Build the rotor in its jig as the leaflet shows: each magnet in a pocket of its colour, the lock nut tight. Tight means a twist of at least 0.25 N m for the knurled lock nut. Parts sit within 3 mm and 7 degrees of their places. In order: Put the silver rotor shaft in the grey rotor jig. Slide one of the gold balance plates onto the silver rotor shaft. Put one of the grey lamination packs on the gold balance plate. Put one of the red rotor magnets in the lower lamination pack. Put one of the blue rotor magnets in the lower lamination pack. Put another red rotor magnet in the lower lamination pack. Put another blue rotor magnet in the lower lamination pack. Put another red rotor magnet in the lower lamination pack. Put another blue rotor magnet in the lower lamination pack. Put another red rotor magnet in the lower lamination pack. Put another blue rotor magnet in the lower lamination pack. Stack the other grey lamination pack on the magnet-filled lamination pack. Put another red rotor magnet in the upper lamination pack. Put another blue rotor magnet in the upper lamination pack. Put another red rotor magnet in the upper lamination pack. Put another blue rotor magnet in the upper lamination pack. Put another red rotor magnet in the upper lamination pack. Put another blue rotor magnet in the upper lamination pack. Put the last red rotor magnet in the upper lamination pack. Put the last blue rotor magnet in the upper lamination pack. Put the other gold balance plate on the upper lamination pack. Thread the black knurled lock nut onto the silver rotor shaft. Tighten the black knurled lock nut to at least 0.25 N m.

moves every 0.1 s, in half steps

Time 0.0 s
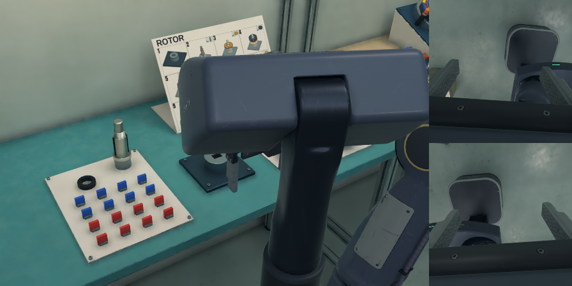C535 R525652438500600500587500550110e577589379 L406634355500600500587500550110e447589290

R501498498 L501498498
B501498500
B505492500
R502500501 B511483500
B516475500
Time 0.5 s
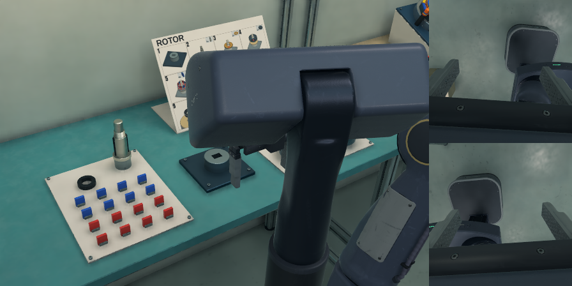C535 R527651443500600500587500550110e579589383 L408634359500600500587500550110e449589294

B520467500
B524460500
B529454500
L503500503 B532450500
B535444500
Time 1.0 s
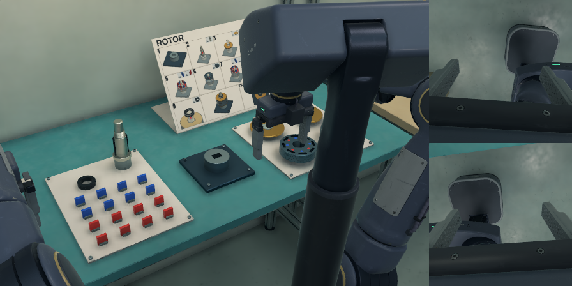C535 R541652467500600500587500550110e591589406 L421634384500600500587500550110e462589317

B535442500
B537440500
B537440499
B536442499
B535444500
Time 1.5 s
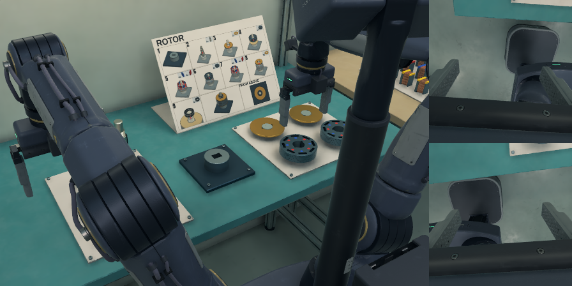C535 R558652500500600500587500550110e608589438 L439634417500600500587500550110e479589349

B533447500
B530452500
B525459500
B522465500
B517474500
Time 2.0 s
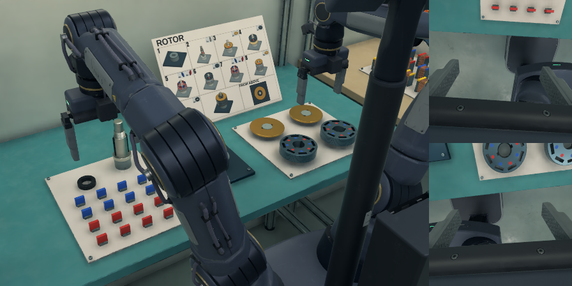C535 R571652524500600500587500550110e622589463 L452634441500600500587500550110e492589374

B512480500
B506489500
hold
hold
L499500498
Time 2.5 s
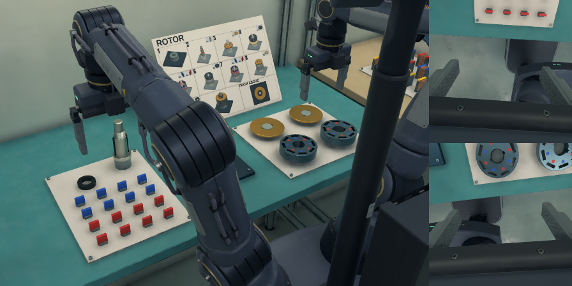C535 R573652527500600500587500550110e625589469 L454634444500600500587500550110e496589379

hold
hold
hold
hold
L500502508
L498506522500500500494
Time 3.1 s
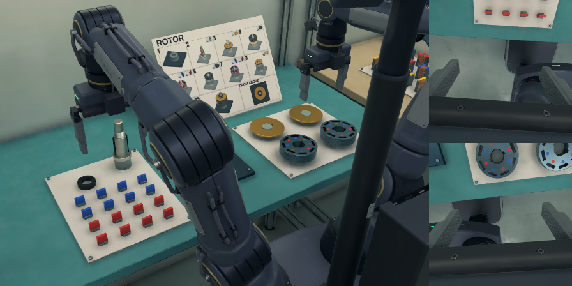C535 R573652527500600500587500550110e625589469 L454635446500600500587500550110e495589380

L495510536
L492514547500500500488
L490518562
L487524573500498500493
L484528587
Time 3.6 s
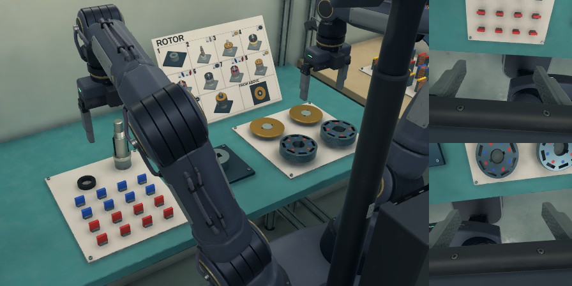C535 R573652527500600500587500550110e625589469 L451640462500600499586500551091e487589391

L482528592502498501492
L484526593
L486526592502500501493
L485526589
L485528589501498502493
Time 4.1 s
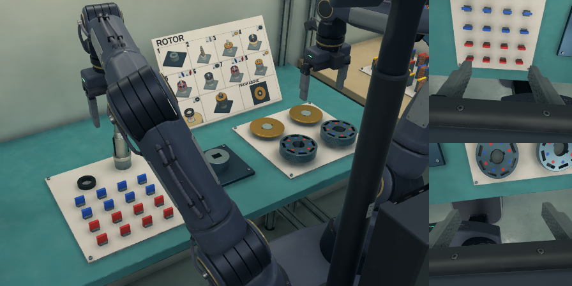C535 R573652527500600500587500550110e625589469 L446647487500600500586500551070e475593412

L486528593
L483528595500498500493
L483530595
L482532592502500501496
L483534580
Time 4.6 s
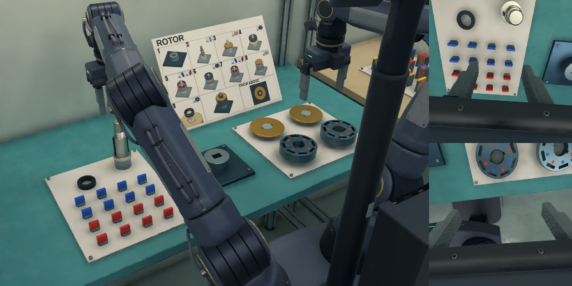C535 R573652528500600500587500550110e625589469 L441656513500600500585500552058e469604438

L484538568
L488536555
L491534543
L492526529
L495518519500500500503
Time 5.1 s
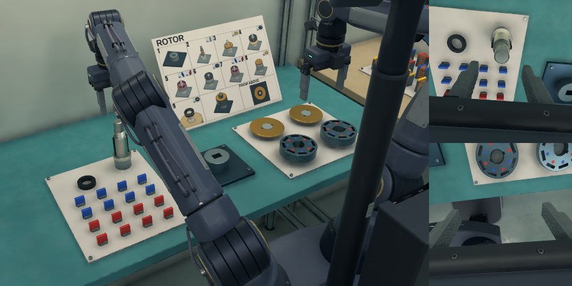C535 R573652528500600500587500550110e625589468 L438665525500600500585500552058e468615453

L497508510
hold
hold
L501498498502500501495
hold
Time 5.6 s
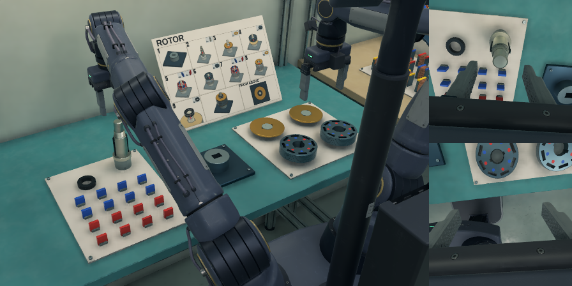C535 R573652527500600500587500550110e625589468 L438666527500600500585500552061e468616454

hold
L501498496500500500505
hold
L501504496500500500497
L502512499
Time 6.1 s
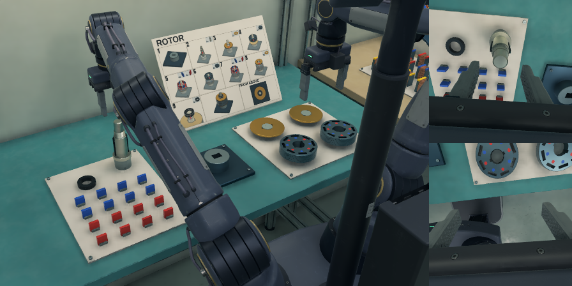C535 R573652527500600500587500550110e625589468 L438666526500600500585500552056e468616454

L503522497500500500492
L503532497
L503540495499498502495
L503542495
L503536497500500500497
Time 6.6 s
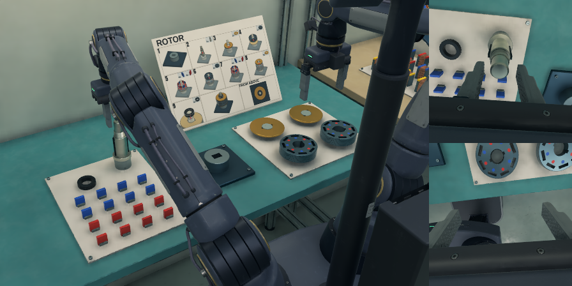C535 R573652528500600500587500550110e625589468 L439676526499600500585501553040e467616452

L502526499
L502514499
L501504496
hold
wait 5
L503498497
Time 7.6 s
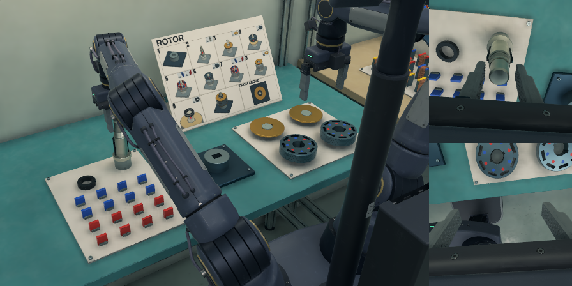C535 R573652527500600500587500550110e625589468 L439679526500600500585500553040e466616452

hold
hold
hold
L499498498500500500494
L496498499500500500460
L496500499
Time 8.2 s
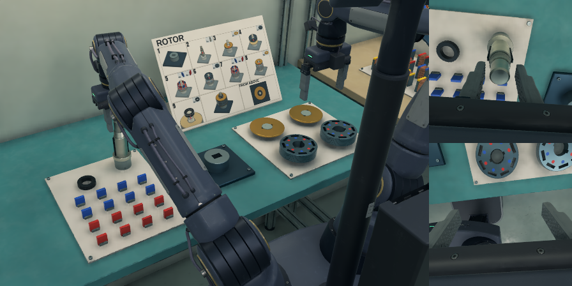C535 R573652527500600500587500550110e625589468 L439679526500600500585500553033e466616452

L499500498
hold
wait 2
L501488496
L503476497
L501460496
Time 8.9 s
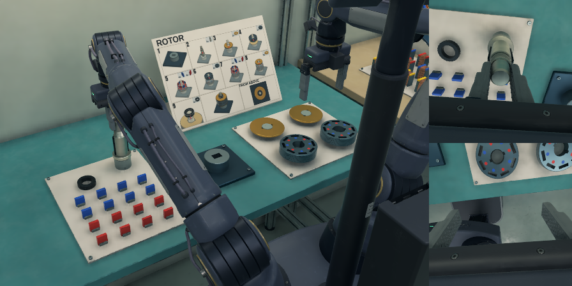C535 R573652528500600500587500550110e625589468 L439677526500600499585500553024e466616452

L501452496
L501444498
L503448497
L509454498
L515466498
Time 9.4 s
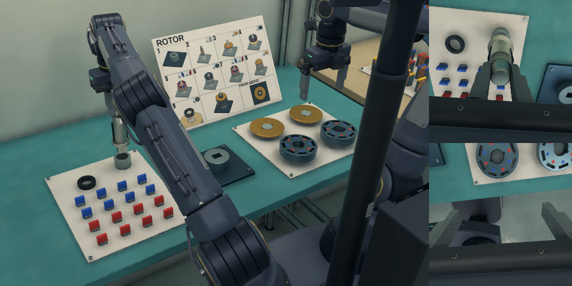C535 R573652528500600500587500550110e625589468 L440666525500600499585500553024e468615453

L527472499
L542478499
L560486499
L573492496e515476483
L586494496
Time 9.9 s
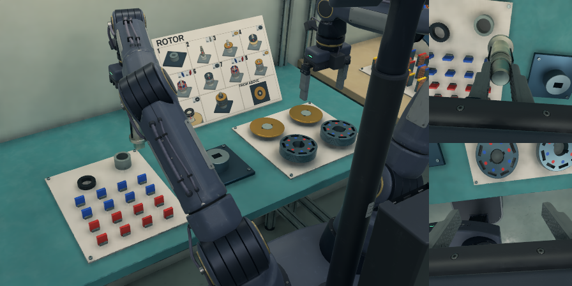C535 R573652528500600500587500550110e625589468 L454664525499600500585501553024e472609450

L595494494
L602492496
L600490495
L602492496
L599494493
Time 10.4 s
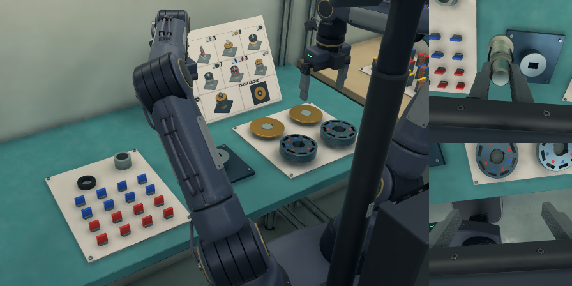C535 R573652528500600500587500550110e625589468 L480664525500600500585501553024e480603447

L597494494
L594492496
L583490499
L573492498
L550496497
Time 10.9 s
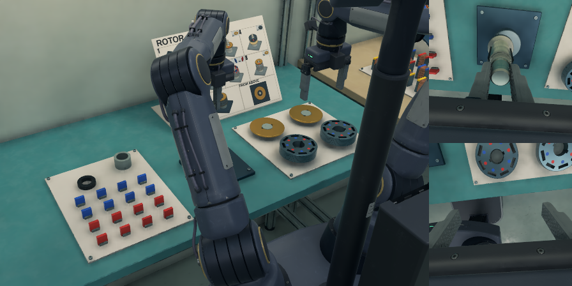C535 R573652528500600500587500550110e625589468 L502663525500600499585501553024e488600448

L538502497
L519508499502500501500
L505510495
L499504496
hold
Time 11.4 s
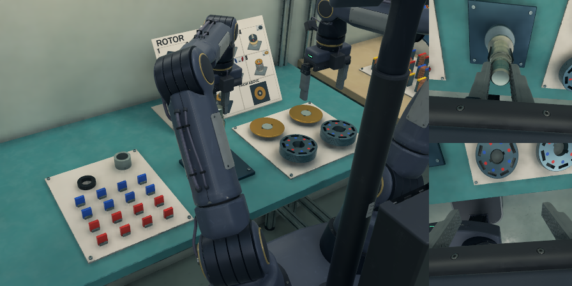C535 R573652528500600500587500550110e625589468 L506667525499600500585500553024e489600448

hold
hold
L499496496
L497500495500502500500
L497502495
L497504495
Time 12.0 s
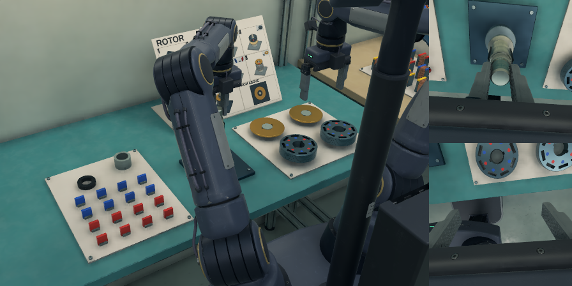C535 R573652528500600500587500550110e625589468 L506668524499600500586500552024e489600448

L499504496
L499504498
L501502498
L501502498
L501502498
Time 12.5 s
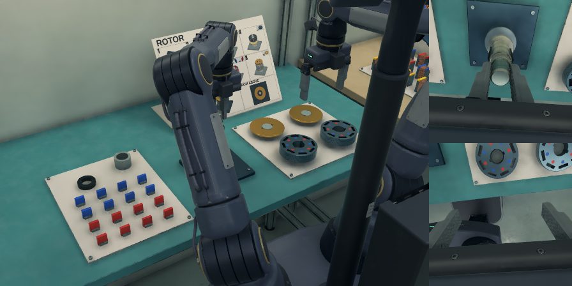C535 R573652528500600500587500550110e625589468 L506671524499600500586500552024e488600449

L501502498
L501502496
L501502496
L501500496
L501502498
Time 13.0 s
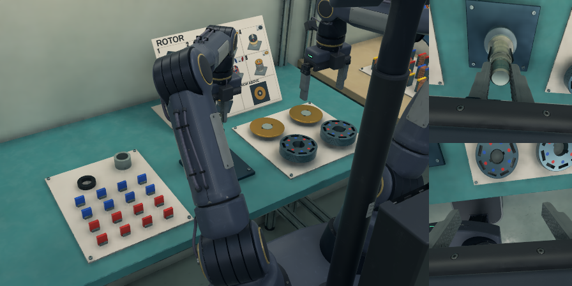C535 R573652528500600500587500550110e625589468 L506673524499600500586501552024e488600449

L499502498
L499502498
L499502496
L501502496
L501502498
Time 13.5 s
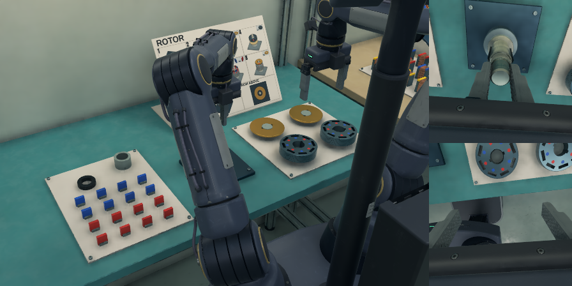C535 R573652528500600500587500550110e625589468 L506676524499600500586500552024e488601449

L501502498
L499504498
L499502498
L501504498
hold
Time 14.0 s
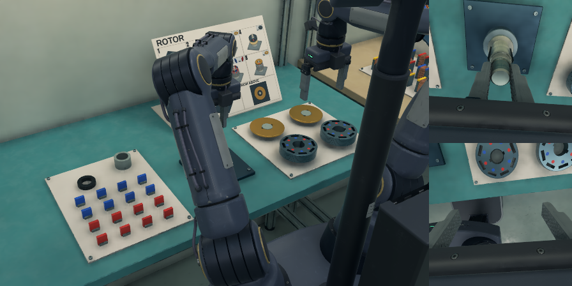C535 R573652527500600500587500550110e625589468 L506677524500600500586500552024e488601450

L501494498
hold
hold
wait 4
L501498496
L501502496
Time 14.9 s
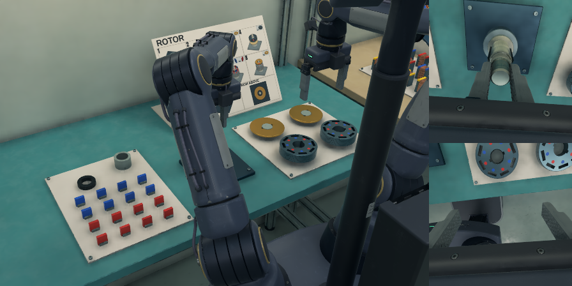C535 R573652528500600500587500550110e625589468 L506677524500600500586500552024e488601450

L501504498
hold
hold
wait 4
L501494498500500500500
hold
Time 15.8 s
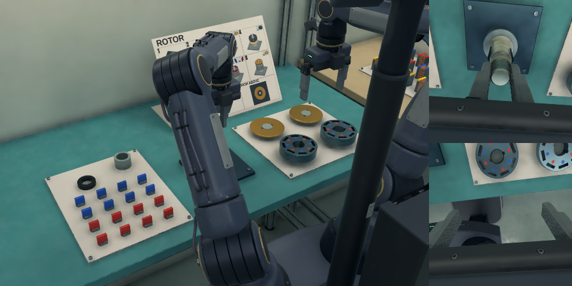C535 R573652528500600500587500550110e625589469 L506677525500600500586500552024e488601450

hold
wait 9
L501492498500500500520
L501498498
hold
hold
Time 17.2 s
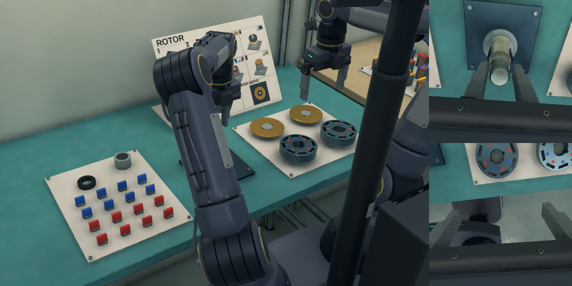C535 R573652527500600500587500550110e625589468 L506677525500600500586501552040e488601450

hold
L499498498
L499492496
L499476496502500501500
L501456496
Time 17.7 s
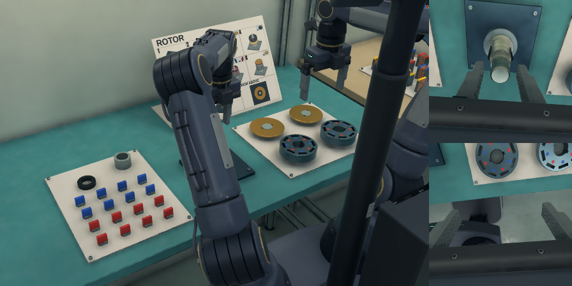C535 R573652528500600500587500550110e625589469 L506674525500600500586500552044e488601450

L493450488
L482458475
L462474455
L447488434
L433496425
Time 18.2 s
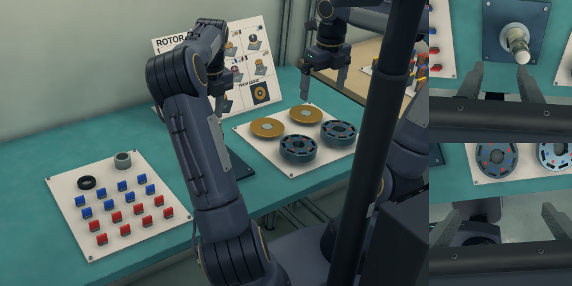C535 R573652528500600500587500550110e625589469 L499666516499600500586500552044e485596439

L429500424500500500503
L429506426
L430512426500498500497
L432516427
L436518428498500499493
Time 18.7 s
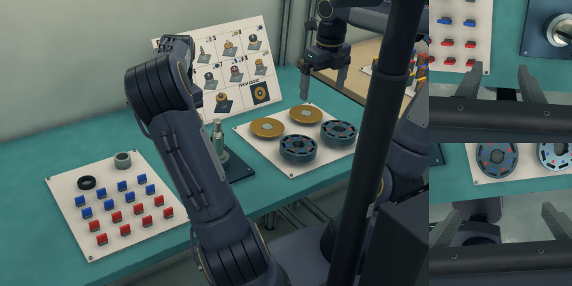C535 R573652528500600500587500550110e625589469 L480668496500600501585500553042e480591420

L444516436
L453514449500500500500
L465510462
L474508473
L486506484
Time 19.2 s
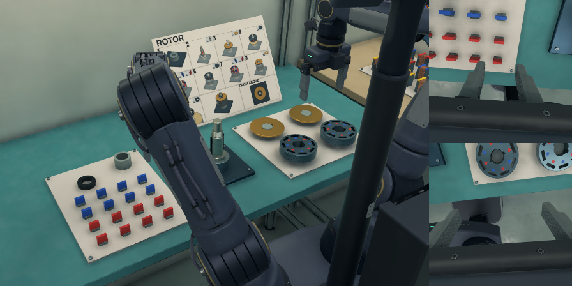C535 R573652527500600500587500550110e625589469 L468672484500600501585500552040e479590410

L496502493
hold
hold
R497504505
R490512516
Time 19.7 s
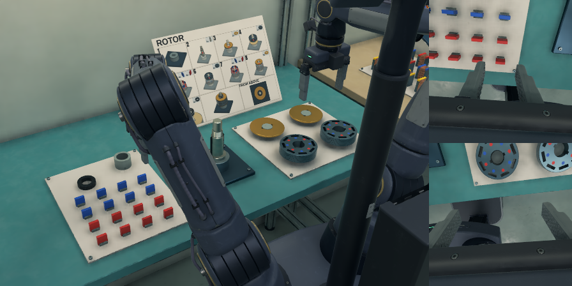C535 R573652528500600500587500550110e625589469 L468673483500600501585500552040e479590409

R481522526
R476528535
R469536546500498500500
R465542555
R460548566
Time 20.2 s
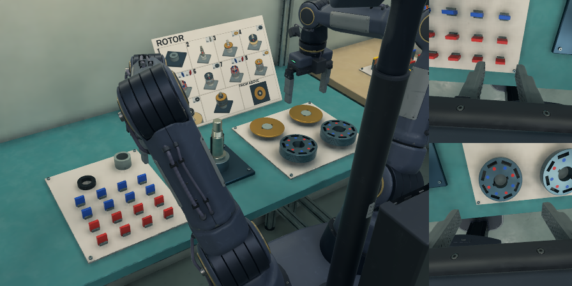C535 R565662541500600499586500550110e618591483 L468673483500600501585500552040e480590409

R457550569502498501500
R455554571
R457554569
R457556569
R457556569502498501500
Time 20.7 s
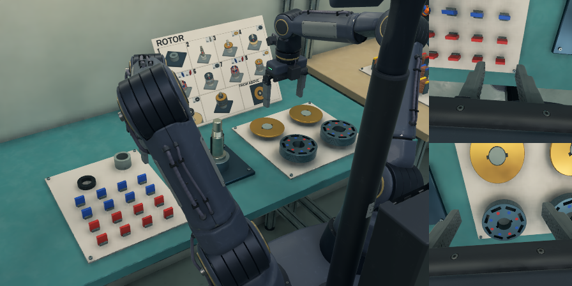C535 R552677560500600500586500551110e606599503 L468673483500600501585500552040e480590409

R457556571
R459554568502498501500
R467558555
R475560541
R485558527
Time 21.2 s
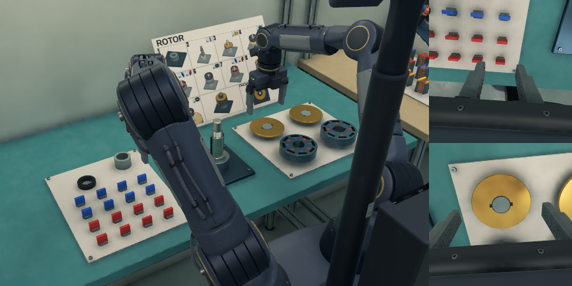C535 R543693575500600500585500553110e594612518 L468673483500600501585500552040e480590409

R492552516
R494542509
R495528503
R498514501
hold
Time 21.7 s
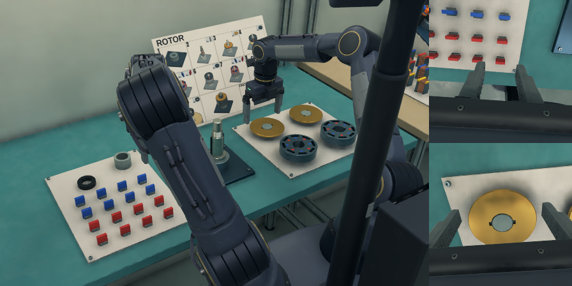C535 R542702578500600500585500552110e591617522 L468673483500600501585500552040e480590409

hold
hold
hold
hold
R501496496
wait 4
R503502497
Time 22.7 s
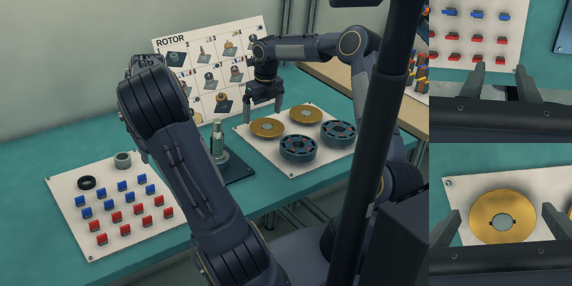C535 R542701577500600500585500552110e591617521 L468673483500600500585500552040e480590409

R503508497
R503510497
R503510497
R503510497
R503510497
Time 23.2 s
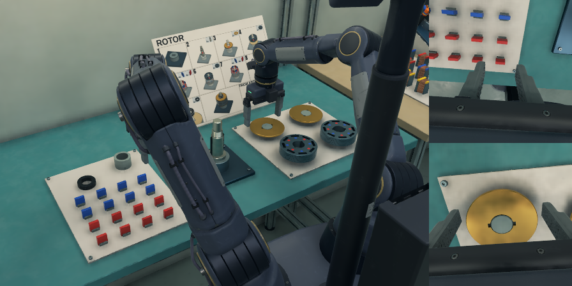C535 R542704577500600500585500552110e591618522 L468673483500600501585500552040e480590409

R503510497
R503510497
R501510496
R503508495
R504506493
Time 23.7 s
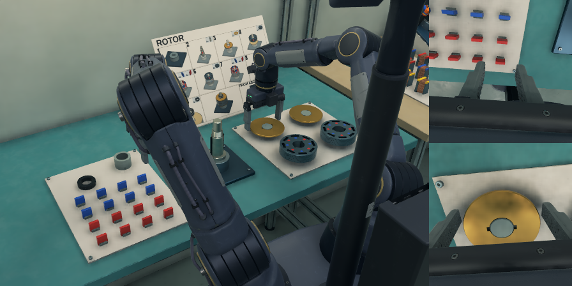C535 R543707576500600500585500552110e592618522 L468673483500600500585500552040e480590409

R504504493
R504502493
hold
R501500496
hold
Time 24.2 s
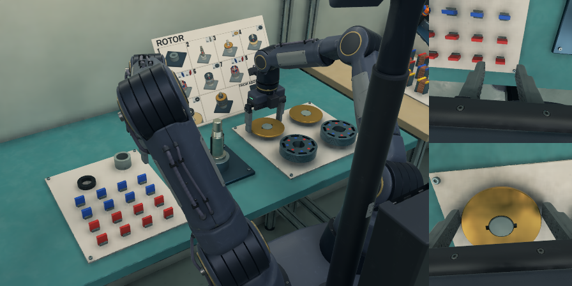C535 R543708575500600500585500552110e592618522 L468673483500600501585500552040e480590409

hold
R501498498500500500460
R501498498500500500460
R501498498500500500460
hold
R501498498500500500460e505506505
R501498498500500500490
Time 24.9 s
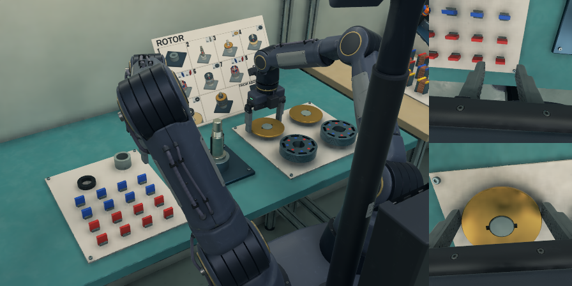C535 R543708575500600500585500552108e593618522 L468673483500600501585500552040e480590409

R501498498500500500490
R501498498500500500490
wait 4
R501494498
R501492498
R501488498
R501484498
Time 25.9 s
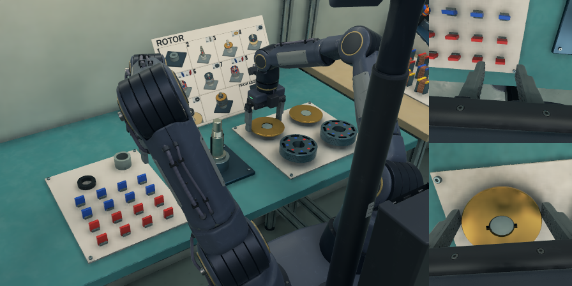C535 R543707575500600500585500553108e593618522 L468673483500600500585500552040e480590409

R501482498
R501480498
hold
R501492496
R501496496
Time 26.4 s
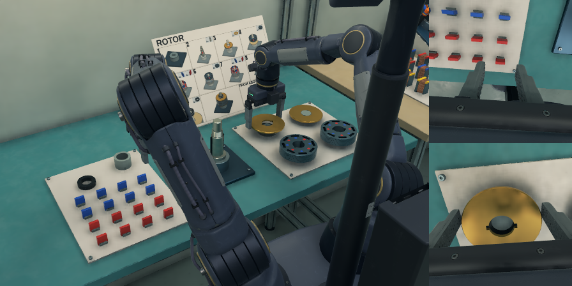C535 R543705575500600500585500553108e593617522 L468673483500600500585500552040e480590409

hold
R501494498
R501488498
R499480496
R498470493
R496462493
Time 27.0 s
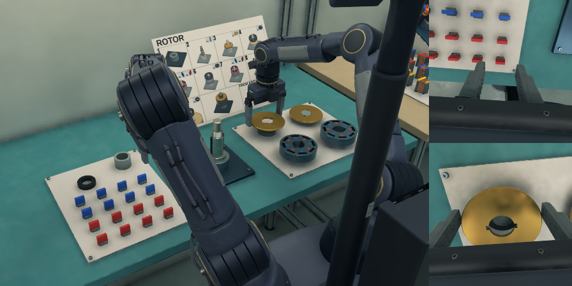C535 R543701574500600500585500552108e593615520 L468673483500600500585500552040e480590409

R496450493
R496438493
R496428491
R493422486
R490420483
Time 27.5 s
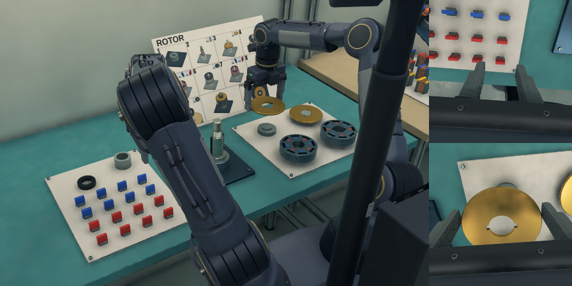C535 R541685572500600500585500553108e594610516 L468673483500600500585500552040e480590409

R485426479
R473436470
R465452460
R456464447
R450478439
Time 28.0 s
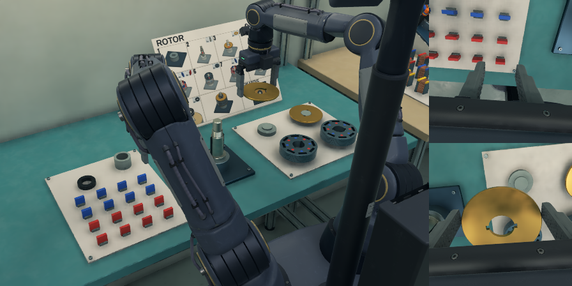C535 R534670564500600500585500552108e591605510 L468673483500600500585500552040e480590409

R445486434
R445488434
R443486431
R442486431
R442486431498502501500e473500491
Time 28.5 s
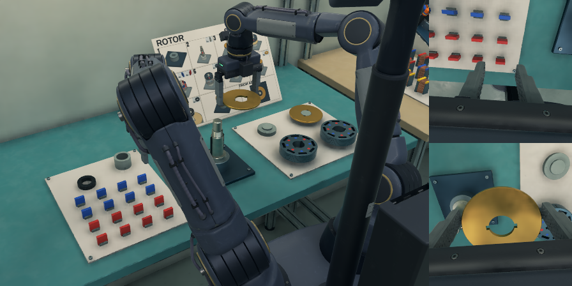C535 R518667546500600500585500552108e585602505 L468673483500600500585500552040e480590409

R445488432
R454490440500500500500
R458490448
R467492460
R475498469
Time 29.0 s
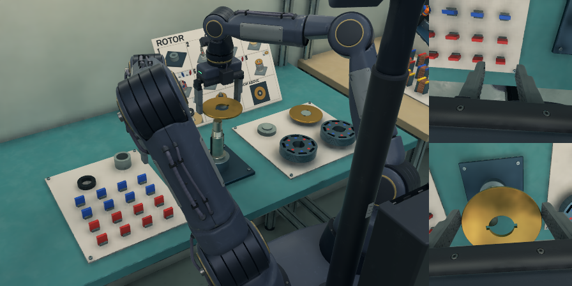C535 R506665532500600500585500552108e578602502 L468673483500600501585500552040e480590409

R487510478
R497518487
R502518494
R502514499
R502508499
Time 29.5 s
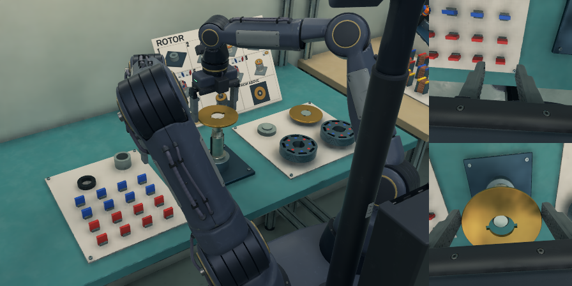C535 R503670529500600500585500552108e577602502 L468673483500600501585500552040e480590409

hold
hold
hold
R501502496500502500500
R502508494
R501516496
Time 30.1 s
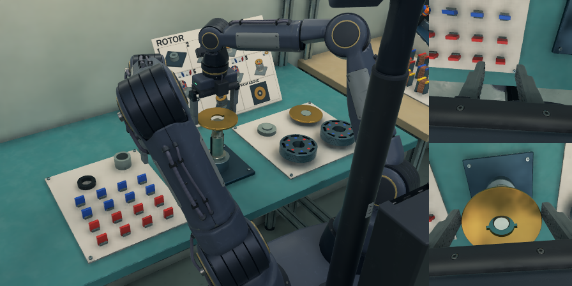C535 R503672528500600500586500551108e577602502 L468673483500600501585500552040e480590409

R502524499
R502530499
R503530497
R503526497
R502520499
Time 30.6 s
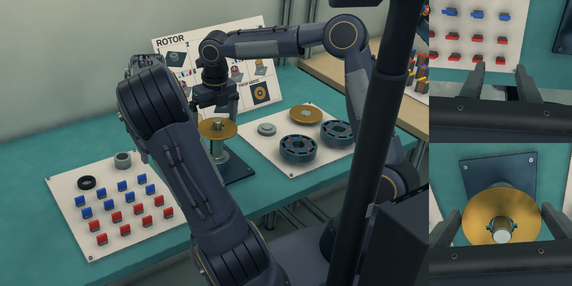C535 R503680528500600500586500551108e576603503 L468673483500600501585500552040e480590409

R502512499
R501506498
hold
hold
hold
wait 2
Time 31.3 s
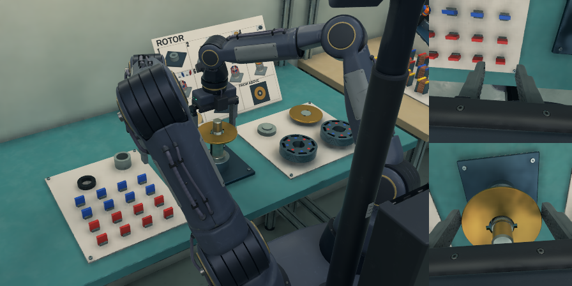C535 R503682528500600500586500551108e576604504 L468673483500600501585500552040e480590409

R502498499
R504500501
R504502501
R502502499
R502504499
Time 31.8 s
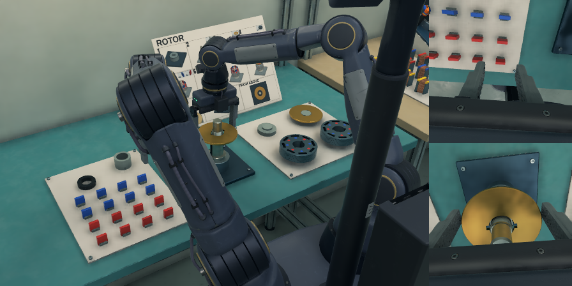C535 R503683528500600500586500551108e576604504 L468673483500600501585500552040e480590409

R502504499
R502504499
R501504498
R501506498
R501508498
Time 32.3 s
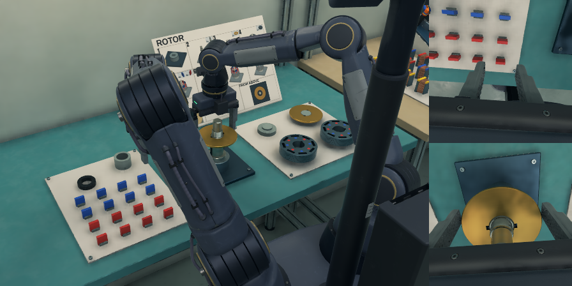C535 R503685528500600500586500551108e575604505 L468673483500600501585500552040e480590409

R501508498
R503508497
R503508497
R502508499
R502508499
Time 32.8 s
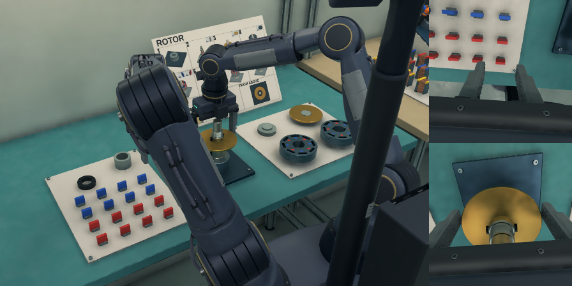C535 R503689528500600500586500551108e575605505 L468673483500600501585500552040e480590409

R502508499
R502508499
R501506498
R501502498
hold
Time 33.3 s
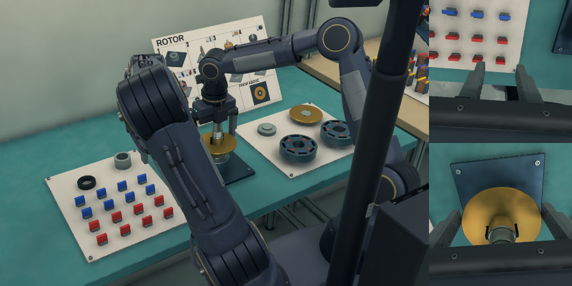C535 R503691528500600500586500551108e574606506 L468673483500600501585500552040e480590409

hold
R502500499
R502504499500500500514
hold
hold
hold
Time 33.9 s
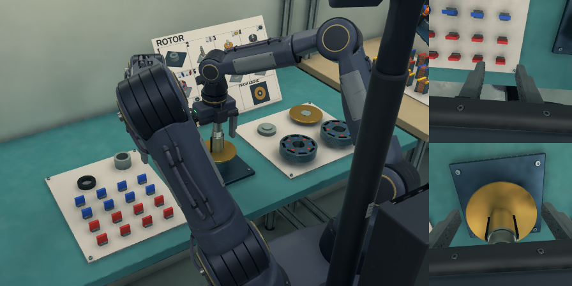C535 R503692528500600500586500551110e574606506 L468673483500600501585500552040e480590409

R501500498
hold
hold
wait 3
R504500499
hold
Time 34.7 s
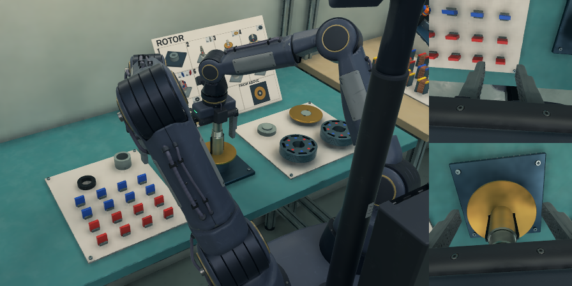C535 R503692528500600500586500551110e574606506 L468673483500600501585500552040e480590409

hold
hold
R502488501
R502476501
R500462500
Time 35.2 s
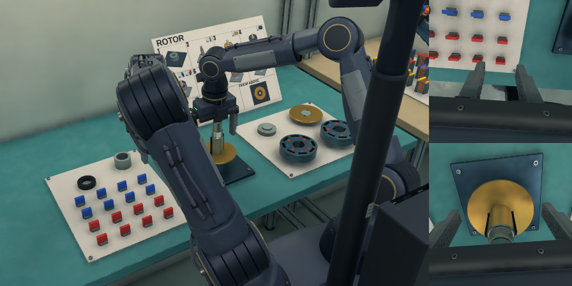C535 R504689529500600500586500551110e574606505 L468673483500600501585500552040e480590409

R500448500
R502432499e512492495
R502420499
R512422503
R521428506500498500500
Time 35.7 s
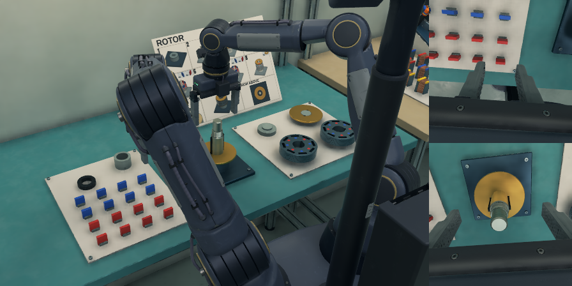C535 R505670529500600500586500551110e577602503 L468673483500600501585500552040e480590409

R546454512500492500500
R570476518500486500500
R585494522500484500500
R593502524500484500500
R597506525500484500500
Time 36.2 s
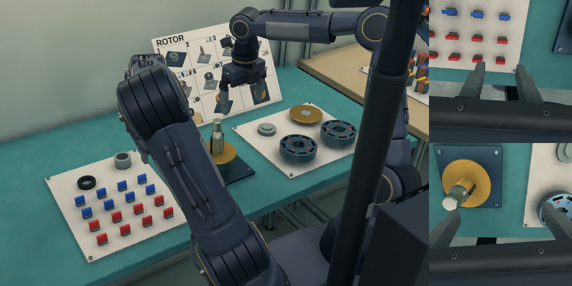C535 R524666535499600500579500562110e592597500 L468673483500600501585500552040e480590409

R597504525500484500500
R599504526500482500500
R599506524501482498500
R588518519501484498500
R576534516500486500500
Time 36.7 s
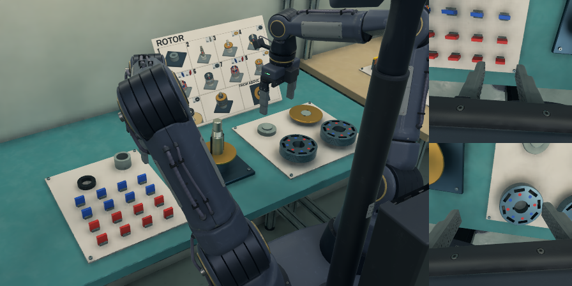C535 R549670541499600500568500573110e608594494 L468673483500600501585500552040e480590409

R555558512500490500500
R535578507500494500500
R526586505501494498500
R522578504
R518568501500496500500
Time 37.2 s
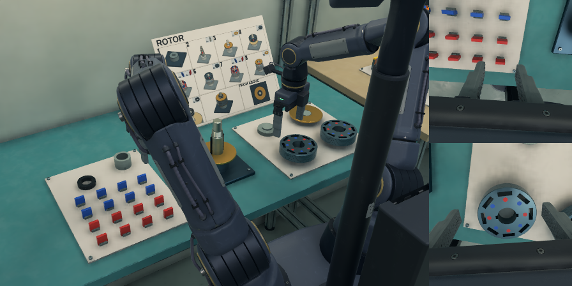C535 R558690543500600500564500577110e611596497 L468673483500600500585500552040e480590409

R516552500
R513538499500498500500
R509526498500498500500
R504512499
R502504499
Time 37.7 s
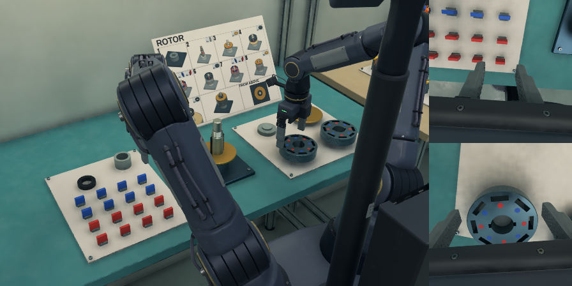C535 R560698544500600500562500578110e610598500 L468673483500600501585500552040e480590409

R501500498
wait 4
R499498498
hold
hold
hold
R502502499
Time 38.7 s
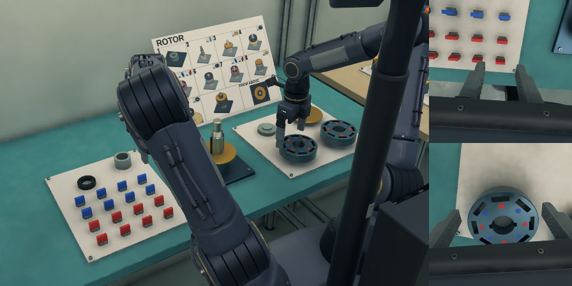C535 R560698544500600500562500578110e610598500 L468673483500600500585500552040e480590409

R502506499
R502508499
R502510499
R505510497
R505510497
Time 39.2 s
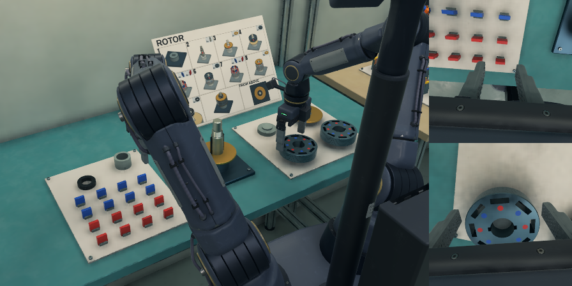C535 R560701544500600500562500579110e610598501 L468673483500600500585500552040e480590409

R503508497
R503510495
R505508495
R507508496
R506506493
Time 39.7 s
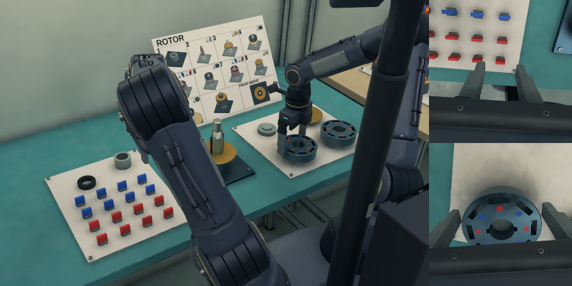C535 R561703543500600500562500578110e610599502 L468673483500600501585500552040e480590409

R506502493
hold
hold
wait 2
R503500497500500500460
R503500497500500500460
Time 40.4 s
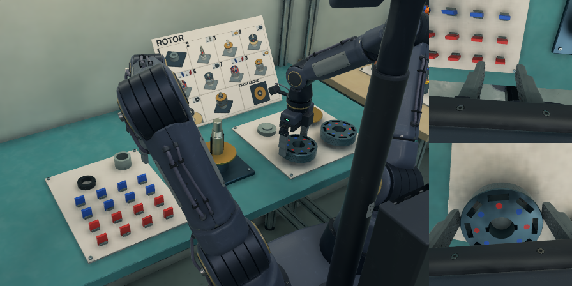C535 R562704542500600500562501578109e610599501 L468673483500600500585500552040e480590409

R501498498500500500460
R500498500500500500490
R500498500500500500490
R500498500500500500490
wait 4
R501498498
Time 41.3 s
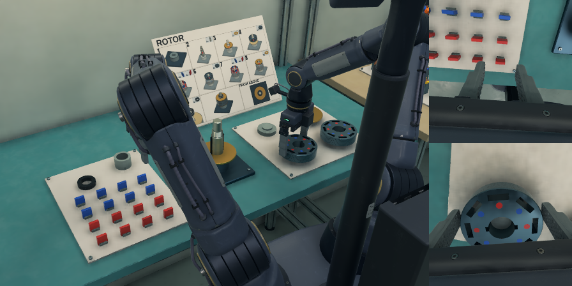C535 R562704542500600499562500578108e610599502 L468673483500600501585500552040e480590409

hold
hold
R501496498
R501492498
R502488499
R502482499
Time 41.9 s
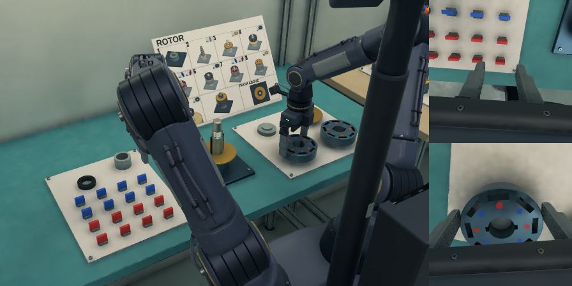C535 R562704542499600500562501578108e610599501 L468673484500600500585500552040e480590409

R501476498
R501472498
hold
R501478498
hold
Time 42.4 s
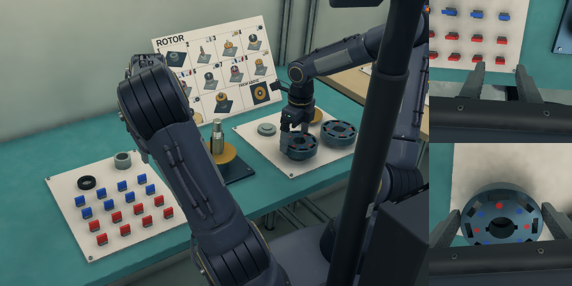C535 R562700542499600500562501578108e611597499 L468673484500600500585500552040e480590409

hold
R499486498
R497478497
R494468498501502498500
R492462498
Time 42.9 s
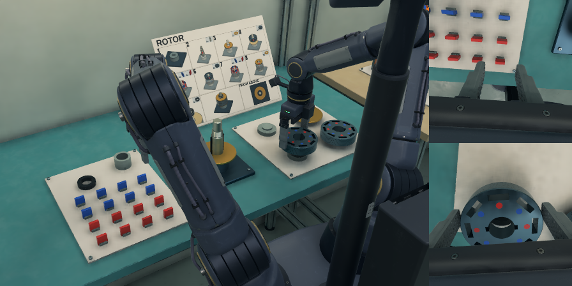C535 R561697542500600500563500578108e612597498 L468673484500600500585500552040e480590409

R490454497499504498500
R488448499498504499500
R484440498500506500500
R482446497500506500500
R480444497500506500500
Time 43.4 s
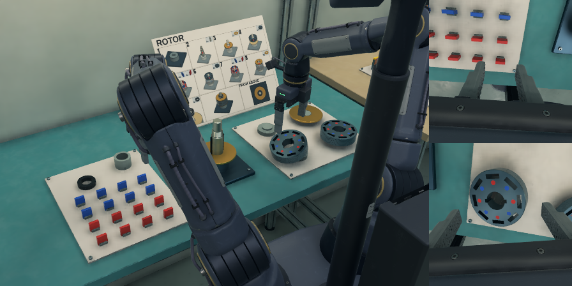C535 R557683542500600500566500575105e612595494 L468673483500600501585500552040e480590409

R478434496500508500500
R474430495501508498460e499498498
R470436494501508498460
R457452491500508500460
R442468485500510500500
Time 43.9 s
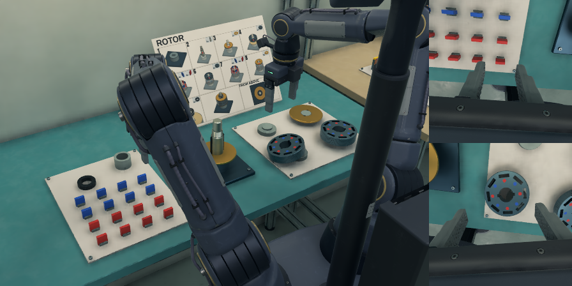C535 R548668541500600500572500570084e610594494 L468673483500600501585500552040e480590409

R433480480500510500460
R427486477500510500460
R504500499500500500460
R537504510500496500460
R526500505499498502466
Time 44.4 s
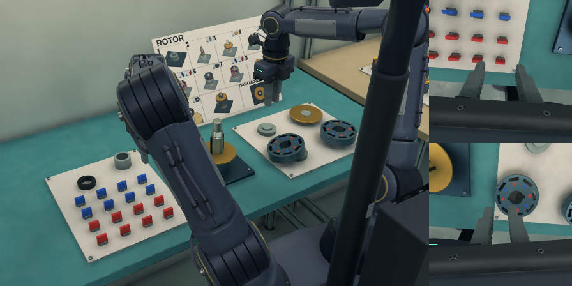C535 R543666540501600500574500567012e606594495 L468673483500600501585500552040e480590409

hold
R501500498
R502500499500500500513
R504506499501498496500
R506514502502498494540
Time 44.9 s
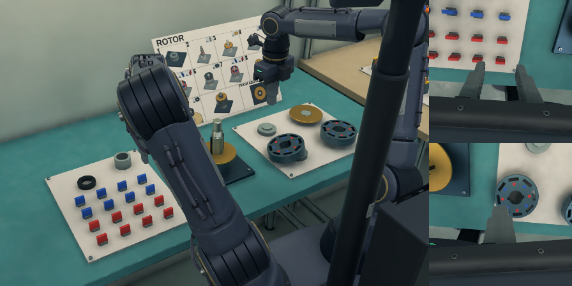C535 R543667540502600500573498568002e606594496 L468673483500600501585500552040e480590409

R505526503501496490540
R509536506500494484540
R513548507502494478540
R516558510500492475540
R516560508500492475540
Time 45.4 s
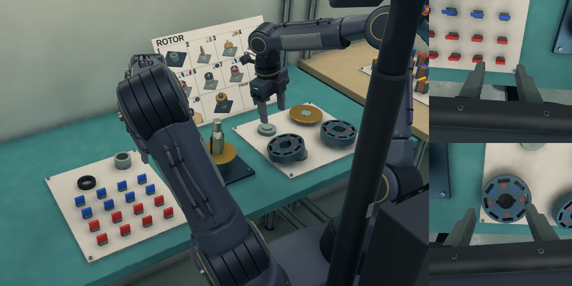C535 R546680542520598501568486572074e599598501 L468673483500600501585500552040e480590409

R516558508501494480540
R515552504502496486529
R516548502
R515544500
R514542502
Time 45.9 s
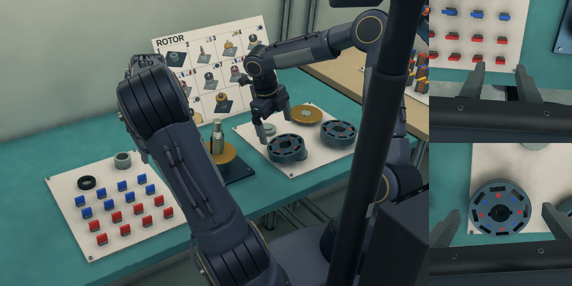C535 R549693543528596502564480574110e594602507 L468673483500600501585500552040e480590409

R513536499
R509526498
R505514497
hold
hold
hold
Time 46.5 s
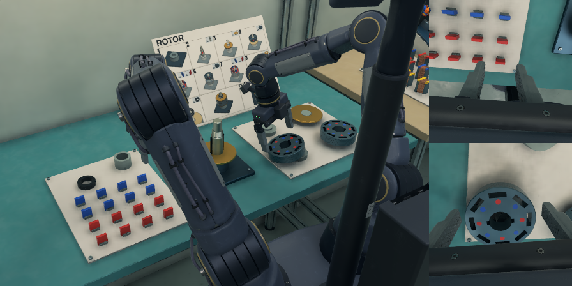C535 R551698543528596502565480574110e593603508 L468673483500600501585500552040e480590409

R502502499
R503506497499500502500
R503510497
R503510497498500501500
R503510497
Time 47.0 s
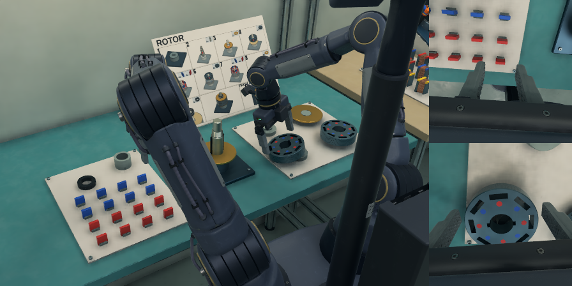C535 R551701543527596501565481574110e593603509 L468673483500600501585500552040e480590409

R505510497
R504510499
R504510499
R504510499
R504508499
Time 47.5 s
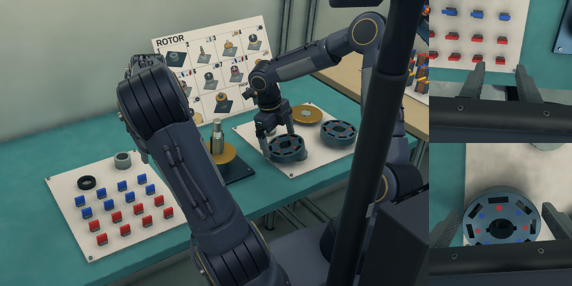C535 R552704543527596501565481574110e593604510 L468673483500600501585500552040e480590409

R504508499
R507508498
R507508496
R507508496
hold
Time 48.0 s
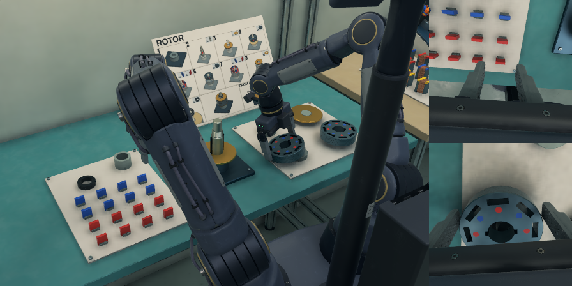C535 R554706543527596501565481574110e593605510 L468673483500600501585500552040e480590409

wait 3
R501500498
R501500496
R503500495
R503498495
R505498495
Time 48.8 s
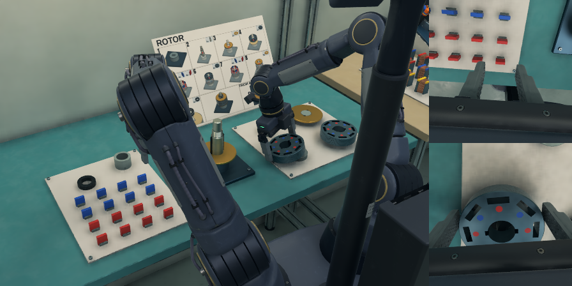C535 R554706542527596501565481574110e594604510 L468673483500600501585500552040e480590409

R505498495
R505498495
R503498495
R504498493
R505498495
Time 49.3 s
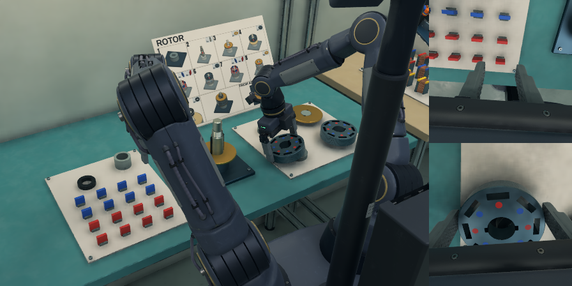C535 R555706541527596501565481574110e594604509 L468673483500600501585500552040e480590409

R505498495
hold
R501498498
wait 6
R502498499
R503498497
R505498495
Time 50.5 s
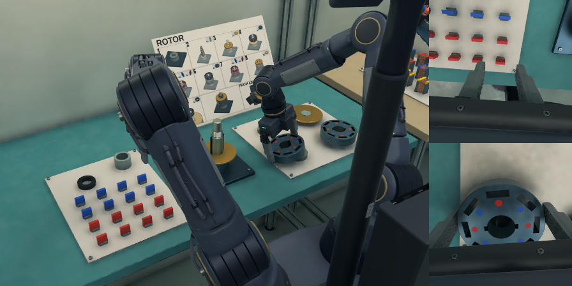C535 R555706541527596501565481574110e595604509 L468673483500600500585500552040e480590409

hold
R501498498
hold
hold
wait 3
R500500500500498500500
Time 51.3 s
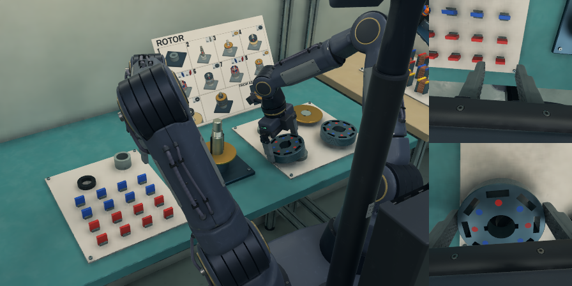C535 R555706541527596501565481574110e595604509 L468673483500600501585500552040e480590409

R498500501500496500500
R496500501498492501500
R498500499496488501500
R501500498496488499500
R501500498498490499500
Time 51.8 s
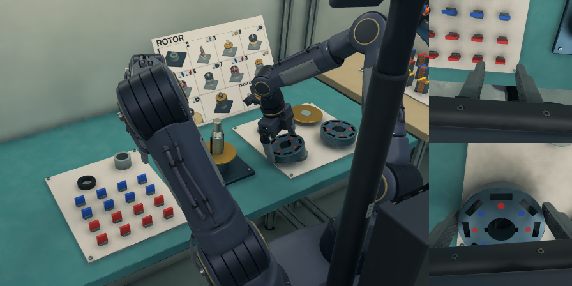C535 R554706541527596501558483580110e594604510 L468673483500600500585500552040e480590409

R501498498498494499500
hold
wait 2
R503500497
hold
R505498497
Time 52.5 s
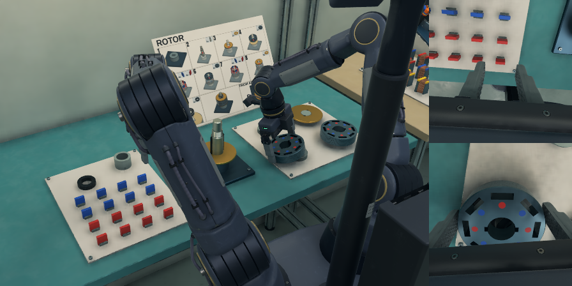C535 R555707541527596500557484581110e595604510 L468673483500600501585500552040e480590409

R505498497
R505498495
R505496495
R505496495
R505498495
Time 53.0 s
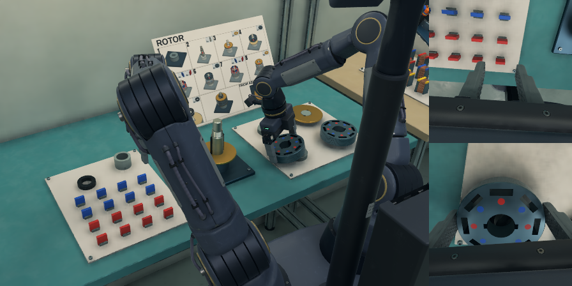C535 R556706540527596500557484581110e595604509 L468673483500600501585500552040e480590409

R501498498
hold
R498500499
hold
hold
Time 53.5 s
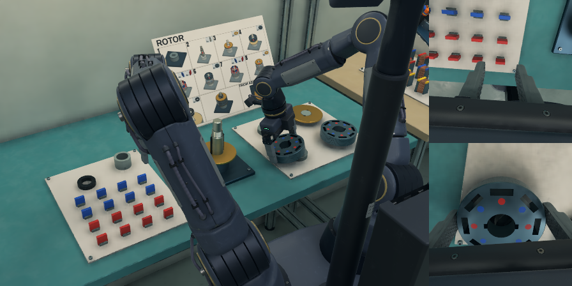C535 R556706540527596500557484581110e595604509 L468673483500600501585500552040e480590409

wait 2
R502498499
hold
R503498497
R505498497
R505498497
R505498497
R505498495
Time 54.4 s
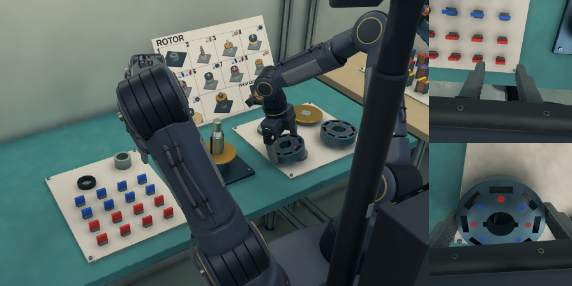C535 R556706540527596500557484581110e596603509 L468673483500600501585500552040e480590409

hold
R505498497
hold
hold
hold
R502498499500498500460
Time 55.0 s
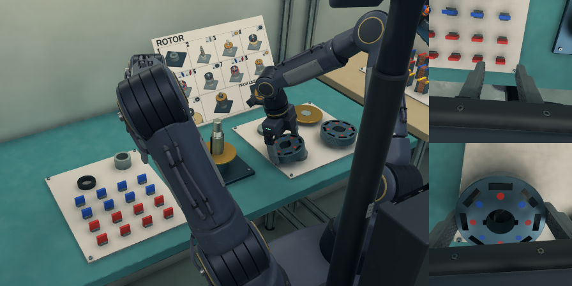C535 R557706539527596500557484581110e596603508 L468673483500600501585500552040e480590409

R502498499500498500460
R502498499500500500460
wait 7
R502496499
R501492498
R501488498
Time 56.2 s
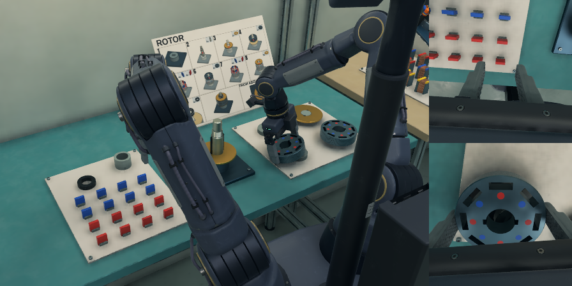C535 R557706539527596500556484581109e596603508 L468673484500600500585500552040e480590409

R499484496501500502500
R497482497501500504500
R495482497500500506500
R494484498500502508500
R496484499501502511500
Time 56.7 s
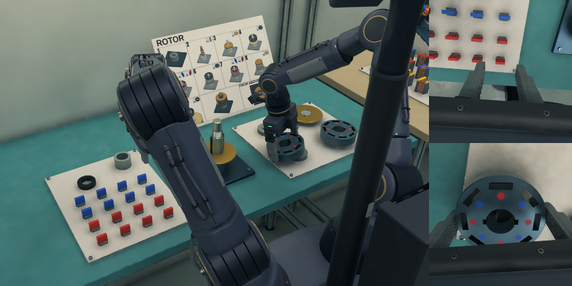C535 R556704539521598500558487580109e599602507 L468673484500600500585500552040e480590409

R496476499501502513500
R495476497500502515500
R495480497500502515500
R497484497500502515500
R497484497501500513500
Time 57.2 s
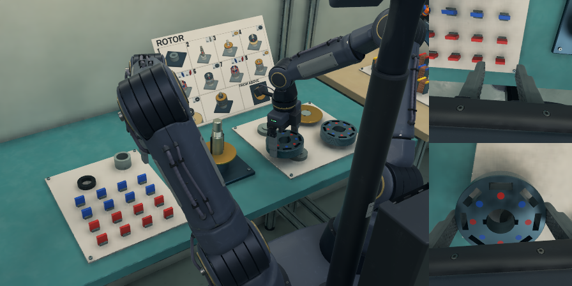C535 R555701539508600500560495580109e605599504 L468673484500600500585500552040e480590409

R497484497501500511500
R497484497499502510500
R499486498500502508500
R499488498500500506500
R497488497
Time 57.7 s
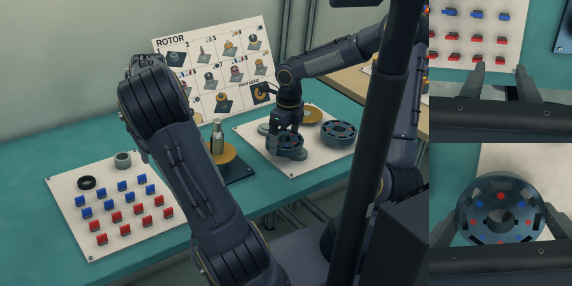C535 R554700539500600500561500579109e608598502 L468673484500600500585500552040e480590409

R499488498499500502500
hold
hold
hold
R499486498
R499484498500502500500
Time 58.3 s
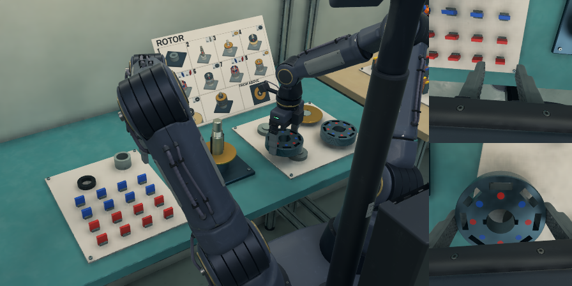C535 R554700539500600500561500579109e608598501 L468673484500600500585500552040e480590409

R497478497
R497476497500502500500
R493470496500504500500
R491468496
R489462495502504501500
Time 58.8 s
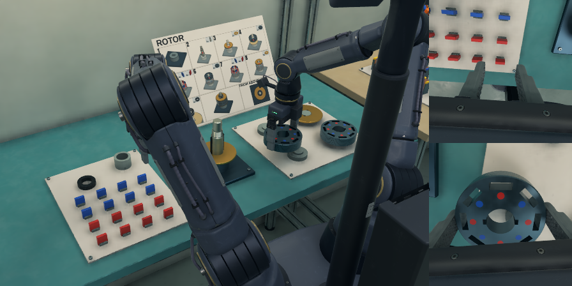C535 R552695538500600500563500577109e608597500 L468673484500600500585500552040e480590409

R488460497502506501500
R488456497500506500500
R488456497500506500500
R488456497500506500500
R489460495500506500500
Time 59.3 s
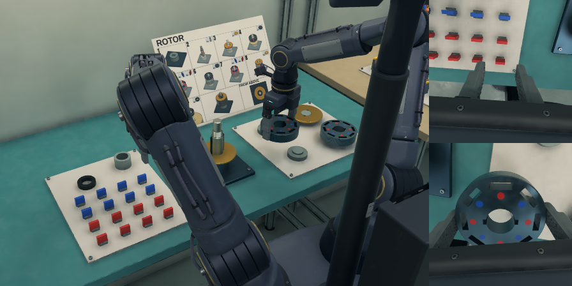C535 R549687538500600500567500574109e608596497 L468673484500600500585500552040e480590409

R489464495
R491466496500504500500
R492468498500504500500
R495474497
R497478497500502500500
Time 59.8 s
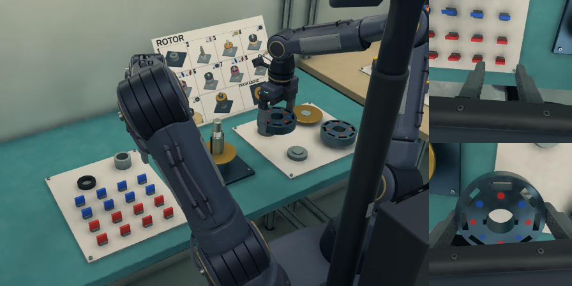C535 R547680537500600500570500572109e608595496 L468673484500600500585500552040e480590409

R499482498
R501486498
hold
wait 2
R499488498
R495484497502502501500
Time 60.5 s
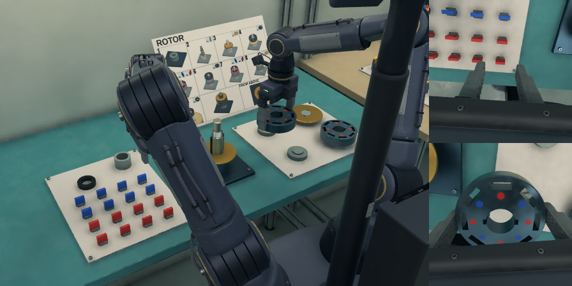C535 R547679537500600500570500571109e608595496 L468673484500600500585500552040e480590409

R489480495
R487476495500502500500
R485474494
R481472493500502500500
R478468490500504500500
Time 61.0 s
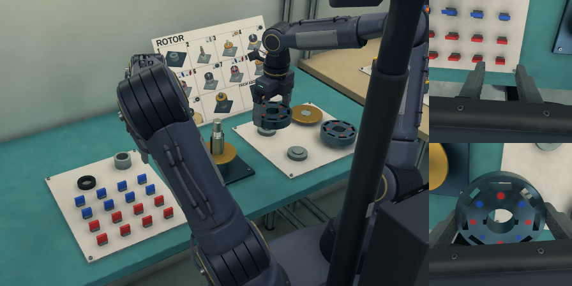C535 R543675537500600500572500570109e606595496 L468673484500600500585500552040e480590409

R474462489500506500500
R470458488502504501500
R468458488502504501500
R462460486500504500500
R458466485500506500500
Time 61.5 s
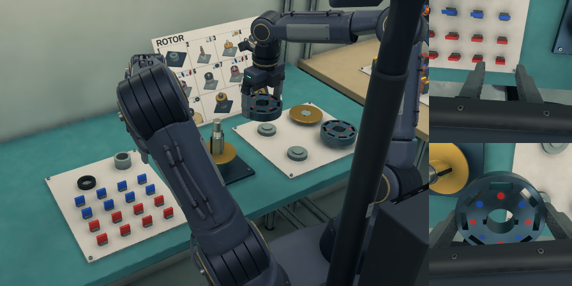C535 R534667534500600500575500566109e602594496 L468673483500600500585500552040e480590409

R455478482
R455486482500504500500
R453490482500504500500
R449488481500506500500
R449490481
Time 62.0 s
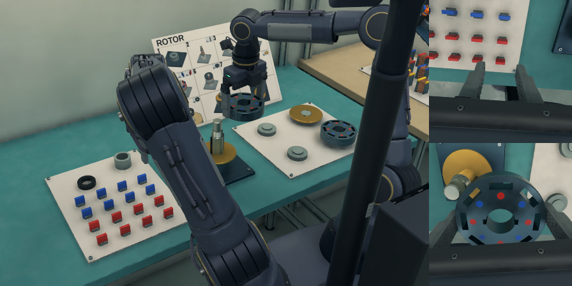C535 R521666530501600500578499563109e593596499 L468673484500600500585500552040e480590409

R451492481500504500500
R457492483502504501500
R458490485501504502500
R466492489
R471496490500502500500e474514512
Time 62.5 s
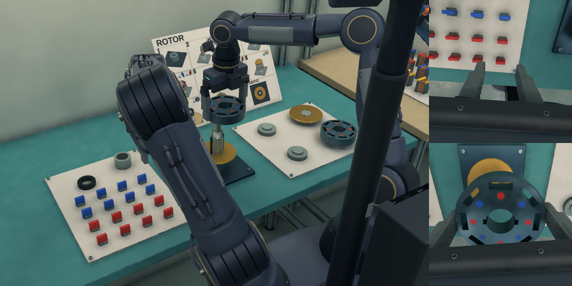C535 R509666526500600501580500560109e583599500 L468673483500600501585500552040e480590409

R479498493e479512511
R487500493500502500500
R493502494
R495506495
R497508497
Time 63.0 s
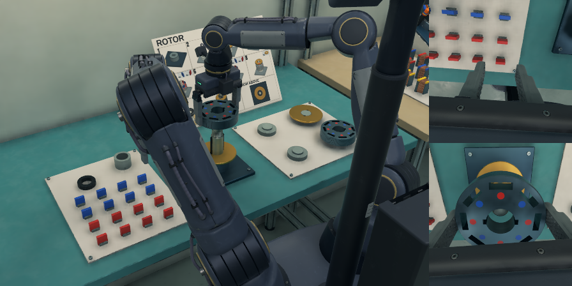C535 R505669525500600501581499559109e580600501 L468673483500600501585500552040e480590409

R501508498
R502510499
R504510499
R502510499
R502508499
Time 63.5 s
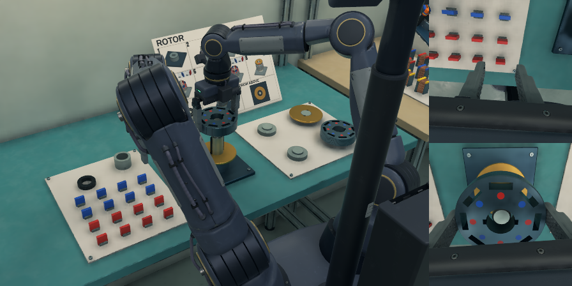C535 R505674525500600501581499559109e579601502 L468673483500600501585500552040e480590409

R502506499
R502502499
hold
hold
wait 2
R503490497
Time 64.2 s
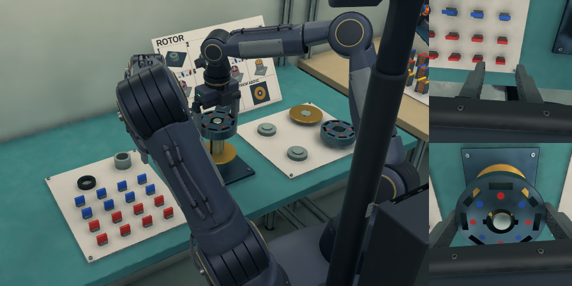C535 R505677525500600501581499559109e579602503 L468673483500600501585500552040e480590409

hold
hold
R502488499
hold
hold
hold
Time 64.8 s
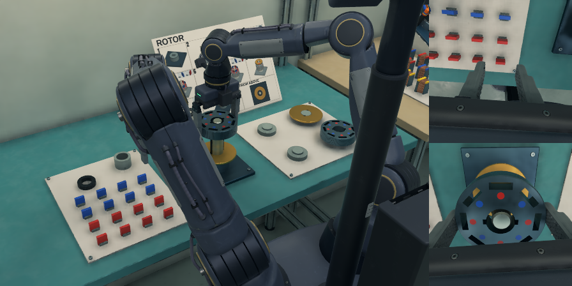C535 R505677525500600501581499559109e579602503 L468673483500600501585500552040e480590409

R502494499
R504496499498500501500
R504498499
R502498499
R502500499
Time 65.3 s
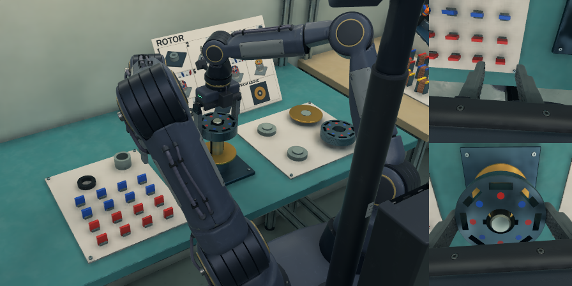C535 R505678525500600500581500559109e579602503 L468673483500600501585500552040e480590409

R502502499
R502502499
R501502498
R501500498
R502498499
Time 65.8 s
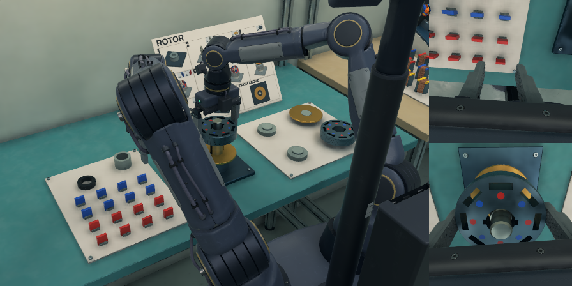C535 R505681525500600500581500559109e578603504 L468673483500600501585500552040e480590409

R502496499
R502496499
R502496499
R502496499
R502496499
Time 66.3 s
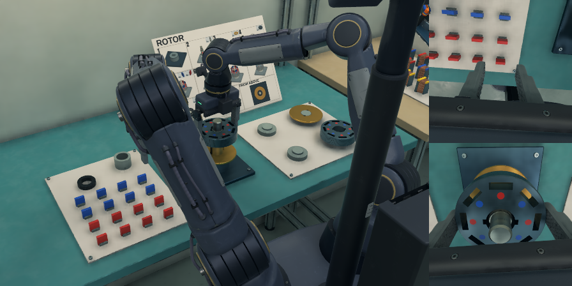C535 R505683525500600500581500559109e578603504 L468673483500600501585500552040e480590409

R502496499
R502498499
R502502499
R502502499
R502502499
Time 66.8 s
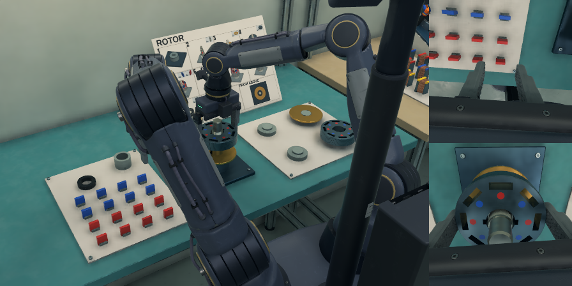C535 R505686525500600500581500559109e578603505 L467673483500600501585500552040e480590409

R502502499
R502502499
R502502499
R501500498
R501500498
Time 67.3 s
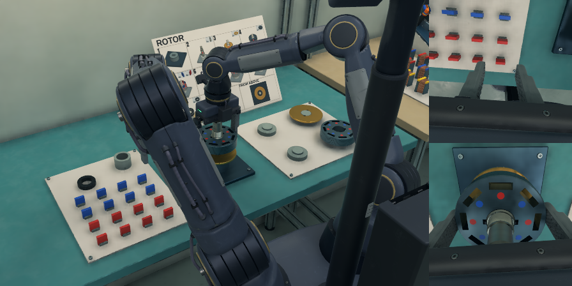C535 R505689525500600499581500559109e577604505 L468673483500600501585500552040e480590409

R502500499
R502502499
R502502499
hold
hold
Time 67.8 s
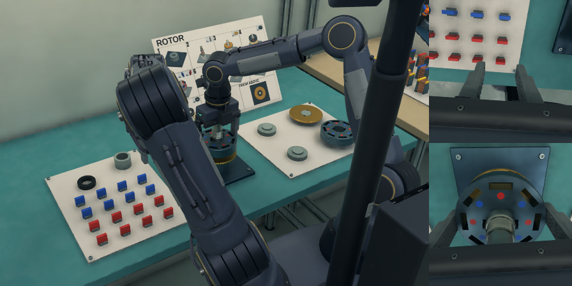C535 R505691525500600500581500559109e577605506 L468673483500600501585500552040e480590409

hold
R502492499500500500508
hold
hold
hold
R502492499
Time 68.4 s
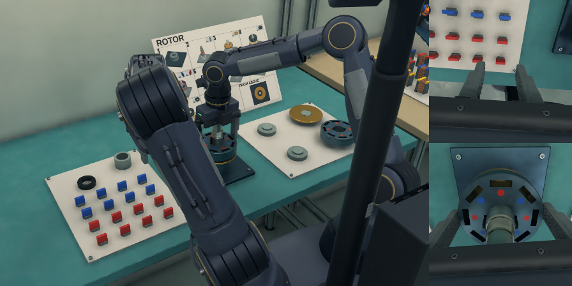C535 R505692525500600499581501559109e577605506 L468673483500600501585500552040e480590409

R502502499
hold
R502492499
hold
hold
R502490499
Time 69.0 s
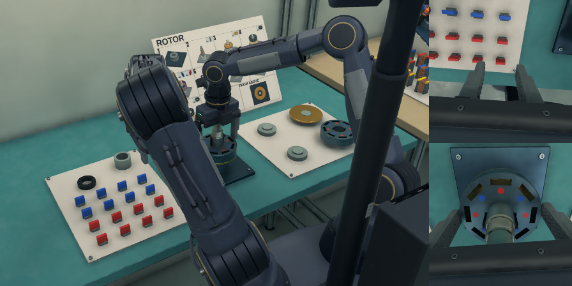C535 R505691525500600499581501559109e577605506 L467673483500600500585500552040e480590409

hold
hold
hold
hold
R501500498500500500497
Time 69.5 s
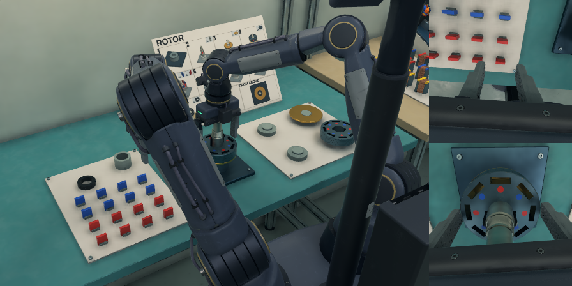C535 R505690525500600500581500559107e577605506 L468673483500600501585500552040e480590409

hold
hold
R502508499500500500503
hold
hold
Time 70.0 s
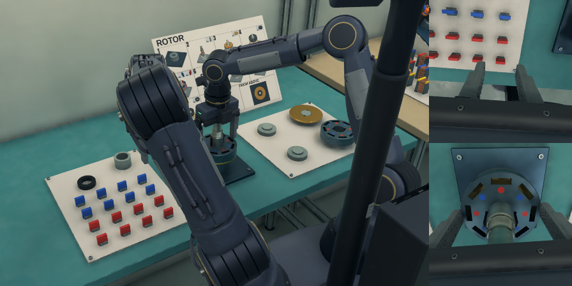C535 R505690525500600500581500559110e576605506 L468673483500600501585500552040e480590409

R504506499
R504502499
R504494499
R504478499
R503456497
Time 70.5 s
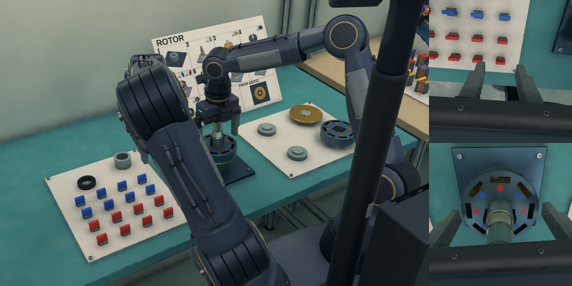C535 R506687525500600500581500559110e577604505 L468673483500600501585500552040e480590409

R501438496502500501500
R502424499
R504414499
R514414502
R534428505
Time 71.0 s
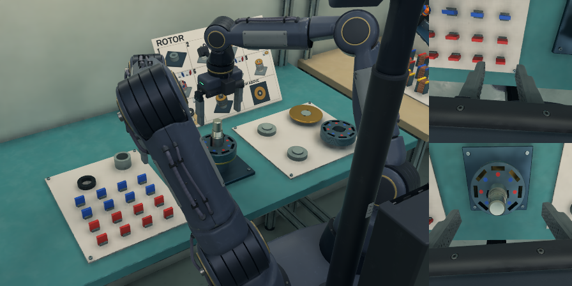C535 R508667525500600501581500559110e581600501 L468673483500600501585500552040e480590409

R563456510
R589478517
R602486520
R602490520
R603490525
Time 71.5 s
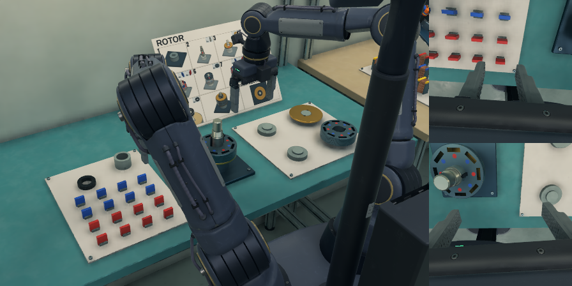C535 R532662530500600501581500559110e599594495 L468673483500600501585500552040e480590409

R603492525
R602492522
R600494520
R595492517
R585494514
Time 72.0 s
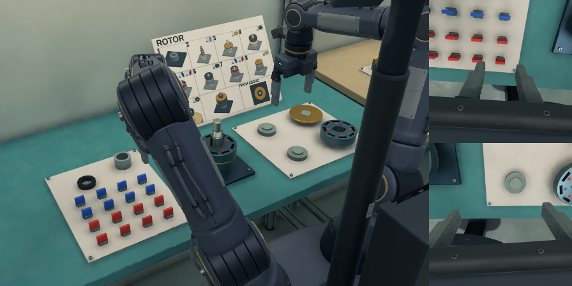C535 R557660536499600501581500559110e615591485 L468673483500600500585500552040e480590409

R573494513
R562496510
R544494507
R528494505
R514496502
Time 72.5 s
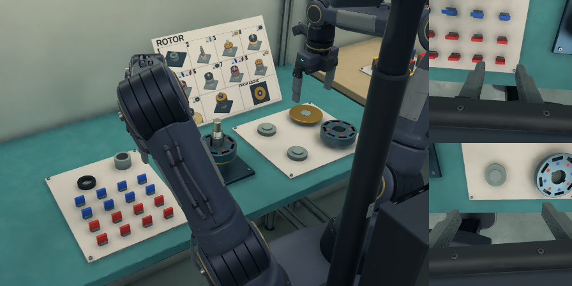C535 R570659539500600500581500559110e620590479 L468673483500600500585500552040e480590409

hold
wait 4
R499500498
hold
hold
hold
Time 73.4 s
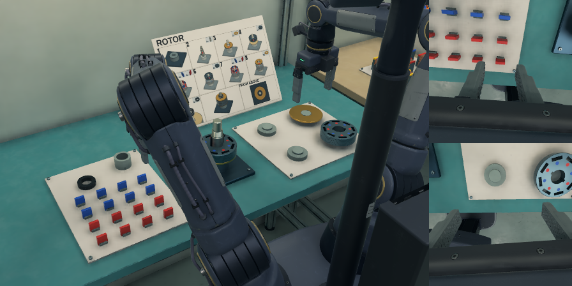C535 R570659539500600500581500559110e620590479 L468673483500600501585500552040e480590409

L501510498
L501522498500500500503
L501538498
L502550499500500500497
L502566501
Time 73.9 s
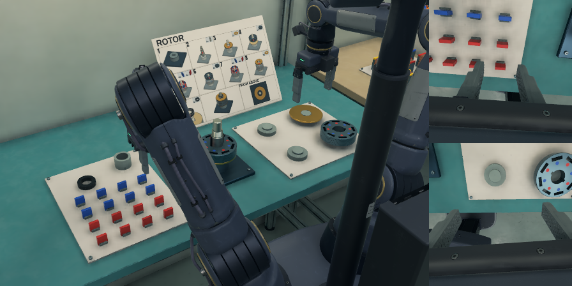C535 R570659539500600500581500559110e620590479 L468682484500600500585500552043e478591412

L501574504500500500493
L501572504
L502564501
L502548499
L502538499
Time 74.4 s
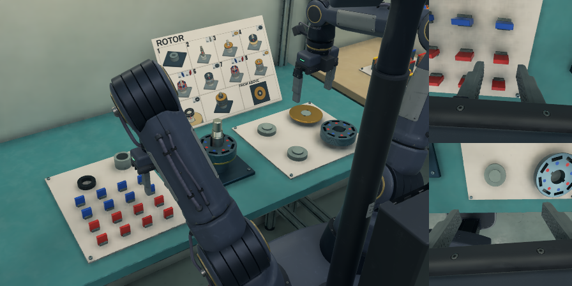C535 R570659539500600500581500559110e620590479 L468699484500600500585500552038e475594421

L502534499
L501530496
L501526496
L501520498
L501512498
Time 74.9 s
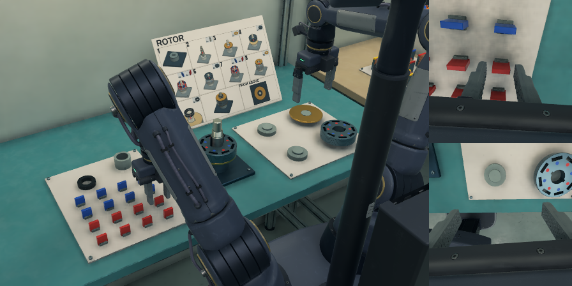C535 R570659539500600500581500559110e620590479 L468707484500600500585500552036e473596425

hold
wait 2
L502498499500500500494
L502498501
hold
hold
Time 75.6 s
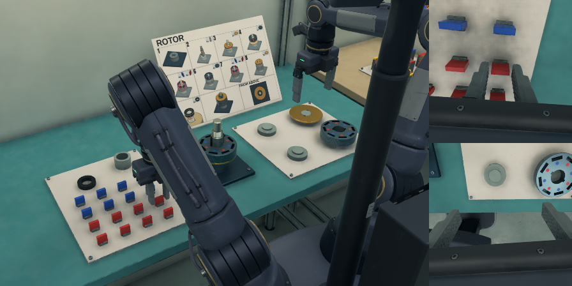C535 R570659539500600500581500559110e620590479 L468707485500600500585500552030e473596426

L501500498500500500489
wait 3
L501500498500500500495
hold
hold
L501490498
L501476498
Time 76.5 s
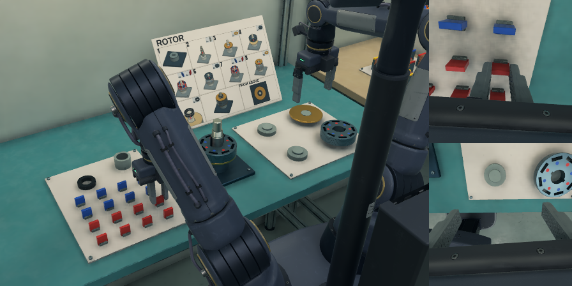C535 R570659539500600500581500559110e620590479 L468706484500600499585500552023e473596425

L504462499502502501500
L510456503
L524454512
L542458521
L562462533
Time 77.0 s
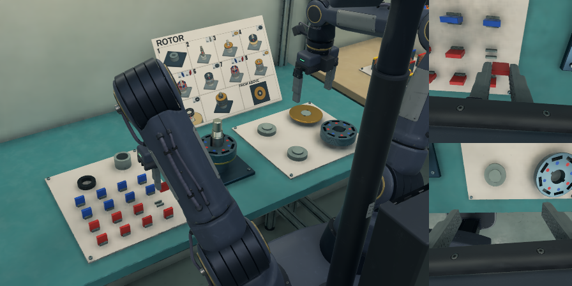C535 R570659539500600500581500559110e620590479 L473695487500600500586500552023e476594422

L572464540
L577466539
L579464539501502498500
L582462542
L578464541
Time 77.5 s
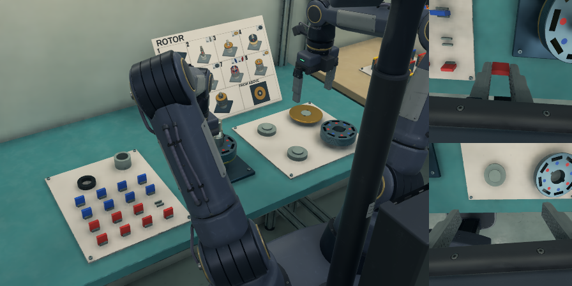C535 R570659539500600500581500559110e620590479 L494686498500600500586500551023e482593429

L570472541
L556484539
L545492543500502500500
L540498546
L532504537
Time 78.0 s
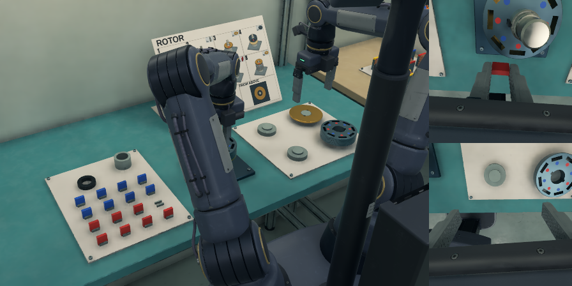C535 R570659539500600501581500559110e620590479 L508682510500600500586500550023e488595440

L522508526
L511512515
L503514505
L500510500
hold
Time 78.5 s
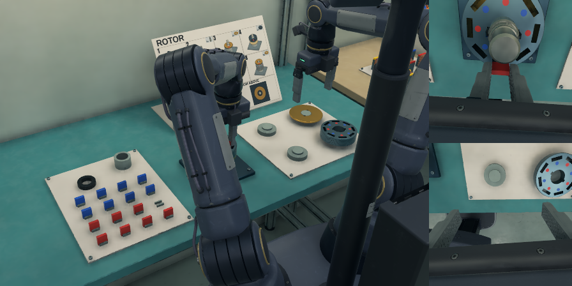C535 R570659539500600500581500559110e620590479 L512685515500600500586500550023e489598445

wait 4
L499498496
hold
hold
hold
L498500499
L498502501
L498504501
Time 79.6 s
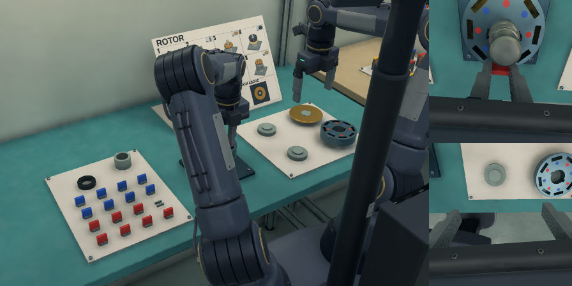C535 R570659539500600500581500559110e620590479 L511686515500600500586500550023e489598445

L500504500
L501504498
L501506498
L501506498
L501504498
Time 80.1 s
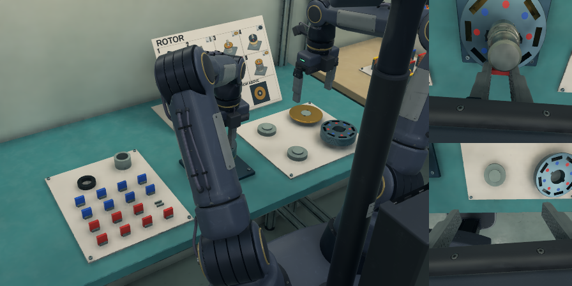C535 R570659539500600500581500559110e620590479 L511687515500600500586500550023e489598446

L501506498
L501508498
L502510499
L502510499
L502508499
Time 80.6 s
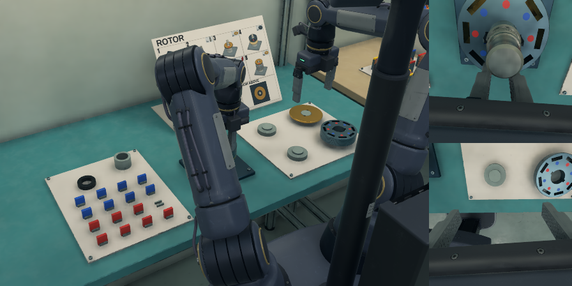C535 R570659539500600500581500559110e620590479 L511690515500600500586500550023e490599447

hold
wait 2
L502500499502500499514
L502500499502500499511
hold
L502500499500500500500
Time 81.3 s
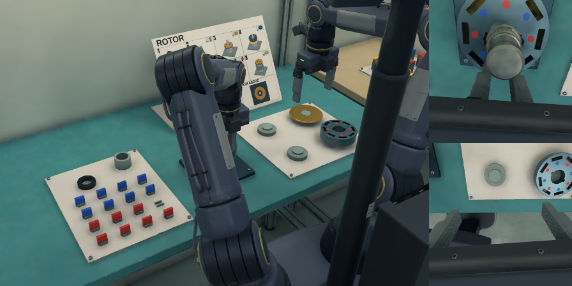C535 R570659539500600500581500559110e620590479 L511690515500600501586500550023e489599447

hold
hold
hold
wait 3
L499488498
L497478495
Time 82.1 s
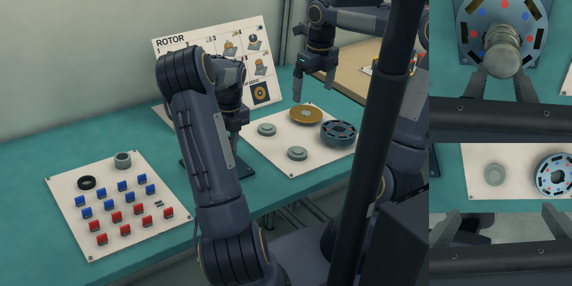C535 R570659539500600500581500559110e620590479 L511690515500600500586500550034e490599447

L494476484
L490480468
L475488452498500499500
L458496446
L435508454500498500500e466494458
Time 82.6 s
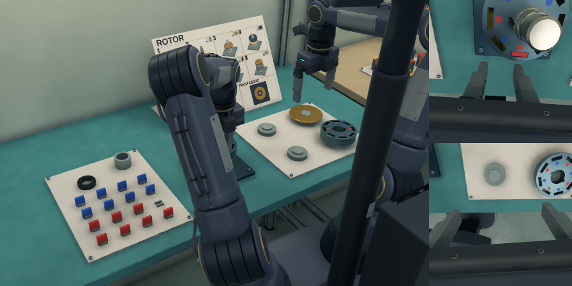C535 R570659539500600500581500559110e620590479 L506686507500600500586500550034e487595438

L417516468
L407522476
L407522478
L407520476
L407518476500498500500
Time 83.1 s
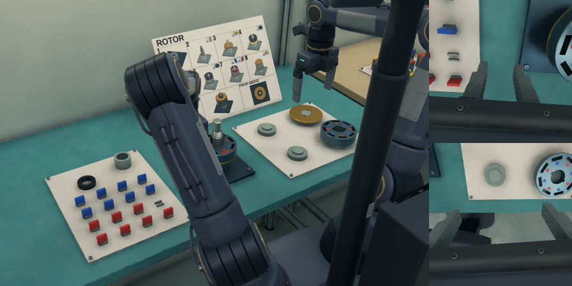C535 R570659539500600500581500559110e620590479 L482691500500600500586500551034e478596431

L412516479
L420514481
L436516483
L454518486
L471518490
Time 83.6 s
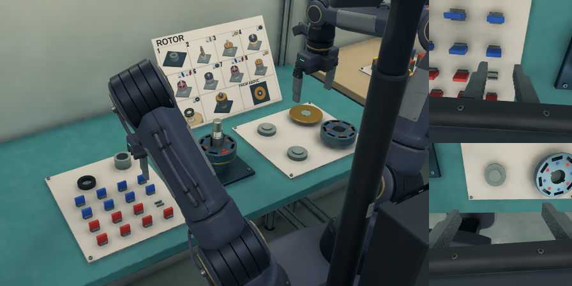C535 R570659539500600500581500559110e620590479 L464696495501600500586499552034e472598428

L481516495
L490520497
L494522498
L499524498
L502524499
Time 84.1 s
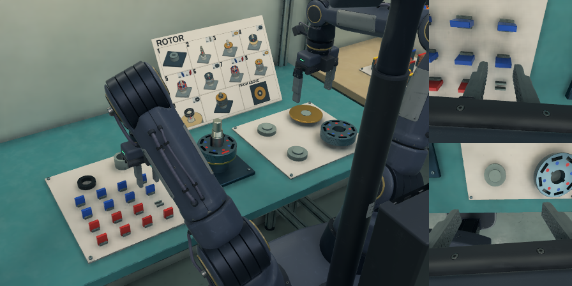C535 R570659539500600500581500559110e620590479 L460702495500600500586500552034e470600430

L504524499
L503522497
L501512498
hold
L501498498
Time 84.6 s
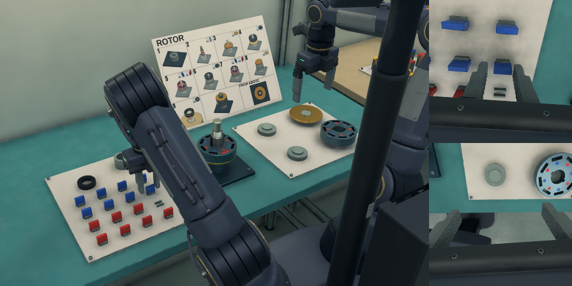C535 R570659539500600500581500559110e620590479 L461706495500600500586500552034e469601433

hold
L501498498500500500495
hold
L501500498
L501500498500500500505
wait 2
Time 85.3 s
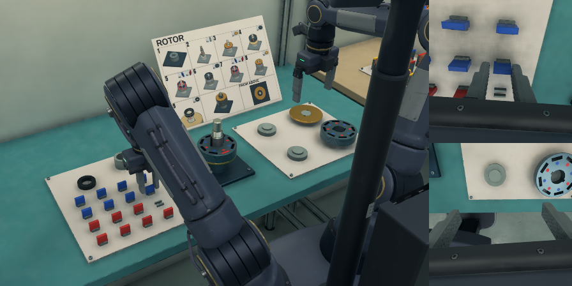C535 R570659539500600500581500559110e620590479 L461707495500600500586500552029e469601433

L501498498500500500490
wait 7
L502498499
hold
hold
hold
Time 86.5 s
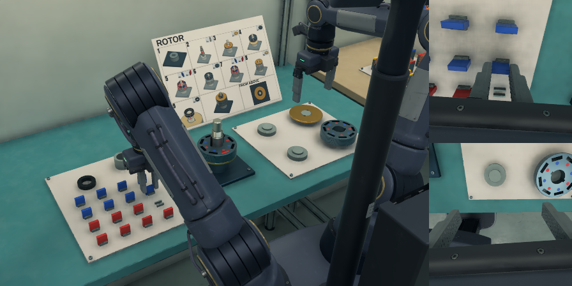C535 R570659539500600500581500559110e620590479 L461706495500600500586500552023e469601433

L502488499
L502476499
L504462499501498502500
L506454502501500502500
L519452507500510500500
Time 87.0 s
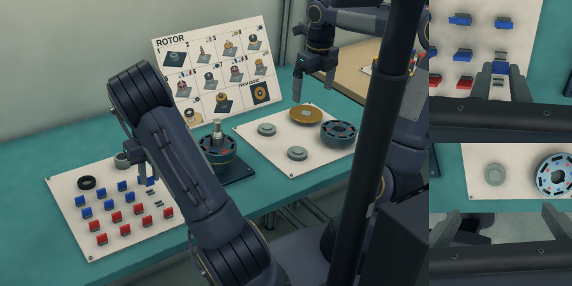C535 R570659539500600500581500559110e620590479 L462698495499600501586500551023e471599429

L531458516500520500500
L545462524500528500500
L555464529500532500500
L560462530500534500500
L558464530500534500500
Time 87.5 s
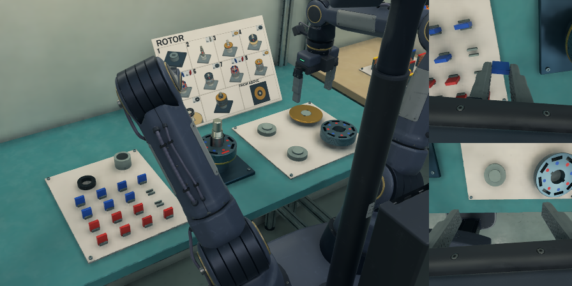C535 R570659539500600500581500559110e620590479 L475688503499600500597500526023e475597431

L558462530500536500500
L560462532500536500500
L560464530500534500500
L557472527500530500500
L555480520500528500500
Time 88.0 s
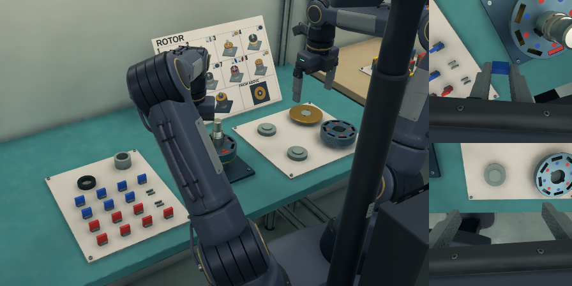C535 R570659539500600500581500559110e620590479 L491680511499600500600501496023e479597436

L548488515500524500500
L547492510501522498500
L544496507501520498500
L536502503500518500500
L527506501500514500500
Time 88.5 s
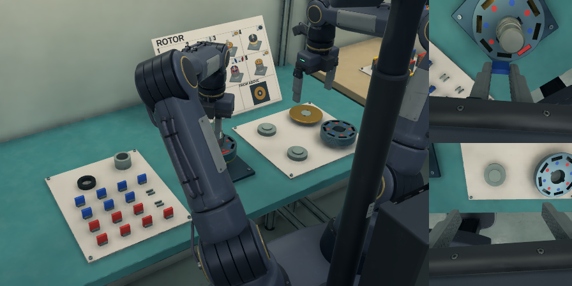C535 R570659539500600500581500559110e620590479 L502679514500600500597500477023e482598441

L513512499
L504518499
L499520498
L499518498
L499516498
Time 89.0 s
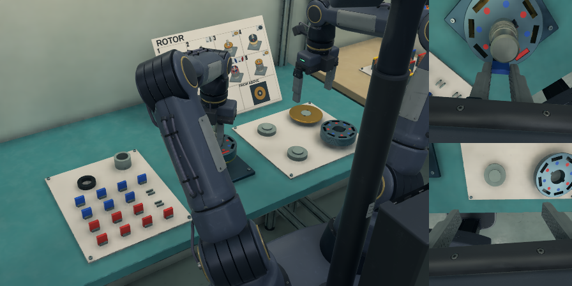C535 R570659539500600500581500559110e620590479 L503684514500600500597500475023e482599443

L501514498
L501508498
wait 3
L499500498
hold
L501502496
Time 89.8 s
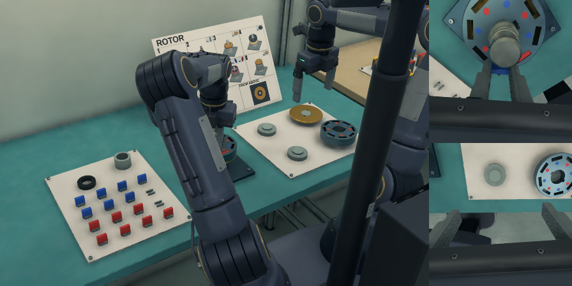C535 R570659539500600500581500559110e620590479 L503686514500600500597500475023e481600443

L501504496
L501506498
L501506498e493506504
L501506498
L498508499
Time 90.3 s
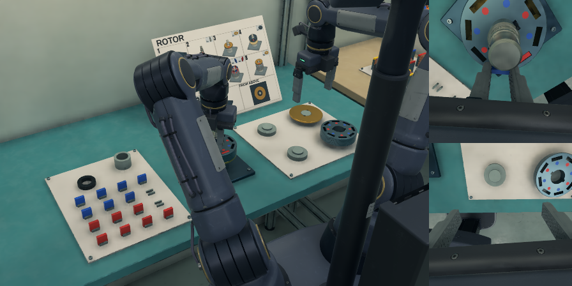C535 R570659539500600500581500559110e620590479 L503687514500600500597500475023e481601444

L501508498
L501508498
L501506498
L501506498
hold
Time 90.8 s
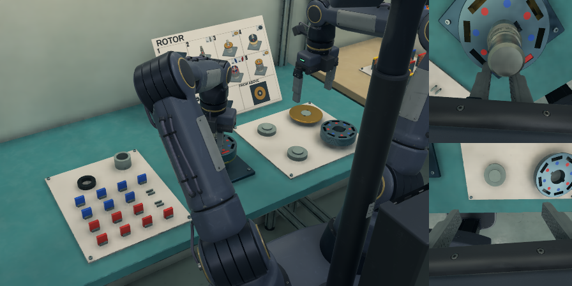C535 R570659539500600500581500559110e620590479 L503690514500600500597500475023e480601445

hold
hold
L501498498502500501515
L501498498502500501511
hold
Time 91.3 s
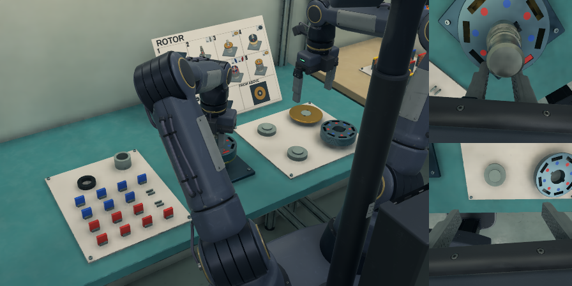C535 R570659539500600500581500559110e620590479 L503690514500600501597500475037e480601445

hold
hold
hold
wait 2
L499488498
L497478495498498499500
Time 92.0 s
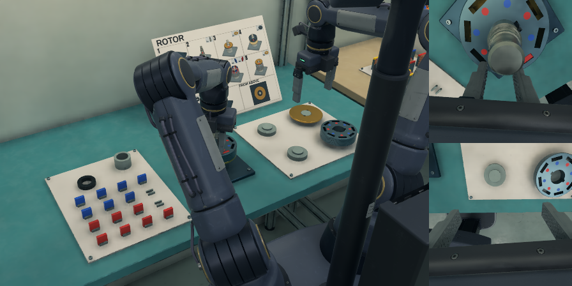C535 R570659539500600500581500559110e620590479 L503688514500600500597500475034e480601444

L490476489498494499500
L478480480500488500500
L465488466500478500500
L458498454500472500500
L457508443500468500500
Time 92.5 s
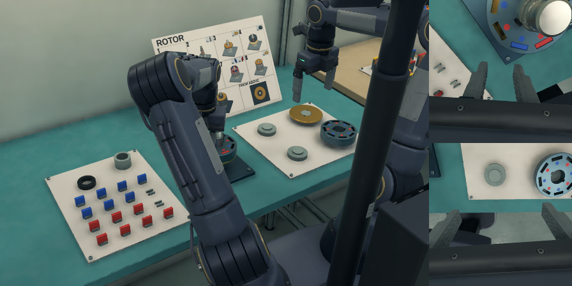C535 R570659539500600500581500559110e620590479 L495686506500600500600500493034e479597437

L457512435500464500500
L457518429500464500500
L459522427500464500500
L460522430500464500500
L460518430499464502500
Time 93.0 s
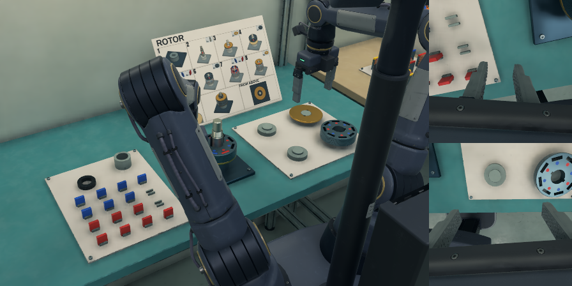C535 R570659539500600500581500559110e620590479 L484691488500600500597500526034e478593422

L465516435499466502500
L466518439500466500500
L470518449500472500500
L477518461498478499500
L485518471498484499500
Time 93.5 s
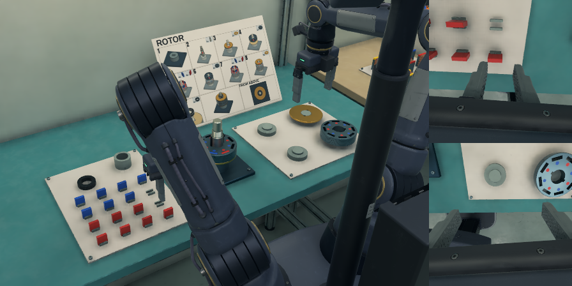C535 R570659539500600500581500559110e620590479 L476696475500600500586500550034e479591412

L492518483500492500500
L495522488
L498524493
L499524498
L501526498
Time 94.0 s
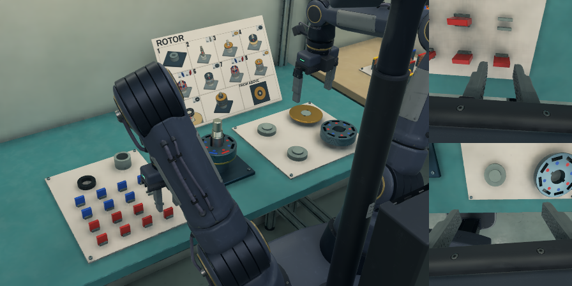C535 R570659539500600500581500559110e620590479 L475702473500600500585500552034e477592414

L501526498
L501520498
L501512498
hold
hold
hold
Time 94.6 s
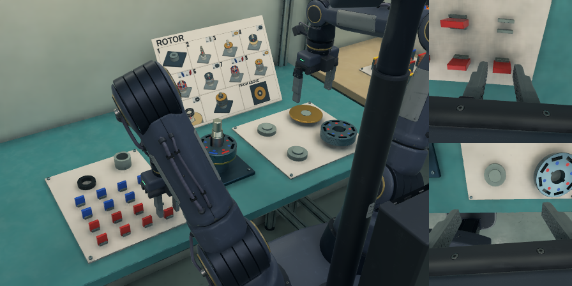C535 R570659539500600500581500559110e620590479 L475706473500600500585500552034e476593417

L502500501500500500495
L504502501500500500485
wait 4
L501498498500500500496
hold
hold
hold
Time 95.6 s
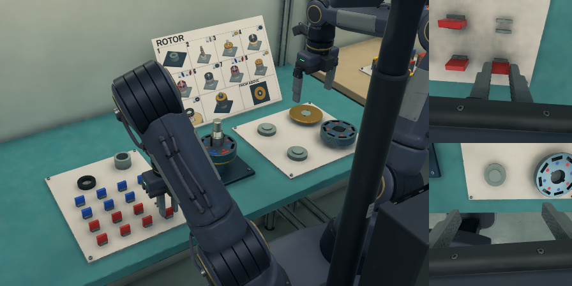C535 R570659539500600500581500559110e620590479 L475707473500600499585500552023e476593418

hold
hold
L501488498
L500476500
L500462500502498501500
L501456502502500501500
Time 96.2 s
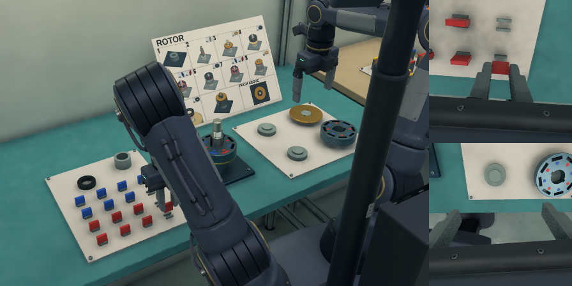C535 R570659539500600500581500559110e620590479 L475701473500600500585500553023e477592414

L508460508500510500500
L512470516500522500500
L516478525500530500500
L519482530500532500500
L521482532500534500500
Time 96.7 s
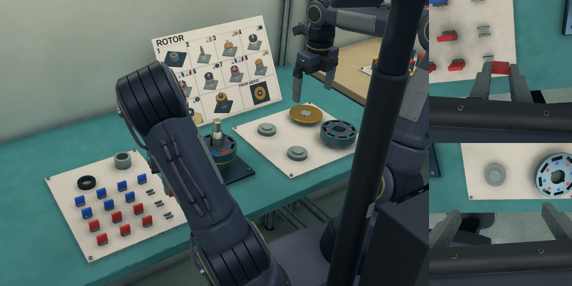C535 R570659539500600500581500559110e620590479 L479694480500600500595500531023e478591414

L522480533500536500500
L521480530500536500500
L521482530500534500500
L521482530502534501500
L521480530502536501500
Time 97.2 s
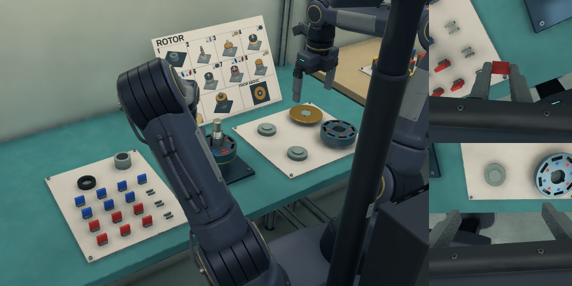C535 R570659539500600500581500559110e620590479 L485689489500600501600500498023e478593419

L521478532500536500500
L519478532500536500500
L519480532500534500500
L519480532500534500500
L522482533500536500500
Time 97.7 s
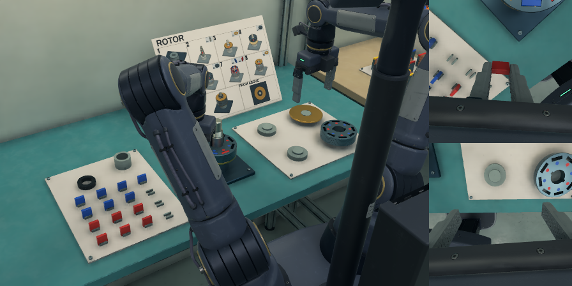C535 R570659539500600500581500559110e620590479 L490684498500600500594500466023e477594426

L522482533500536500500
L523482531502536501500
L519480530502536501500
L517482529500532500500
L515486529500530500500
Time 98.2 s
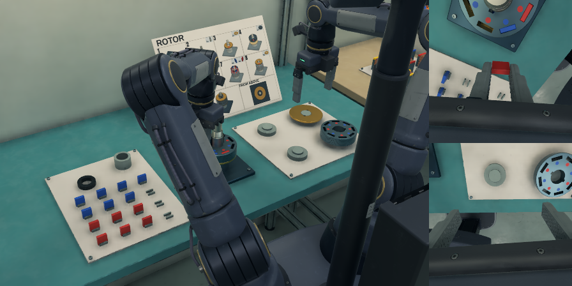C535 R570659539500600501581500559110e620590479 L495679507500600500578500438023e477597433

L510490525500526500500e491514527
L504492526500526500500
L502496525500524500500
L501498527502524501500
L502498525502522501500
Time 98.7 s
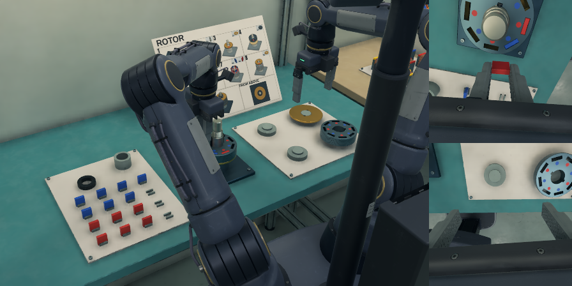C535 R570659539500600500581500559110e620589479 L496678514500600501562501421023e476600440

L500498525500522500500
L501500521500518500500
L500504515500514500500
L500512506500508500500
L499518502
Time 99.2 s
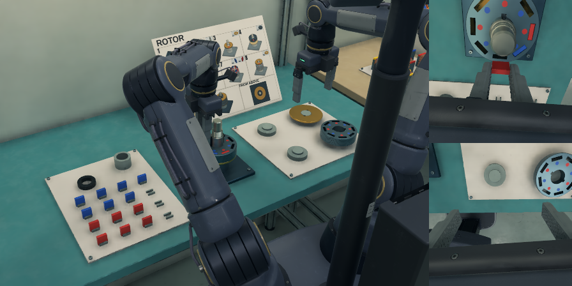C535 R570659539500600500581500559110e620589479 L496680519500600500551500414023e475604445

L501520498
L501518498
L499516498
L499514496
L501510496
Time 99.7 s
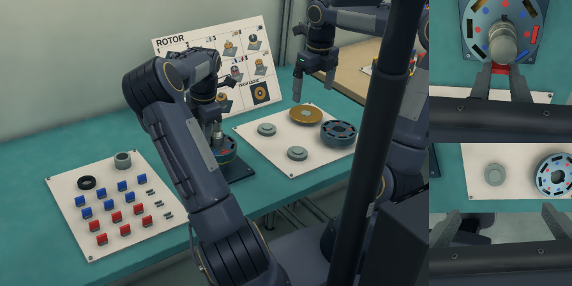C535 R570659539500600500581500559110e620589479 L496685519500600500551500414023e475605446

hold
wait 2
L499498498
L496500499500502500500
L494504498
L496506499
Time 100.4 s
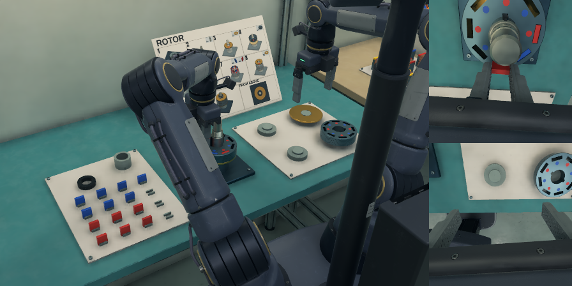C535 R570659539500600500581500559110e620589479 L495686519500600500550500414023e475605446

L499504498
L501504498
L501506498
L501508498
L501508498
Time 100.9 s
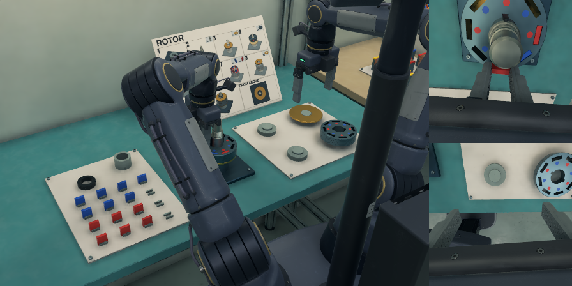C535 R570659539500600500581500559110e620589479 L496687519500600500550500414023e474605447

L501498498
L499492498
hold
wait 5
L501500498
L501504498
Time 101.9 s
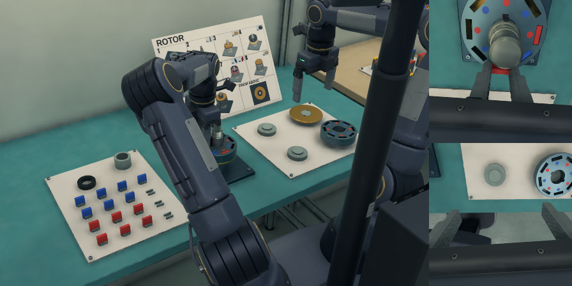C535 R570659539500600500581500559110e620589479 L496687519500600500550500414023e474605447

L501506498
L501506498
L501508498
L501508498
L501508498
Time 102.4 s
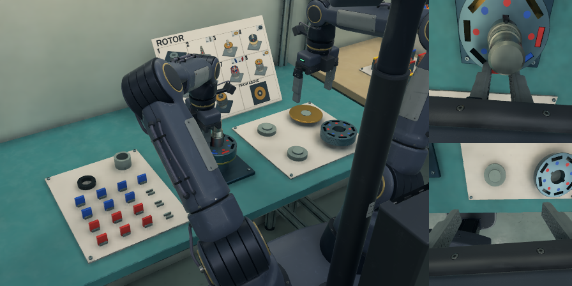C535 R570659539500600500581500559110e620589479 L496689519500600500550500414023e474606447

hold
hold
hold
L501498498502500501515
L501498498502500501511
hold
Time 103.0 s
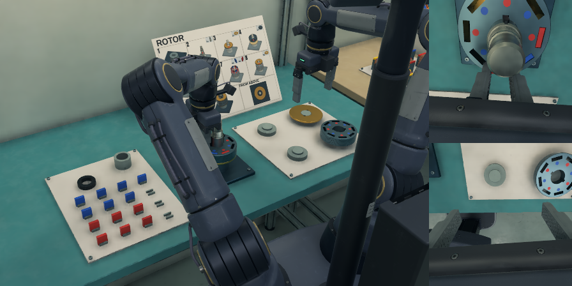C535 R570659539500600500581500559110e620589479 L496690519500600501550501414023e474606447

hold
hold
hold
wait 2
L501488498
L499478498498500499500
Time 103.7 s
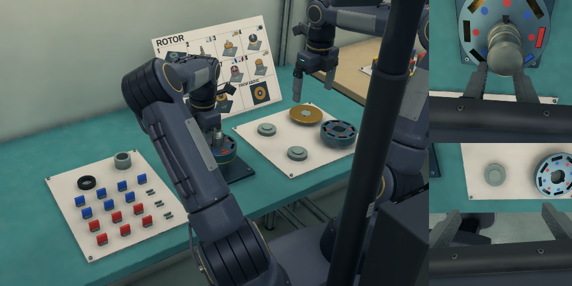C535 R570659539500600500581500559110e620589479 L496689519500600501550501414034e474606447

L494476498499494498500
L488482497499488498500
L478490496500480500500
L472494495499472502500
L469496492500466500500
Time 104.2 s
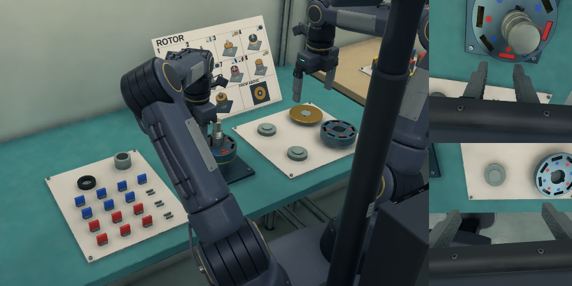C535 R570659539500600500581500559110e620589479 L492685519500600500562499422034e474605446

L467498491500464500500
L468504489500466500500
L468508489500464500500
L468510488500464500500
L471508486500466500500
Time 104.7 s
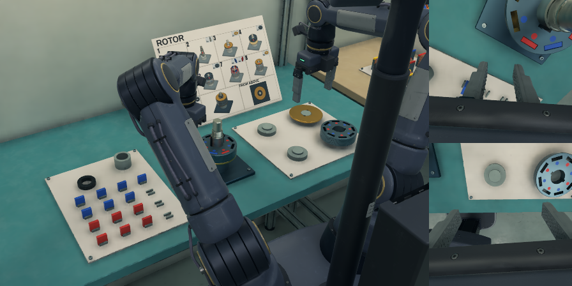C535 R570659539500600500581500559110e620589479 L483687517501600500584499446034e473604443

L471508486500466500500
L469510486500464500500
L471510486500464500500
L470510488499464502500
L470510490499464502500
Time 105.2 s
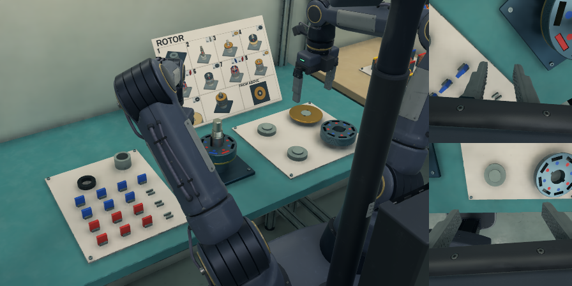C535 R570659539500600500581500559110e620589479 L475690513501600500597499477034e472603440

L468510489500464500500
L468508488500464500500
L468508488500464500500
L470510488502466501500
L468510488502466501500
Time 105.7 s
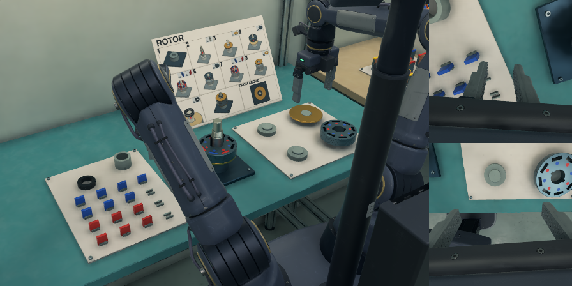C535 R570659539500600500581500559110e620589479 L466692511500600500599500510034e471603439

L469510486500464500500
L470508488500464500500
L470508488500466500500
L472506487500468500500
L478508488500474500500
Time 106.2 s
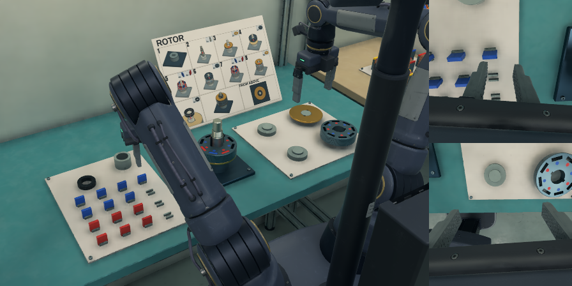C535 R570659539500600500581500559110e620589479 L458695508501600500591499541034e470603438

L484510492500480500500
L489512495499486502500
L493514496499492502500
L499520498500496500500
L499524498
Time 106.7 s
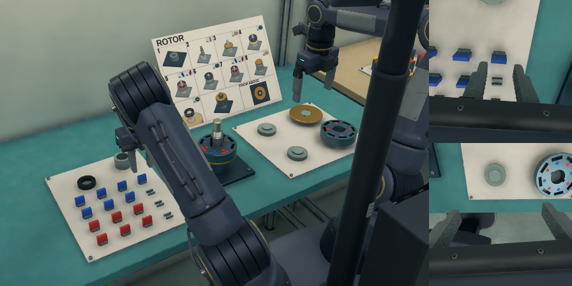C535 R570659539500600500581500559110e620589479 L455699507500600500586500552034e470604439

L501526498
L501526496
L501526496
L501522498
L500512500
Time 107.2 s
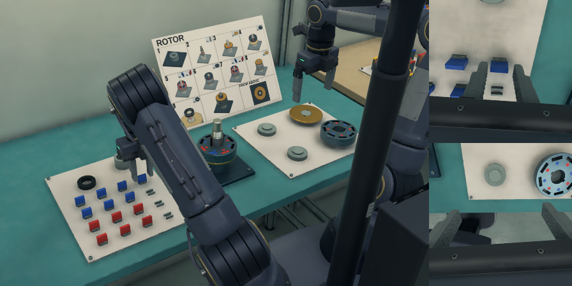C535 R570659539500600500581500559110e620589479 L455706507500600500586500552034e468606442

hold
hold
hold
L499498498500500500495
L497496495500500500485
hold
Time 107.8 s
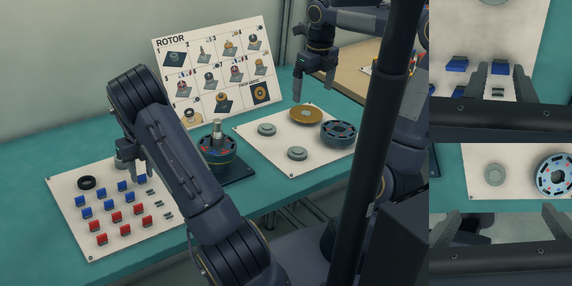C535 R570659539500600500581500559110e620589479 L455706506500600500586500552034e468606442

hold
hold
hold
hold
L500500500500500500496
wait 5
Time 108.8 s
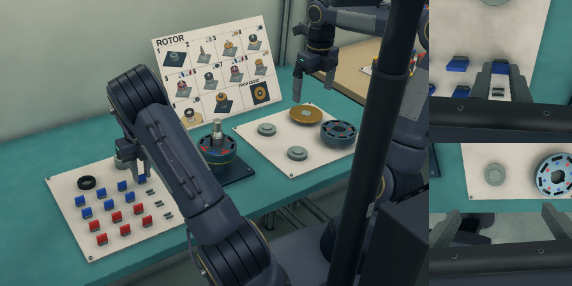C535 R570659539500600500581500559110e620589479 L454706507500600499585500552023e468606442

L501488498
L503474497502500501500
L505458497
L510450501502498501500
L525450507502488501500
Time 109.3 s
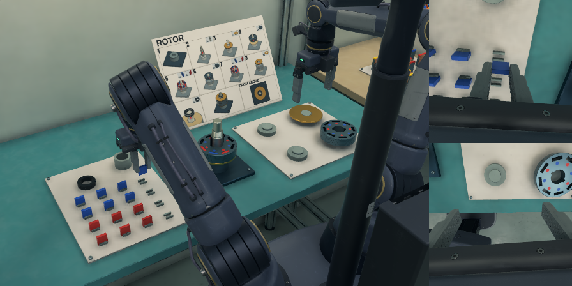C535 R570659539500600500581500559110e620589479 L456697507500600501585499553023e470603438

L543456511500476500500
L558458517500468500500e524488504
L567458520500466500500
L572458519500464500500
L575456522500464500500
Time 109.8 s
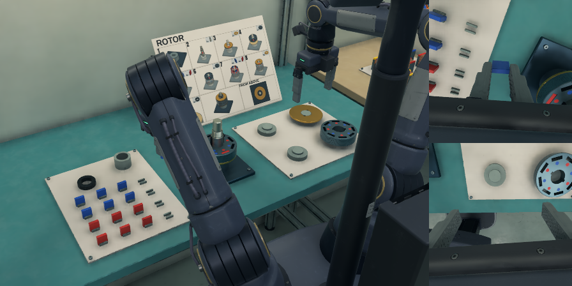C535 R570659539500600500581500559110e620590479 L473686512499600501565500576023e477599439

L575458522501464498500
L571462523501464498500
L560470524500468500500
L553478528500472500500
L545488532500474500500
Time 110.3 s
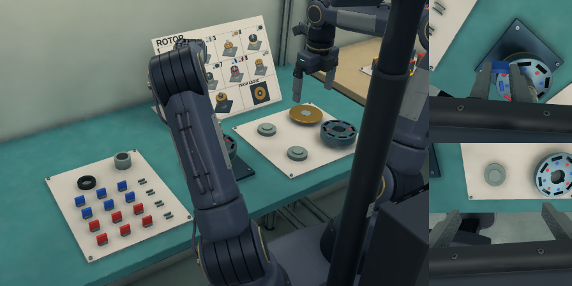C535 R570659539500600500581500559110e620590479 L489678519500600501539500592023e487597443

L538492535500476500500
L529496530500480500500
L523502523501484498500
L513514512501490498500
L505520503
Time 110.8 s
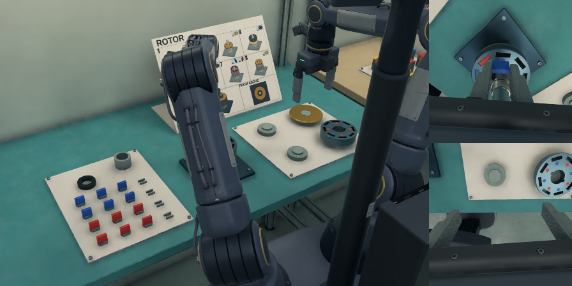C535 R570659539500600500581500559110e620590479 L496680526500600500525500597023e491600450

L498522499502500501500
L496518499
L499518498
L501516498
hold
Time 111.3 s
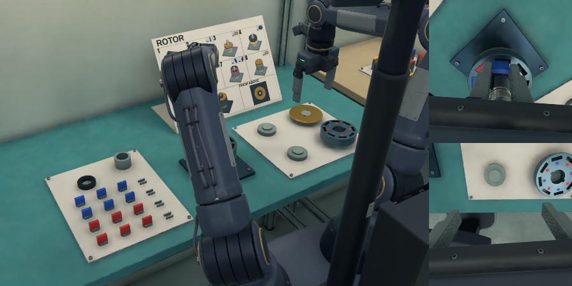C535 R570659539500600500581500559110e620590479 L495685526500600501525499597023e491601452

hold
hold
L501500498
L500500500
L499502502
hold
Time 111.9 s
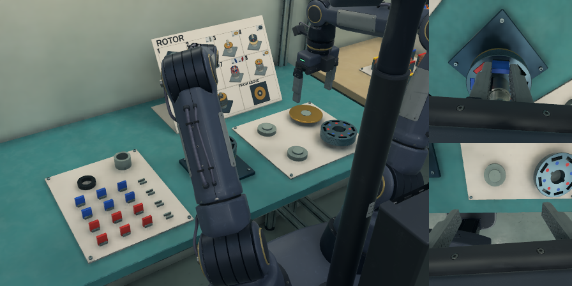C535 R570659539500600500581500559110e620590479 L495686527500600501525499597023e491601452

L500500500
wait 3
L499498498
L499498498500498500500
L499500498
L499502498
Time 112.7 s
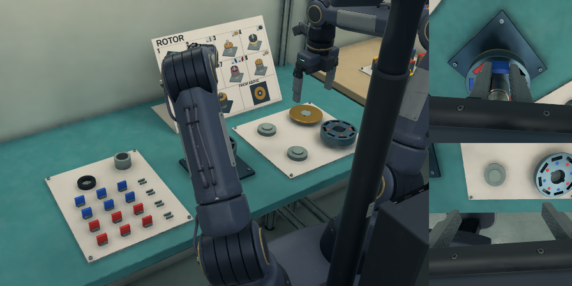C535 R570659539500600500581500559110e620590479 L495686527500600501525499597023e491602452

L499504498
L499504498
L501508498
L500508500
L501508498
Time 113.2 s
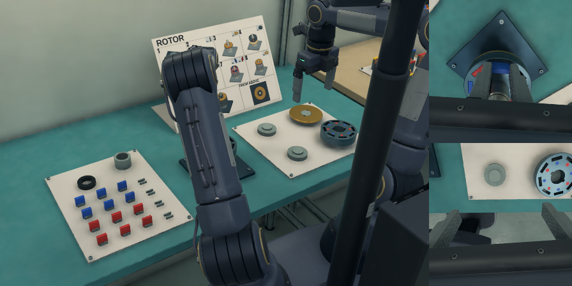C535 R570659539500600500581500559110e620590479 L495688527500600500525500597023e491602453

L501506498
L501506498
L499506498
L499504498
hold
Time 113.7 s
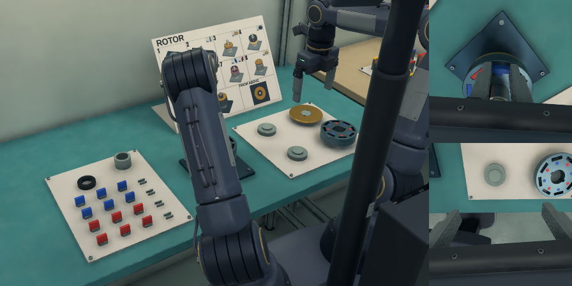C535 R570659539500600500581500559110e620590479 L495690527500600501525499597023e491603454

hold
hold
hold
hold
hold
L499498498
hold
hold
L499498498500500500514
L499498498500500500511
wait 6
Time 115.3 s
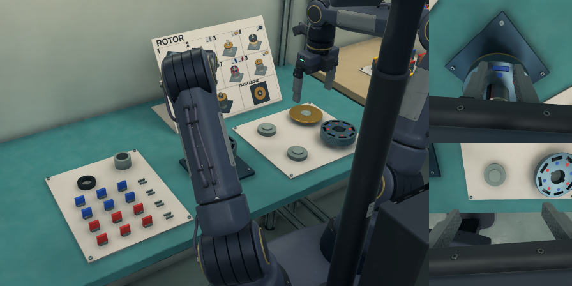C535 R570659539500600500581500559110e620590479 L495690527500600501525499597034e491603454

L501488496
L498478493
L490476483500506500500
L479482470499514502500
L464492449499522502500
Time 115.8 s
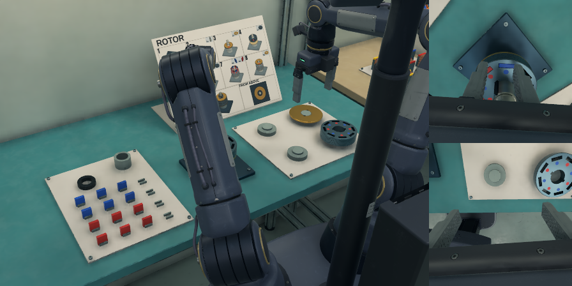C535 R570659539500600500581500559110e620590479 L493686524500600500529500596034e490600450

L449500433500528500500
L441508425500530500500
L440516422500532500500
L438520422498534499500
L438520422498536499500
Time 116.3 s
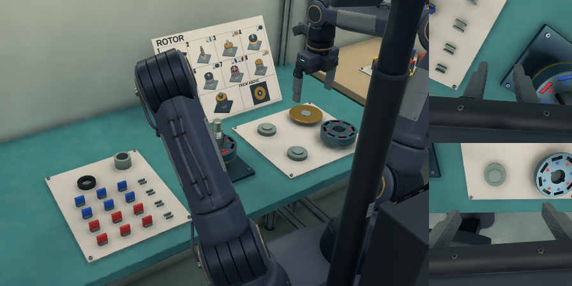C535 R570659539500600500581500559110e620590479 L478688505500600500555500583034e481595434

L438520420500536500500
L440518420500534500500
L441516425500532500500
L446516430499530502500
L456516441499528502500
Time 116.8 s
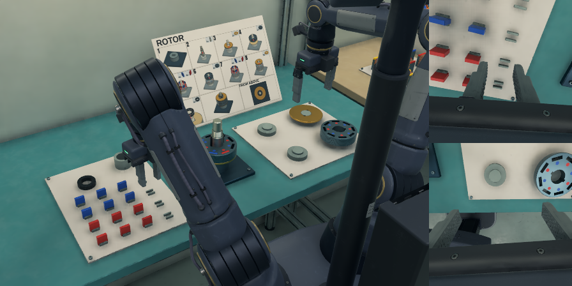C535 R570659539500600500581500559110e620590479 L462694485500600501578500563034e476593420

L466516450498522499500
L478518467498514499500
L489520480500508500500
L494522490
L497522495499502502500
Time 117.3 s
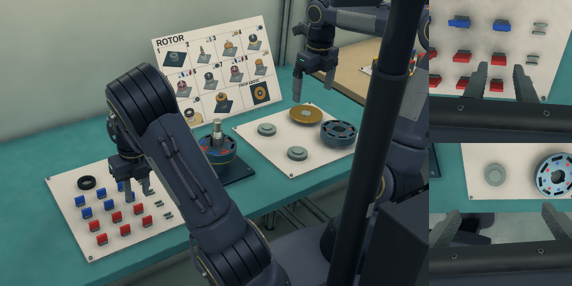C535 R570659539500600500581500559110e620590479 L456699477500600501585500552034e474594417

L499526498
L501528498500500500500
L501526498
L501522496
L501512498
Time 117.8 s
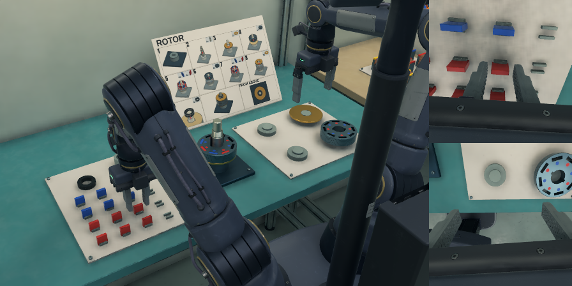C535 R570659539500600500581500559110e620590479 L456706477500600500586500552034e472596421

L501504498
hold
hold
L501498498
L501498498500500500495
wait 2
L501498498500500500505
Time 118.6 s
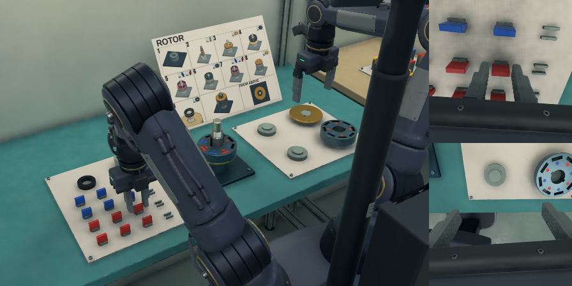C535 R570659539500600500581500559110e620590479 L456707477500600500585500552029e472596421

hold
hold
L501500498500500500486
hold
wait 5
L502498501502500501490
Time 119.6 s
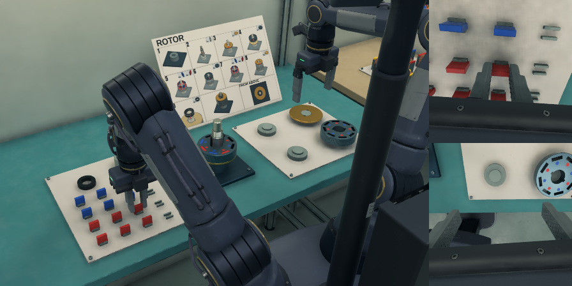C535 R570659539500600500581500559110e620590479 L455707477500600500586500552023e471596421

hold
L501498498500500500500
hold
hold
L502488499
L502476499
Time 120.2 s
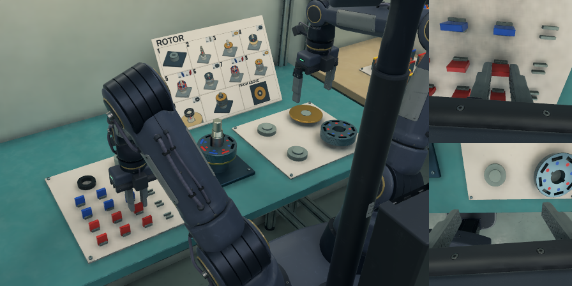C535 R570659539500600500581500559110e620590479 L456705477500600500585500552023e472596420

L504462501
L507456506
L517458523
L528464544
L539468566
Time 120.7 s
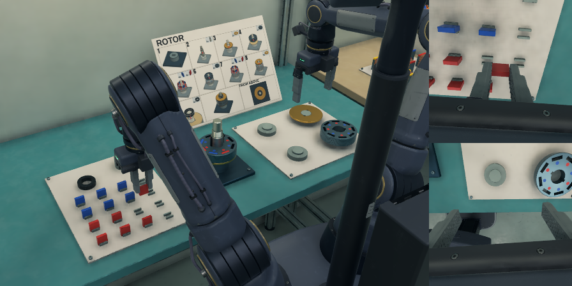C535 R570659539500600501581500559110e620590479 L460695484500600500585500552023e474594419

L547472574
L552474578
L552474580e504516555
L550474579
L548476577
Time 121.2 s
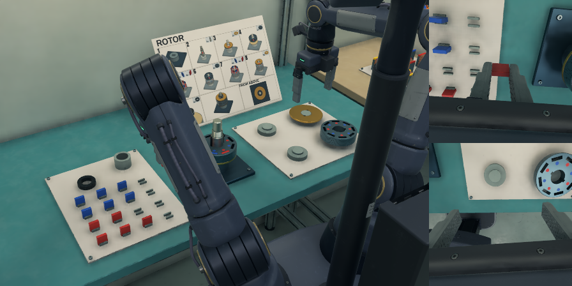C535 R570659539500600501581500559110e620590479 L473688506500600500585500552023e476597433

L552474578500502500500
L550474577
L550472579
L548470579
L547474574
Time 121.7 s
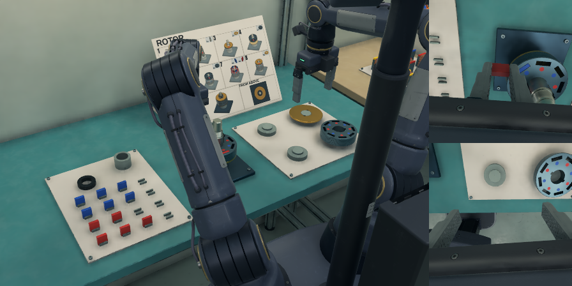C535 R570659539500600501581500559110e620590479 L486681527500600499586500551023e483603450

L549478566
L550486540502502501500
L550492515
L541498500
L532502496
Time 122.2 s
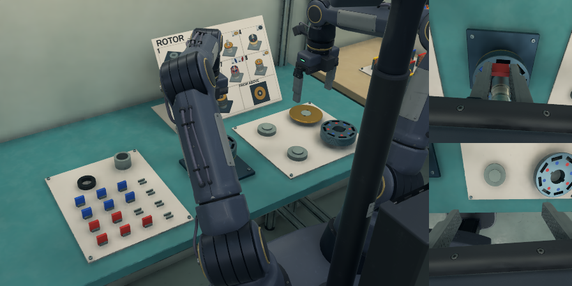C535 R570659539500600500581500559110e620590479 L499679535499600500586500551023e490607458

L518510494
L505518495
L501520496
L501518498
L501516498
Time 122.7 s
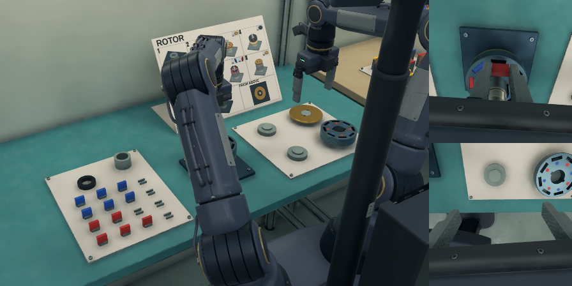C535 R570659539500600500581500559110e620590479 L500684535500600500586500551023e491607459

L499514496
hold
hold
hold
L499500496
L497502495
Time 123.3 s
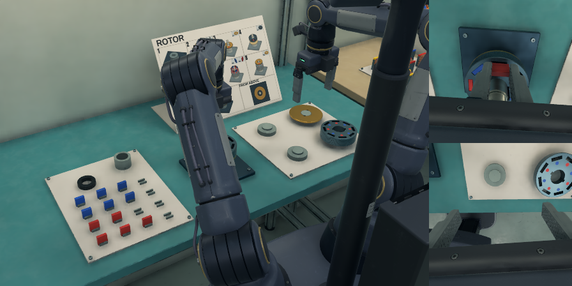C535 R570659539500600500581500559110e620590479 L500685535500600500586500551023e490607459

L497502495
L497502497
L499502498
hold
hold
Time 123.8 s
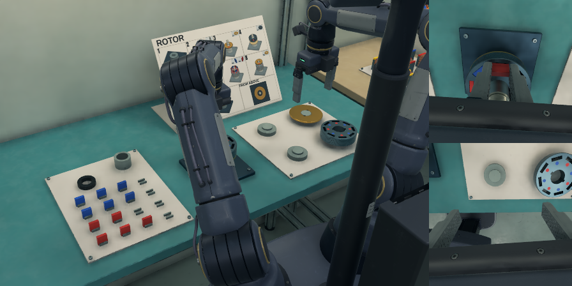C535 R570659539500600500581500559110e620590479 L500686534500600500586500551023e490608459

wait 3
L501498496
L501502496
L501504498
L499504498
L499504498
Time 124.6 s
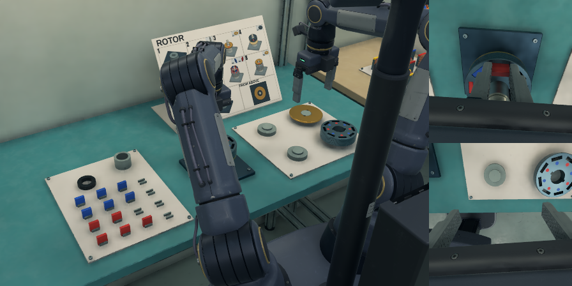C535 R570659539500600500581500559110e620590479 L500687534500600500586500551023e490608459

L501506498
L501506498
L501506498
L501504498
L501504498
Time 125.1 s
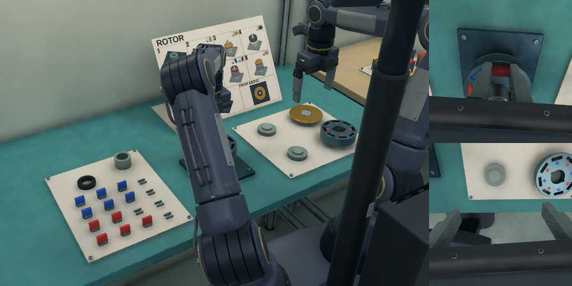C535 R570659539500600500581500559110e620590479 L500689534500600500586500551023e490608460

L501504496
hold
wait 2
L501498498500500500515
L501498498500500500511
hold
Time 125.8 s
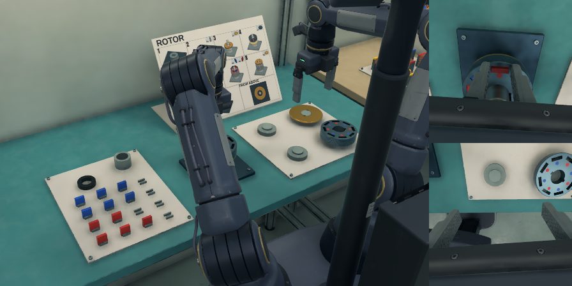C535 R570659539500600500581500559110e620590479 L500690534499600500586500551035e490608460

hold
hold
hold
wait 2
L499488498501500498500
L496478499
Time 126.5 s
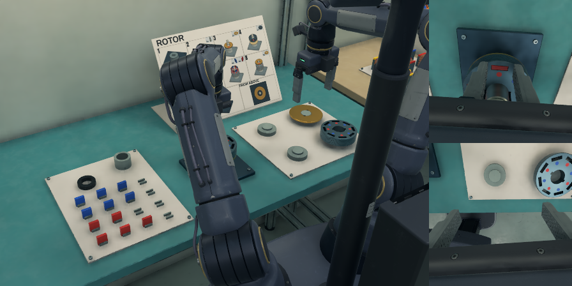C535 R570659539500600500581500559110e620590479 L500688534500600500586500551034e490608460

L484476500
L469480500
L450488493500498500500
L436498483
L425508464
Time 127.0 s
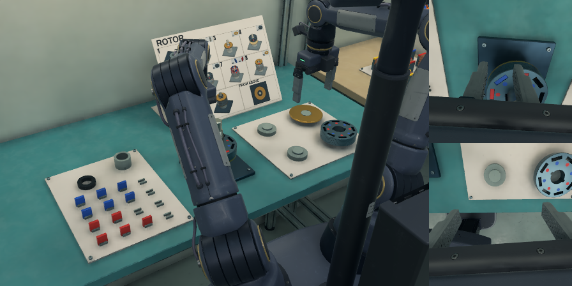C535 R570659539500600500581500559110e620590479 L488685533500600500586500551034e486608457

L422514449
L423518439
L425520439
L423518439
L423514439500498500500e462494457
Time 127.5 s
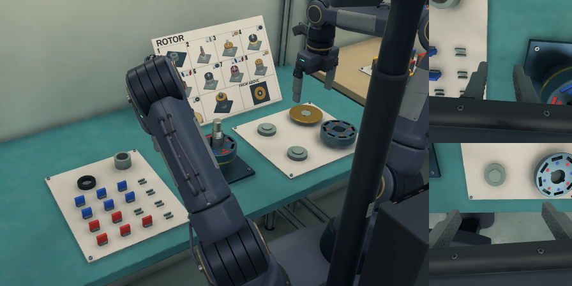C535 R570659539500600500581500559110e620590479 L467690517500600500586499551034e476604446

L422516436
L424518437
L429516440
L434514444
L448514455
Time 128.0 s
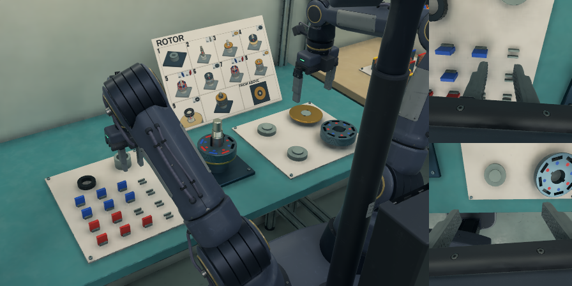C535 R570659539500600500581500559110e620590479 L448695502501600500585499552034e468602434

L461516467
L474516481
L484516490
L493520494
L497524495
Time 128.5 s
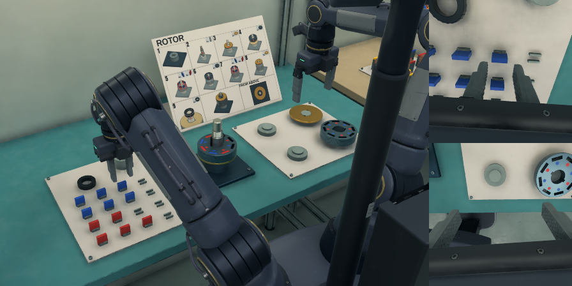C535 R570659539500600500581500559110e620590479 L443700498501600500585499552034e466604433

L499526498
L499526498
L499526498500498500500
L501522498
L502512501
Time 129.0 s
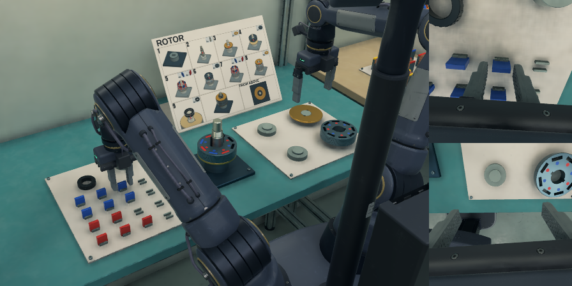C535 R570659539500600500581500559110e620590479 L443707498501600500585499553034e464606435

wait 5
L502498499
hold
hold
hold
L501498498500500500481
hold
hold
hold
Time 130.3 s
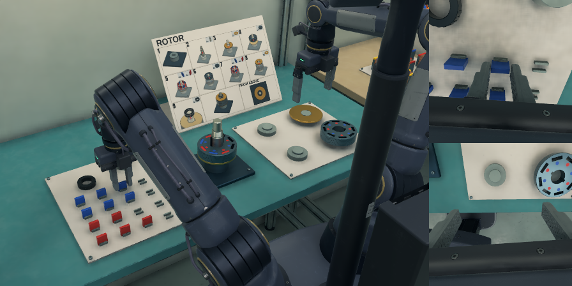C535 R570659539500600500581500559110e620590479 L443707498501600500585499553024e464606436

hold
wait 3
L501488498
L502474499
L504460501499502502500
L511452507499504502500
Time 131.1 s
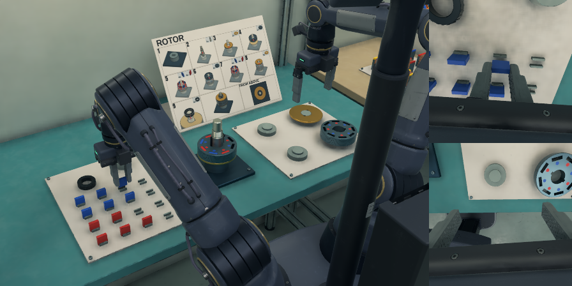C535 R570659539500600500581500559110e620590479 L443703498500600500585500552023e465604434

L528454520500510500500
L549464535500518500500
L567470551500524500500
L577470560500526500500
L583468563500528500500
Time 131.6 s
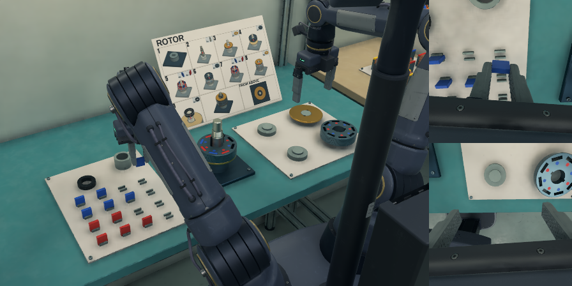C535 R570659539500600500581500559110e620590479 L456693509500600500593500537023e470603439

L581468562500528500500
L579470562500526500500
L579470560501526498500
L581470561501528498500
L577470560502528501500
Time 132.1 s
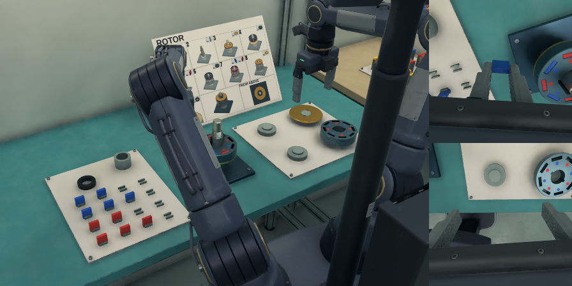C535 R570659539500600501581500559110e620590479 L478685526500600499599500513023e478606451

L577472560502528501500
L579474560500528500500
L580482550500526500500
L580488535502524501500
L570492508502522501500
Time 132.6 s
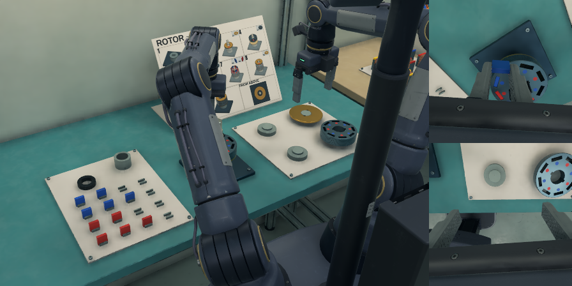C535 R570659539500600500581500559110e620590479 L499679541500600500599500488023e489612463

L555494481500520500500e506490493
L536496464501516498500e493482480
L520500464501512498500
L511510474500508500500
L505518487
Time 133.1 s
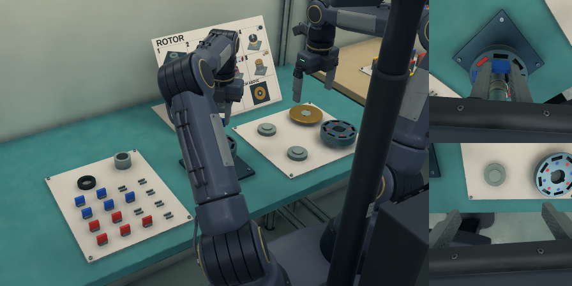C535 R570659539500600500581500559110e620590479 L508680535500600500597500474023e489608460

L501520496
L498518499
L499518498
L499516496
L501510498
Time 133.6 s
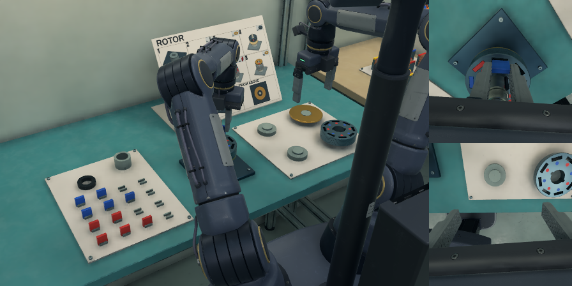C535 R570659539500600500581500559110e620590479 L508685534500600500597500474023e489609460

hold
hold
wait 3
L497498495
hold
hold
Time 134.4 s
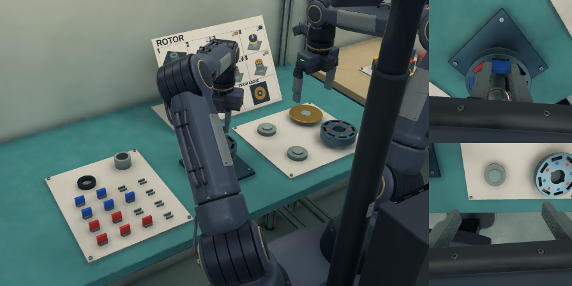C535 R570659539500600500581500559110e620590479 L508686534500600500597500474023e489609460

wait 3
L500500500500498500500
L500504500
L501504498
L499504496
L499504498
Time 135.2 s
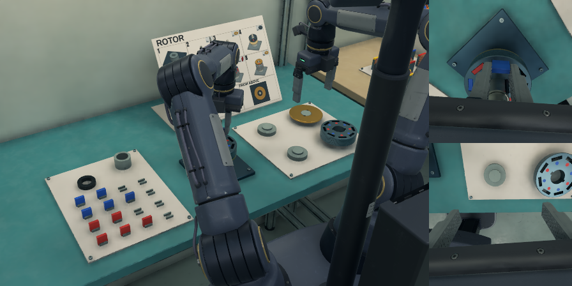C535 R570659539500600500581500559110e620590479 L508687534500600500597500475023e489610461

L499506498
L501506498
L501506498
L500504500
L501504498
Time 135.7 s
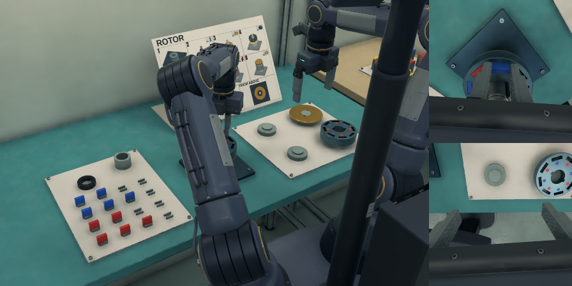C535 R570659539500600500581500559110e620590479 L508689534500600499597500475023e489610461

L501506498
hold
hold
hold
L501498498501500498515
L501498498501500498511
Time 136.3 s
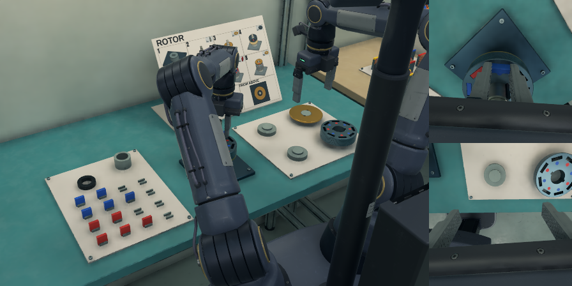C535 R570659539500600500581500559110e620590479 L508690534500600499597500475023e488611462

hold
hold
hold
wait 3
L499488498
L498476499
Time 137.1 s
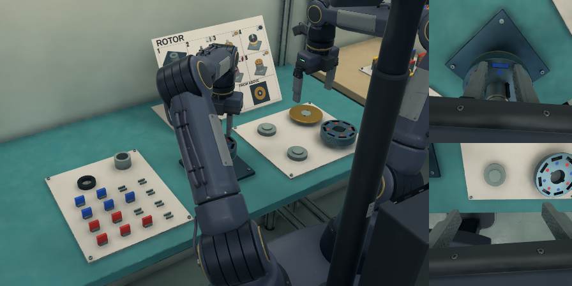C535 R570659539500600500581500559110e620590479 L508688535500600500597499475034e488610461

L490474514502496501500
L480480528502492501500
L461488529500486500500
L444492518500480500500
L429496486500478500500
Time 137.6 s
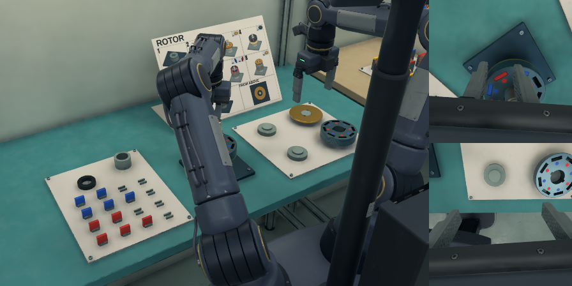C535 R570659539500600500581500559110e620590479 L498684540500600500599500487034e488613464

L426500450500478500500
L433502423500476500500
L447506410500476500500
L458510406500476500500
L463512405500476500500
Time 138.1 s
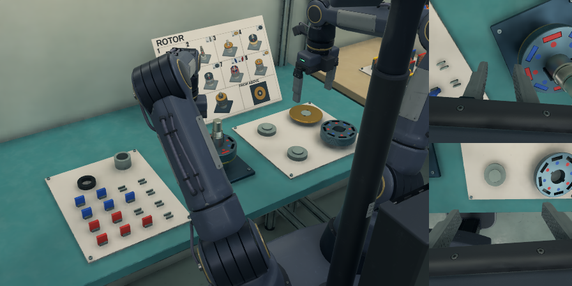C535 R570659539500600500581500559110e620590479 L483686519500600500600500509034e479603447

L463512404500476500500
L464512402500478500500
L464516400498478499500
L464518400498476499500
L462516401500476500500
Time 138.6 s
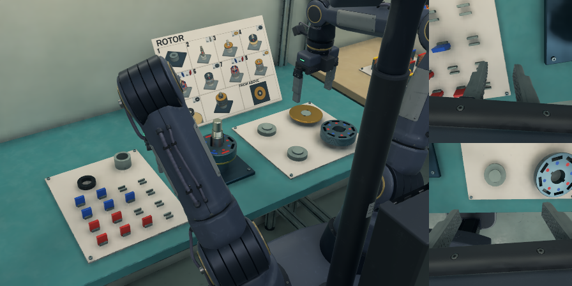C535 R570659539500600500581500559110e620590479 L474691493500600500595500531034e476595426

L463512405500476500500
L464514408498476499500
L466514415498478499500
L473514429499482502500
L478512441499486502500
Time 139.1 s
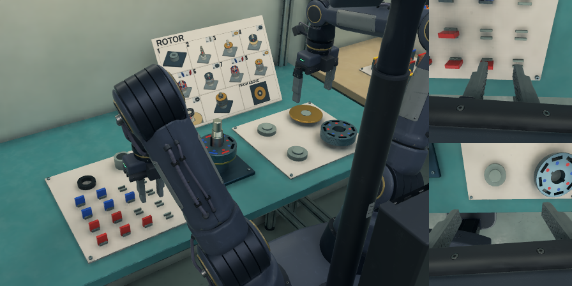C535 R570659539500600500581500559110e620590479 L465695472500600500587500548034e478591410

L487514462500490500500
L491516473
L496520484500498500500
L497524489
L498530493
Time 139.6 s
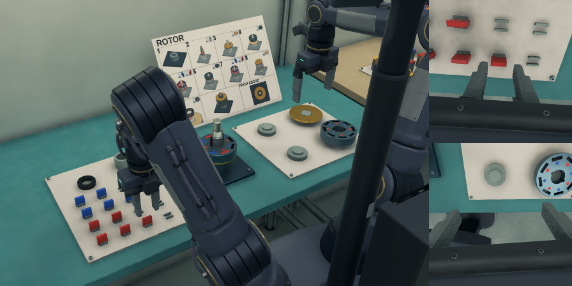C535 R570659539500600500581500559110e620590479 L463701466500600500586500552034e478591408

L499530496
L499526498
L501522498
L501512496
hold
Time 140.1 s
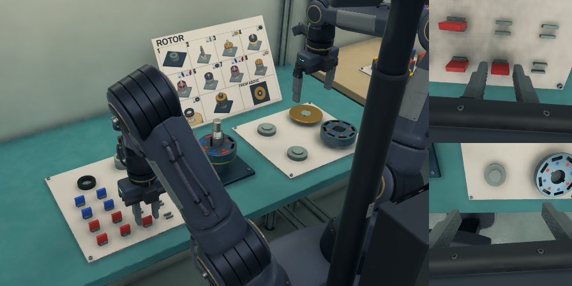C535 R570659539500600500581500559110e620590479 L463706466500600500586500552034e476592412

L501498498
hold
hold
hold
L500500500
L502500501
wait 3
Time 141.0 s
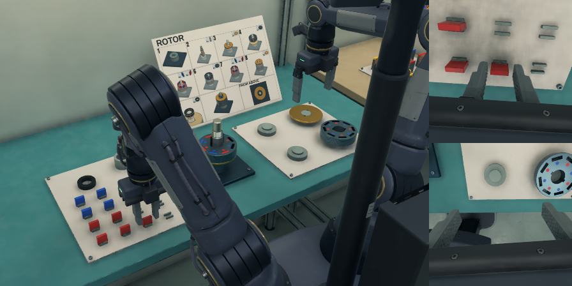C535 R570659539500600500581500559110e620590479 L463706466500600500586500552034e475592412

L501498498500498500481
hold
L501500498500500500500
hold
hold
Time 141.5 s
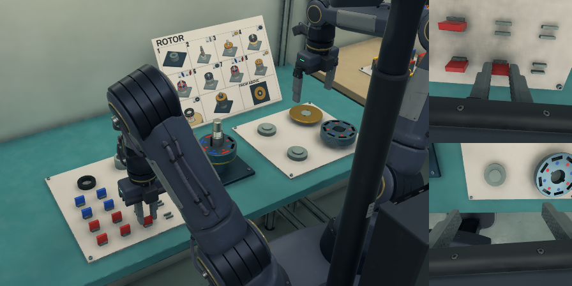C535 R570659539500600500581500559110e620590479 L463706466500600500585500552023e475592412

hold
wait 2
L501488498
L502476499
L504462501
L508454502500502500500
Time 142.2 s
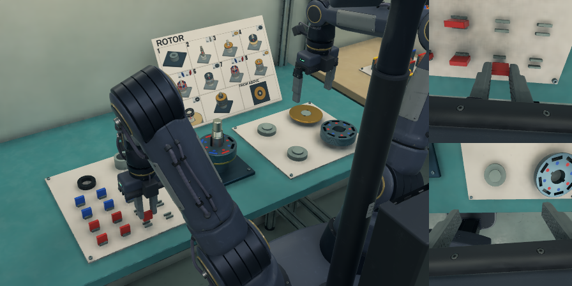C535 R570659539500600500581500559110e620590479 L463701466500600500585500552023e477591409

L521458514500512500500
L536468528500522500500
L550474540500530500500
L558478546500536500500
L562480547500536500500
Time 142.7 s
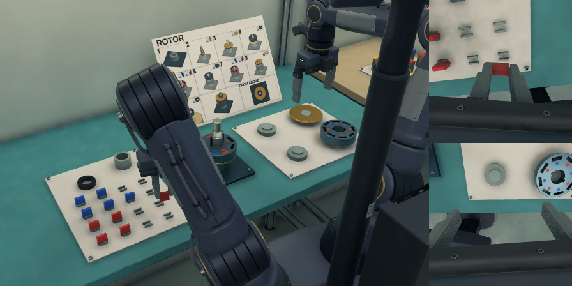C535 R570659539500600500581500559110e620590479 L475693476500600500596500530023e479591410

L562478547500536500500
L564476548500538500500
L564476550500538500500
L563478552501536498500
L560480549501536498500e497510545
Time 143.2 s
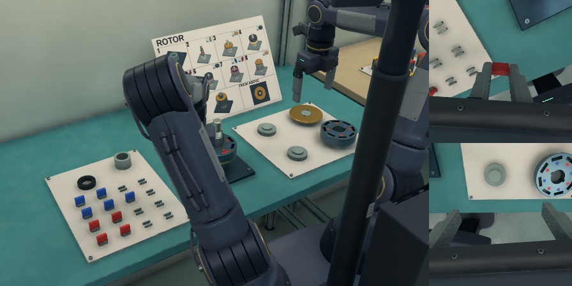C535 R570659539500600501581500559110e620590479 L491687489500600499600500496023e480592420

L558480546500536500500
L560480549502536501500
L562480549502536501500
L559478544500536500500
L561478545501538498500
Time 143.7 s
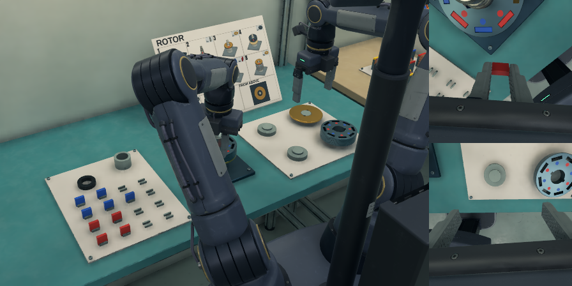C535 R570659539500600501581500559110e620589479 L507682502500600499593500463023e482594433

L559480544501536498500
L558482548500536500500
L555486552502536501500
L547494558502536501500
L537498563500536500500
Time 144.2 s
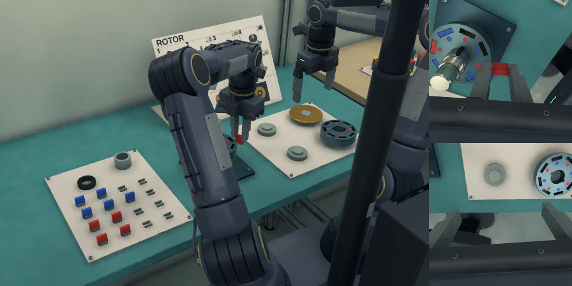C535 R570659539500600501581500559110e620589479 L521679517500600500575500434023e487600447

L520500565500534500500
L502500556502530499500
L483498541502528499500
L468496527502524501500
L465496516502520501500
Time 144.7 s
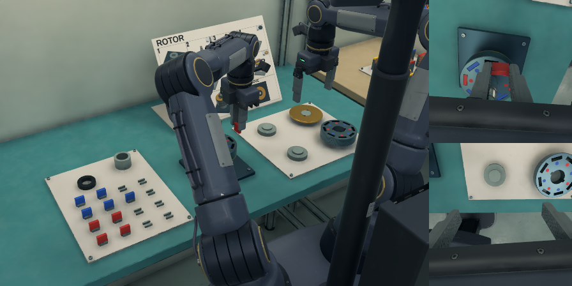C535 R570659539500600500581500559110e620589479 L519679529500600500555500417023e488607458

L469502508500516500500
L481510503
L492518500
L499520496
L501518496
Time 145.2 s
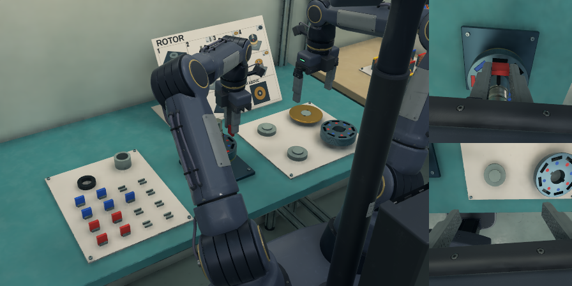C535 R570659539500600500581500559110e620589479 L516683530500600500551500414023e486609459

L501516498
L501514498500502500500
L501508496
hold
hold
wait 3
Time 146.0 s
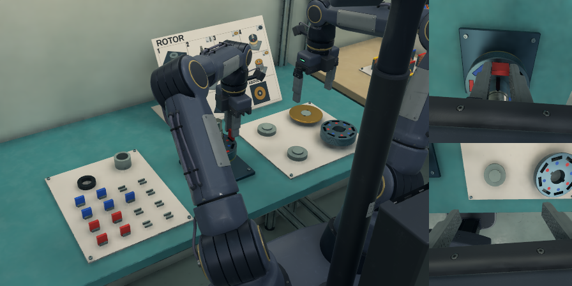C535 R570659539500600500581500559110e620589479 L516685530500600500550500414023e486610460

L499498498
hold
hold
L497498497500498500500
L497500497500496500500
L497500497
hold
L499498498
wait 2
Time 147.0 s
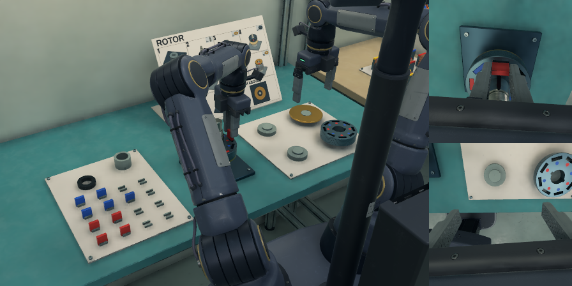C535 R570659539500600500581500559110e620589479 L515685530500600499552499414023e486610460

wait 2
L501500498502502501500
L501502498
L501502498
L501504498
L501506496
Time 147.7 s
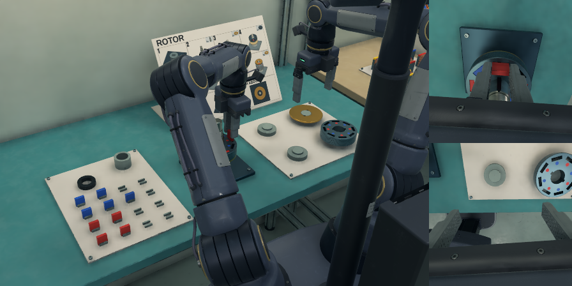C535 R570659539500600500581500559110e620589479 L515686530500600500551500414023e486610460

L501508496
L499508498
L501508498
L501508498
L501508498
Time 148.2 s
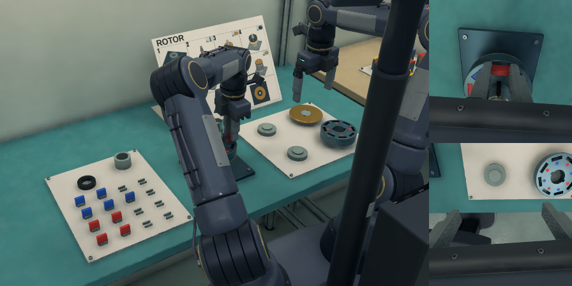C535 R570659539500600500581500559110e620589479 L515689530500600500551500414023e486610460

L501506498
hold
hold
hold
L501498498500500500515
L501498498500500500511
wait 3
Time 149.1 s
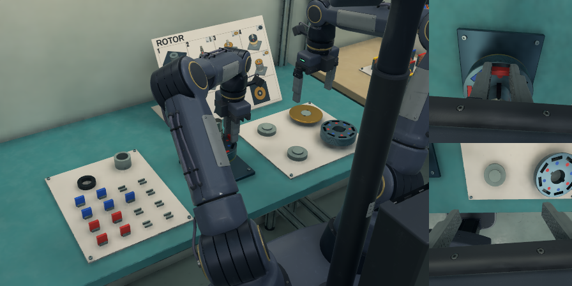C535 R570659539500600500581500559110e620589479 L515690530500600500551500414023e486611461

hold
hold
hold
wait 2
L499490496
L499480496501498498500
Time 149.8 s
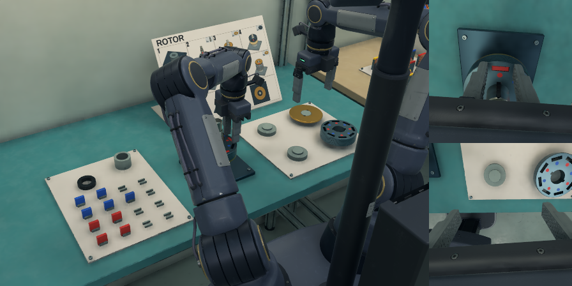C535 R570659539500600500581500559110e620589479 L515688530500600500551500414034e486611461

L510476492501494498500
L522480487500488500500
L537486477500480500500
L540492465500472500500
L524496448500468500500
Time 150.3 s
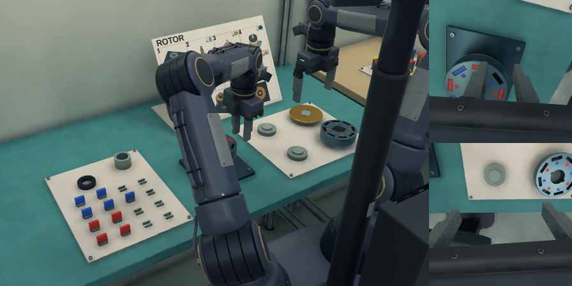C535 R570659539500600500581500559110e620589479 L523685525500600500565500424034e489607458

L501498434500464500500e489470456
L479498430500464500500e477468446
L461498434500464500500
L446498445500466500500
L434500454500464500500
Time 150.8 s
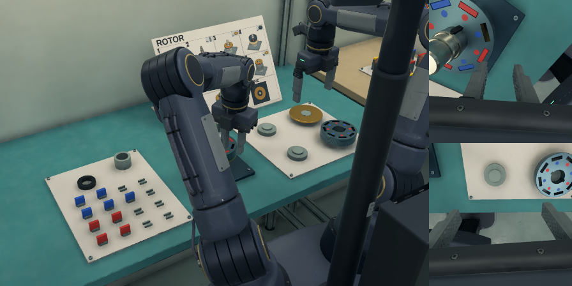C535 R570659539500600500581500559110e620589479 L514685509500600501586500450034e484598443

L429506465498464499500
L427512471498466499500
L426514474500466500500
L424514474500464500500
L427512477500464500500
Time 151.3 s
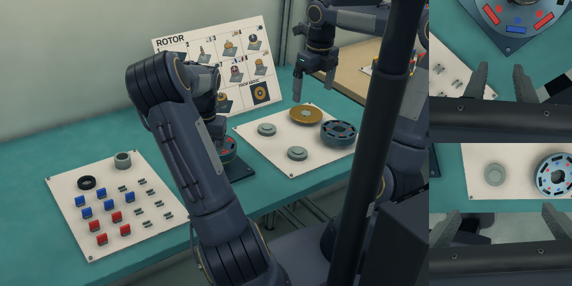C535 R570659539500600500581500559110e620589479 L494688502500600500598500481034e479596433

L426512476500464500500
L426512476500464500500
L424512476500464500500
L426512476499464502500
L427512477499466502500
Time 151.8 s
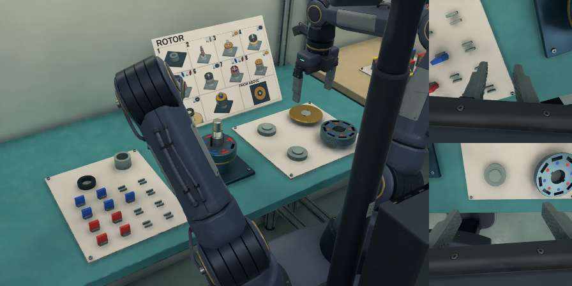C535 R570659539500600500581500559110e620589479 L474692496500600500599500514034e475595427

L426512476500464500500
L426514474500464500500
L428514475500466500500
L433512478500468500500
L445510481500474500500
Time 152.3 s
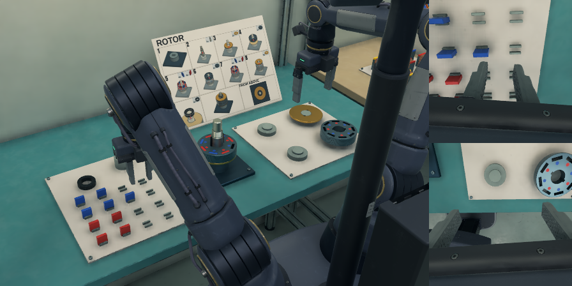C535 R570659539500600500581500559110e620589479 L455696490501600500590499544034e471597425

L460510486499480502500
L472512489499486502500
L481516493499492502500
L491518496502496501500
L495522497
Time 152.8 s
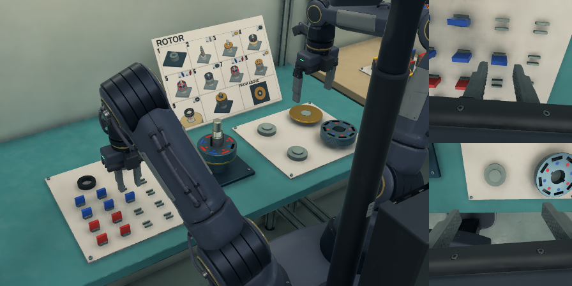C535 R570659539500600500581500559110e620589479 L449700488500600500585500552034e469598425

L499524498
L501528498
L501526498
L501522496
hold
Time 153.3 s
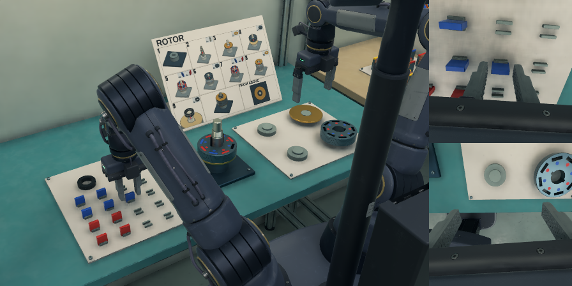C535 R570659539500600500581500559110e620589479 L449707488500600500585500552034e468600428

L501502498
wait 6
L502498501500500500481
hold
hold
hold
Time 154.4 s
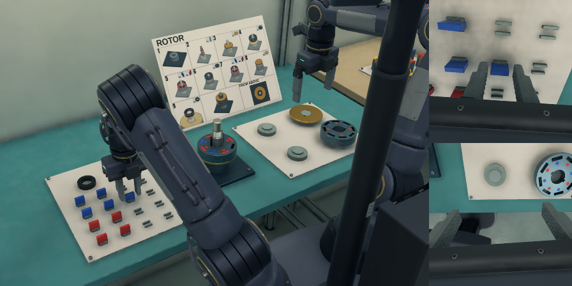C535 R570659539500600500581500559110e620589479 L449707488500600500585500552030e467600429

hold
hold
hold
hold
hold
L501500498500500500490
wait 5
L501488498
L501474498
L504458499
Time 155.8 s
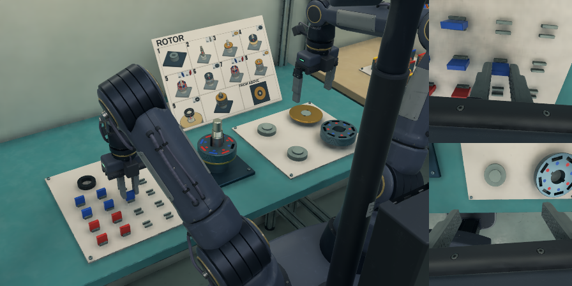C535 R570659539500600500581500559110e620589479 L449704488500600500585500552023e468599427

L512450501
L535454509500492500500
L559462518500482500500
L583466524500476500500
L592468526500476500500
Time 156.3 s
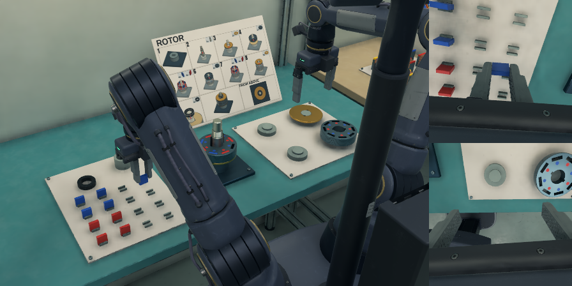C535 R570659539500600500581500559110e620589479 L461693492500600500579500561023e474595425

L598470528500474500500
L600472528500474500500
L600472528500474500500
L598470530501474498500
L596470529501474498500e527500524
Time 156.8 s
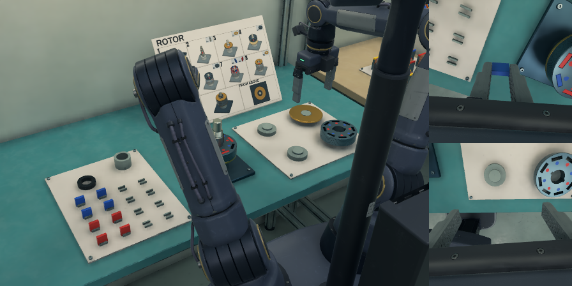C535 R570659539500600500581500559110e620589479 L487686500500600500562500578023e483592429

L598468530500474500500
L596470527500474500500
L594474529501474498500
L591482532501474498500
L581490538500476500500
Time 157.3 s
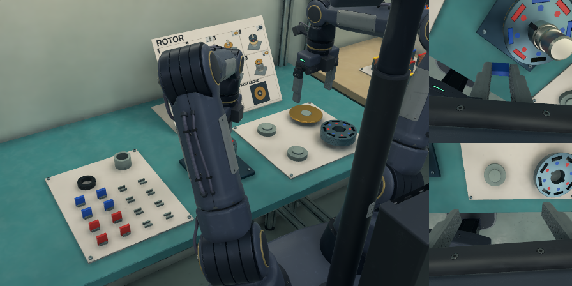C535 R570659539500600501581500559110e620590479 L512679508500600500542500591023e493593437

L550494546500478500500
L516496550500482500500
L494498546502484499500
L487504536502488499500
L486512521
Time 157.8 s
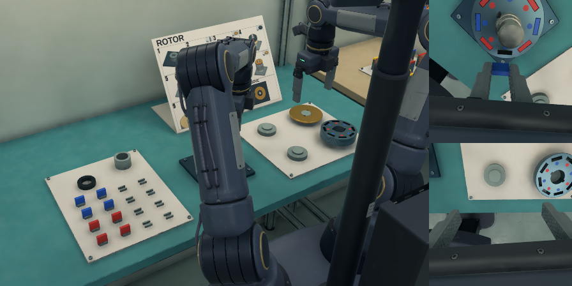C535 R570659539500600500581500559110e620590479 L517679521500600500526500597023e498597448

L494520507500498500500
L498522499
L499520496
L499518498
L499514498
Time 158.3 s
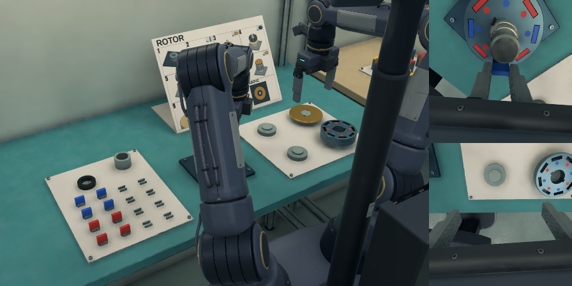C535 R570659539500600500581500559110e620590479 L516684522500600500525500597023e498599450

L499508498
hold
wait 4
L499498498
L499500498
L498502499
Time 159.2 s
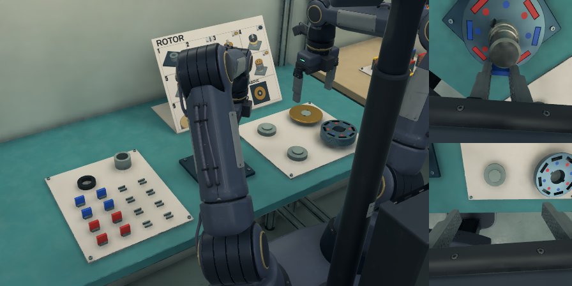C535 R570659539500600500581500559110e620590479 L516686522500600500525500597023e498599451

L498504499
L499504498
L501504496
L501504496
L501506498
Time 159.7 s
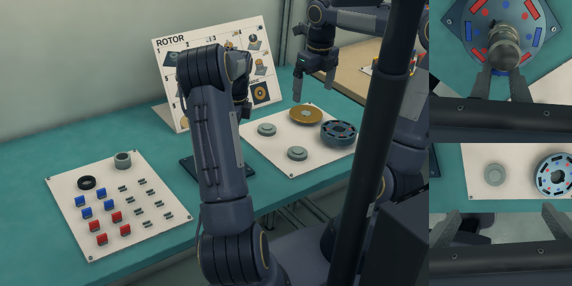C535 R570659539500600500581500559110e620590479 L516687522500600500525500597023e498599451

L499506498
L499506498
L499506498
L501506498
L501504498
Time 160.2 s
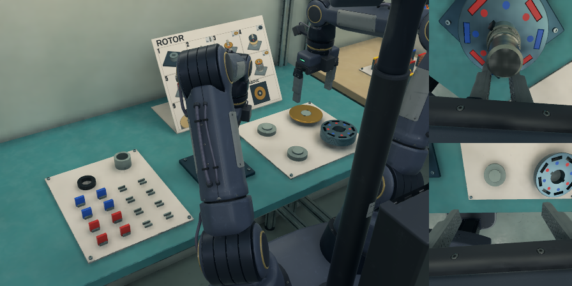C535 R570659539500600500581500559110e620590479 L516689522500600500525500597023e498600452

hold
hold
L499498498502498501514
L499498498502498501511
L501498498500500500500
hold
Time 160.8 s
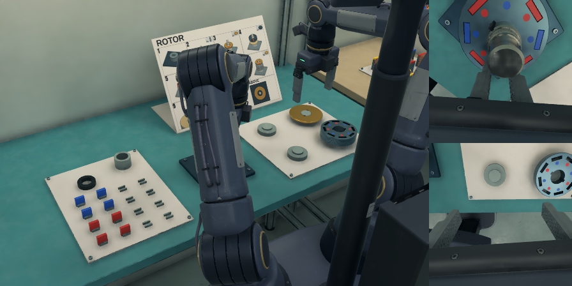C535 R570659539500600500581500559110e620590479 L516689522500600500524500597023e498600452

hold
hold
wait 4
L497500495
hold
hold
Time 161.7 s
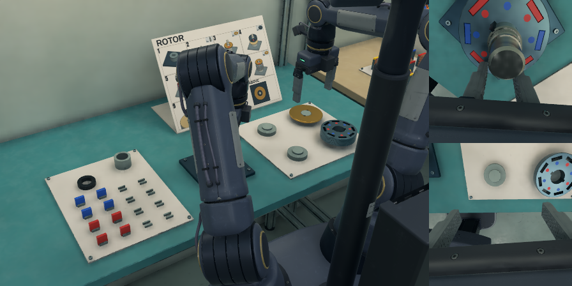C535 R570659539500600500581500559110e620590479 L516690522500600500525500597034e498600452

hold
L501488498
L502478494
L508474484502506501500
L512476470502512501500
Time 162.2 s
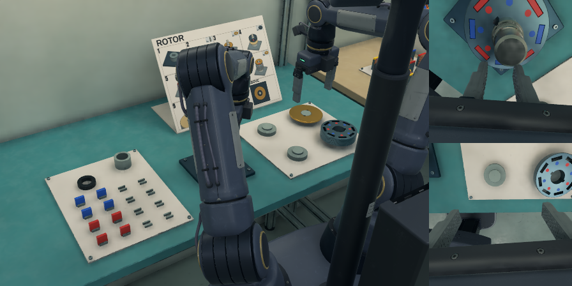C535 R570659539500600500581500559110e620590479 L517686520500600500527500596034e498598450

L508480453500518500500
L497486439500522500500
L467490438500526500500
L433492441500528500500
L413492446498530499500
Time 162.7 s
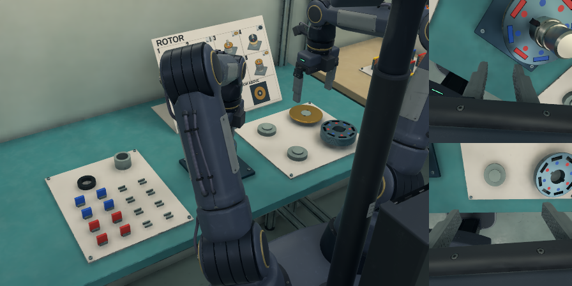C535 R570659539500600500581500559110e620590479 L508683505500600501548499588034e492592437

L412492450498530499500
L412490450500530500500
L414488451500530500500
L415486453499530502500
L413486454499530502500
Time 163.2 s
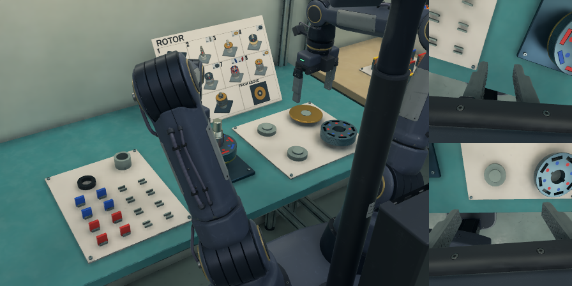C535 R570659539500600500581500559110e620590479 L485680493500600501571499570034e483590422

L418488456500528500500
L428490460498526499500
L440490468499522502500
L451490473499516502500
L463494476500512500500
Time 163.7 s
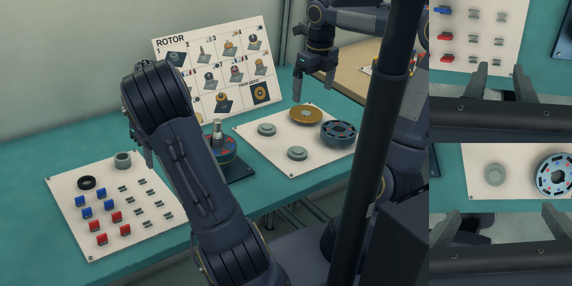C535 R570659539500600500581500559110e620590479 L468677484500600500584500555034e480590412

L474496483500510500500
L488498491
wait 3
L501498498
hold
L502498501
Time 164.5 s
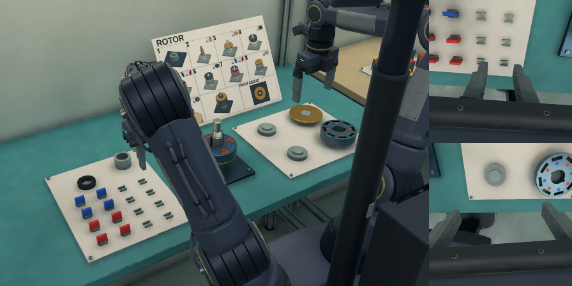C535 R570659539500600500581500559110e620590479 L465677483500600500585500552034e480590411

hold
hold
hold
R507504504500502500500
R514512510500506500500
R520522518500512500500
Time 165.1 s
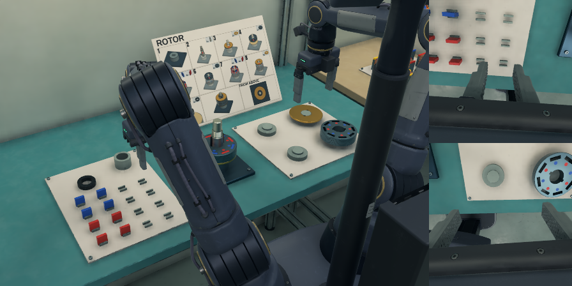C535 R571660540500600500582500557110e620590479 L466677483500600500585500552034e480590411

R527530524500514500500
R535540532500518500500
R542548536500522500500
R551552542500526500500
R556554548500526500500
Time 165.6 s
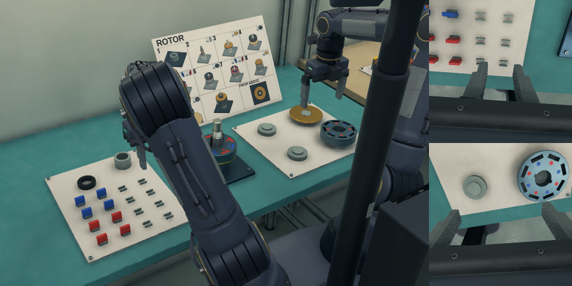C535 R581672549500600500591500542110e619591484 L466677483500600500585500552034e480590411

R557556550502528501500
R556556548502528501500
R551552542500524500500
R544546538500520500500
R534538529502518501500
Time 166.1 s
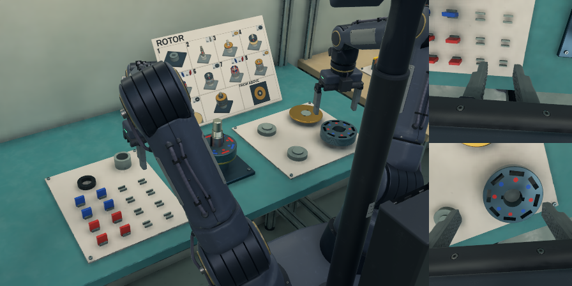C535 R595686562500600499598501519110e618596494 L466677483500600500585500552034e480590411

R525532521502514499500
R515526512502508499500
R509524506500504500500
R506524502
R504524499
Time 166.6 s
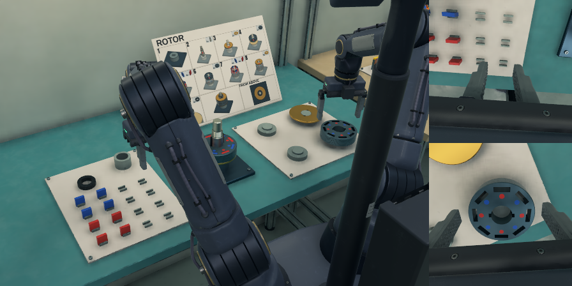C535 R599694566500600500599500512110e617598499 L466677483500600500585500552034e480590411

R501524496
R501520496
R501512498
hold
hold
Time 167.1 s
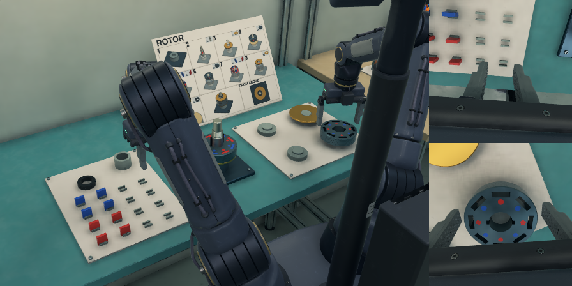C535 R599699566500600500599500512110e617600501 L466677483500600500585500552034e480590411

hold
R499500498
R499504498
R497508497
R498510499
R498510499
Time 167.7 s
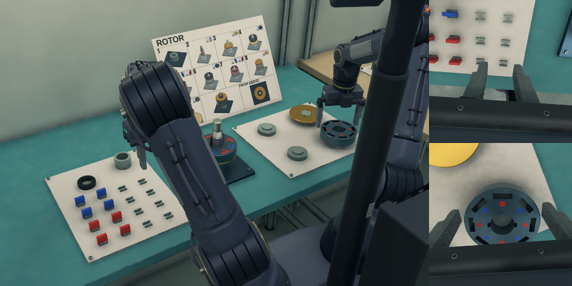C535 R599701566500600500599500512110e617600502 L466677483500600500585500552034e480590411

R501510498
R501512496
R501510496
R501510498
R501510498
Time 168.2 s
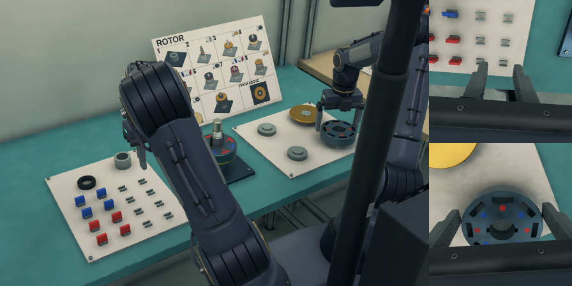C535 R599704566500600500599500512110e617601503 L466677483500600500585500552034e480590411

R499510496
R500508494
hold
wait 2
R501500498
R501500496
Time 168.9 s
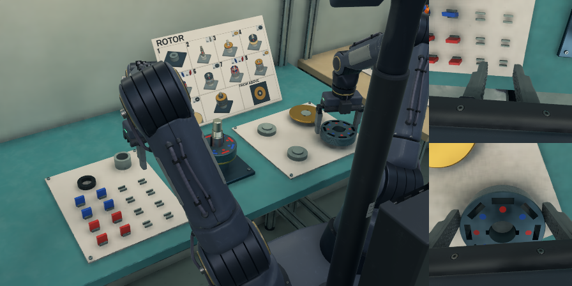C535 R599706565500600500599500512110e616601504 L466677483500600500585500552034e480590411

R502500494
R502500492
R502500492
R502498492
R502498492
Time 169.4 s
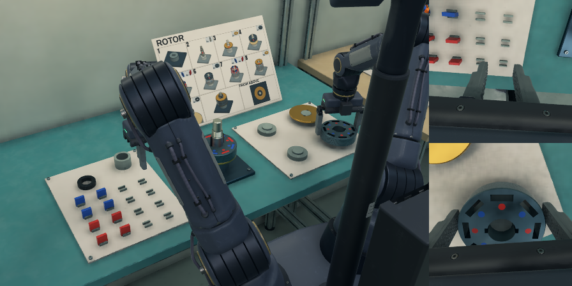C535 R599706564500600500599500512110e617601503 L466677483500600500585500552034e480590411

R502498492
R500498492
R500498492
R502498492
R502498494
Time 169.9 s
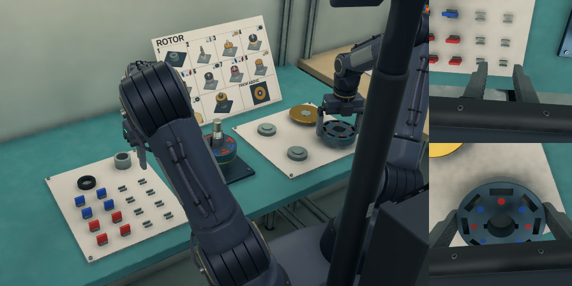C535 R599706562500600500599500512110e617600502 L466677483500600500585500552034e480590411

R500498494
R500498492
hold
hold
R501498498500498500460
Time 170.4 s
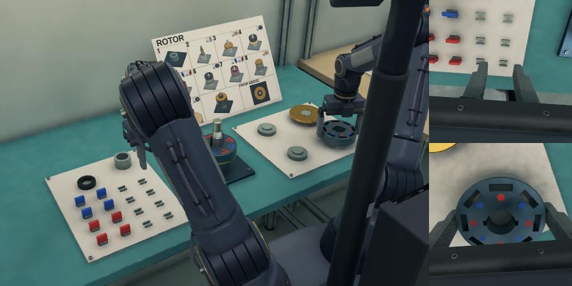C535 R599706561500600500599500512110e617600501 L466677483500600500585500552034e480590411

R501498498500498500460
R501498498500500500460
hold
hold
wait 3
R501496498
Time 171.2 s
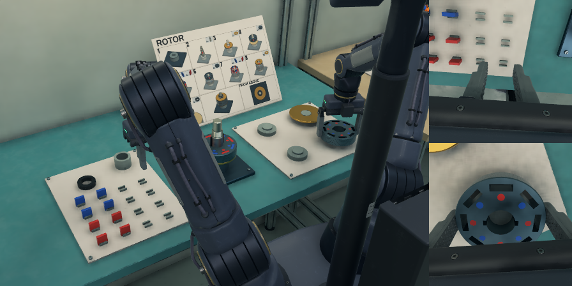C535 R599706561500600500599500513109e617600501 L466677483500600500585500552034e480590411

R501492498
R501486498
R501480498
R499472498
R495468497
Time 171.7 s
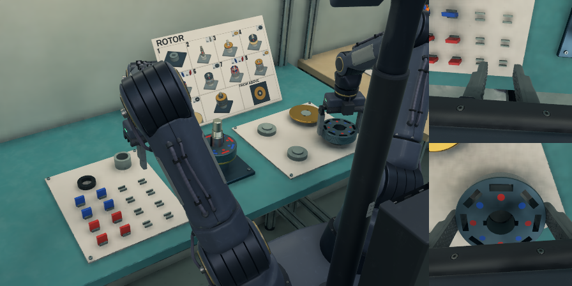C535 R599704561500600499599500513109e617599500 L466677483500600500585500552034e480590411

R493468496
R491462496502498501500
R487462493502496501500
R483466487500496500500
R479470486500496500500
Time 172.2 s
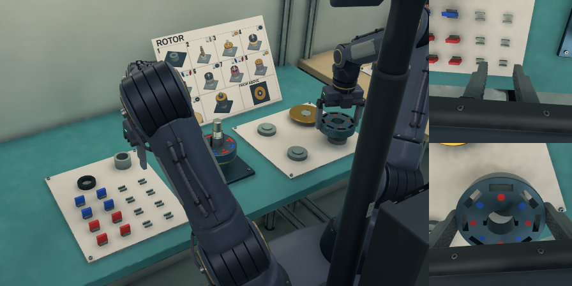C535 R596697559500600500599500515109e618597497 L466677483500600500585500552034e480590411

R476470488500494500500
R478472488
R482474491500496500500
R486478492
R489482493500498500500
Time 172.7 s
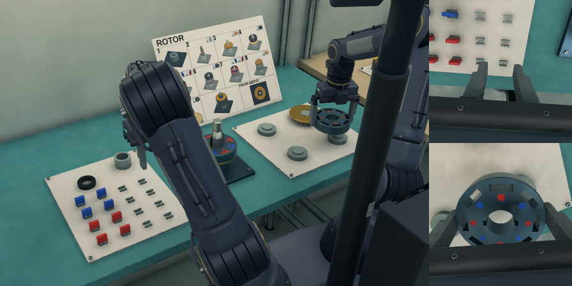C535 R591693558500600500598500519109e617595494 L466677483500600500585500552034e480590411

R491484494500498500500
R493484496
hold
hold
hold
R495488495
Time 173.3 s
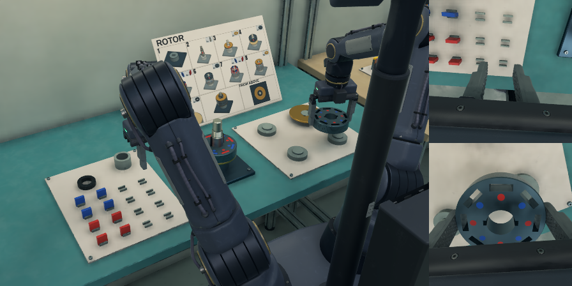C535 R590692557500600500598500519109e617595494 L466677483500600500585500552034e480590411

R491486494500498500500
R487484493
R486482492500498500500
R478478490500496500500
R472476489
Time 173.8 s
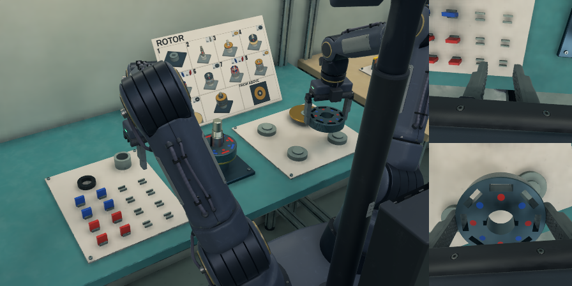C535 R586690556500600500598500522109e616595493 L466677483500600500585500552034e480590411

R468474488500496500500
R467474485500494500500
R461470482500492500500
R458466481500492500500
R452466479500494500500
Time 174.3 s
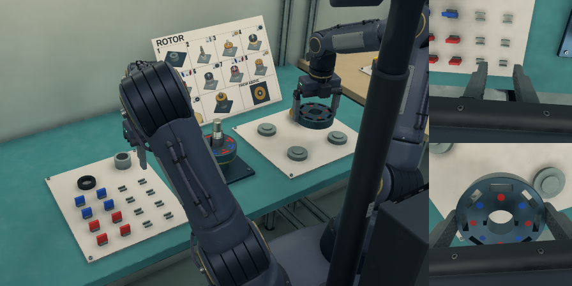C535 R576685552500600500596500527109e615594492 L466677483500600500585500552034e480590411

R451468481500494500500
R449466481500492500500
R452464479500492500500
R450466479500492500500
R452468479502492501500
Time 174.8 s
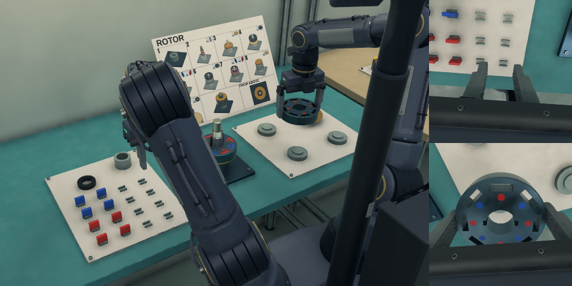C535 R562678547500600500594500534109e611593492 L466677483500600500585500552034e480590411

R450466479502492501500
R450466477500492500500
R448466476500492500500
R448466476500492500500
R448464476500492500500
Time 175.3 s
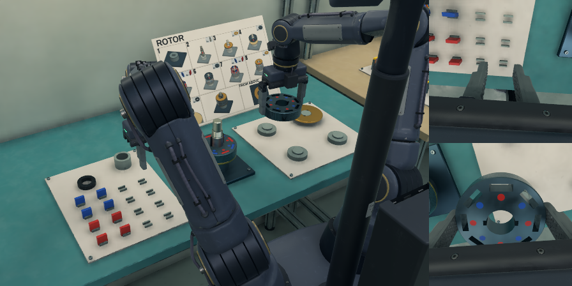C535 R549672542500600500591500541109e607593492 L466677483500600500585500552034e480590411

R450464477499492502500
R452464477500492500500
R452466479500492500500
R450470479500492500500
R446476476500492500500
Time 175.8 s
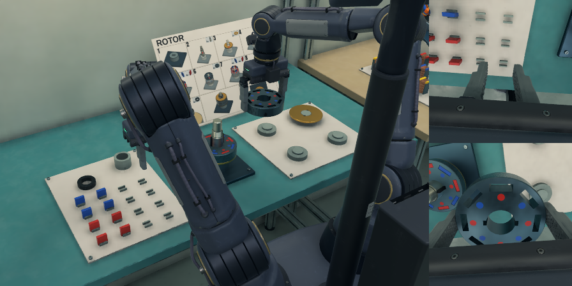C535 R535665536500600500588500547109e601593494 L466677483500600500585500552034e480590411

R446482476500492500500
R446488476499492502500
R446490478499492502500e466512518
R446490478500492500500
R446490478500494500500
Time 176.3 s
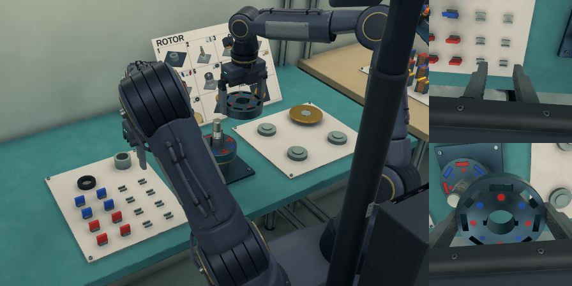C535 R520665531500600500584500554109e592595497 L466677483500600500585500552034e480590411

R448490476500494500500
R452490477500492500500
R458492481500494500500
R463494484499494502500
R470496488
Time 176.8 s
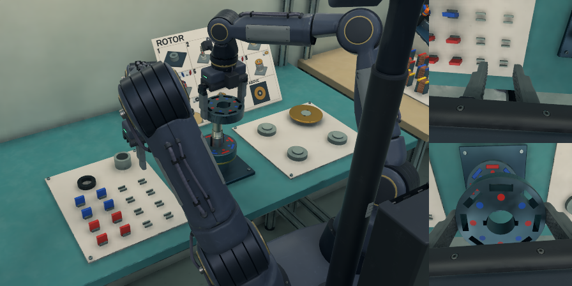C535 R508665526500600500581500558109e582598499 L465677483500600500585500552034e480590411

R481498493502496501500
R489500495
R491502494500498500500
R493504494
R497508495
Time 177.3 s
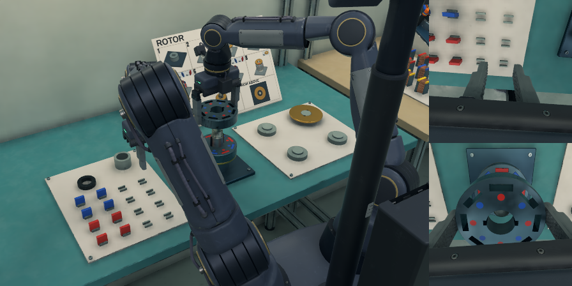C535 R505669525500600500580500560109e579599499 L465677483500600500585500552034e480590411

R501510498
R502510499
R502512499
R503512497
R502510499
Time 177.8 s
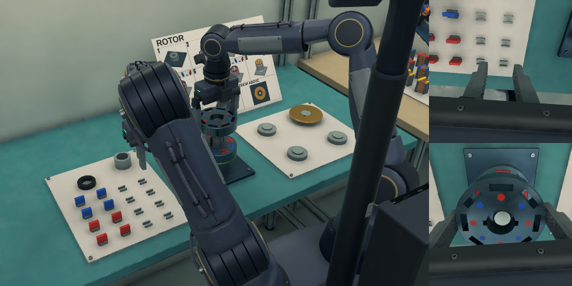C535 R505674525500600500580500560109e578600500 L465677483500600500585500552034e480590411

R502504499
R504500499
hold
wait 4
R503490497
hold
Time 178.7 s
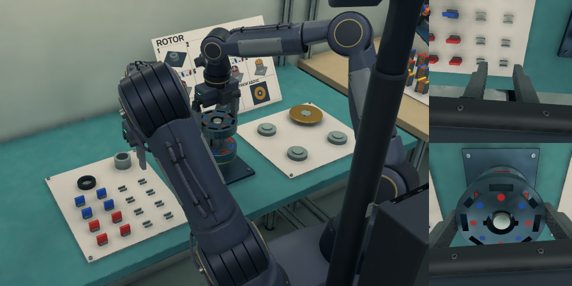C535 R505676525500600500580500560109e578601501 L465677483500600500585500552034e480590411

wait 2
R502490499
R504492499500502500500
R504496499
R504500499
R502502499
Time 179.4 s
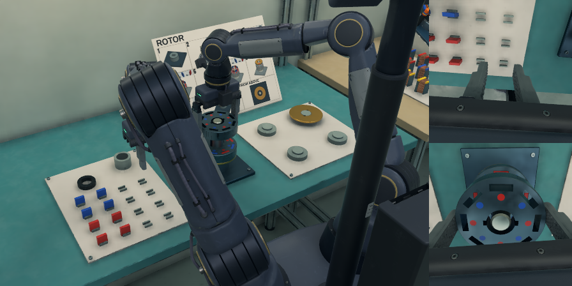C535 R505677525500600500581500559109e578601501 L465677483500600500585500552034e480590411

R502502499
R502502499
R502502499
R503502497
R503500497
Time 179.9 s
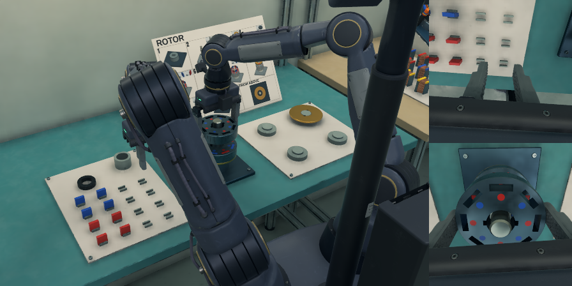C535 R505681525500600500581500559109e578601501 L465677483500600500585500552034e480590411

R503496497
R502494499
R501496498
R501498498
R502498499
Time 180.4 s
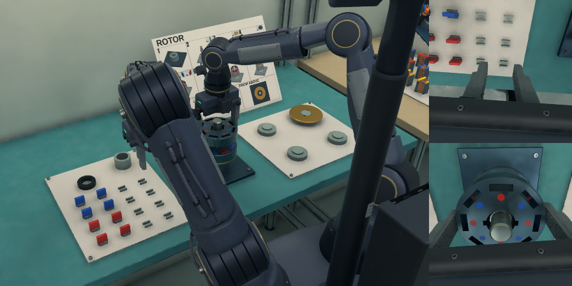C535 R505682525500600500581500559109e577601502 L465677483500600500585500552034e480590411

R503496497
R503498497
R503500497
R503502497
R503502497
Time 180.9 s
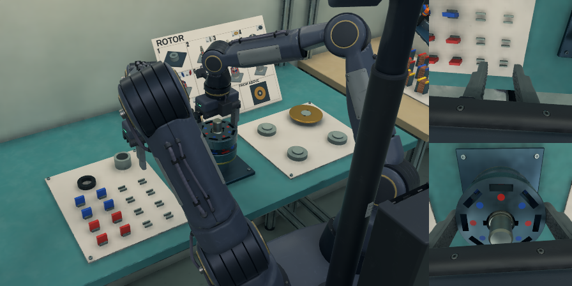C535 R505685525500600500581500559109e577602502 L465677483500600500585500552034e480590411

R503502497
R503500497
R503500497
R503502497
R503502497
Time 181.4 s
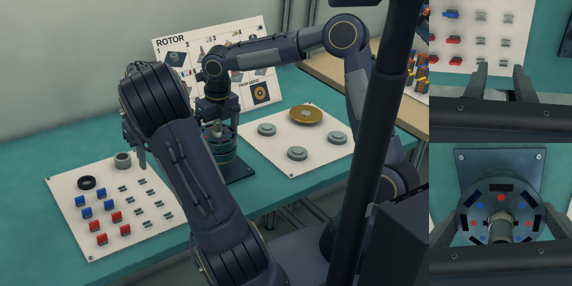C535 R505688525500600500581500559109e576603503 L465677483500600500585500552034e480590411

R503498497
R503496497
R503496497
R503496497
R503496497
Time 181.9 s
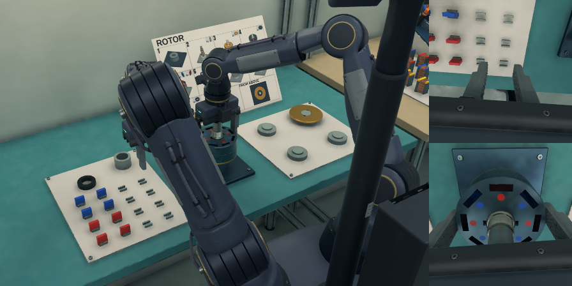C535 R505689525500600500581500559109e576603503 L465677483500600500585500552034e480590411

R503496497
R503498497
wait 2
R502506499502500501514
R504504499
R504502499
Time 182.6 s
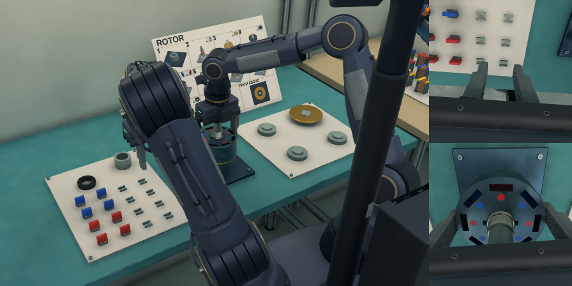C535 R505689525500600500581500559109e575603503 L466677483500600500585500552034e480590411

R505500497
hold
R502498499
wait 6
R502498501
hold
hold
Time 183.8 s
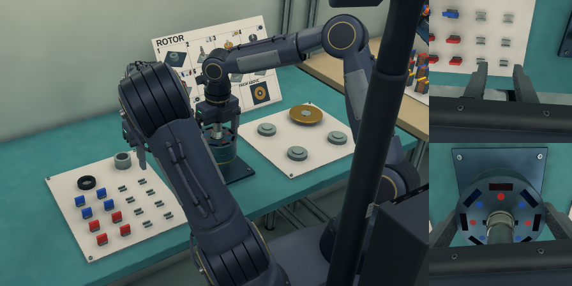C535 R505689525500600500581500559110e576603503 L465677483500600500585500552034e480590411

R502490501
R502480499
R502472499
R502472499
R502470501
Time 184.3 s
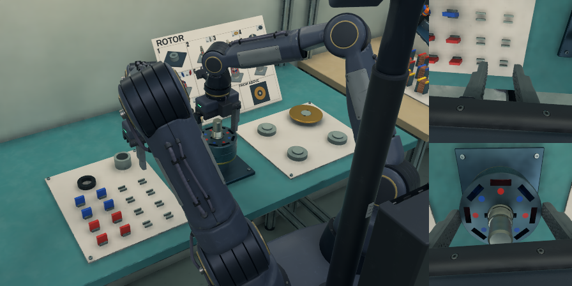C535 R505684525500600500581500559110e577602502 L465677483500600500585500552034e480590411

R500464500
R501450498
R503440497
R506432502
R512432511500498500500
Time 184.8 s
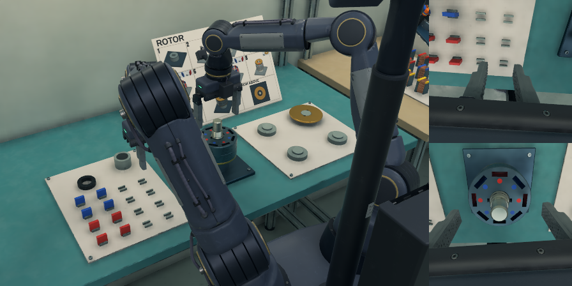C535 R506669526500600501581500559110e579599499 L465677483500600500585500552034e480590411

R533452531500492500500
R557478550500486500500e539500516
R572494564500482500500 L502498499
R575500569500482500500
R575502569500482500500
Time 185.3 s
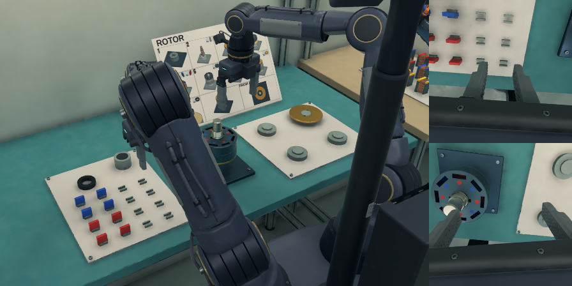C535 R521665541500600500572500570110e589599502 L466677483500600500585500552034e480590411

R575502567500482500500
R573500569501482498500
R569502568501482498500
R571502568500482500500
R577502570500482500500
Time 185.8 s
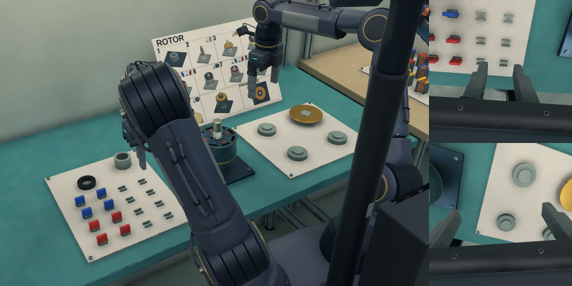C535 R541666560500600500559500581110e597601506 L465677483500600500585500552034e480590411

R577502570502482501500
R573506569502482501500
R569520568501482498500
R563536560501484498500
R560546557500484500500
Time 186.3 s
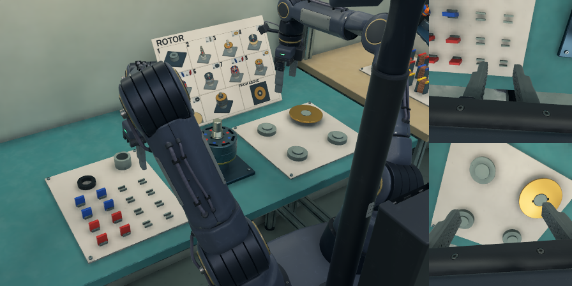C535 R559672578500600500545500590110e602606512 L466677483500600500585500552034e480590411

R558550554502484501500
R554550553502484501500
R549546548500486500500
R545540541500488500500
R535530532502490499500
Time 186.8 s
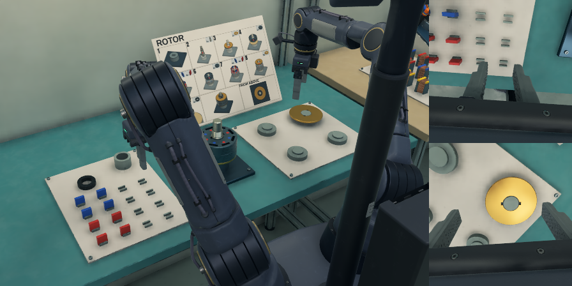C535 R573684591500600500532501595110e606615520 L466677483500600500585500552034e480590411

R525522523502494499500
R515516514500496500500
R509508506
hold
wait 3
R499498496
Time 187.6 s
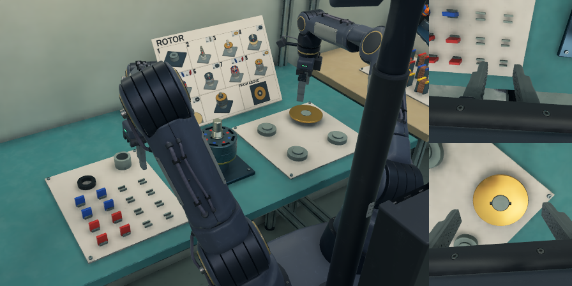C535 R575687594500600500530500595110e606618523 L466677483500600500585500552034e480590411

R499496496
hold
hold
hold
L493506494
L485512488
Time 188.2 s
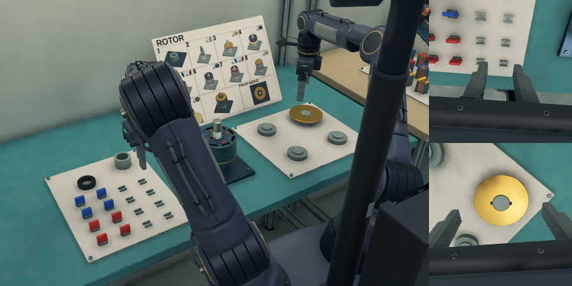C535 R575687594500600500530500595110e606618522 L465678483500600500585500552034e480590411

L472520480
L461528475
L452536469
L445542465
L446544463
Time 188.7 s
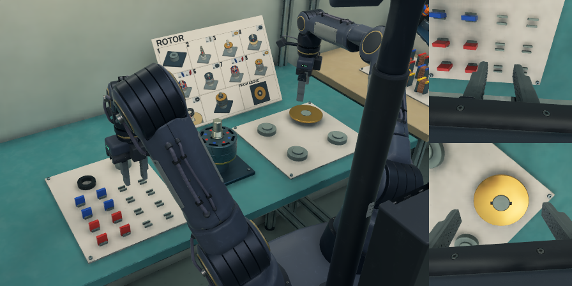C535 R575687594500600500530500595110e606618522 L454686476500600500585500552034e478591410

L448544464
L458538472
L470532480
L481528487
L490526489
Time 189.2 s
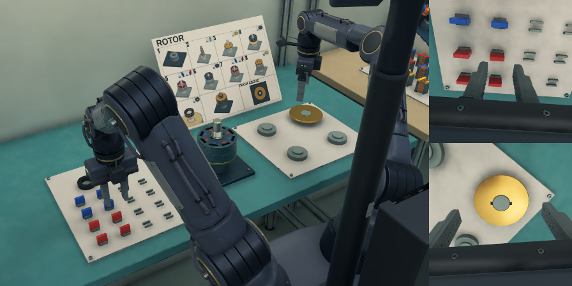C535 R575687594500600500530500595110e606618522 L444696470500600500585500552034e474593412

L496526493
L497526495
L499526498
L501526498
L502524499
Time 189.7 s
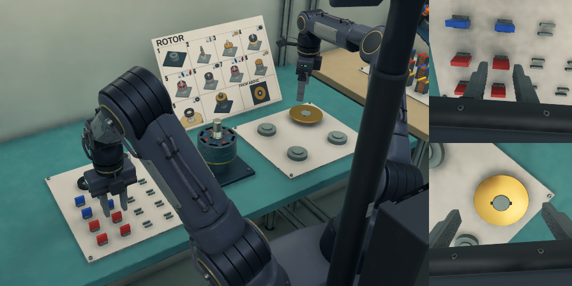C535 R575687594500600500530500595110e606618522 L443703469500600500585500552034e471595415

L502520499
L500512500
hold
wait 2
L501498498500500500481
hold
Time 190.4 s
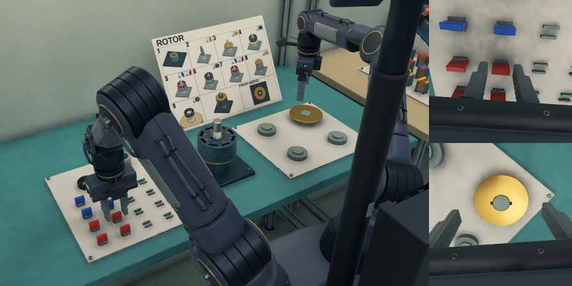C535 R575687594500600500530500595110e606618522 L443706469500600500585500552034e470596417

hold
hold
hold
hold
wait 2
L502488499
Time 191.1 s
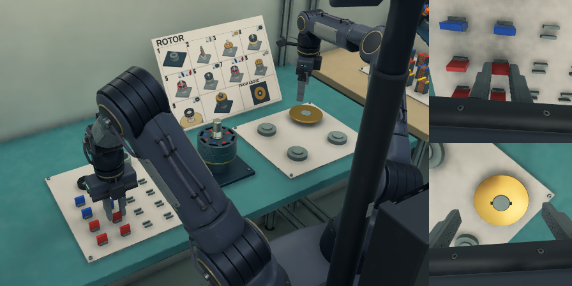C535 R575687594500600500530500595110e606618522 L443706469500600500585500552023e470596417

L502474499
L504460499
L512452503
L531452516
L552458530
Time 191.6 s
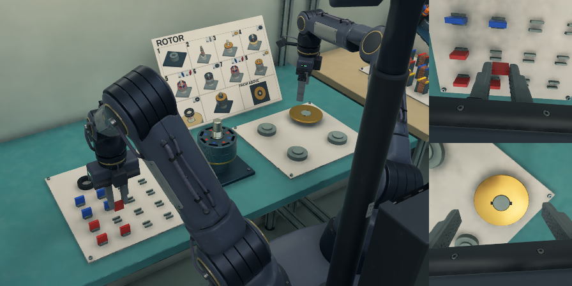C535 R575687594500600500530500595110e606618522 L447697471500600500585500552023e474593413

L570462541
L581466548
L584466549
L584466549500502500500
L585466547
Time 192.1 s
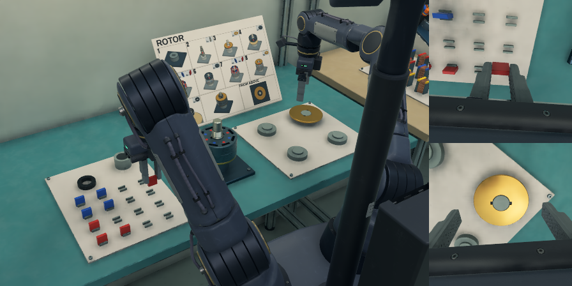C535 R575687594500600500530500595110e606618522 L467687484500600500586500552023e479591416

L585466545
L587466547e508502531
L583468546
L583466546
L583464546
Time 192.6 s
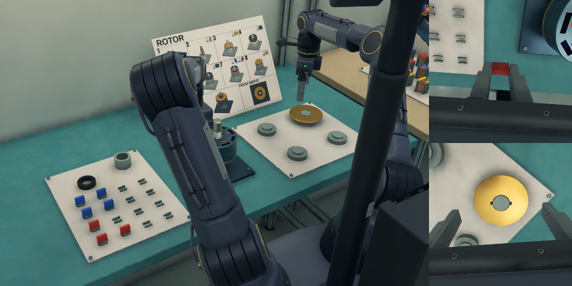C535 R575687594500600500530500595110e606618522 L490678497500600500586501552023e483591424

L577468545
L571474545501502498500
L559482544
L550488544
L539494541
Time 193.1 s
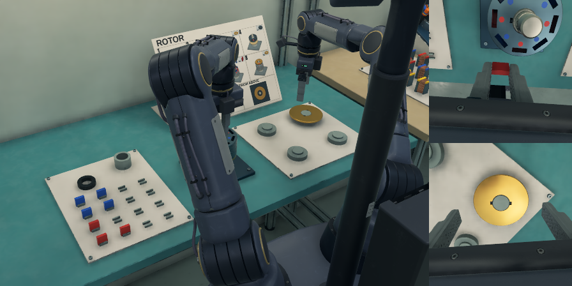C535 R575687594500600500530500595110e606618522 L508672510500600500586500551023e489593436

L526500534
L515510521
L506516508
L500520500
L499518498
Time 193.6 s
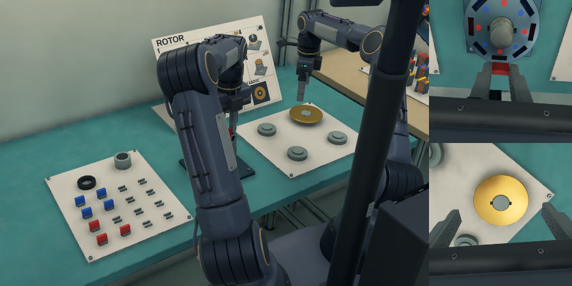C535 R575687594500600500530500595110e606618522 L512675515500600500586500551023e491595442

L499518498
L499514498
L499508498
hold
hold
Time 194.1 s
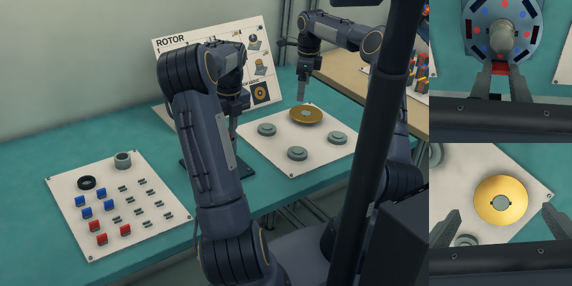C535 R575687594500600500530500595110e606618522 L512679515500600500586500551023e491596443

hold
hold
L499498496
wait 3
L499500498
hold
L496502499
hold
hold
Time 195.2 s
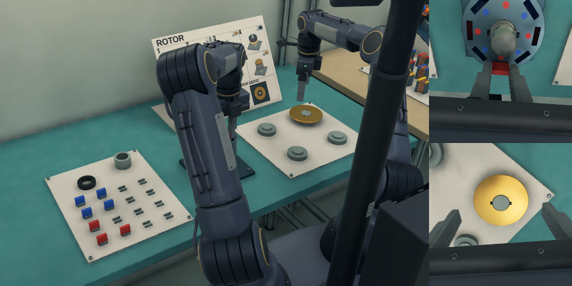C535 R575687594500600500530500595110e606618522 L511679515500600500586500551023e491596443

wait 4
L499500498
L499502498
L499504498
L499506498
L499506496
L499508496
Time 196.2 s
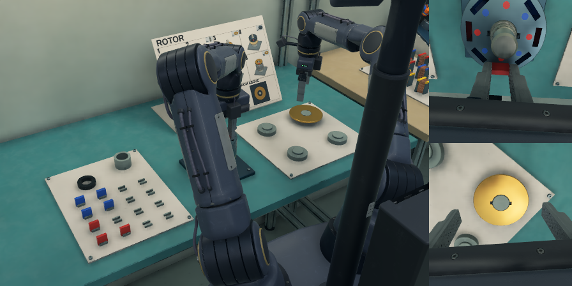C535 R575687594500600500530500595110e606618522 L511681515500600500586500551023e490596444

L499506498
L499506498
L499508498
L499508498
hold
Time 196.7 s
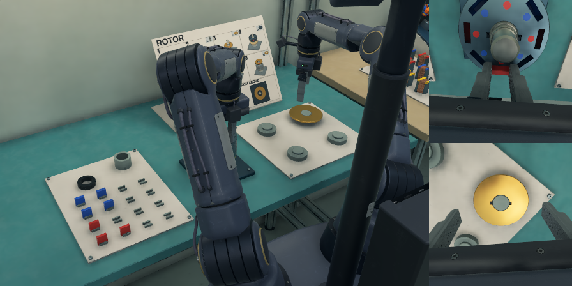C535 R575687594500600500530500595110e606618522 L511683515500600500586500551023e490597444

hold
hold
L499500498502500501515
L499500498502500501511
L499498498
hold
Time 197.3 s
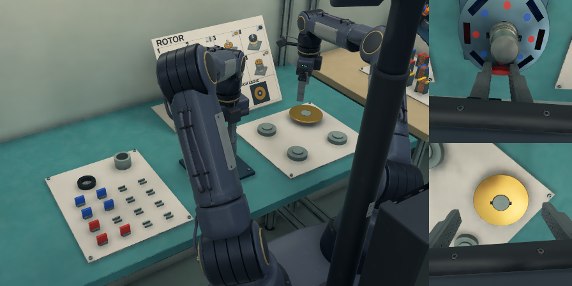C535 R575687594500600500530500595110e606618522 L511683515500600501586500551028e490597444

hold
hold
hold
hold
L501488496
L500478494
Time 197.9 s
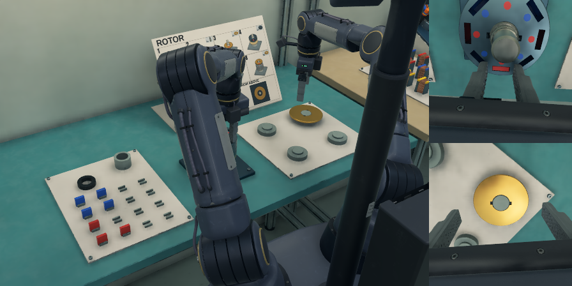C535 R575687594500600500530500595110e606618522 L511682515500600501586500551034e490596444

L494474482
L486480465
L472492449
L455504443
L431512447
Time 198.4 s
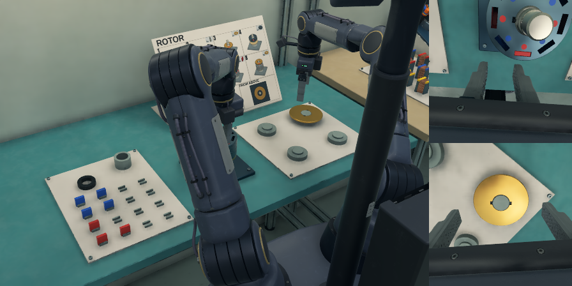C535 R575687594500600500530500595110e606618522 L505679506500600501586499551034e487593434

L414518457
L405520461498498501500
L404520465
L406520465
L405520467
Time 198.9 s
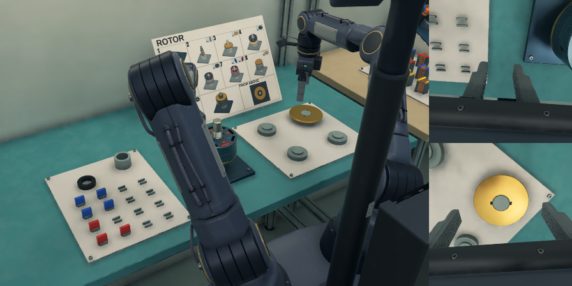C535 R575687594500600500530500595110e606618522 L481684496500600500586500551034e480592425

L406522465
L408522464
L408522464
L410522464
L414520465
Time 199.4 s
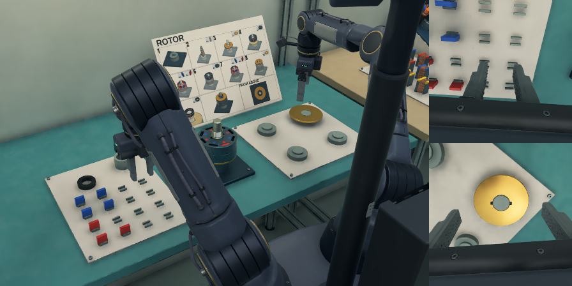C535 R575687594500600500530500595110e606618522 L456691487500600500586500551034e474594421

L418520466500498500500
L428520473
L445518480
L464518487
L480520491
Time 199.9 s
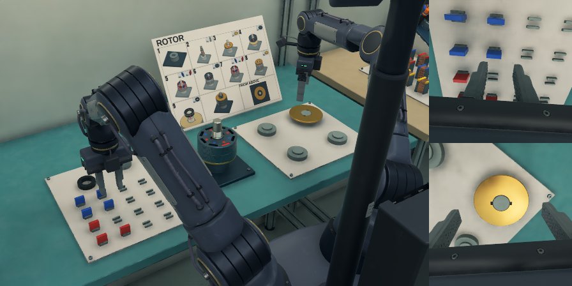C535 R575687594500600500530500595110e606618522 L439696481500600500585500552034e469597421

L487522493
L493522496
L496524499
L498528499
L501526498
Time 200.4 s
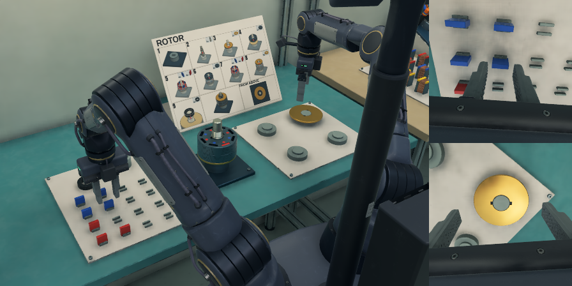C535 R575687594500600500530500595110e606618522 L437703480500600500585500552034e466599423

L502522499
L502512499
hold
hold
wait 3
L500498500
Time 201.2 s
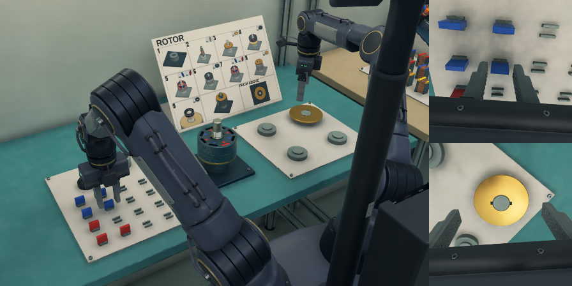C535 R575687594500600500530500595110e606618522 L437706480500600500585500552034e466600424

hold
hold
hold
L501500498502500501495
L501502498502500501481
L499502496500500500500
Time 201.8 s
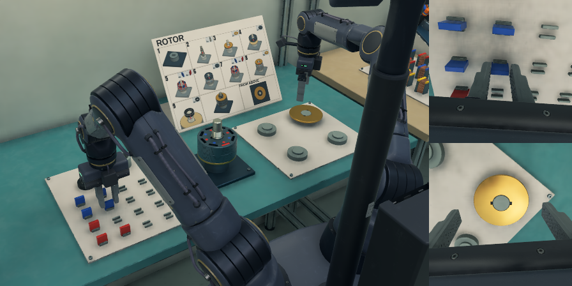C535 R575687594500600500530500595110e606618522 L437706481500600501585500552023e466600424

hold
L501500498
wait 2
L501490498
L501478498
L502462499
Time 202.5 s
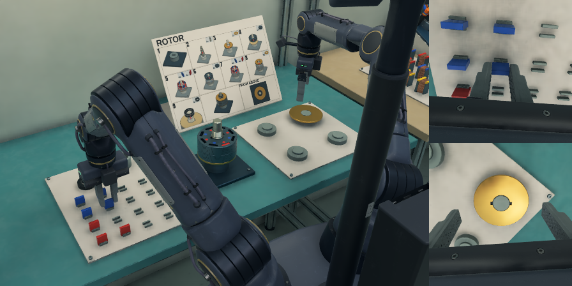C535 R575687594500600500530500595110e606618522 L437704480500600500585500552023e466600424

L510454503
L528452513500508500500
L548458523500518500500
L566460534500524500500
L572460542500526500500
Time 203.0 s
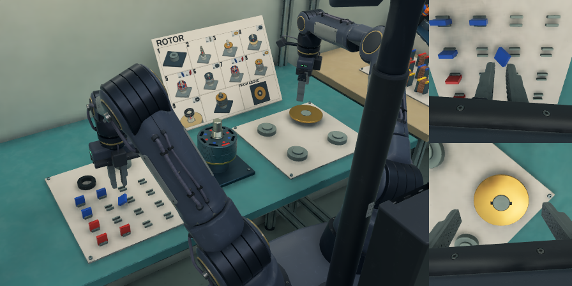C535 R575687594500600500530500595110e606618522 L446693485500600500591500543015e471596421

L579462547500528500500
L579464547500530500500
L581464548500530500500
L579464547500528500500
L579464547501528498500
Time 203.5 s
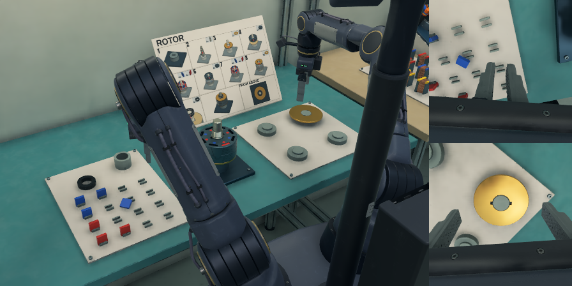C535 R575687594500600500530500595110e606618522 L467683499499600500599501517015e476595426

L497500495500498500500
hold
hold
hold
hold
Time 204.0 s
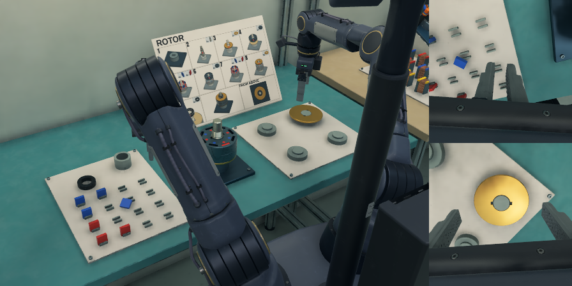C535 R575687594500600500530500595110e606618522 L467683498499600500598501518015e476595426

L497502495499498498500
L496502493497494495505
L492504492495490495500
L490506489494486492504
L487508486492482490500
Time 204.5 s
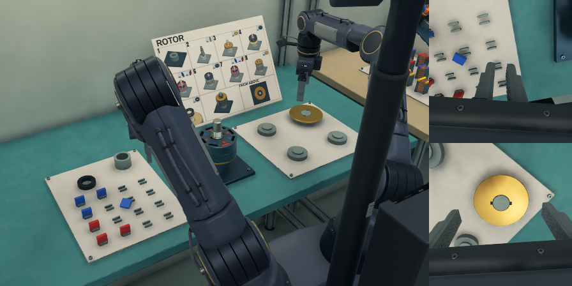C535 R575687594500600500530500595110e606618522 L465684497504600497597497524015e475596427

L486508482491478485506
L486508482489474485500
L484510481488472484503
L482510483486472482500
L479512484486472482500
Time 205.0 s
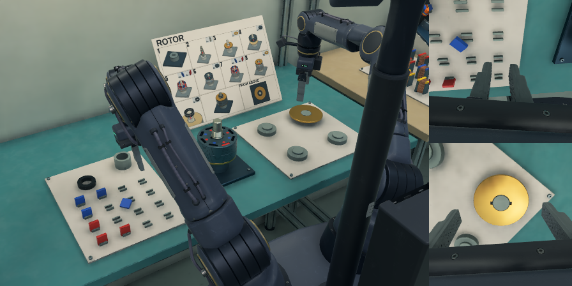C535 R575687594500600500530500595110e606618522 L461687493520597489587488547023e470599430

L480512482488472482500
L482510481488472482504
L482508481488472482500
L482508483486472482500
L483508485488474484500
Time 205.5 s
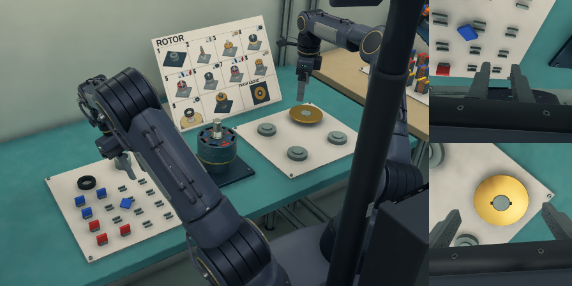C535 R575687594500600500530500595110e606618522 L456690489539591485569482570027e465604433

L483508485488472484505
L481508485488472482500
L481508485488474482500
L481510485488474484500
L483510485488474484503
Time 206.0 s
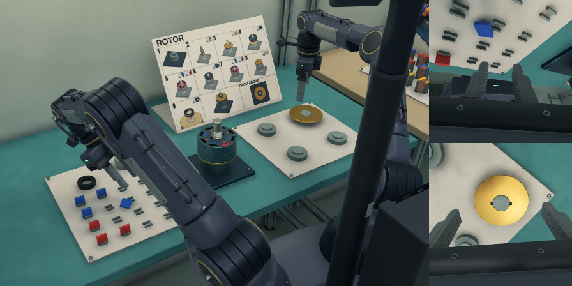C535 R575687594500600500530500595110e606618522 L451693485556582487547482586032e458610435

L483506487488474484500
L484504490489478487500
L488508491492482490500
L493512494496488493500
L498518493497494495500
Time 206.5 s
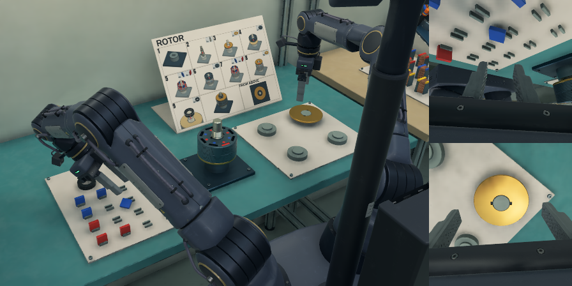C535 R575687594500600500530500595110e606618522 L447695483566574492528486595035e454615435

L500520494
L500524494
L499526496
L501528496
L501522496
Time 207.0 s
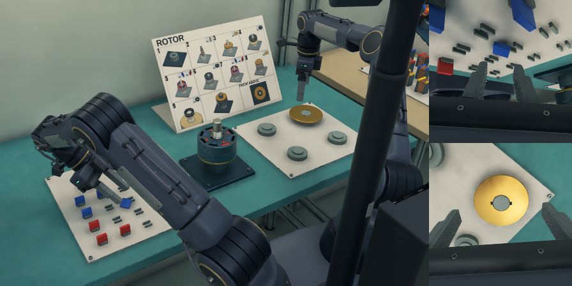C535 R575687594500600500530500595110e606618522 L447702482567573492527486595035e452618436

L501512496
hold
hold
hold
L502500501
L502502501
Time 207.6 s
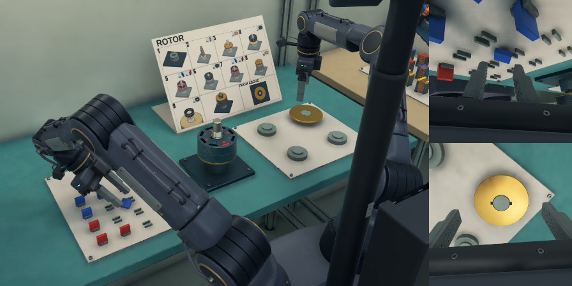C535 R575687594500600500530500595110e606618522 L447704482567574492527486595035e451619437

L503504503
L503506503
L501508502500500500497
L502508501500500500507
L500506500
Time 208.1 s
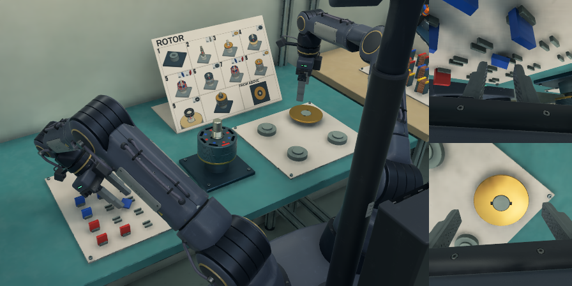C535 R575687594500600500530500595110e606618522 L447706483567574492527486595035e451620438

hold
hold
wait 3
L503500497
L505502497
hold
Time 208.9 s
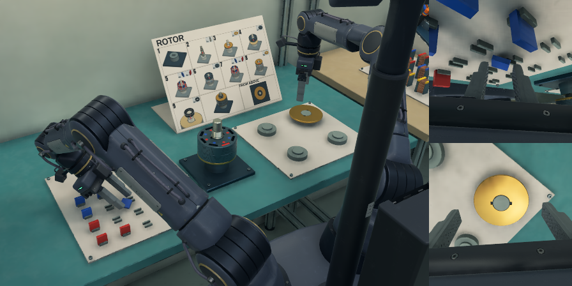C535 R575687594500600500530500595110e606618522 L447707483567573492527486595032e451621438

L502502499
hold
L501502498
L500502500
L500502500
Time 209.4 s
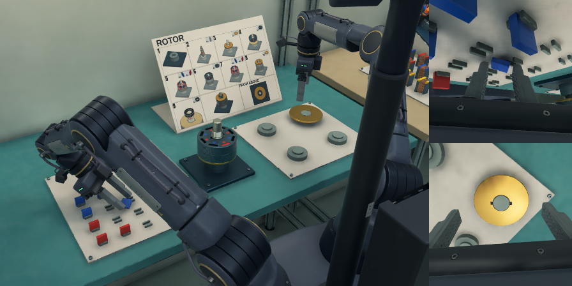C535 R575687594500600500530500595110e606618522 L447707483567573492527486595032e451621438

hold
L502500499
hold
L501500498
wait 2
L501500498
L502500499
hold
L501498498
L502498499
hold
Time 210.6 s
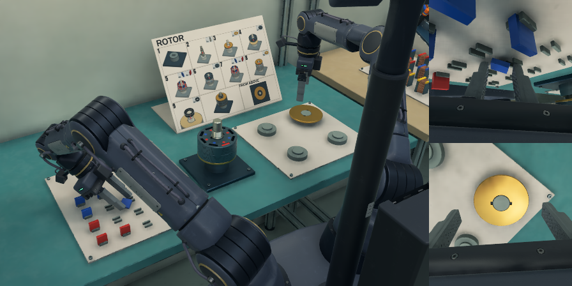C535 R575687594500600500530500595110e606618522 L448708483567573492527486595032e451621438

hold
hold
L501500498
L501500496500500500490
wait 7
L502496499
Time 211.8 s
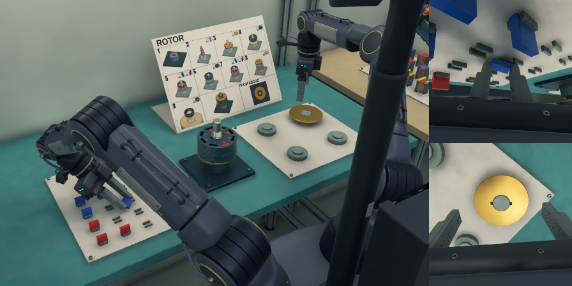C535 R575687594500600500530500595110e606618522 L448708483567573491527486595024e451621438

L502492499
L501486498
L501482498
L501480498
L501482498
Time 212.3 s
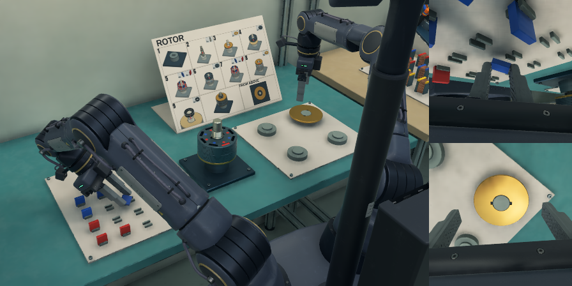C535 R575687594500600500530500595110e606618522 L448705483567574491527486595024e452619437

L501484498
L501488498
hold
hold
hold
L501498498501500502500
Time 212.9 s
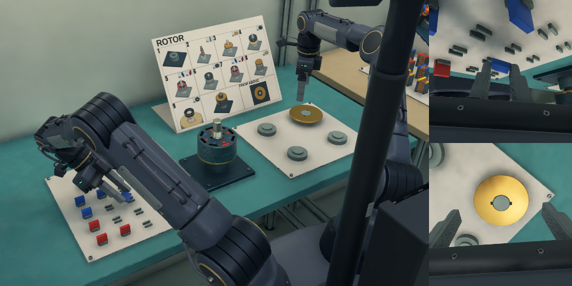C535 R575687594500600500530500595110e606618522 L448702483567574491527486595024e452618437

L502498499503500505500
L504498499502500509500
L504498499503498513500
L504496501504498518500
L506496500503498519500
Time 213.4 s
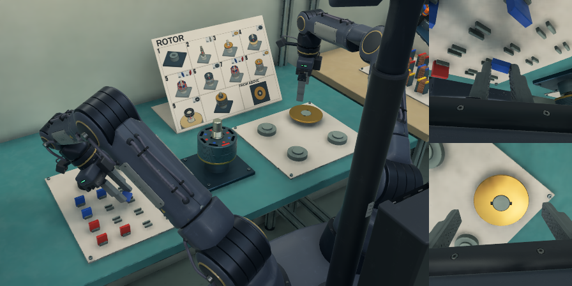C535 R575687594500600500530500595110e606618522 L448702483560580494528487595024e455614435

L508496500505498522500
L508496500506498526500
L508494500507498529500
L508494500506498531500
L508496500506498533500
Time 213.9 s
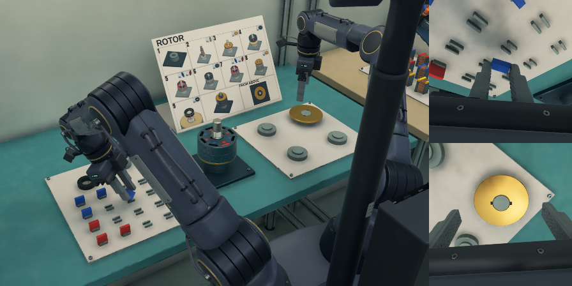C535 R575687594500600500530500595110e606618522 L450701484539592499529489595024e464604430

L508496500508498533500
L510496501508498533500
L509496498506498531500
L508498500506498531500
L506498500506498533500
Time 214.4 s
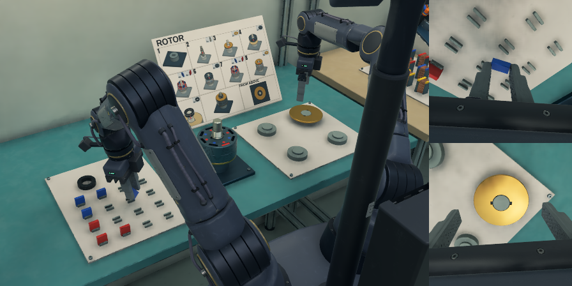C535 R575687594500600500530500595110e606618522 L453701484510599506530491595024e473596424

L508498500506498533500
L508498500506498531500
L508498500506498533500
L508498502506498533500
L510500503508496531500
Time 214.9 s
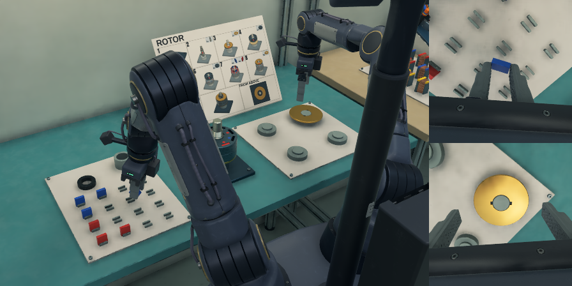C535 R575687594500600500530500595110e606618522 L455701485480597511530495595024e483591423

L510502501508496531500
L510502501506498533500
L508502502506498533500
L508504502506498531500
L506504500506498531500
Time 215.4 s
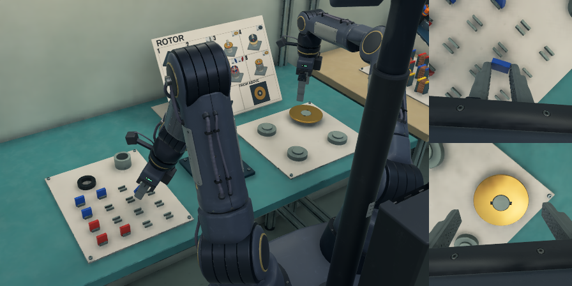C535 R575687594500600500530500595110e606618522 L457702486453587516529498596024e498589430

L506504500507498529500
L506502500506496524500
L504502499505496522500
L504500499506498518500
L502502499505500514500
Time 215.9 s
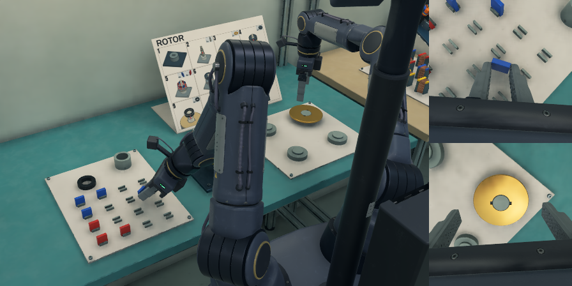C535 R575687594500600500530500595110e606618522 L458703486435574519528499596024e517592441

L503504497503500511500
L501510498
L499516498
L499516496
L500514494
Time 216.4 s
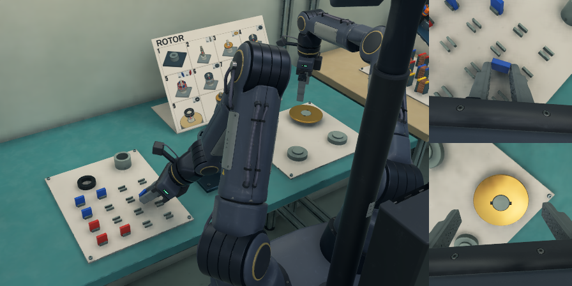C535 R575687594500600500530500595110e606618522 L459706486431570520528500596024e523596447

L499508496
hold
hold
L501500498
L501502498
L501504498
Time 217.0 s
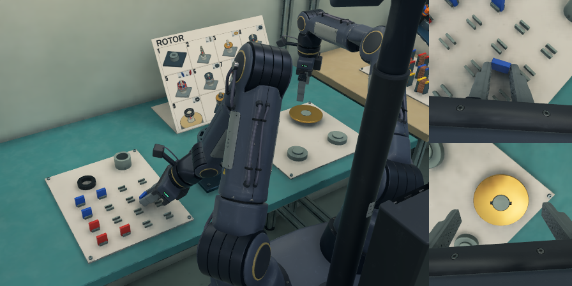C535 R575687594500600500530500595110e606618522 L459707486431570520528499596024e524597448

hold
L499502498
L499502498
L499500498
hold
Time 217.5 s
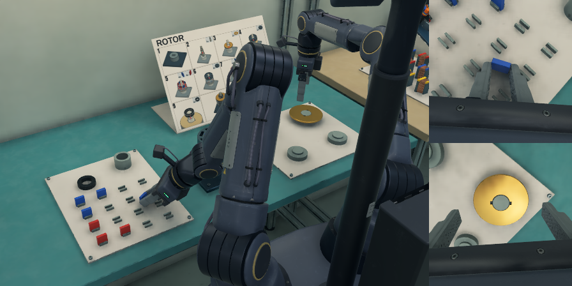C535 R575687594500600500530500595110e606618522 L459708486431570520528500596024e525597449

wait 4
L501500498500500500510
hold
hold
hold
L499498498
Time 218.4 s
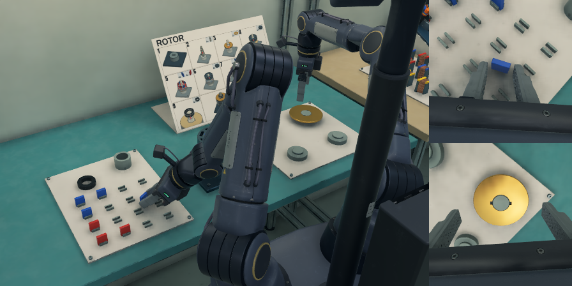C535 R575687594500600500530500595110e606618522 L459708486431570520528500596034e525597449

hold
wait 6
L499500496
hold
hold
L499492498499500498506
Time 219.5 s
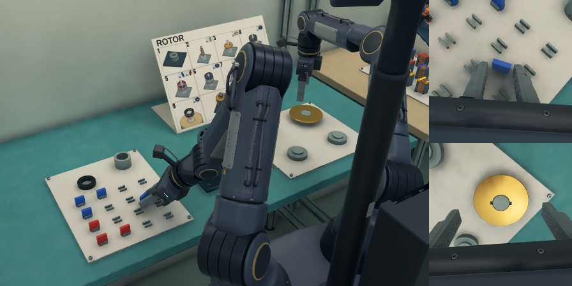C535 R575687594500600500530500595110e606618522 L459708486431570520528500596034e524597449

L499484498498502493500
L499478498496502491500
L501478496496502491508
L501480498496504491500
L501484498495504488500
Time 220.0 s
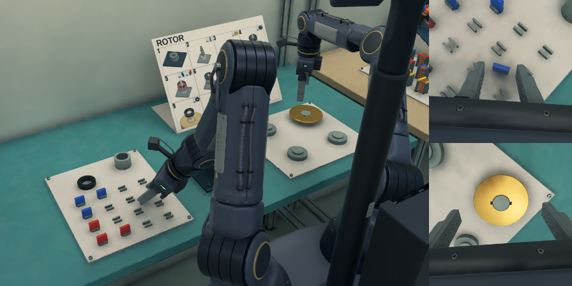C535 R575687594500600500530500595110e606618522 L459703486437575519530501595042e515591440

L499492498494504484500
L499498498492506481500
L498500499490508477500
L498502499489508472500
L496500499487510470500
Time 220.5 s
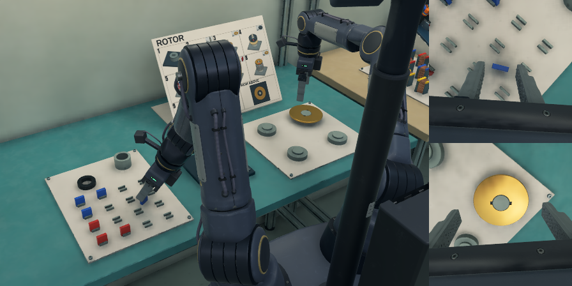C535 R575687594500600500530500595110e606618522 L459702486454587515535502594042e499589431

L496498499486512467500
L498498499486512467500
L501498498488510468500
L501498498487510470500
L499496498487510470500
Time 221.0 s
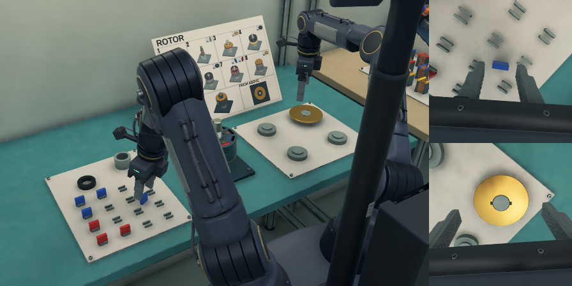C535 R575687594500600500530500595110e606618522 L458702487482598507545502589042e483592426

L499496498490510475500
L501498498493508480503
L501502498493504486500
L501508498496502491496
L501514496
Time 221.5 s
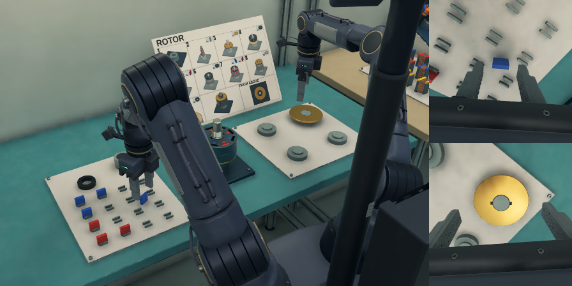C535 R575687594500600500530500595110e606618522 L458702487499600500550500587045e478595428

L499518496501500498491
L499520496
L499518498
L499512498
hold
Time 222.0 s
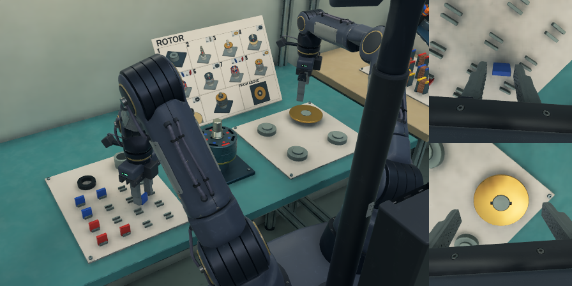C535 R575687594500600500530500595110e606618522 L458707486500600500550500587036e476596430

hold
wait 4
L502498501500500500493
L503498503500500500479
hold
hold
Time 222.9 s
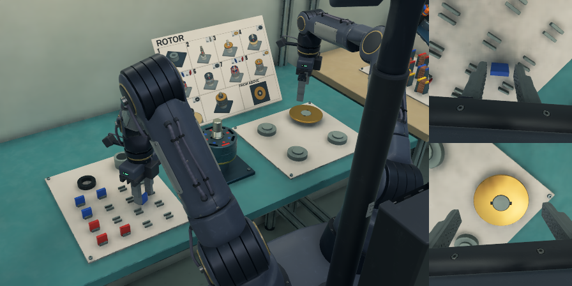C535 R575687594500600500530500595110e606618522 L458707487500600500550500587036e476596431

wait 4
L501500498500500500490
hold
hold
L499492498
L499482498
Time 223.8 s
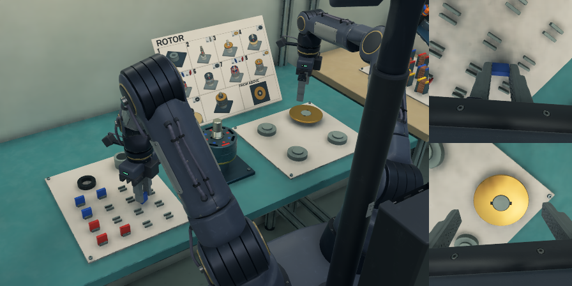C535 R575687594500600500530500595110e606618522 L458706487500600500550500587023e476596431

L501472498
L501464498
L502462501
L505462503499502502500
L513466505499510502500
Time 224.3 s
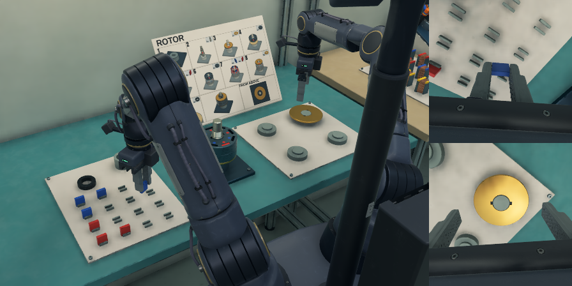C535 R575687594500600500530500595110e606618522 L459697487499600500551500586023e478594426

L518470509500518500500
L525472517500524500500
L531474523500528500500
L535474524500532500500
L537472526500534500500
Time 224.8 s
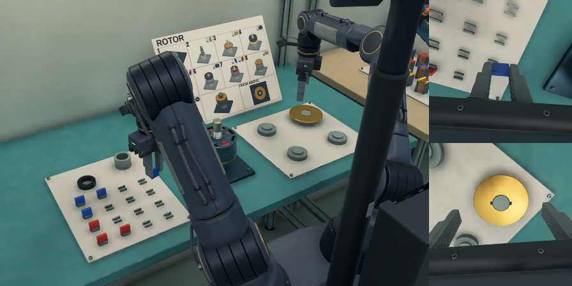C535 R575687594500600500530500595110e606618522 L466690493499600500571500570023e480593426

L539472527500534500500
L538472529501534498500
L538472529501534498500
L538474529500536500500
L539474527500536500500
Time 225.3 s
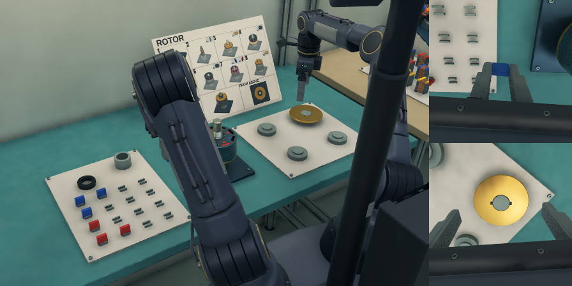C535 R575687594500600500530500595110e606618522 L477683501500600500590500544023e482593429

L539472527500534500500
L539472527500534500500
L539472527500534500500
L537474526500534500500
L539474527500534500500
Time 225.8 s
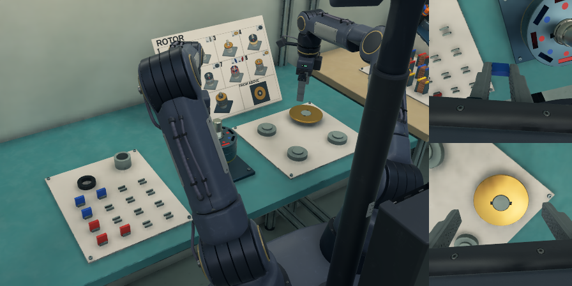C535 R575687594500600500530500595110e606618522 L487676509500600500599500513023e484594433

L536480520500530500500
L535484515500528500500
L539490510502528499500
L542494507501526498500
L540496504500524500500
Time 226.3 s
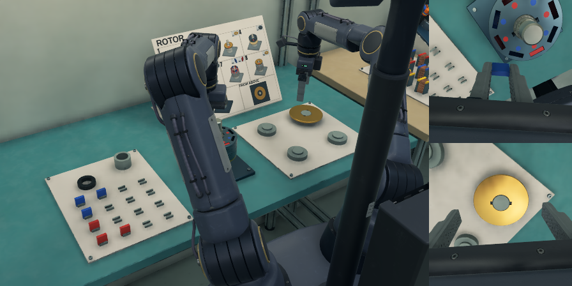C535 R575687594500600500530500595110e606618522 L497673513500600500599500487023e486595437

L536498503500522500500
L529502501500518500500
L521504499500514500500
L511510499
L504518499
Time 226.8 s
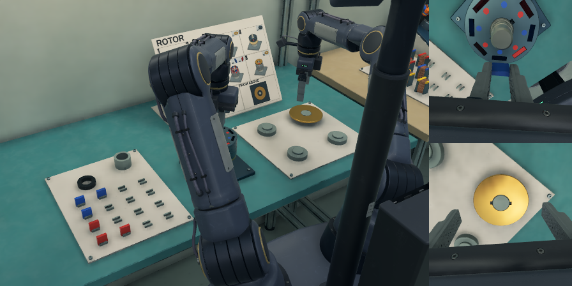C535 R575687594500600500530500595110e606618522 L503674514500600500597500475023e487595440

L499520498
L497518497
L497516497
L499514498
L499508498
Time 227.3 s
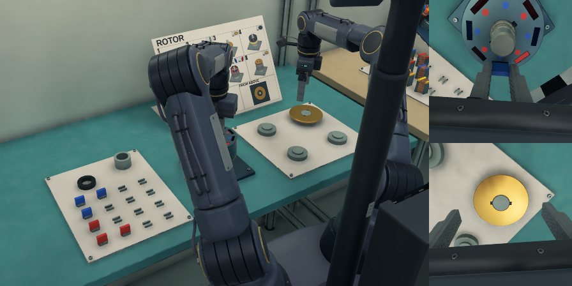C535 R575687594500600500530500595110e606618522 L503679514500600500597500475023e487596441

hold
hold
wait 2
L499500498500502500500
L499502498
L499504498
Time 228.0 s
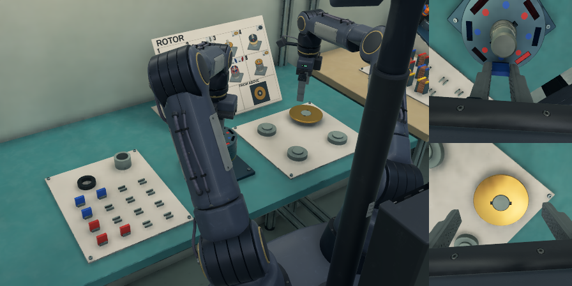C535 R575687594500600500530500595110e606618522 L503680514500600500597500474023e487596441

L499504496
L501504496
L501504498
L501504498
L499506498
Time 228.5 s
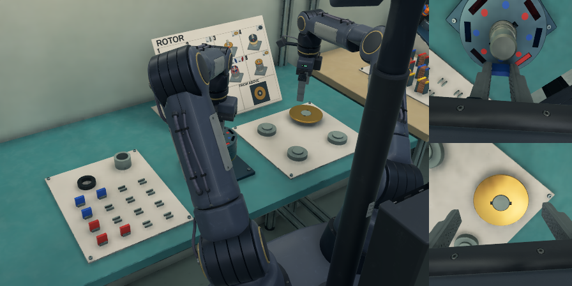C535 R575687594500600500530500595110e606618522 L503681514500600499597500474023e487597442

L499506498
L501506498
L501504498
L501504498
hold
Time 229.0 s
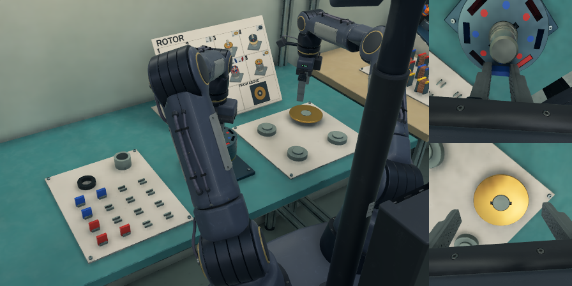C535 R575687594500600500530500595110e606618522 L503683514500600499597500475023e487597442

hold
hold
L501498498502500501515
L501498498502500501511
hold
hold
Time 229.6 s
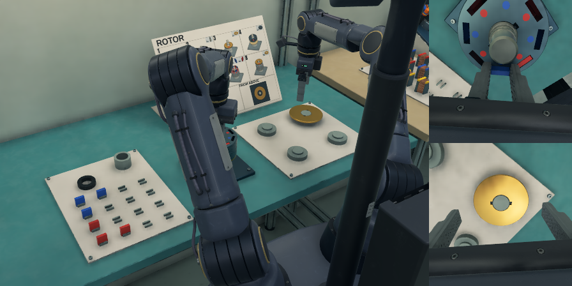C535 R575687594500600500530500595110e606618522 L503683514499600500597501475032e487597442

hold
hold
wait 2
L499490498
L497480497
L486476490501496498500
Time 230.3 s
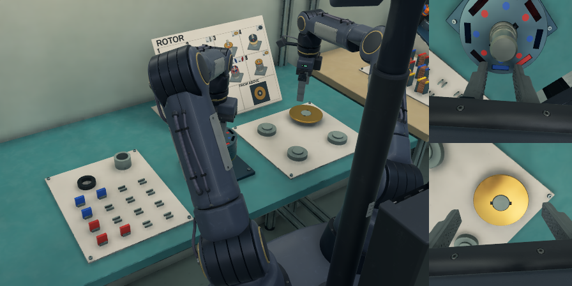C535 R575687594500600500530500595110e606618522 L503681514499600500597501475034e487596442

L470480482501490498500
L450490470500484500500
L436498459500478500500
L430510443500474500500
L433518431500472500500
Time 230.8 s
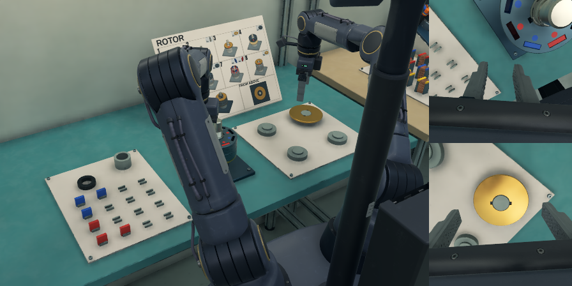C535 R575687594500600500530500595110e606618522 L490680506500600500600500490034e483594432

L435524423500472500500
L438526422500472500500
L440526422500472500500
L439524424500472500500
L439522424498470499500
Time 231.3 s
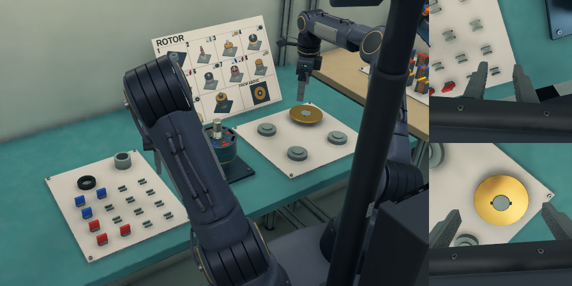C535 R575687594500600500530500595110e606618522 L473687486500600501599500517034e480591416

L441522425498470501500
L437524424499470502500
L437526424500472500500
L444524428500474500500
L453520434500478500500
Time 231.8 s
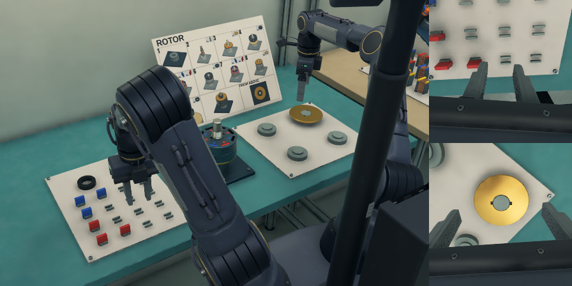C535 R575687594500600500530500595110e606618523 L457693466500600500591500542034e480590406

L464518449500482500500
L474518466499486502500
L484520481499490502500
L491520487
L493522494
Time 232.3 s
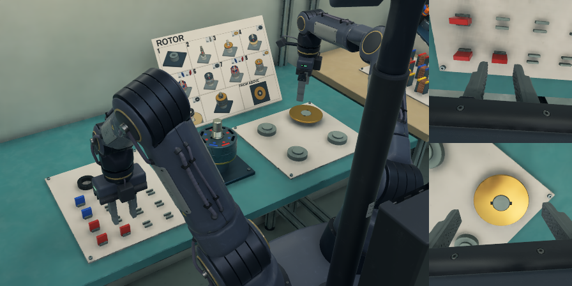C535 R575687594500600500530500595110e606618523 L451699458500600500585500552034e479590404

L497524497
L499526498
L501526498
L502524499
L502520501
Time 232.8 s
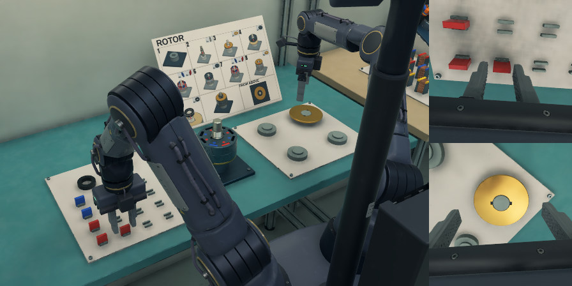C535 R575687594500600500530500595110e606618522 L450706458500600500585500552034e476592409

L500512500
hold
hold
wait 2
L502498499500500500495
L502498499500500500481
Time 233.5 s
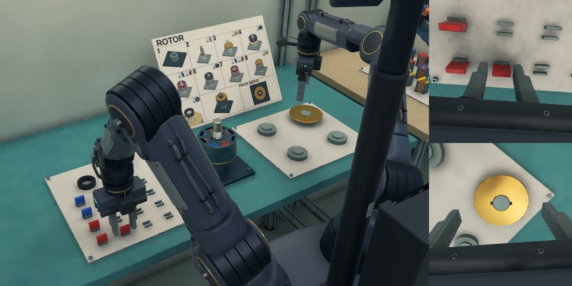C535 R575687594500600500530500595110e606618522 L450707458500600500585500552034e476592410

hold
hold
hold
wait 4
L500492500
L500484500
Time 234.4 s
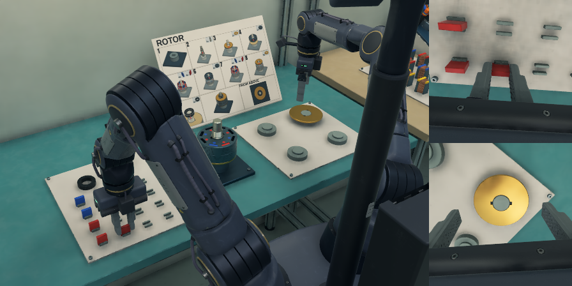C535 R575687594500600500530500595110e606618522 L450707458500600500585500552023e476592410

L501474498
L502468499
L504462501
L505462505
L510466511500508500500
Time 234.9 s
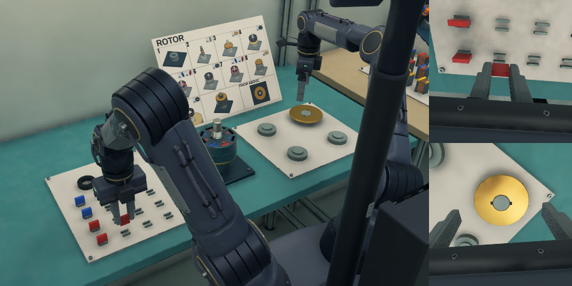C535 R575687594500600500530500595110e606618522 L451699459500600500585500552023e479590405

L514472516500516500500
L521478522500520500500
L525482529500524500500
L532482535500530500500
L534480536501532498500
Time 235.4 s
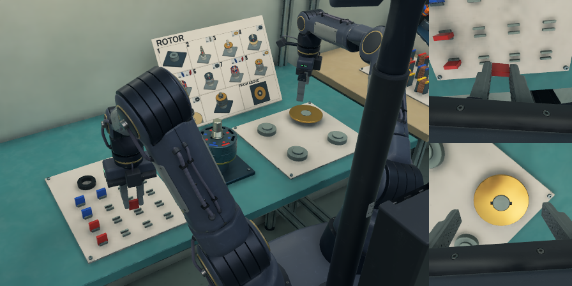C535 R575687594500600500530500595110e606618523 L457693466500600500594500534023e480590405

L537480539501532498500
L537482541500534500500
L535482538500534500500
L535480540502532501500
L537480541500532500500
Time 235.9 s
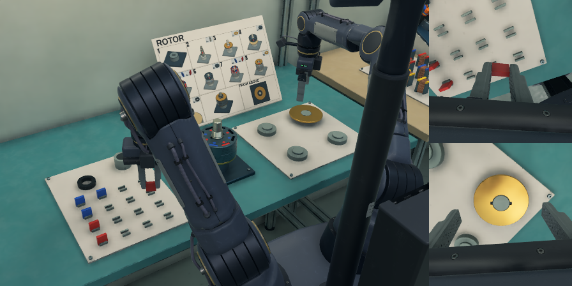C535 R575687594500600500530500595110e606618522 L466688477500600500600500504023e480590410

L537478541500534500500
L535480538500534500500
L535480540502534501500
L535480540500532500500
L535480540501532498500
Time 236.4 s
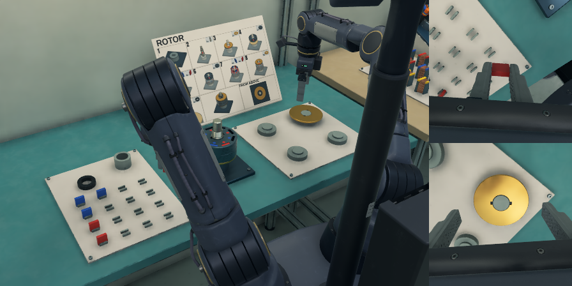C535 R575687594500600500530500595110e606618522 L476682489500600500596500473023e480591417

L536480543501534498500
L536480543500534500500
L537480541502534501500
L539480541502534501500
L537480541500532500500
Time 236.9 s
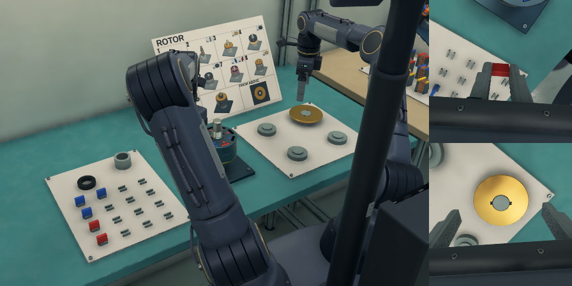C535 R575687594500600500530500595110e606618522 L485677500500600500583500444023e480593426

L535480538500532500500
L532484537500532500500
L528486536502530501500
L524488535502526501500
L518490534500524500500
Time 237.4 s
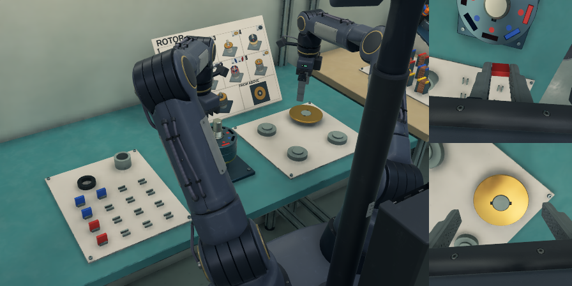C535 R575687594500600500530500595110e606618522 L494673511500600500564500423023e482596435

L512494532500522500500
L508498531501520498500
L507502522500514500500
L505506514502510501500
L502512507
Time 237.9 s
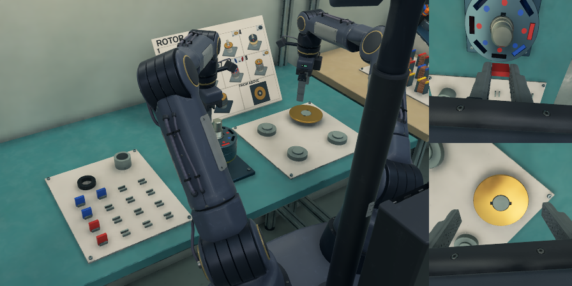C535 R575687594500600500530500595110e606618522 L496673519500600500551500414023e482599443

L500520500
L501520498
L501516498500500500500
L499514498
L499512498
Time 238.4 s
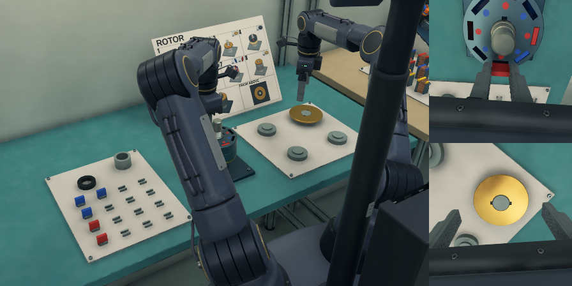C535 R575687594500600500530500595110e606618522 L496678519500600500550500414023e482600444

L499508496
hold
L501498498
hold
hold
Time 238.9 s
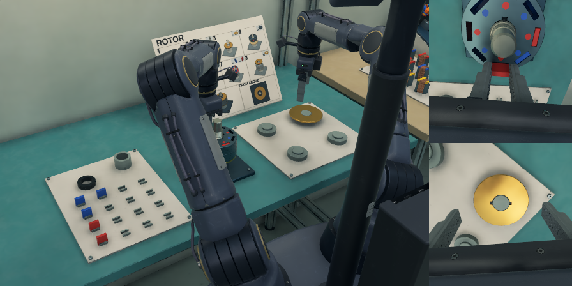C535 R575687594500600500530500595110e606618522 L496680519500600500550500414023e482600444

L499500498
hold
L499502498
L499504498
L499506498
L499506498
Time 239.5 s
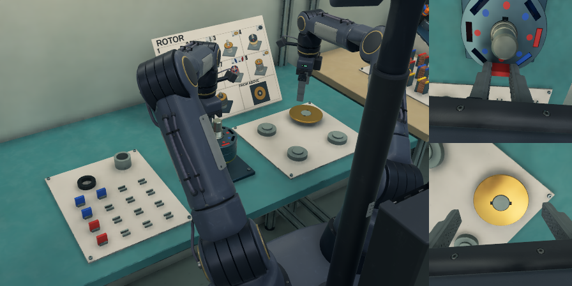C535 R575687594500600500530500595110e606618522 L496681519500600500550500414023e482600445

L501504498
L501506498
L501508498
L501510498
L501498498
L501490498
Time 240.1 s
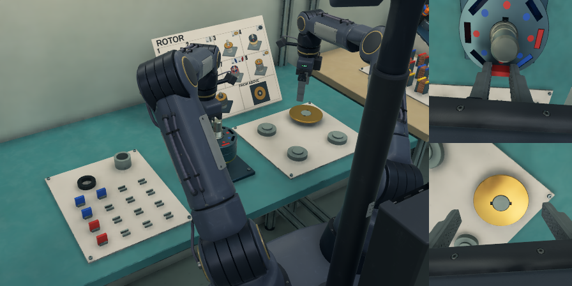C535 R575687594500600500530500595110e606618522 L496682519500600500551500414023e482601445

hold
hold
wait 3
L501496496
L501498496
L501502496
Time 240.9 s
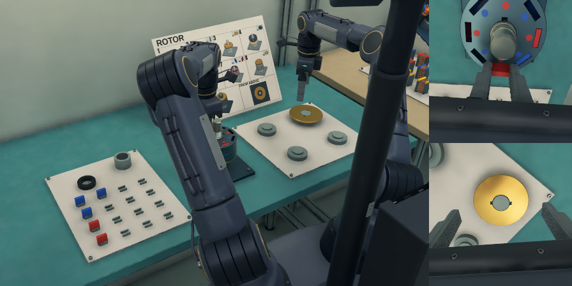C535 R575687594500600500530500595110e606618522 L496681519500600500550500414023e482600445

L499506498
L499508498
L499510498
L499506498
L501504498
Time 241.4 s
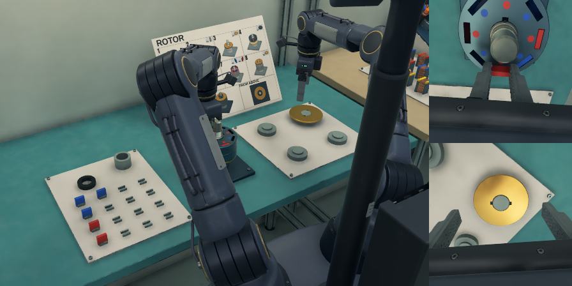C535 R575687594500600500530500595110e606618522 L496683519500600500550500414023e481601445

hold
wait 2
L499498496500500500515
L499498496500500500511
hold
L501500498
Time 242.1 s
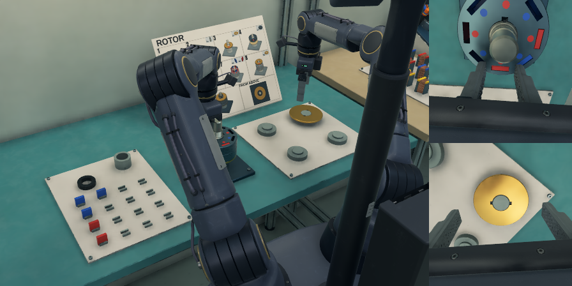C535 R575687594500600500530500595110e606618522 L496683519500600500550500414038e481601445

hold
hold
L499498498
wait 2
L499488496
L497478495500498500500
L489476493500494500500
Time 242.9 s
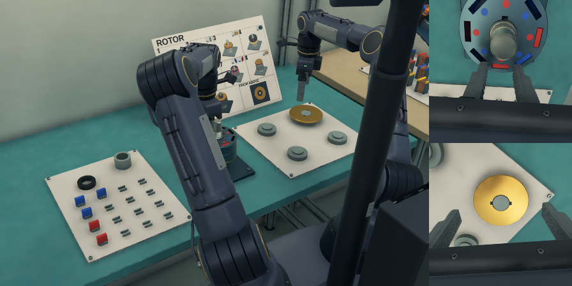C535 R575687594500600500530500595110e606618522 L496681519500600500551500414034e482600445

L480482491500488500500
L466488487501478498500
L457494484501470498500
L451500481500468500500
L450506479500466500500
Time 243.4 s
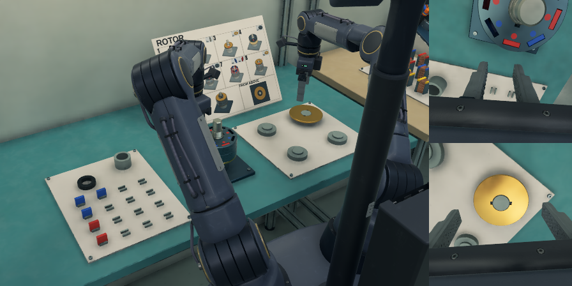C535 R575687594500600500530500595110e606618522 L487679516500600500568500427034e480599440

L450510479500464500500
L446514476500462500500
L446514476500464500500
L447514474500464500500
L447514474500464500500
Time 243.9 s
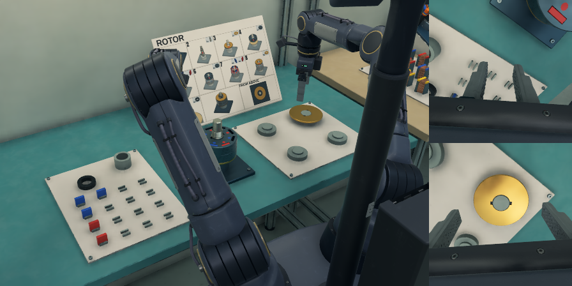C535 R575687594500600500530500595110e606618522 L473682510501600500588499453034e477598436

L444514475500464500500
L447516474499464502500
L449516474499464502500
L451516475500464500500
L448516476500464500500
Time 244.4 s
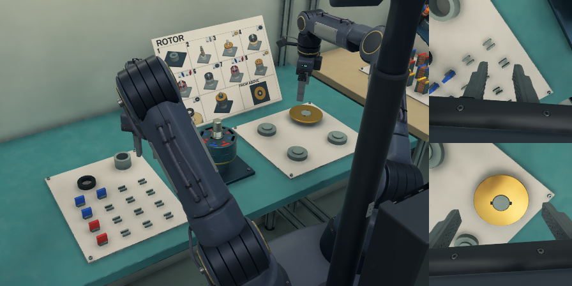C535 R575687594500600500530500595110e606618522 L459687504500600500599500485034e474598433

L448516476500464500500
L449516474500464500500
L449514474500464500500
L447514474500464500500
L449516474500464500500
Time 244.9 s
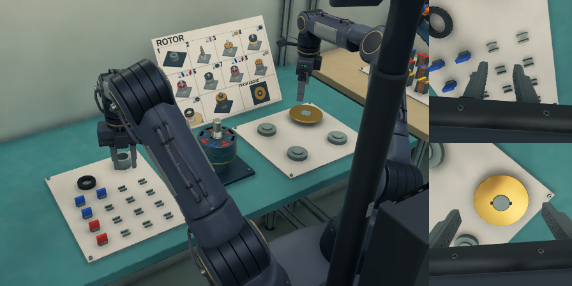C535 R575687594500600500530500595110e606618522 L445691498501600500598500519034e471599432

L451516475500464500500
L453514475499466502500
L458512479500470500500
L467512483500474500500
L474514489502480501500
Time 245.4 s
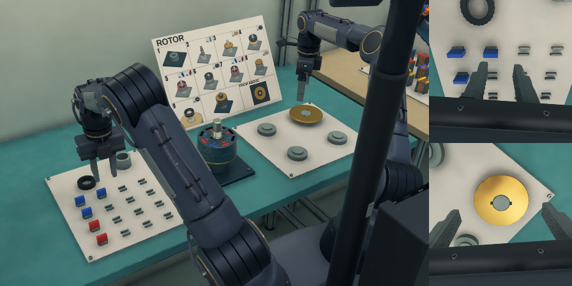C535 R575687594500600500530500595110e606618522 L433695492501600500588500547034e468601432

L481516493501488502500
L489518493500494500500
L497520495500498500500
L497522497
L499526498
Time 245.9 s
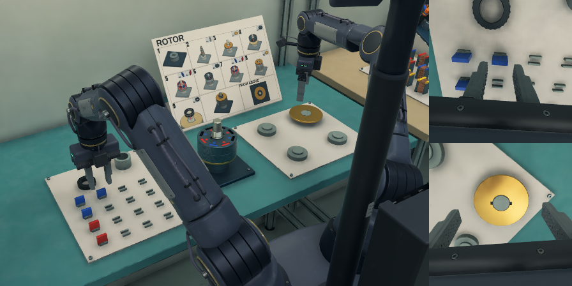C535 R575687594500600500530500595110e606618522 L430701491500600500585500552034e466603433

L499526498
L501526498
L502520499
L502510499
L501502498
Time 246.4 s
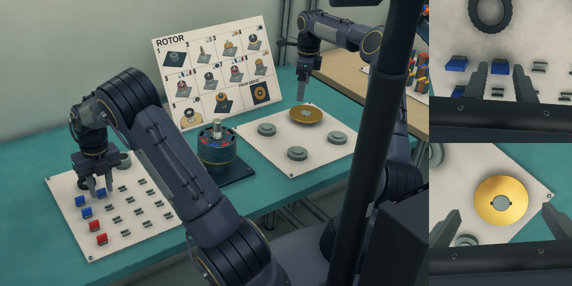C535 R575687594500600500530500595110e606618522 L430707491500600500585500552034e465605435

hold
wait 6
L502498501500500500481
hold
hold
hold
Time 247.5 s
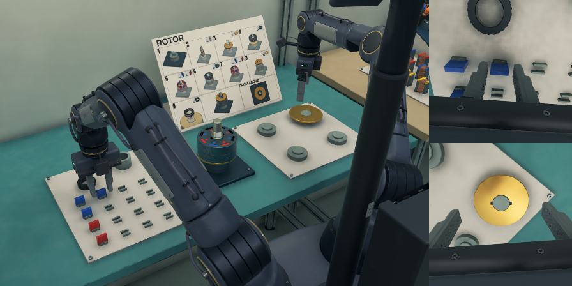C535 R575687594500600500530500595110e606618522 L430707492500600500585500552030e465605436

hold
hold
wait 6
L501492496
L499484496
L501472498
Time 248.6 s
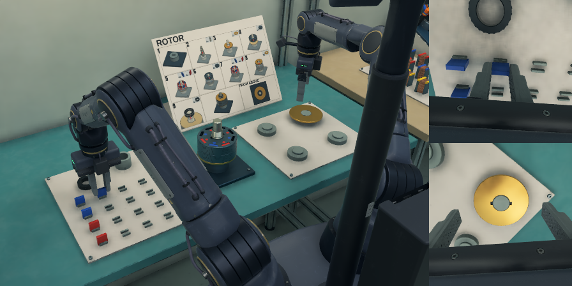C535 R575687594500600500530500595110e606618522 L430705491500600500585500552023e465605435

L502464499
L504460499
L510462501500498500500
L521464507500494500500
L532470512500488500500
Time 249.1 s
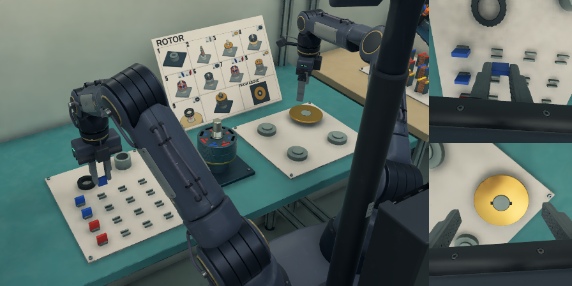C535 R575687594500600500530500595110e606618522 L432696492500600500584500554023e468601432

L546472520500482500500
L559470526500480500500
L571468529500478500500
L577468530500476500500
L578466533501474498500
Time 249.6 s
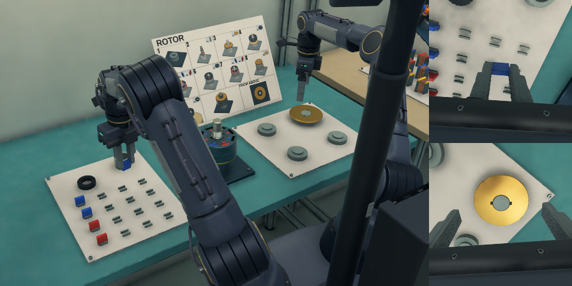C535 R575687594500600500530500595110e606618522 L449688500500600500572500569023e476597433

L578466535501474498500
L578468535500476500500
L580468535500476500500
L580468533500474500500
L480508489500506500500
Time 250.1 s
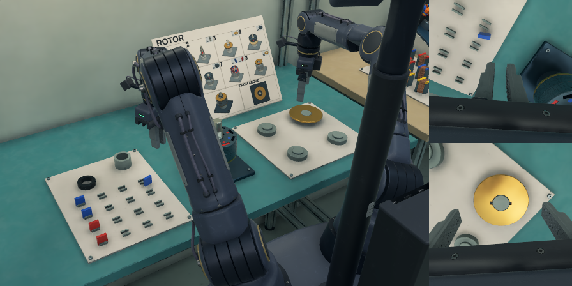C535 R575687594500600500530500595110e606618522 L470679509500600500554500584015e485595437

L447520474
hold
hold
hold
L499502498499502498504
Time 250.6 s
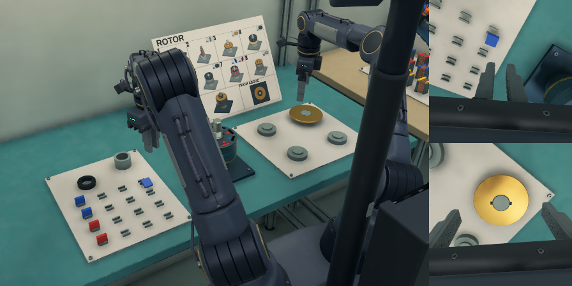C535 R575687594500600500530500595110e606618522 L463682506500600500560500580015e482595435

L497504495495504495500
L497508495492504492500
L497512497488506489500
L495516497486508484500
L495518497482510481506
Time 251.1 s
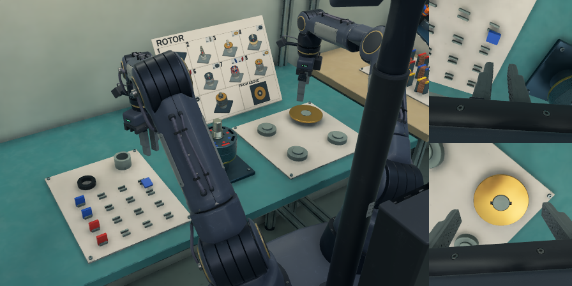C535 R575687594500600500530500595110e606618522 L462685506509599491564501576019e479599441

L493520494480510480500
L493522494479512478504
L492522492477512477500
L492522492477512477504
L492522492479512478500
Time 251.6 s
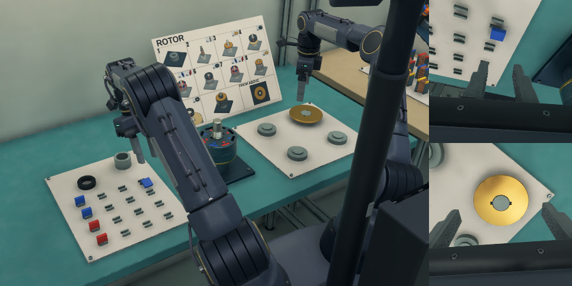C535 R575687594500600500530500595110e606618522 L460691505526592470573502569033e473612453

L493520494481512478500
L493516494482510481500
L495514495485506486503
L497516495490504491500
L499516496493504494500
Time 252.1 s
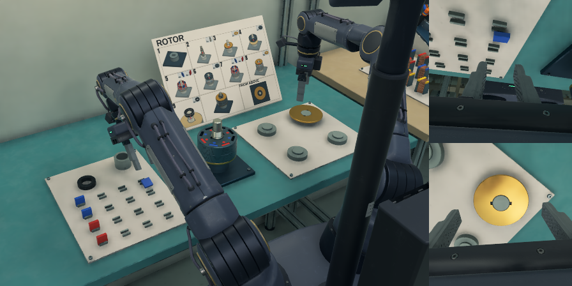C535 R575687594500600500530500595110e606618522 L459695504536581455578500563036e468625462

L499518496
L499520498
L499522498500500500500
L499524498
L499524498
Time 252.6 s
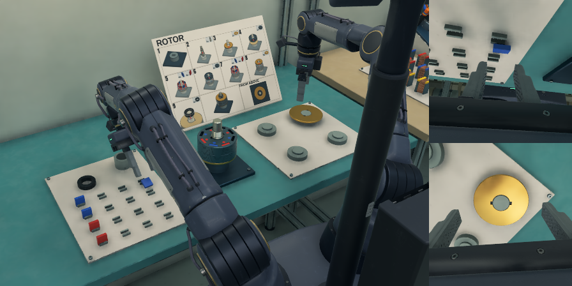C535 R575687594500600500530500595110e606618522 L458701504537580453579500562036e467628464

L501520498
L501510498
hold
L501500498
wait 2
L501502496500502500500
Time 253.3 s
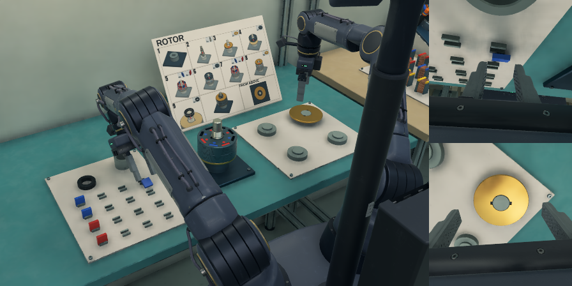C535 R575687594500600500530500595110e606618522 L458704504537580453579500562036e467630465

L501504496500504500500
L501506496500506500500
L503506495500506500500
L503506495
L501504496
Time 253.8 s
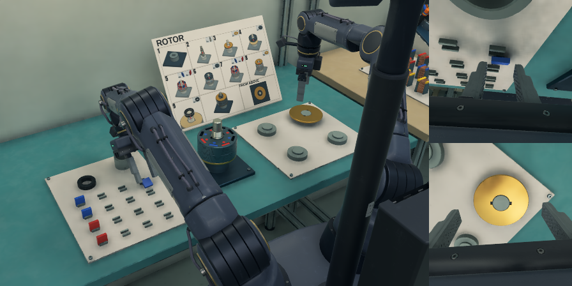C535 R575687594500600500530500595110e606618522 L459706504535580451581500559036e468630465

L499504498
L499506498
L499506498
L501504498
hold
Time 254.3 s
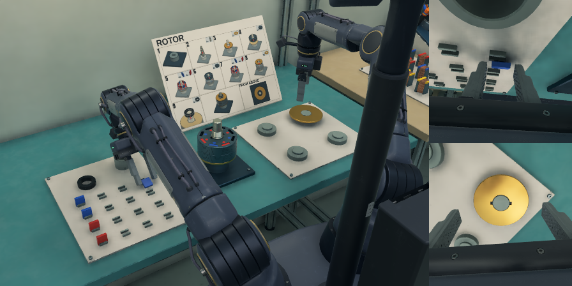C535 R575687594500600500530500595110e606618522 L459708504535580451581500559036e467631466

L501500496
hold
hold
L501498498500502500491
hold
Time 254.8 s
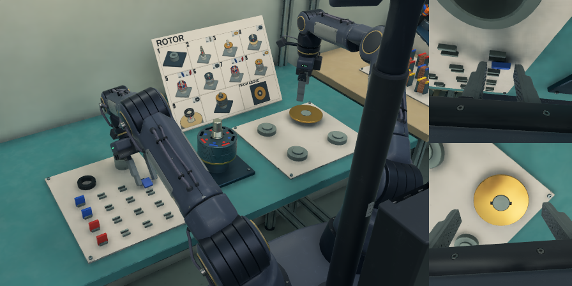C535 R575687594500600500530500595110e606618522 L459708504535580451581500558036e467631466

hold
L499498498
hold
hold
L501500496502500501493
hold
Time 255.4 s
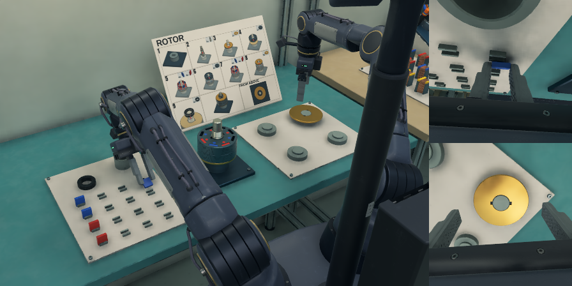C535 R575687594500600500530500595110e606618522 L458708504535580451581500558023e467631465

hold
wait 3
L501496498501500498500
L501492498
L501490498505500503500
L501490496511500507500
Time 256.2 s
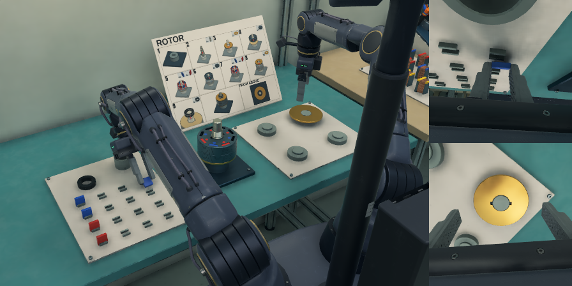C535 R575687594500600500530500595110e606618522 L459707504534581452581500558023e467629465

L501492496514500510500
L501492496517500513500
L501492496521500516500
L501492496523500516500
L499494496525500517500
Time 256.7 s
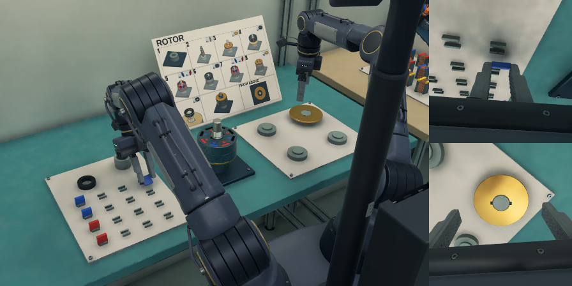C535 R575687594500600500530500595110e606618522 L459705503524591467582500558023e470617457

L499496498525500517500
L501496498525500517500
L501496496523500516500
L501496496525500517500
L503498497525500517500
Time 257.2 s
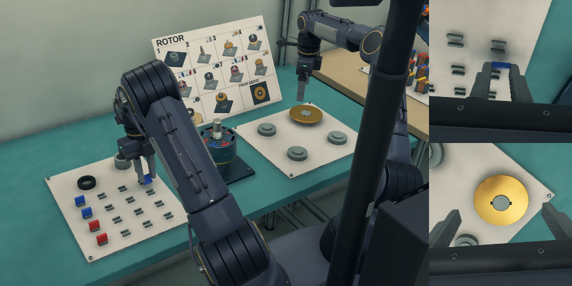C535 R575687594500600500530500595110e606618522 L459704503509599488582500558023e474605446

L503498497525500517500
L501498496525500517500
L501498496523500516500
L502500494523500516500
L502502494524498519500
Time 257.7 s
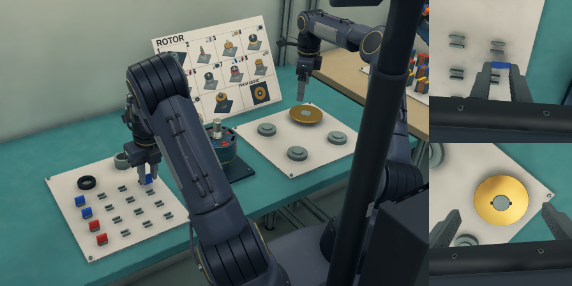C535 R575687594500600500530500595110e606618522 L459705502493599510582500558023e478598437

L501502496524500519500
L501500496525500517500
L501500496525500517500
L502500494525500517500
L503502495523500516500
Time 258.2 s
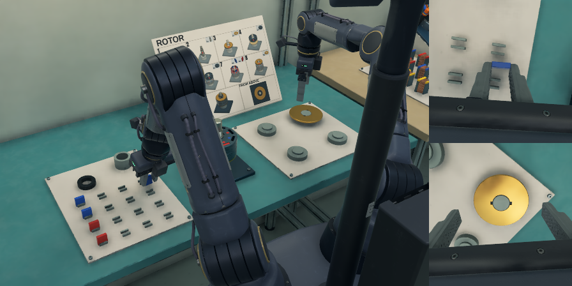C535 R575687594500600500530500595110e606618522 L460705502478592532581500558023e486593433

L503504497521500516500
L503504497517500513500
L501502496516500510500
L499500498514500510500
L501498498511500507500
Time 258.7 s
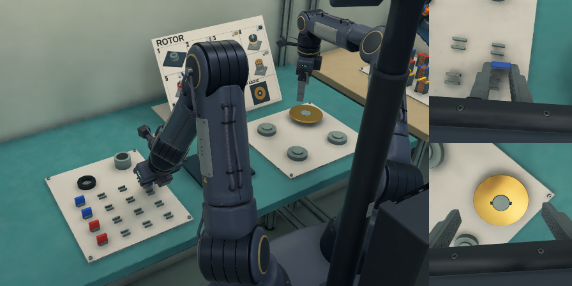C535 R575687594500600500530500595110e606618522 L460706501468583546582500558023e506592441

L501498498505500505500
L499498498503498503500
hold
hold
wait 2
L499500496
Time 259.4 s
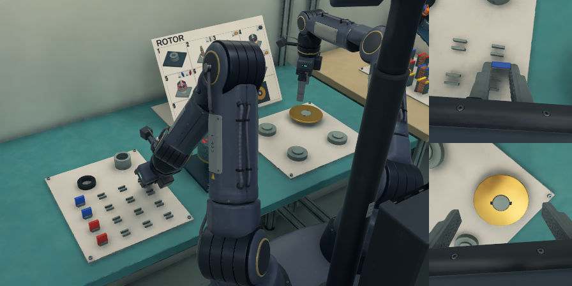C535 R575687594500600500530500595110e606618522 L460706501466581548581500558023e511593443

hold
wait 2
L501500498
L501502498
L501504498
L499504496
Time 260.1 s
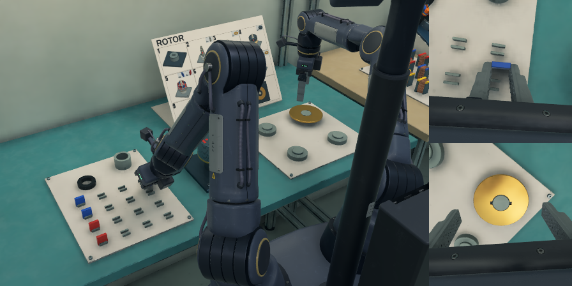C535 R575687594500600500530500595110e606618522 L460707501466581548581500558023e511593444

hold
L501500498
L500500500
L500500500
L499502498
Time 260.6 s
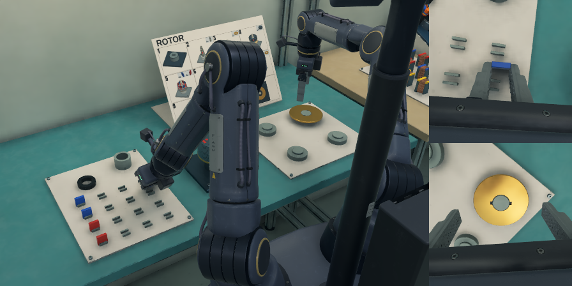C535 R575687594500600500530500595110e606618522 L460708501466581548581500558023e512594445

hold
L501498498
L499498496
hold
hold
L501500498
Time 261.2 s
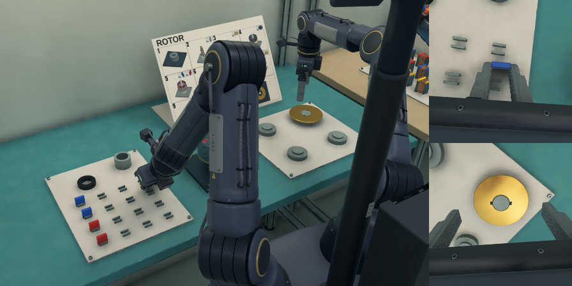C535 R575687594500600500530500595110e606618522 L460707501466581548581500558023e511594445

hold
L501500498500500500514
L501500498500502500511
hold
hold
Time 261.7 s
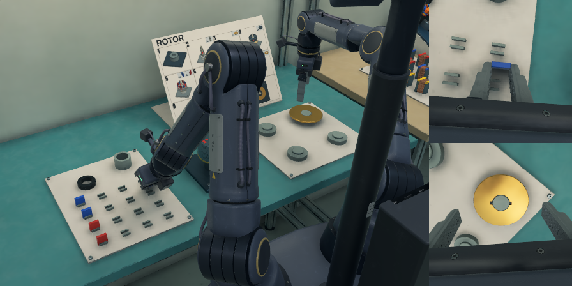C535 R575687594500600500530500595110e606618522 L460708501466581548582500558026e511594445

hold
L499498496
hold
hold
hold
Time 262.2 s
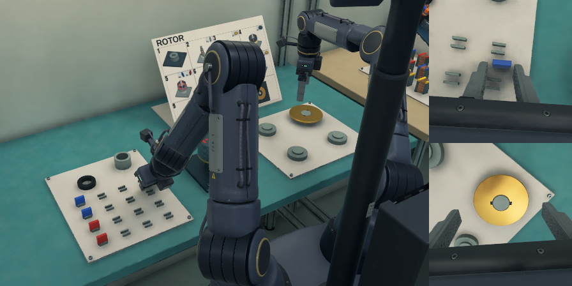C535 R575687594500600500530500595110e606618522 L460708501466581548582500558034e511594445

hold
L500500500497500497500
L500500500493498494500
L501500498490498491500
L498498499488500491500
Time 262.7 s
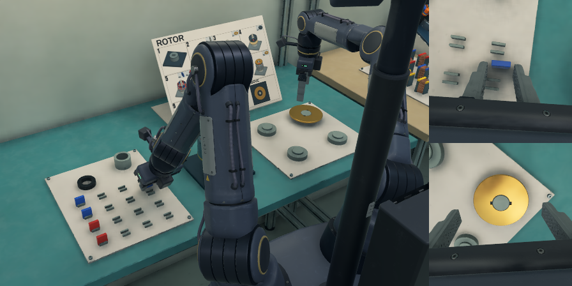C535 R575687594500600500530500595110e606618522 L460708501469584544581500558034e504592441

L496496501484500490500
L496496501479500486500
L498496499477500484500
L500496500476500481500
L502498501474500481500
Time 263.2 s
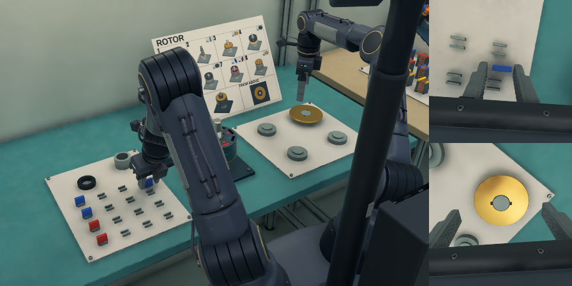C535 R575687594500600500530500595110e606618522 L459707502480594527581500559034e483594433

L500502500474500481500
L500502500476502481500
L501500498477502484500
L501498498481500487500
L501498498487498488500
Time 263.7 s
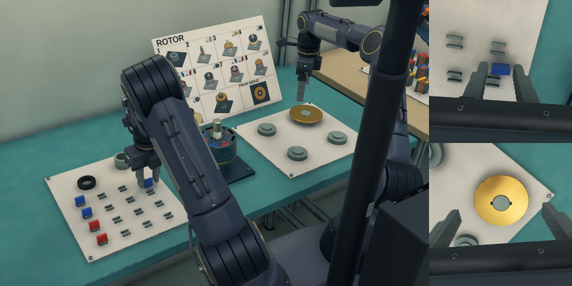C535 R575687594500600500530500595110e606618522 L459707502495600506581500558034e475600438

L501498498490500491500
L500498500493500494500
L500498500495500497500
L499500498498500499500
hold
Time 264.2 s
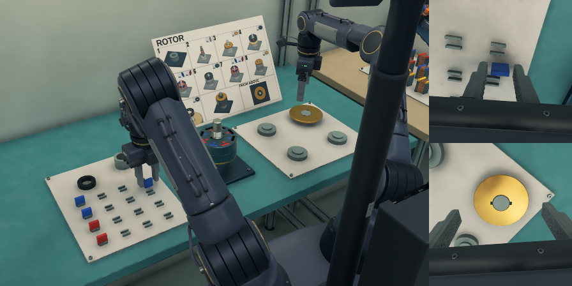C535 R575687594500600500530500595110e606618522 L459707502500600500581500558034e473602440

hold
L501498498500500500481
hold
hold
hold
hold
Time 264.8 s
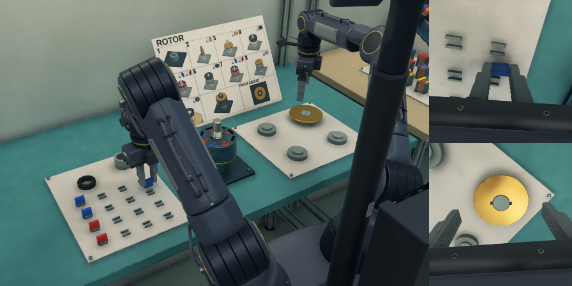C535 R575687594500600500530500595110e606618522 L459707502500600500581500558023e474602440

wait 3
L501498498500500500490
hold
hold
L501494498
L499486498
L500474500
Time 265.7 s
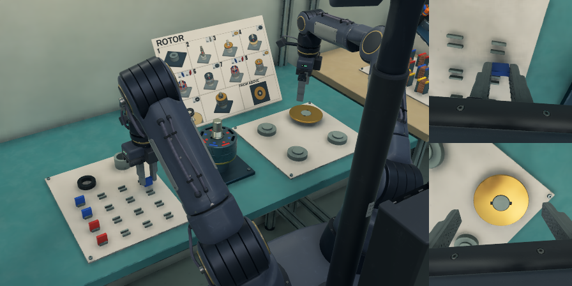C535 R575687594500600500530500595110e606618522 L459705502500600500581500558023e474602440

L502468501
L504462501
L506458502502498501500
L514460504500494500500
L523462508500488500500
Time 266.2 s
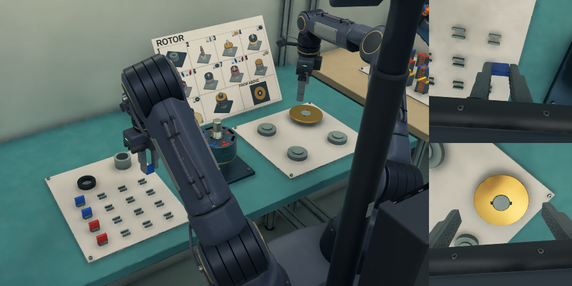C535 R575687594500600500530500595110e606618522 L461695504500600500579500561023e476599436

L533464517500480500500
L542462521500476500500
L553456526500472500500
L557452527500470500500
L558450530500468500500
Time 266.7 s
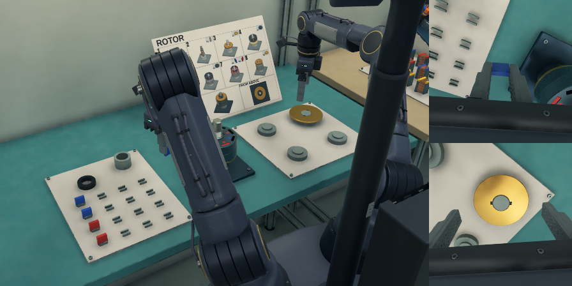C535 R575687594500600500530500595110e606618522 L474684511500600500562500578023e483596438

L558450530500468500500
L556452529500468500500
L555456529501470498500
L549468534502472499500
L542480536502476501500
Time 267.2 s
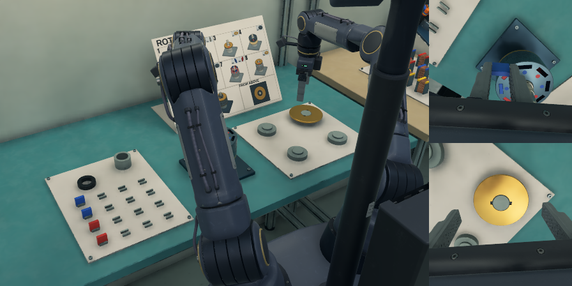C535 R575687594500600500530500595110e606618522 L489673520500600500538500593023e491595442

L536490536500480500500
L530494535500482500500
L521502524500486500500
L514508516500490500500
L507514506
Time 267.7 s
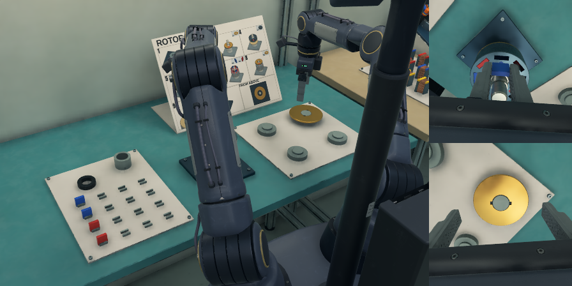C535 R575687594500600500530500595110e606618522 L495674527500600500525501597023e496599450

L502518501
L499518498
L497518497
L499516498
L499512496
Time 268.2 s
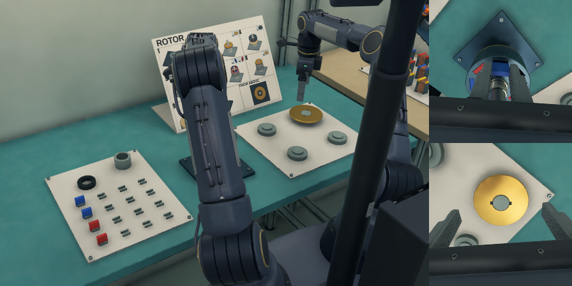C535 R575687594500600500530500595110e606618522 L495679527500600500525500597023e496600451

L499506496
hold
hold
L501500498502498501500
hold
L501500496500498500500
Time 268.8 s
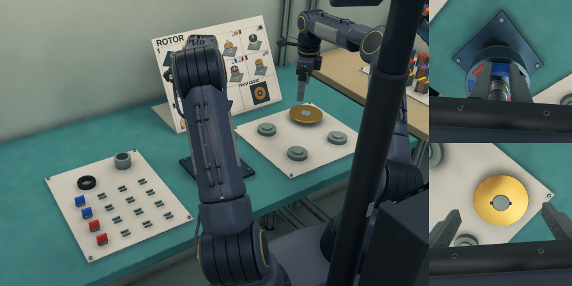C535 R575687594500600500530500595110e606618522 L495680527499600500525500597023e496600451

L499502498
L499504498
L499506498
L501506498
L501504498
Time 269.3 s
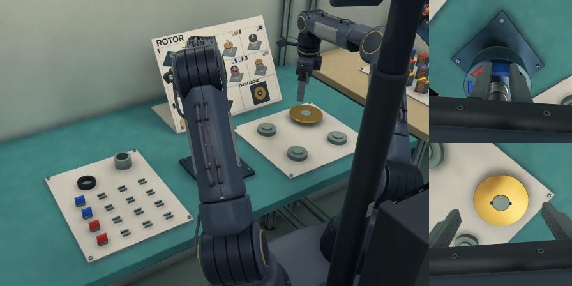C535 R575687594500600500530500595110e606618522 L495681527500600500524500597023e496600452

L499504498
L499506498
L499506498
L501506498
hold
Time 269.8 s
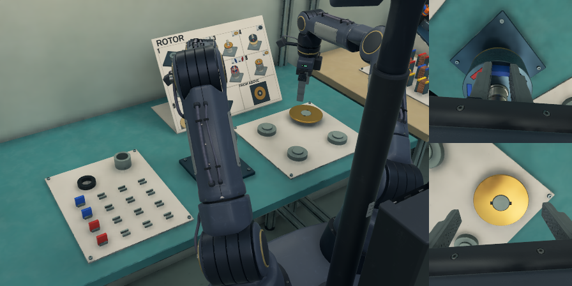C535 R575687594500600500530500595110e606618522 L495683527500600500524500597023e496600452

hold
hold
L499498498502500499514
L499498498502500499511
L499498498500500500500
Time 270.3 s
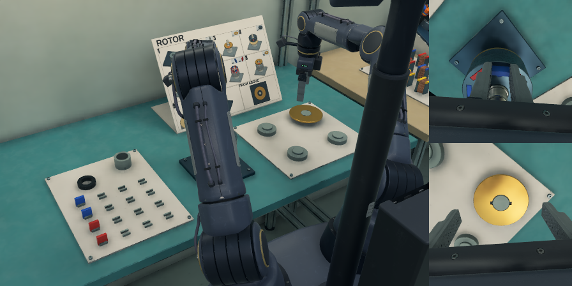C535 R575687594500600500530500595110e606618522 L495683527500600500524499597023e496600452

hold
hold
hold
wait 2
L499488498
L497478495
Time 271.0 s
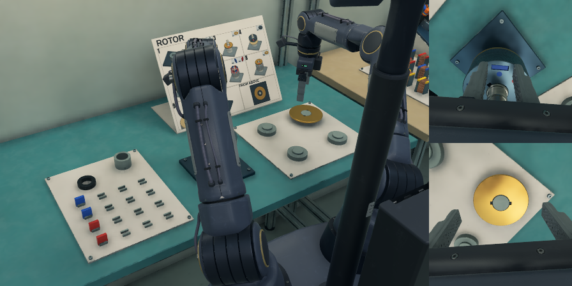C535 R575687594500600500530500595110e606618522 L495682527500600500524500597034e496600452

L489478485502504501500
L479482470500508500500
L463488451500514500500
L450498439500518500500
L438510430500522500500
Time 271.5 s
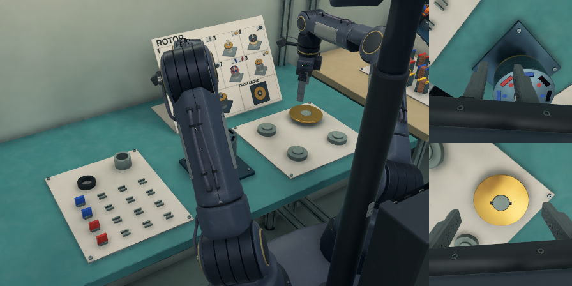C535 R575687594500600500530500595110e606618522 L486679517500600500535500594034e491596443

L430518426500524500500
L429522424500524500500
L432520427500524500500
L432520427500524500500
L434520427500524500500
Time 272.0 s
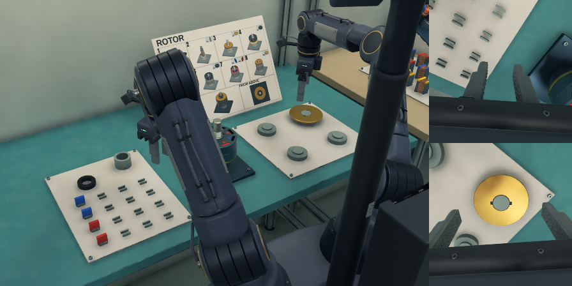C535 R575687594500600500530500595110e606618522 L467685497500600501555499583034e483593429

L429522426500524500500
L430522428500524500500
L431520430500524500500
L431518430498522501500
L431518430499522502500
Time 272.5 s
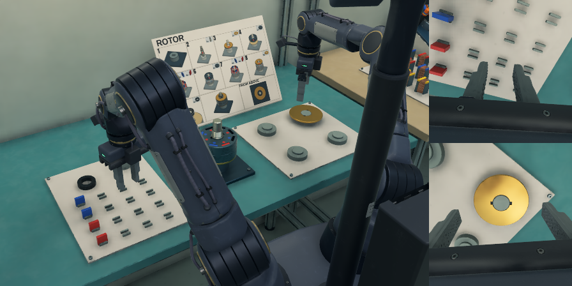C535 R575687594500600500530500595110e606618522 L449691479500600500572500569034e477592418

L433518433500524500500
L440516439500522500500
L444516444499520502500
L455516451499518502500
L468518463500512500500
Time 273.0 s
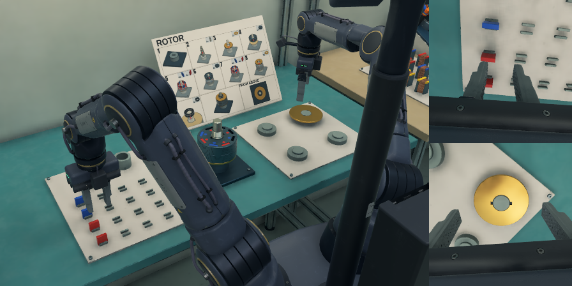C535 R575687594500600500530500595110e606618522 L434696464500600501584500554034e474593412

L479518476500508500500
L489518487
L494520492
L497522495
L499526498
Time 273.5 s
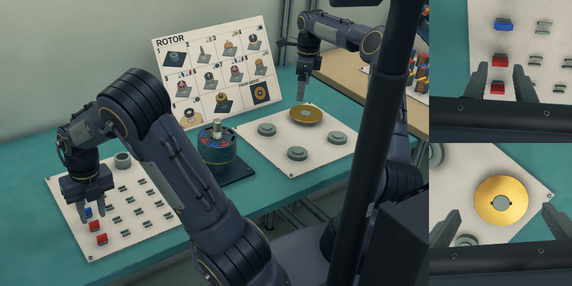C535 R575687594500600500530500595110e606618522 L431702462500600501585500552034e471595413

L500528500
L501528498
L501524498
L501512498
hold
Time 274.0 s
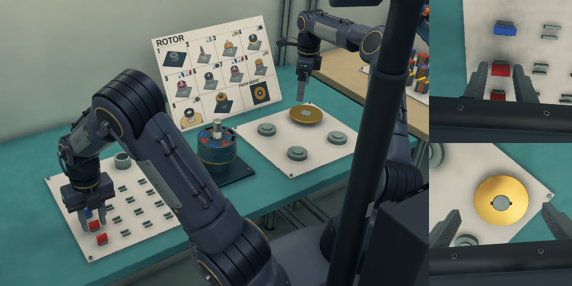C535 R575687594500600500530500595110e606618522 L431707462500600500585500552034e469596416

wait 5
L502498501
hold
hold
hold
L501500498500500500481
hold
hold
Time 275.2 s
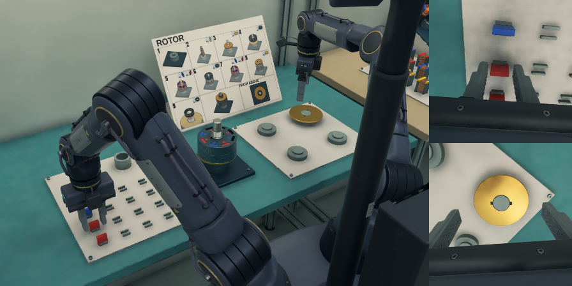C535 R575687594500600500530500595110e606618522 L431707462500600500585500552034e469596416

hold
hold
hold
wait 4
L501492498
L501484498
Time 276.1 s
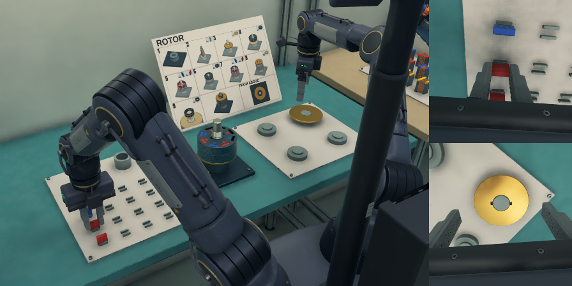C535 R575687594500600500530500595110e606618522 L431706462500600500585500552023e469596416

L501472498
L502464499
L504462501
L507462506
L514466516
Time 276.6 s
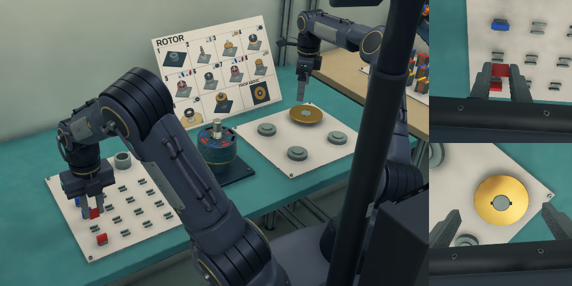C535 R575687594500600500530500595110e606618522 L432697463500600501585500552023e472594412

L522474526
L533478540
L541480550
L549480558
L554478562500502500500
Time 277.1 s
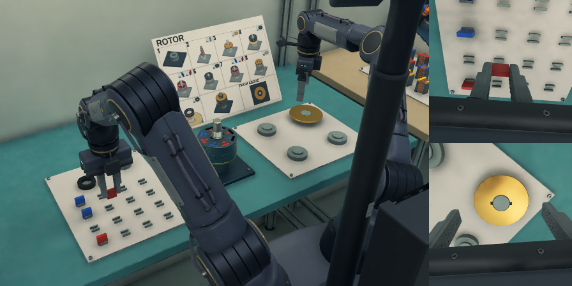C535 R575687594500600500530500595110e606618522 L442692476500600500585500552023e475593415

L558478565
L557478567
L557476569
L557476569
L555478566
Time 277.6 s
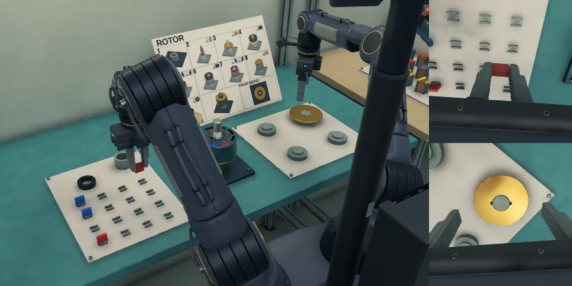C535 R575687594500600500530500595110e606618522 L458686494500600500586500552023e477594425

L557478569
L556478564
L558478565
L555478566
L557478569
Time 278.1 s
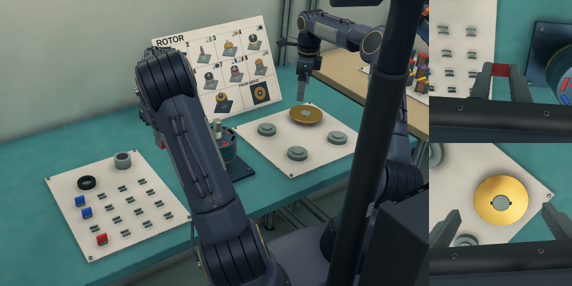C535 R575687594500600500530500595110e606618522 L472680513500600500586500552023e482596437

L559476567
L558476565500502500500
L555476566
L554480564
L552482555
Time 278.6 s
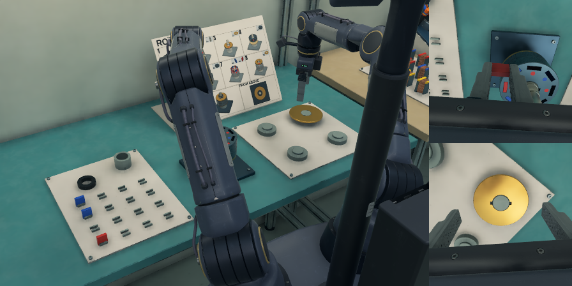C535 R575687594500600500530500595110e606618522 L487675531500600499586500551023e489602452

L549484542
L550486521
L547492504
L537498493
L525504490
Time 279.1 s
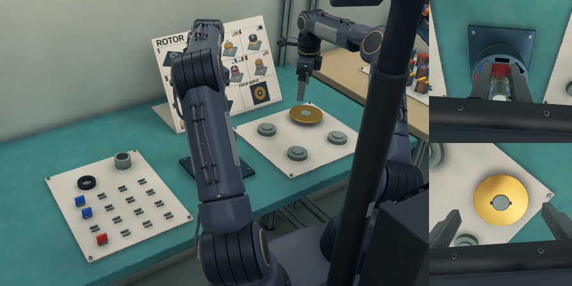C535 R575687594500600500530500595110e606618522 L499673535500600500586500551023e495604457

L514512493
L505518495e491506504
L501520496e490506506
L497520497
L499516498
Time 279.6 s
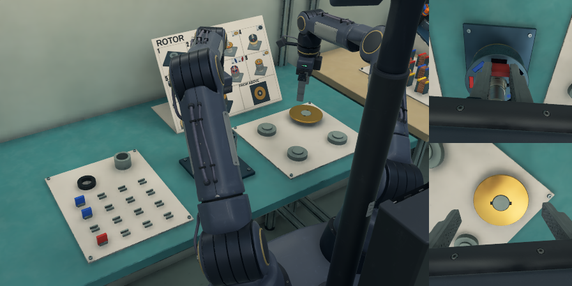C535 R575687594500600500530500595110e606618522 L500678534500600500586500551023e494604457

L499514498
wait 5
L499498496
hold
hold
hold
L499500496
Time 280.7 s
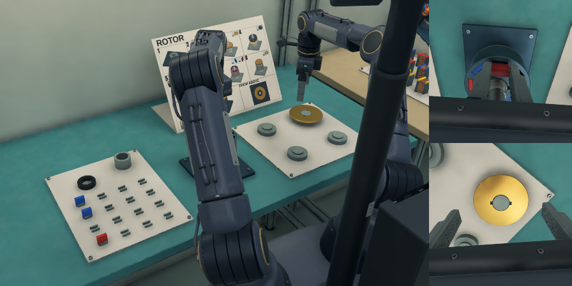C535 R575687594500600500530500595110e606618522 L500679534500600500586500551023e494604457

L497500495
L497500497
L497502497
hold
hold
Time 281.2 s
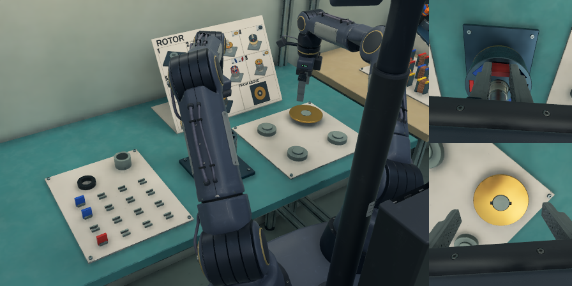C535 R575687594500600500530500595110e606618522 L500680534500600500586500551023e494604457

hold
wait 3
L499502498
L499504498
L499504498
L499504498
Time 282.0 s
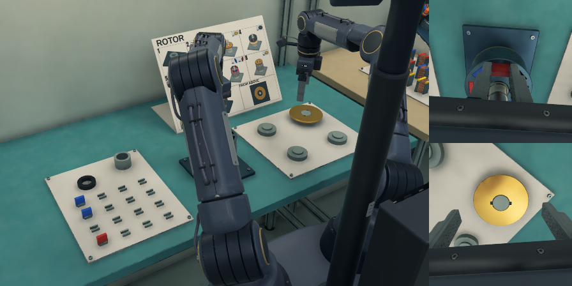C535 R575687594500600500530500595110e606618522 L500681534500600500586500551023e494605457

L499504498
L499506498
L499506498
L499504496
L499504496
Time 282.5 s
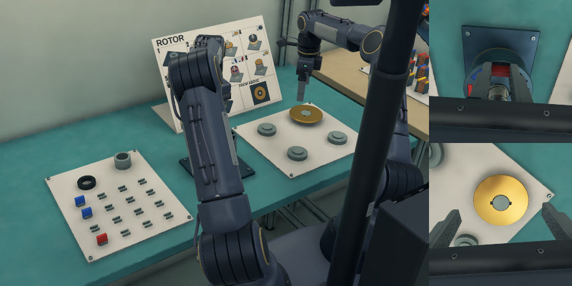C535 R575687594500600500530500595110e606618522 L500683534500600500586500551023e494605458

hold
L499502498
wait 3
L499498496500500500514
L499498496500500500511
hold
hold
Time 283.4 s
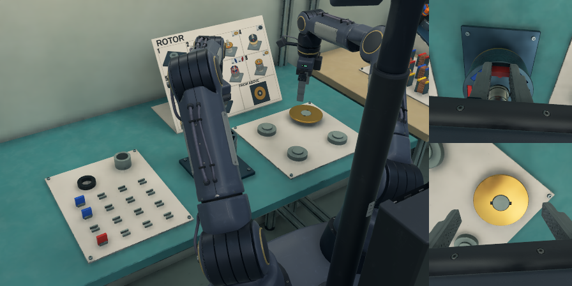C535 R575687594500600500530500595110e606618522 L500683534500600500586500551023e494605458

hold
hold
hold
hold
L499488498
L496478499
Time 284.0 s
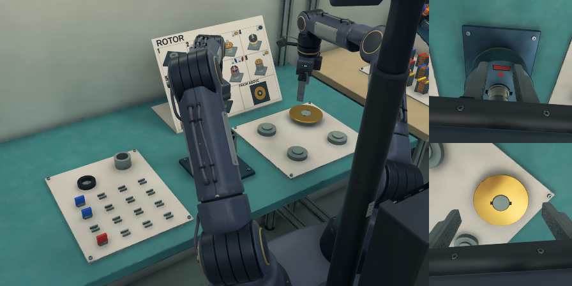C535 R575687594500600500530500595110e606618522 L500682534500600500586500551034e494605458

L485474502
L468480502
L447490497
L431500486
L424510466
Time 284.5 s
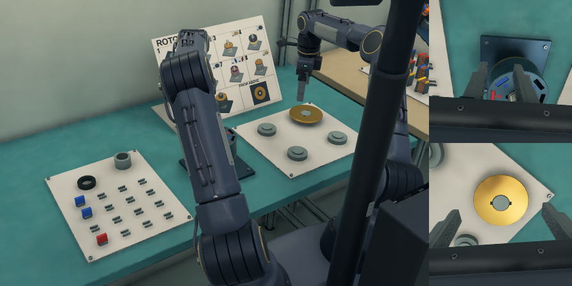C535 R575687594500600500530500595110e606618522 L487679533500600500586500551034e490605457

L420516450
L422518444
L422518442
L421518438
L421516438
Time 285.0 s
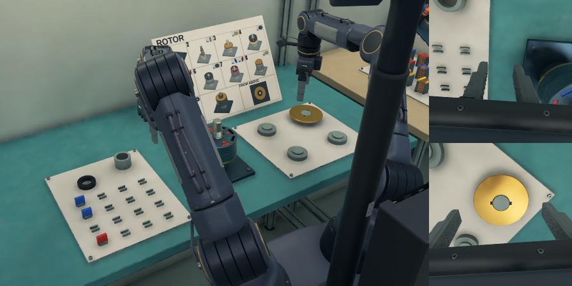C535 R575687594500600500530500595110e606618522 L466684518500600500586500551034e480601446

L417516437502498501500
L419516439
L421516438
L424516441
L426516443
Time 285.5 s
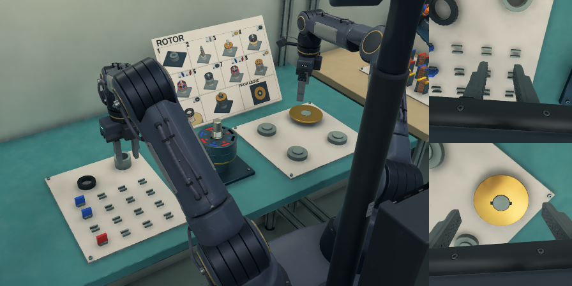C535 R575687594500600500530500595110e606618522 L445689503500600501586499552034e472600435

L427518448
L423518447
L423518445
L427516446
L438512453
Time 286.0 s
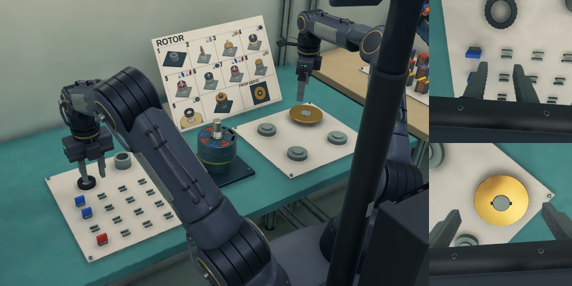C535 R575687594500600500530500595110e606618522 L425694489500600501586499552034e466602429

L449514464
L463516474
L479518484
L488518491
L495522495
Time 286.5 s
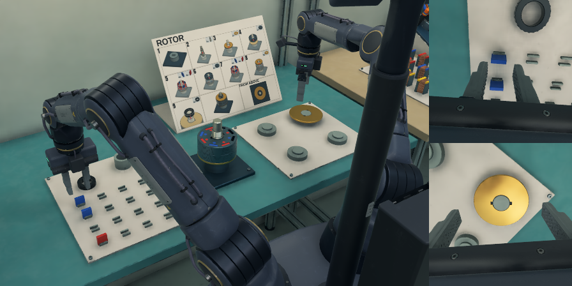C535 R575687594500600500530500595110e606618522 L418699484500600501586500552034e462604428

L497526495
L499528496
L499528496
L499524498
L501520498
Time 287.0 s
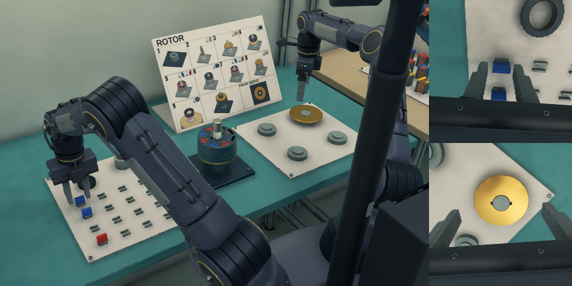C535 R575687594500600500530500595110e606618522 L417706484500600501586500552034e460607430

L501512498
hold
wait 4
L502498501
hold
hold
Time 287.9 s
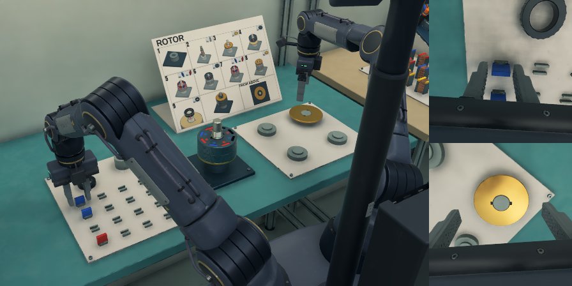C535 R575687594500600500530500595110e606618522 L417707484500600501586500552034e459607431

hold
L502498499500500500495
hold
L502498501
hold
L502498499500500500486
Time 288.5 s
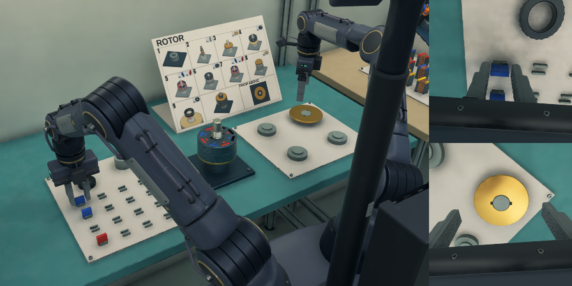C535 R575687594500600500530500595110e606618522 L418707484500600501586500552024e459607431

hold
L501498498
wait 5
L501492498
L501484498
L501474498
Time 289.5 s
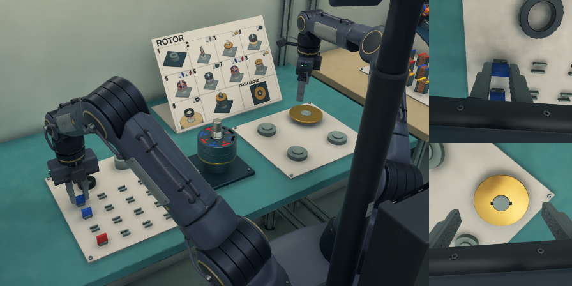C535 R575687594500600500530500595110e606618522 L418706484500600501586500552023e460607431

L500466500
L503462503
L509462504
L518468511500504500500
L530472518500508500500
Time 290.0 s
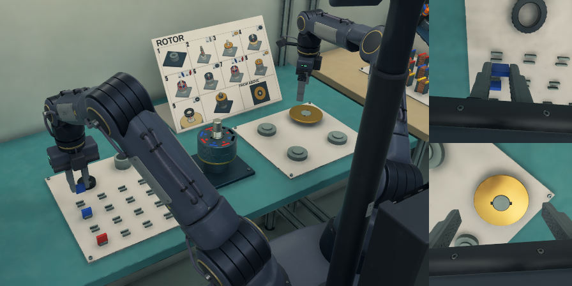C535 R575687594500600500530500595110e606618522 L419697486500600501586500551023e463604429

L544478530498512499500
L556480539500514500500
L565480544500514500500
L571476545500516500500
L571476545500518500500
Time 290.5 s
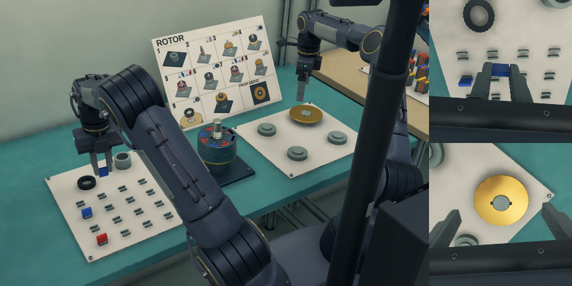C535 R575687594500600500530500595110e606618522 L434691496500600500592500540023e468601432

L572476548501518498500
L574476548501518498500
L574474548500518500500
L572476550500518500500
L568478549500518500500
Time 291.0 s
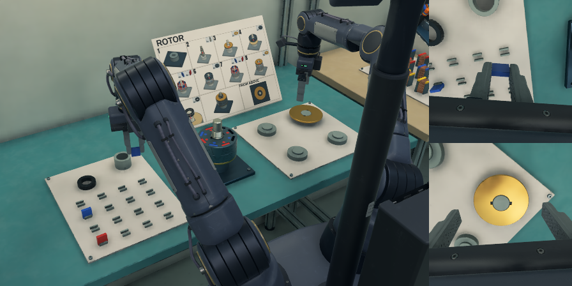C535 R575687594500600500530500595110e606618522 L454685510500600500597500524023e473601438

L566482548502518501500
L570480547502518501500
L572478548500518500500
L572476548501518498500
L573476552501518498500
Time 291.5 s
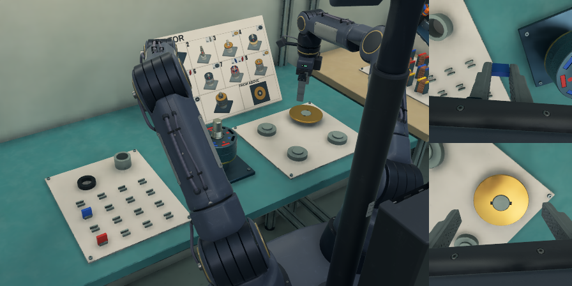C535 R575687594500600500530500595110e606618522 L472680523500600500600500507023e480602447

L569474551500518500500
L569474553502518501500
L567478551502518501500
L572482548500518500500
L574484540500518500500
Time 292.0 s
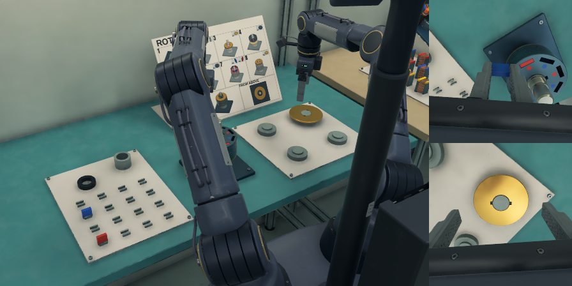C535 R575687594500600500530500595110e606618522 L491674538500600500600500490023e489608459

L570490526500516500500
L561496512502514501500
L550498492502512499500
L536496474501510498500
L523498467500508500500
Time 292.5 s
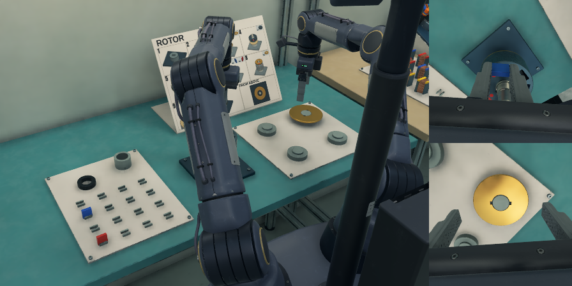C535 R575687594500600500530500595110e606618522 L506673539500600500598500478023e495608461

L515504473500506500500
L508512484
L502518492
L499520496
L499518498
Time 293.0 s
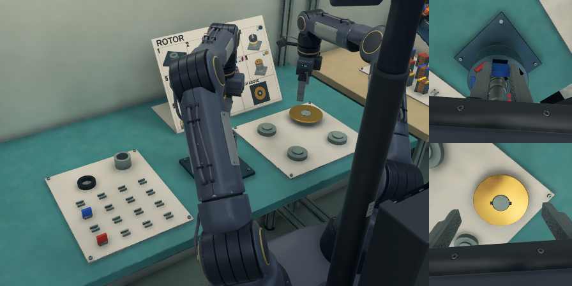C535 R575687594500600500530500595110e606618522 L509676536500600500597500475023e494606459

L499514498
L499512498
L499508498
hold
hold
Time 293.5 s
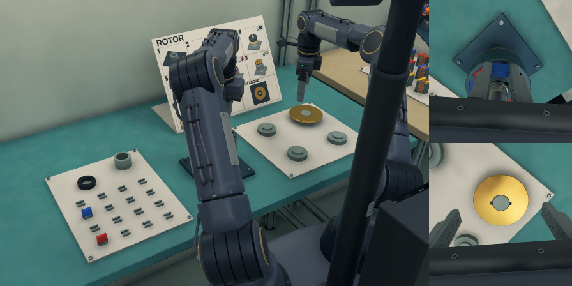C535 R575687594500600500530500595110e606618522 L508679536500600500597500475023e494607460

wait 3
L499498496
hold
L499498496
hold
hold
L499498496
L500500494
L498502493
L497502495
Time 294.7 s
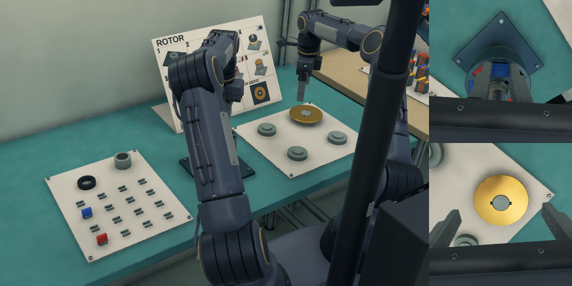C535 R575687594500600500530500595110e606618522 L508680535500600500597500475023e494606459

hold
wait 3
L501498496500502500500
L501500496
L501502496
L499504496
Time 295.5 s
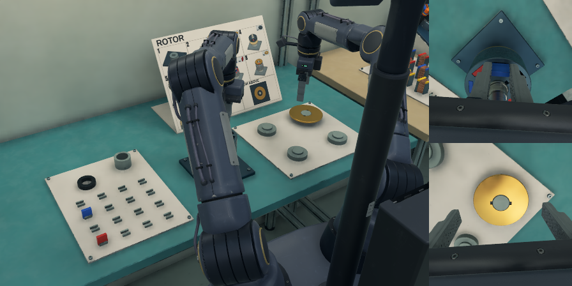C535 R575687594500600500530500595110e606618522 L509680535500600500597500474023e494606459

L499504498
L499504498
L499506498
L499506498
L499504498
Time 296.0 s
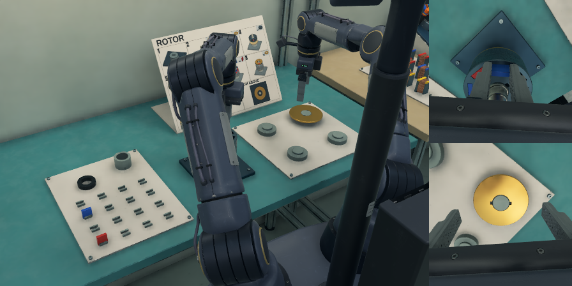C535 R575687594500600500530500595110e606618522 L508682535500600500597500474023e494607460

L499504498
L499504496
L499504496
hold
hold
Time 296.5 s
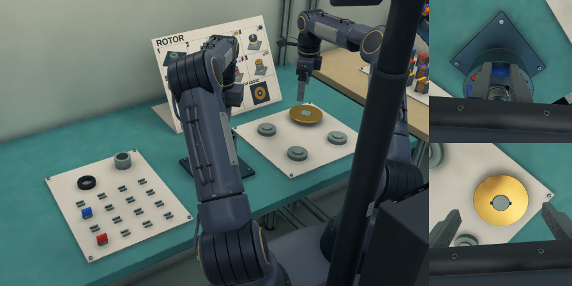C535 R575687594500600500530500595110e606618522 L508683535500600500597500474023e493607460

hold
L499498496500500500515
L499498496500500500511
hold
hold
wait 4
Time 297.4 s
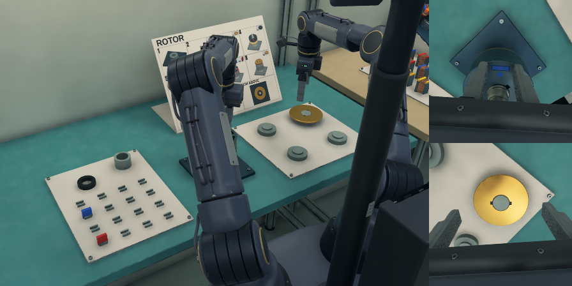C535 R575687594500600500530500595110e606618522 L508683535500600500597500475034e493607460

L499488498
L498478501
L491476512500496500500
L479480524500492500500
L460486527500490500500
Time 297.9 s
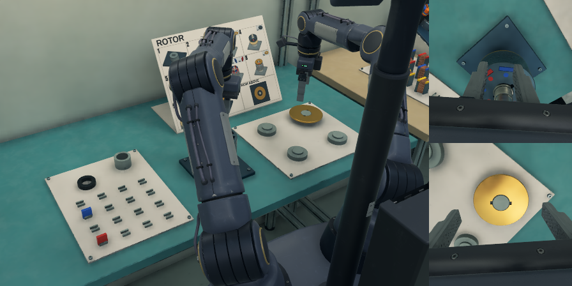C535 R575687594500600500530500595110e606618522 L505679539500600500598500478034e494608461

L444492518500486500500
L433496487500484500500
L427500454500482500500e457480460
L432504428502482501500e454466440
L439508418502482501500
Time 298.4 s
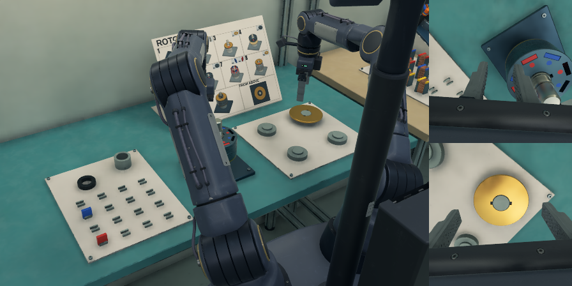C535 R575687594500600500530500595110e606618522 L488679530500600500600500493034e486606455

L444510413500480500500
L447512412500480500500
L445514411500482500500
L447514412498482499500
L447516412498482499500
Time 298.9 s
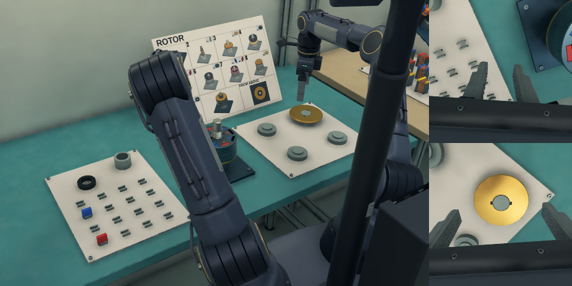C535 R575687594500600500530500595110e606618522 L473683507500600500599500511034e479597436

L450518415500482500500
L448518416500482500500
L448518416500480500500
L448516414498480499500
L448516416498482499500
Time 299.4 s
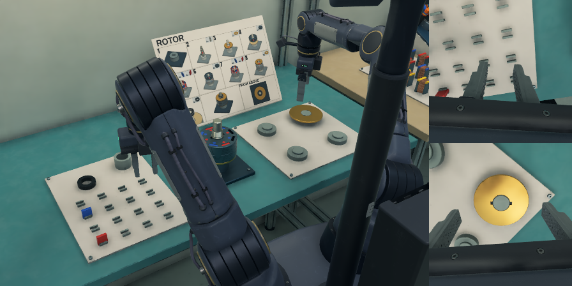C535 R575687594500600500530500595110e606618522 L460688485500600500596500528034e477593419

L446516414500482500500
L447516412500482500500
L449514412499482502500
L449516412499482502500
L455516420500482500500
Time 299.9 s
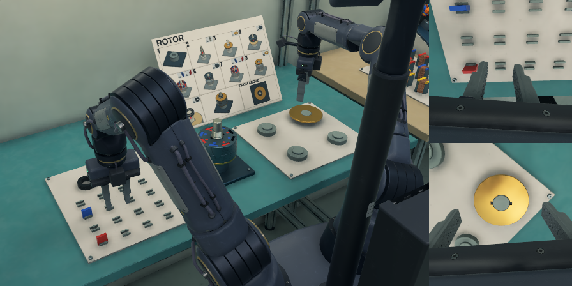C535 R575687594500600500530500595110e606618523 L445693462500600501590500544034e478591406

L460516430500484500500
L469516446498488499500
L476516459498490499500
L484516473
L490518483499498502500
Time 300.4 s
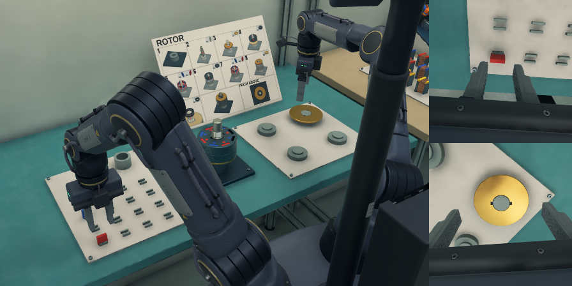C535 R575687594500600500530500595110e606618523 L438697451501600500586500552034e478591403

L494522490
L497526495
L501528498
L501528498
L501526498
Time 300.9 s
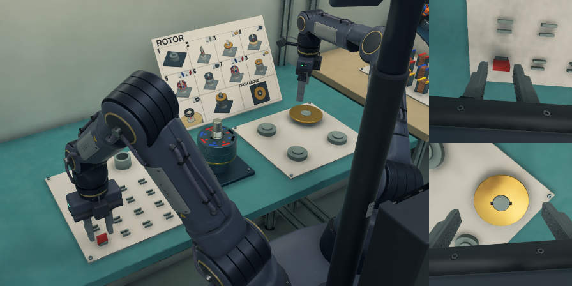C535 R575687594500600500530500595110e606618523 L438705450500600500585500552034e475592406

L501522498
L501512498
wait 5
L502500499
hold
hold
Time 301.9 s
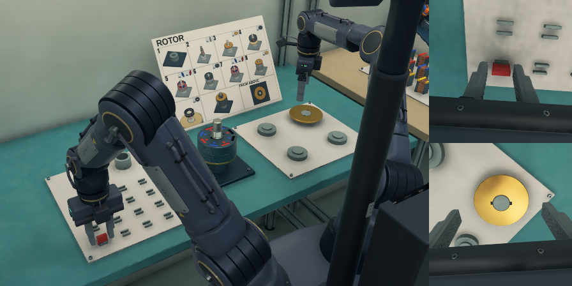C535 R575687594500600500530500595110e606618522 L438707450500600500585500552034e473593408

hold
L502498501500500500495
L502498499500500500481
L502500499
hold
hold
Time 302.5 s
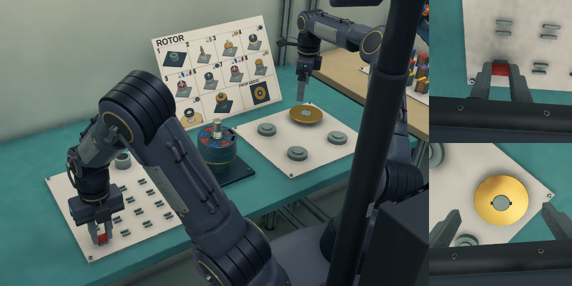C535 R575687594500600500530500595110e606618523 L438707451500600500585500552023e474593408

hold
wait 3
L501492498
L501484498
L501474498
L502466501
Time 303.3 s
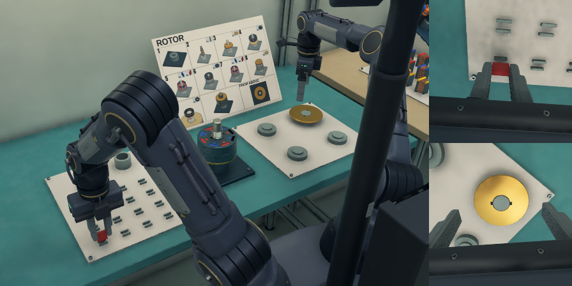C535 R575687594500600500530500595110e606618523 L438703450500600500585500552023e475592406

L505460503
L509462506
L519468513501508498500
L530474520501516498500
L544476530502522501500
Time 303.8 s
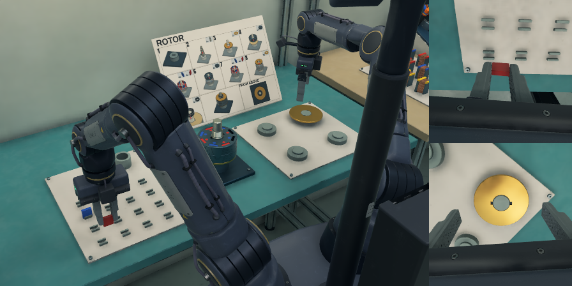C535 R575687594500600500530500595110e606618523 L443695455500600500589500545023e479590402

L556478537500524500500
L565480544500528500500
L568480549500532500500
L571478552500532500500
L573478552501532498500
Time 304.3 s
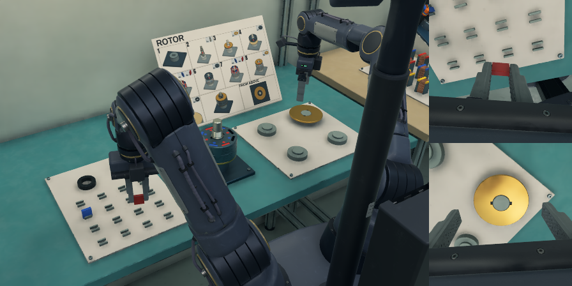C535 R575687594500600500530500595110e606618523 L461689468500600500598500519023e481589403

L575478553501532498500
L575478553502532501500
L573478554502532501500
L571478554501532498500
L571478552501532498500
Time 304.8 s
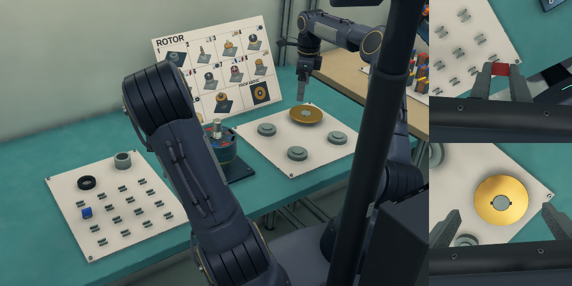C535 R575687594500600500530500595110e606618522 L480684482500600500599500490023e481590411

L570480549500532500500
L572478550500532500500
L572478548500532500500
L572476550502532499500
L569474551502532499500
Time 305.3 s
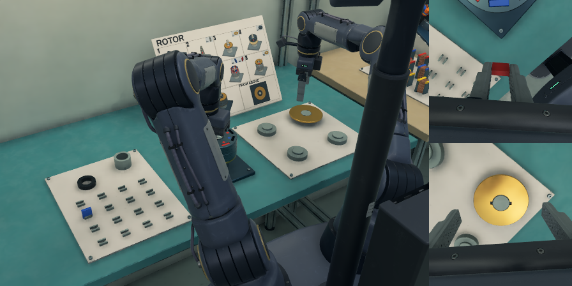C535 R575687594500600500530500595110e606618522 L499678496500600500592500460023e483591423

L567476551500532500500
L569480551500532500500
L571482554500532500500
L566484556502532501500
L558490563502532501500
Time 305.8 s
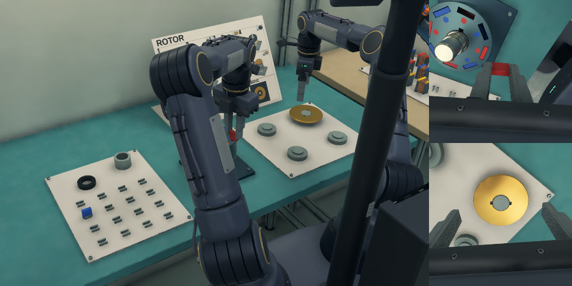C535 R575687594500600500530500595110e606618522 L518673511500600500576500435023e488595439

L550496569501532498500
L531498570501530498500
L508498564502528501500
L483498547502524501500
L467498531502520501500
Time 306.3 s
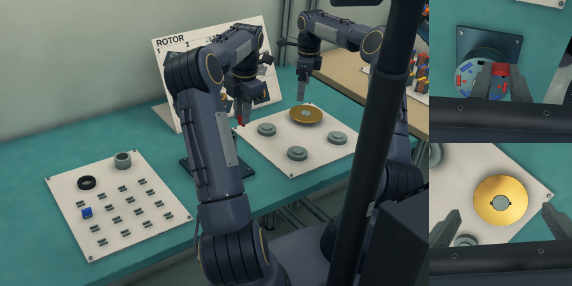C535 R575687594500600500530500595110e606618522 L521673528500600500557500418023e493603455

L462498519502516501500
L466502510500512500500
L481510501
L490518497
L497520497
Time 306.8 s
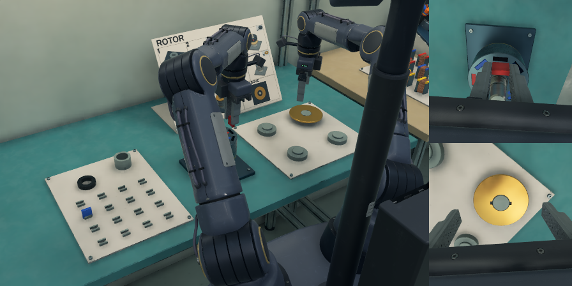C535 R575687594500600500530500595110e606618522 L515675530500600500551500414023e490605456

L499518498502500501490
L501514498
L501512498
L499508498
L499502498
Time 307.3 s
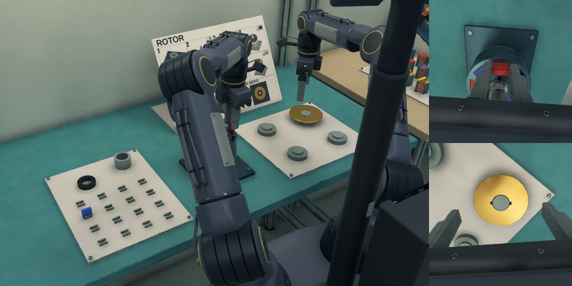C535 R575687594500600500530500595110e606618522 L515679531500600500551500414023e490606457

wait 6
L497498495
hold
hold
hold
hold
L501500496
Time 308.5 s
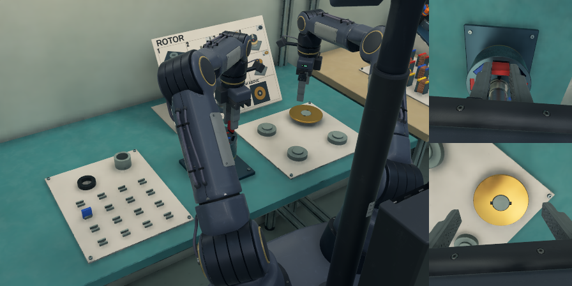C535 R575687594500600500530500595110e606618522 L515679530500600500551500414023e490606457

L501502496
L499502496
L499502498
L499500498
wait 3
L499498498500502500500
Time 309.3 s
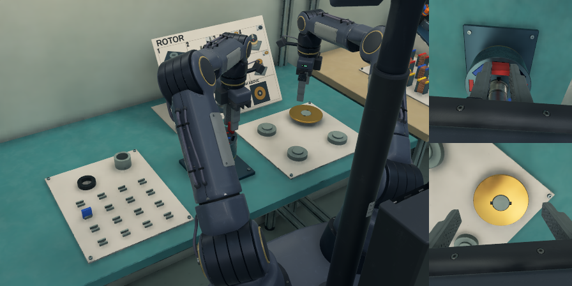C535 R575687594500600500530500595110e606618522 L515680530500600500551500414023e490606457

L499500498
L501504498
L501504496
L499504496
L499504498
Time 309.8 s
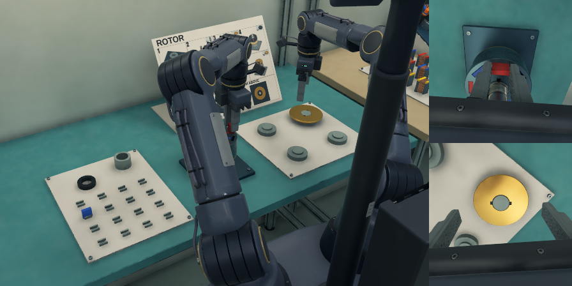C535 R575687594500600500530500595110e606618522 L515681530500600500550500414023e490606457

L499506498
L501506498
L501506496
L501506496
L499506496
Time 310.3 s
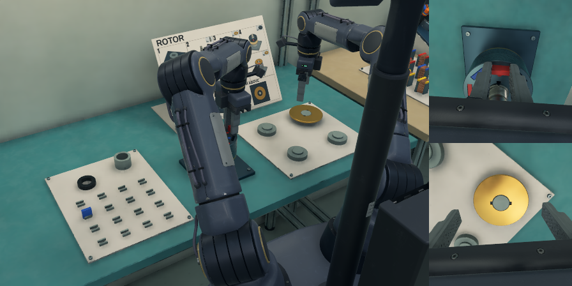C535 R575687594500600500530500595110e606618522 L515683530500600500550501414023e490606458

L499504498
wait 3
L499498496500500500515
L501498496500500500511
hold
hold
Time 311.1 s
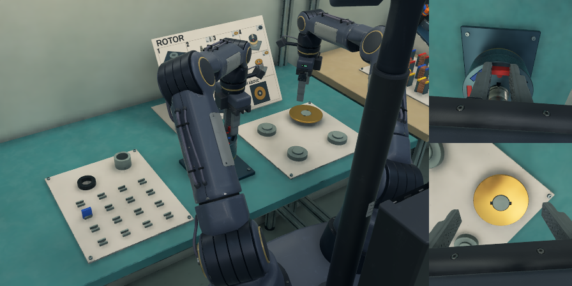C535 R575687594500600500530500595110e606618522 L515683530500600500550500414027e489607458

hold
hold
hold
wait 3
L499488498
L501478498501498498500
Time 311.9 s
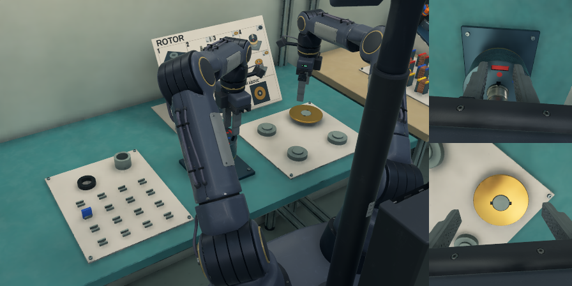C535 R575687594500600500530500595110e606618522 L515682530500600500550500414034e490606458

L514474493501494498500
L529480483500488500500
L538486465500478500500
L533492445500470500500
L503496426500466500500
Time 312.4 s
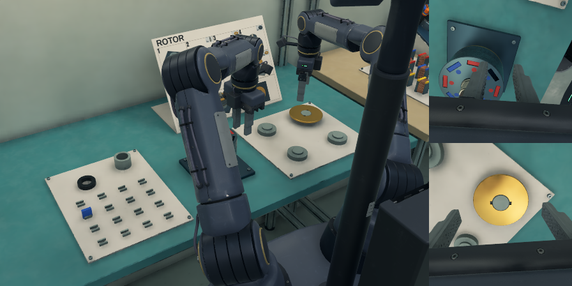C535 R575687594500600500530500595110e606618522 L522678522500600500565500424034e492602453

L470498416500466500500
L440498420500464500500
L425500437498464499500
L414508449498464499500
L410516456500466500500
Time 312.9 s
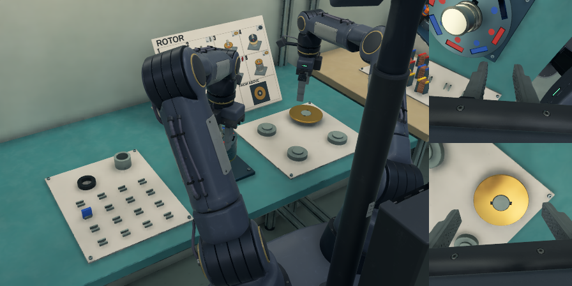C535 R575687594500600500530500595110e606618522 L505680505500600500587500450034e486594435

L404518456500464500500
L405516459500464500500
L405518459500464500500
L407520459500464500500
L407520461500464500500
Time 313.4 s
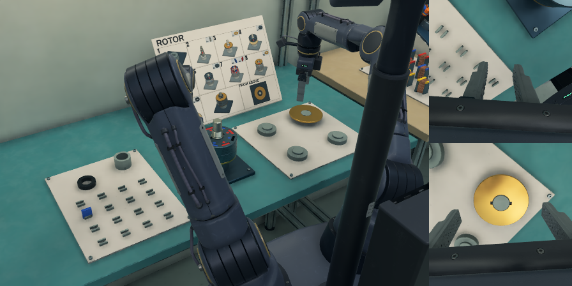C535 R575687594500600500530500595110e606618522 L480685494501600501598499481034e480592424

L406518463500464500500
L404518463499464502500
L403520460498464501500
L405520459500464500500
L403520458500462500500
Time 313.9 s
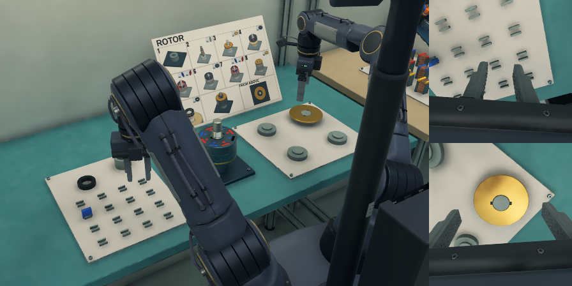C535 R575687594500600500530500595110e606618522 L454691484501600500599499515034e475593419

L405518459500464500500
L407518459500466500500
L409516462499466502500
L418514466499468502500
L435514473499474502500
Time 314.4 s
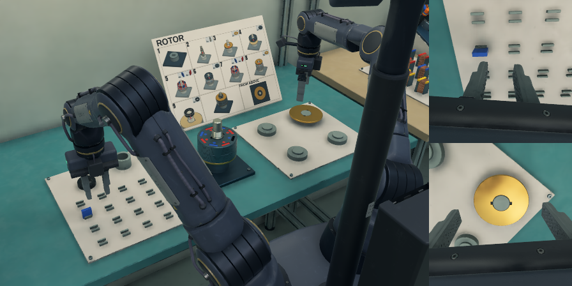C535 R575687594500600500530500595110e606618522 L430695475501600500589500545034e470596419

L450516479500480500500
L471516486500486500500
L484518492
L493520494
L497524497
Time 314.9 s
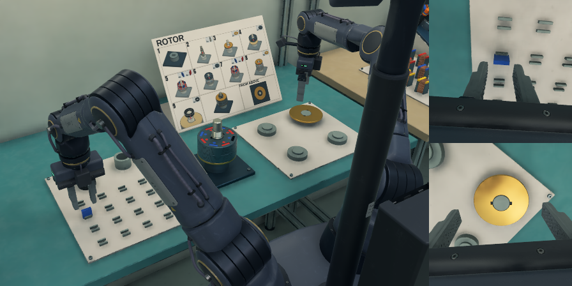C535 R575687594500600500530500595110e606618522 L424700472501600500585500552034e466599421

L501526498
L502526499
L502524499
L501522498
L501512498
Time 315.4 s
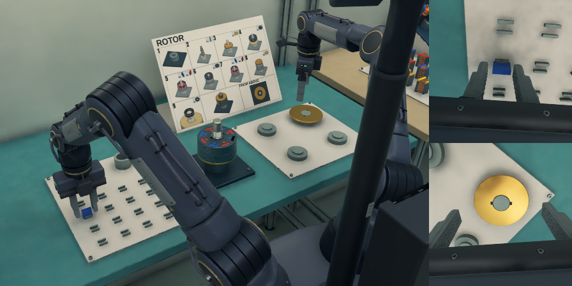C535 R575687594500600500530500595110e606618522 L424707472501600500586500552034e464601423

hold
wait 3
L502500501
hold
hold
hold
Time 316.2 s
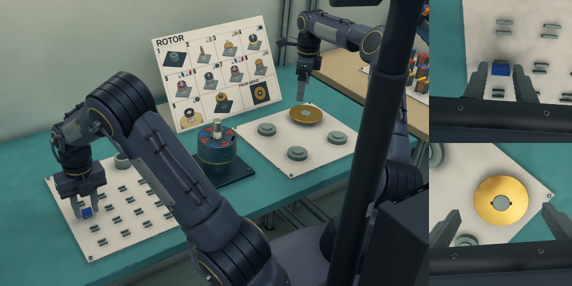C535 R575687594500600500530500595110e606618522 L424707473500600500586500552034e464601424

L502498499502500501481
hold
hold
hold
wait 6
L501492498
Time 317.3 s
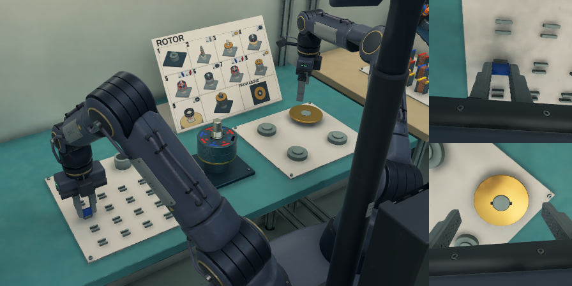C535 R575687594500600500530500595110e606618522 L425707473500600501586500552023e464601423

L501484498
L501472498
L501466496
L504462499
L510460503500498500500
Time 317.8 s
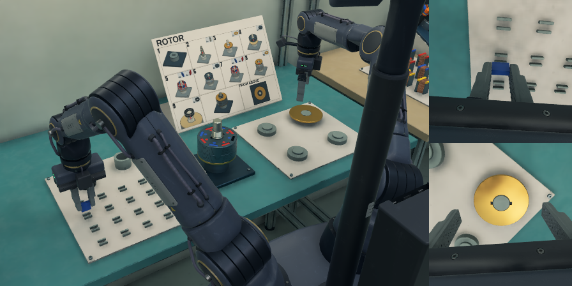C535 R575687594500600500530500595110e606618522 L425700472500600501586499552023e466599421

L520466509500496500500
L532472512498492499500
L549478519500488500500
L564480523500486500500
L574480526500486500500
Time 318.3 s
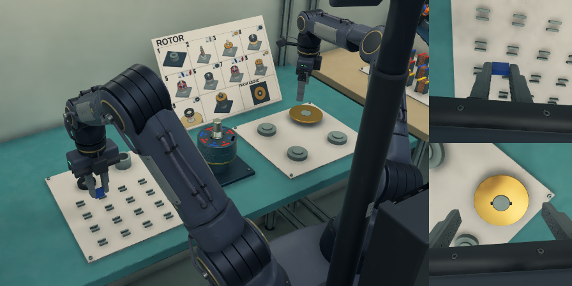C535 R575687594500600500530500595110e606618522 L435693477500600500581500559023e472595419

L580476527500484500500
L583474530500482500500
L585474532501482498500
L585478532501484498500
L583482530500484500500
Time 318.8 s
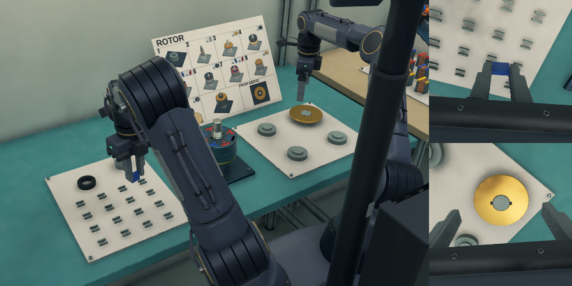C535 R575687594500600500530500595110e606618522 L457687485500600500571500571023e479592419

L582482528500484500500
L583480530501482498500
L583478530501482498500
L583476532500484500500
L583474530500484500500
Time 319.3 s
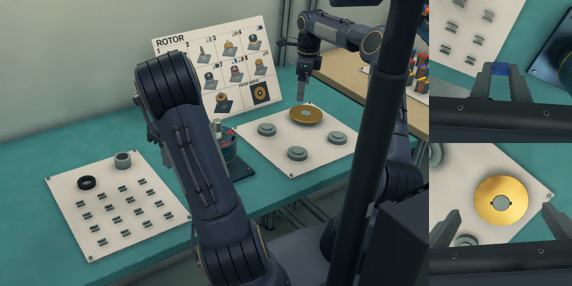C535 R575687594500600500530500595110e606618522 L479682494500600500559500581023e485590423

L581476529500482500500
L581478531501482498500
L580480533501484498500
L580480533500484500500
L579480531500484500500
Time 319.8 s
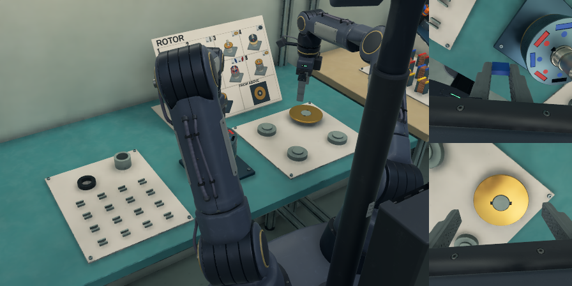C535 R575687594500600500530500595110e606618522 L500676503500600499545500589023e492590430

L576480532502484501500
L572482533502484501500
L565488538501484498500
L548494539501486498500
L520498540500488500500
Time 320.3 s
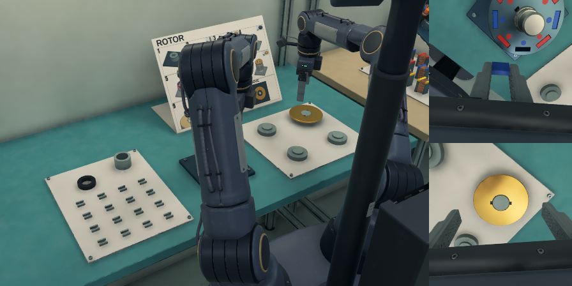C535 R575687594500600500530500595110e606618522 L518673513500600500532500595023e501592440

L500498541500490500500
L489502534502492499500
L488506524502494501500
L491512512502496501500
L495518503e493510513
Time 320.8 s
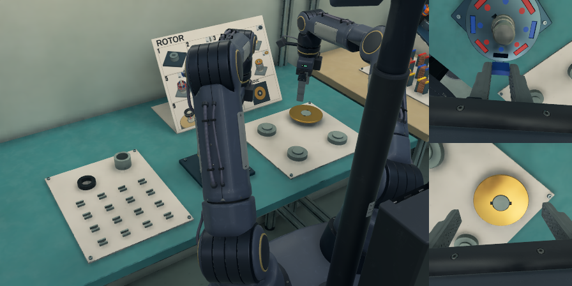C535 R575687594500600500530500595110e606618522 L517674522500600500525500597023e503595447

L499520498
L499518498
L499514498
L499512498
L501508498
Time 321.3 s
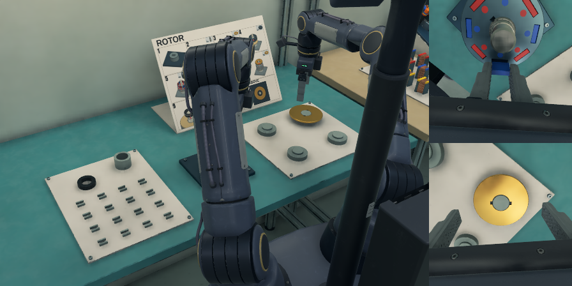C535 R575687594500600500530500595110e606618522 L517679522500600500525500597023e502597448

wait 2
L499498496
hold
L497498495
hold
L497500497
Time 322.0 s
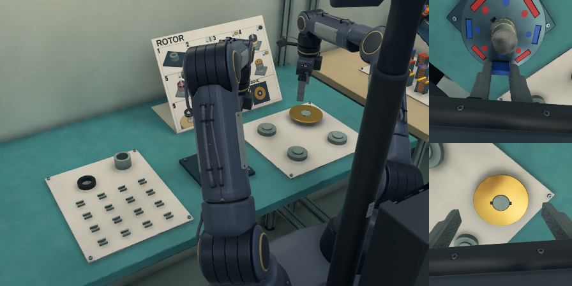C535 R575687594500600500530500595110e606618522 L517680522500600500525500597023e501597448

L497500497
hold
hold
hold
hold
hold
L499498496
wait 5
L499500498
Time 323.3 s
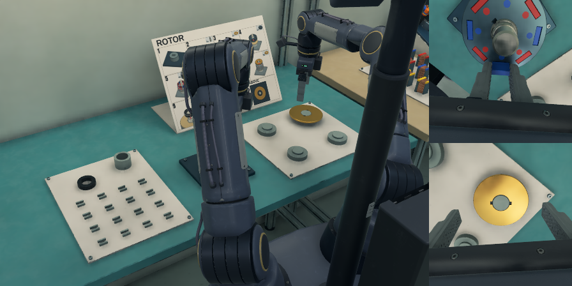C535 R575687594500600500530500595110e606618522 L516680522500600500525500597023e501597448

L499502498
L499504498
L501504498
L501504498
L499504498
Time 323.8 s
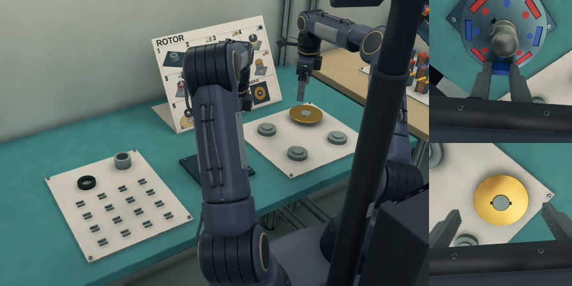C535 R575687594500600500530500595110e606618522 L516681522500600500525500597023e501597448

L499506498
L499506498
L499506496
L499504496
L499504498
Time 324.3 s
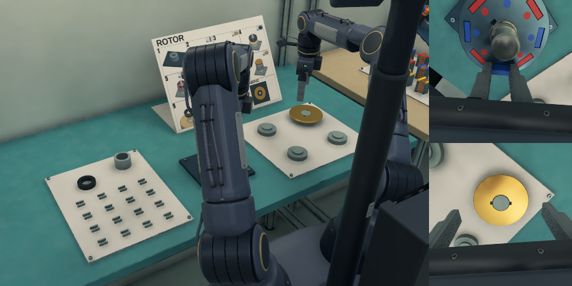C535 R575687594500600500530500595110e606618522 L516683522500600500525500597023e501597449

hold
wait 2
L499498498500500500514
L499498498500500500511
hold
hold
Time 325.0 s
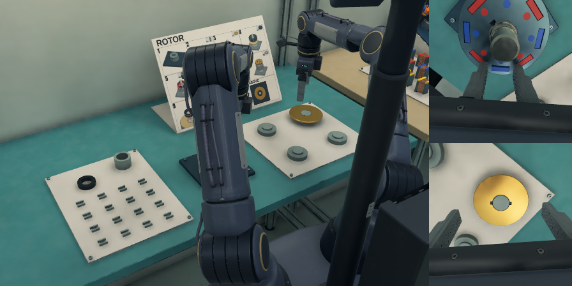C535 R575687594500600500530500595110e606618522 L516683522500600500525500597034e501597449

hold
hold
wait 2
L501488496
L501474496500500500504
L503460497
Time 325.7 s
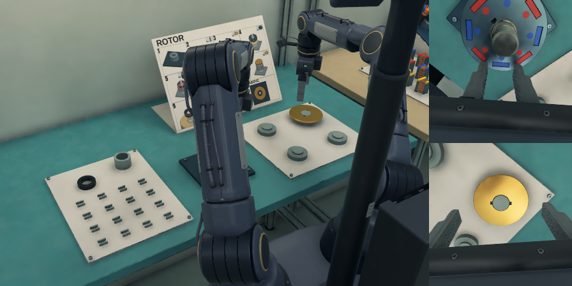C535 R575687594500600500530500595110e606618522 L517680522500600500525500597034e501597448

L503450497
L499444496
L491444494
L471464490500504500500
L447482488500510500503
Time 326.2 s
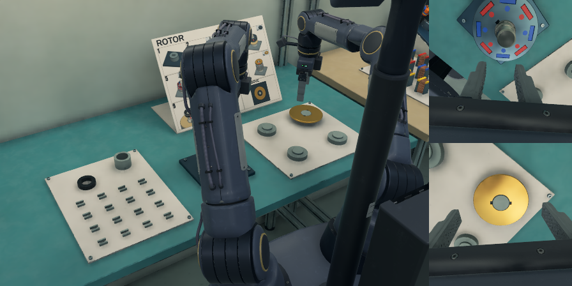C535 R575687594500600500530500595110e606618522 L513668521500600500527500596041e501595445

L422498484500514500500
L408506480500516500503
L400508478500516500500
L398506480500516500503
L400506480500516500500
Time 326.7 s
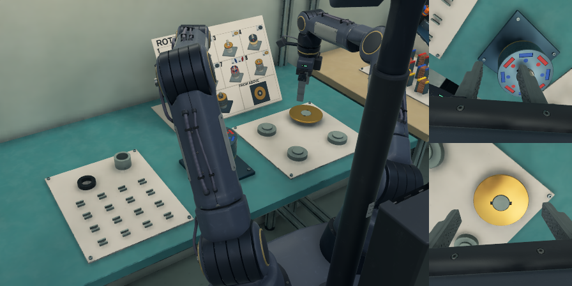C535 R575687594500600500530500595110e606618522 L488669516500600500541500591047e490594439

L401504482500516500503
L397506481499516502500
L398506480499516502503
L402506481500516500500
L402506481500516500503
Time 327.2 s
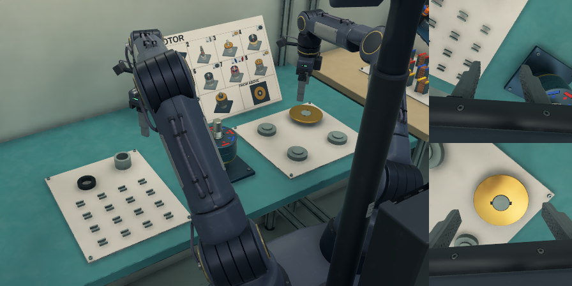C535 R575687594500600500530500595110e606618522 L461671512500600500554500584056e481597437

L402508481500514500500
L398508480500516500503
L404508481502516501500
L407510484501514502500
L423516486499512502500
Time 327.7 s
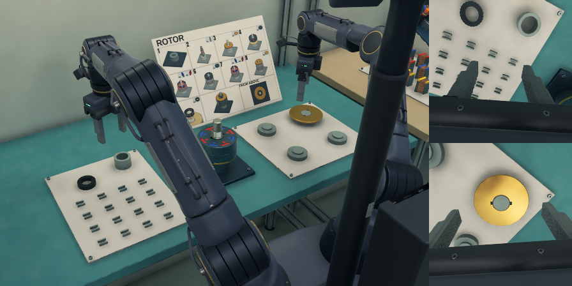C535 R575687594500600500530500595110e606618522 L436674508500600500565500576059e472602438

L435524487500512500503
L446534486500510500500
L452542485499508502500
L455544488499508502500
L457544489502508501500
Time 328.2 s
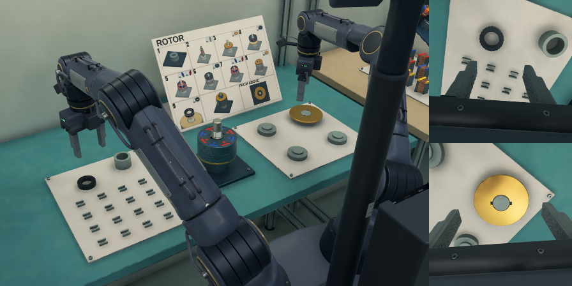C535 R575687594500600500530500595110e606618522 L422684505500600499572500570062e465608440

L465542491502508501500
L475542493500506500505
L486542496
L494544498
L499544498502500501497
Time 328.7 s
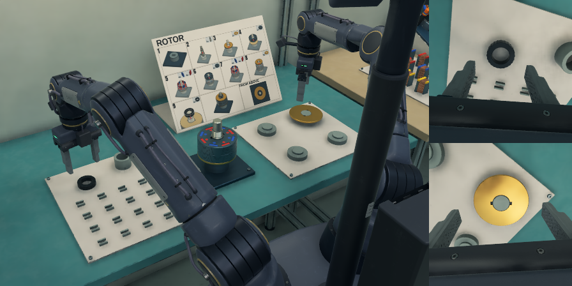C535 R575687594500600500530500595110e606618522 L417696504500600500574500567067e460613442

L501544498
L502534499
L502524499
L503512497
L501504496
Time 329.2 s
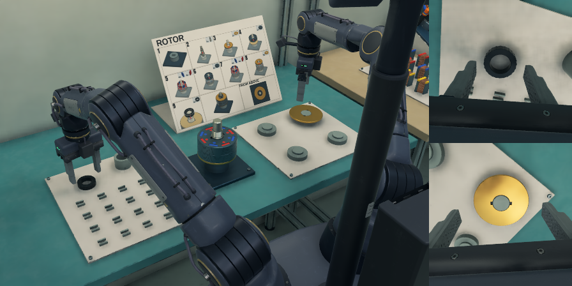C535 R575687594500600500530500595110e606618522 L417703504500600500574499567064e459616443

hold
hold
R501510498
R499522496
R499538496
R501548498
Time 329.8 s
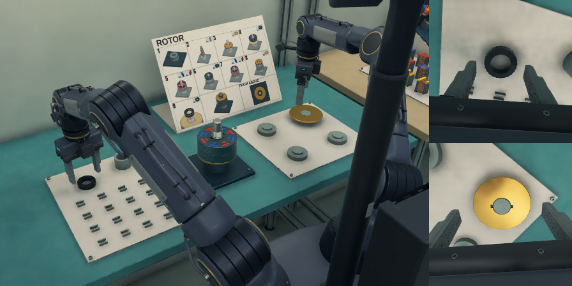C535 R575692594500600500530500595110e606619523 L417703504500600500574499567064e459616443

R500552500
R501550498
R501540498
R501528498
R498512499
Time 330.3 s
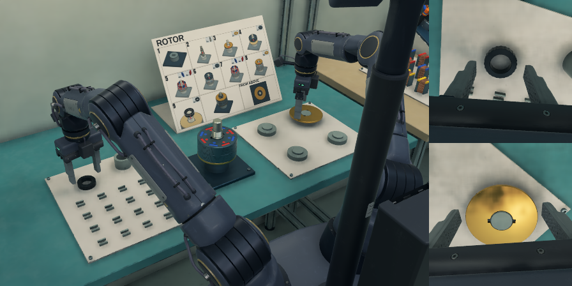C535 R575704594500600500530500595110e606623525 L417703504500600500574499567064e459616443

hold
R501498498
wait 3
R499500498
R499504498
R501508498
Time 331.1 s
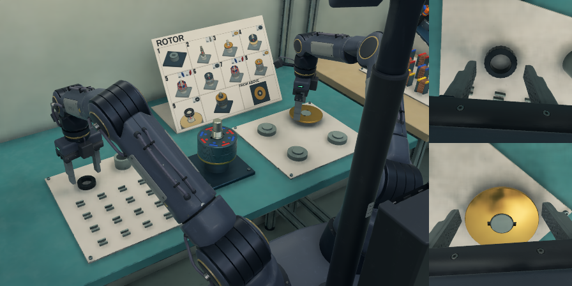C535 R574705594500600500530500595110e606623526 L417703504500600500574499567064e459616443

R501510498
R501508498
R502506499
R505506497
R505504495
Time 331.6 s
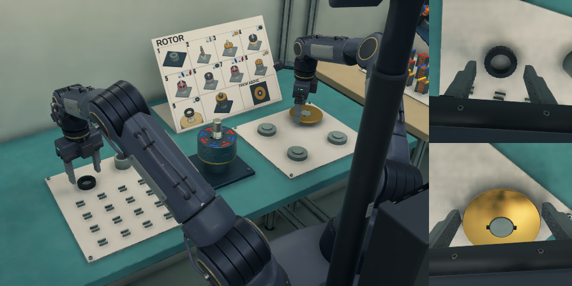C535 R575707594500600500530500595110e606624526 L417703504500600500574499567064e459616443

R507500496
R509498496
R510498494
R510498494
R510498494
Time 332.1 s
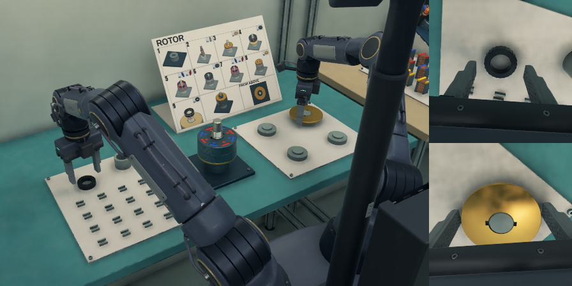C535 R577708593500600500530500595110e608623526 L417703504500600500574499567064e459616443

R510498494
R512498495
R501498498
hold
hold
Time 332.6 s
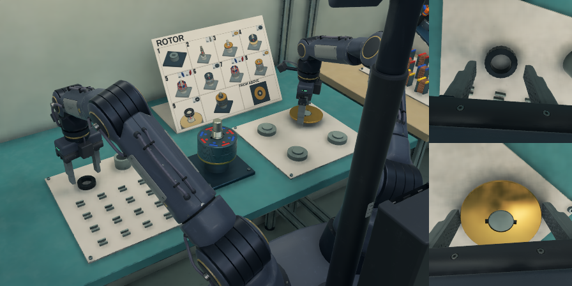C535 R577708593500600500530500595110e608623525 L417703504500600500574499567064e459616443

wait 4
R503498497
hold
R505498495
R508498494
R510498494
R512498493
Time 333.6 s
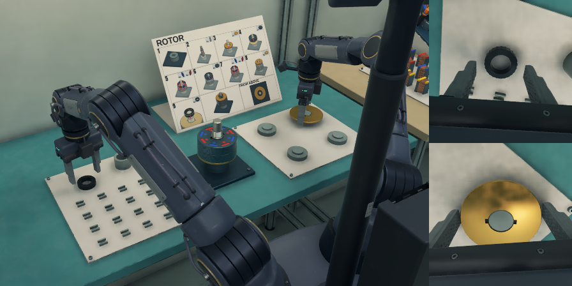C535 R578708593499600500530500596110e609622525 L417703504500600500574499567064e459616443

R514498493
R501498498500500500500
R501498496
hold
R503498497499500498500
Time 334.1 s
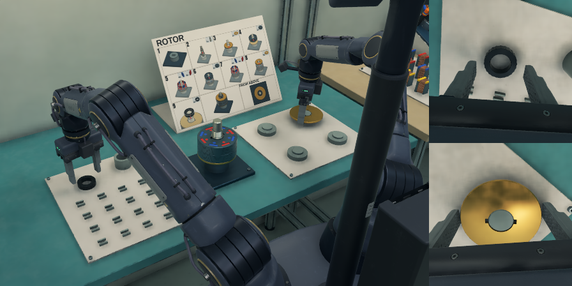C535 R578708593498600501530500596110e609622525 L417703504500600500574499567064e459615443

hold
hold
R503498497501500498490
R503498497499500498490
R503498497499500498490
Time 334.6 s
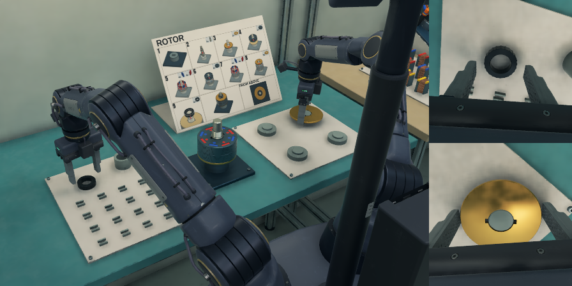C535 R578708593500600500529500596110e609622525 L417703504500600500574499567064e459616443

hold
R501498496
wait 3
R501496498
R501494498
R501490498
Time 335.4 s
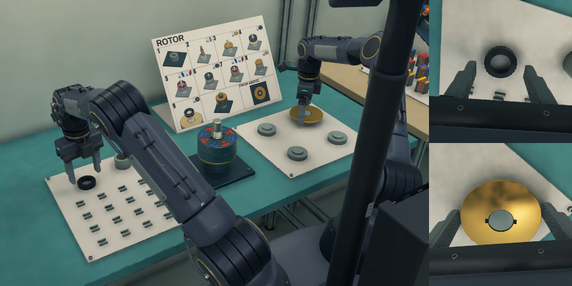C535 R578707593500600500529500596109e608623525 L417703504500600500574499567064e459616443

R501486498
R501484498
R501482498
R501480498
R501478498
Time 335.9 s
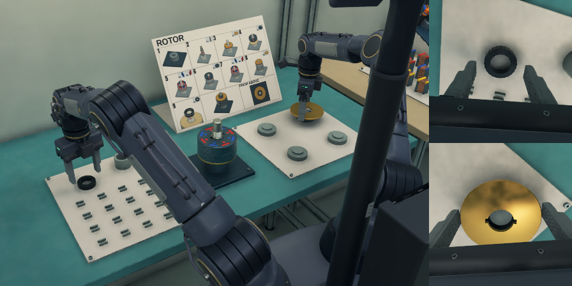C535 R578704593500600500529500596109e608621525 L417703504500600500574499567064e459616443

R501480498
hold
hold
hold
hold
R501492498500502500500
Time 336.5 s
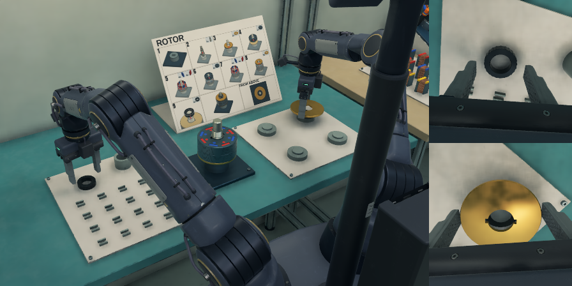C535 R578702593500600500530500596109e608621524 L417703504500600500574499567064e459616443

R499486496
R498476493
R496470493500502500500
R493464494
R494460492500502500500
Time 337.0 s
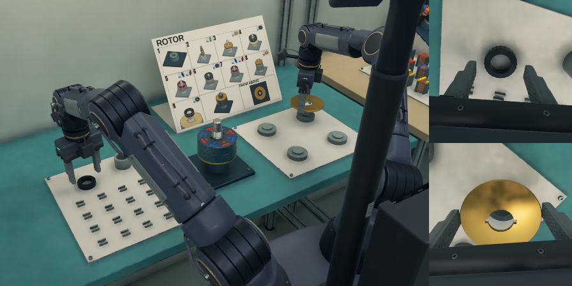C535 R577696592500600500531500595109e608619523 L417703504500600500574499567064e459616443

R492456490500504500500
R489454487
R484454483500504500500
R476460479500506500500
R468464471500510500500
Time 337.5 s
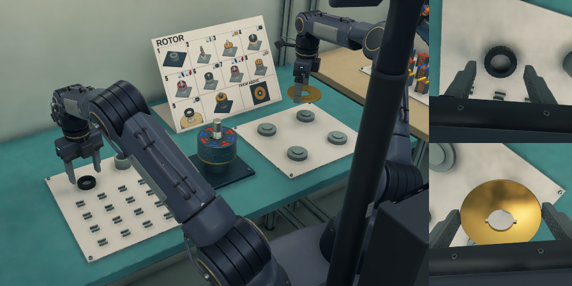C535 R572685588500600500536500593109e606614519 L417703504500600500574499567064e459616443

R462468463500512500500
R456470455500514500500
R451474450500514500500
R448476447500514500500
R444474446500514500500
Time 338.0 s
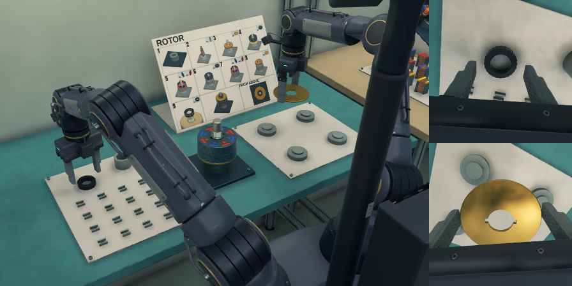C535 R559679576500600500548500588109e603607513 L417703504500600500574499567064e459616443

R445474448500514500500
R444476446500514500500
R446476447500514500500
R446476445498514499500
R446476445498514499500
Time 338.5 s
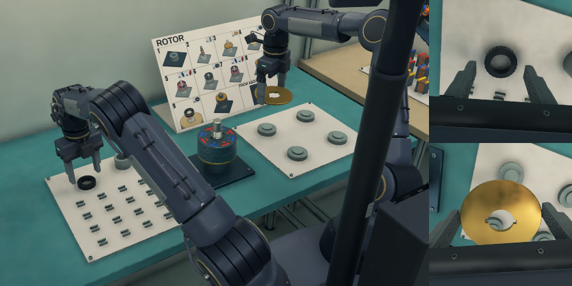C535 R544673562500600500559500581109e599602507 L417703504500600500574499567064e459616443

R446476447500514500500
R445476450500514500500
R445478450500514500500
R446480453500514500500
R448484453500512500500
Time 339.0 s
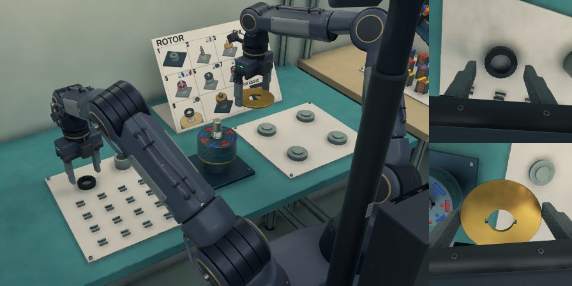C535 R529668549501600500569500572109e592599503 L417703504500600500574499567064e459616443

R453486457500510500500
R459488458499510502500
R461490461499508502500e482502499
R462492463500506500500
R462494463500506500500
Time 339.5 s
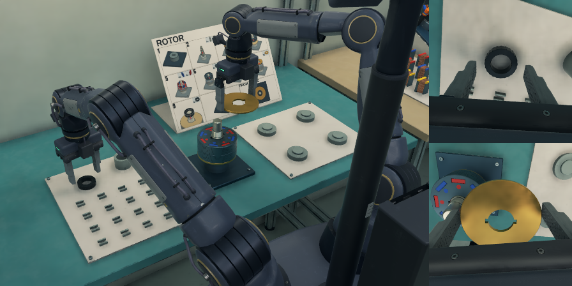C535 R518666539500600500575500566109e587599502 L417703504500600500574499567064e459616443

R461496459500506500500
R463496461500506500500
R462496465500506500500
R466496471499506502500
R470498473499506502500
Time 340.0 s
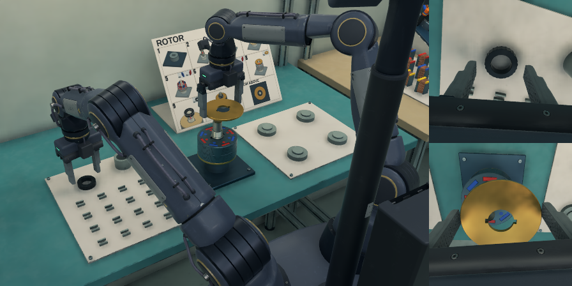C535 R507666530500600500578500562109e580599500 L417703504500600500574499567064e459616443

R480500480
R488504482500502500500
R495508488
R496508493
R497510495
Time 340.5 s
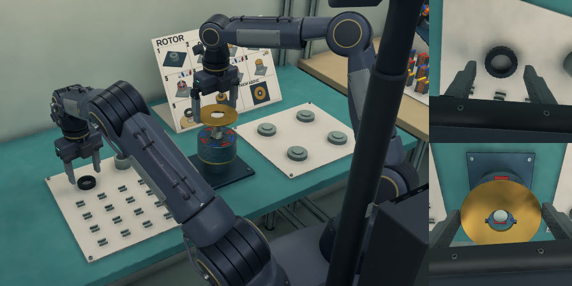C535 R504669527500600500579500561109e577600499 L417703504500600500574499567064e459616443

R499512496
R501514496
R502514499
R504514501
R504514499
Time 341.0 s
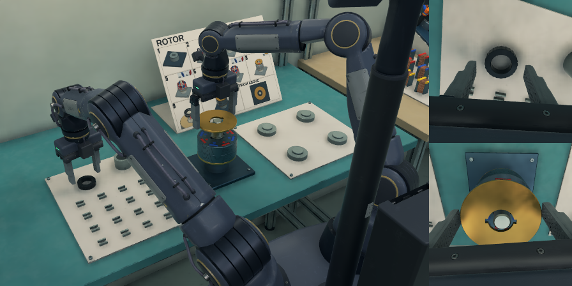C535 R504673527500600500579500561109e576600500 L417703504500600500574499567064e459616443

R502512499
R502510499
hold
hold
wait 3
R504496499
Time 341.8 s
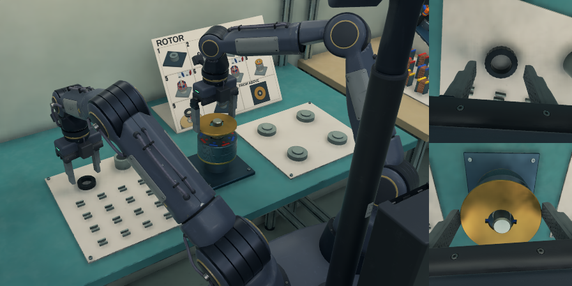C535 R504675527500600500579500561109e576601500 L417703504500600500574499567064e459616443

hold
hold
R502498499
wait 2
R502500499
R505504497
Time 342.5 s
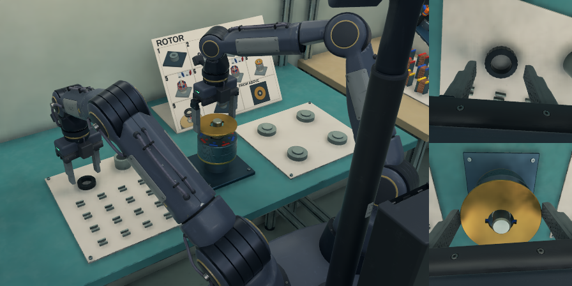C535 R504676527500600500579500561109e576601500 L417703504500600500574499567064e459616443

R505510497
R504512499
R502514499
R502514499
R502512499
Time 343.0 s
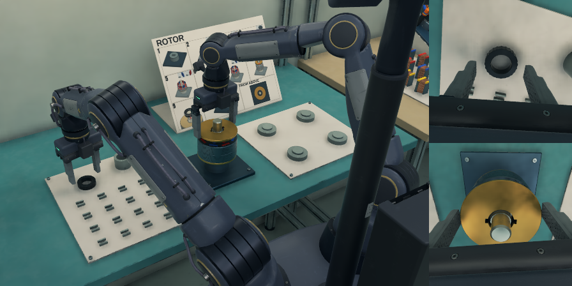C535 R504680527500600500579500561109e576601501 L417703504500600500574499567064e459616443

R502508499
R502504499
R502502499
R502500499
hold
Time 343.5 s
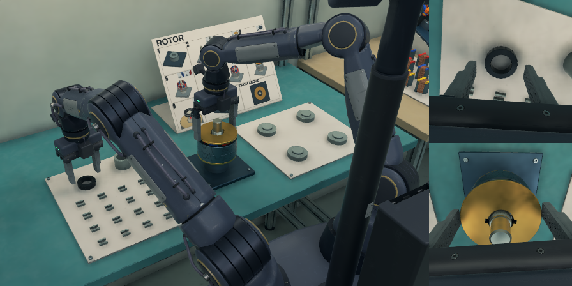C535 R504682527500600500579500561109e576602501 L417703504500600500574499567064e459616443

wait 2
R501498498
R501500498
R501502498
R503502497
hold
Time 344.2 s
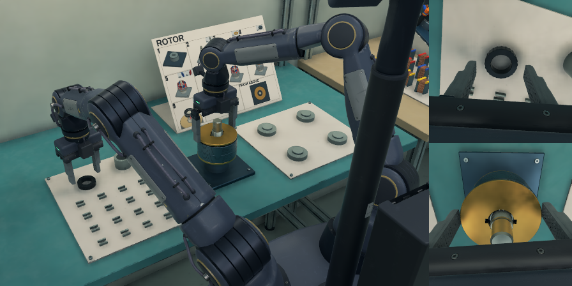C535 R504683526500600500579500561109e575602501 L417703504500600500574499567064e459616443

R504500499
R502500499
R502500499
R501500498
R502500499
R502500499
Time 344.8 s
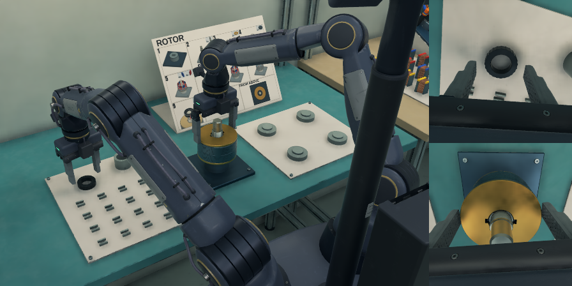C535 R504684527500600500579500561109e575602501 L417703504500600500574499567064e459616443

R502502499
R502504499
R503506497
R502496499500500500500
R502496499498500501500
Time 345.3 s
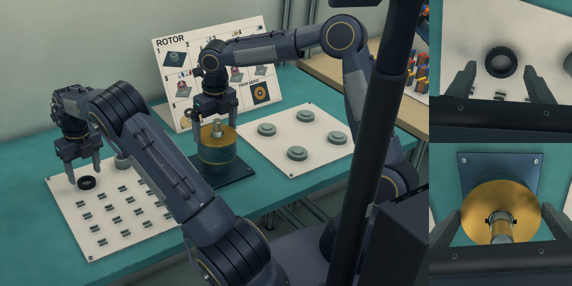C535 R504684527501600501579499561109e575602501 L417704504501600500574499567064e459616443

hold
hold
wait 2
R501498498500500500514
R501500498
hold
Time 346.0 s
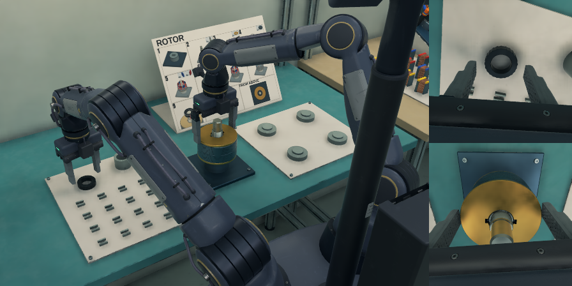C535 R504684527501600500579499561110e575602501 L417703504500600500574499567064e459616443

hold
R500498500
R499500502
R497500505
R494500509
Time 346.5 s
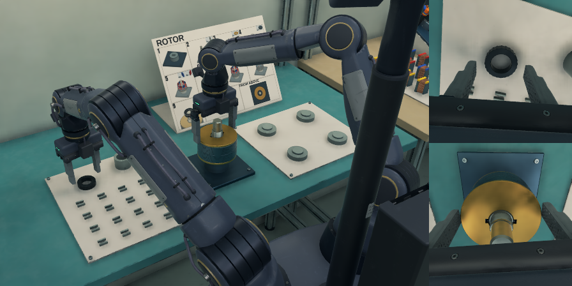C535 R504684527501600500579499561110e574603502 L417703504500600500574499567064e459616443

R493498511
R496498507
R498496508
R498496506
R499498502
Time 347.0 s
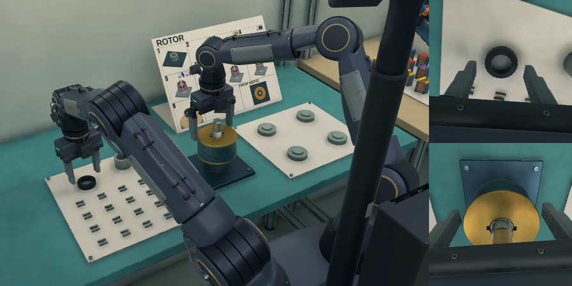C535 R502684529501600500579500561110e573604503 L417703504500600500574499567064e459616443

hold
hold
R502488501
R502474501
R499458502
R499448504
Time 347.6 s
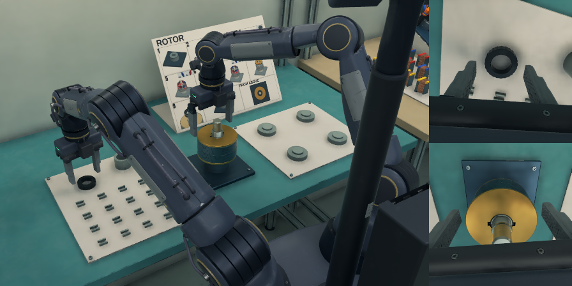C535 R502679530500600500579500561110e573603502 L417703504500600500574499567064e459616443

R500442506
R506444510
R516456517
R529466524500498500500
R552476538500496500500
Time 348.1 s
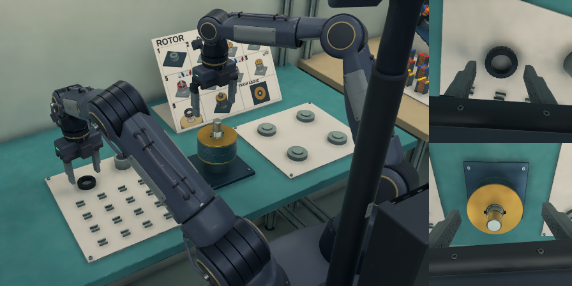C535 R504666534500600500579500561110e575602501 L417703504501600500574499567064e459616443

R570484549500496500500
R578490556500494500500
R581492561500494500500
R583492563500494500500
R581494561500494500500
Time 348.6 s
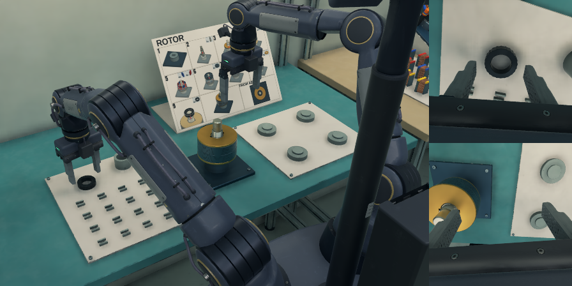C535 R524664549500600500576500565110e587600503 L417703504501600500574499567064e459616443

R583492561500494500500
R580492558500494500500
R577492555
R572494550500496500500
R560496540500496500500
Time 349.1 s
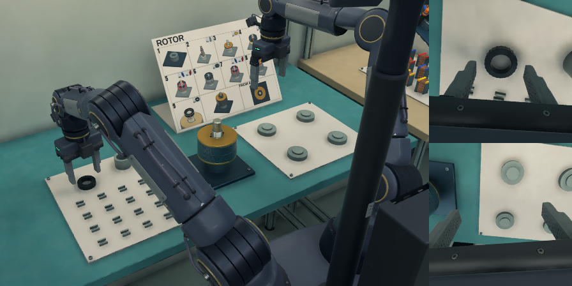C535 R544662564500600499572501569110e596601506 L417703504500600500574499567064e459616443

R549498534502496501500
R537498524
R526498517501498498500
R514498508
hold
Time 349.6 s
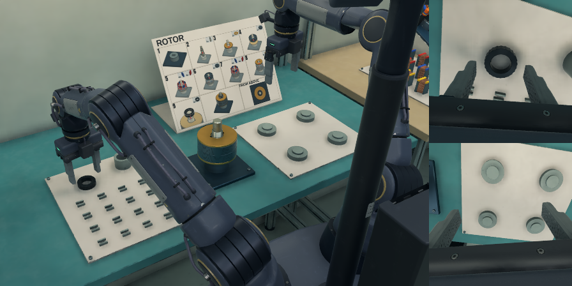C535 R553662571500600500571500571110e599602507 L417703504500600500574499567064e459616443

hold
hold
hold
L502504499500500500503
L502508499500500500496
L501514498
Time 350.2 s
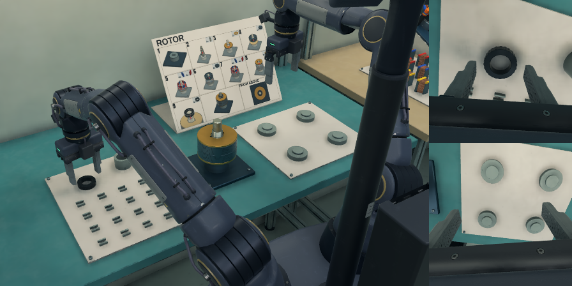C535 R553662571500600500571500571110e599602507 L417704504501600500574499567065e459616444

L501516498500500500493
L502518499
L502518499
L502514499
L501510498
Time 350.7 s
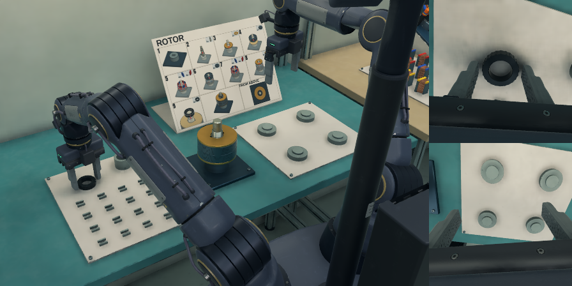C535 R553662571500600500571500571110e599602507 L417709504501600500574499567058e458618445

L501506498
hold
hold
L502498499
hold
hold
L502498499
hold
L502498499
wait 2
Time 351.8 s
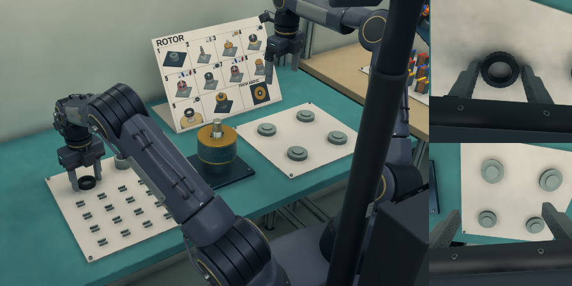C535 R553662571500600500571500571110e599602507 L418710504501600500574499567058e458618445

L500498500500500500495
L500498500500500500483
hold
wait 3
L501498498500500500493
L501498498500500500504
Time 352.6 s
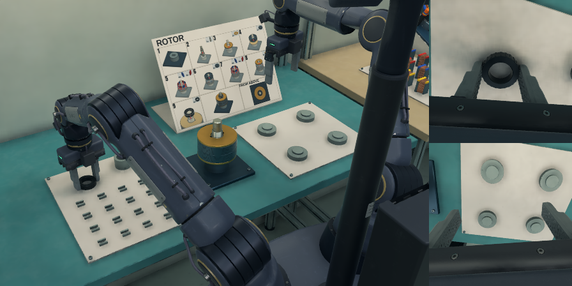C535 R553662571500600500571500571110e599602507 L418710504501600500574499567047e458618445

hold
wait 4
L502492499
L502486499
L504478499
L504470501
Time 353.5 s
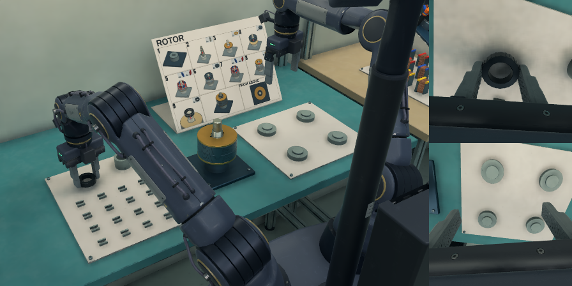C535 R553662571500600500571500571110e599602507 L418707504501600500574499567047e458617445

L504460501
L506452500
L508448500
L512448501
L520450503
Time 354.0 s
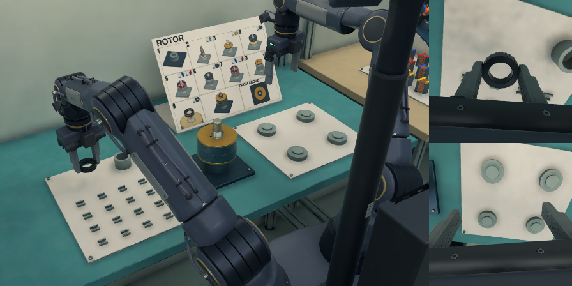C535 R553662571500600500571500571110e599602507 L420695505501600500574499567047e461613442

L530456504500498500500
L544460507
L556464508500498500500
L569464514500496500500
L575468515500496500500
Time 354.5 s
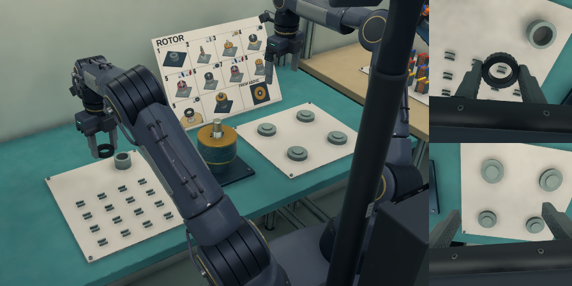C535 R553662571500600500571500571110e599602507 L434685508500600500573500569047e467606440

L575468515500496500500
L573466513
L573466513500496500500
L576468516
L578468516500496500500
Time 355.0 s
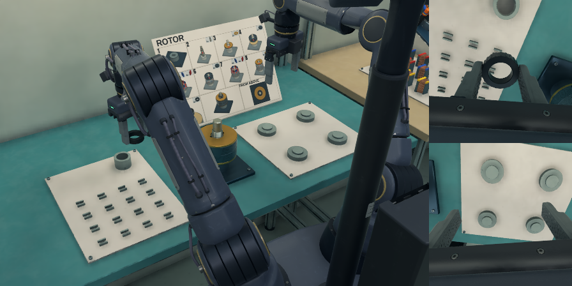C535 R553662571500600500571500571110e599602507 L453677512500600500570500571047e476600439

L576468516
L576466516500496500500
L575468515500496500500
L569472514501496498500
L567474513
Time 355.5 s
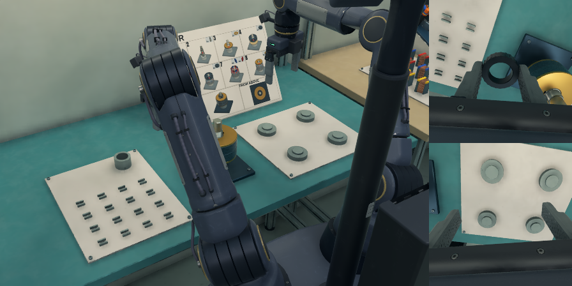C535 R553662571500600500571500571110e599602507 L473669517500600500568500574047e483597440

L563478512500498500500
L557484511
L555488510500498500500
L553492510
L555496510500496500500
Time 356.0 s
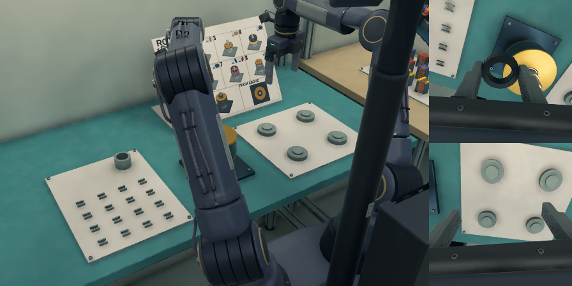C535 R553662571500600500571500571110e599602507 L488666520500600500566500575047e489596442

L553498510
L553498510
L551496509502498499500
L547496508
R499498498 L542498507
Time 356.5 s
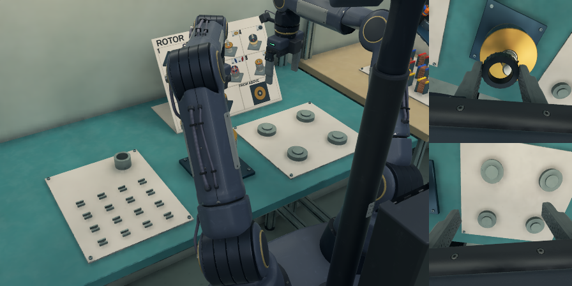C535 R553662571500600500571500571110e599602507 L502666523500600501565499576047e494596445

L531500506500498500500
L522502504
L512506501
L506510500
L502512499
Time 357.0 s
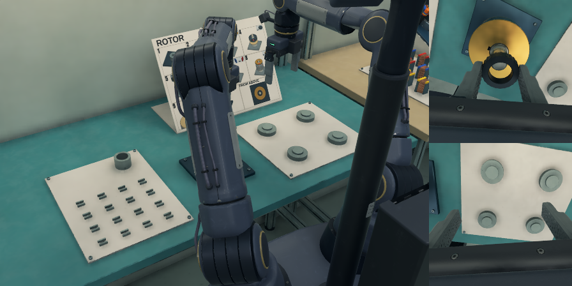C535 R553662571500600500571500571110e599602507 L506668525500600501564499577047e497597447

L501512496
L499506496
hold
L499498498
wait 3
L499498498
hold
hold
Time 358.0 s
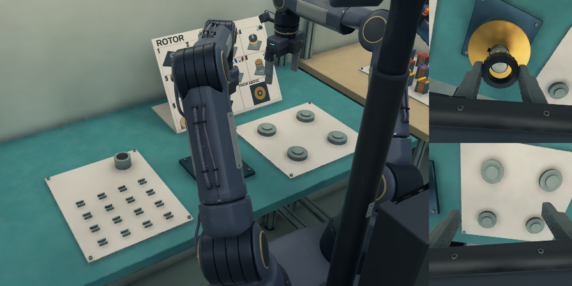C535 R553662571500600500571500571110e599602507 L506669525500600500564500577047e497597447

L499498496
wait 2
L499502498
L497506497
L497508495
L499510496
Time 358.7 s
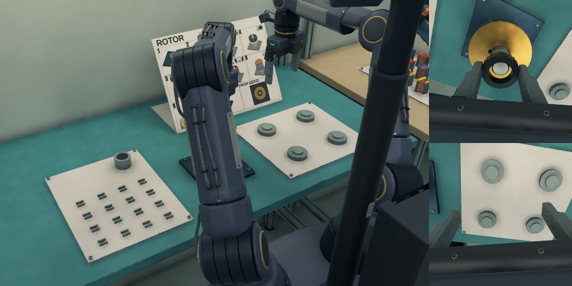C535 R553662571500600500571500571110e599602507 L506671524500600500564500577047e496597447

L499514496
L499518498
L499518498
L501514498
L501510498
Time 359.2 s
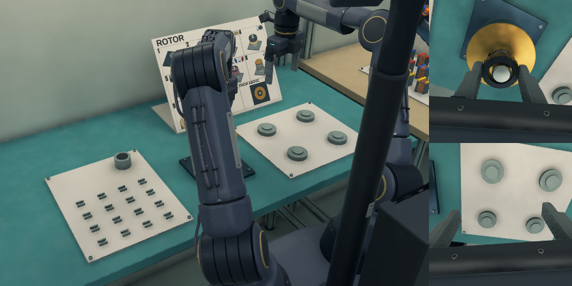C535 R553662571500600500571500571110e599602507 L505675524500600500564500577047e496598448

L499506498
hold
hold
hold
L501500496
hold
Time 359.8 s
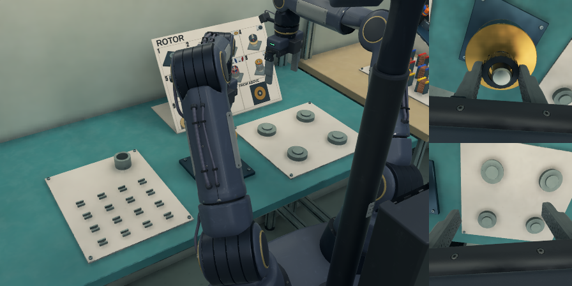C535 R553662571500600500571500571110e599602507 L505677524500600500564500577047e496598448

L501500496
L501500498
L501502498
L501502498
L501502498
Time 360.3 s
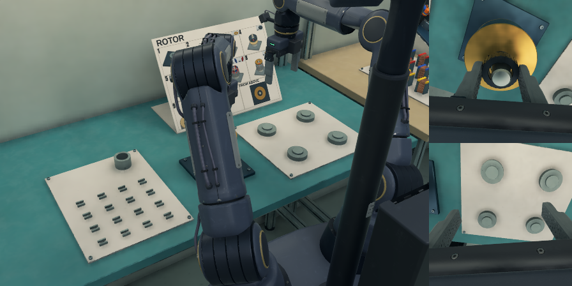C535 R553662571500600500571500571110e599602507 L506678524500600501564500577047e496598449

L499502498
L499502498
L499502498
L499502496
L499502496
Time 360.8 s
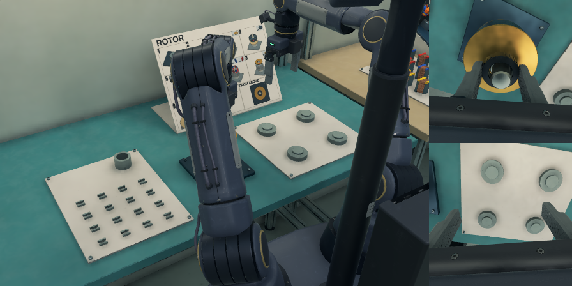C535 R553662571500600500571500571110e599602507 L506679524500600501564499577047e496598449

L499502496
L499502496
L501502496
L499504496
hold
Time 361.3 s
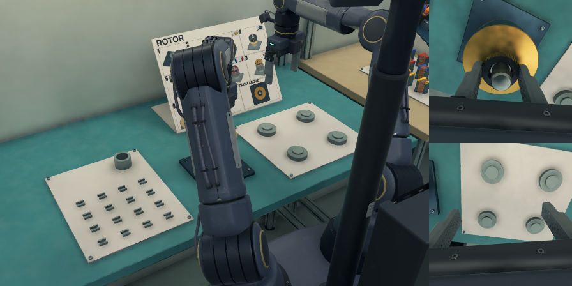C535 R553662571500600500571500571110e599602507 L506680524500600501564499577047e496598449

L499502496
L499504496
L499506496
L499504498
L501504496
hold
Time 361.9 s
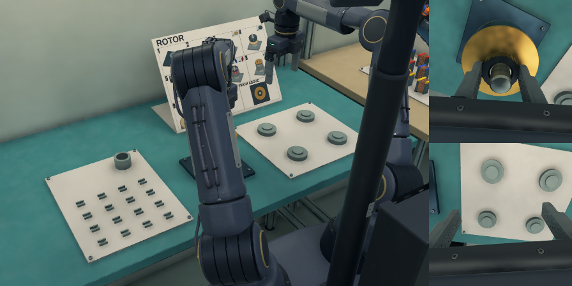C535 R553662571500600500571500571110e599602507 L506681525500600501564499577047e496598449

L499498498500500500500
hold
hold
hold
hold
hold
L501498496500500500505
hold
hold
hold
L499498496
hold
hold
hold
L499498498
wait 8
L499498498500506500500
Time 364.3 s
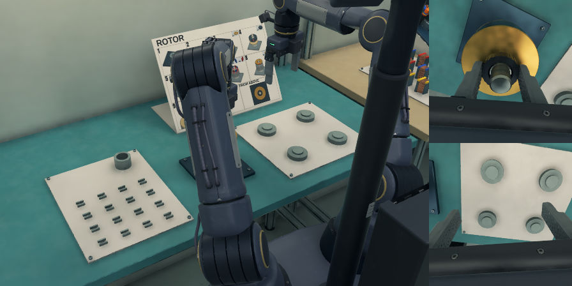C535 R553662571500600500571500571110e599602507 L506681525500600501564499577047e496598449

L499498498500518500500
L499498498500526500500
L499498498499530502500
L499498498499532502500
L499498498500532500500
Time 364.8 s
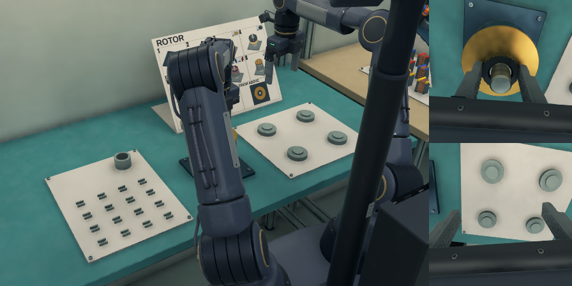C535 R553662571500600500571500571110e599602507 L506681525500600501582499558047e494599450

L499498498500530500500
L499498498499532502500
L499498498499532502500
L499498498499532502500
L499498498499530502500
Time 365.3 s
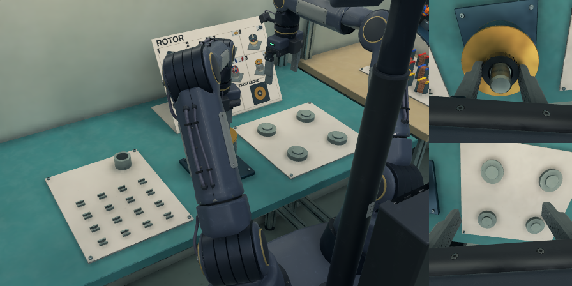C535 R553662571500600500571500571110e599602507 L506681525501600501595499532047e492600450

L499498498499532502500
L499498498499532502500
L499498498499530502500
L499498498499530502500
L499498498499530502500
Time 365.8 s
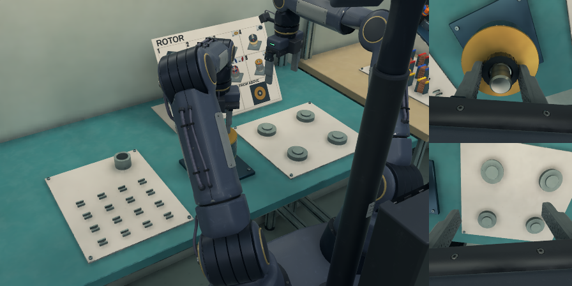C535 R553662571500600500571500571110e599602507 L506681525501600500600499504047e490600450

L499498498499532502500
L499498498499532502500
L499498498499526502500
hold
L499498498502504501500
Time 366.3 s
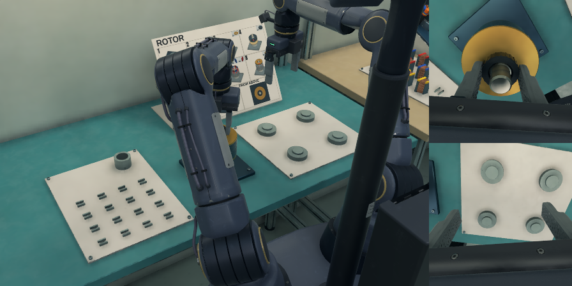C535 R553662571500600500571500571110e599602507 L506681525501600500599499483047e489601451

hold
hold
L499498498499512502500
L499498498499540502500
L499498498502564501500
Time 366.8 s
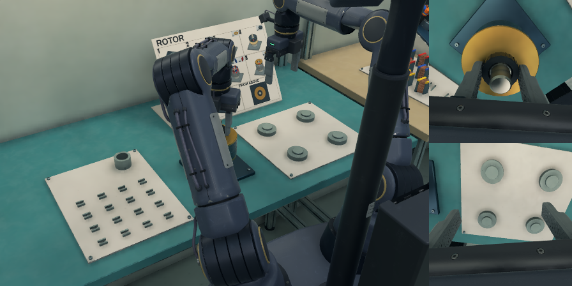C535 R553662571500600500571500571110e599602507 L506681525501600500593499464047e488602451

L499498498502574501500
L499498498501576502500
L499498498499576502500
L499498498500576500500
L499498498502578501500
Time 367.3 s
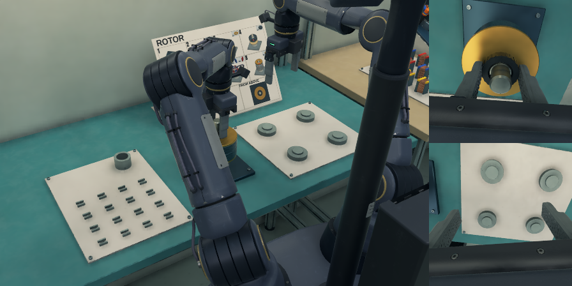C535 R553662571500600500571500571110e599602507 L505681525500600500548500412047e484604451

L499498498502578501500
L499498498502576501500
L499498498502576501500
L499498498502576501500
L499498498502576501500
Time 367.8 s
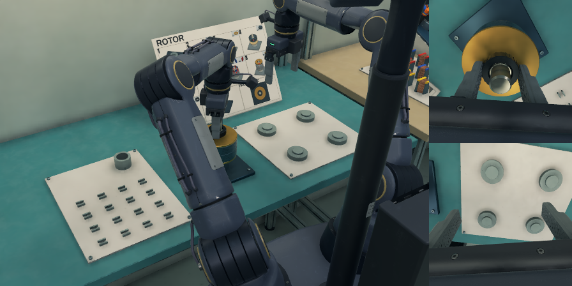C535 R553662571500600500571500571110e599602507 L506681525500600500479500402047e479606452

L499498498502576501500
L499498498502576501500
L499498498500576500500
L499498498500574500500
L499498498500576500500
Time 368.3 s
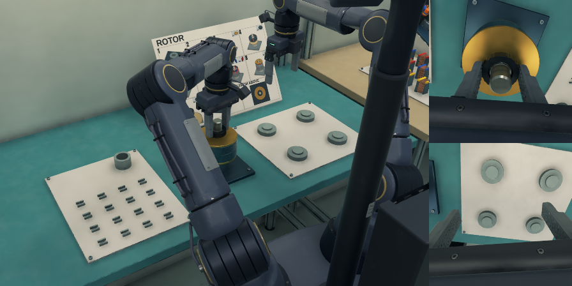C535 R553662571500600500571500571110e599602507 L506681525500600500420500439047e476609453

L499498498500576500500
L499498498500576500500
L499498498500576500500
L499498498500562500500
L499498498500534500500
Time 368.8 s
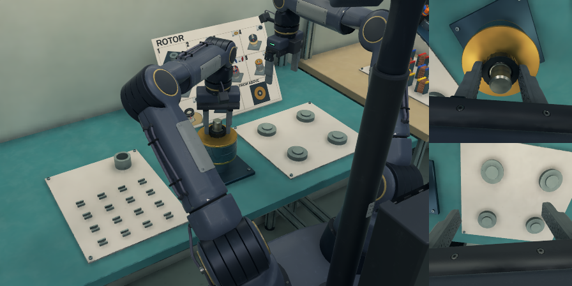C535 R553662571500600500571500571110e599602507 L506681525500600500400500498047e472613454

hold
hold
L499498498500500500524
hold
hold
hold
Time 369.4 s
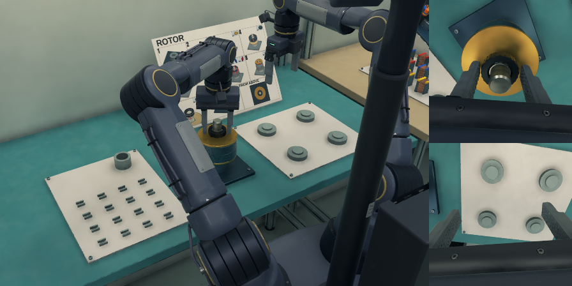C535 R553662571500600500571500571110e599602507 L505681525500600500400500501061e472613454

hold
hold
hold
hold
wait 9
L501500498500490500500
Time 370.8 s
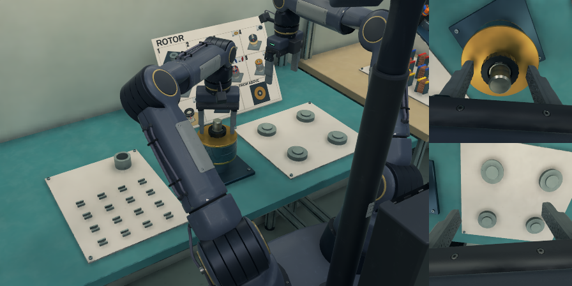C535 R553662571500600500571500571110e599602507 L505681525500600500400500499071e472613454

L501500496500466500500
L501498496500446500500
L501498498500438500500
L501498498500436500500
L501498498500438500500
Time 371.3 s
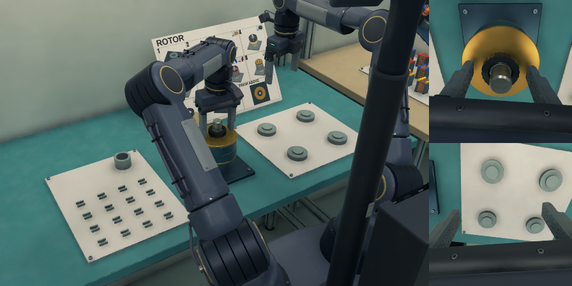C535 R553662571500600500571500571110e599602507 L506681525500600499413500451071e475610453

L501498498502440501500
L501498498502438501500
L501498496500436500500
L501498498500438500500
L501498498500438500500
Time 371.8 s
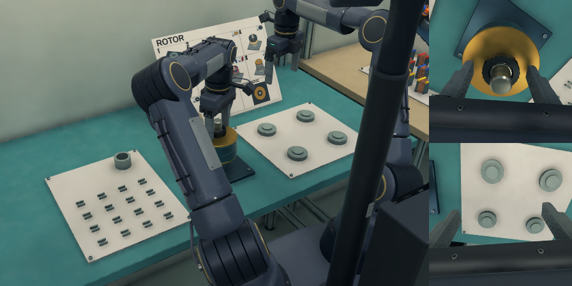C535 R553662571500600500571500571110e599602507 L506681525500600500454500411071e478608452

L499500498500436500500
L499500498500438500500
L501498496500438500500
L501498496500438500500
L501498496500438500500
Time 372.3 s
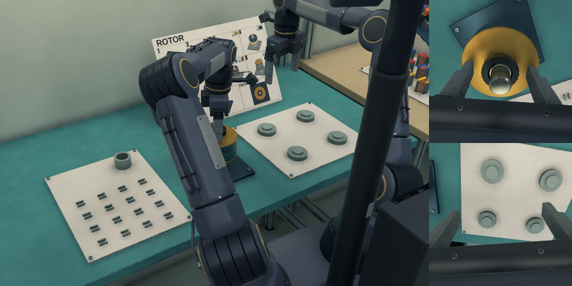C535 R553662571500600500571500571110e599602507 L506681525500600500510500401071e482605452

L499498498500438500500
L499498498500438500500
L499498498500438500500
L501500498500438500500
L501498498500438500500
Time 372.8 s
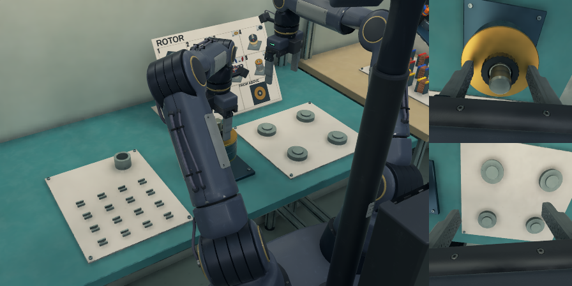C535 R553662571500600500571500571110e599602507 L506681525500600500563500423071e485603451

L499498498500436500500
L499498498502438501500
L499500498502438501500
L501498498501438498500
L501498498501436498500
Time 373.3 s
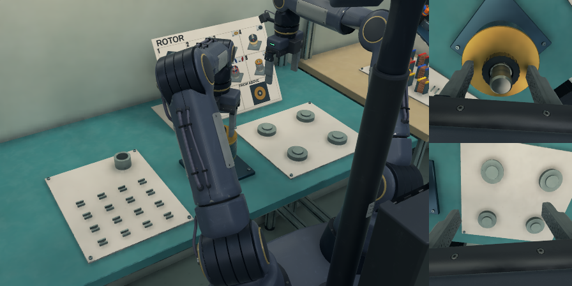C535 R553662571500600500571500571110e599602507 L505681525501600501596499471071e489601450

L501498498500438500500
L501500496500448500500
L501500496500472500500
L499498496500492500500
L499498498
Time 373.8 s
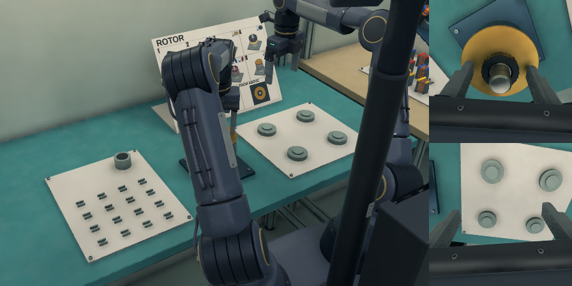C535 R553662571500600500571500571110e599602507 L506681524500600501600500500071e492600450

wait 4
L501500498500500500496
hold
hold
hold
L499498498500500500496
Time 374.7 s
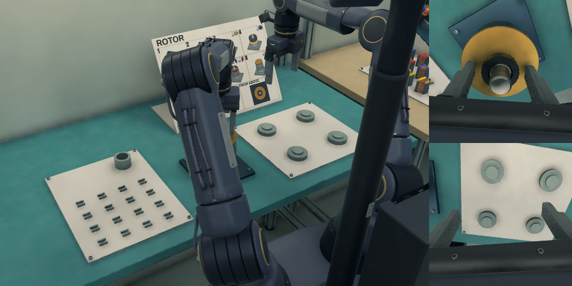C535 R553662571500600500571500571110e599602507 L506681525500600500600500500067e492600450

hold
L501498498500500500496
hold
L501498496500500500496
hold
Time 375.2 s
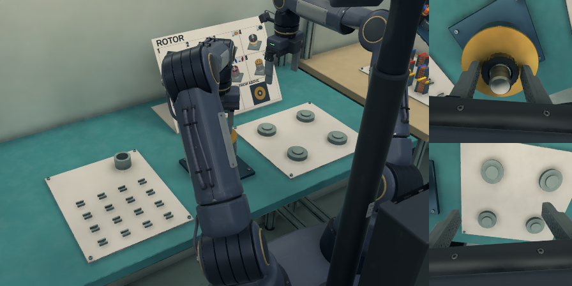C535 R553662571500600500571500571110e599602507 L506681525500600500600500500055e492600450

L499498498500500500496
hold
L501500498500500500496
hold
L501500496502500501496
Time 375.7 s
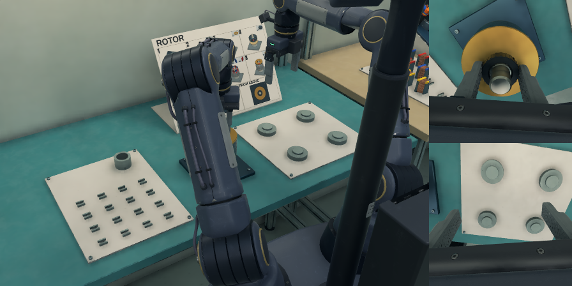C535 R553662571500600500571500571110e599602507 L506681525500600500600500500048e492600450

hold
L501498496500500500496
hold
L501498498500500500505
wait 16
L501498496500514500500
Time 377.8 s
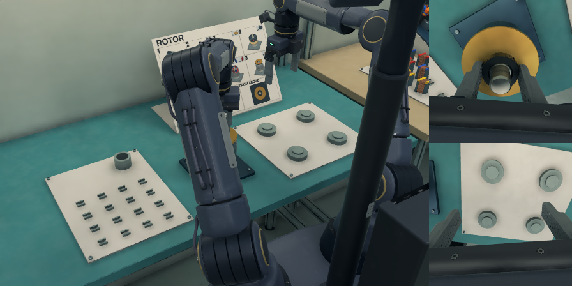C535 R553662571500600500571500571110e599602507 L506681525500600501600500499047e492600450

L501500496500544500500
L501500496500570500500
L501500496500580500500
L499498498500580500500
L499498498500582500500
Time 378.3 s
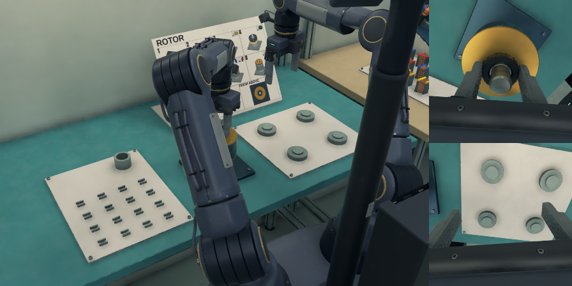C535 R553662571500600500571500571110e599602507 L506681525501600500579500439047e488602450

L499498498500582500500
L499498498500582500500
L499498498500580500500
L499498498500582500500
L499498498500580500500
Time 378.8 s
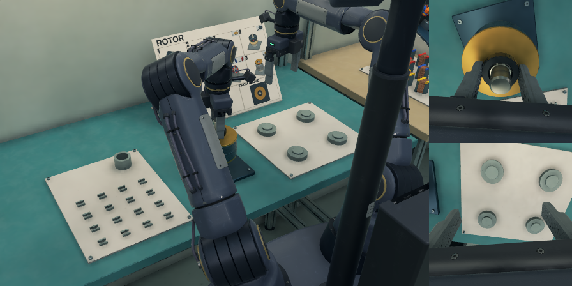C535 R553662571500600500571500571110e599602507 L506681525501600500515500401047e483604451

L499498498500582500500
L499498498500582500500
L499498498502582501500
L499498498502580501500
L499498498500568500500
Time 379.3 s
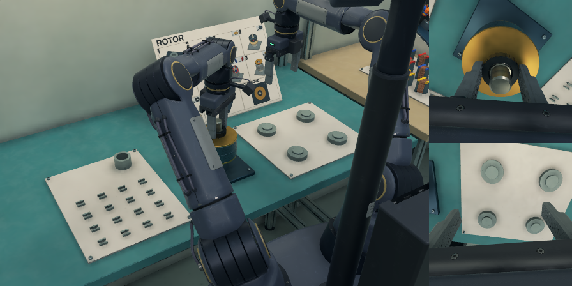C535 R553662571500600500571500571110e599602507 L506681525500600499444500417047e479607452

L499498498500538500500
hold
L499498498502502501500
hold
hold
L499498498500498500524
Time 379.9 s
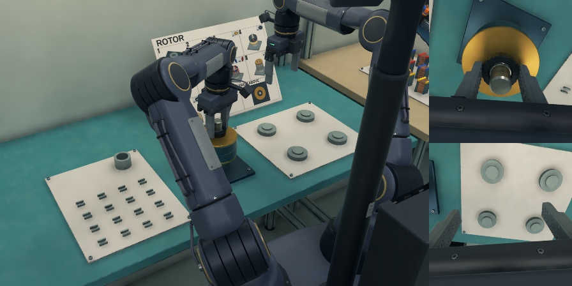C535 R553662571500600500571500571110e599602507 L506681525500600500435500424047e478608452

hold
hold
hold
hold
hold
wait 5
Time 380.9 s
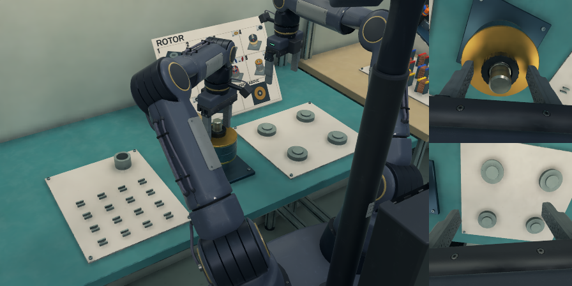C535 R553662571500600500571500571110e599602507 L505681525500600500436500423071e478608452

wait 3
L501500496500500500496
hold
L501498498
L501498498500500500496
L501498498500500500496
L499498498500500500496
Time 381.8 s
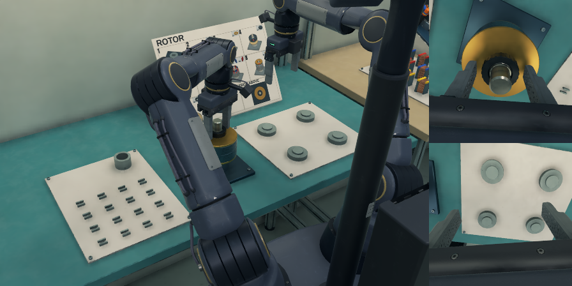C535 R553662571500600500571500571110e599602507 L506681524500600499436500423063e478608453

L499498498502500501496
L501500498502500501496
L501500498500500500496
L501498496500500500496
L499498496500500500496
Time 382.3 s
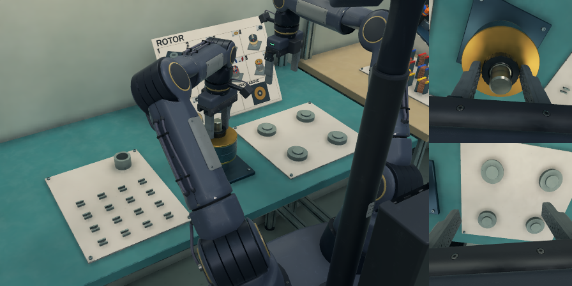C535 R553662571500600500571500571110e599602507 L506681525500600500436500423053e478608452

L499498498500500500496
L501500498500500500496
L501500498500500500496
hold
L499500498500500500496
hold
L499498498500500500505
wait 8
L501498496
hold
hold
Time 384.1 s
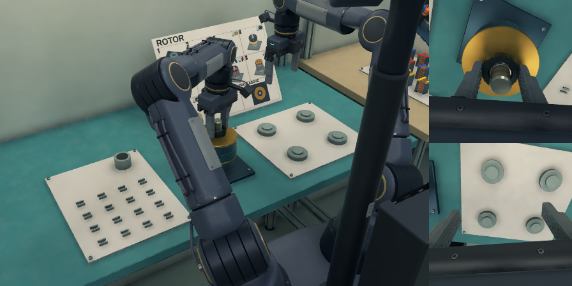C535 R553662571500600500571500571110e599602507 L506681525500600500436500423047e478608452

L501498496500506500500
L501498496500516500500
L501498498500526500500
L501498498500532500500
L501498498500532500500
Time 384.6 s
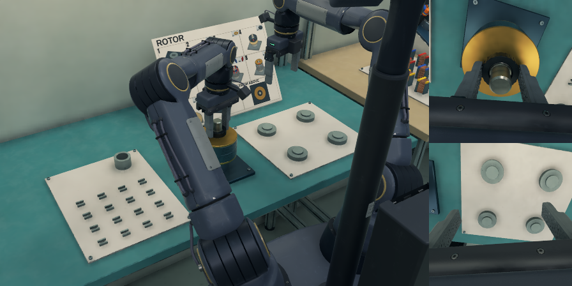C535 R553662571500600500571500571110e599602507 L506681525500600500424500435047e477608453

L501498498500532500500
L501498498500532500500
L501498498500532500500
L501498496500532500500
L501498496500532500500
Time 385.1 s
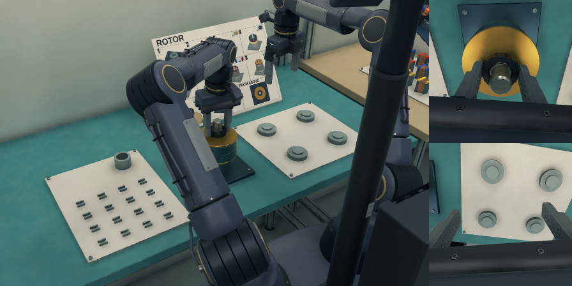C535 R553662571500600500571500571110e599602507 L506681525500600500408500460047e475610453

L501498498500530500500
L501498498500530500500
L501498498500532500500
L501498498500532500500
L501498498500532500500
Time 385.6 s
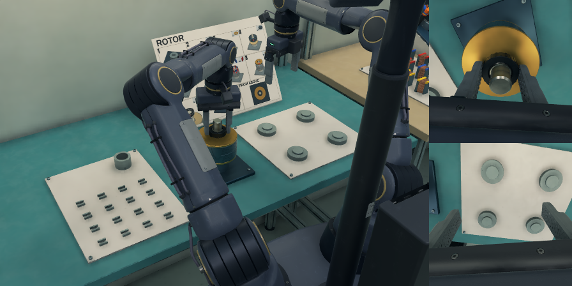C535 R553662571500600500571500571110e599602507 L506681525500600500401500488047e474611454

L501498498500526500500
L501498498500514500500
hold
hold
L501498498500500500524
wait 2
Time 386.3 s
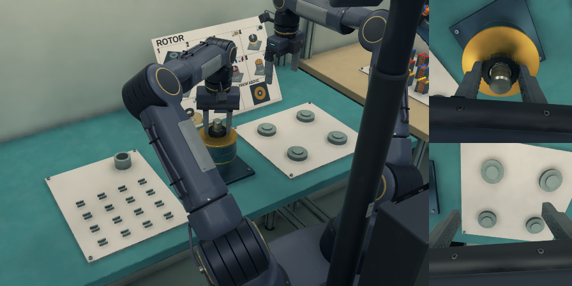C535 R553662571500600500571500571110e599602507 L506681525500600500400500500047e473612454

hold
hold
hold
hold
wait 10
L501500498500490500500
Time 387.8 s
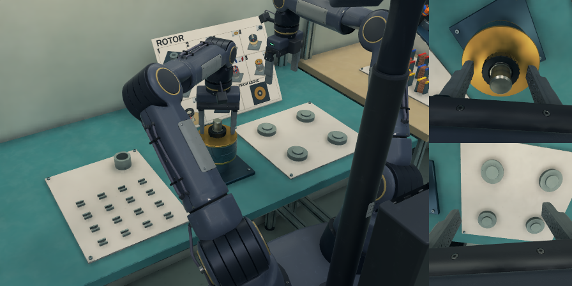C535 R553662571500600500571500571110e599602507 L506681525500600500400500500071e473612454

L501500498500466500500
L501498498500448500500
L499498496500440500500
L499498496500436500500
L501498498500438500500
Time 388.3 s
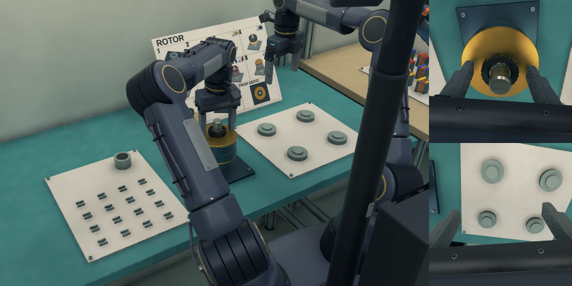C535 R553662571500600500571500571110e599602507 L506681524500600499410500457071e476609453

L501498498502436501500
L501498498502436501500
L499498498500438500500
L501500498498438499500
L501500498500440500500
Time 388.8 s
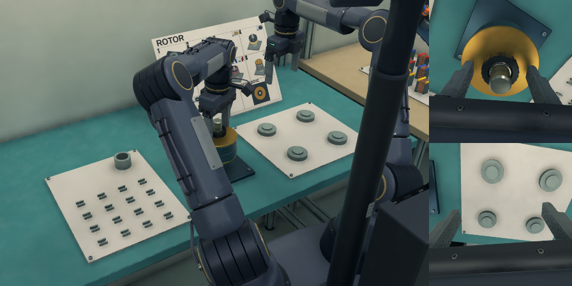C535 R553662571500600500571500571110e599602507 L505681525500600499449499414071e479607452

L501498496500440500500
L499498496500438500500
L501498498500438500500
L501498498500438500500
L501498498500436500500
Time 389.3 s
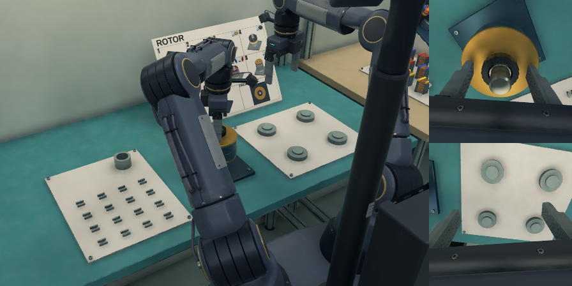C535 R553662571500600500571500571110e599602507 L506681525501600499505499400071e483604451

L501498498500438500500
L499498498500438500500
L499498498500438500500
L501500498500436500500
L501500498500438500500
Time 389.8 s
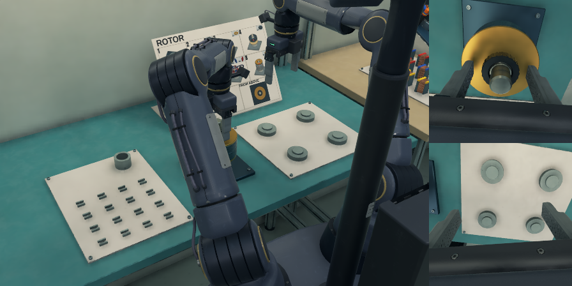C535 R553662571500600500571500571110e599602507 L506681525501600500559499419071e487602451

L499498498499438502500
L499498498500438500500
L501498498500438500500
L501498496500438500500
L501498496500438500500
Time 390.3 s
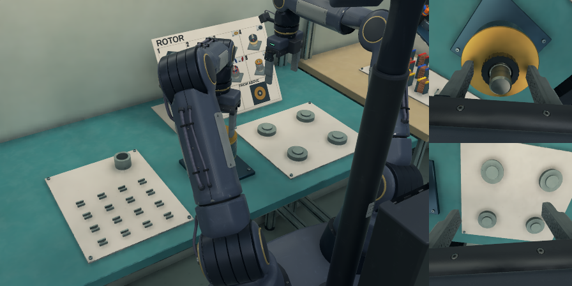C535 R553662571500600500571500571110e599602507 L506681525501600500593499464071e491601450

L501498498500436500500
L501500498500448500500
L499500498500472500500
L499498496
hold
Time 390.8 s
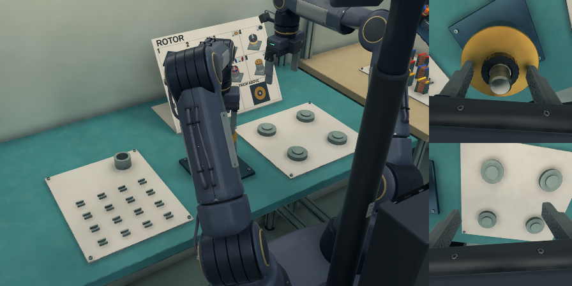C535 R553662571500600500571500571110e599602507 L506681525501600500600499500071e493600450

hold
hold
L499500498
hold
hold
L501498498500500500496
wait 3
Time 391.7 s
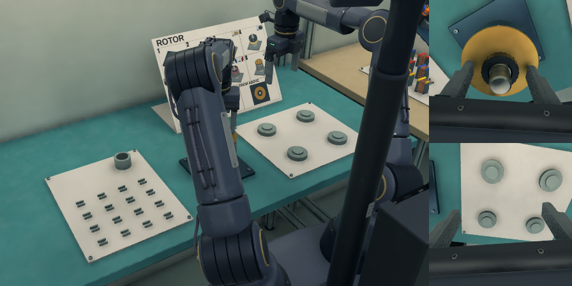C535 R553662571500600500571500571110e599602507 L506681525501600500600499500067e493600450

L499498498500500500496
hold
L499500498500500500496
hold
L501498496502500501496
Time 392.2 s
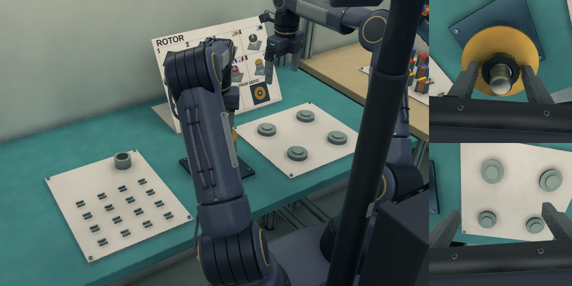C535 R553662571500600500571500571110e599602507 L505681525501600499600499500059e493600450

L501498496
L501498498500500500496
hold
L499500498500500500496
hold
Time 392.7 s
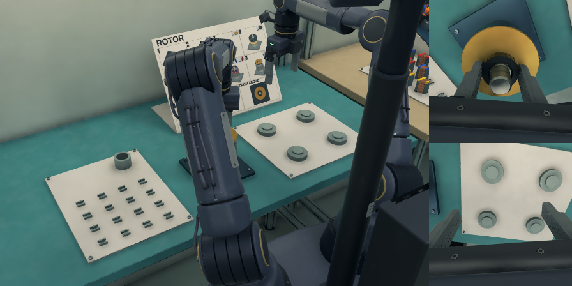C535 R553662571500600500571500571110e599602507 L506681525500600500600500500048e493600450

L499498496500500500496
hold
L501498496500500500496
hold
L501498496500500500505
hold
hold
L499498498
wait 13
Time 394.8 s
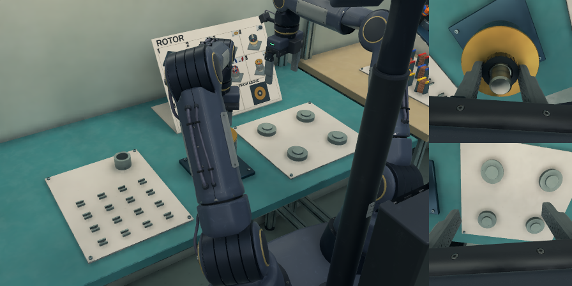C535 R553662571500600500571500571110e599602507 L506681525500600500600500500047e493600450

L501498498500512500500
L501498498500542500500
L501498498500570500500
L501498498500580500500
L501498498500580500500
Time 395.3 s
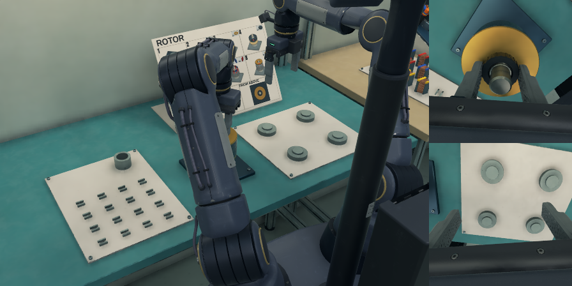C535 R553662571500600500571500571110e599602507 L506681525500600500588500452047e490601451

L501498498501582498500
L501498498501580498500
L501498498500580500500
L501498496500582500500
L501498496501580498500
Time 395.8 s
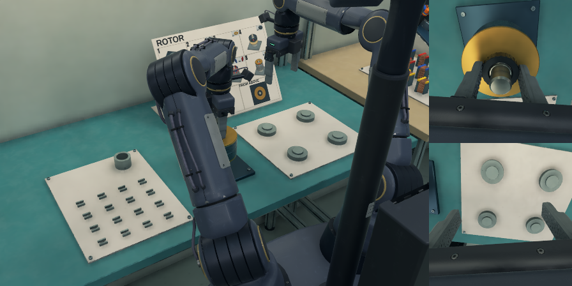C535 R553662571500600500571500571110e599602507 L506681525500600500531500405047e485603451

L501498496500580500500
L501498496500582500500
L501498496500582500500
L501498496500580500500
L501498496500582500500
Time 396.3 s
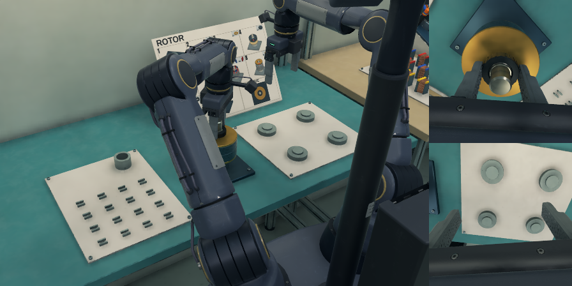C535 R553662571500600500571500571110e599602507 L506681525500600500458500409047e481606452

L499498498500580500500
L499498498500580500500
L499498498500580500500
L499498498500580500500
L499498498500580500500
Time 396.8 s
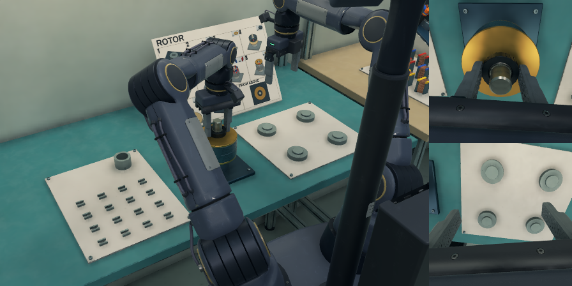C535 R553662571500600500571500571110e599602507 L506681525500600500408500462047e477609453

L499498498500582500500
L499498498500568500500
L501498498500536500500
L501498498500512500500
hold
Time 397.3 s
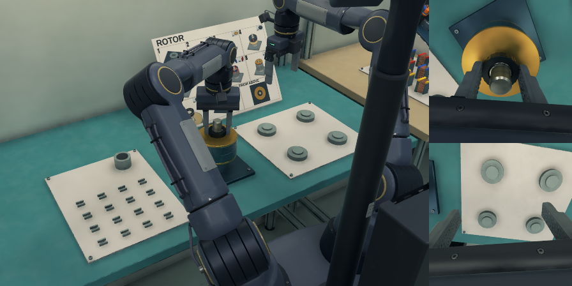C535 R553662571500600500571500571110e599602507 L506681525500600500400500500047e474611453

hold
L501498498500500500524
hold
hold
hold
hold
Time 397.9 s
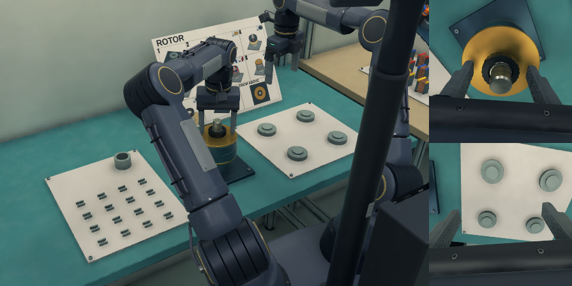C535 R553662571500600500571500571110e599602507 L506681525500600500400500500071e474611454

hold
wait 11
L499500498500490500500
L499500498500466500500
L501498498500446500500
L501498496500440500500
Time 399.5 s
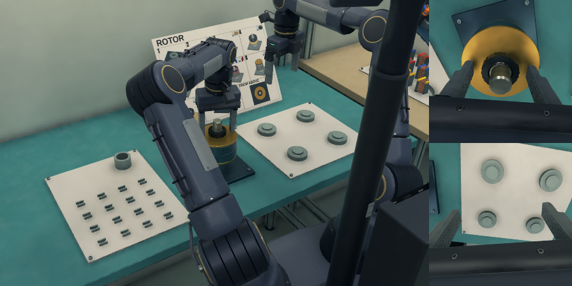C535 R553662571500600500571500571110e599602507 L506681525500600500404500472071e475610453

L501498496500438500500
L499498498500438500500
L499498498502438501500
L501498498502438501500
L501498496500438500500
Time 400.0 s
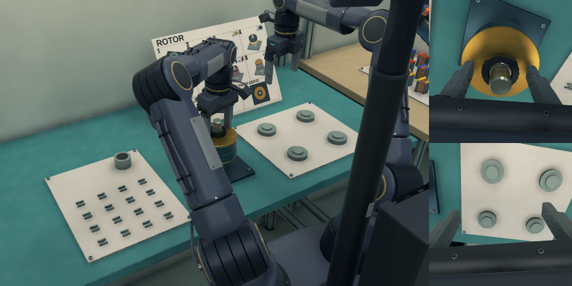C535 R553662571500600500571500571110e599602507 L506681525500600500435500424071e479607452

L501498498500438500500
L501498498500438500500
L501498498500438500500
L501498498500438500500
L499498498500436500500
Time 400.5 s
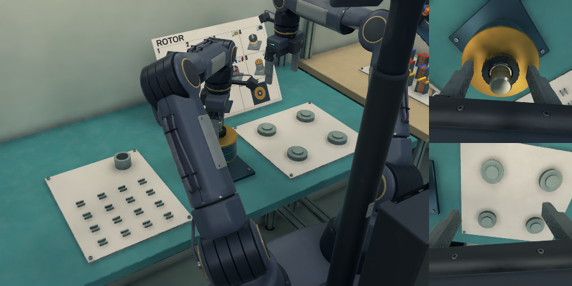C535 R553662571500600500571500571110e599602507 L506681525500600500487500401071e482605452

L499500496500438500500
L499500496500438500500
L501498498500440500500
L501498498500438500500
L501498498500436500500
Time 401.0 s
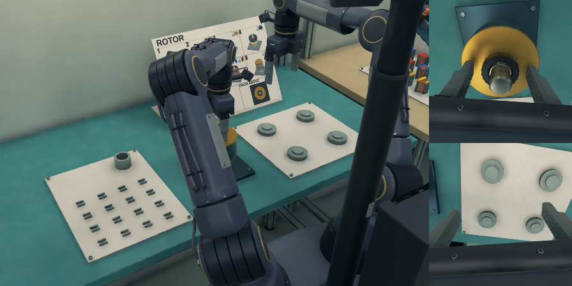C535 R553662571500600500571500571110e599602507 L506681525500600500543500410071e486603451

L501498498500436500500
L501498498500436500500
L499498498500438500500
L499498498500438500500
L499498498500438500500
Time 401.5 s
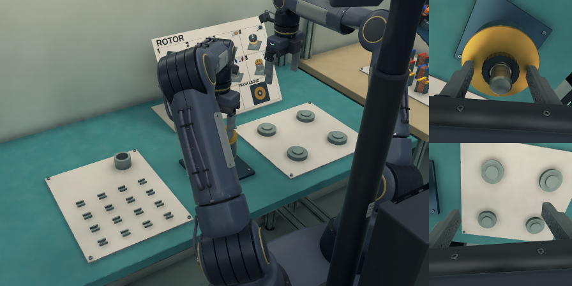C535 R553662571500600500571500571110e599602507 L506681525500600499586499449071e490601451

L501500498500438500500
L501500498500438500500
L501498498500438500500
L501498498500448500500
L501498498500472500500
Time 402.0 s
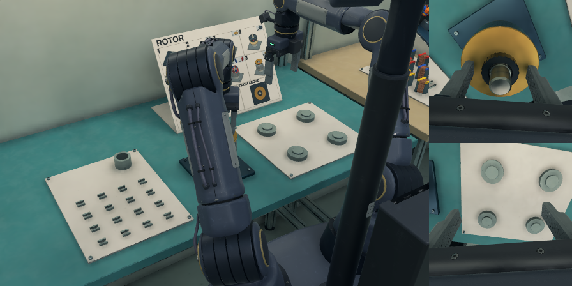C535 R553662571500600500571500571110e599602507 L506681525501600500600499499071e494600450

L499500496500492500500
hold
hold
L501498498
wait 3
L501498498500500500496
hold
hold
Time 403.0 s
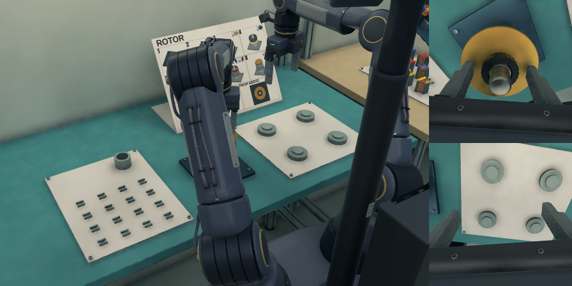C535 R553662571500600500571500571110e599602507 L506681525501600499600499499071e494600451

hold
L499500496500500500496
hold
L499498498500500500496
hold
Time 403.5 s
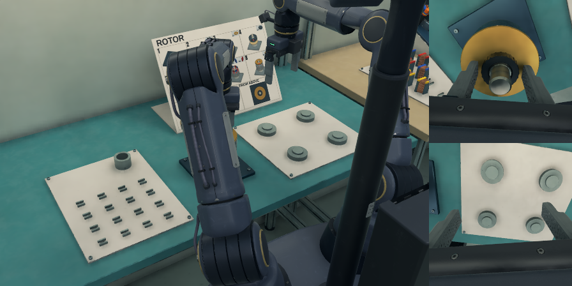C535 R553662571500600500571500571110e599602507 L506681525500600499600500499059e494600451

L501498498502500501496
hold
L501498496500500500496
hold
L499500498500500500496
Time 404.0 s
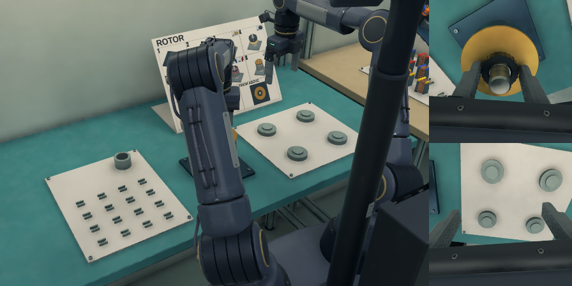C535 R553662571500600500571500571110e599602507 L506681524500600499600500499051e494600450

hold
L501500498500500500496
hold
L501500498500500500496
hold
L501498498501500498505
hold
hold
hold
L501498498500500500500
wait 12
L499498498502512501500
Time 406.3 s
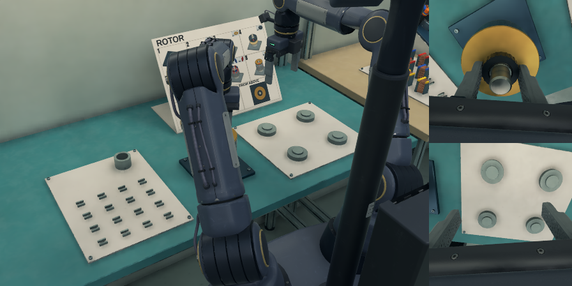C535 R553662571500600500571500571110e599602507 L506681524500600499600500500047e494600450

L499498498502542501500
L499498498500568500500
L499498498500578500500
L501498498500582500500
L501498498500580500500
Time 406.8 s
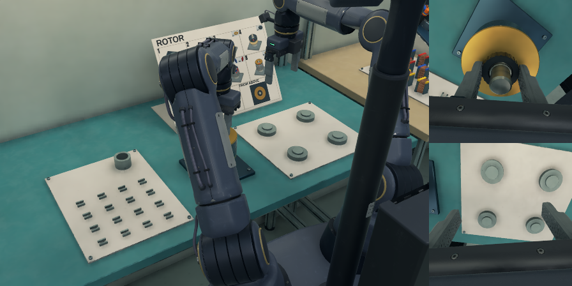C535 R553662571500600500571500571110e599602507 L505681525500600499584500445047e490601451

L501498498500582500500
L501498498500580500500
L501498498500582500500
L501498498501580498500
L501498498501580498500
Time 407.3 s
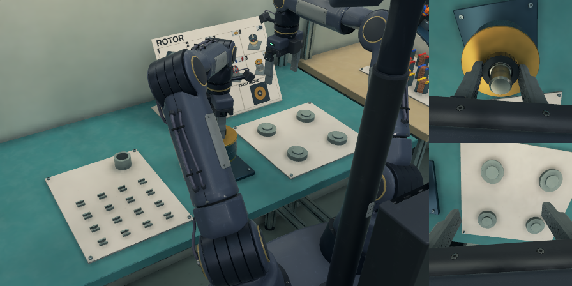C535 R553662571500600500571500571110e599602507 L505681525500600500524500403047e485603451

L501498498500582500500
L501498498500582500500
L501498498500580500500
L501498496500580500500
L501498496501582498500
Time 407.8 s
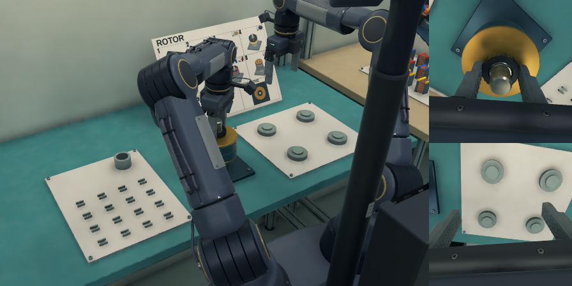C535 R553662571500600500571500571110e599602507 L505681525500600500451500413047e481606452

L501498496501580498500
L501498496500582500500
L501498498500580500500
L501498498501580498500
L501498496501580498500
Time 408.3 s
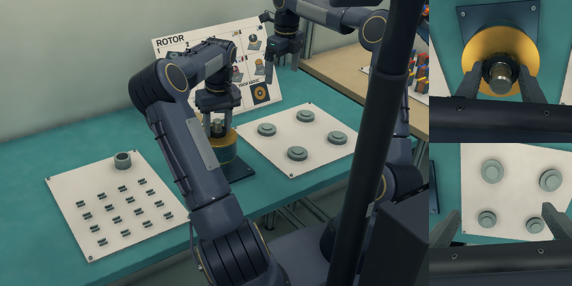C535 R553662571500600500571500571110e599602507 L506681525500600500405500469047e476609453

L501498496500568500500
L499498496500538500500
hold
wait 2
L499498498500500500524
hold
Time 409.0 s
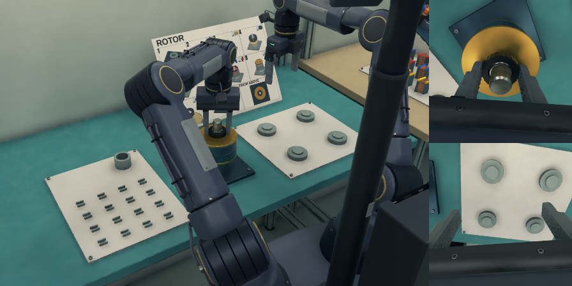C535 R553662571500600500571500571110e599602507 L506681525500600500400500500047e474610453

hold
hold
hold
hold
hold
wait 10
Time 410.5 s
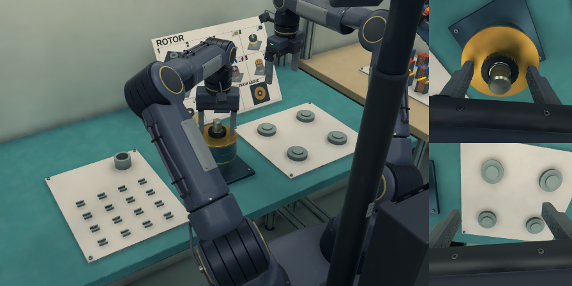C535 R553662571500600500571500571110e599602507 L505681525500600500400500500071e474610453

L501500496500490500500
L501500496500466500500
L501498498500446500500
L501498498500440500500
L501498498500438500500
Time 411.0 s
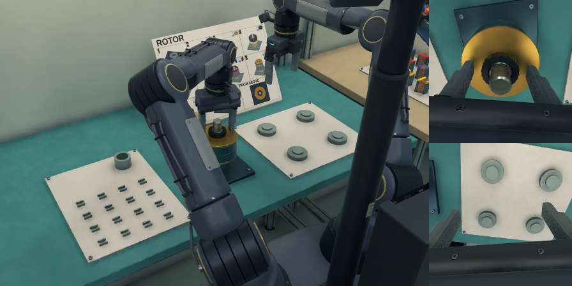C535 R553662571500600500571500571110e599602507 L506681525500600500408500462071e476609453

L501498496500438500500
L501498498502438501500
L501498498500436500500
L499498498500438500500
L501498498500438500500
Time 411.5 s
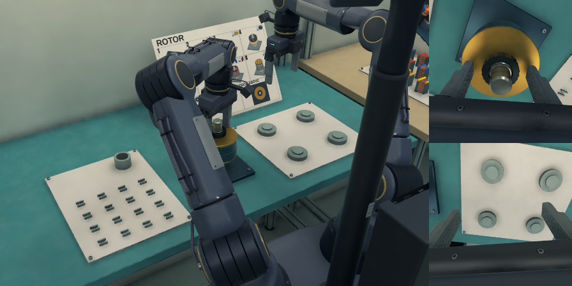C535 R553662571500600500571500571110e599602507 L506681525500600500444500417071e480606452

L499498498500438500500
L501498498500438500500
L499498498499438502500
L501498496500438500500
L501500496500438500500
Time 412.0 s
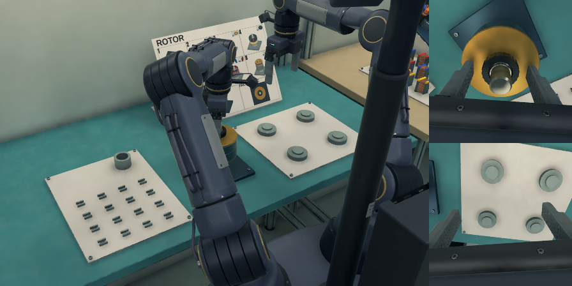C535 R553662571500600500571500571110e599602507 L506681525500600499499499400071e484604451

L499500498500438500500
L501498498500438500500
L501498498500438500500
L501498498500438500500
L499498498500438500500
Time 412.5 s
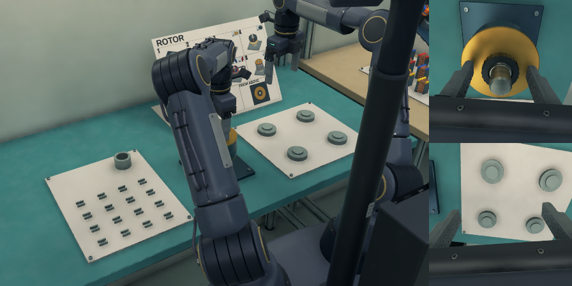C535 R553662571500600500571500571110e599602507 L505681525500600499554499416071e487602451

L499498498500438500500
L501498498500438500500
L501498498500438500500
L501498496500438500500
L499500496500438500500
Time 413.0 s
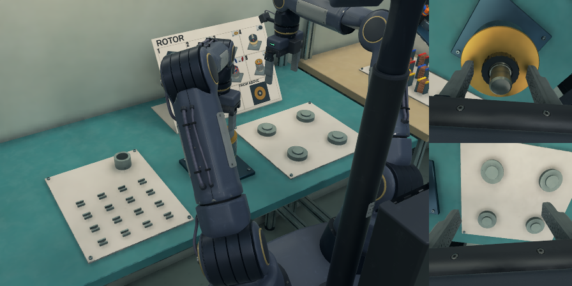C535 R553662571500600500571500571110e599602507 L506681524501600499591499459071e491601451

L499500498500438500500
L501498498500438500500
L501498498500448500500
L499498498500470500500
hold
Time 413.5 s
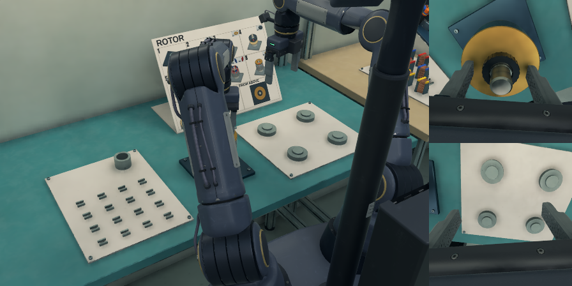C535 R553662571500600500571500571110e599602507 L505681525501600499600499500071e494599450

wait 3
L501500496
hold
L501498498
hold
hold
L501498498500500500496
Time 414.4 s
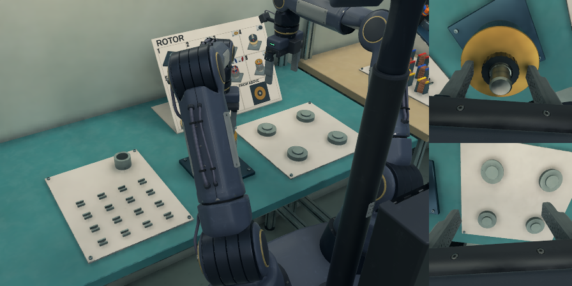C535 R553662571500600500571500571110e599602507 L506681525501600499600499500071e495599450

hold
hold
L499500496500500500505
L499500496500500500505
L499498498502500501505
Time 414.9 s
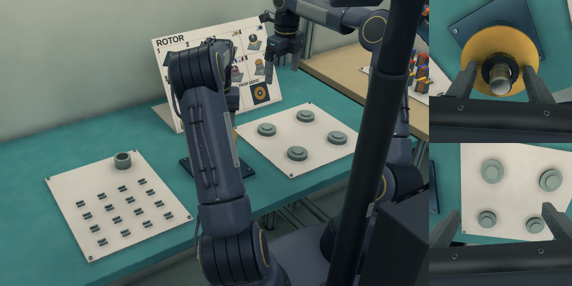C535 R553662571500600500571500571110e599602507 L506681524501600499600499500062e495599450

L499498498502500501505
L501498498500500500505
L501498498500500500505
L501500498500500500505
L499498496500500500505
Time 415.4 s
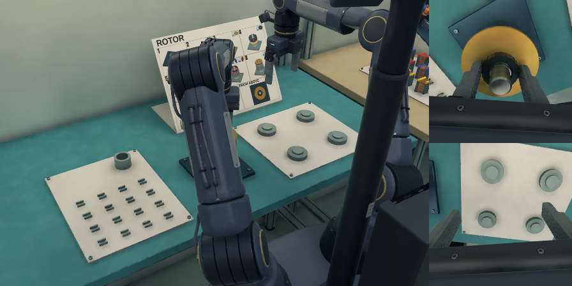C535 R553662571500600500571500571110e599602507 L506681525501600500600499500050e495599450

L499498496500500500505
L501498496500500500505
hold
hold
hold
L501498498
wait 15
L499498498500512500500
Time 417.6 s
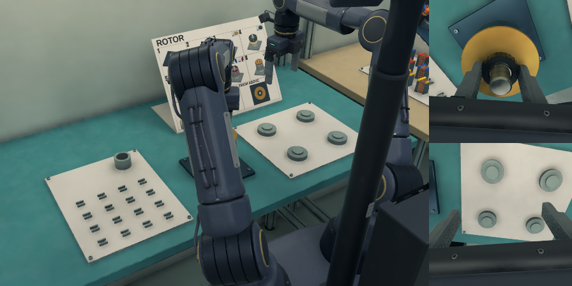C535 R553662571500600500571500571110e599602507 L506681525501600499600499499047e495599450

L499498498500544500500
L501498498500570500500
L501498498500578500500
L499498496500578500500
L499498496500582500500
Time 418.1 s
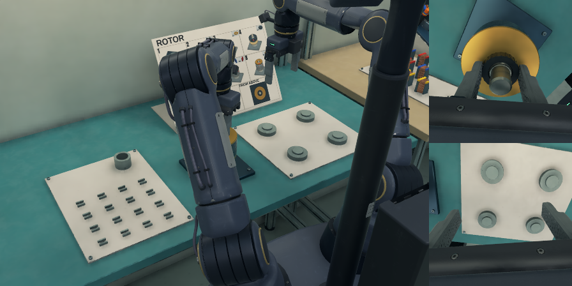C535 R553662571500600500571500571110e599602507 L506681525500600499579499439047e491601451

L499498496500580500500
L499498496500580500500
L499498498500582500500
L499498498500582500500
L499498498500580500500
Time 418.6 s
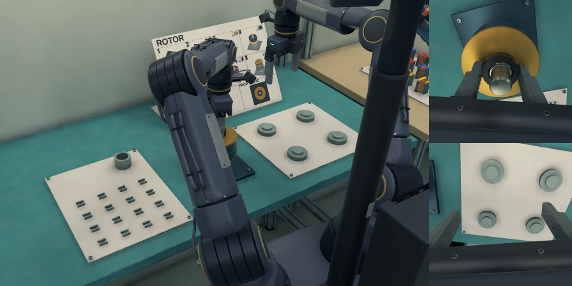C535 R553662571500600500571500571110e599602507 L506681525500600499516499401047e486603451

L499498496500580500500
L499498496500580500500
L499498496500582500500
L501498498500580500500
L501498498500580500500
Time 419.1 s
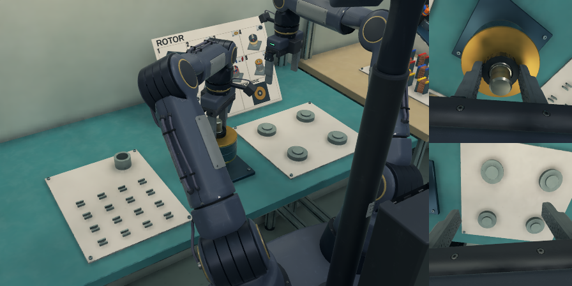C535 R553662571500600500571500571110e599602507 L506681525499600500445499416047e481605452

L501498498501582498500
L501498498500582500500
L501498498500580500500
L501498498500580500500
L501498498500582500500
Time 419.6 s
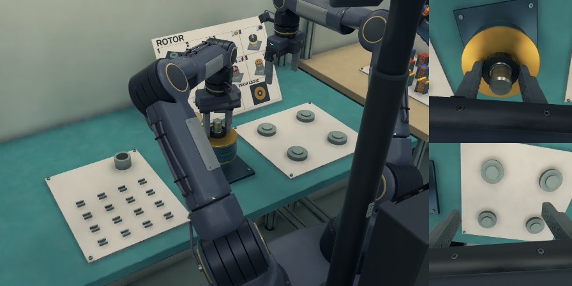C535 R553662571500600500571500571110e599602507 L506681525499600500403499477047e477609453

L501498498500568500500
L501498498500536500500
hold
hold
L501498498500500500524
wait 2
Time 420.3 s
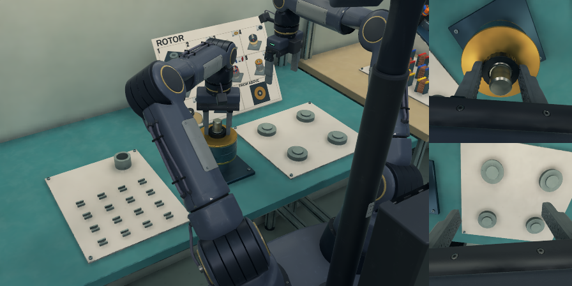C535 R553662571500600500571500571110e599602507 L506681525499600500400499500047e475610453

hold
hold
hold
hold
hold
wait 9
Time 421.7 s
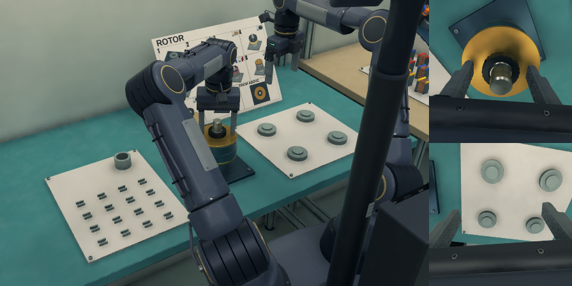C535 R553662571500600500571500571110e599602507 L506681525499600500400499500071e475610453

L499500498500490500500
L499500498500466500500
L501498498500446500500
L501496496500440500500
L501498496502438501500
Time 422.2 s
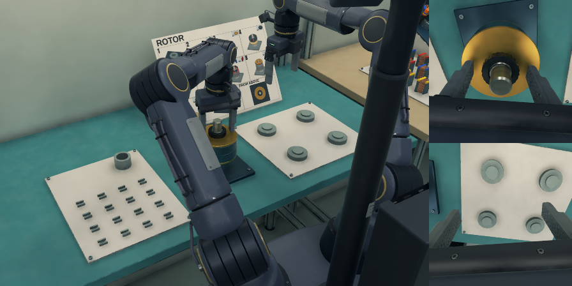C535 R553662571500600500571500571110e599602507 L506681525500600500408499461071e477609453

L499500498502436501500
L501498498500440500500
L501498498500438500500
L501498498500438500500
L499498496500438500500
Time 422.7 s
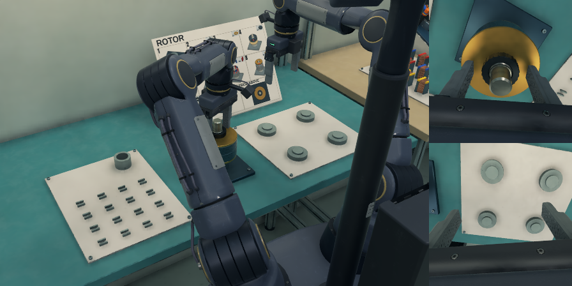C535 R553662571500600500571500571110e599602507 L506681525499600500444499417071e481606452

L499498498500438500500
L501498498500438500500
L501500498500438500500
L501500496500438500500
L499498496500438500500
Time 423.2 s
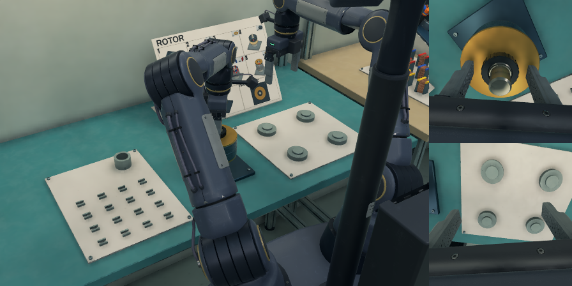C535 R553662571500600500571500571110e599602507 L506681524500600499498499400071e484604452

L501498498500438500500
L501498498500436500500
L501500498500438500500
L499498498500438500500
L499498498500438500500
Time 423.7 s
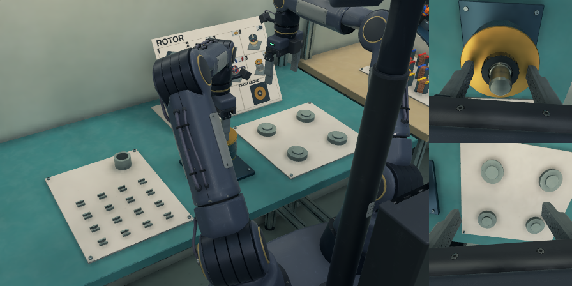C535 R553662571500600500571500571110e599602507 L505681525500600499554499416071e488602451

L501498498500438500500
L501498498500438500500
L501498498500438500500
L499498498500438500500
L501498498500438500500
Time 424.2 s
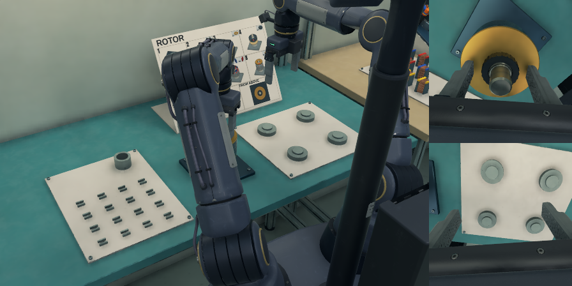C535 R553662571500600500571500571110e599602507 L506681525501600499591499459071e492600451

L501498498500438500500
L501500496500436500500
L499500496500448500500
L499498498500472500500
hold
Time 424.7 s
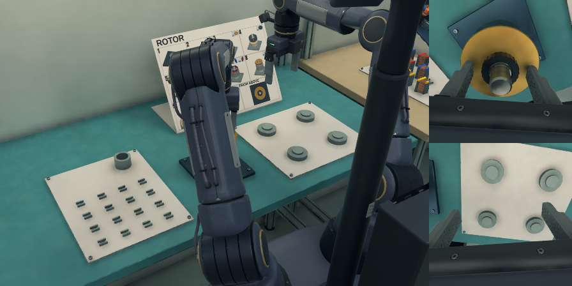C535 R553662571500600500571500571110e599602507 L506681525501600499600499500071e495599450

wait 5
L501498496500500500496
hold
hold
L499500498
L499500498500500500496
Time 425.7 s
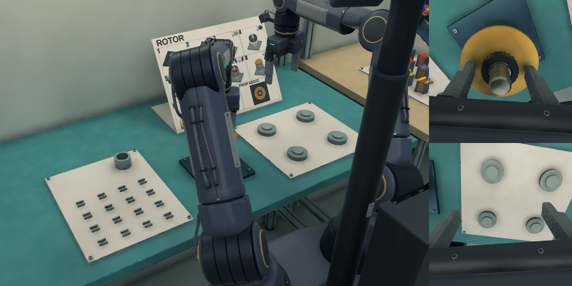C535 R553662571500600500571500571110e599602507 L506681524501600499600499500067e495599450

hold
L501498498502500501496
hold
L499498498500500500496
hold
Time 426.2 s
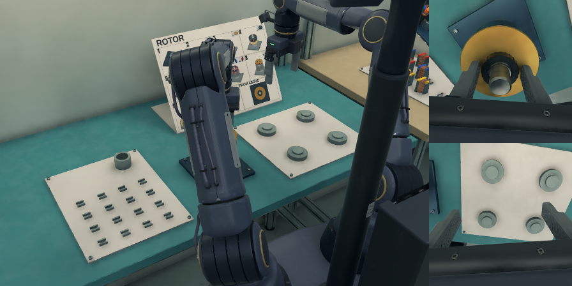C535 R553662571500600500571500571110e599602507 L506681524501600499600499500055e495599450

L501500498500500500496
hold
L501498496500500500496
hold
L501498496500500500496
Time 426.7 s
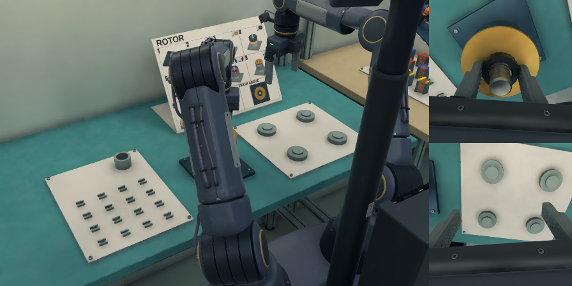C535 R553662571500600500571500571110e599602507 L506681525501600499600499500048e495599451

hold
L501498498500500500496
hold
L501498498500500500505
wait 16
L501498498500512500500
L501498496500542500500
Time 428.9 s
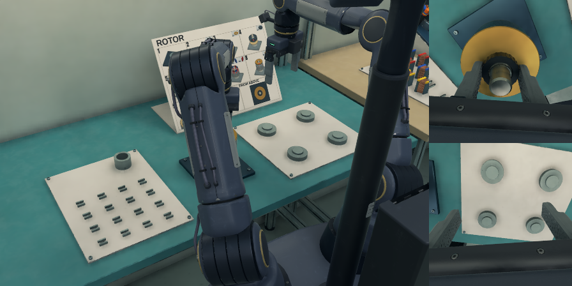C535 R553662571500600500571500571110e599602507 L506681525501600499600499493047e495600451

L501498496500568500500
L501498496501580498500
L499498498501582498500
L499498498501580498500
L499498498500580500500
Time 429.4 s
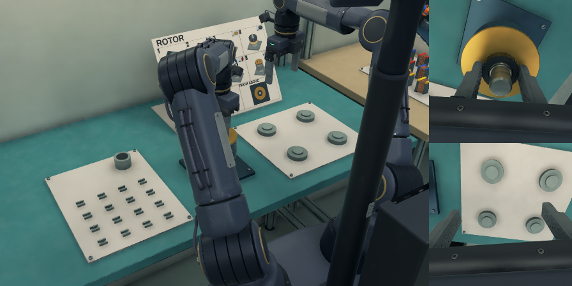C535 R553662571500600500571500571110e599602507 L506682525500600499569499428047e490601451

L501498496500580500500
L501498496500582500500
L501498496500580500500
L499498496500582500500
L499498496501580498500
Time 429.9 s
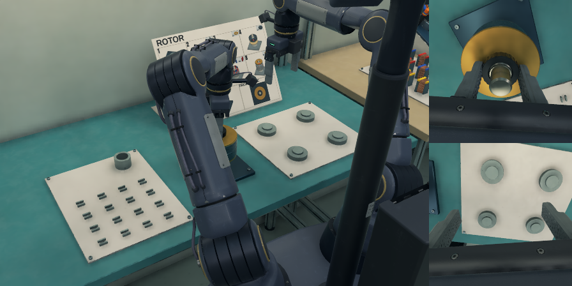C535 R553662571500600500571500571110e599602507 L506682525499600499502499400047e485603451

L499498496501580498500
L501498498500582500500
L501498498500580500500
L501498498500580500500
L499498498500582500500
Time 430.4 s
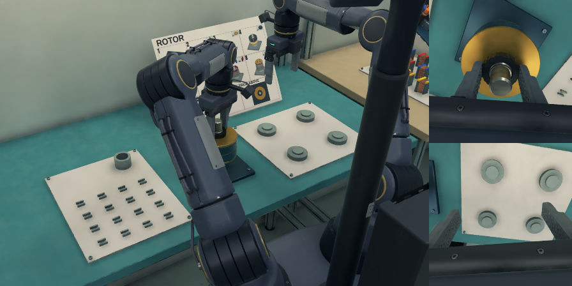C535 R553662571500600500571500571110e599602507 L506682525499600500433499425047e481606452

L499498498500582500500
L499498498500580500500
L499498498500582500500
L499498498500580500500
L499498498500568500500
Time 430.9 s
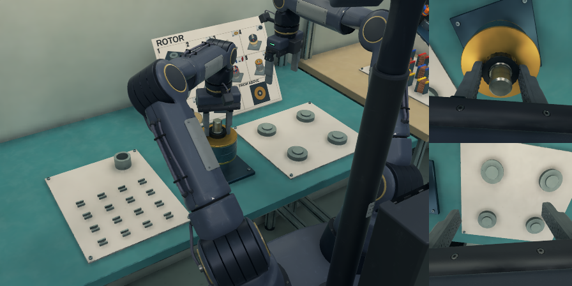C535 R553662571500600500571500571110e599602507 L506682525499600500401499490047e476609453

L499498498500538500500
hold
hold
L499498498500500500524
hold
hold
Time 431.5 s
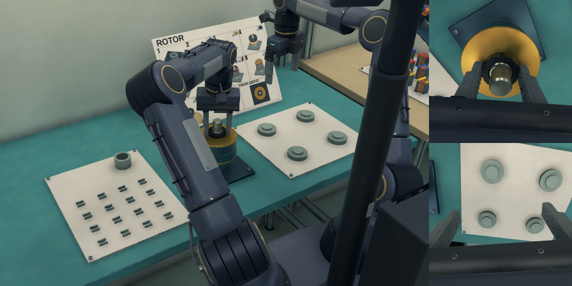C535 R553662571500600500571500571110e599602507 L506682525499600500400499501048e475610453

hold
hold
hold
hold
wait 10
L501500498500490500500
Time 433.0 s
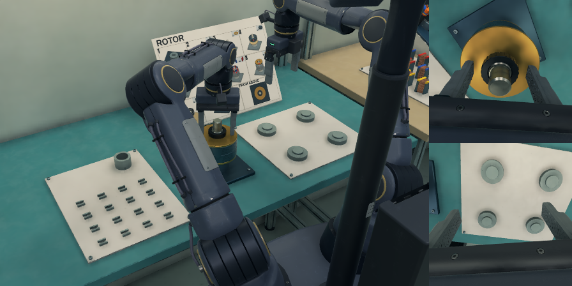C535 R553662571500600500571500571110e599602507 L505682525499600500400499501071e475610453

L501500498500466500500
L501498496500446500500
L501498498502438501500
L501498498500438500500
L501498498500438500500
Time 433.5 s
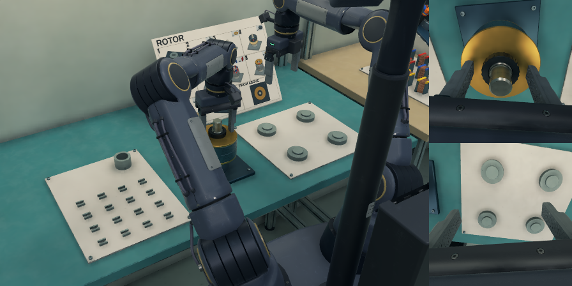C535 R553662571500600500571500571110e599602507 L506682525499600500410499457071e478608453

L501498498500438500500
L499500498500436500500
L501498498500436500500
L501498498500438500500
L501498496500438500500
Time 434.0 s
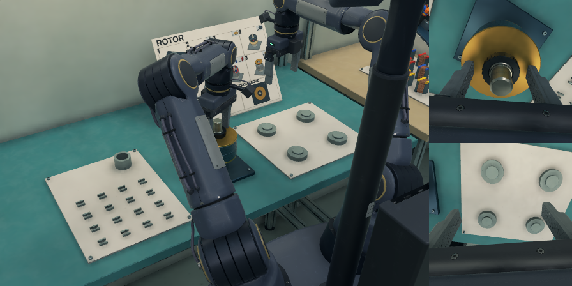C535 R553662571500600500571500571110e599602507 L506682525500600499448499414071e482606452

L499498496500436500500
L499498496500436500500
L499498498500438500500
L499500498500438500500
L501500498499440502500
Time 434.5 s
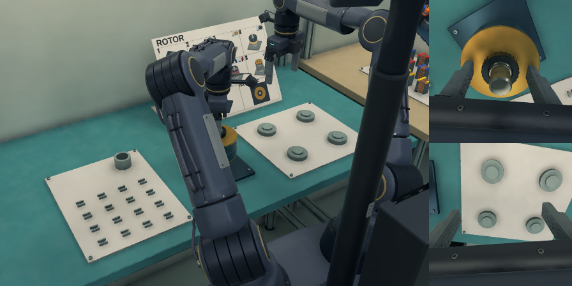C535 R553662571500600500571500571110e599602507 L505682525500600499504499400071e485603451

L501498496500438500500
L501498498500438500500
L501498498500438500500
L501498498500438500500
L501498496500438500500
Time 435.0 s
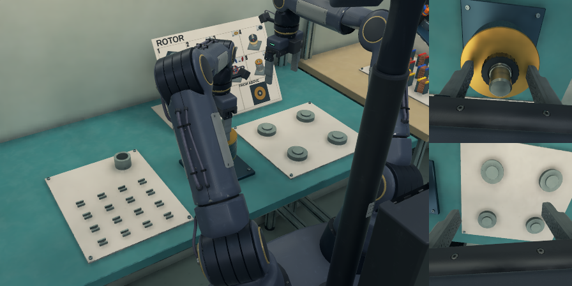C535 R553662571500600500571500571110e599602507 L506682525500600499558499419071e489602451

L499500498500438500500
L501498498500436500500
L499498498500436500500
L501498498500438500500
L501498498500440500500
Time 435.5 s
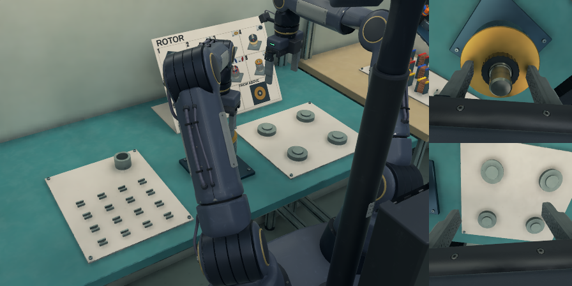C535 R553662571500600500571500571110e599602507 L506682525501600499593499464071e493600451

L501498498500438500500
L499498498500446500500
L499500498500472500500
L501500498500492500500
hold
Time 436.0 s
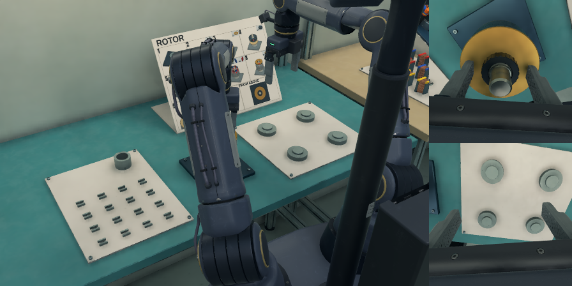C535 R553662571500600500571500571110e599602507 L506682525501600499600499499071e495599451

L499498496
hold
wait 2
L501498498500500500496
hold
hold
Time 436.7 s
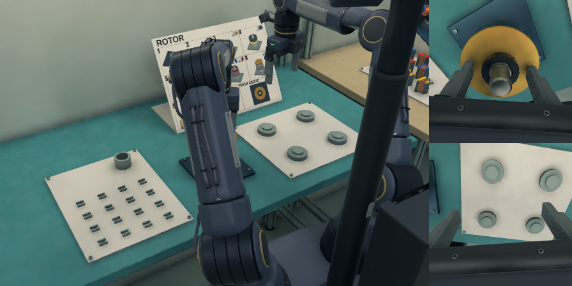C535 R553662571500600500571500571110e599602507 L506682525501600499600499499067e495599451

L499500498502500501496
hold
L501498498500500500496
hold
L501498496500500500496
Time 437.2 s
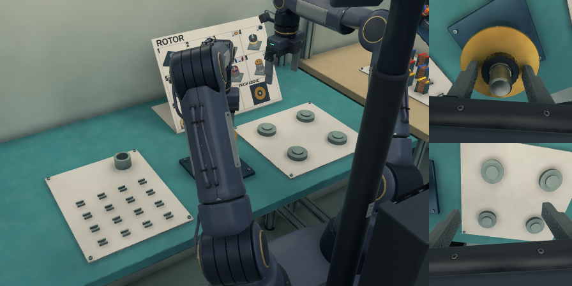C535 R553662571500600500571500571110e599602507 L506682525501600499600499499059e495599451

hold
L499498498500500500496
hold
L499500498500500500496
hold
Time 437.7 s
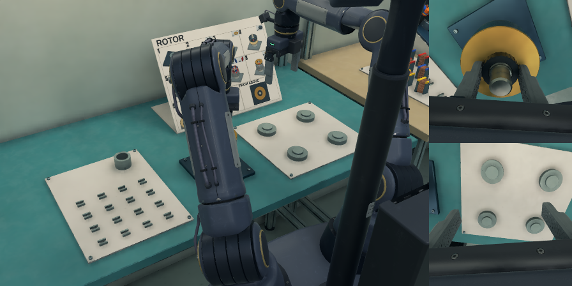C535 R553662571500600500571500571110e599602507 L506682525501600499600499499048e495599451

L501500498500500500496
hold
L501500498500500500496
L501498498500500500505
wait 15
L501498498502512501500
L501500498502542501500
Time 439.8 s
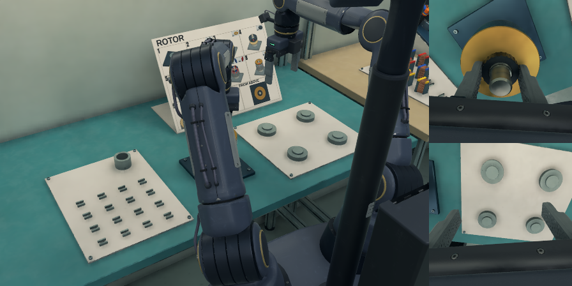C535 R553662571500600500571500571110e599602507 L506682525501600499600499496047e495599451

L501500496500570500500
L501500496500580500500
L499500496500580500500
L499498496500580500500
L499498496500580500500
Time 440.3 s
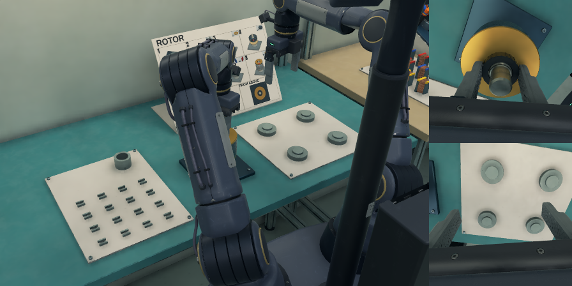C535 R553662571500600500571500571110e599602507 L506682525500600499574499433047e490601451

L499498496500582500500
L499498498500580500500
L499498498500582500500
L499498498500582500500
L499498498500580500500
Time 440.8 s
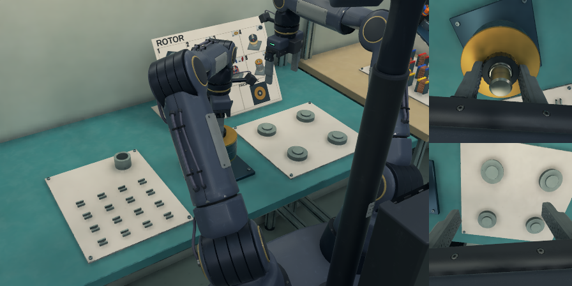C535 R553662571500600500571500571110e599602507 L506682525499600499509499400047e486603452

L499498498500580500500
L499498498500580500500
L499498498500580500500
L499498498500580500500
L499498496500582500500
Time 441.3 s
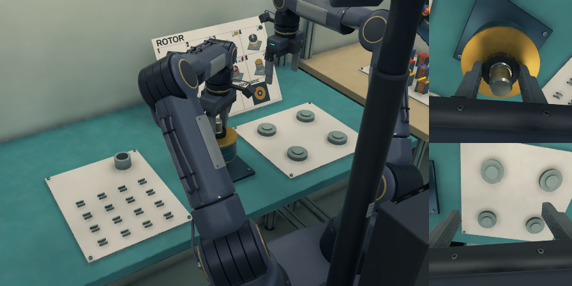C535 R553662571500600500571500571110e599602507 L506682525499600500439499421047e481606452

L499498496500582500500
L499498496500580500500
L501498498500578500500
L501498498500580500500
L501498498500570500500
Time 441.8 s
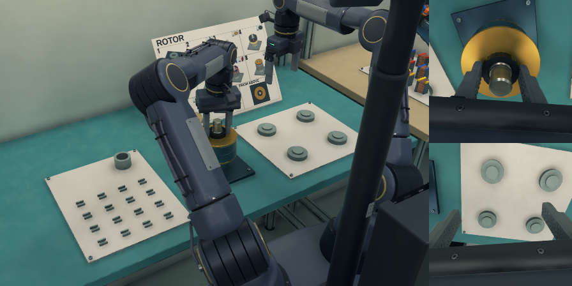C535 R553662571500600500571500571110e599602507 L506682525499600501401499483047e476609453

L501498498500538500500
L501498498500512500500
hold
hold
L501498498500500500524
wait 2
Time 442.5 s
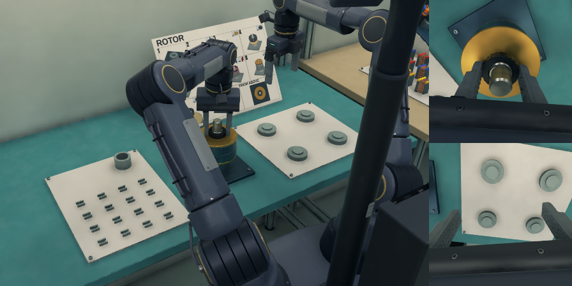C535 R553662571500600500571500571110e599602507 L506682525499600501400499501047e475610453

hold
hold
hold
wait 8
L499500496500500500496
hold
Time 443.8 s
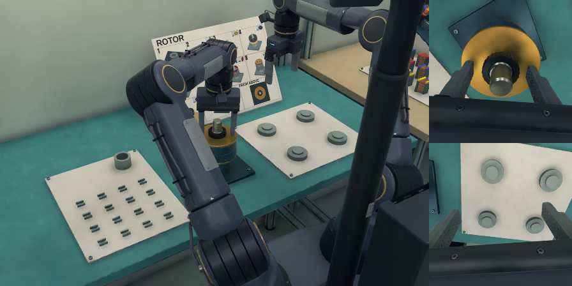C535 R553662571500600500571500571110e599602507 L506682525499600501400499501071e475610453

hold
L501498498500498500505
L501498498500500500505
L501498498500500500505
L501498498500500500505
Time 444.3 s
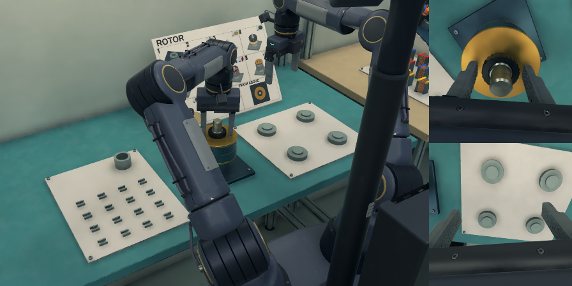C535 R553662571500600500571500571110e599602507 L506682525499600500400499501060e475610453

L501498498500500500505
L501498498500500500505
L499498498500500500505
L499500498500500500505
L499500498500500500505
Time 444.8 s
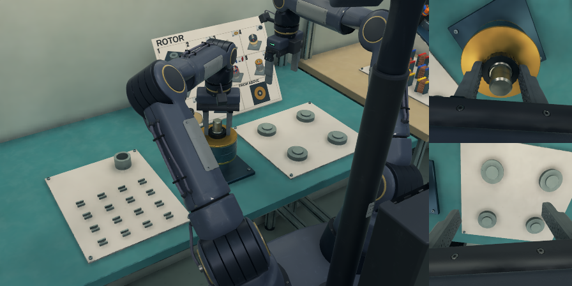C535 R553662571500600500571500571110e599602507 L506682525499600500400499501048e475610453

L501500498500500500505
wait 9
L501498496
hold
hold
hold
hold
hold
hold
L501498498500500500524
hold
hold
hold
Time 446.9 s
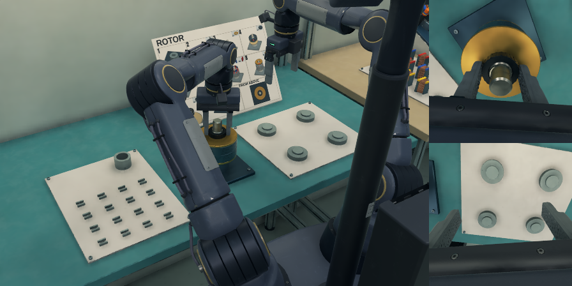C535 R553662571500600500571500571110e599602507 L506682525499600500400499501056e476610453

hold
hold
hold
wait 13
L499500496500490500500
L499500496500466500500
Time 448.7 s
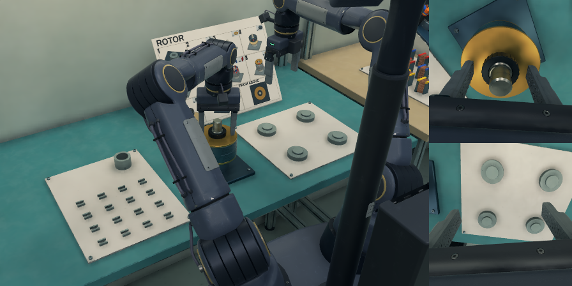C535 R553662571500600500571500571110e599602507 L506682524499600500400499495071e476610453

L501498498502446501500
L501498498502438501500
L499498498500438500500
L499498498500438500500
L501498498501436498500
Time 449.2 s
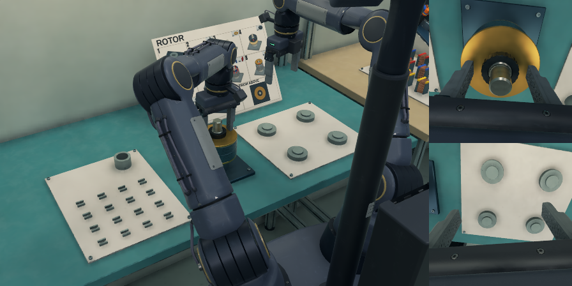C535 R553662571500600500571500571110e599602507 L505682525499600500418499442071e479607452

L501498498501438498500
L501498498500436500500
L501498498502438501500
L501498498502438501500
L499500498500438500500
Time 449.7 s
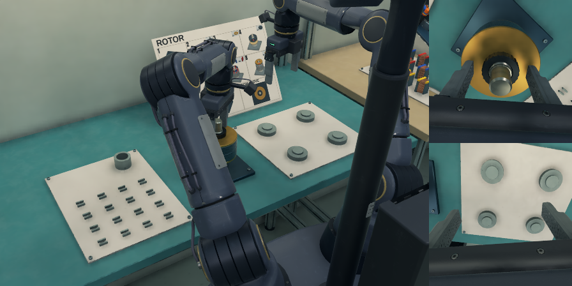C535 R553662571500600500571500571110e599602507 L505682525500600500464500407071e482605451

L501500498500438500500
L501498498500438500500
L501498496500438500500
L499498496500438500500
L499500496500438500500
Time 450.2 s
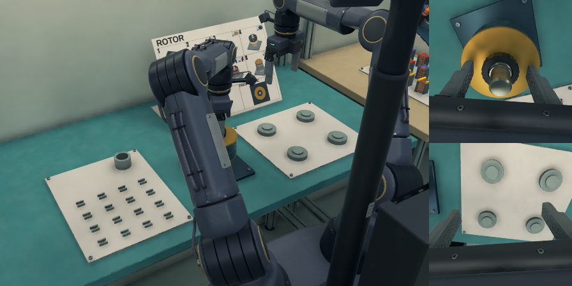C535 R553662571500600500571500571110e599602507 L506682525500600500522500402071e486603451

L501498498502438501500
L501498498502438499500
L499498498501438498500
L499498498500438500500
L501498498500438500500
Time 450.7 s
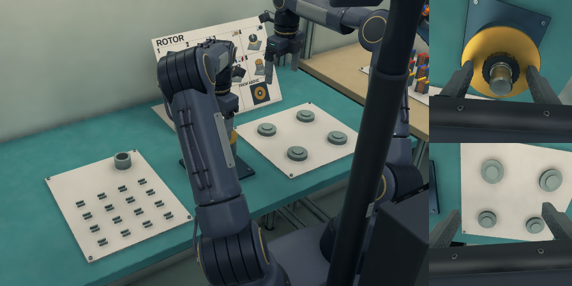C535 R553662571500600500571500571110e599602507 L506682525500600501571501430071e490601450

L501498496500438500500
L499500498500438500500
L499500498500438500500
L499500498500438500500
L501498498502438499500
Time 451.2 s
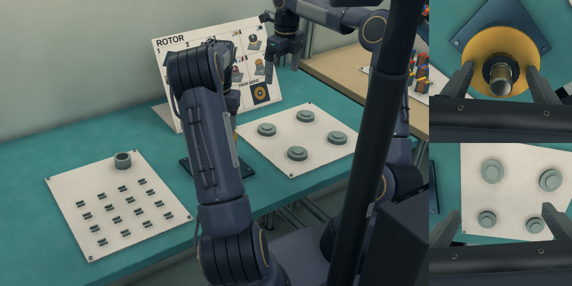C535 R553662571500600500571500571110e599602507 L505682525500600500598500481071e494599450

L501498498502448501500
L501498496500472500500
hold
hold
L501498498
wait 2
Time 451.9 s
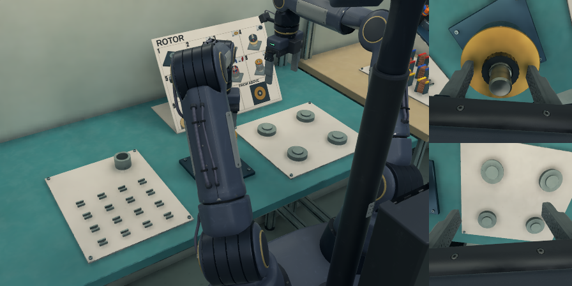C535 R553662571500600500571500571110e599602507 L506682525500600501600500500071e496599450

hold
L499500498500500500496
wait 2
L501498498
L501498498500500500496
hold
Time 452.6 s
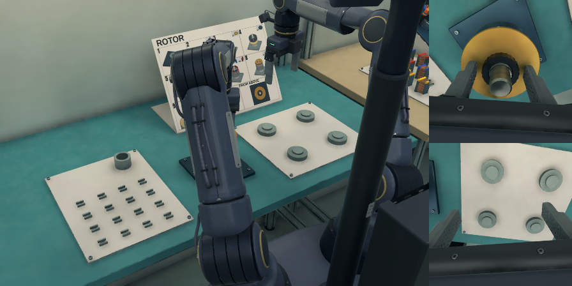C535 R553662571500600500571500571110e599602507 L505682525500600501600500500063e496599450

L501498496500500500496
hold
L499498498502500501496
hold
L501498498500500500496
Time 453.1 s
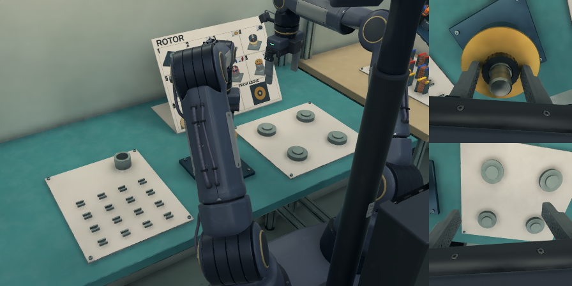C535 R553662571500600500571500571110e599602507 L505682525499600501600501500055e496599450

hold
L501500498500500500496
hold
L499500496500500500496
hold
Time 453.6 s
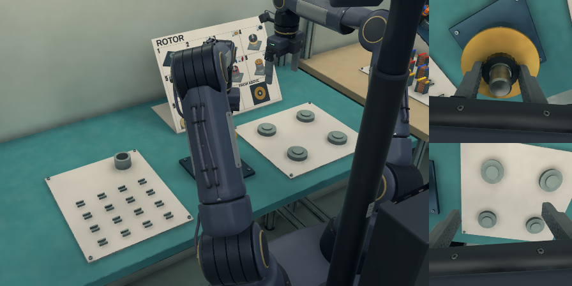C535 R553662571500600500571500571110e599602507 L506682525499600501600501500047e496599450

L499500496500500500496
hold
L501498498500500500505
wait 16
L501498498500506500500
L501498498500518500500
L501498498500526500500
L501498498500530500500
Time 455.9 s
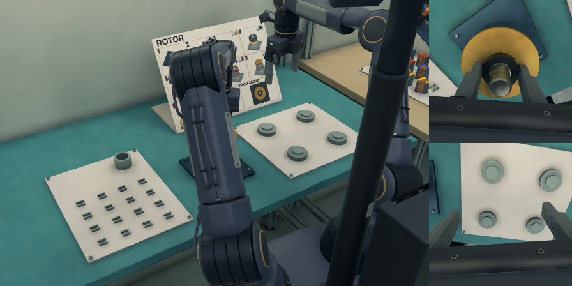C535 R553662571500600500571500571110e599602507 L506682525499600501599501489047e495599450

L499498496500532500500
L499498496500532500500
L499498496500532500500
L499498496500532500500
L499498496500532500500
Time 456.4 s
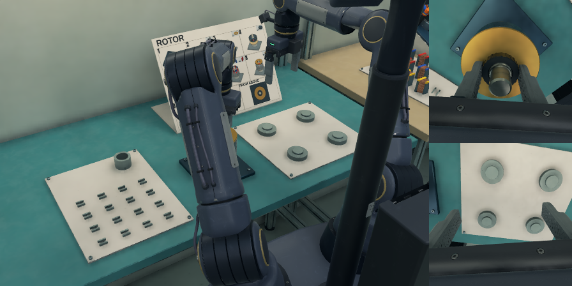C535 R553662571500600500571500571110e599602507 L506682525500600501592501460047e493600450

L499498498500532500500
L499498498500530500500
L499498498500530500500
L499498498500530500500
L499498498500532500500
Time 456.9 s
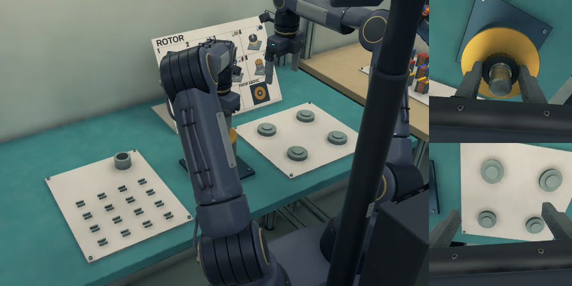C535 R553662571500600500571500571110e599602507 L506682525500600501577501436047e491600450

L499498498500532500500
L499498498500532500500
L499498498500532500500
L499498498500530500500
L501498496500526500500
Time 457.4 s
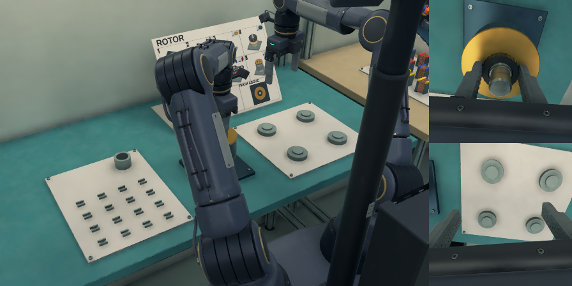C535 R553662571500600500571500571110e599602507 L506682525500600501555501417047e489601450

L501498496499516502500
hold
L501498498500500500500
hold
L499498498500510500500
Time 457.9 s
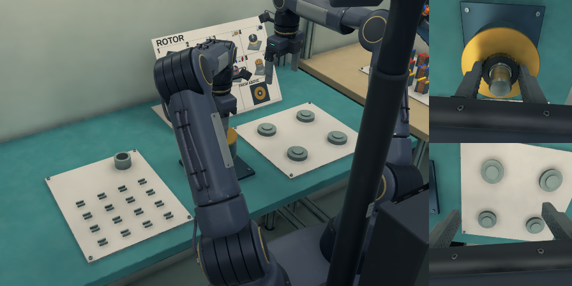C535 R553662571500600500571500571110e599602507 L506682525500600500549501413047e488602451

L499498496500540500500
L499498496500564500500
L499498496500574500500
L501498496500574500500
L501498496500576500500
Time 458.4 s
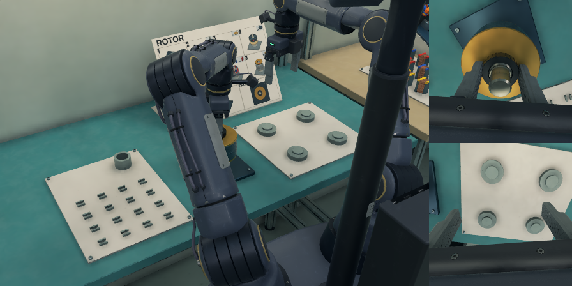C535 R553662571500600500571500571110e599602507 L506682525500600501497501400047e485603451

L501498496500574500500
L499498498499576502500
L499498498499576502500
L499498498498574501500
L499498498498576499500
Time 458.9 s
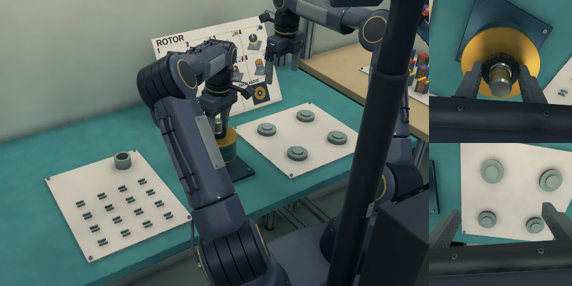C535 R553662571500600500571500571110e599602507 L506682524500600500434500425047e480606452

L499498498500576500500
L499500498499576502500
L501500496499578502500
L501500498500578500505
L501498496500566500500
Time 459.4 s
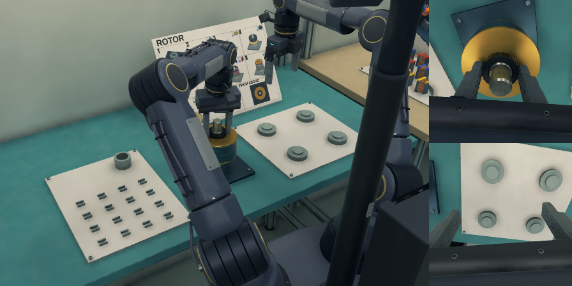C535 R553662571500600500571500571110e599602507 L506682524499600500401499484048e477609453

L501498498500538500500
hold
hold
hold
hold
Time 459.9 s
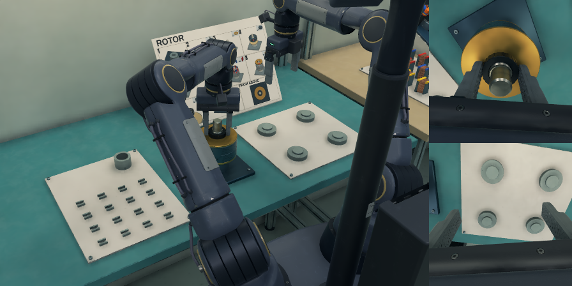C535 R553662571500600500571500571110e599602507 L506682524499600500400499500047e476610453

L501498498500500500524
hold
hold
hold
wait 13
L499500498500490500500
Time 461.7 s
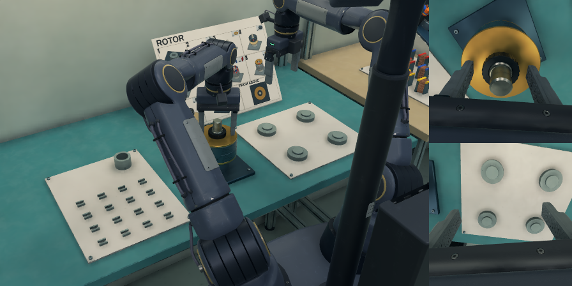C535 R553662571500600500571500571110e599602507 L506682525499600500400499500071e476610453

L499500498500466500500
L501498498502446501500
L501498498502440501500
L501498496500438500500
L501498498501436498500
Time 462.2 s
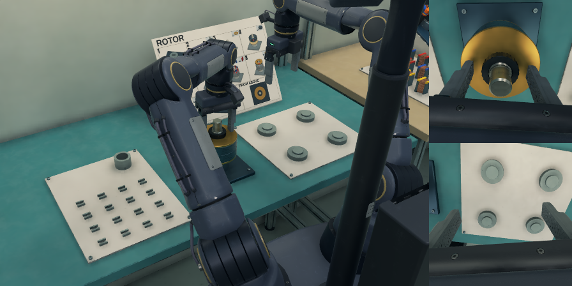C535 R553662571500600500571500571110e599602507 L506682525499600500413499451071e478607452

L501498498501438498500
L499498498500438500500
L501498498500438500500
L501498498500438500500
L501498498500438500500
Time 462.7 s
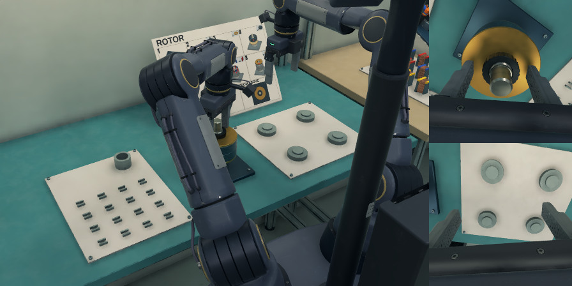C535 R553662571500600500571500571110e599602507 L506682525500600500453500412071e482605452

L499500498502438501500
L499500498502436501500
L499498496500436500500
L501498498500438500500
L501498498500440500500
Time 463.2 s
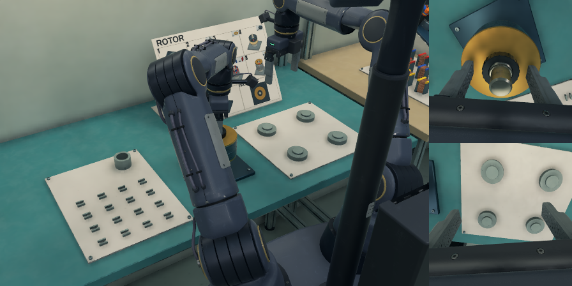C535 R553662571500600500571500571110e599602507 L505682525499600500510500401071e486603451

L501498498501438498500
L501498498500438500500
L501500496500438500500
L501500496502436501500
L499498498502438501500
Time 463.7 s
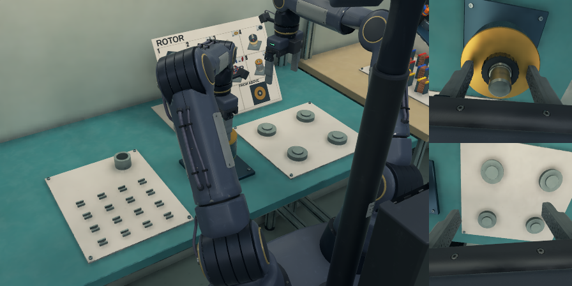C535 R553662571500600500571500571110e599602507 L506682525499600501563501423071e489601451

L499498498500438500500
L499498498501438498500
L501498496501438498500
L501498496500438500500
L501500498500438500500
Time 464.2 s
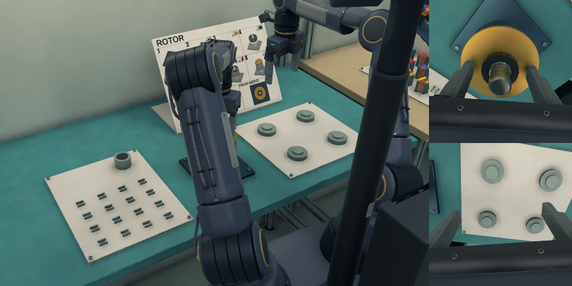C535 R553662571500600500571500571110e599602507 L506682524500600500595500470071e493600450

L498500499500438500500
L499498498500448500500
L501498498500470500500
hold
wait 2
L501498496
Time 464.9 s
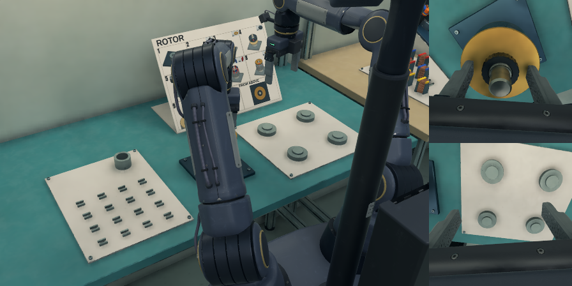C535 R553662571500600500571500571110e599602507 L505682525500600500600500500071e496599450

hold
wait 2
L499500496500500500496
hold
L499498498
hold
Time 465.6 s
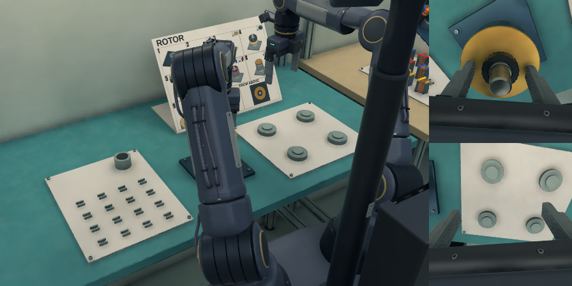C535 R553662571500600500571500571110e599602507 L505682525500600500600500500067e496599450

L501498498502500501496
L501500498502500501496
L501498498500500500496
L499498498500500500496
L499500498500500500496
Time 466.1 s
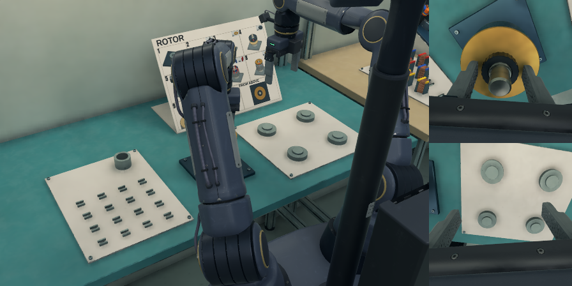C535 R553662571500600500571500571110e599602507 L506682525499600501600501500057e496599450

L499500496500500500496
L501498496500500500496
L501498498500500500496
L501498498500500500496
L499498498500500500496
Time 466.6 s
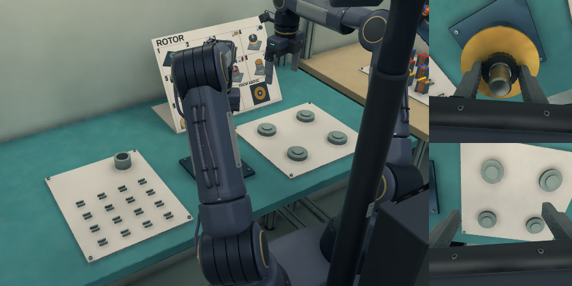C535 R553662571500600500571500571110e599602507 L505682525499600500600501500048e496599450

L499498498500500500496
hold
L501498496500500500496
L501498496500500500496
hold
hold
hold
L501498498500500500505
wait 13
L501498498500512500500
L501498498500544500500
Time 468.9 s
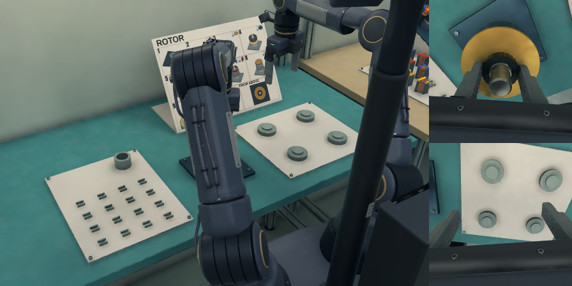C535 R553662571500600500571500571110e599602507 L505682525500600500600500493048e496599450

L501498496500570500500
L499498496500574500500
L499500496500554500500
L501500498500536500500
L499500498500530500500
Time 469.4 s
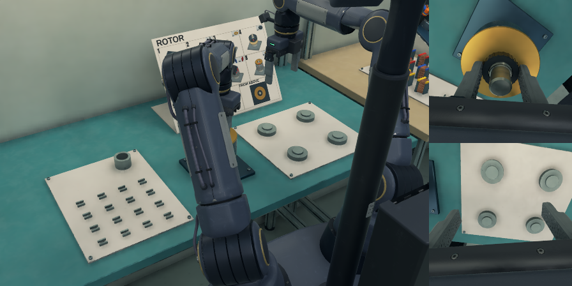C535 R553662571500600500571500571110e599602507 L505682525500600500585500447048e492600450

L499500498500530500500
L499500498500528500500
L499500498501528502500
L499498498501528502500
L501498498500528500500
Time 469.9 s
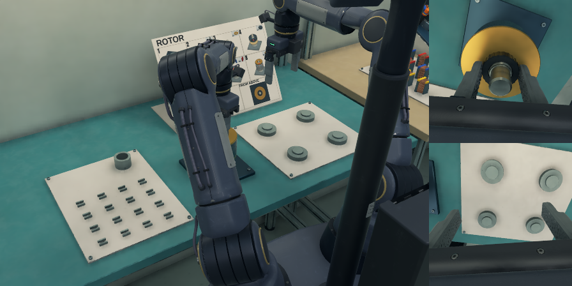C535 R553662571500600500571500571110e599602507 L505682525500600500569500427048e490601450

L501498498500492500500
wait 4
L501498498500500500524
hold
hold
hold
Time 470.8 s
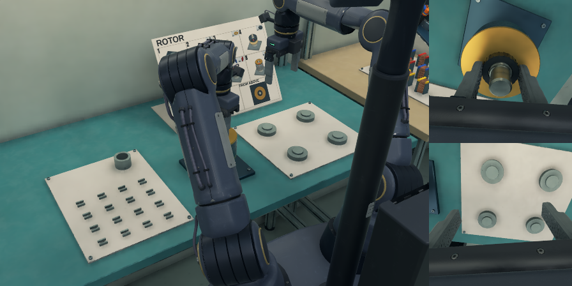C535 R553662571500600500571500571110e599602507 L505682525500600500572500431048e490601451

hold
hold
hold
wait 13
L499500498500490500500
L499500498500466500500
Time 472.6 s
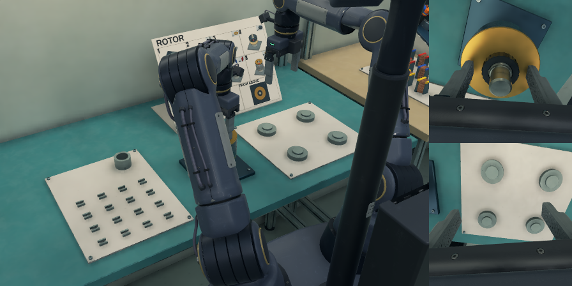C535 R553662571500600500571500571110e599602507 L505682525500600500574500433071e491601451

L499498496500446500500
L501498496502438501500
L501498498502438501500
L501498498501438498500
L498498499501448498500
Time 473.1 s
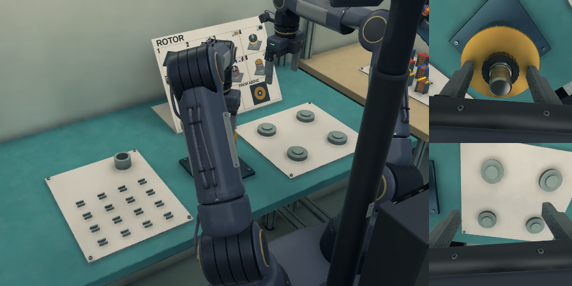C535 R553662571500600500571500571110e599602507 L505682525500600500598500481071e494599450

L501500498500472500500
L501500498
hold
hold
L499498496
hold
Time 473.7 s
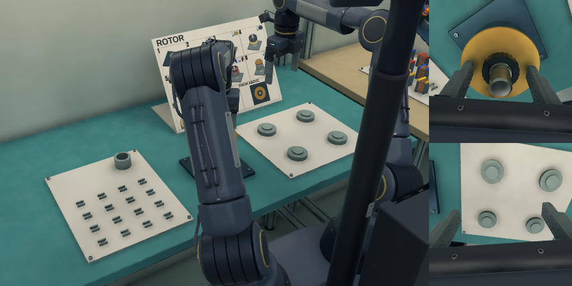C535 R553662571500600500571500571110e599602507 L505682525500600500600500493071e495599450

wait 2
L499498498500500500460
L499498498500500500460
L501500498500500500460
L501500498
L501498498502500501460
L499498498502500501490
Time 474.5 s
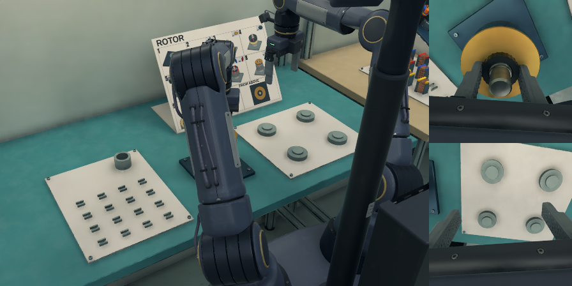C535 R553662571500600500571500571110e599602507 L505682525500600500600500493047e495599450

L499498498500500500490
L499498498500500500490
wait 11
L501498498
hold
hold
hold
hold
hold
hold
hold
hold
hold
L501498498500502500500
L501498498500512500500
L501498496500520500500
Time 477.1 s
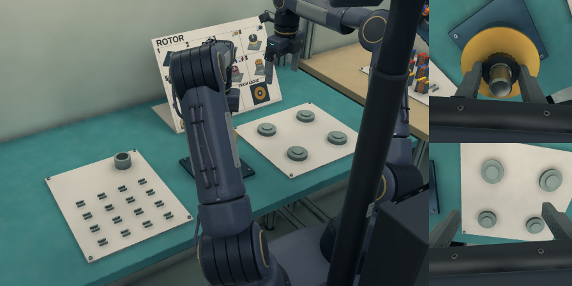C535 R553662571500600500571500571110e599602507 L505682525500600500599500489047e495599450

L501498496500522500500
L501498498500494500500
hold
hold
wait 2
L501498498502498501525
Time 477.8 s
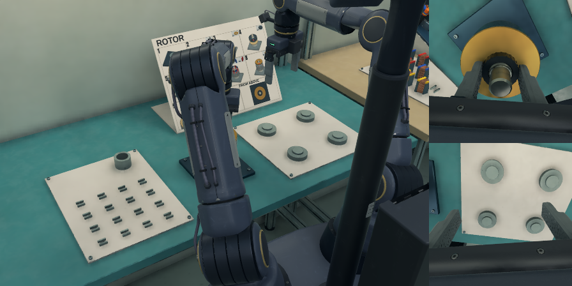C535 R553662571500600500571500571110e599602507 L506682525500600500599500489047e495599451

hold
hold
L499498498500498500500
hold
L499500498
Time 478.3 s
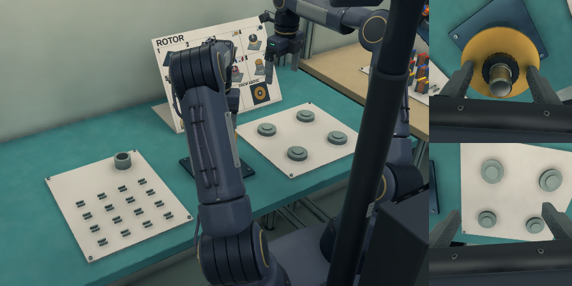C535 R553662571500600500571500571110e599602507 L505682525500600500600500490072e495599450

hold
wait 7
L499490498
L499478498500500500505
L501464498
L501452496500500500503
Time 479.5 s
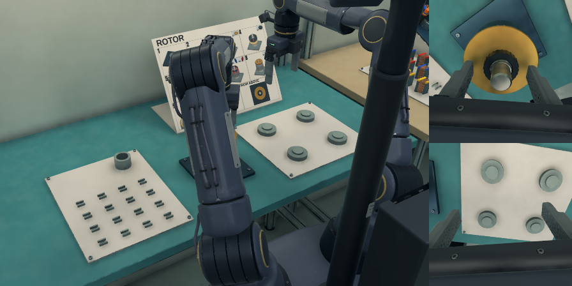C535 R553662571500600500571500571110e599602507 L505678525500600500600500490072e495599449

L501444496
L497444495
L486452490500496500500
L471464484500490500504
L449478474500482500500
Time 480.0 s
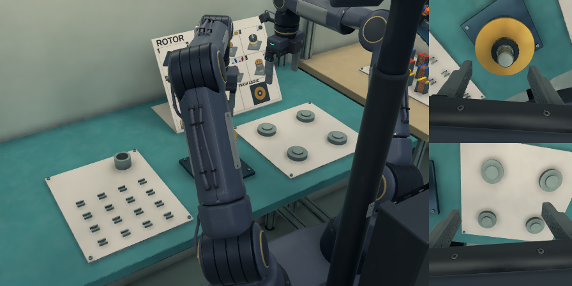C535 R553662571500600500571500571110e599602507 L502665523500600500600500494075e495596445

L429488463500476500506
L417494455500472500500
L417494454500474500503
L413492453500472500500
L415490453500472500500
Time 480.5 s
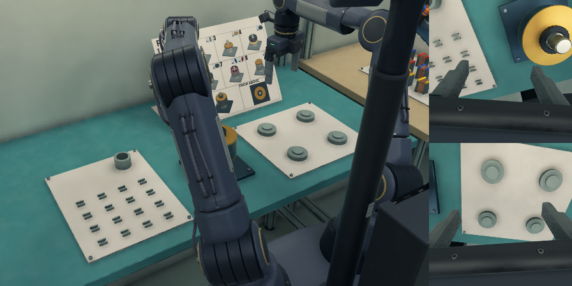C535 R553662571500600500571500571110e599602507 L481663512500600500598500518084e488593435

L415492453500472500500
L415496455500472500504
L420498458500474500500
L429496463499476502500
L442494470499480502500
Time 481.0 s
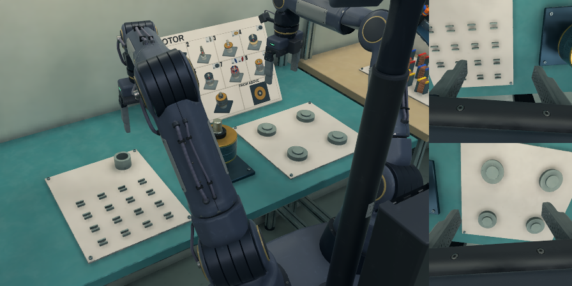C535 R553662571500600500571500571110e599602507 L460662502500600500591500541088e483592427

L451494475500484500500
L466494481500488500500
L477494486500492500505
L488496491
hold
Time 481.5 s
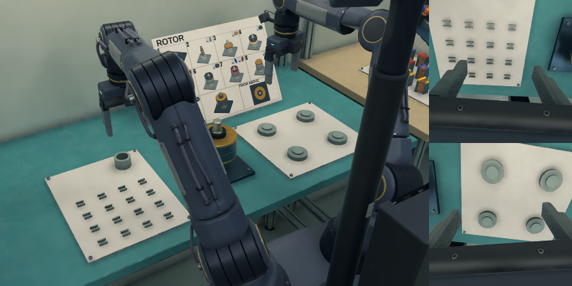C535 R553662571500600500571500571110e599602507 L451661497500600500587499550088e481592425

hold
L502500499500500500505
L501498498500500500497
L501498498
hold
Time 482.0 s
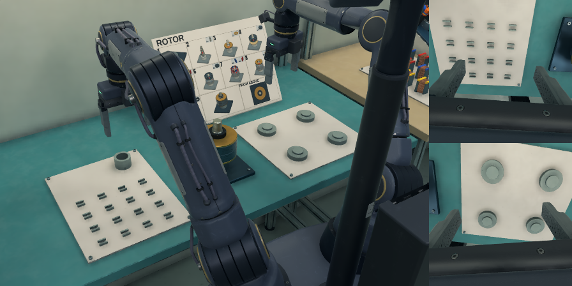C535 R553662571500600500571500571110e599602507 L451661497500600500587500550090e481592425

hold
hold
hold
hold
hold
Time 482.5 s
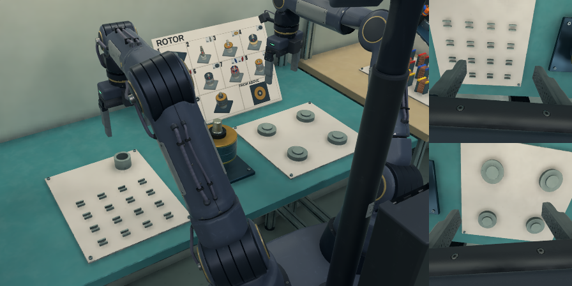C535 R553662571500600500571500571110e599602507 L451661497500600500587500550090e481592425

hold
hold
hold
hold
hold
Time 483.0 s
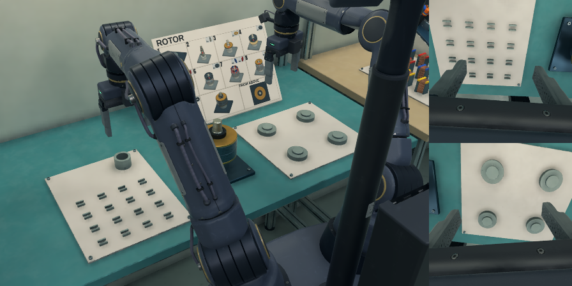C535 R553662571500600500571500571110e599602507 L451661497500600500587500550090e481592425

done
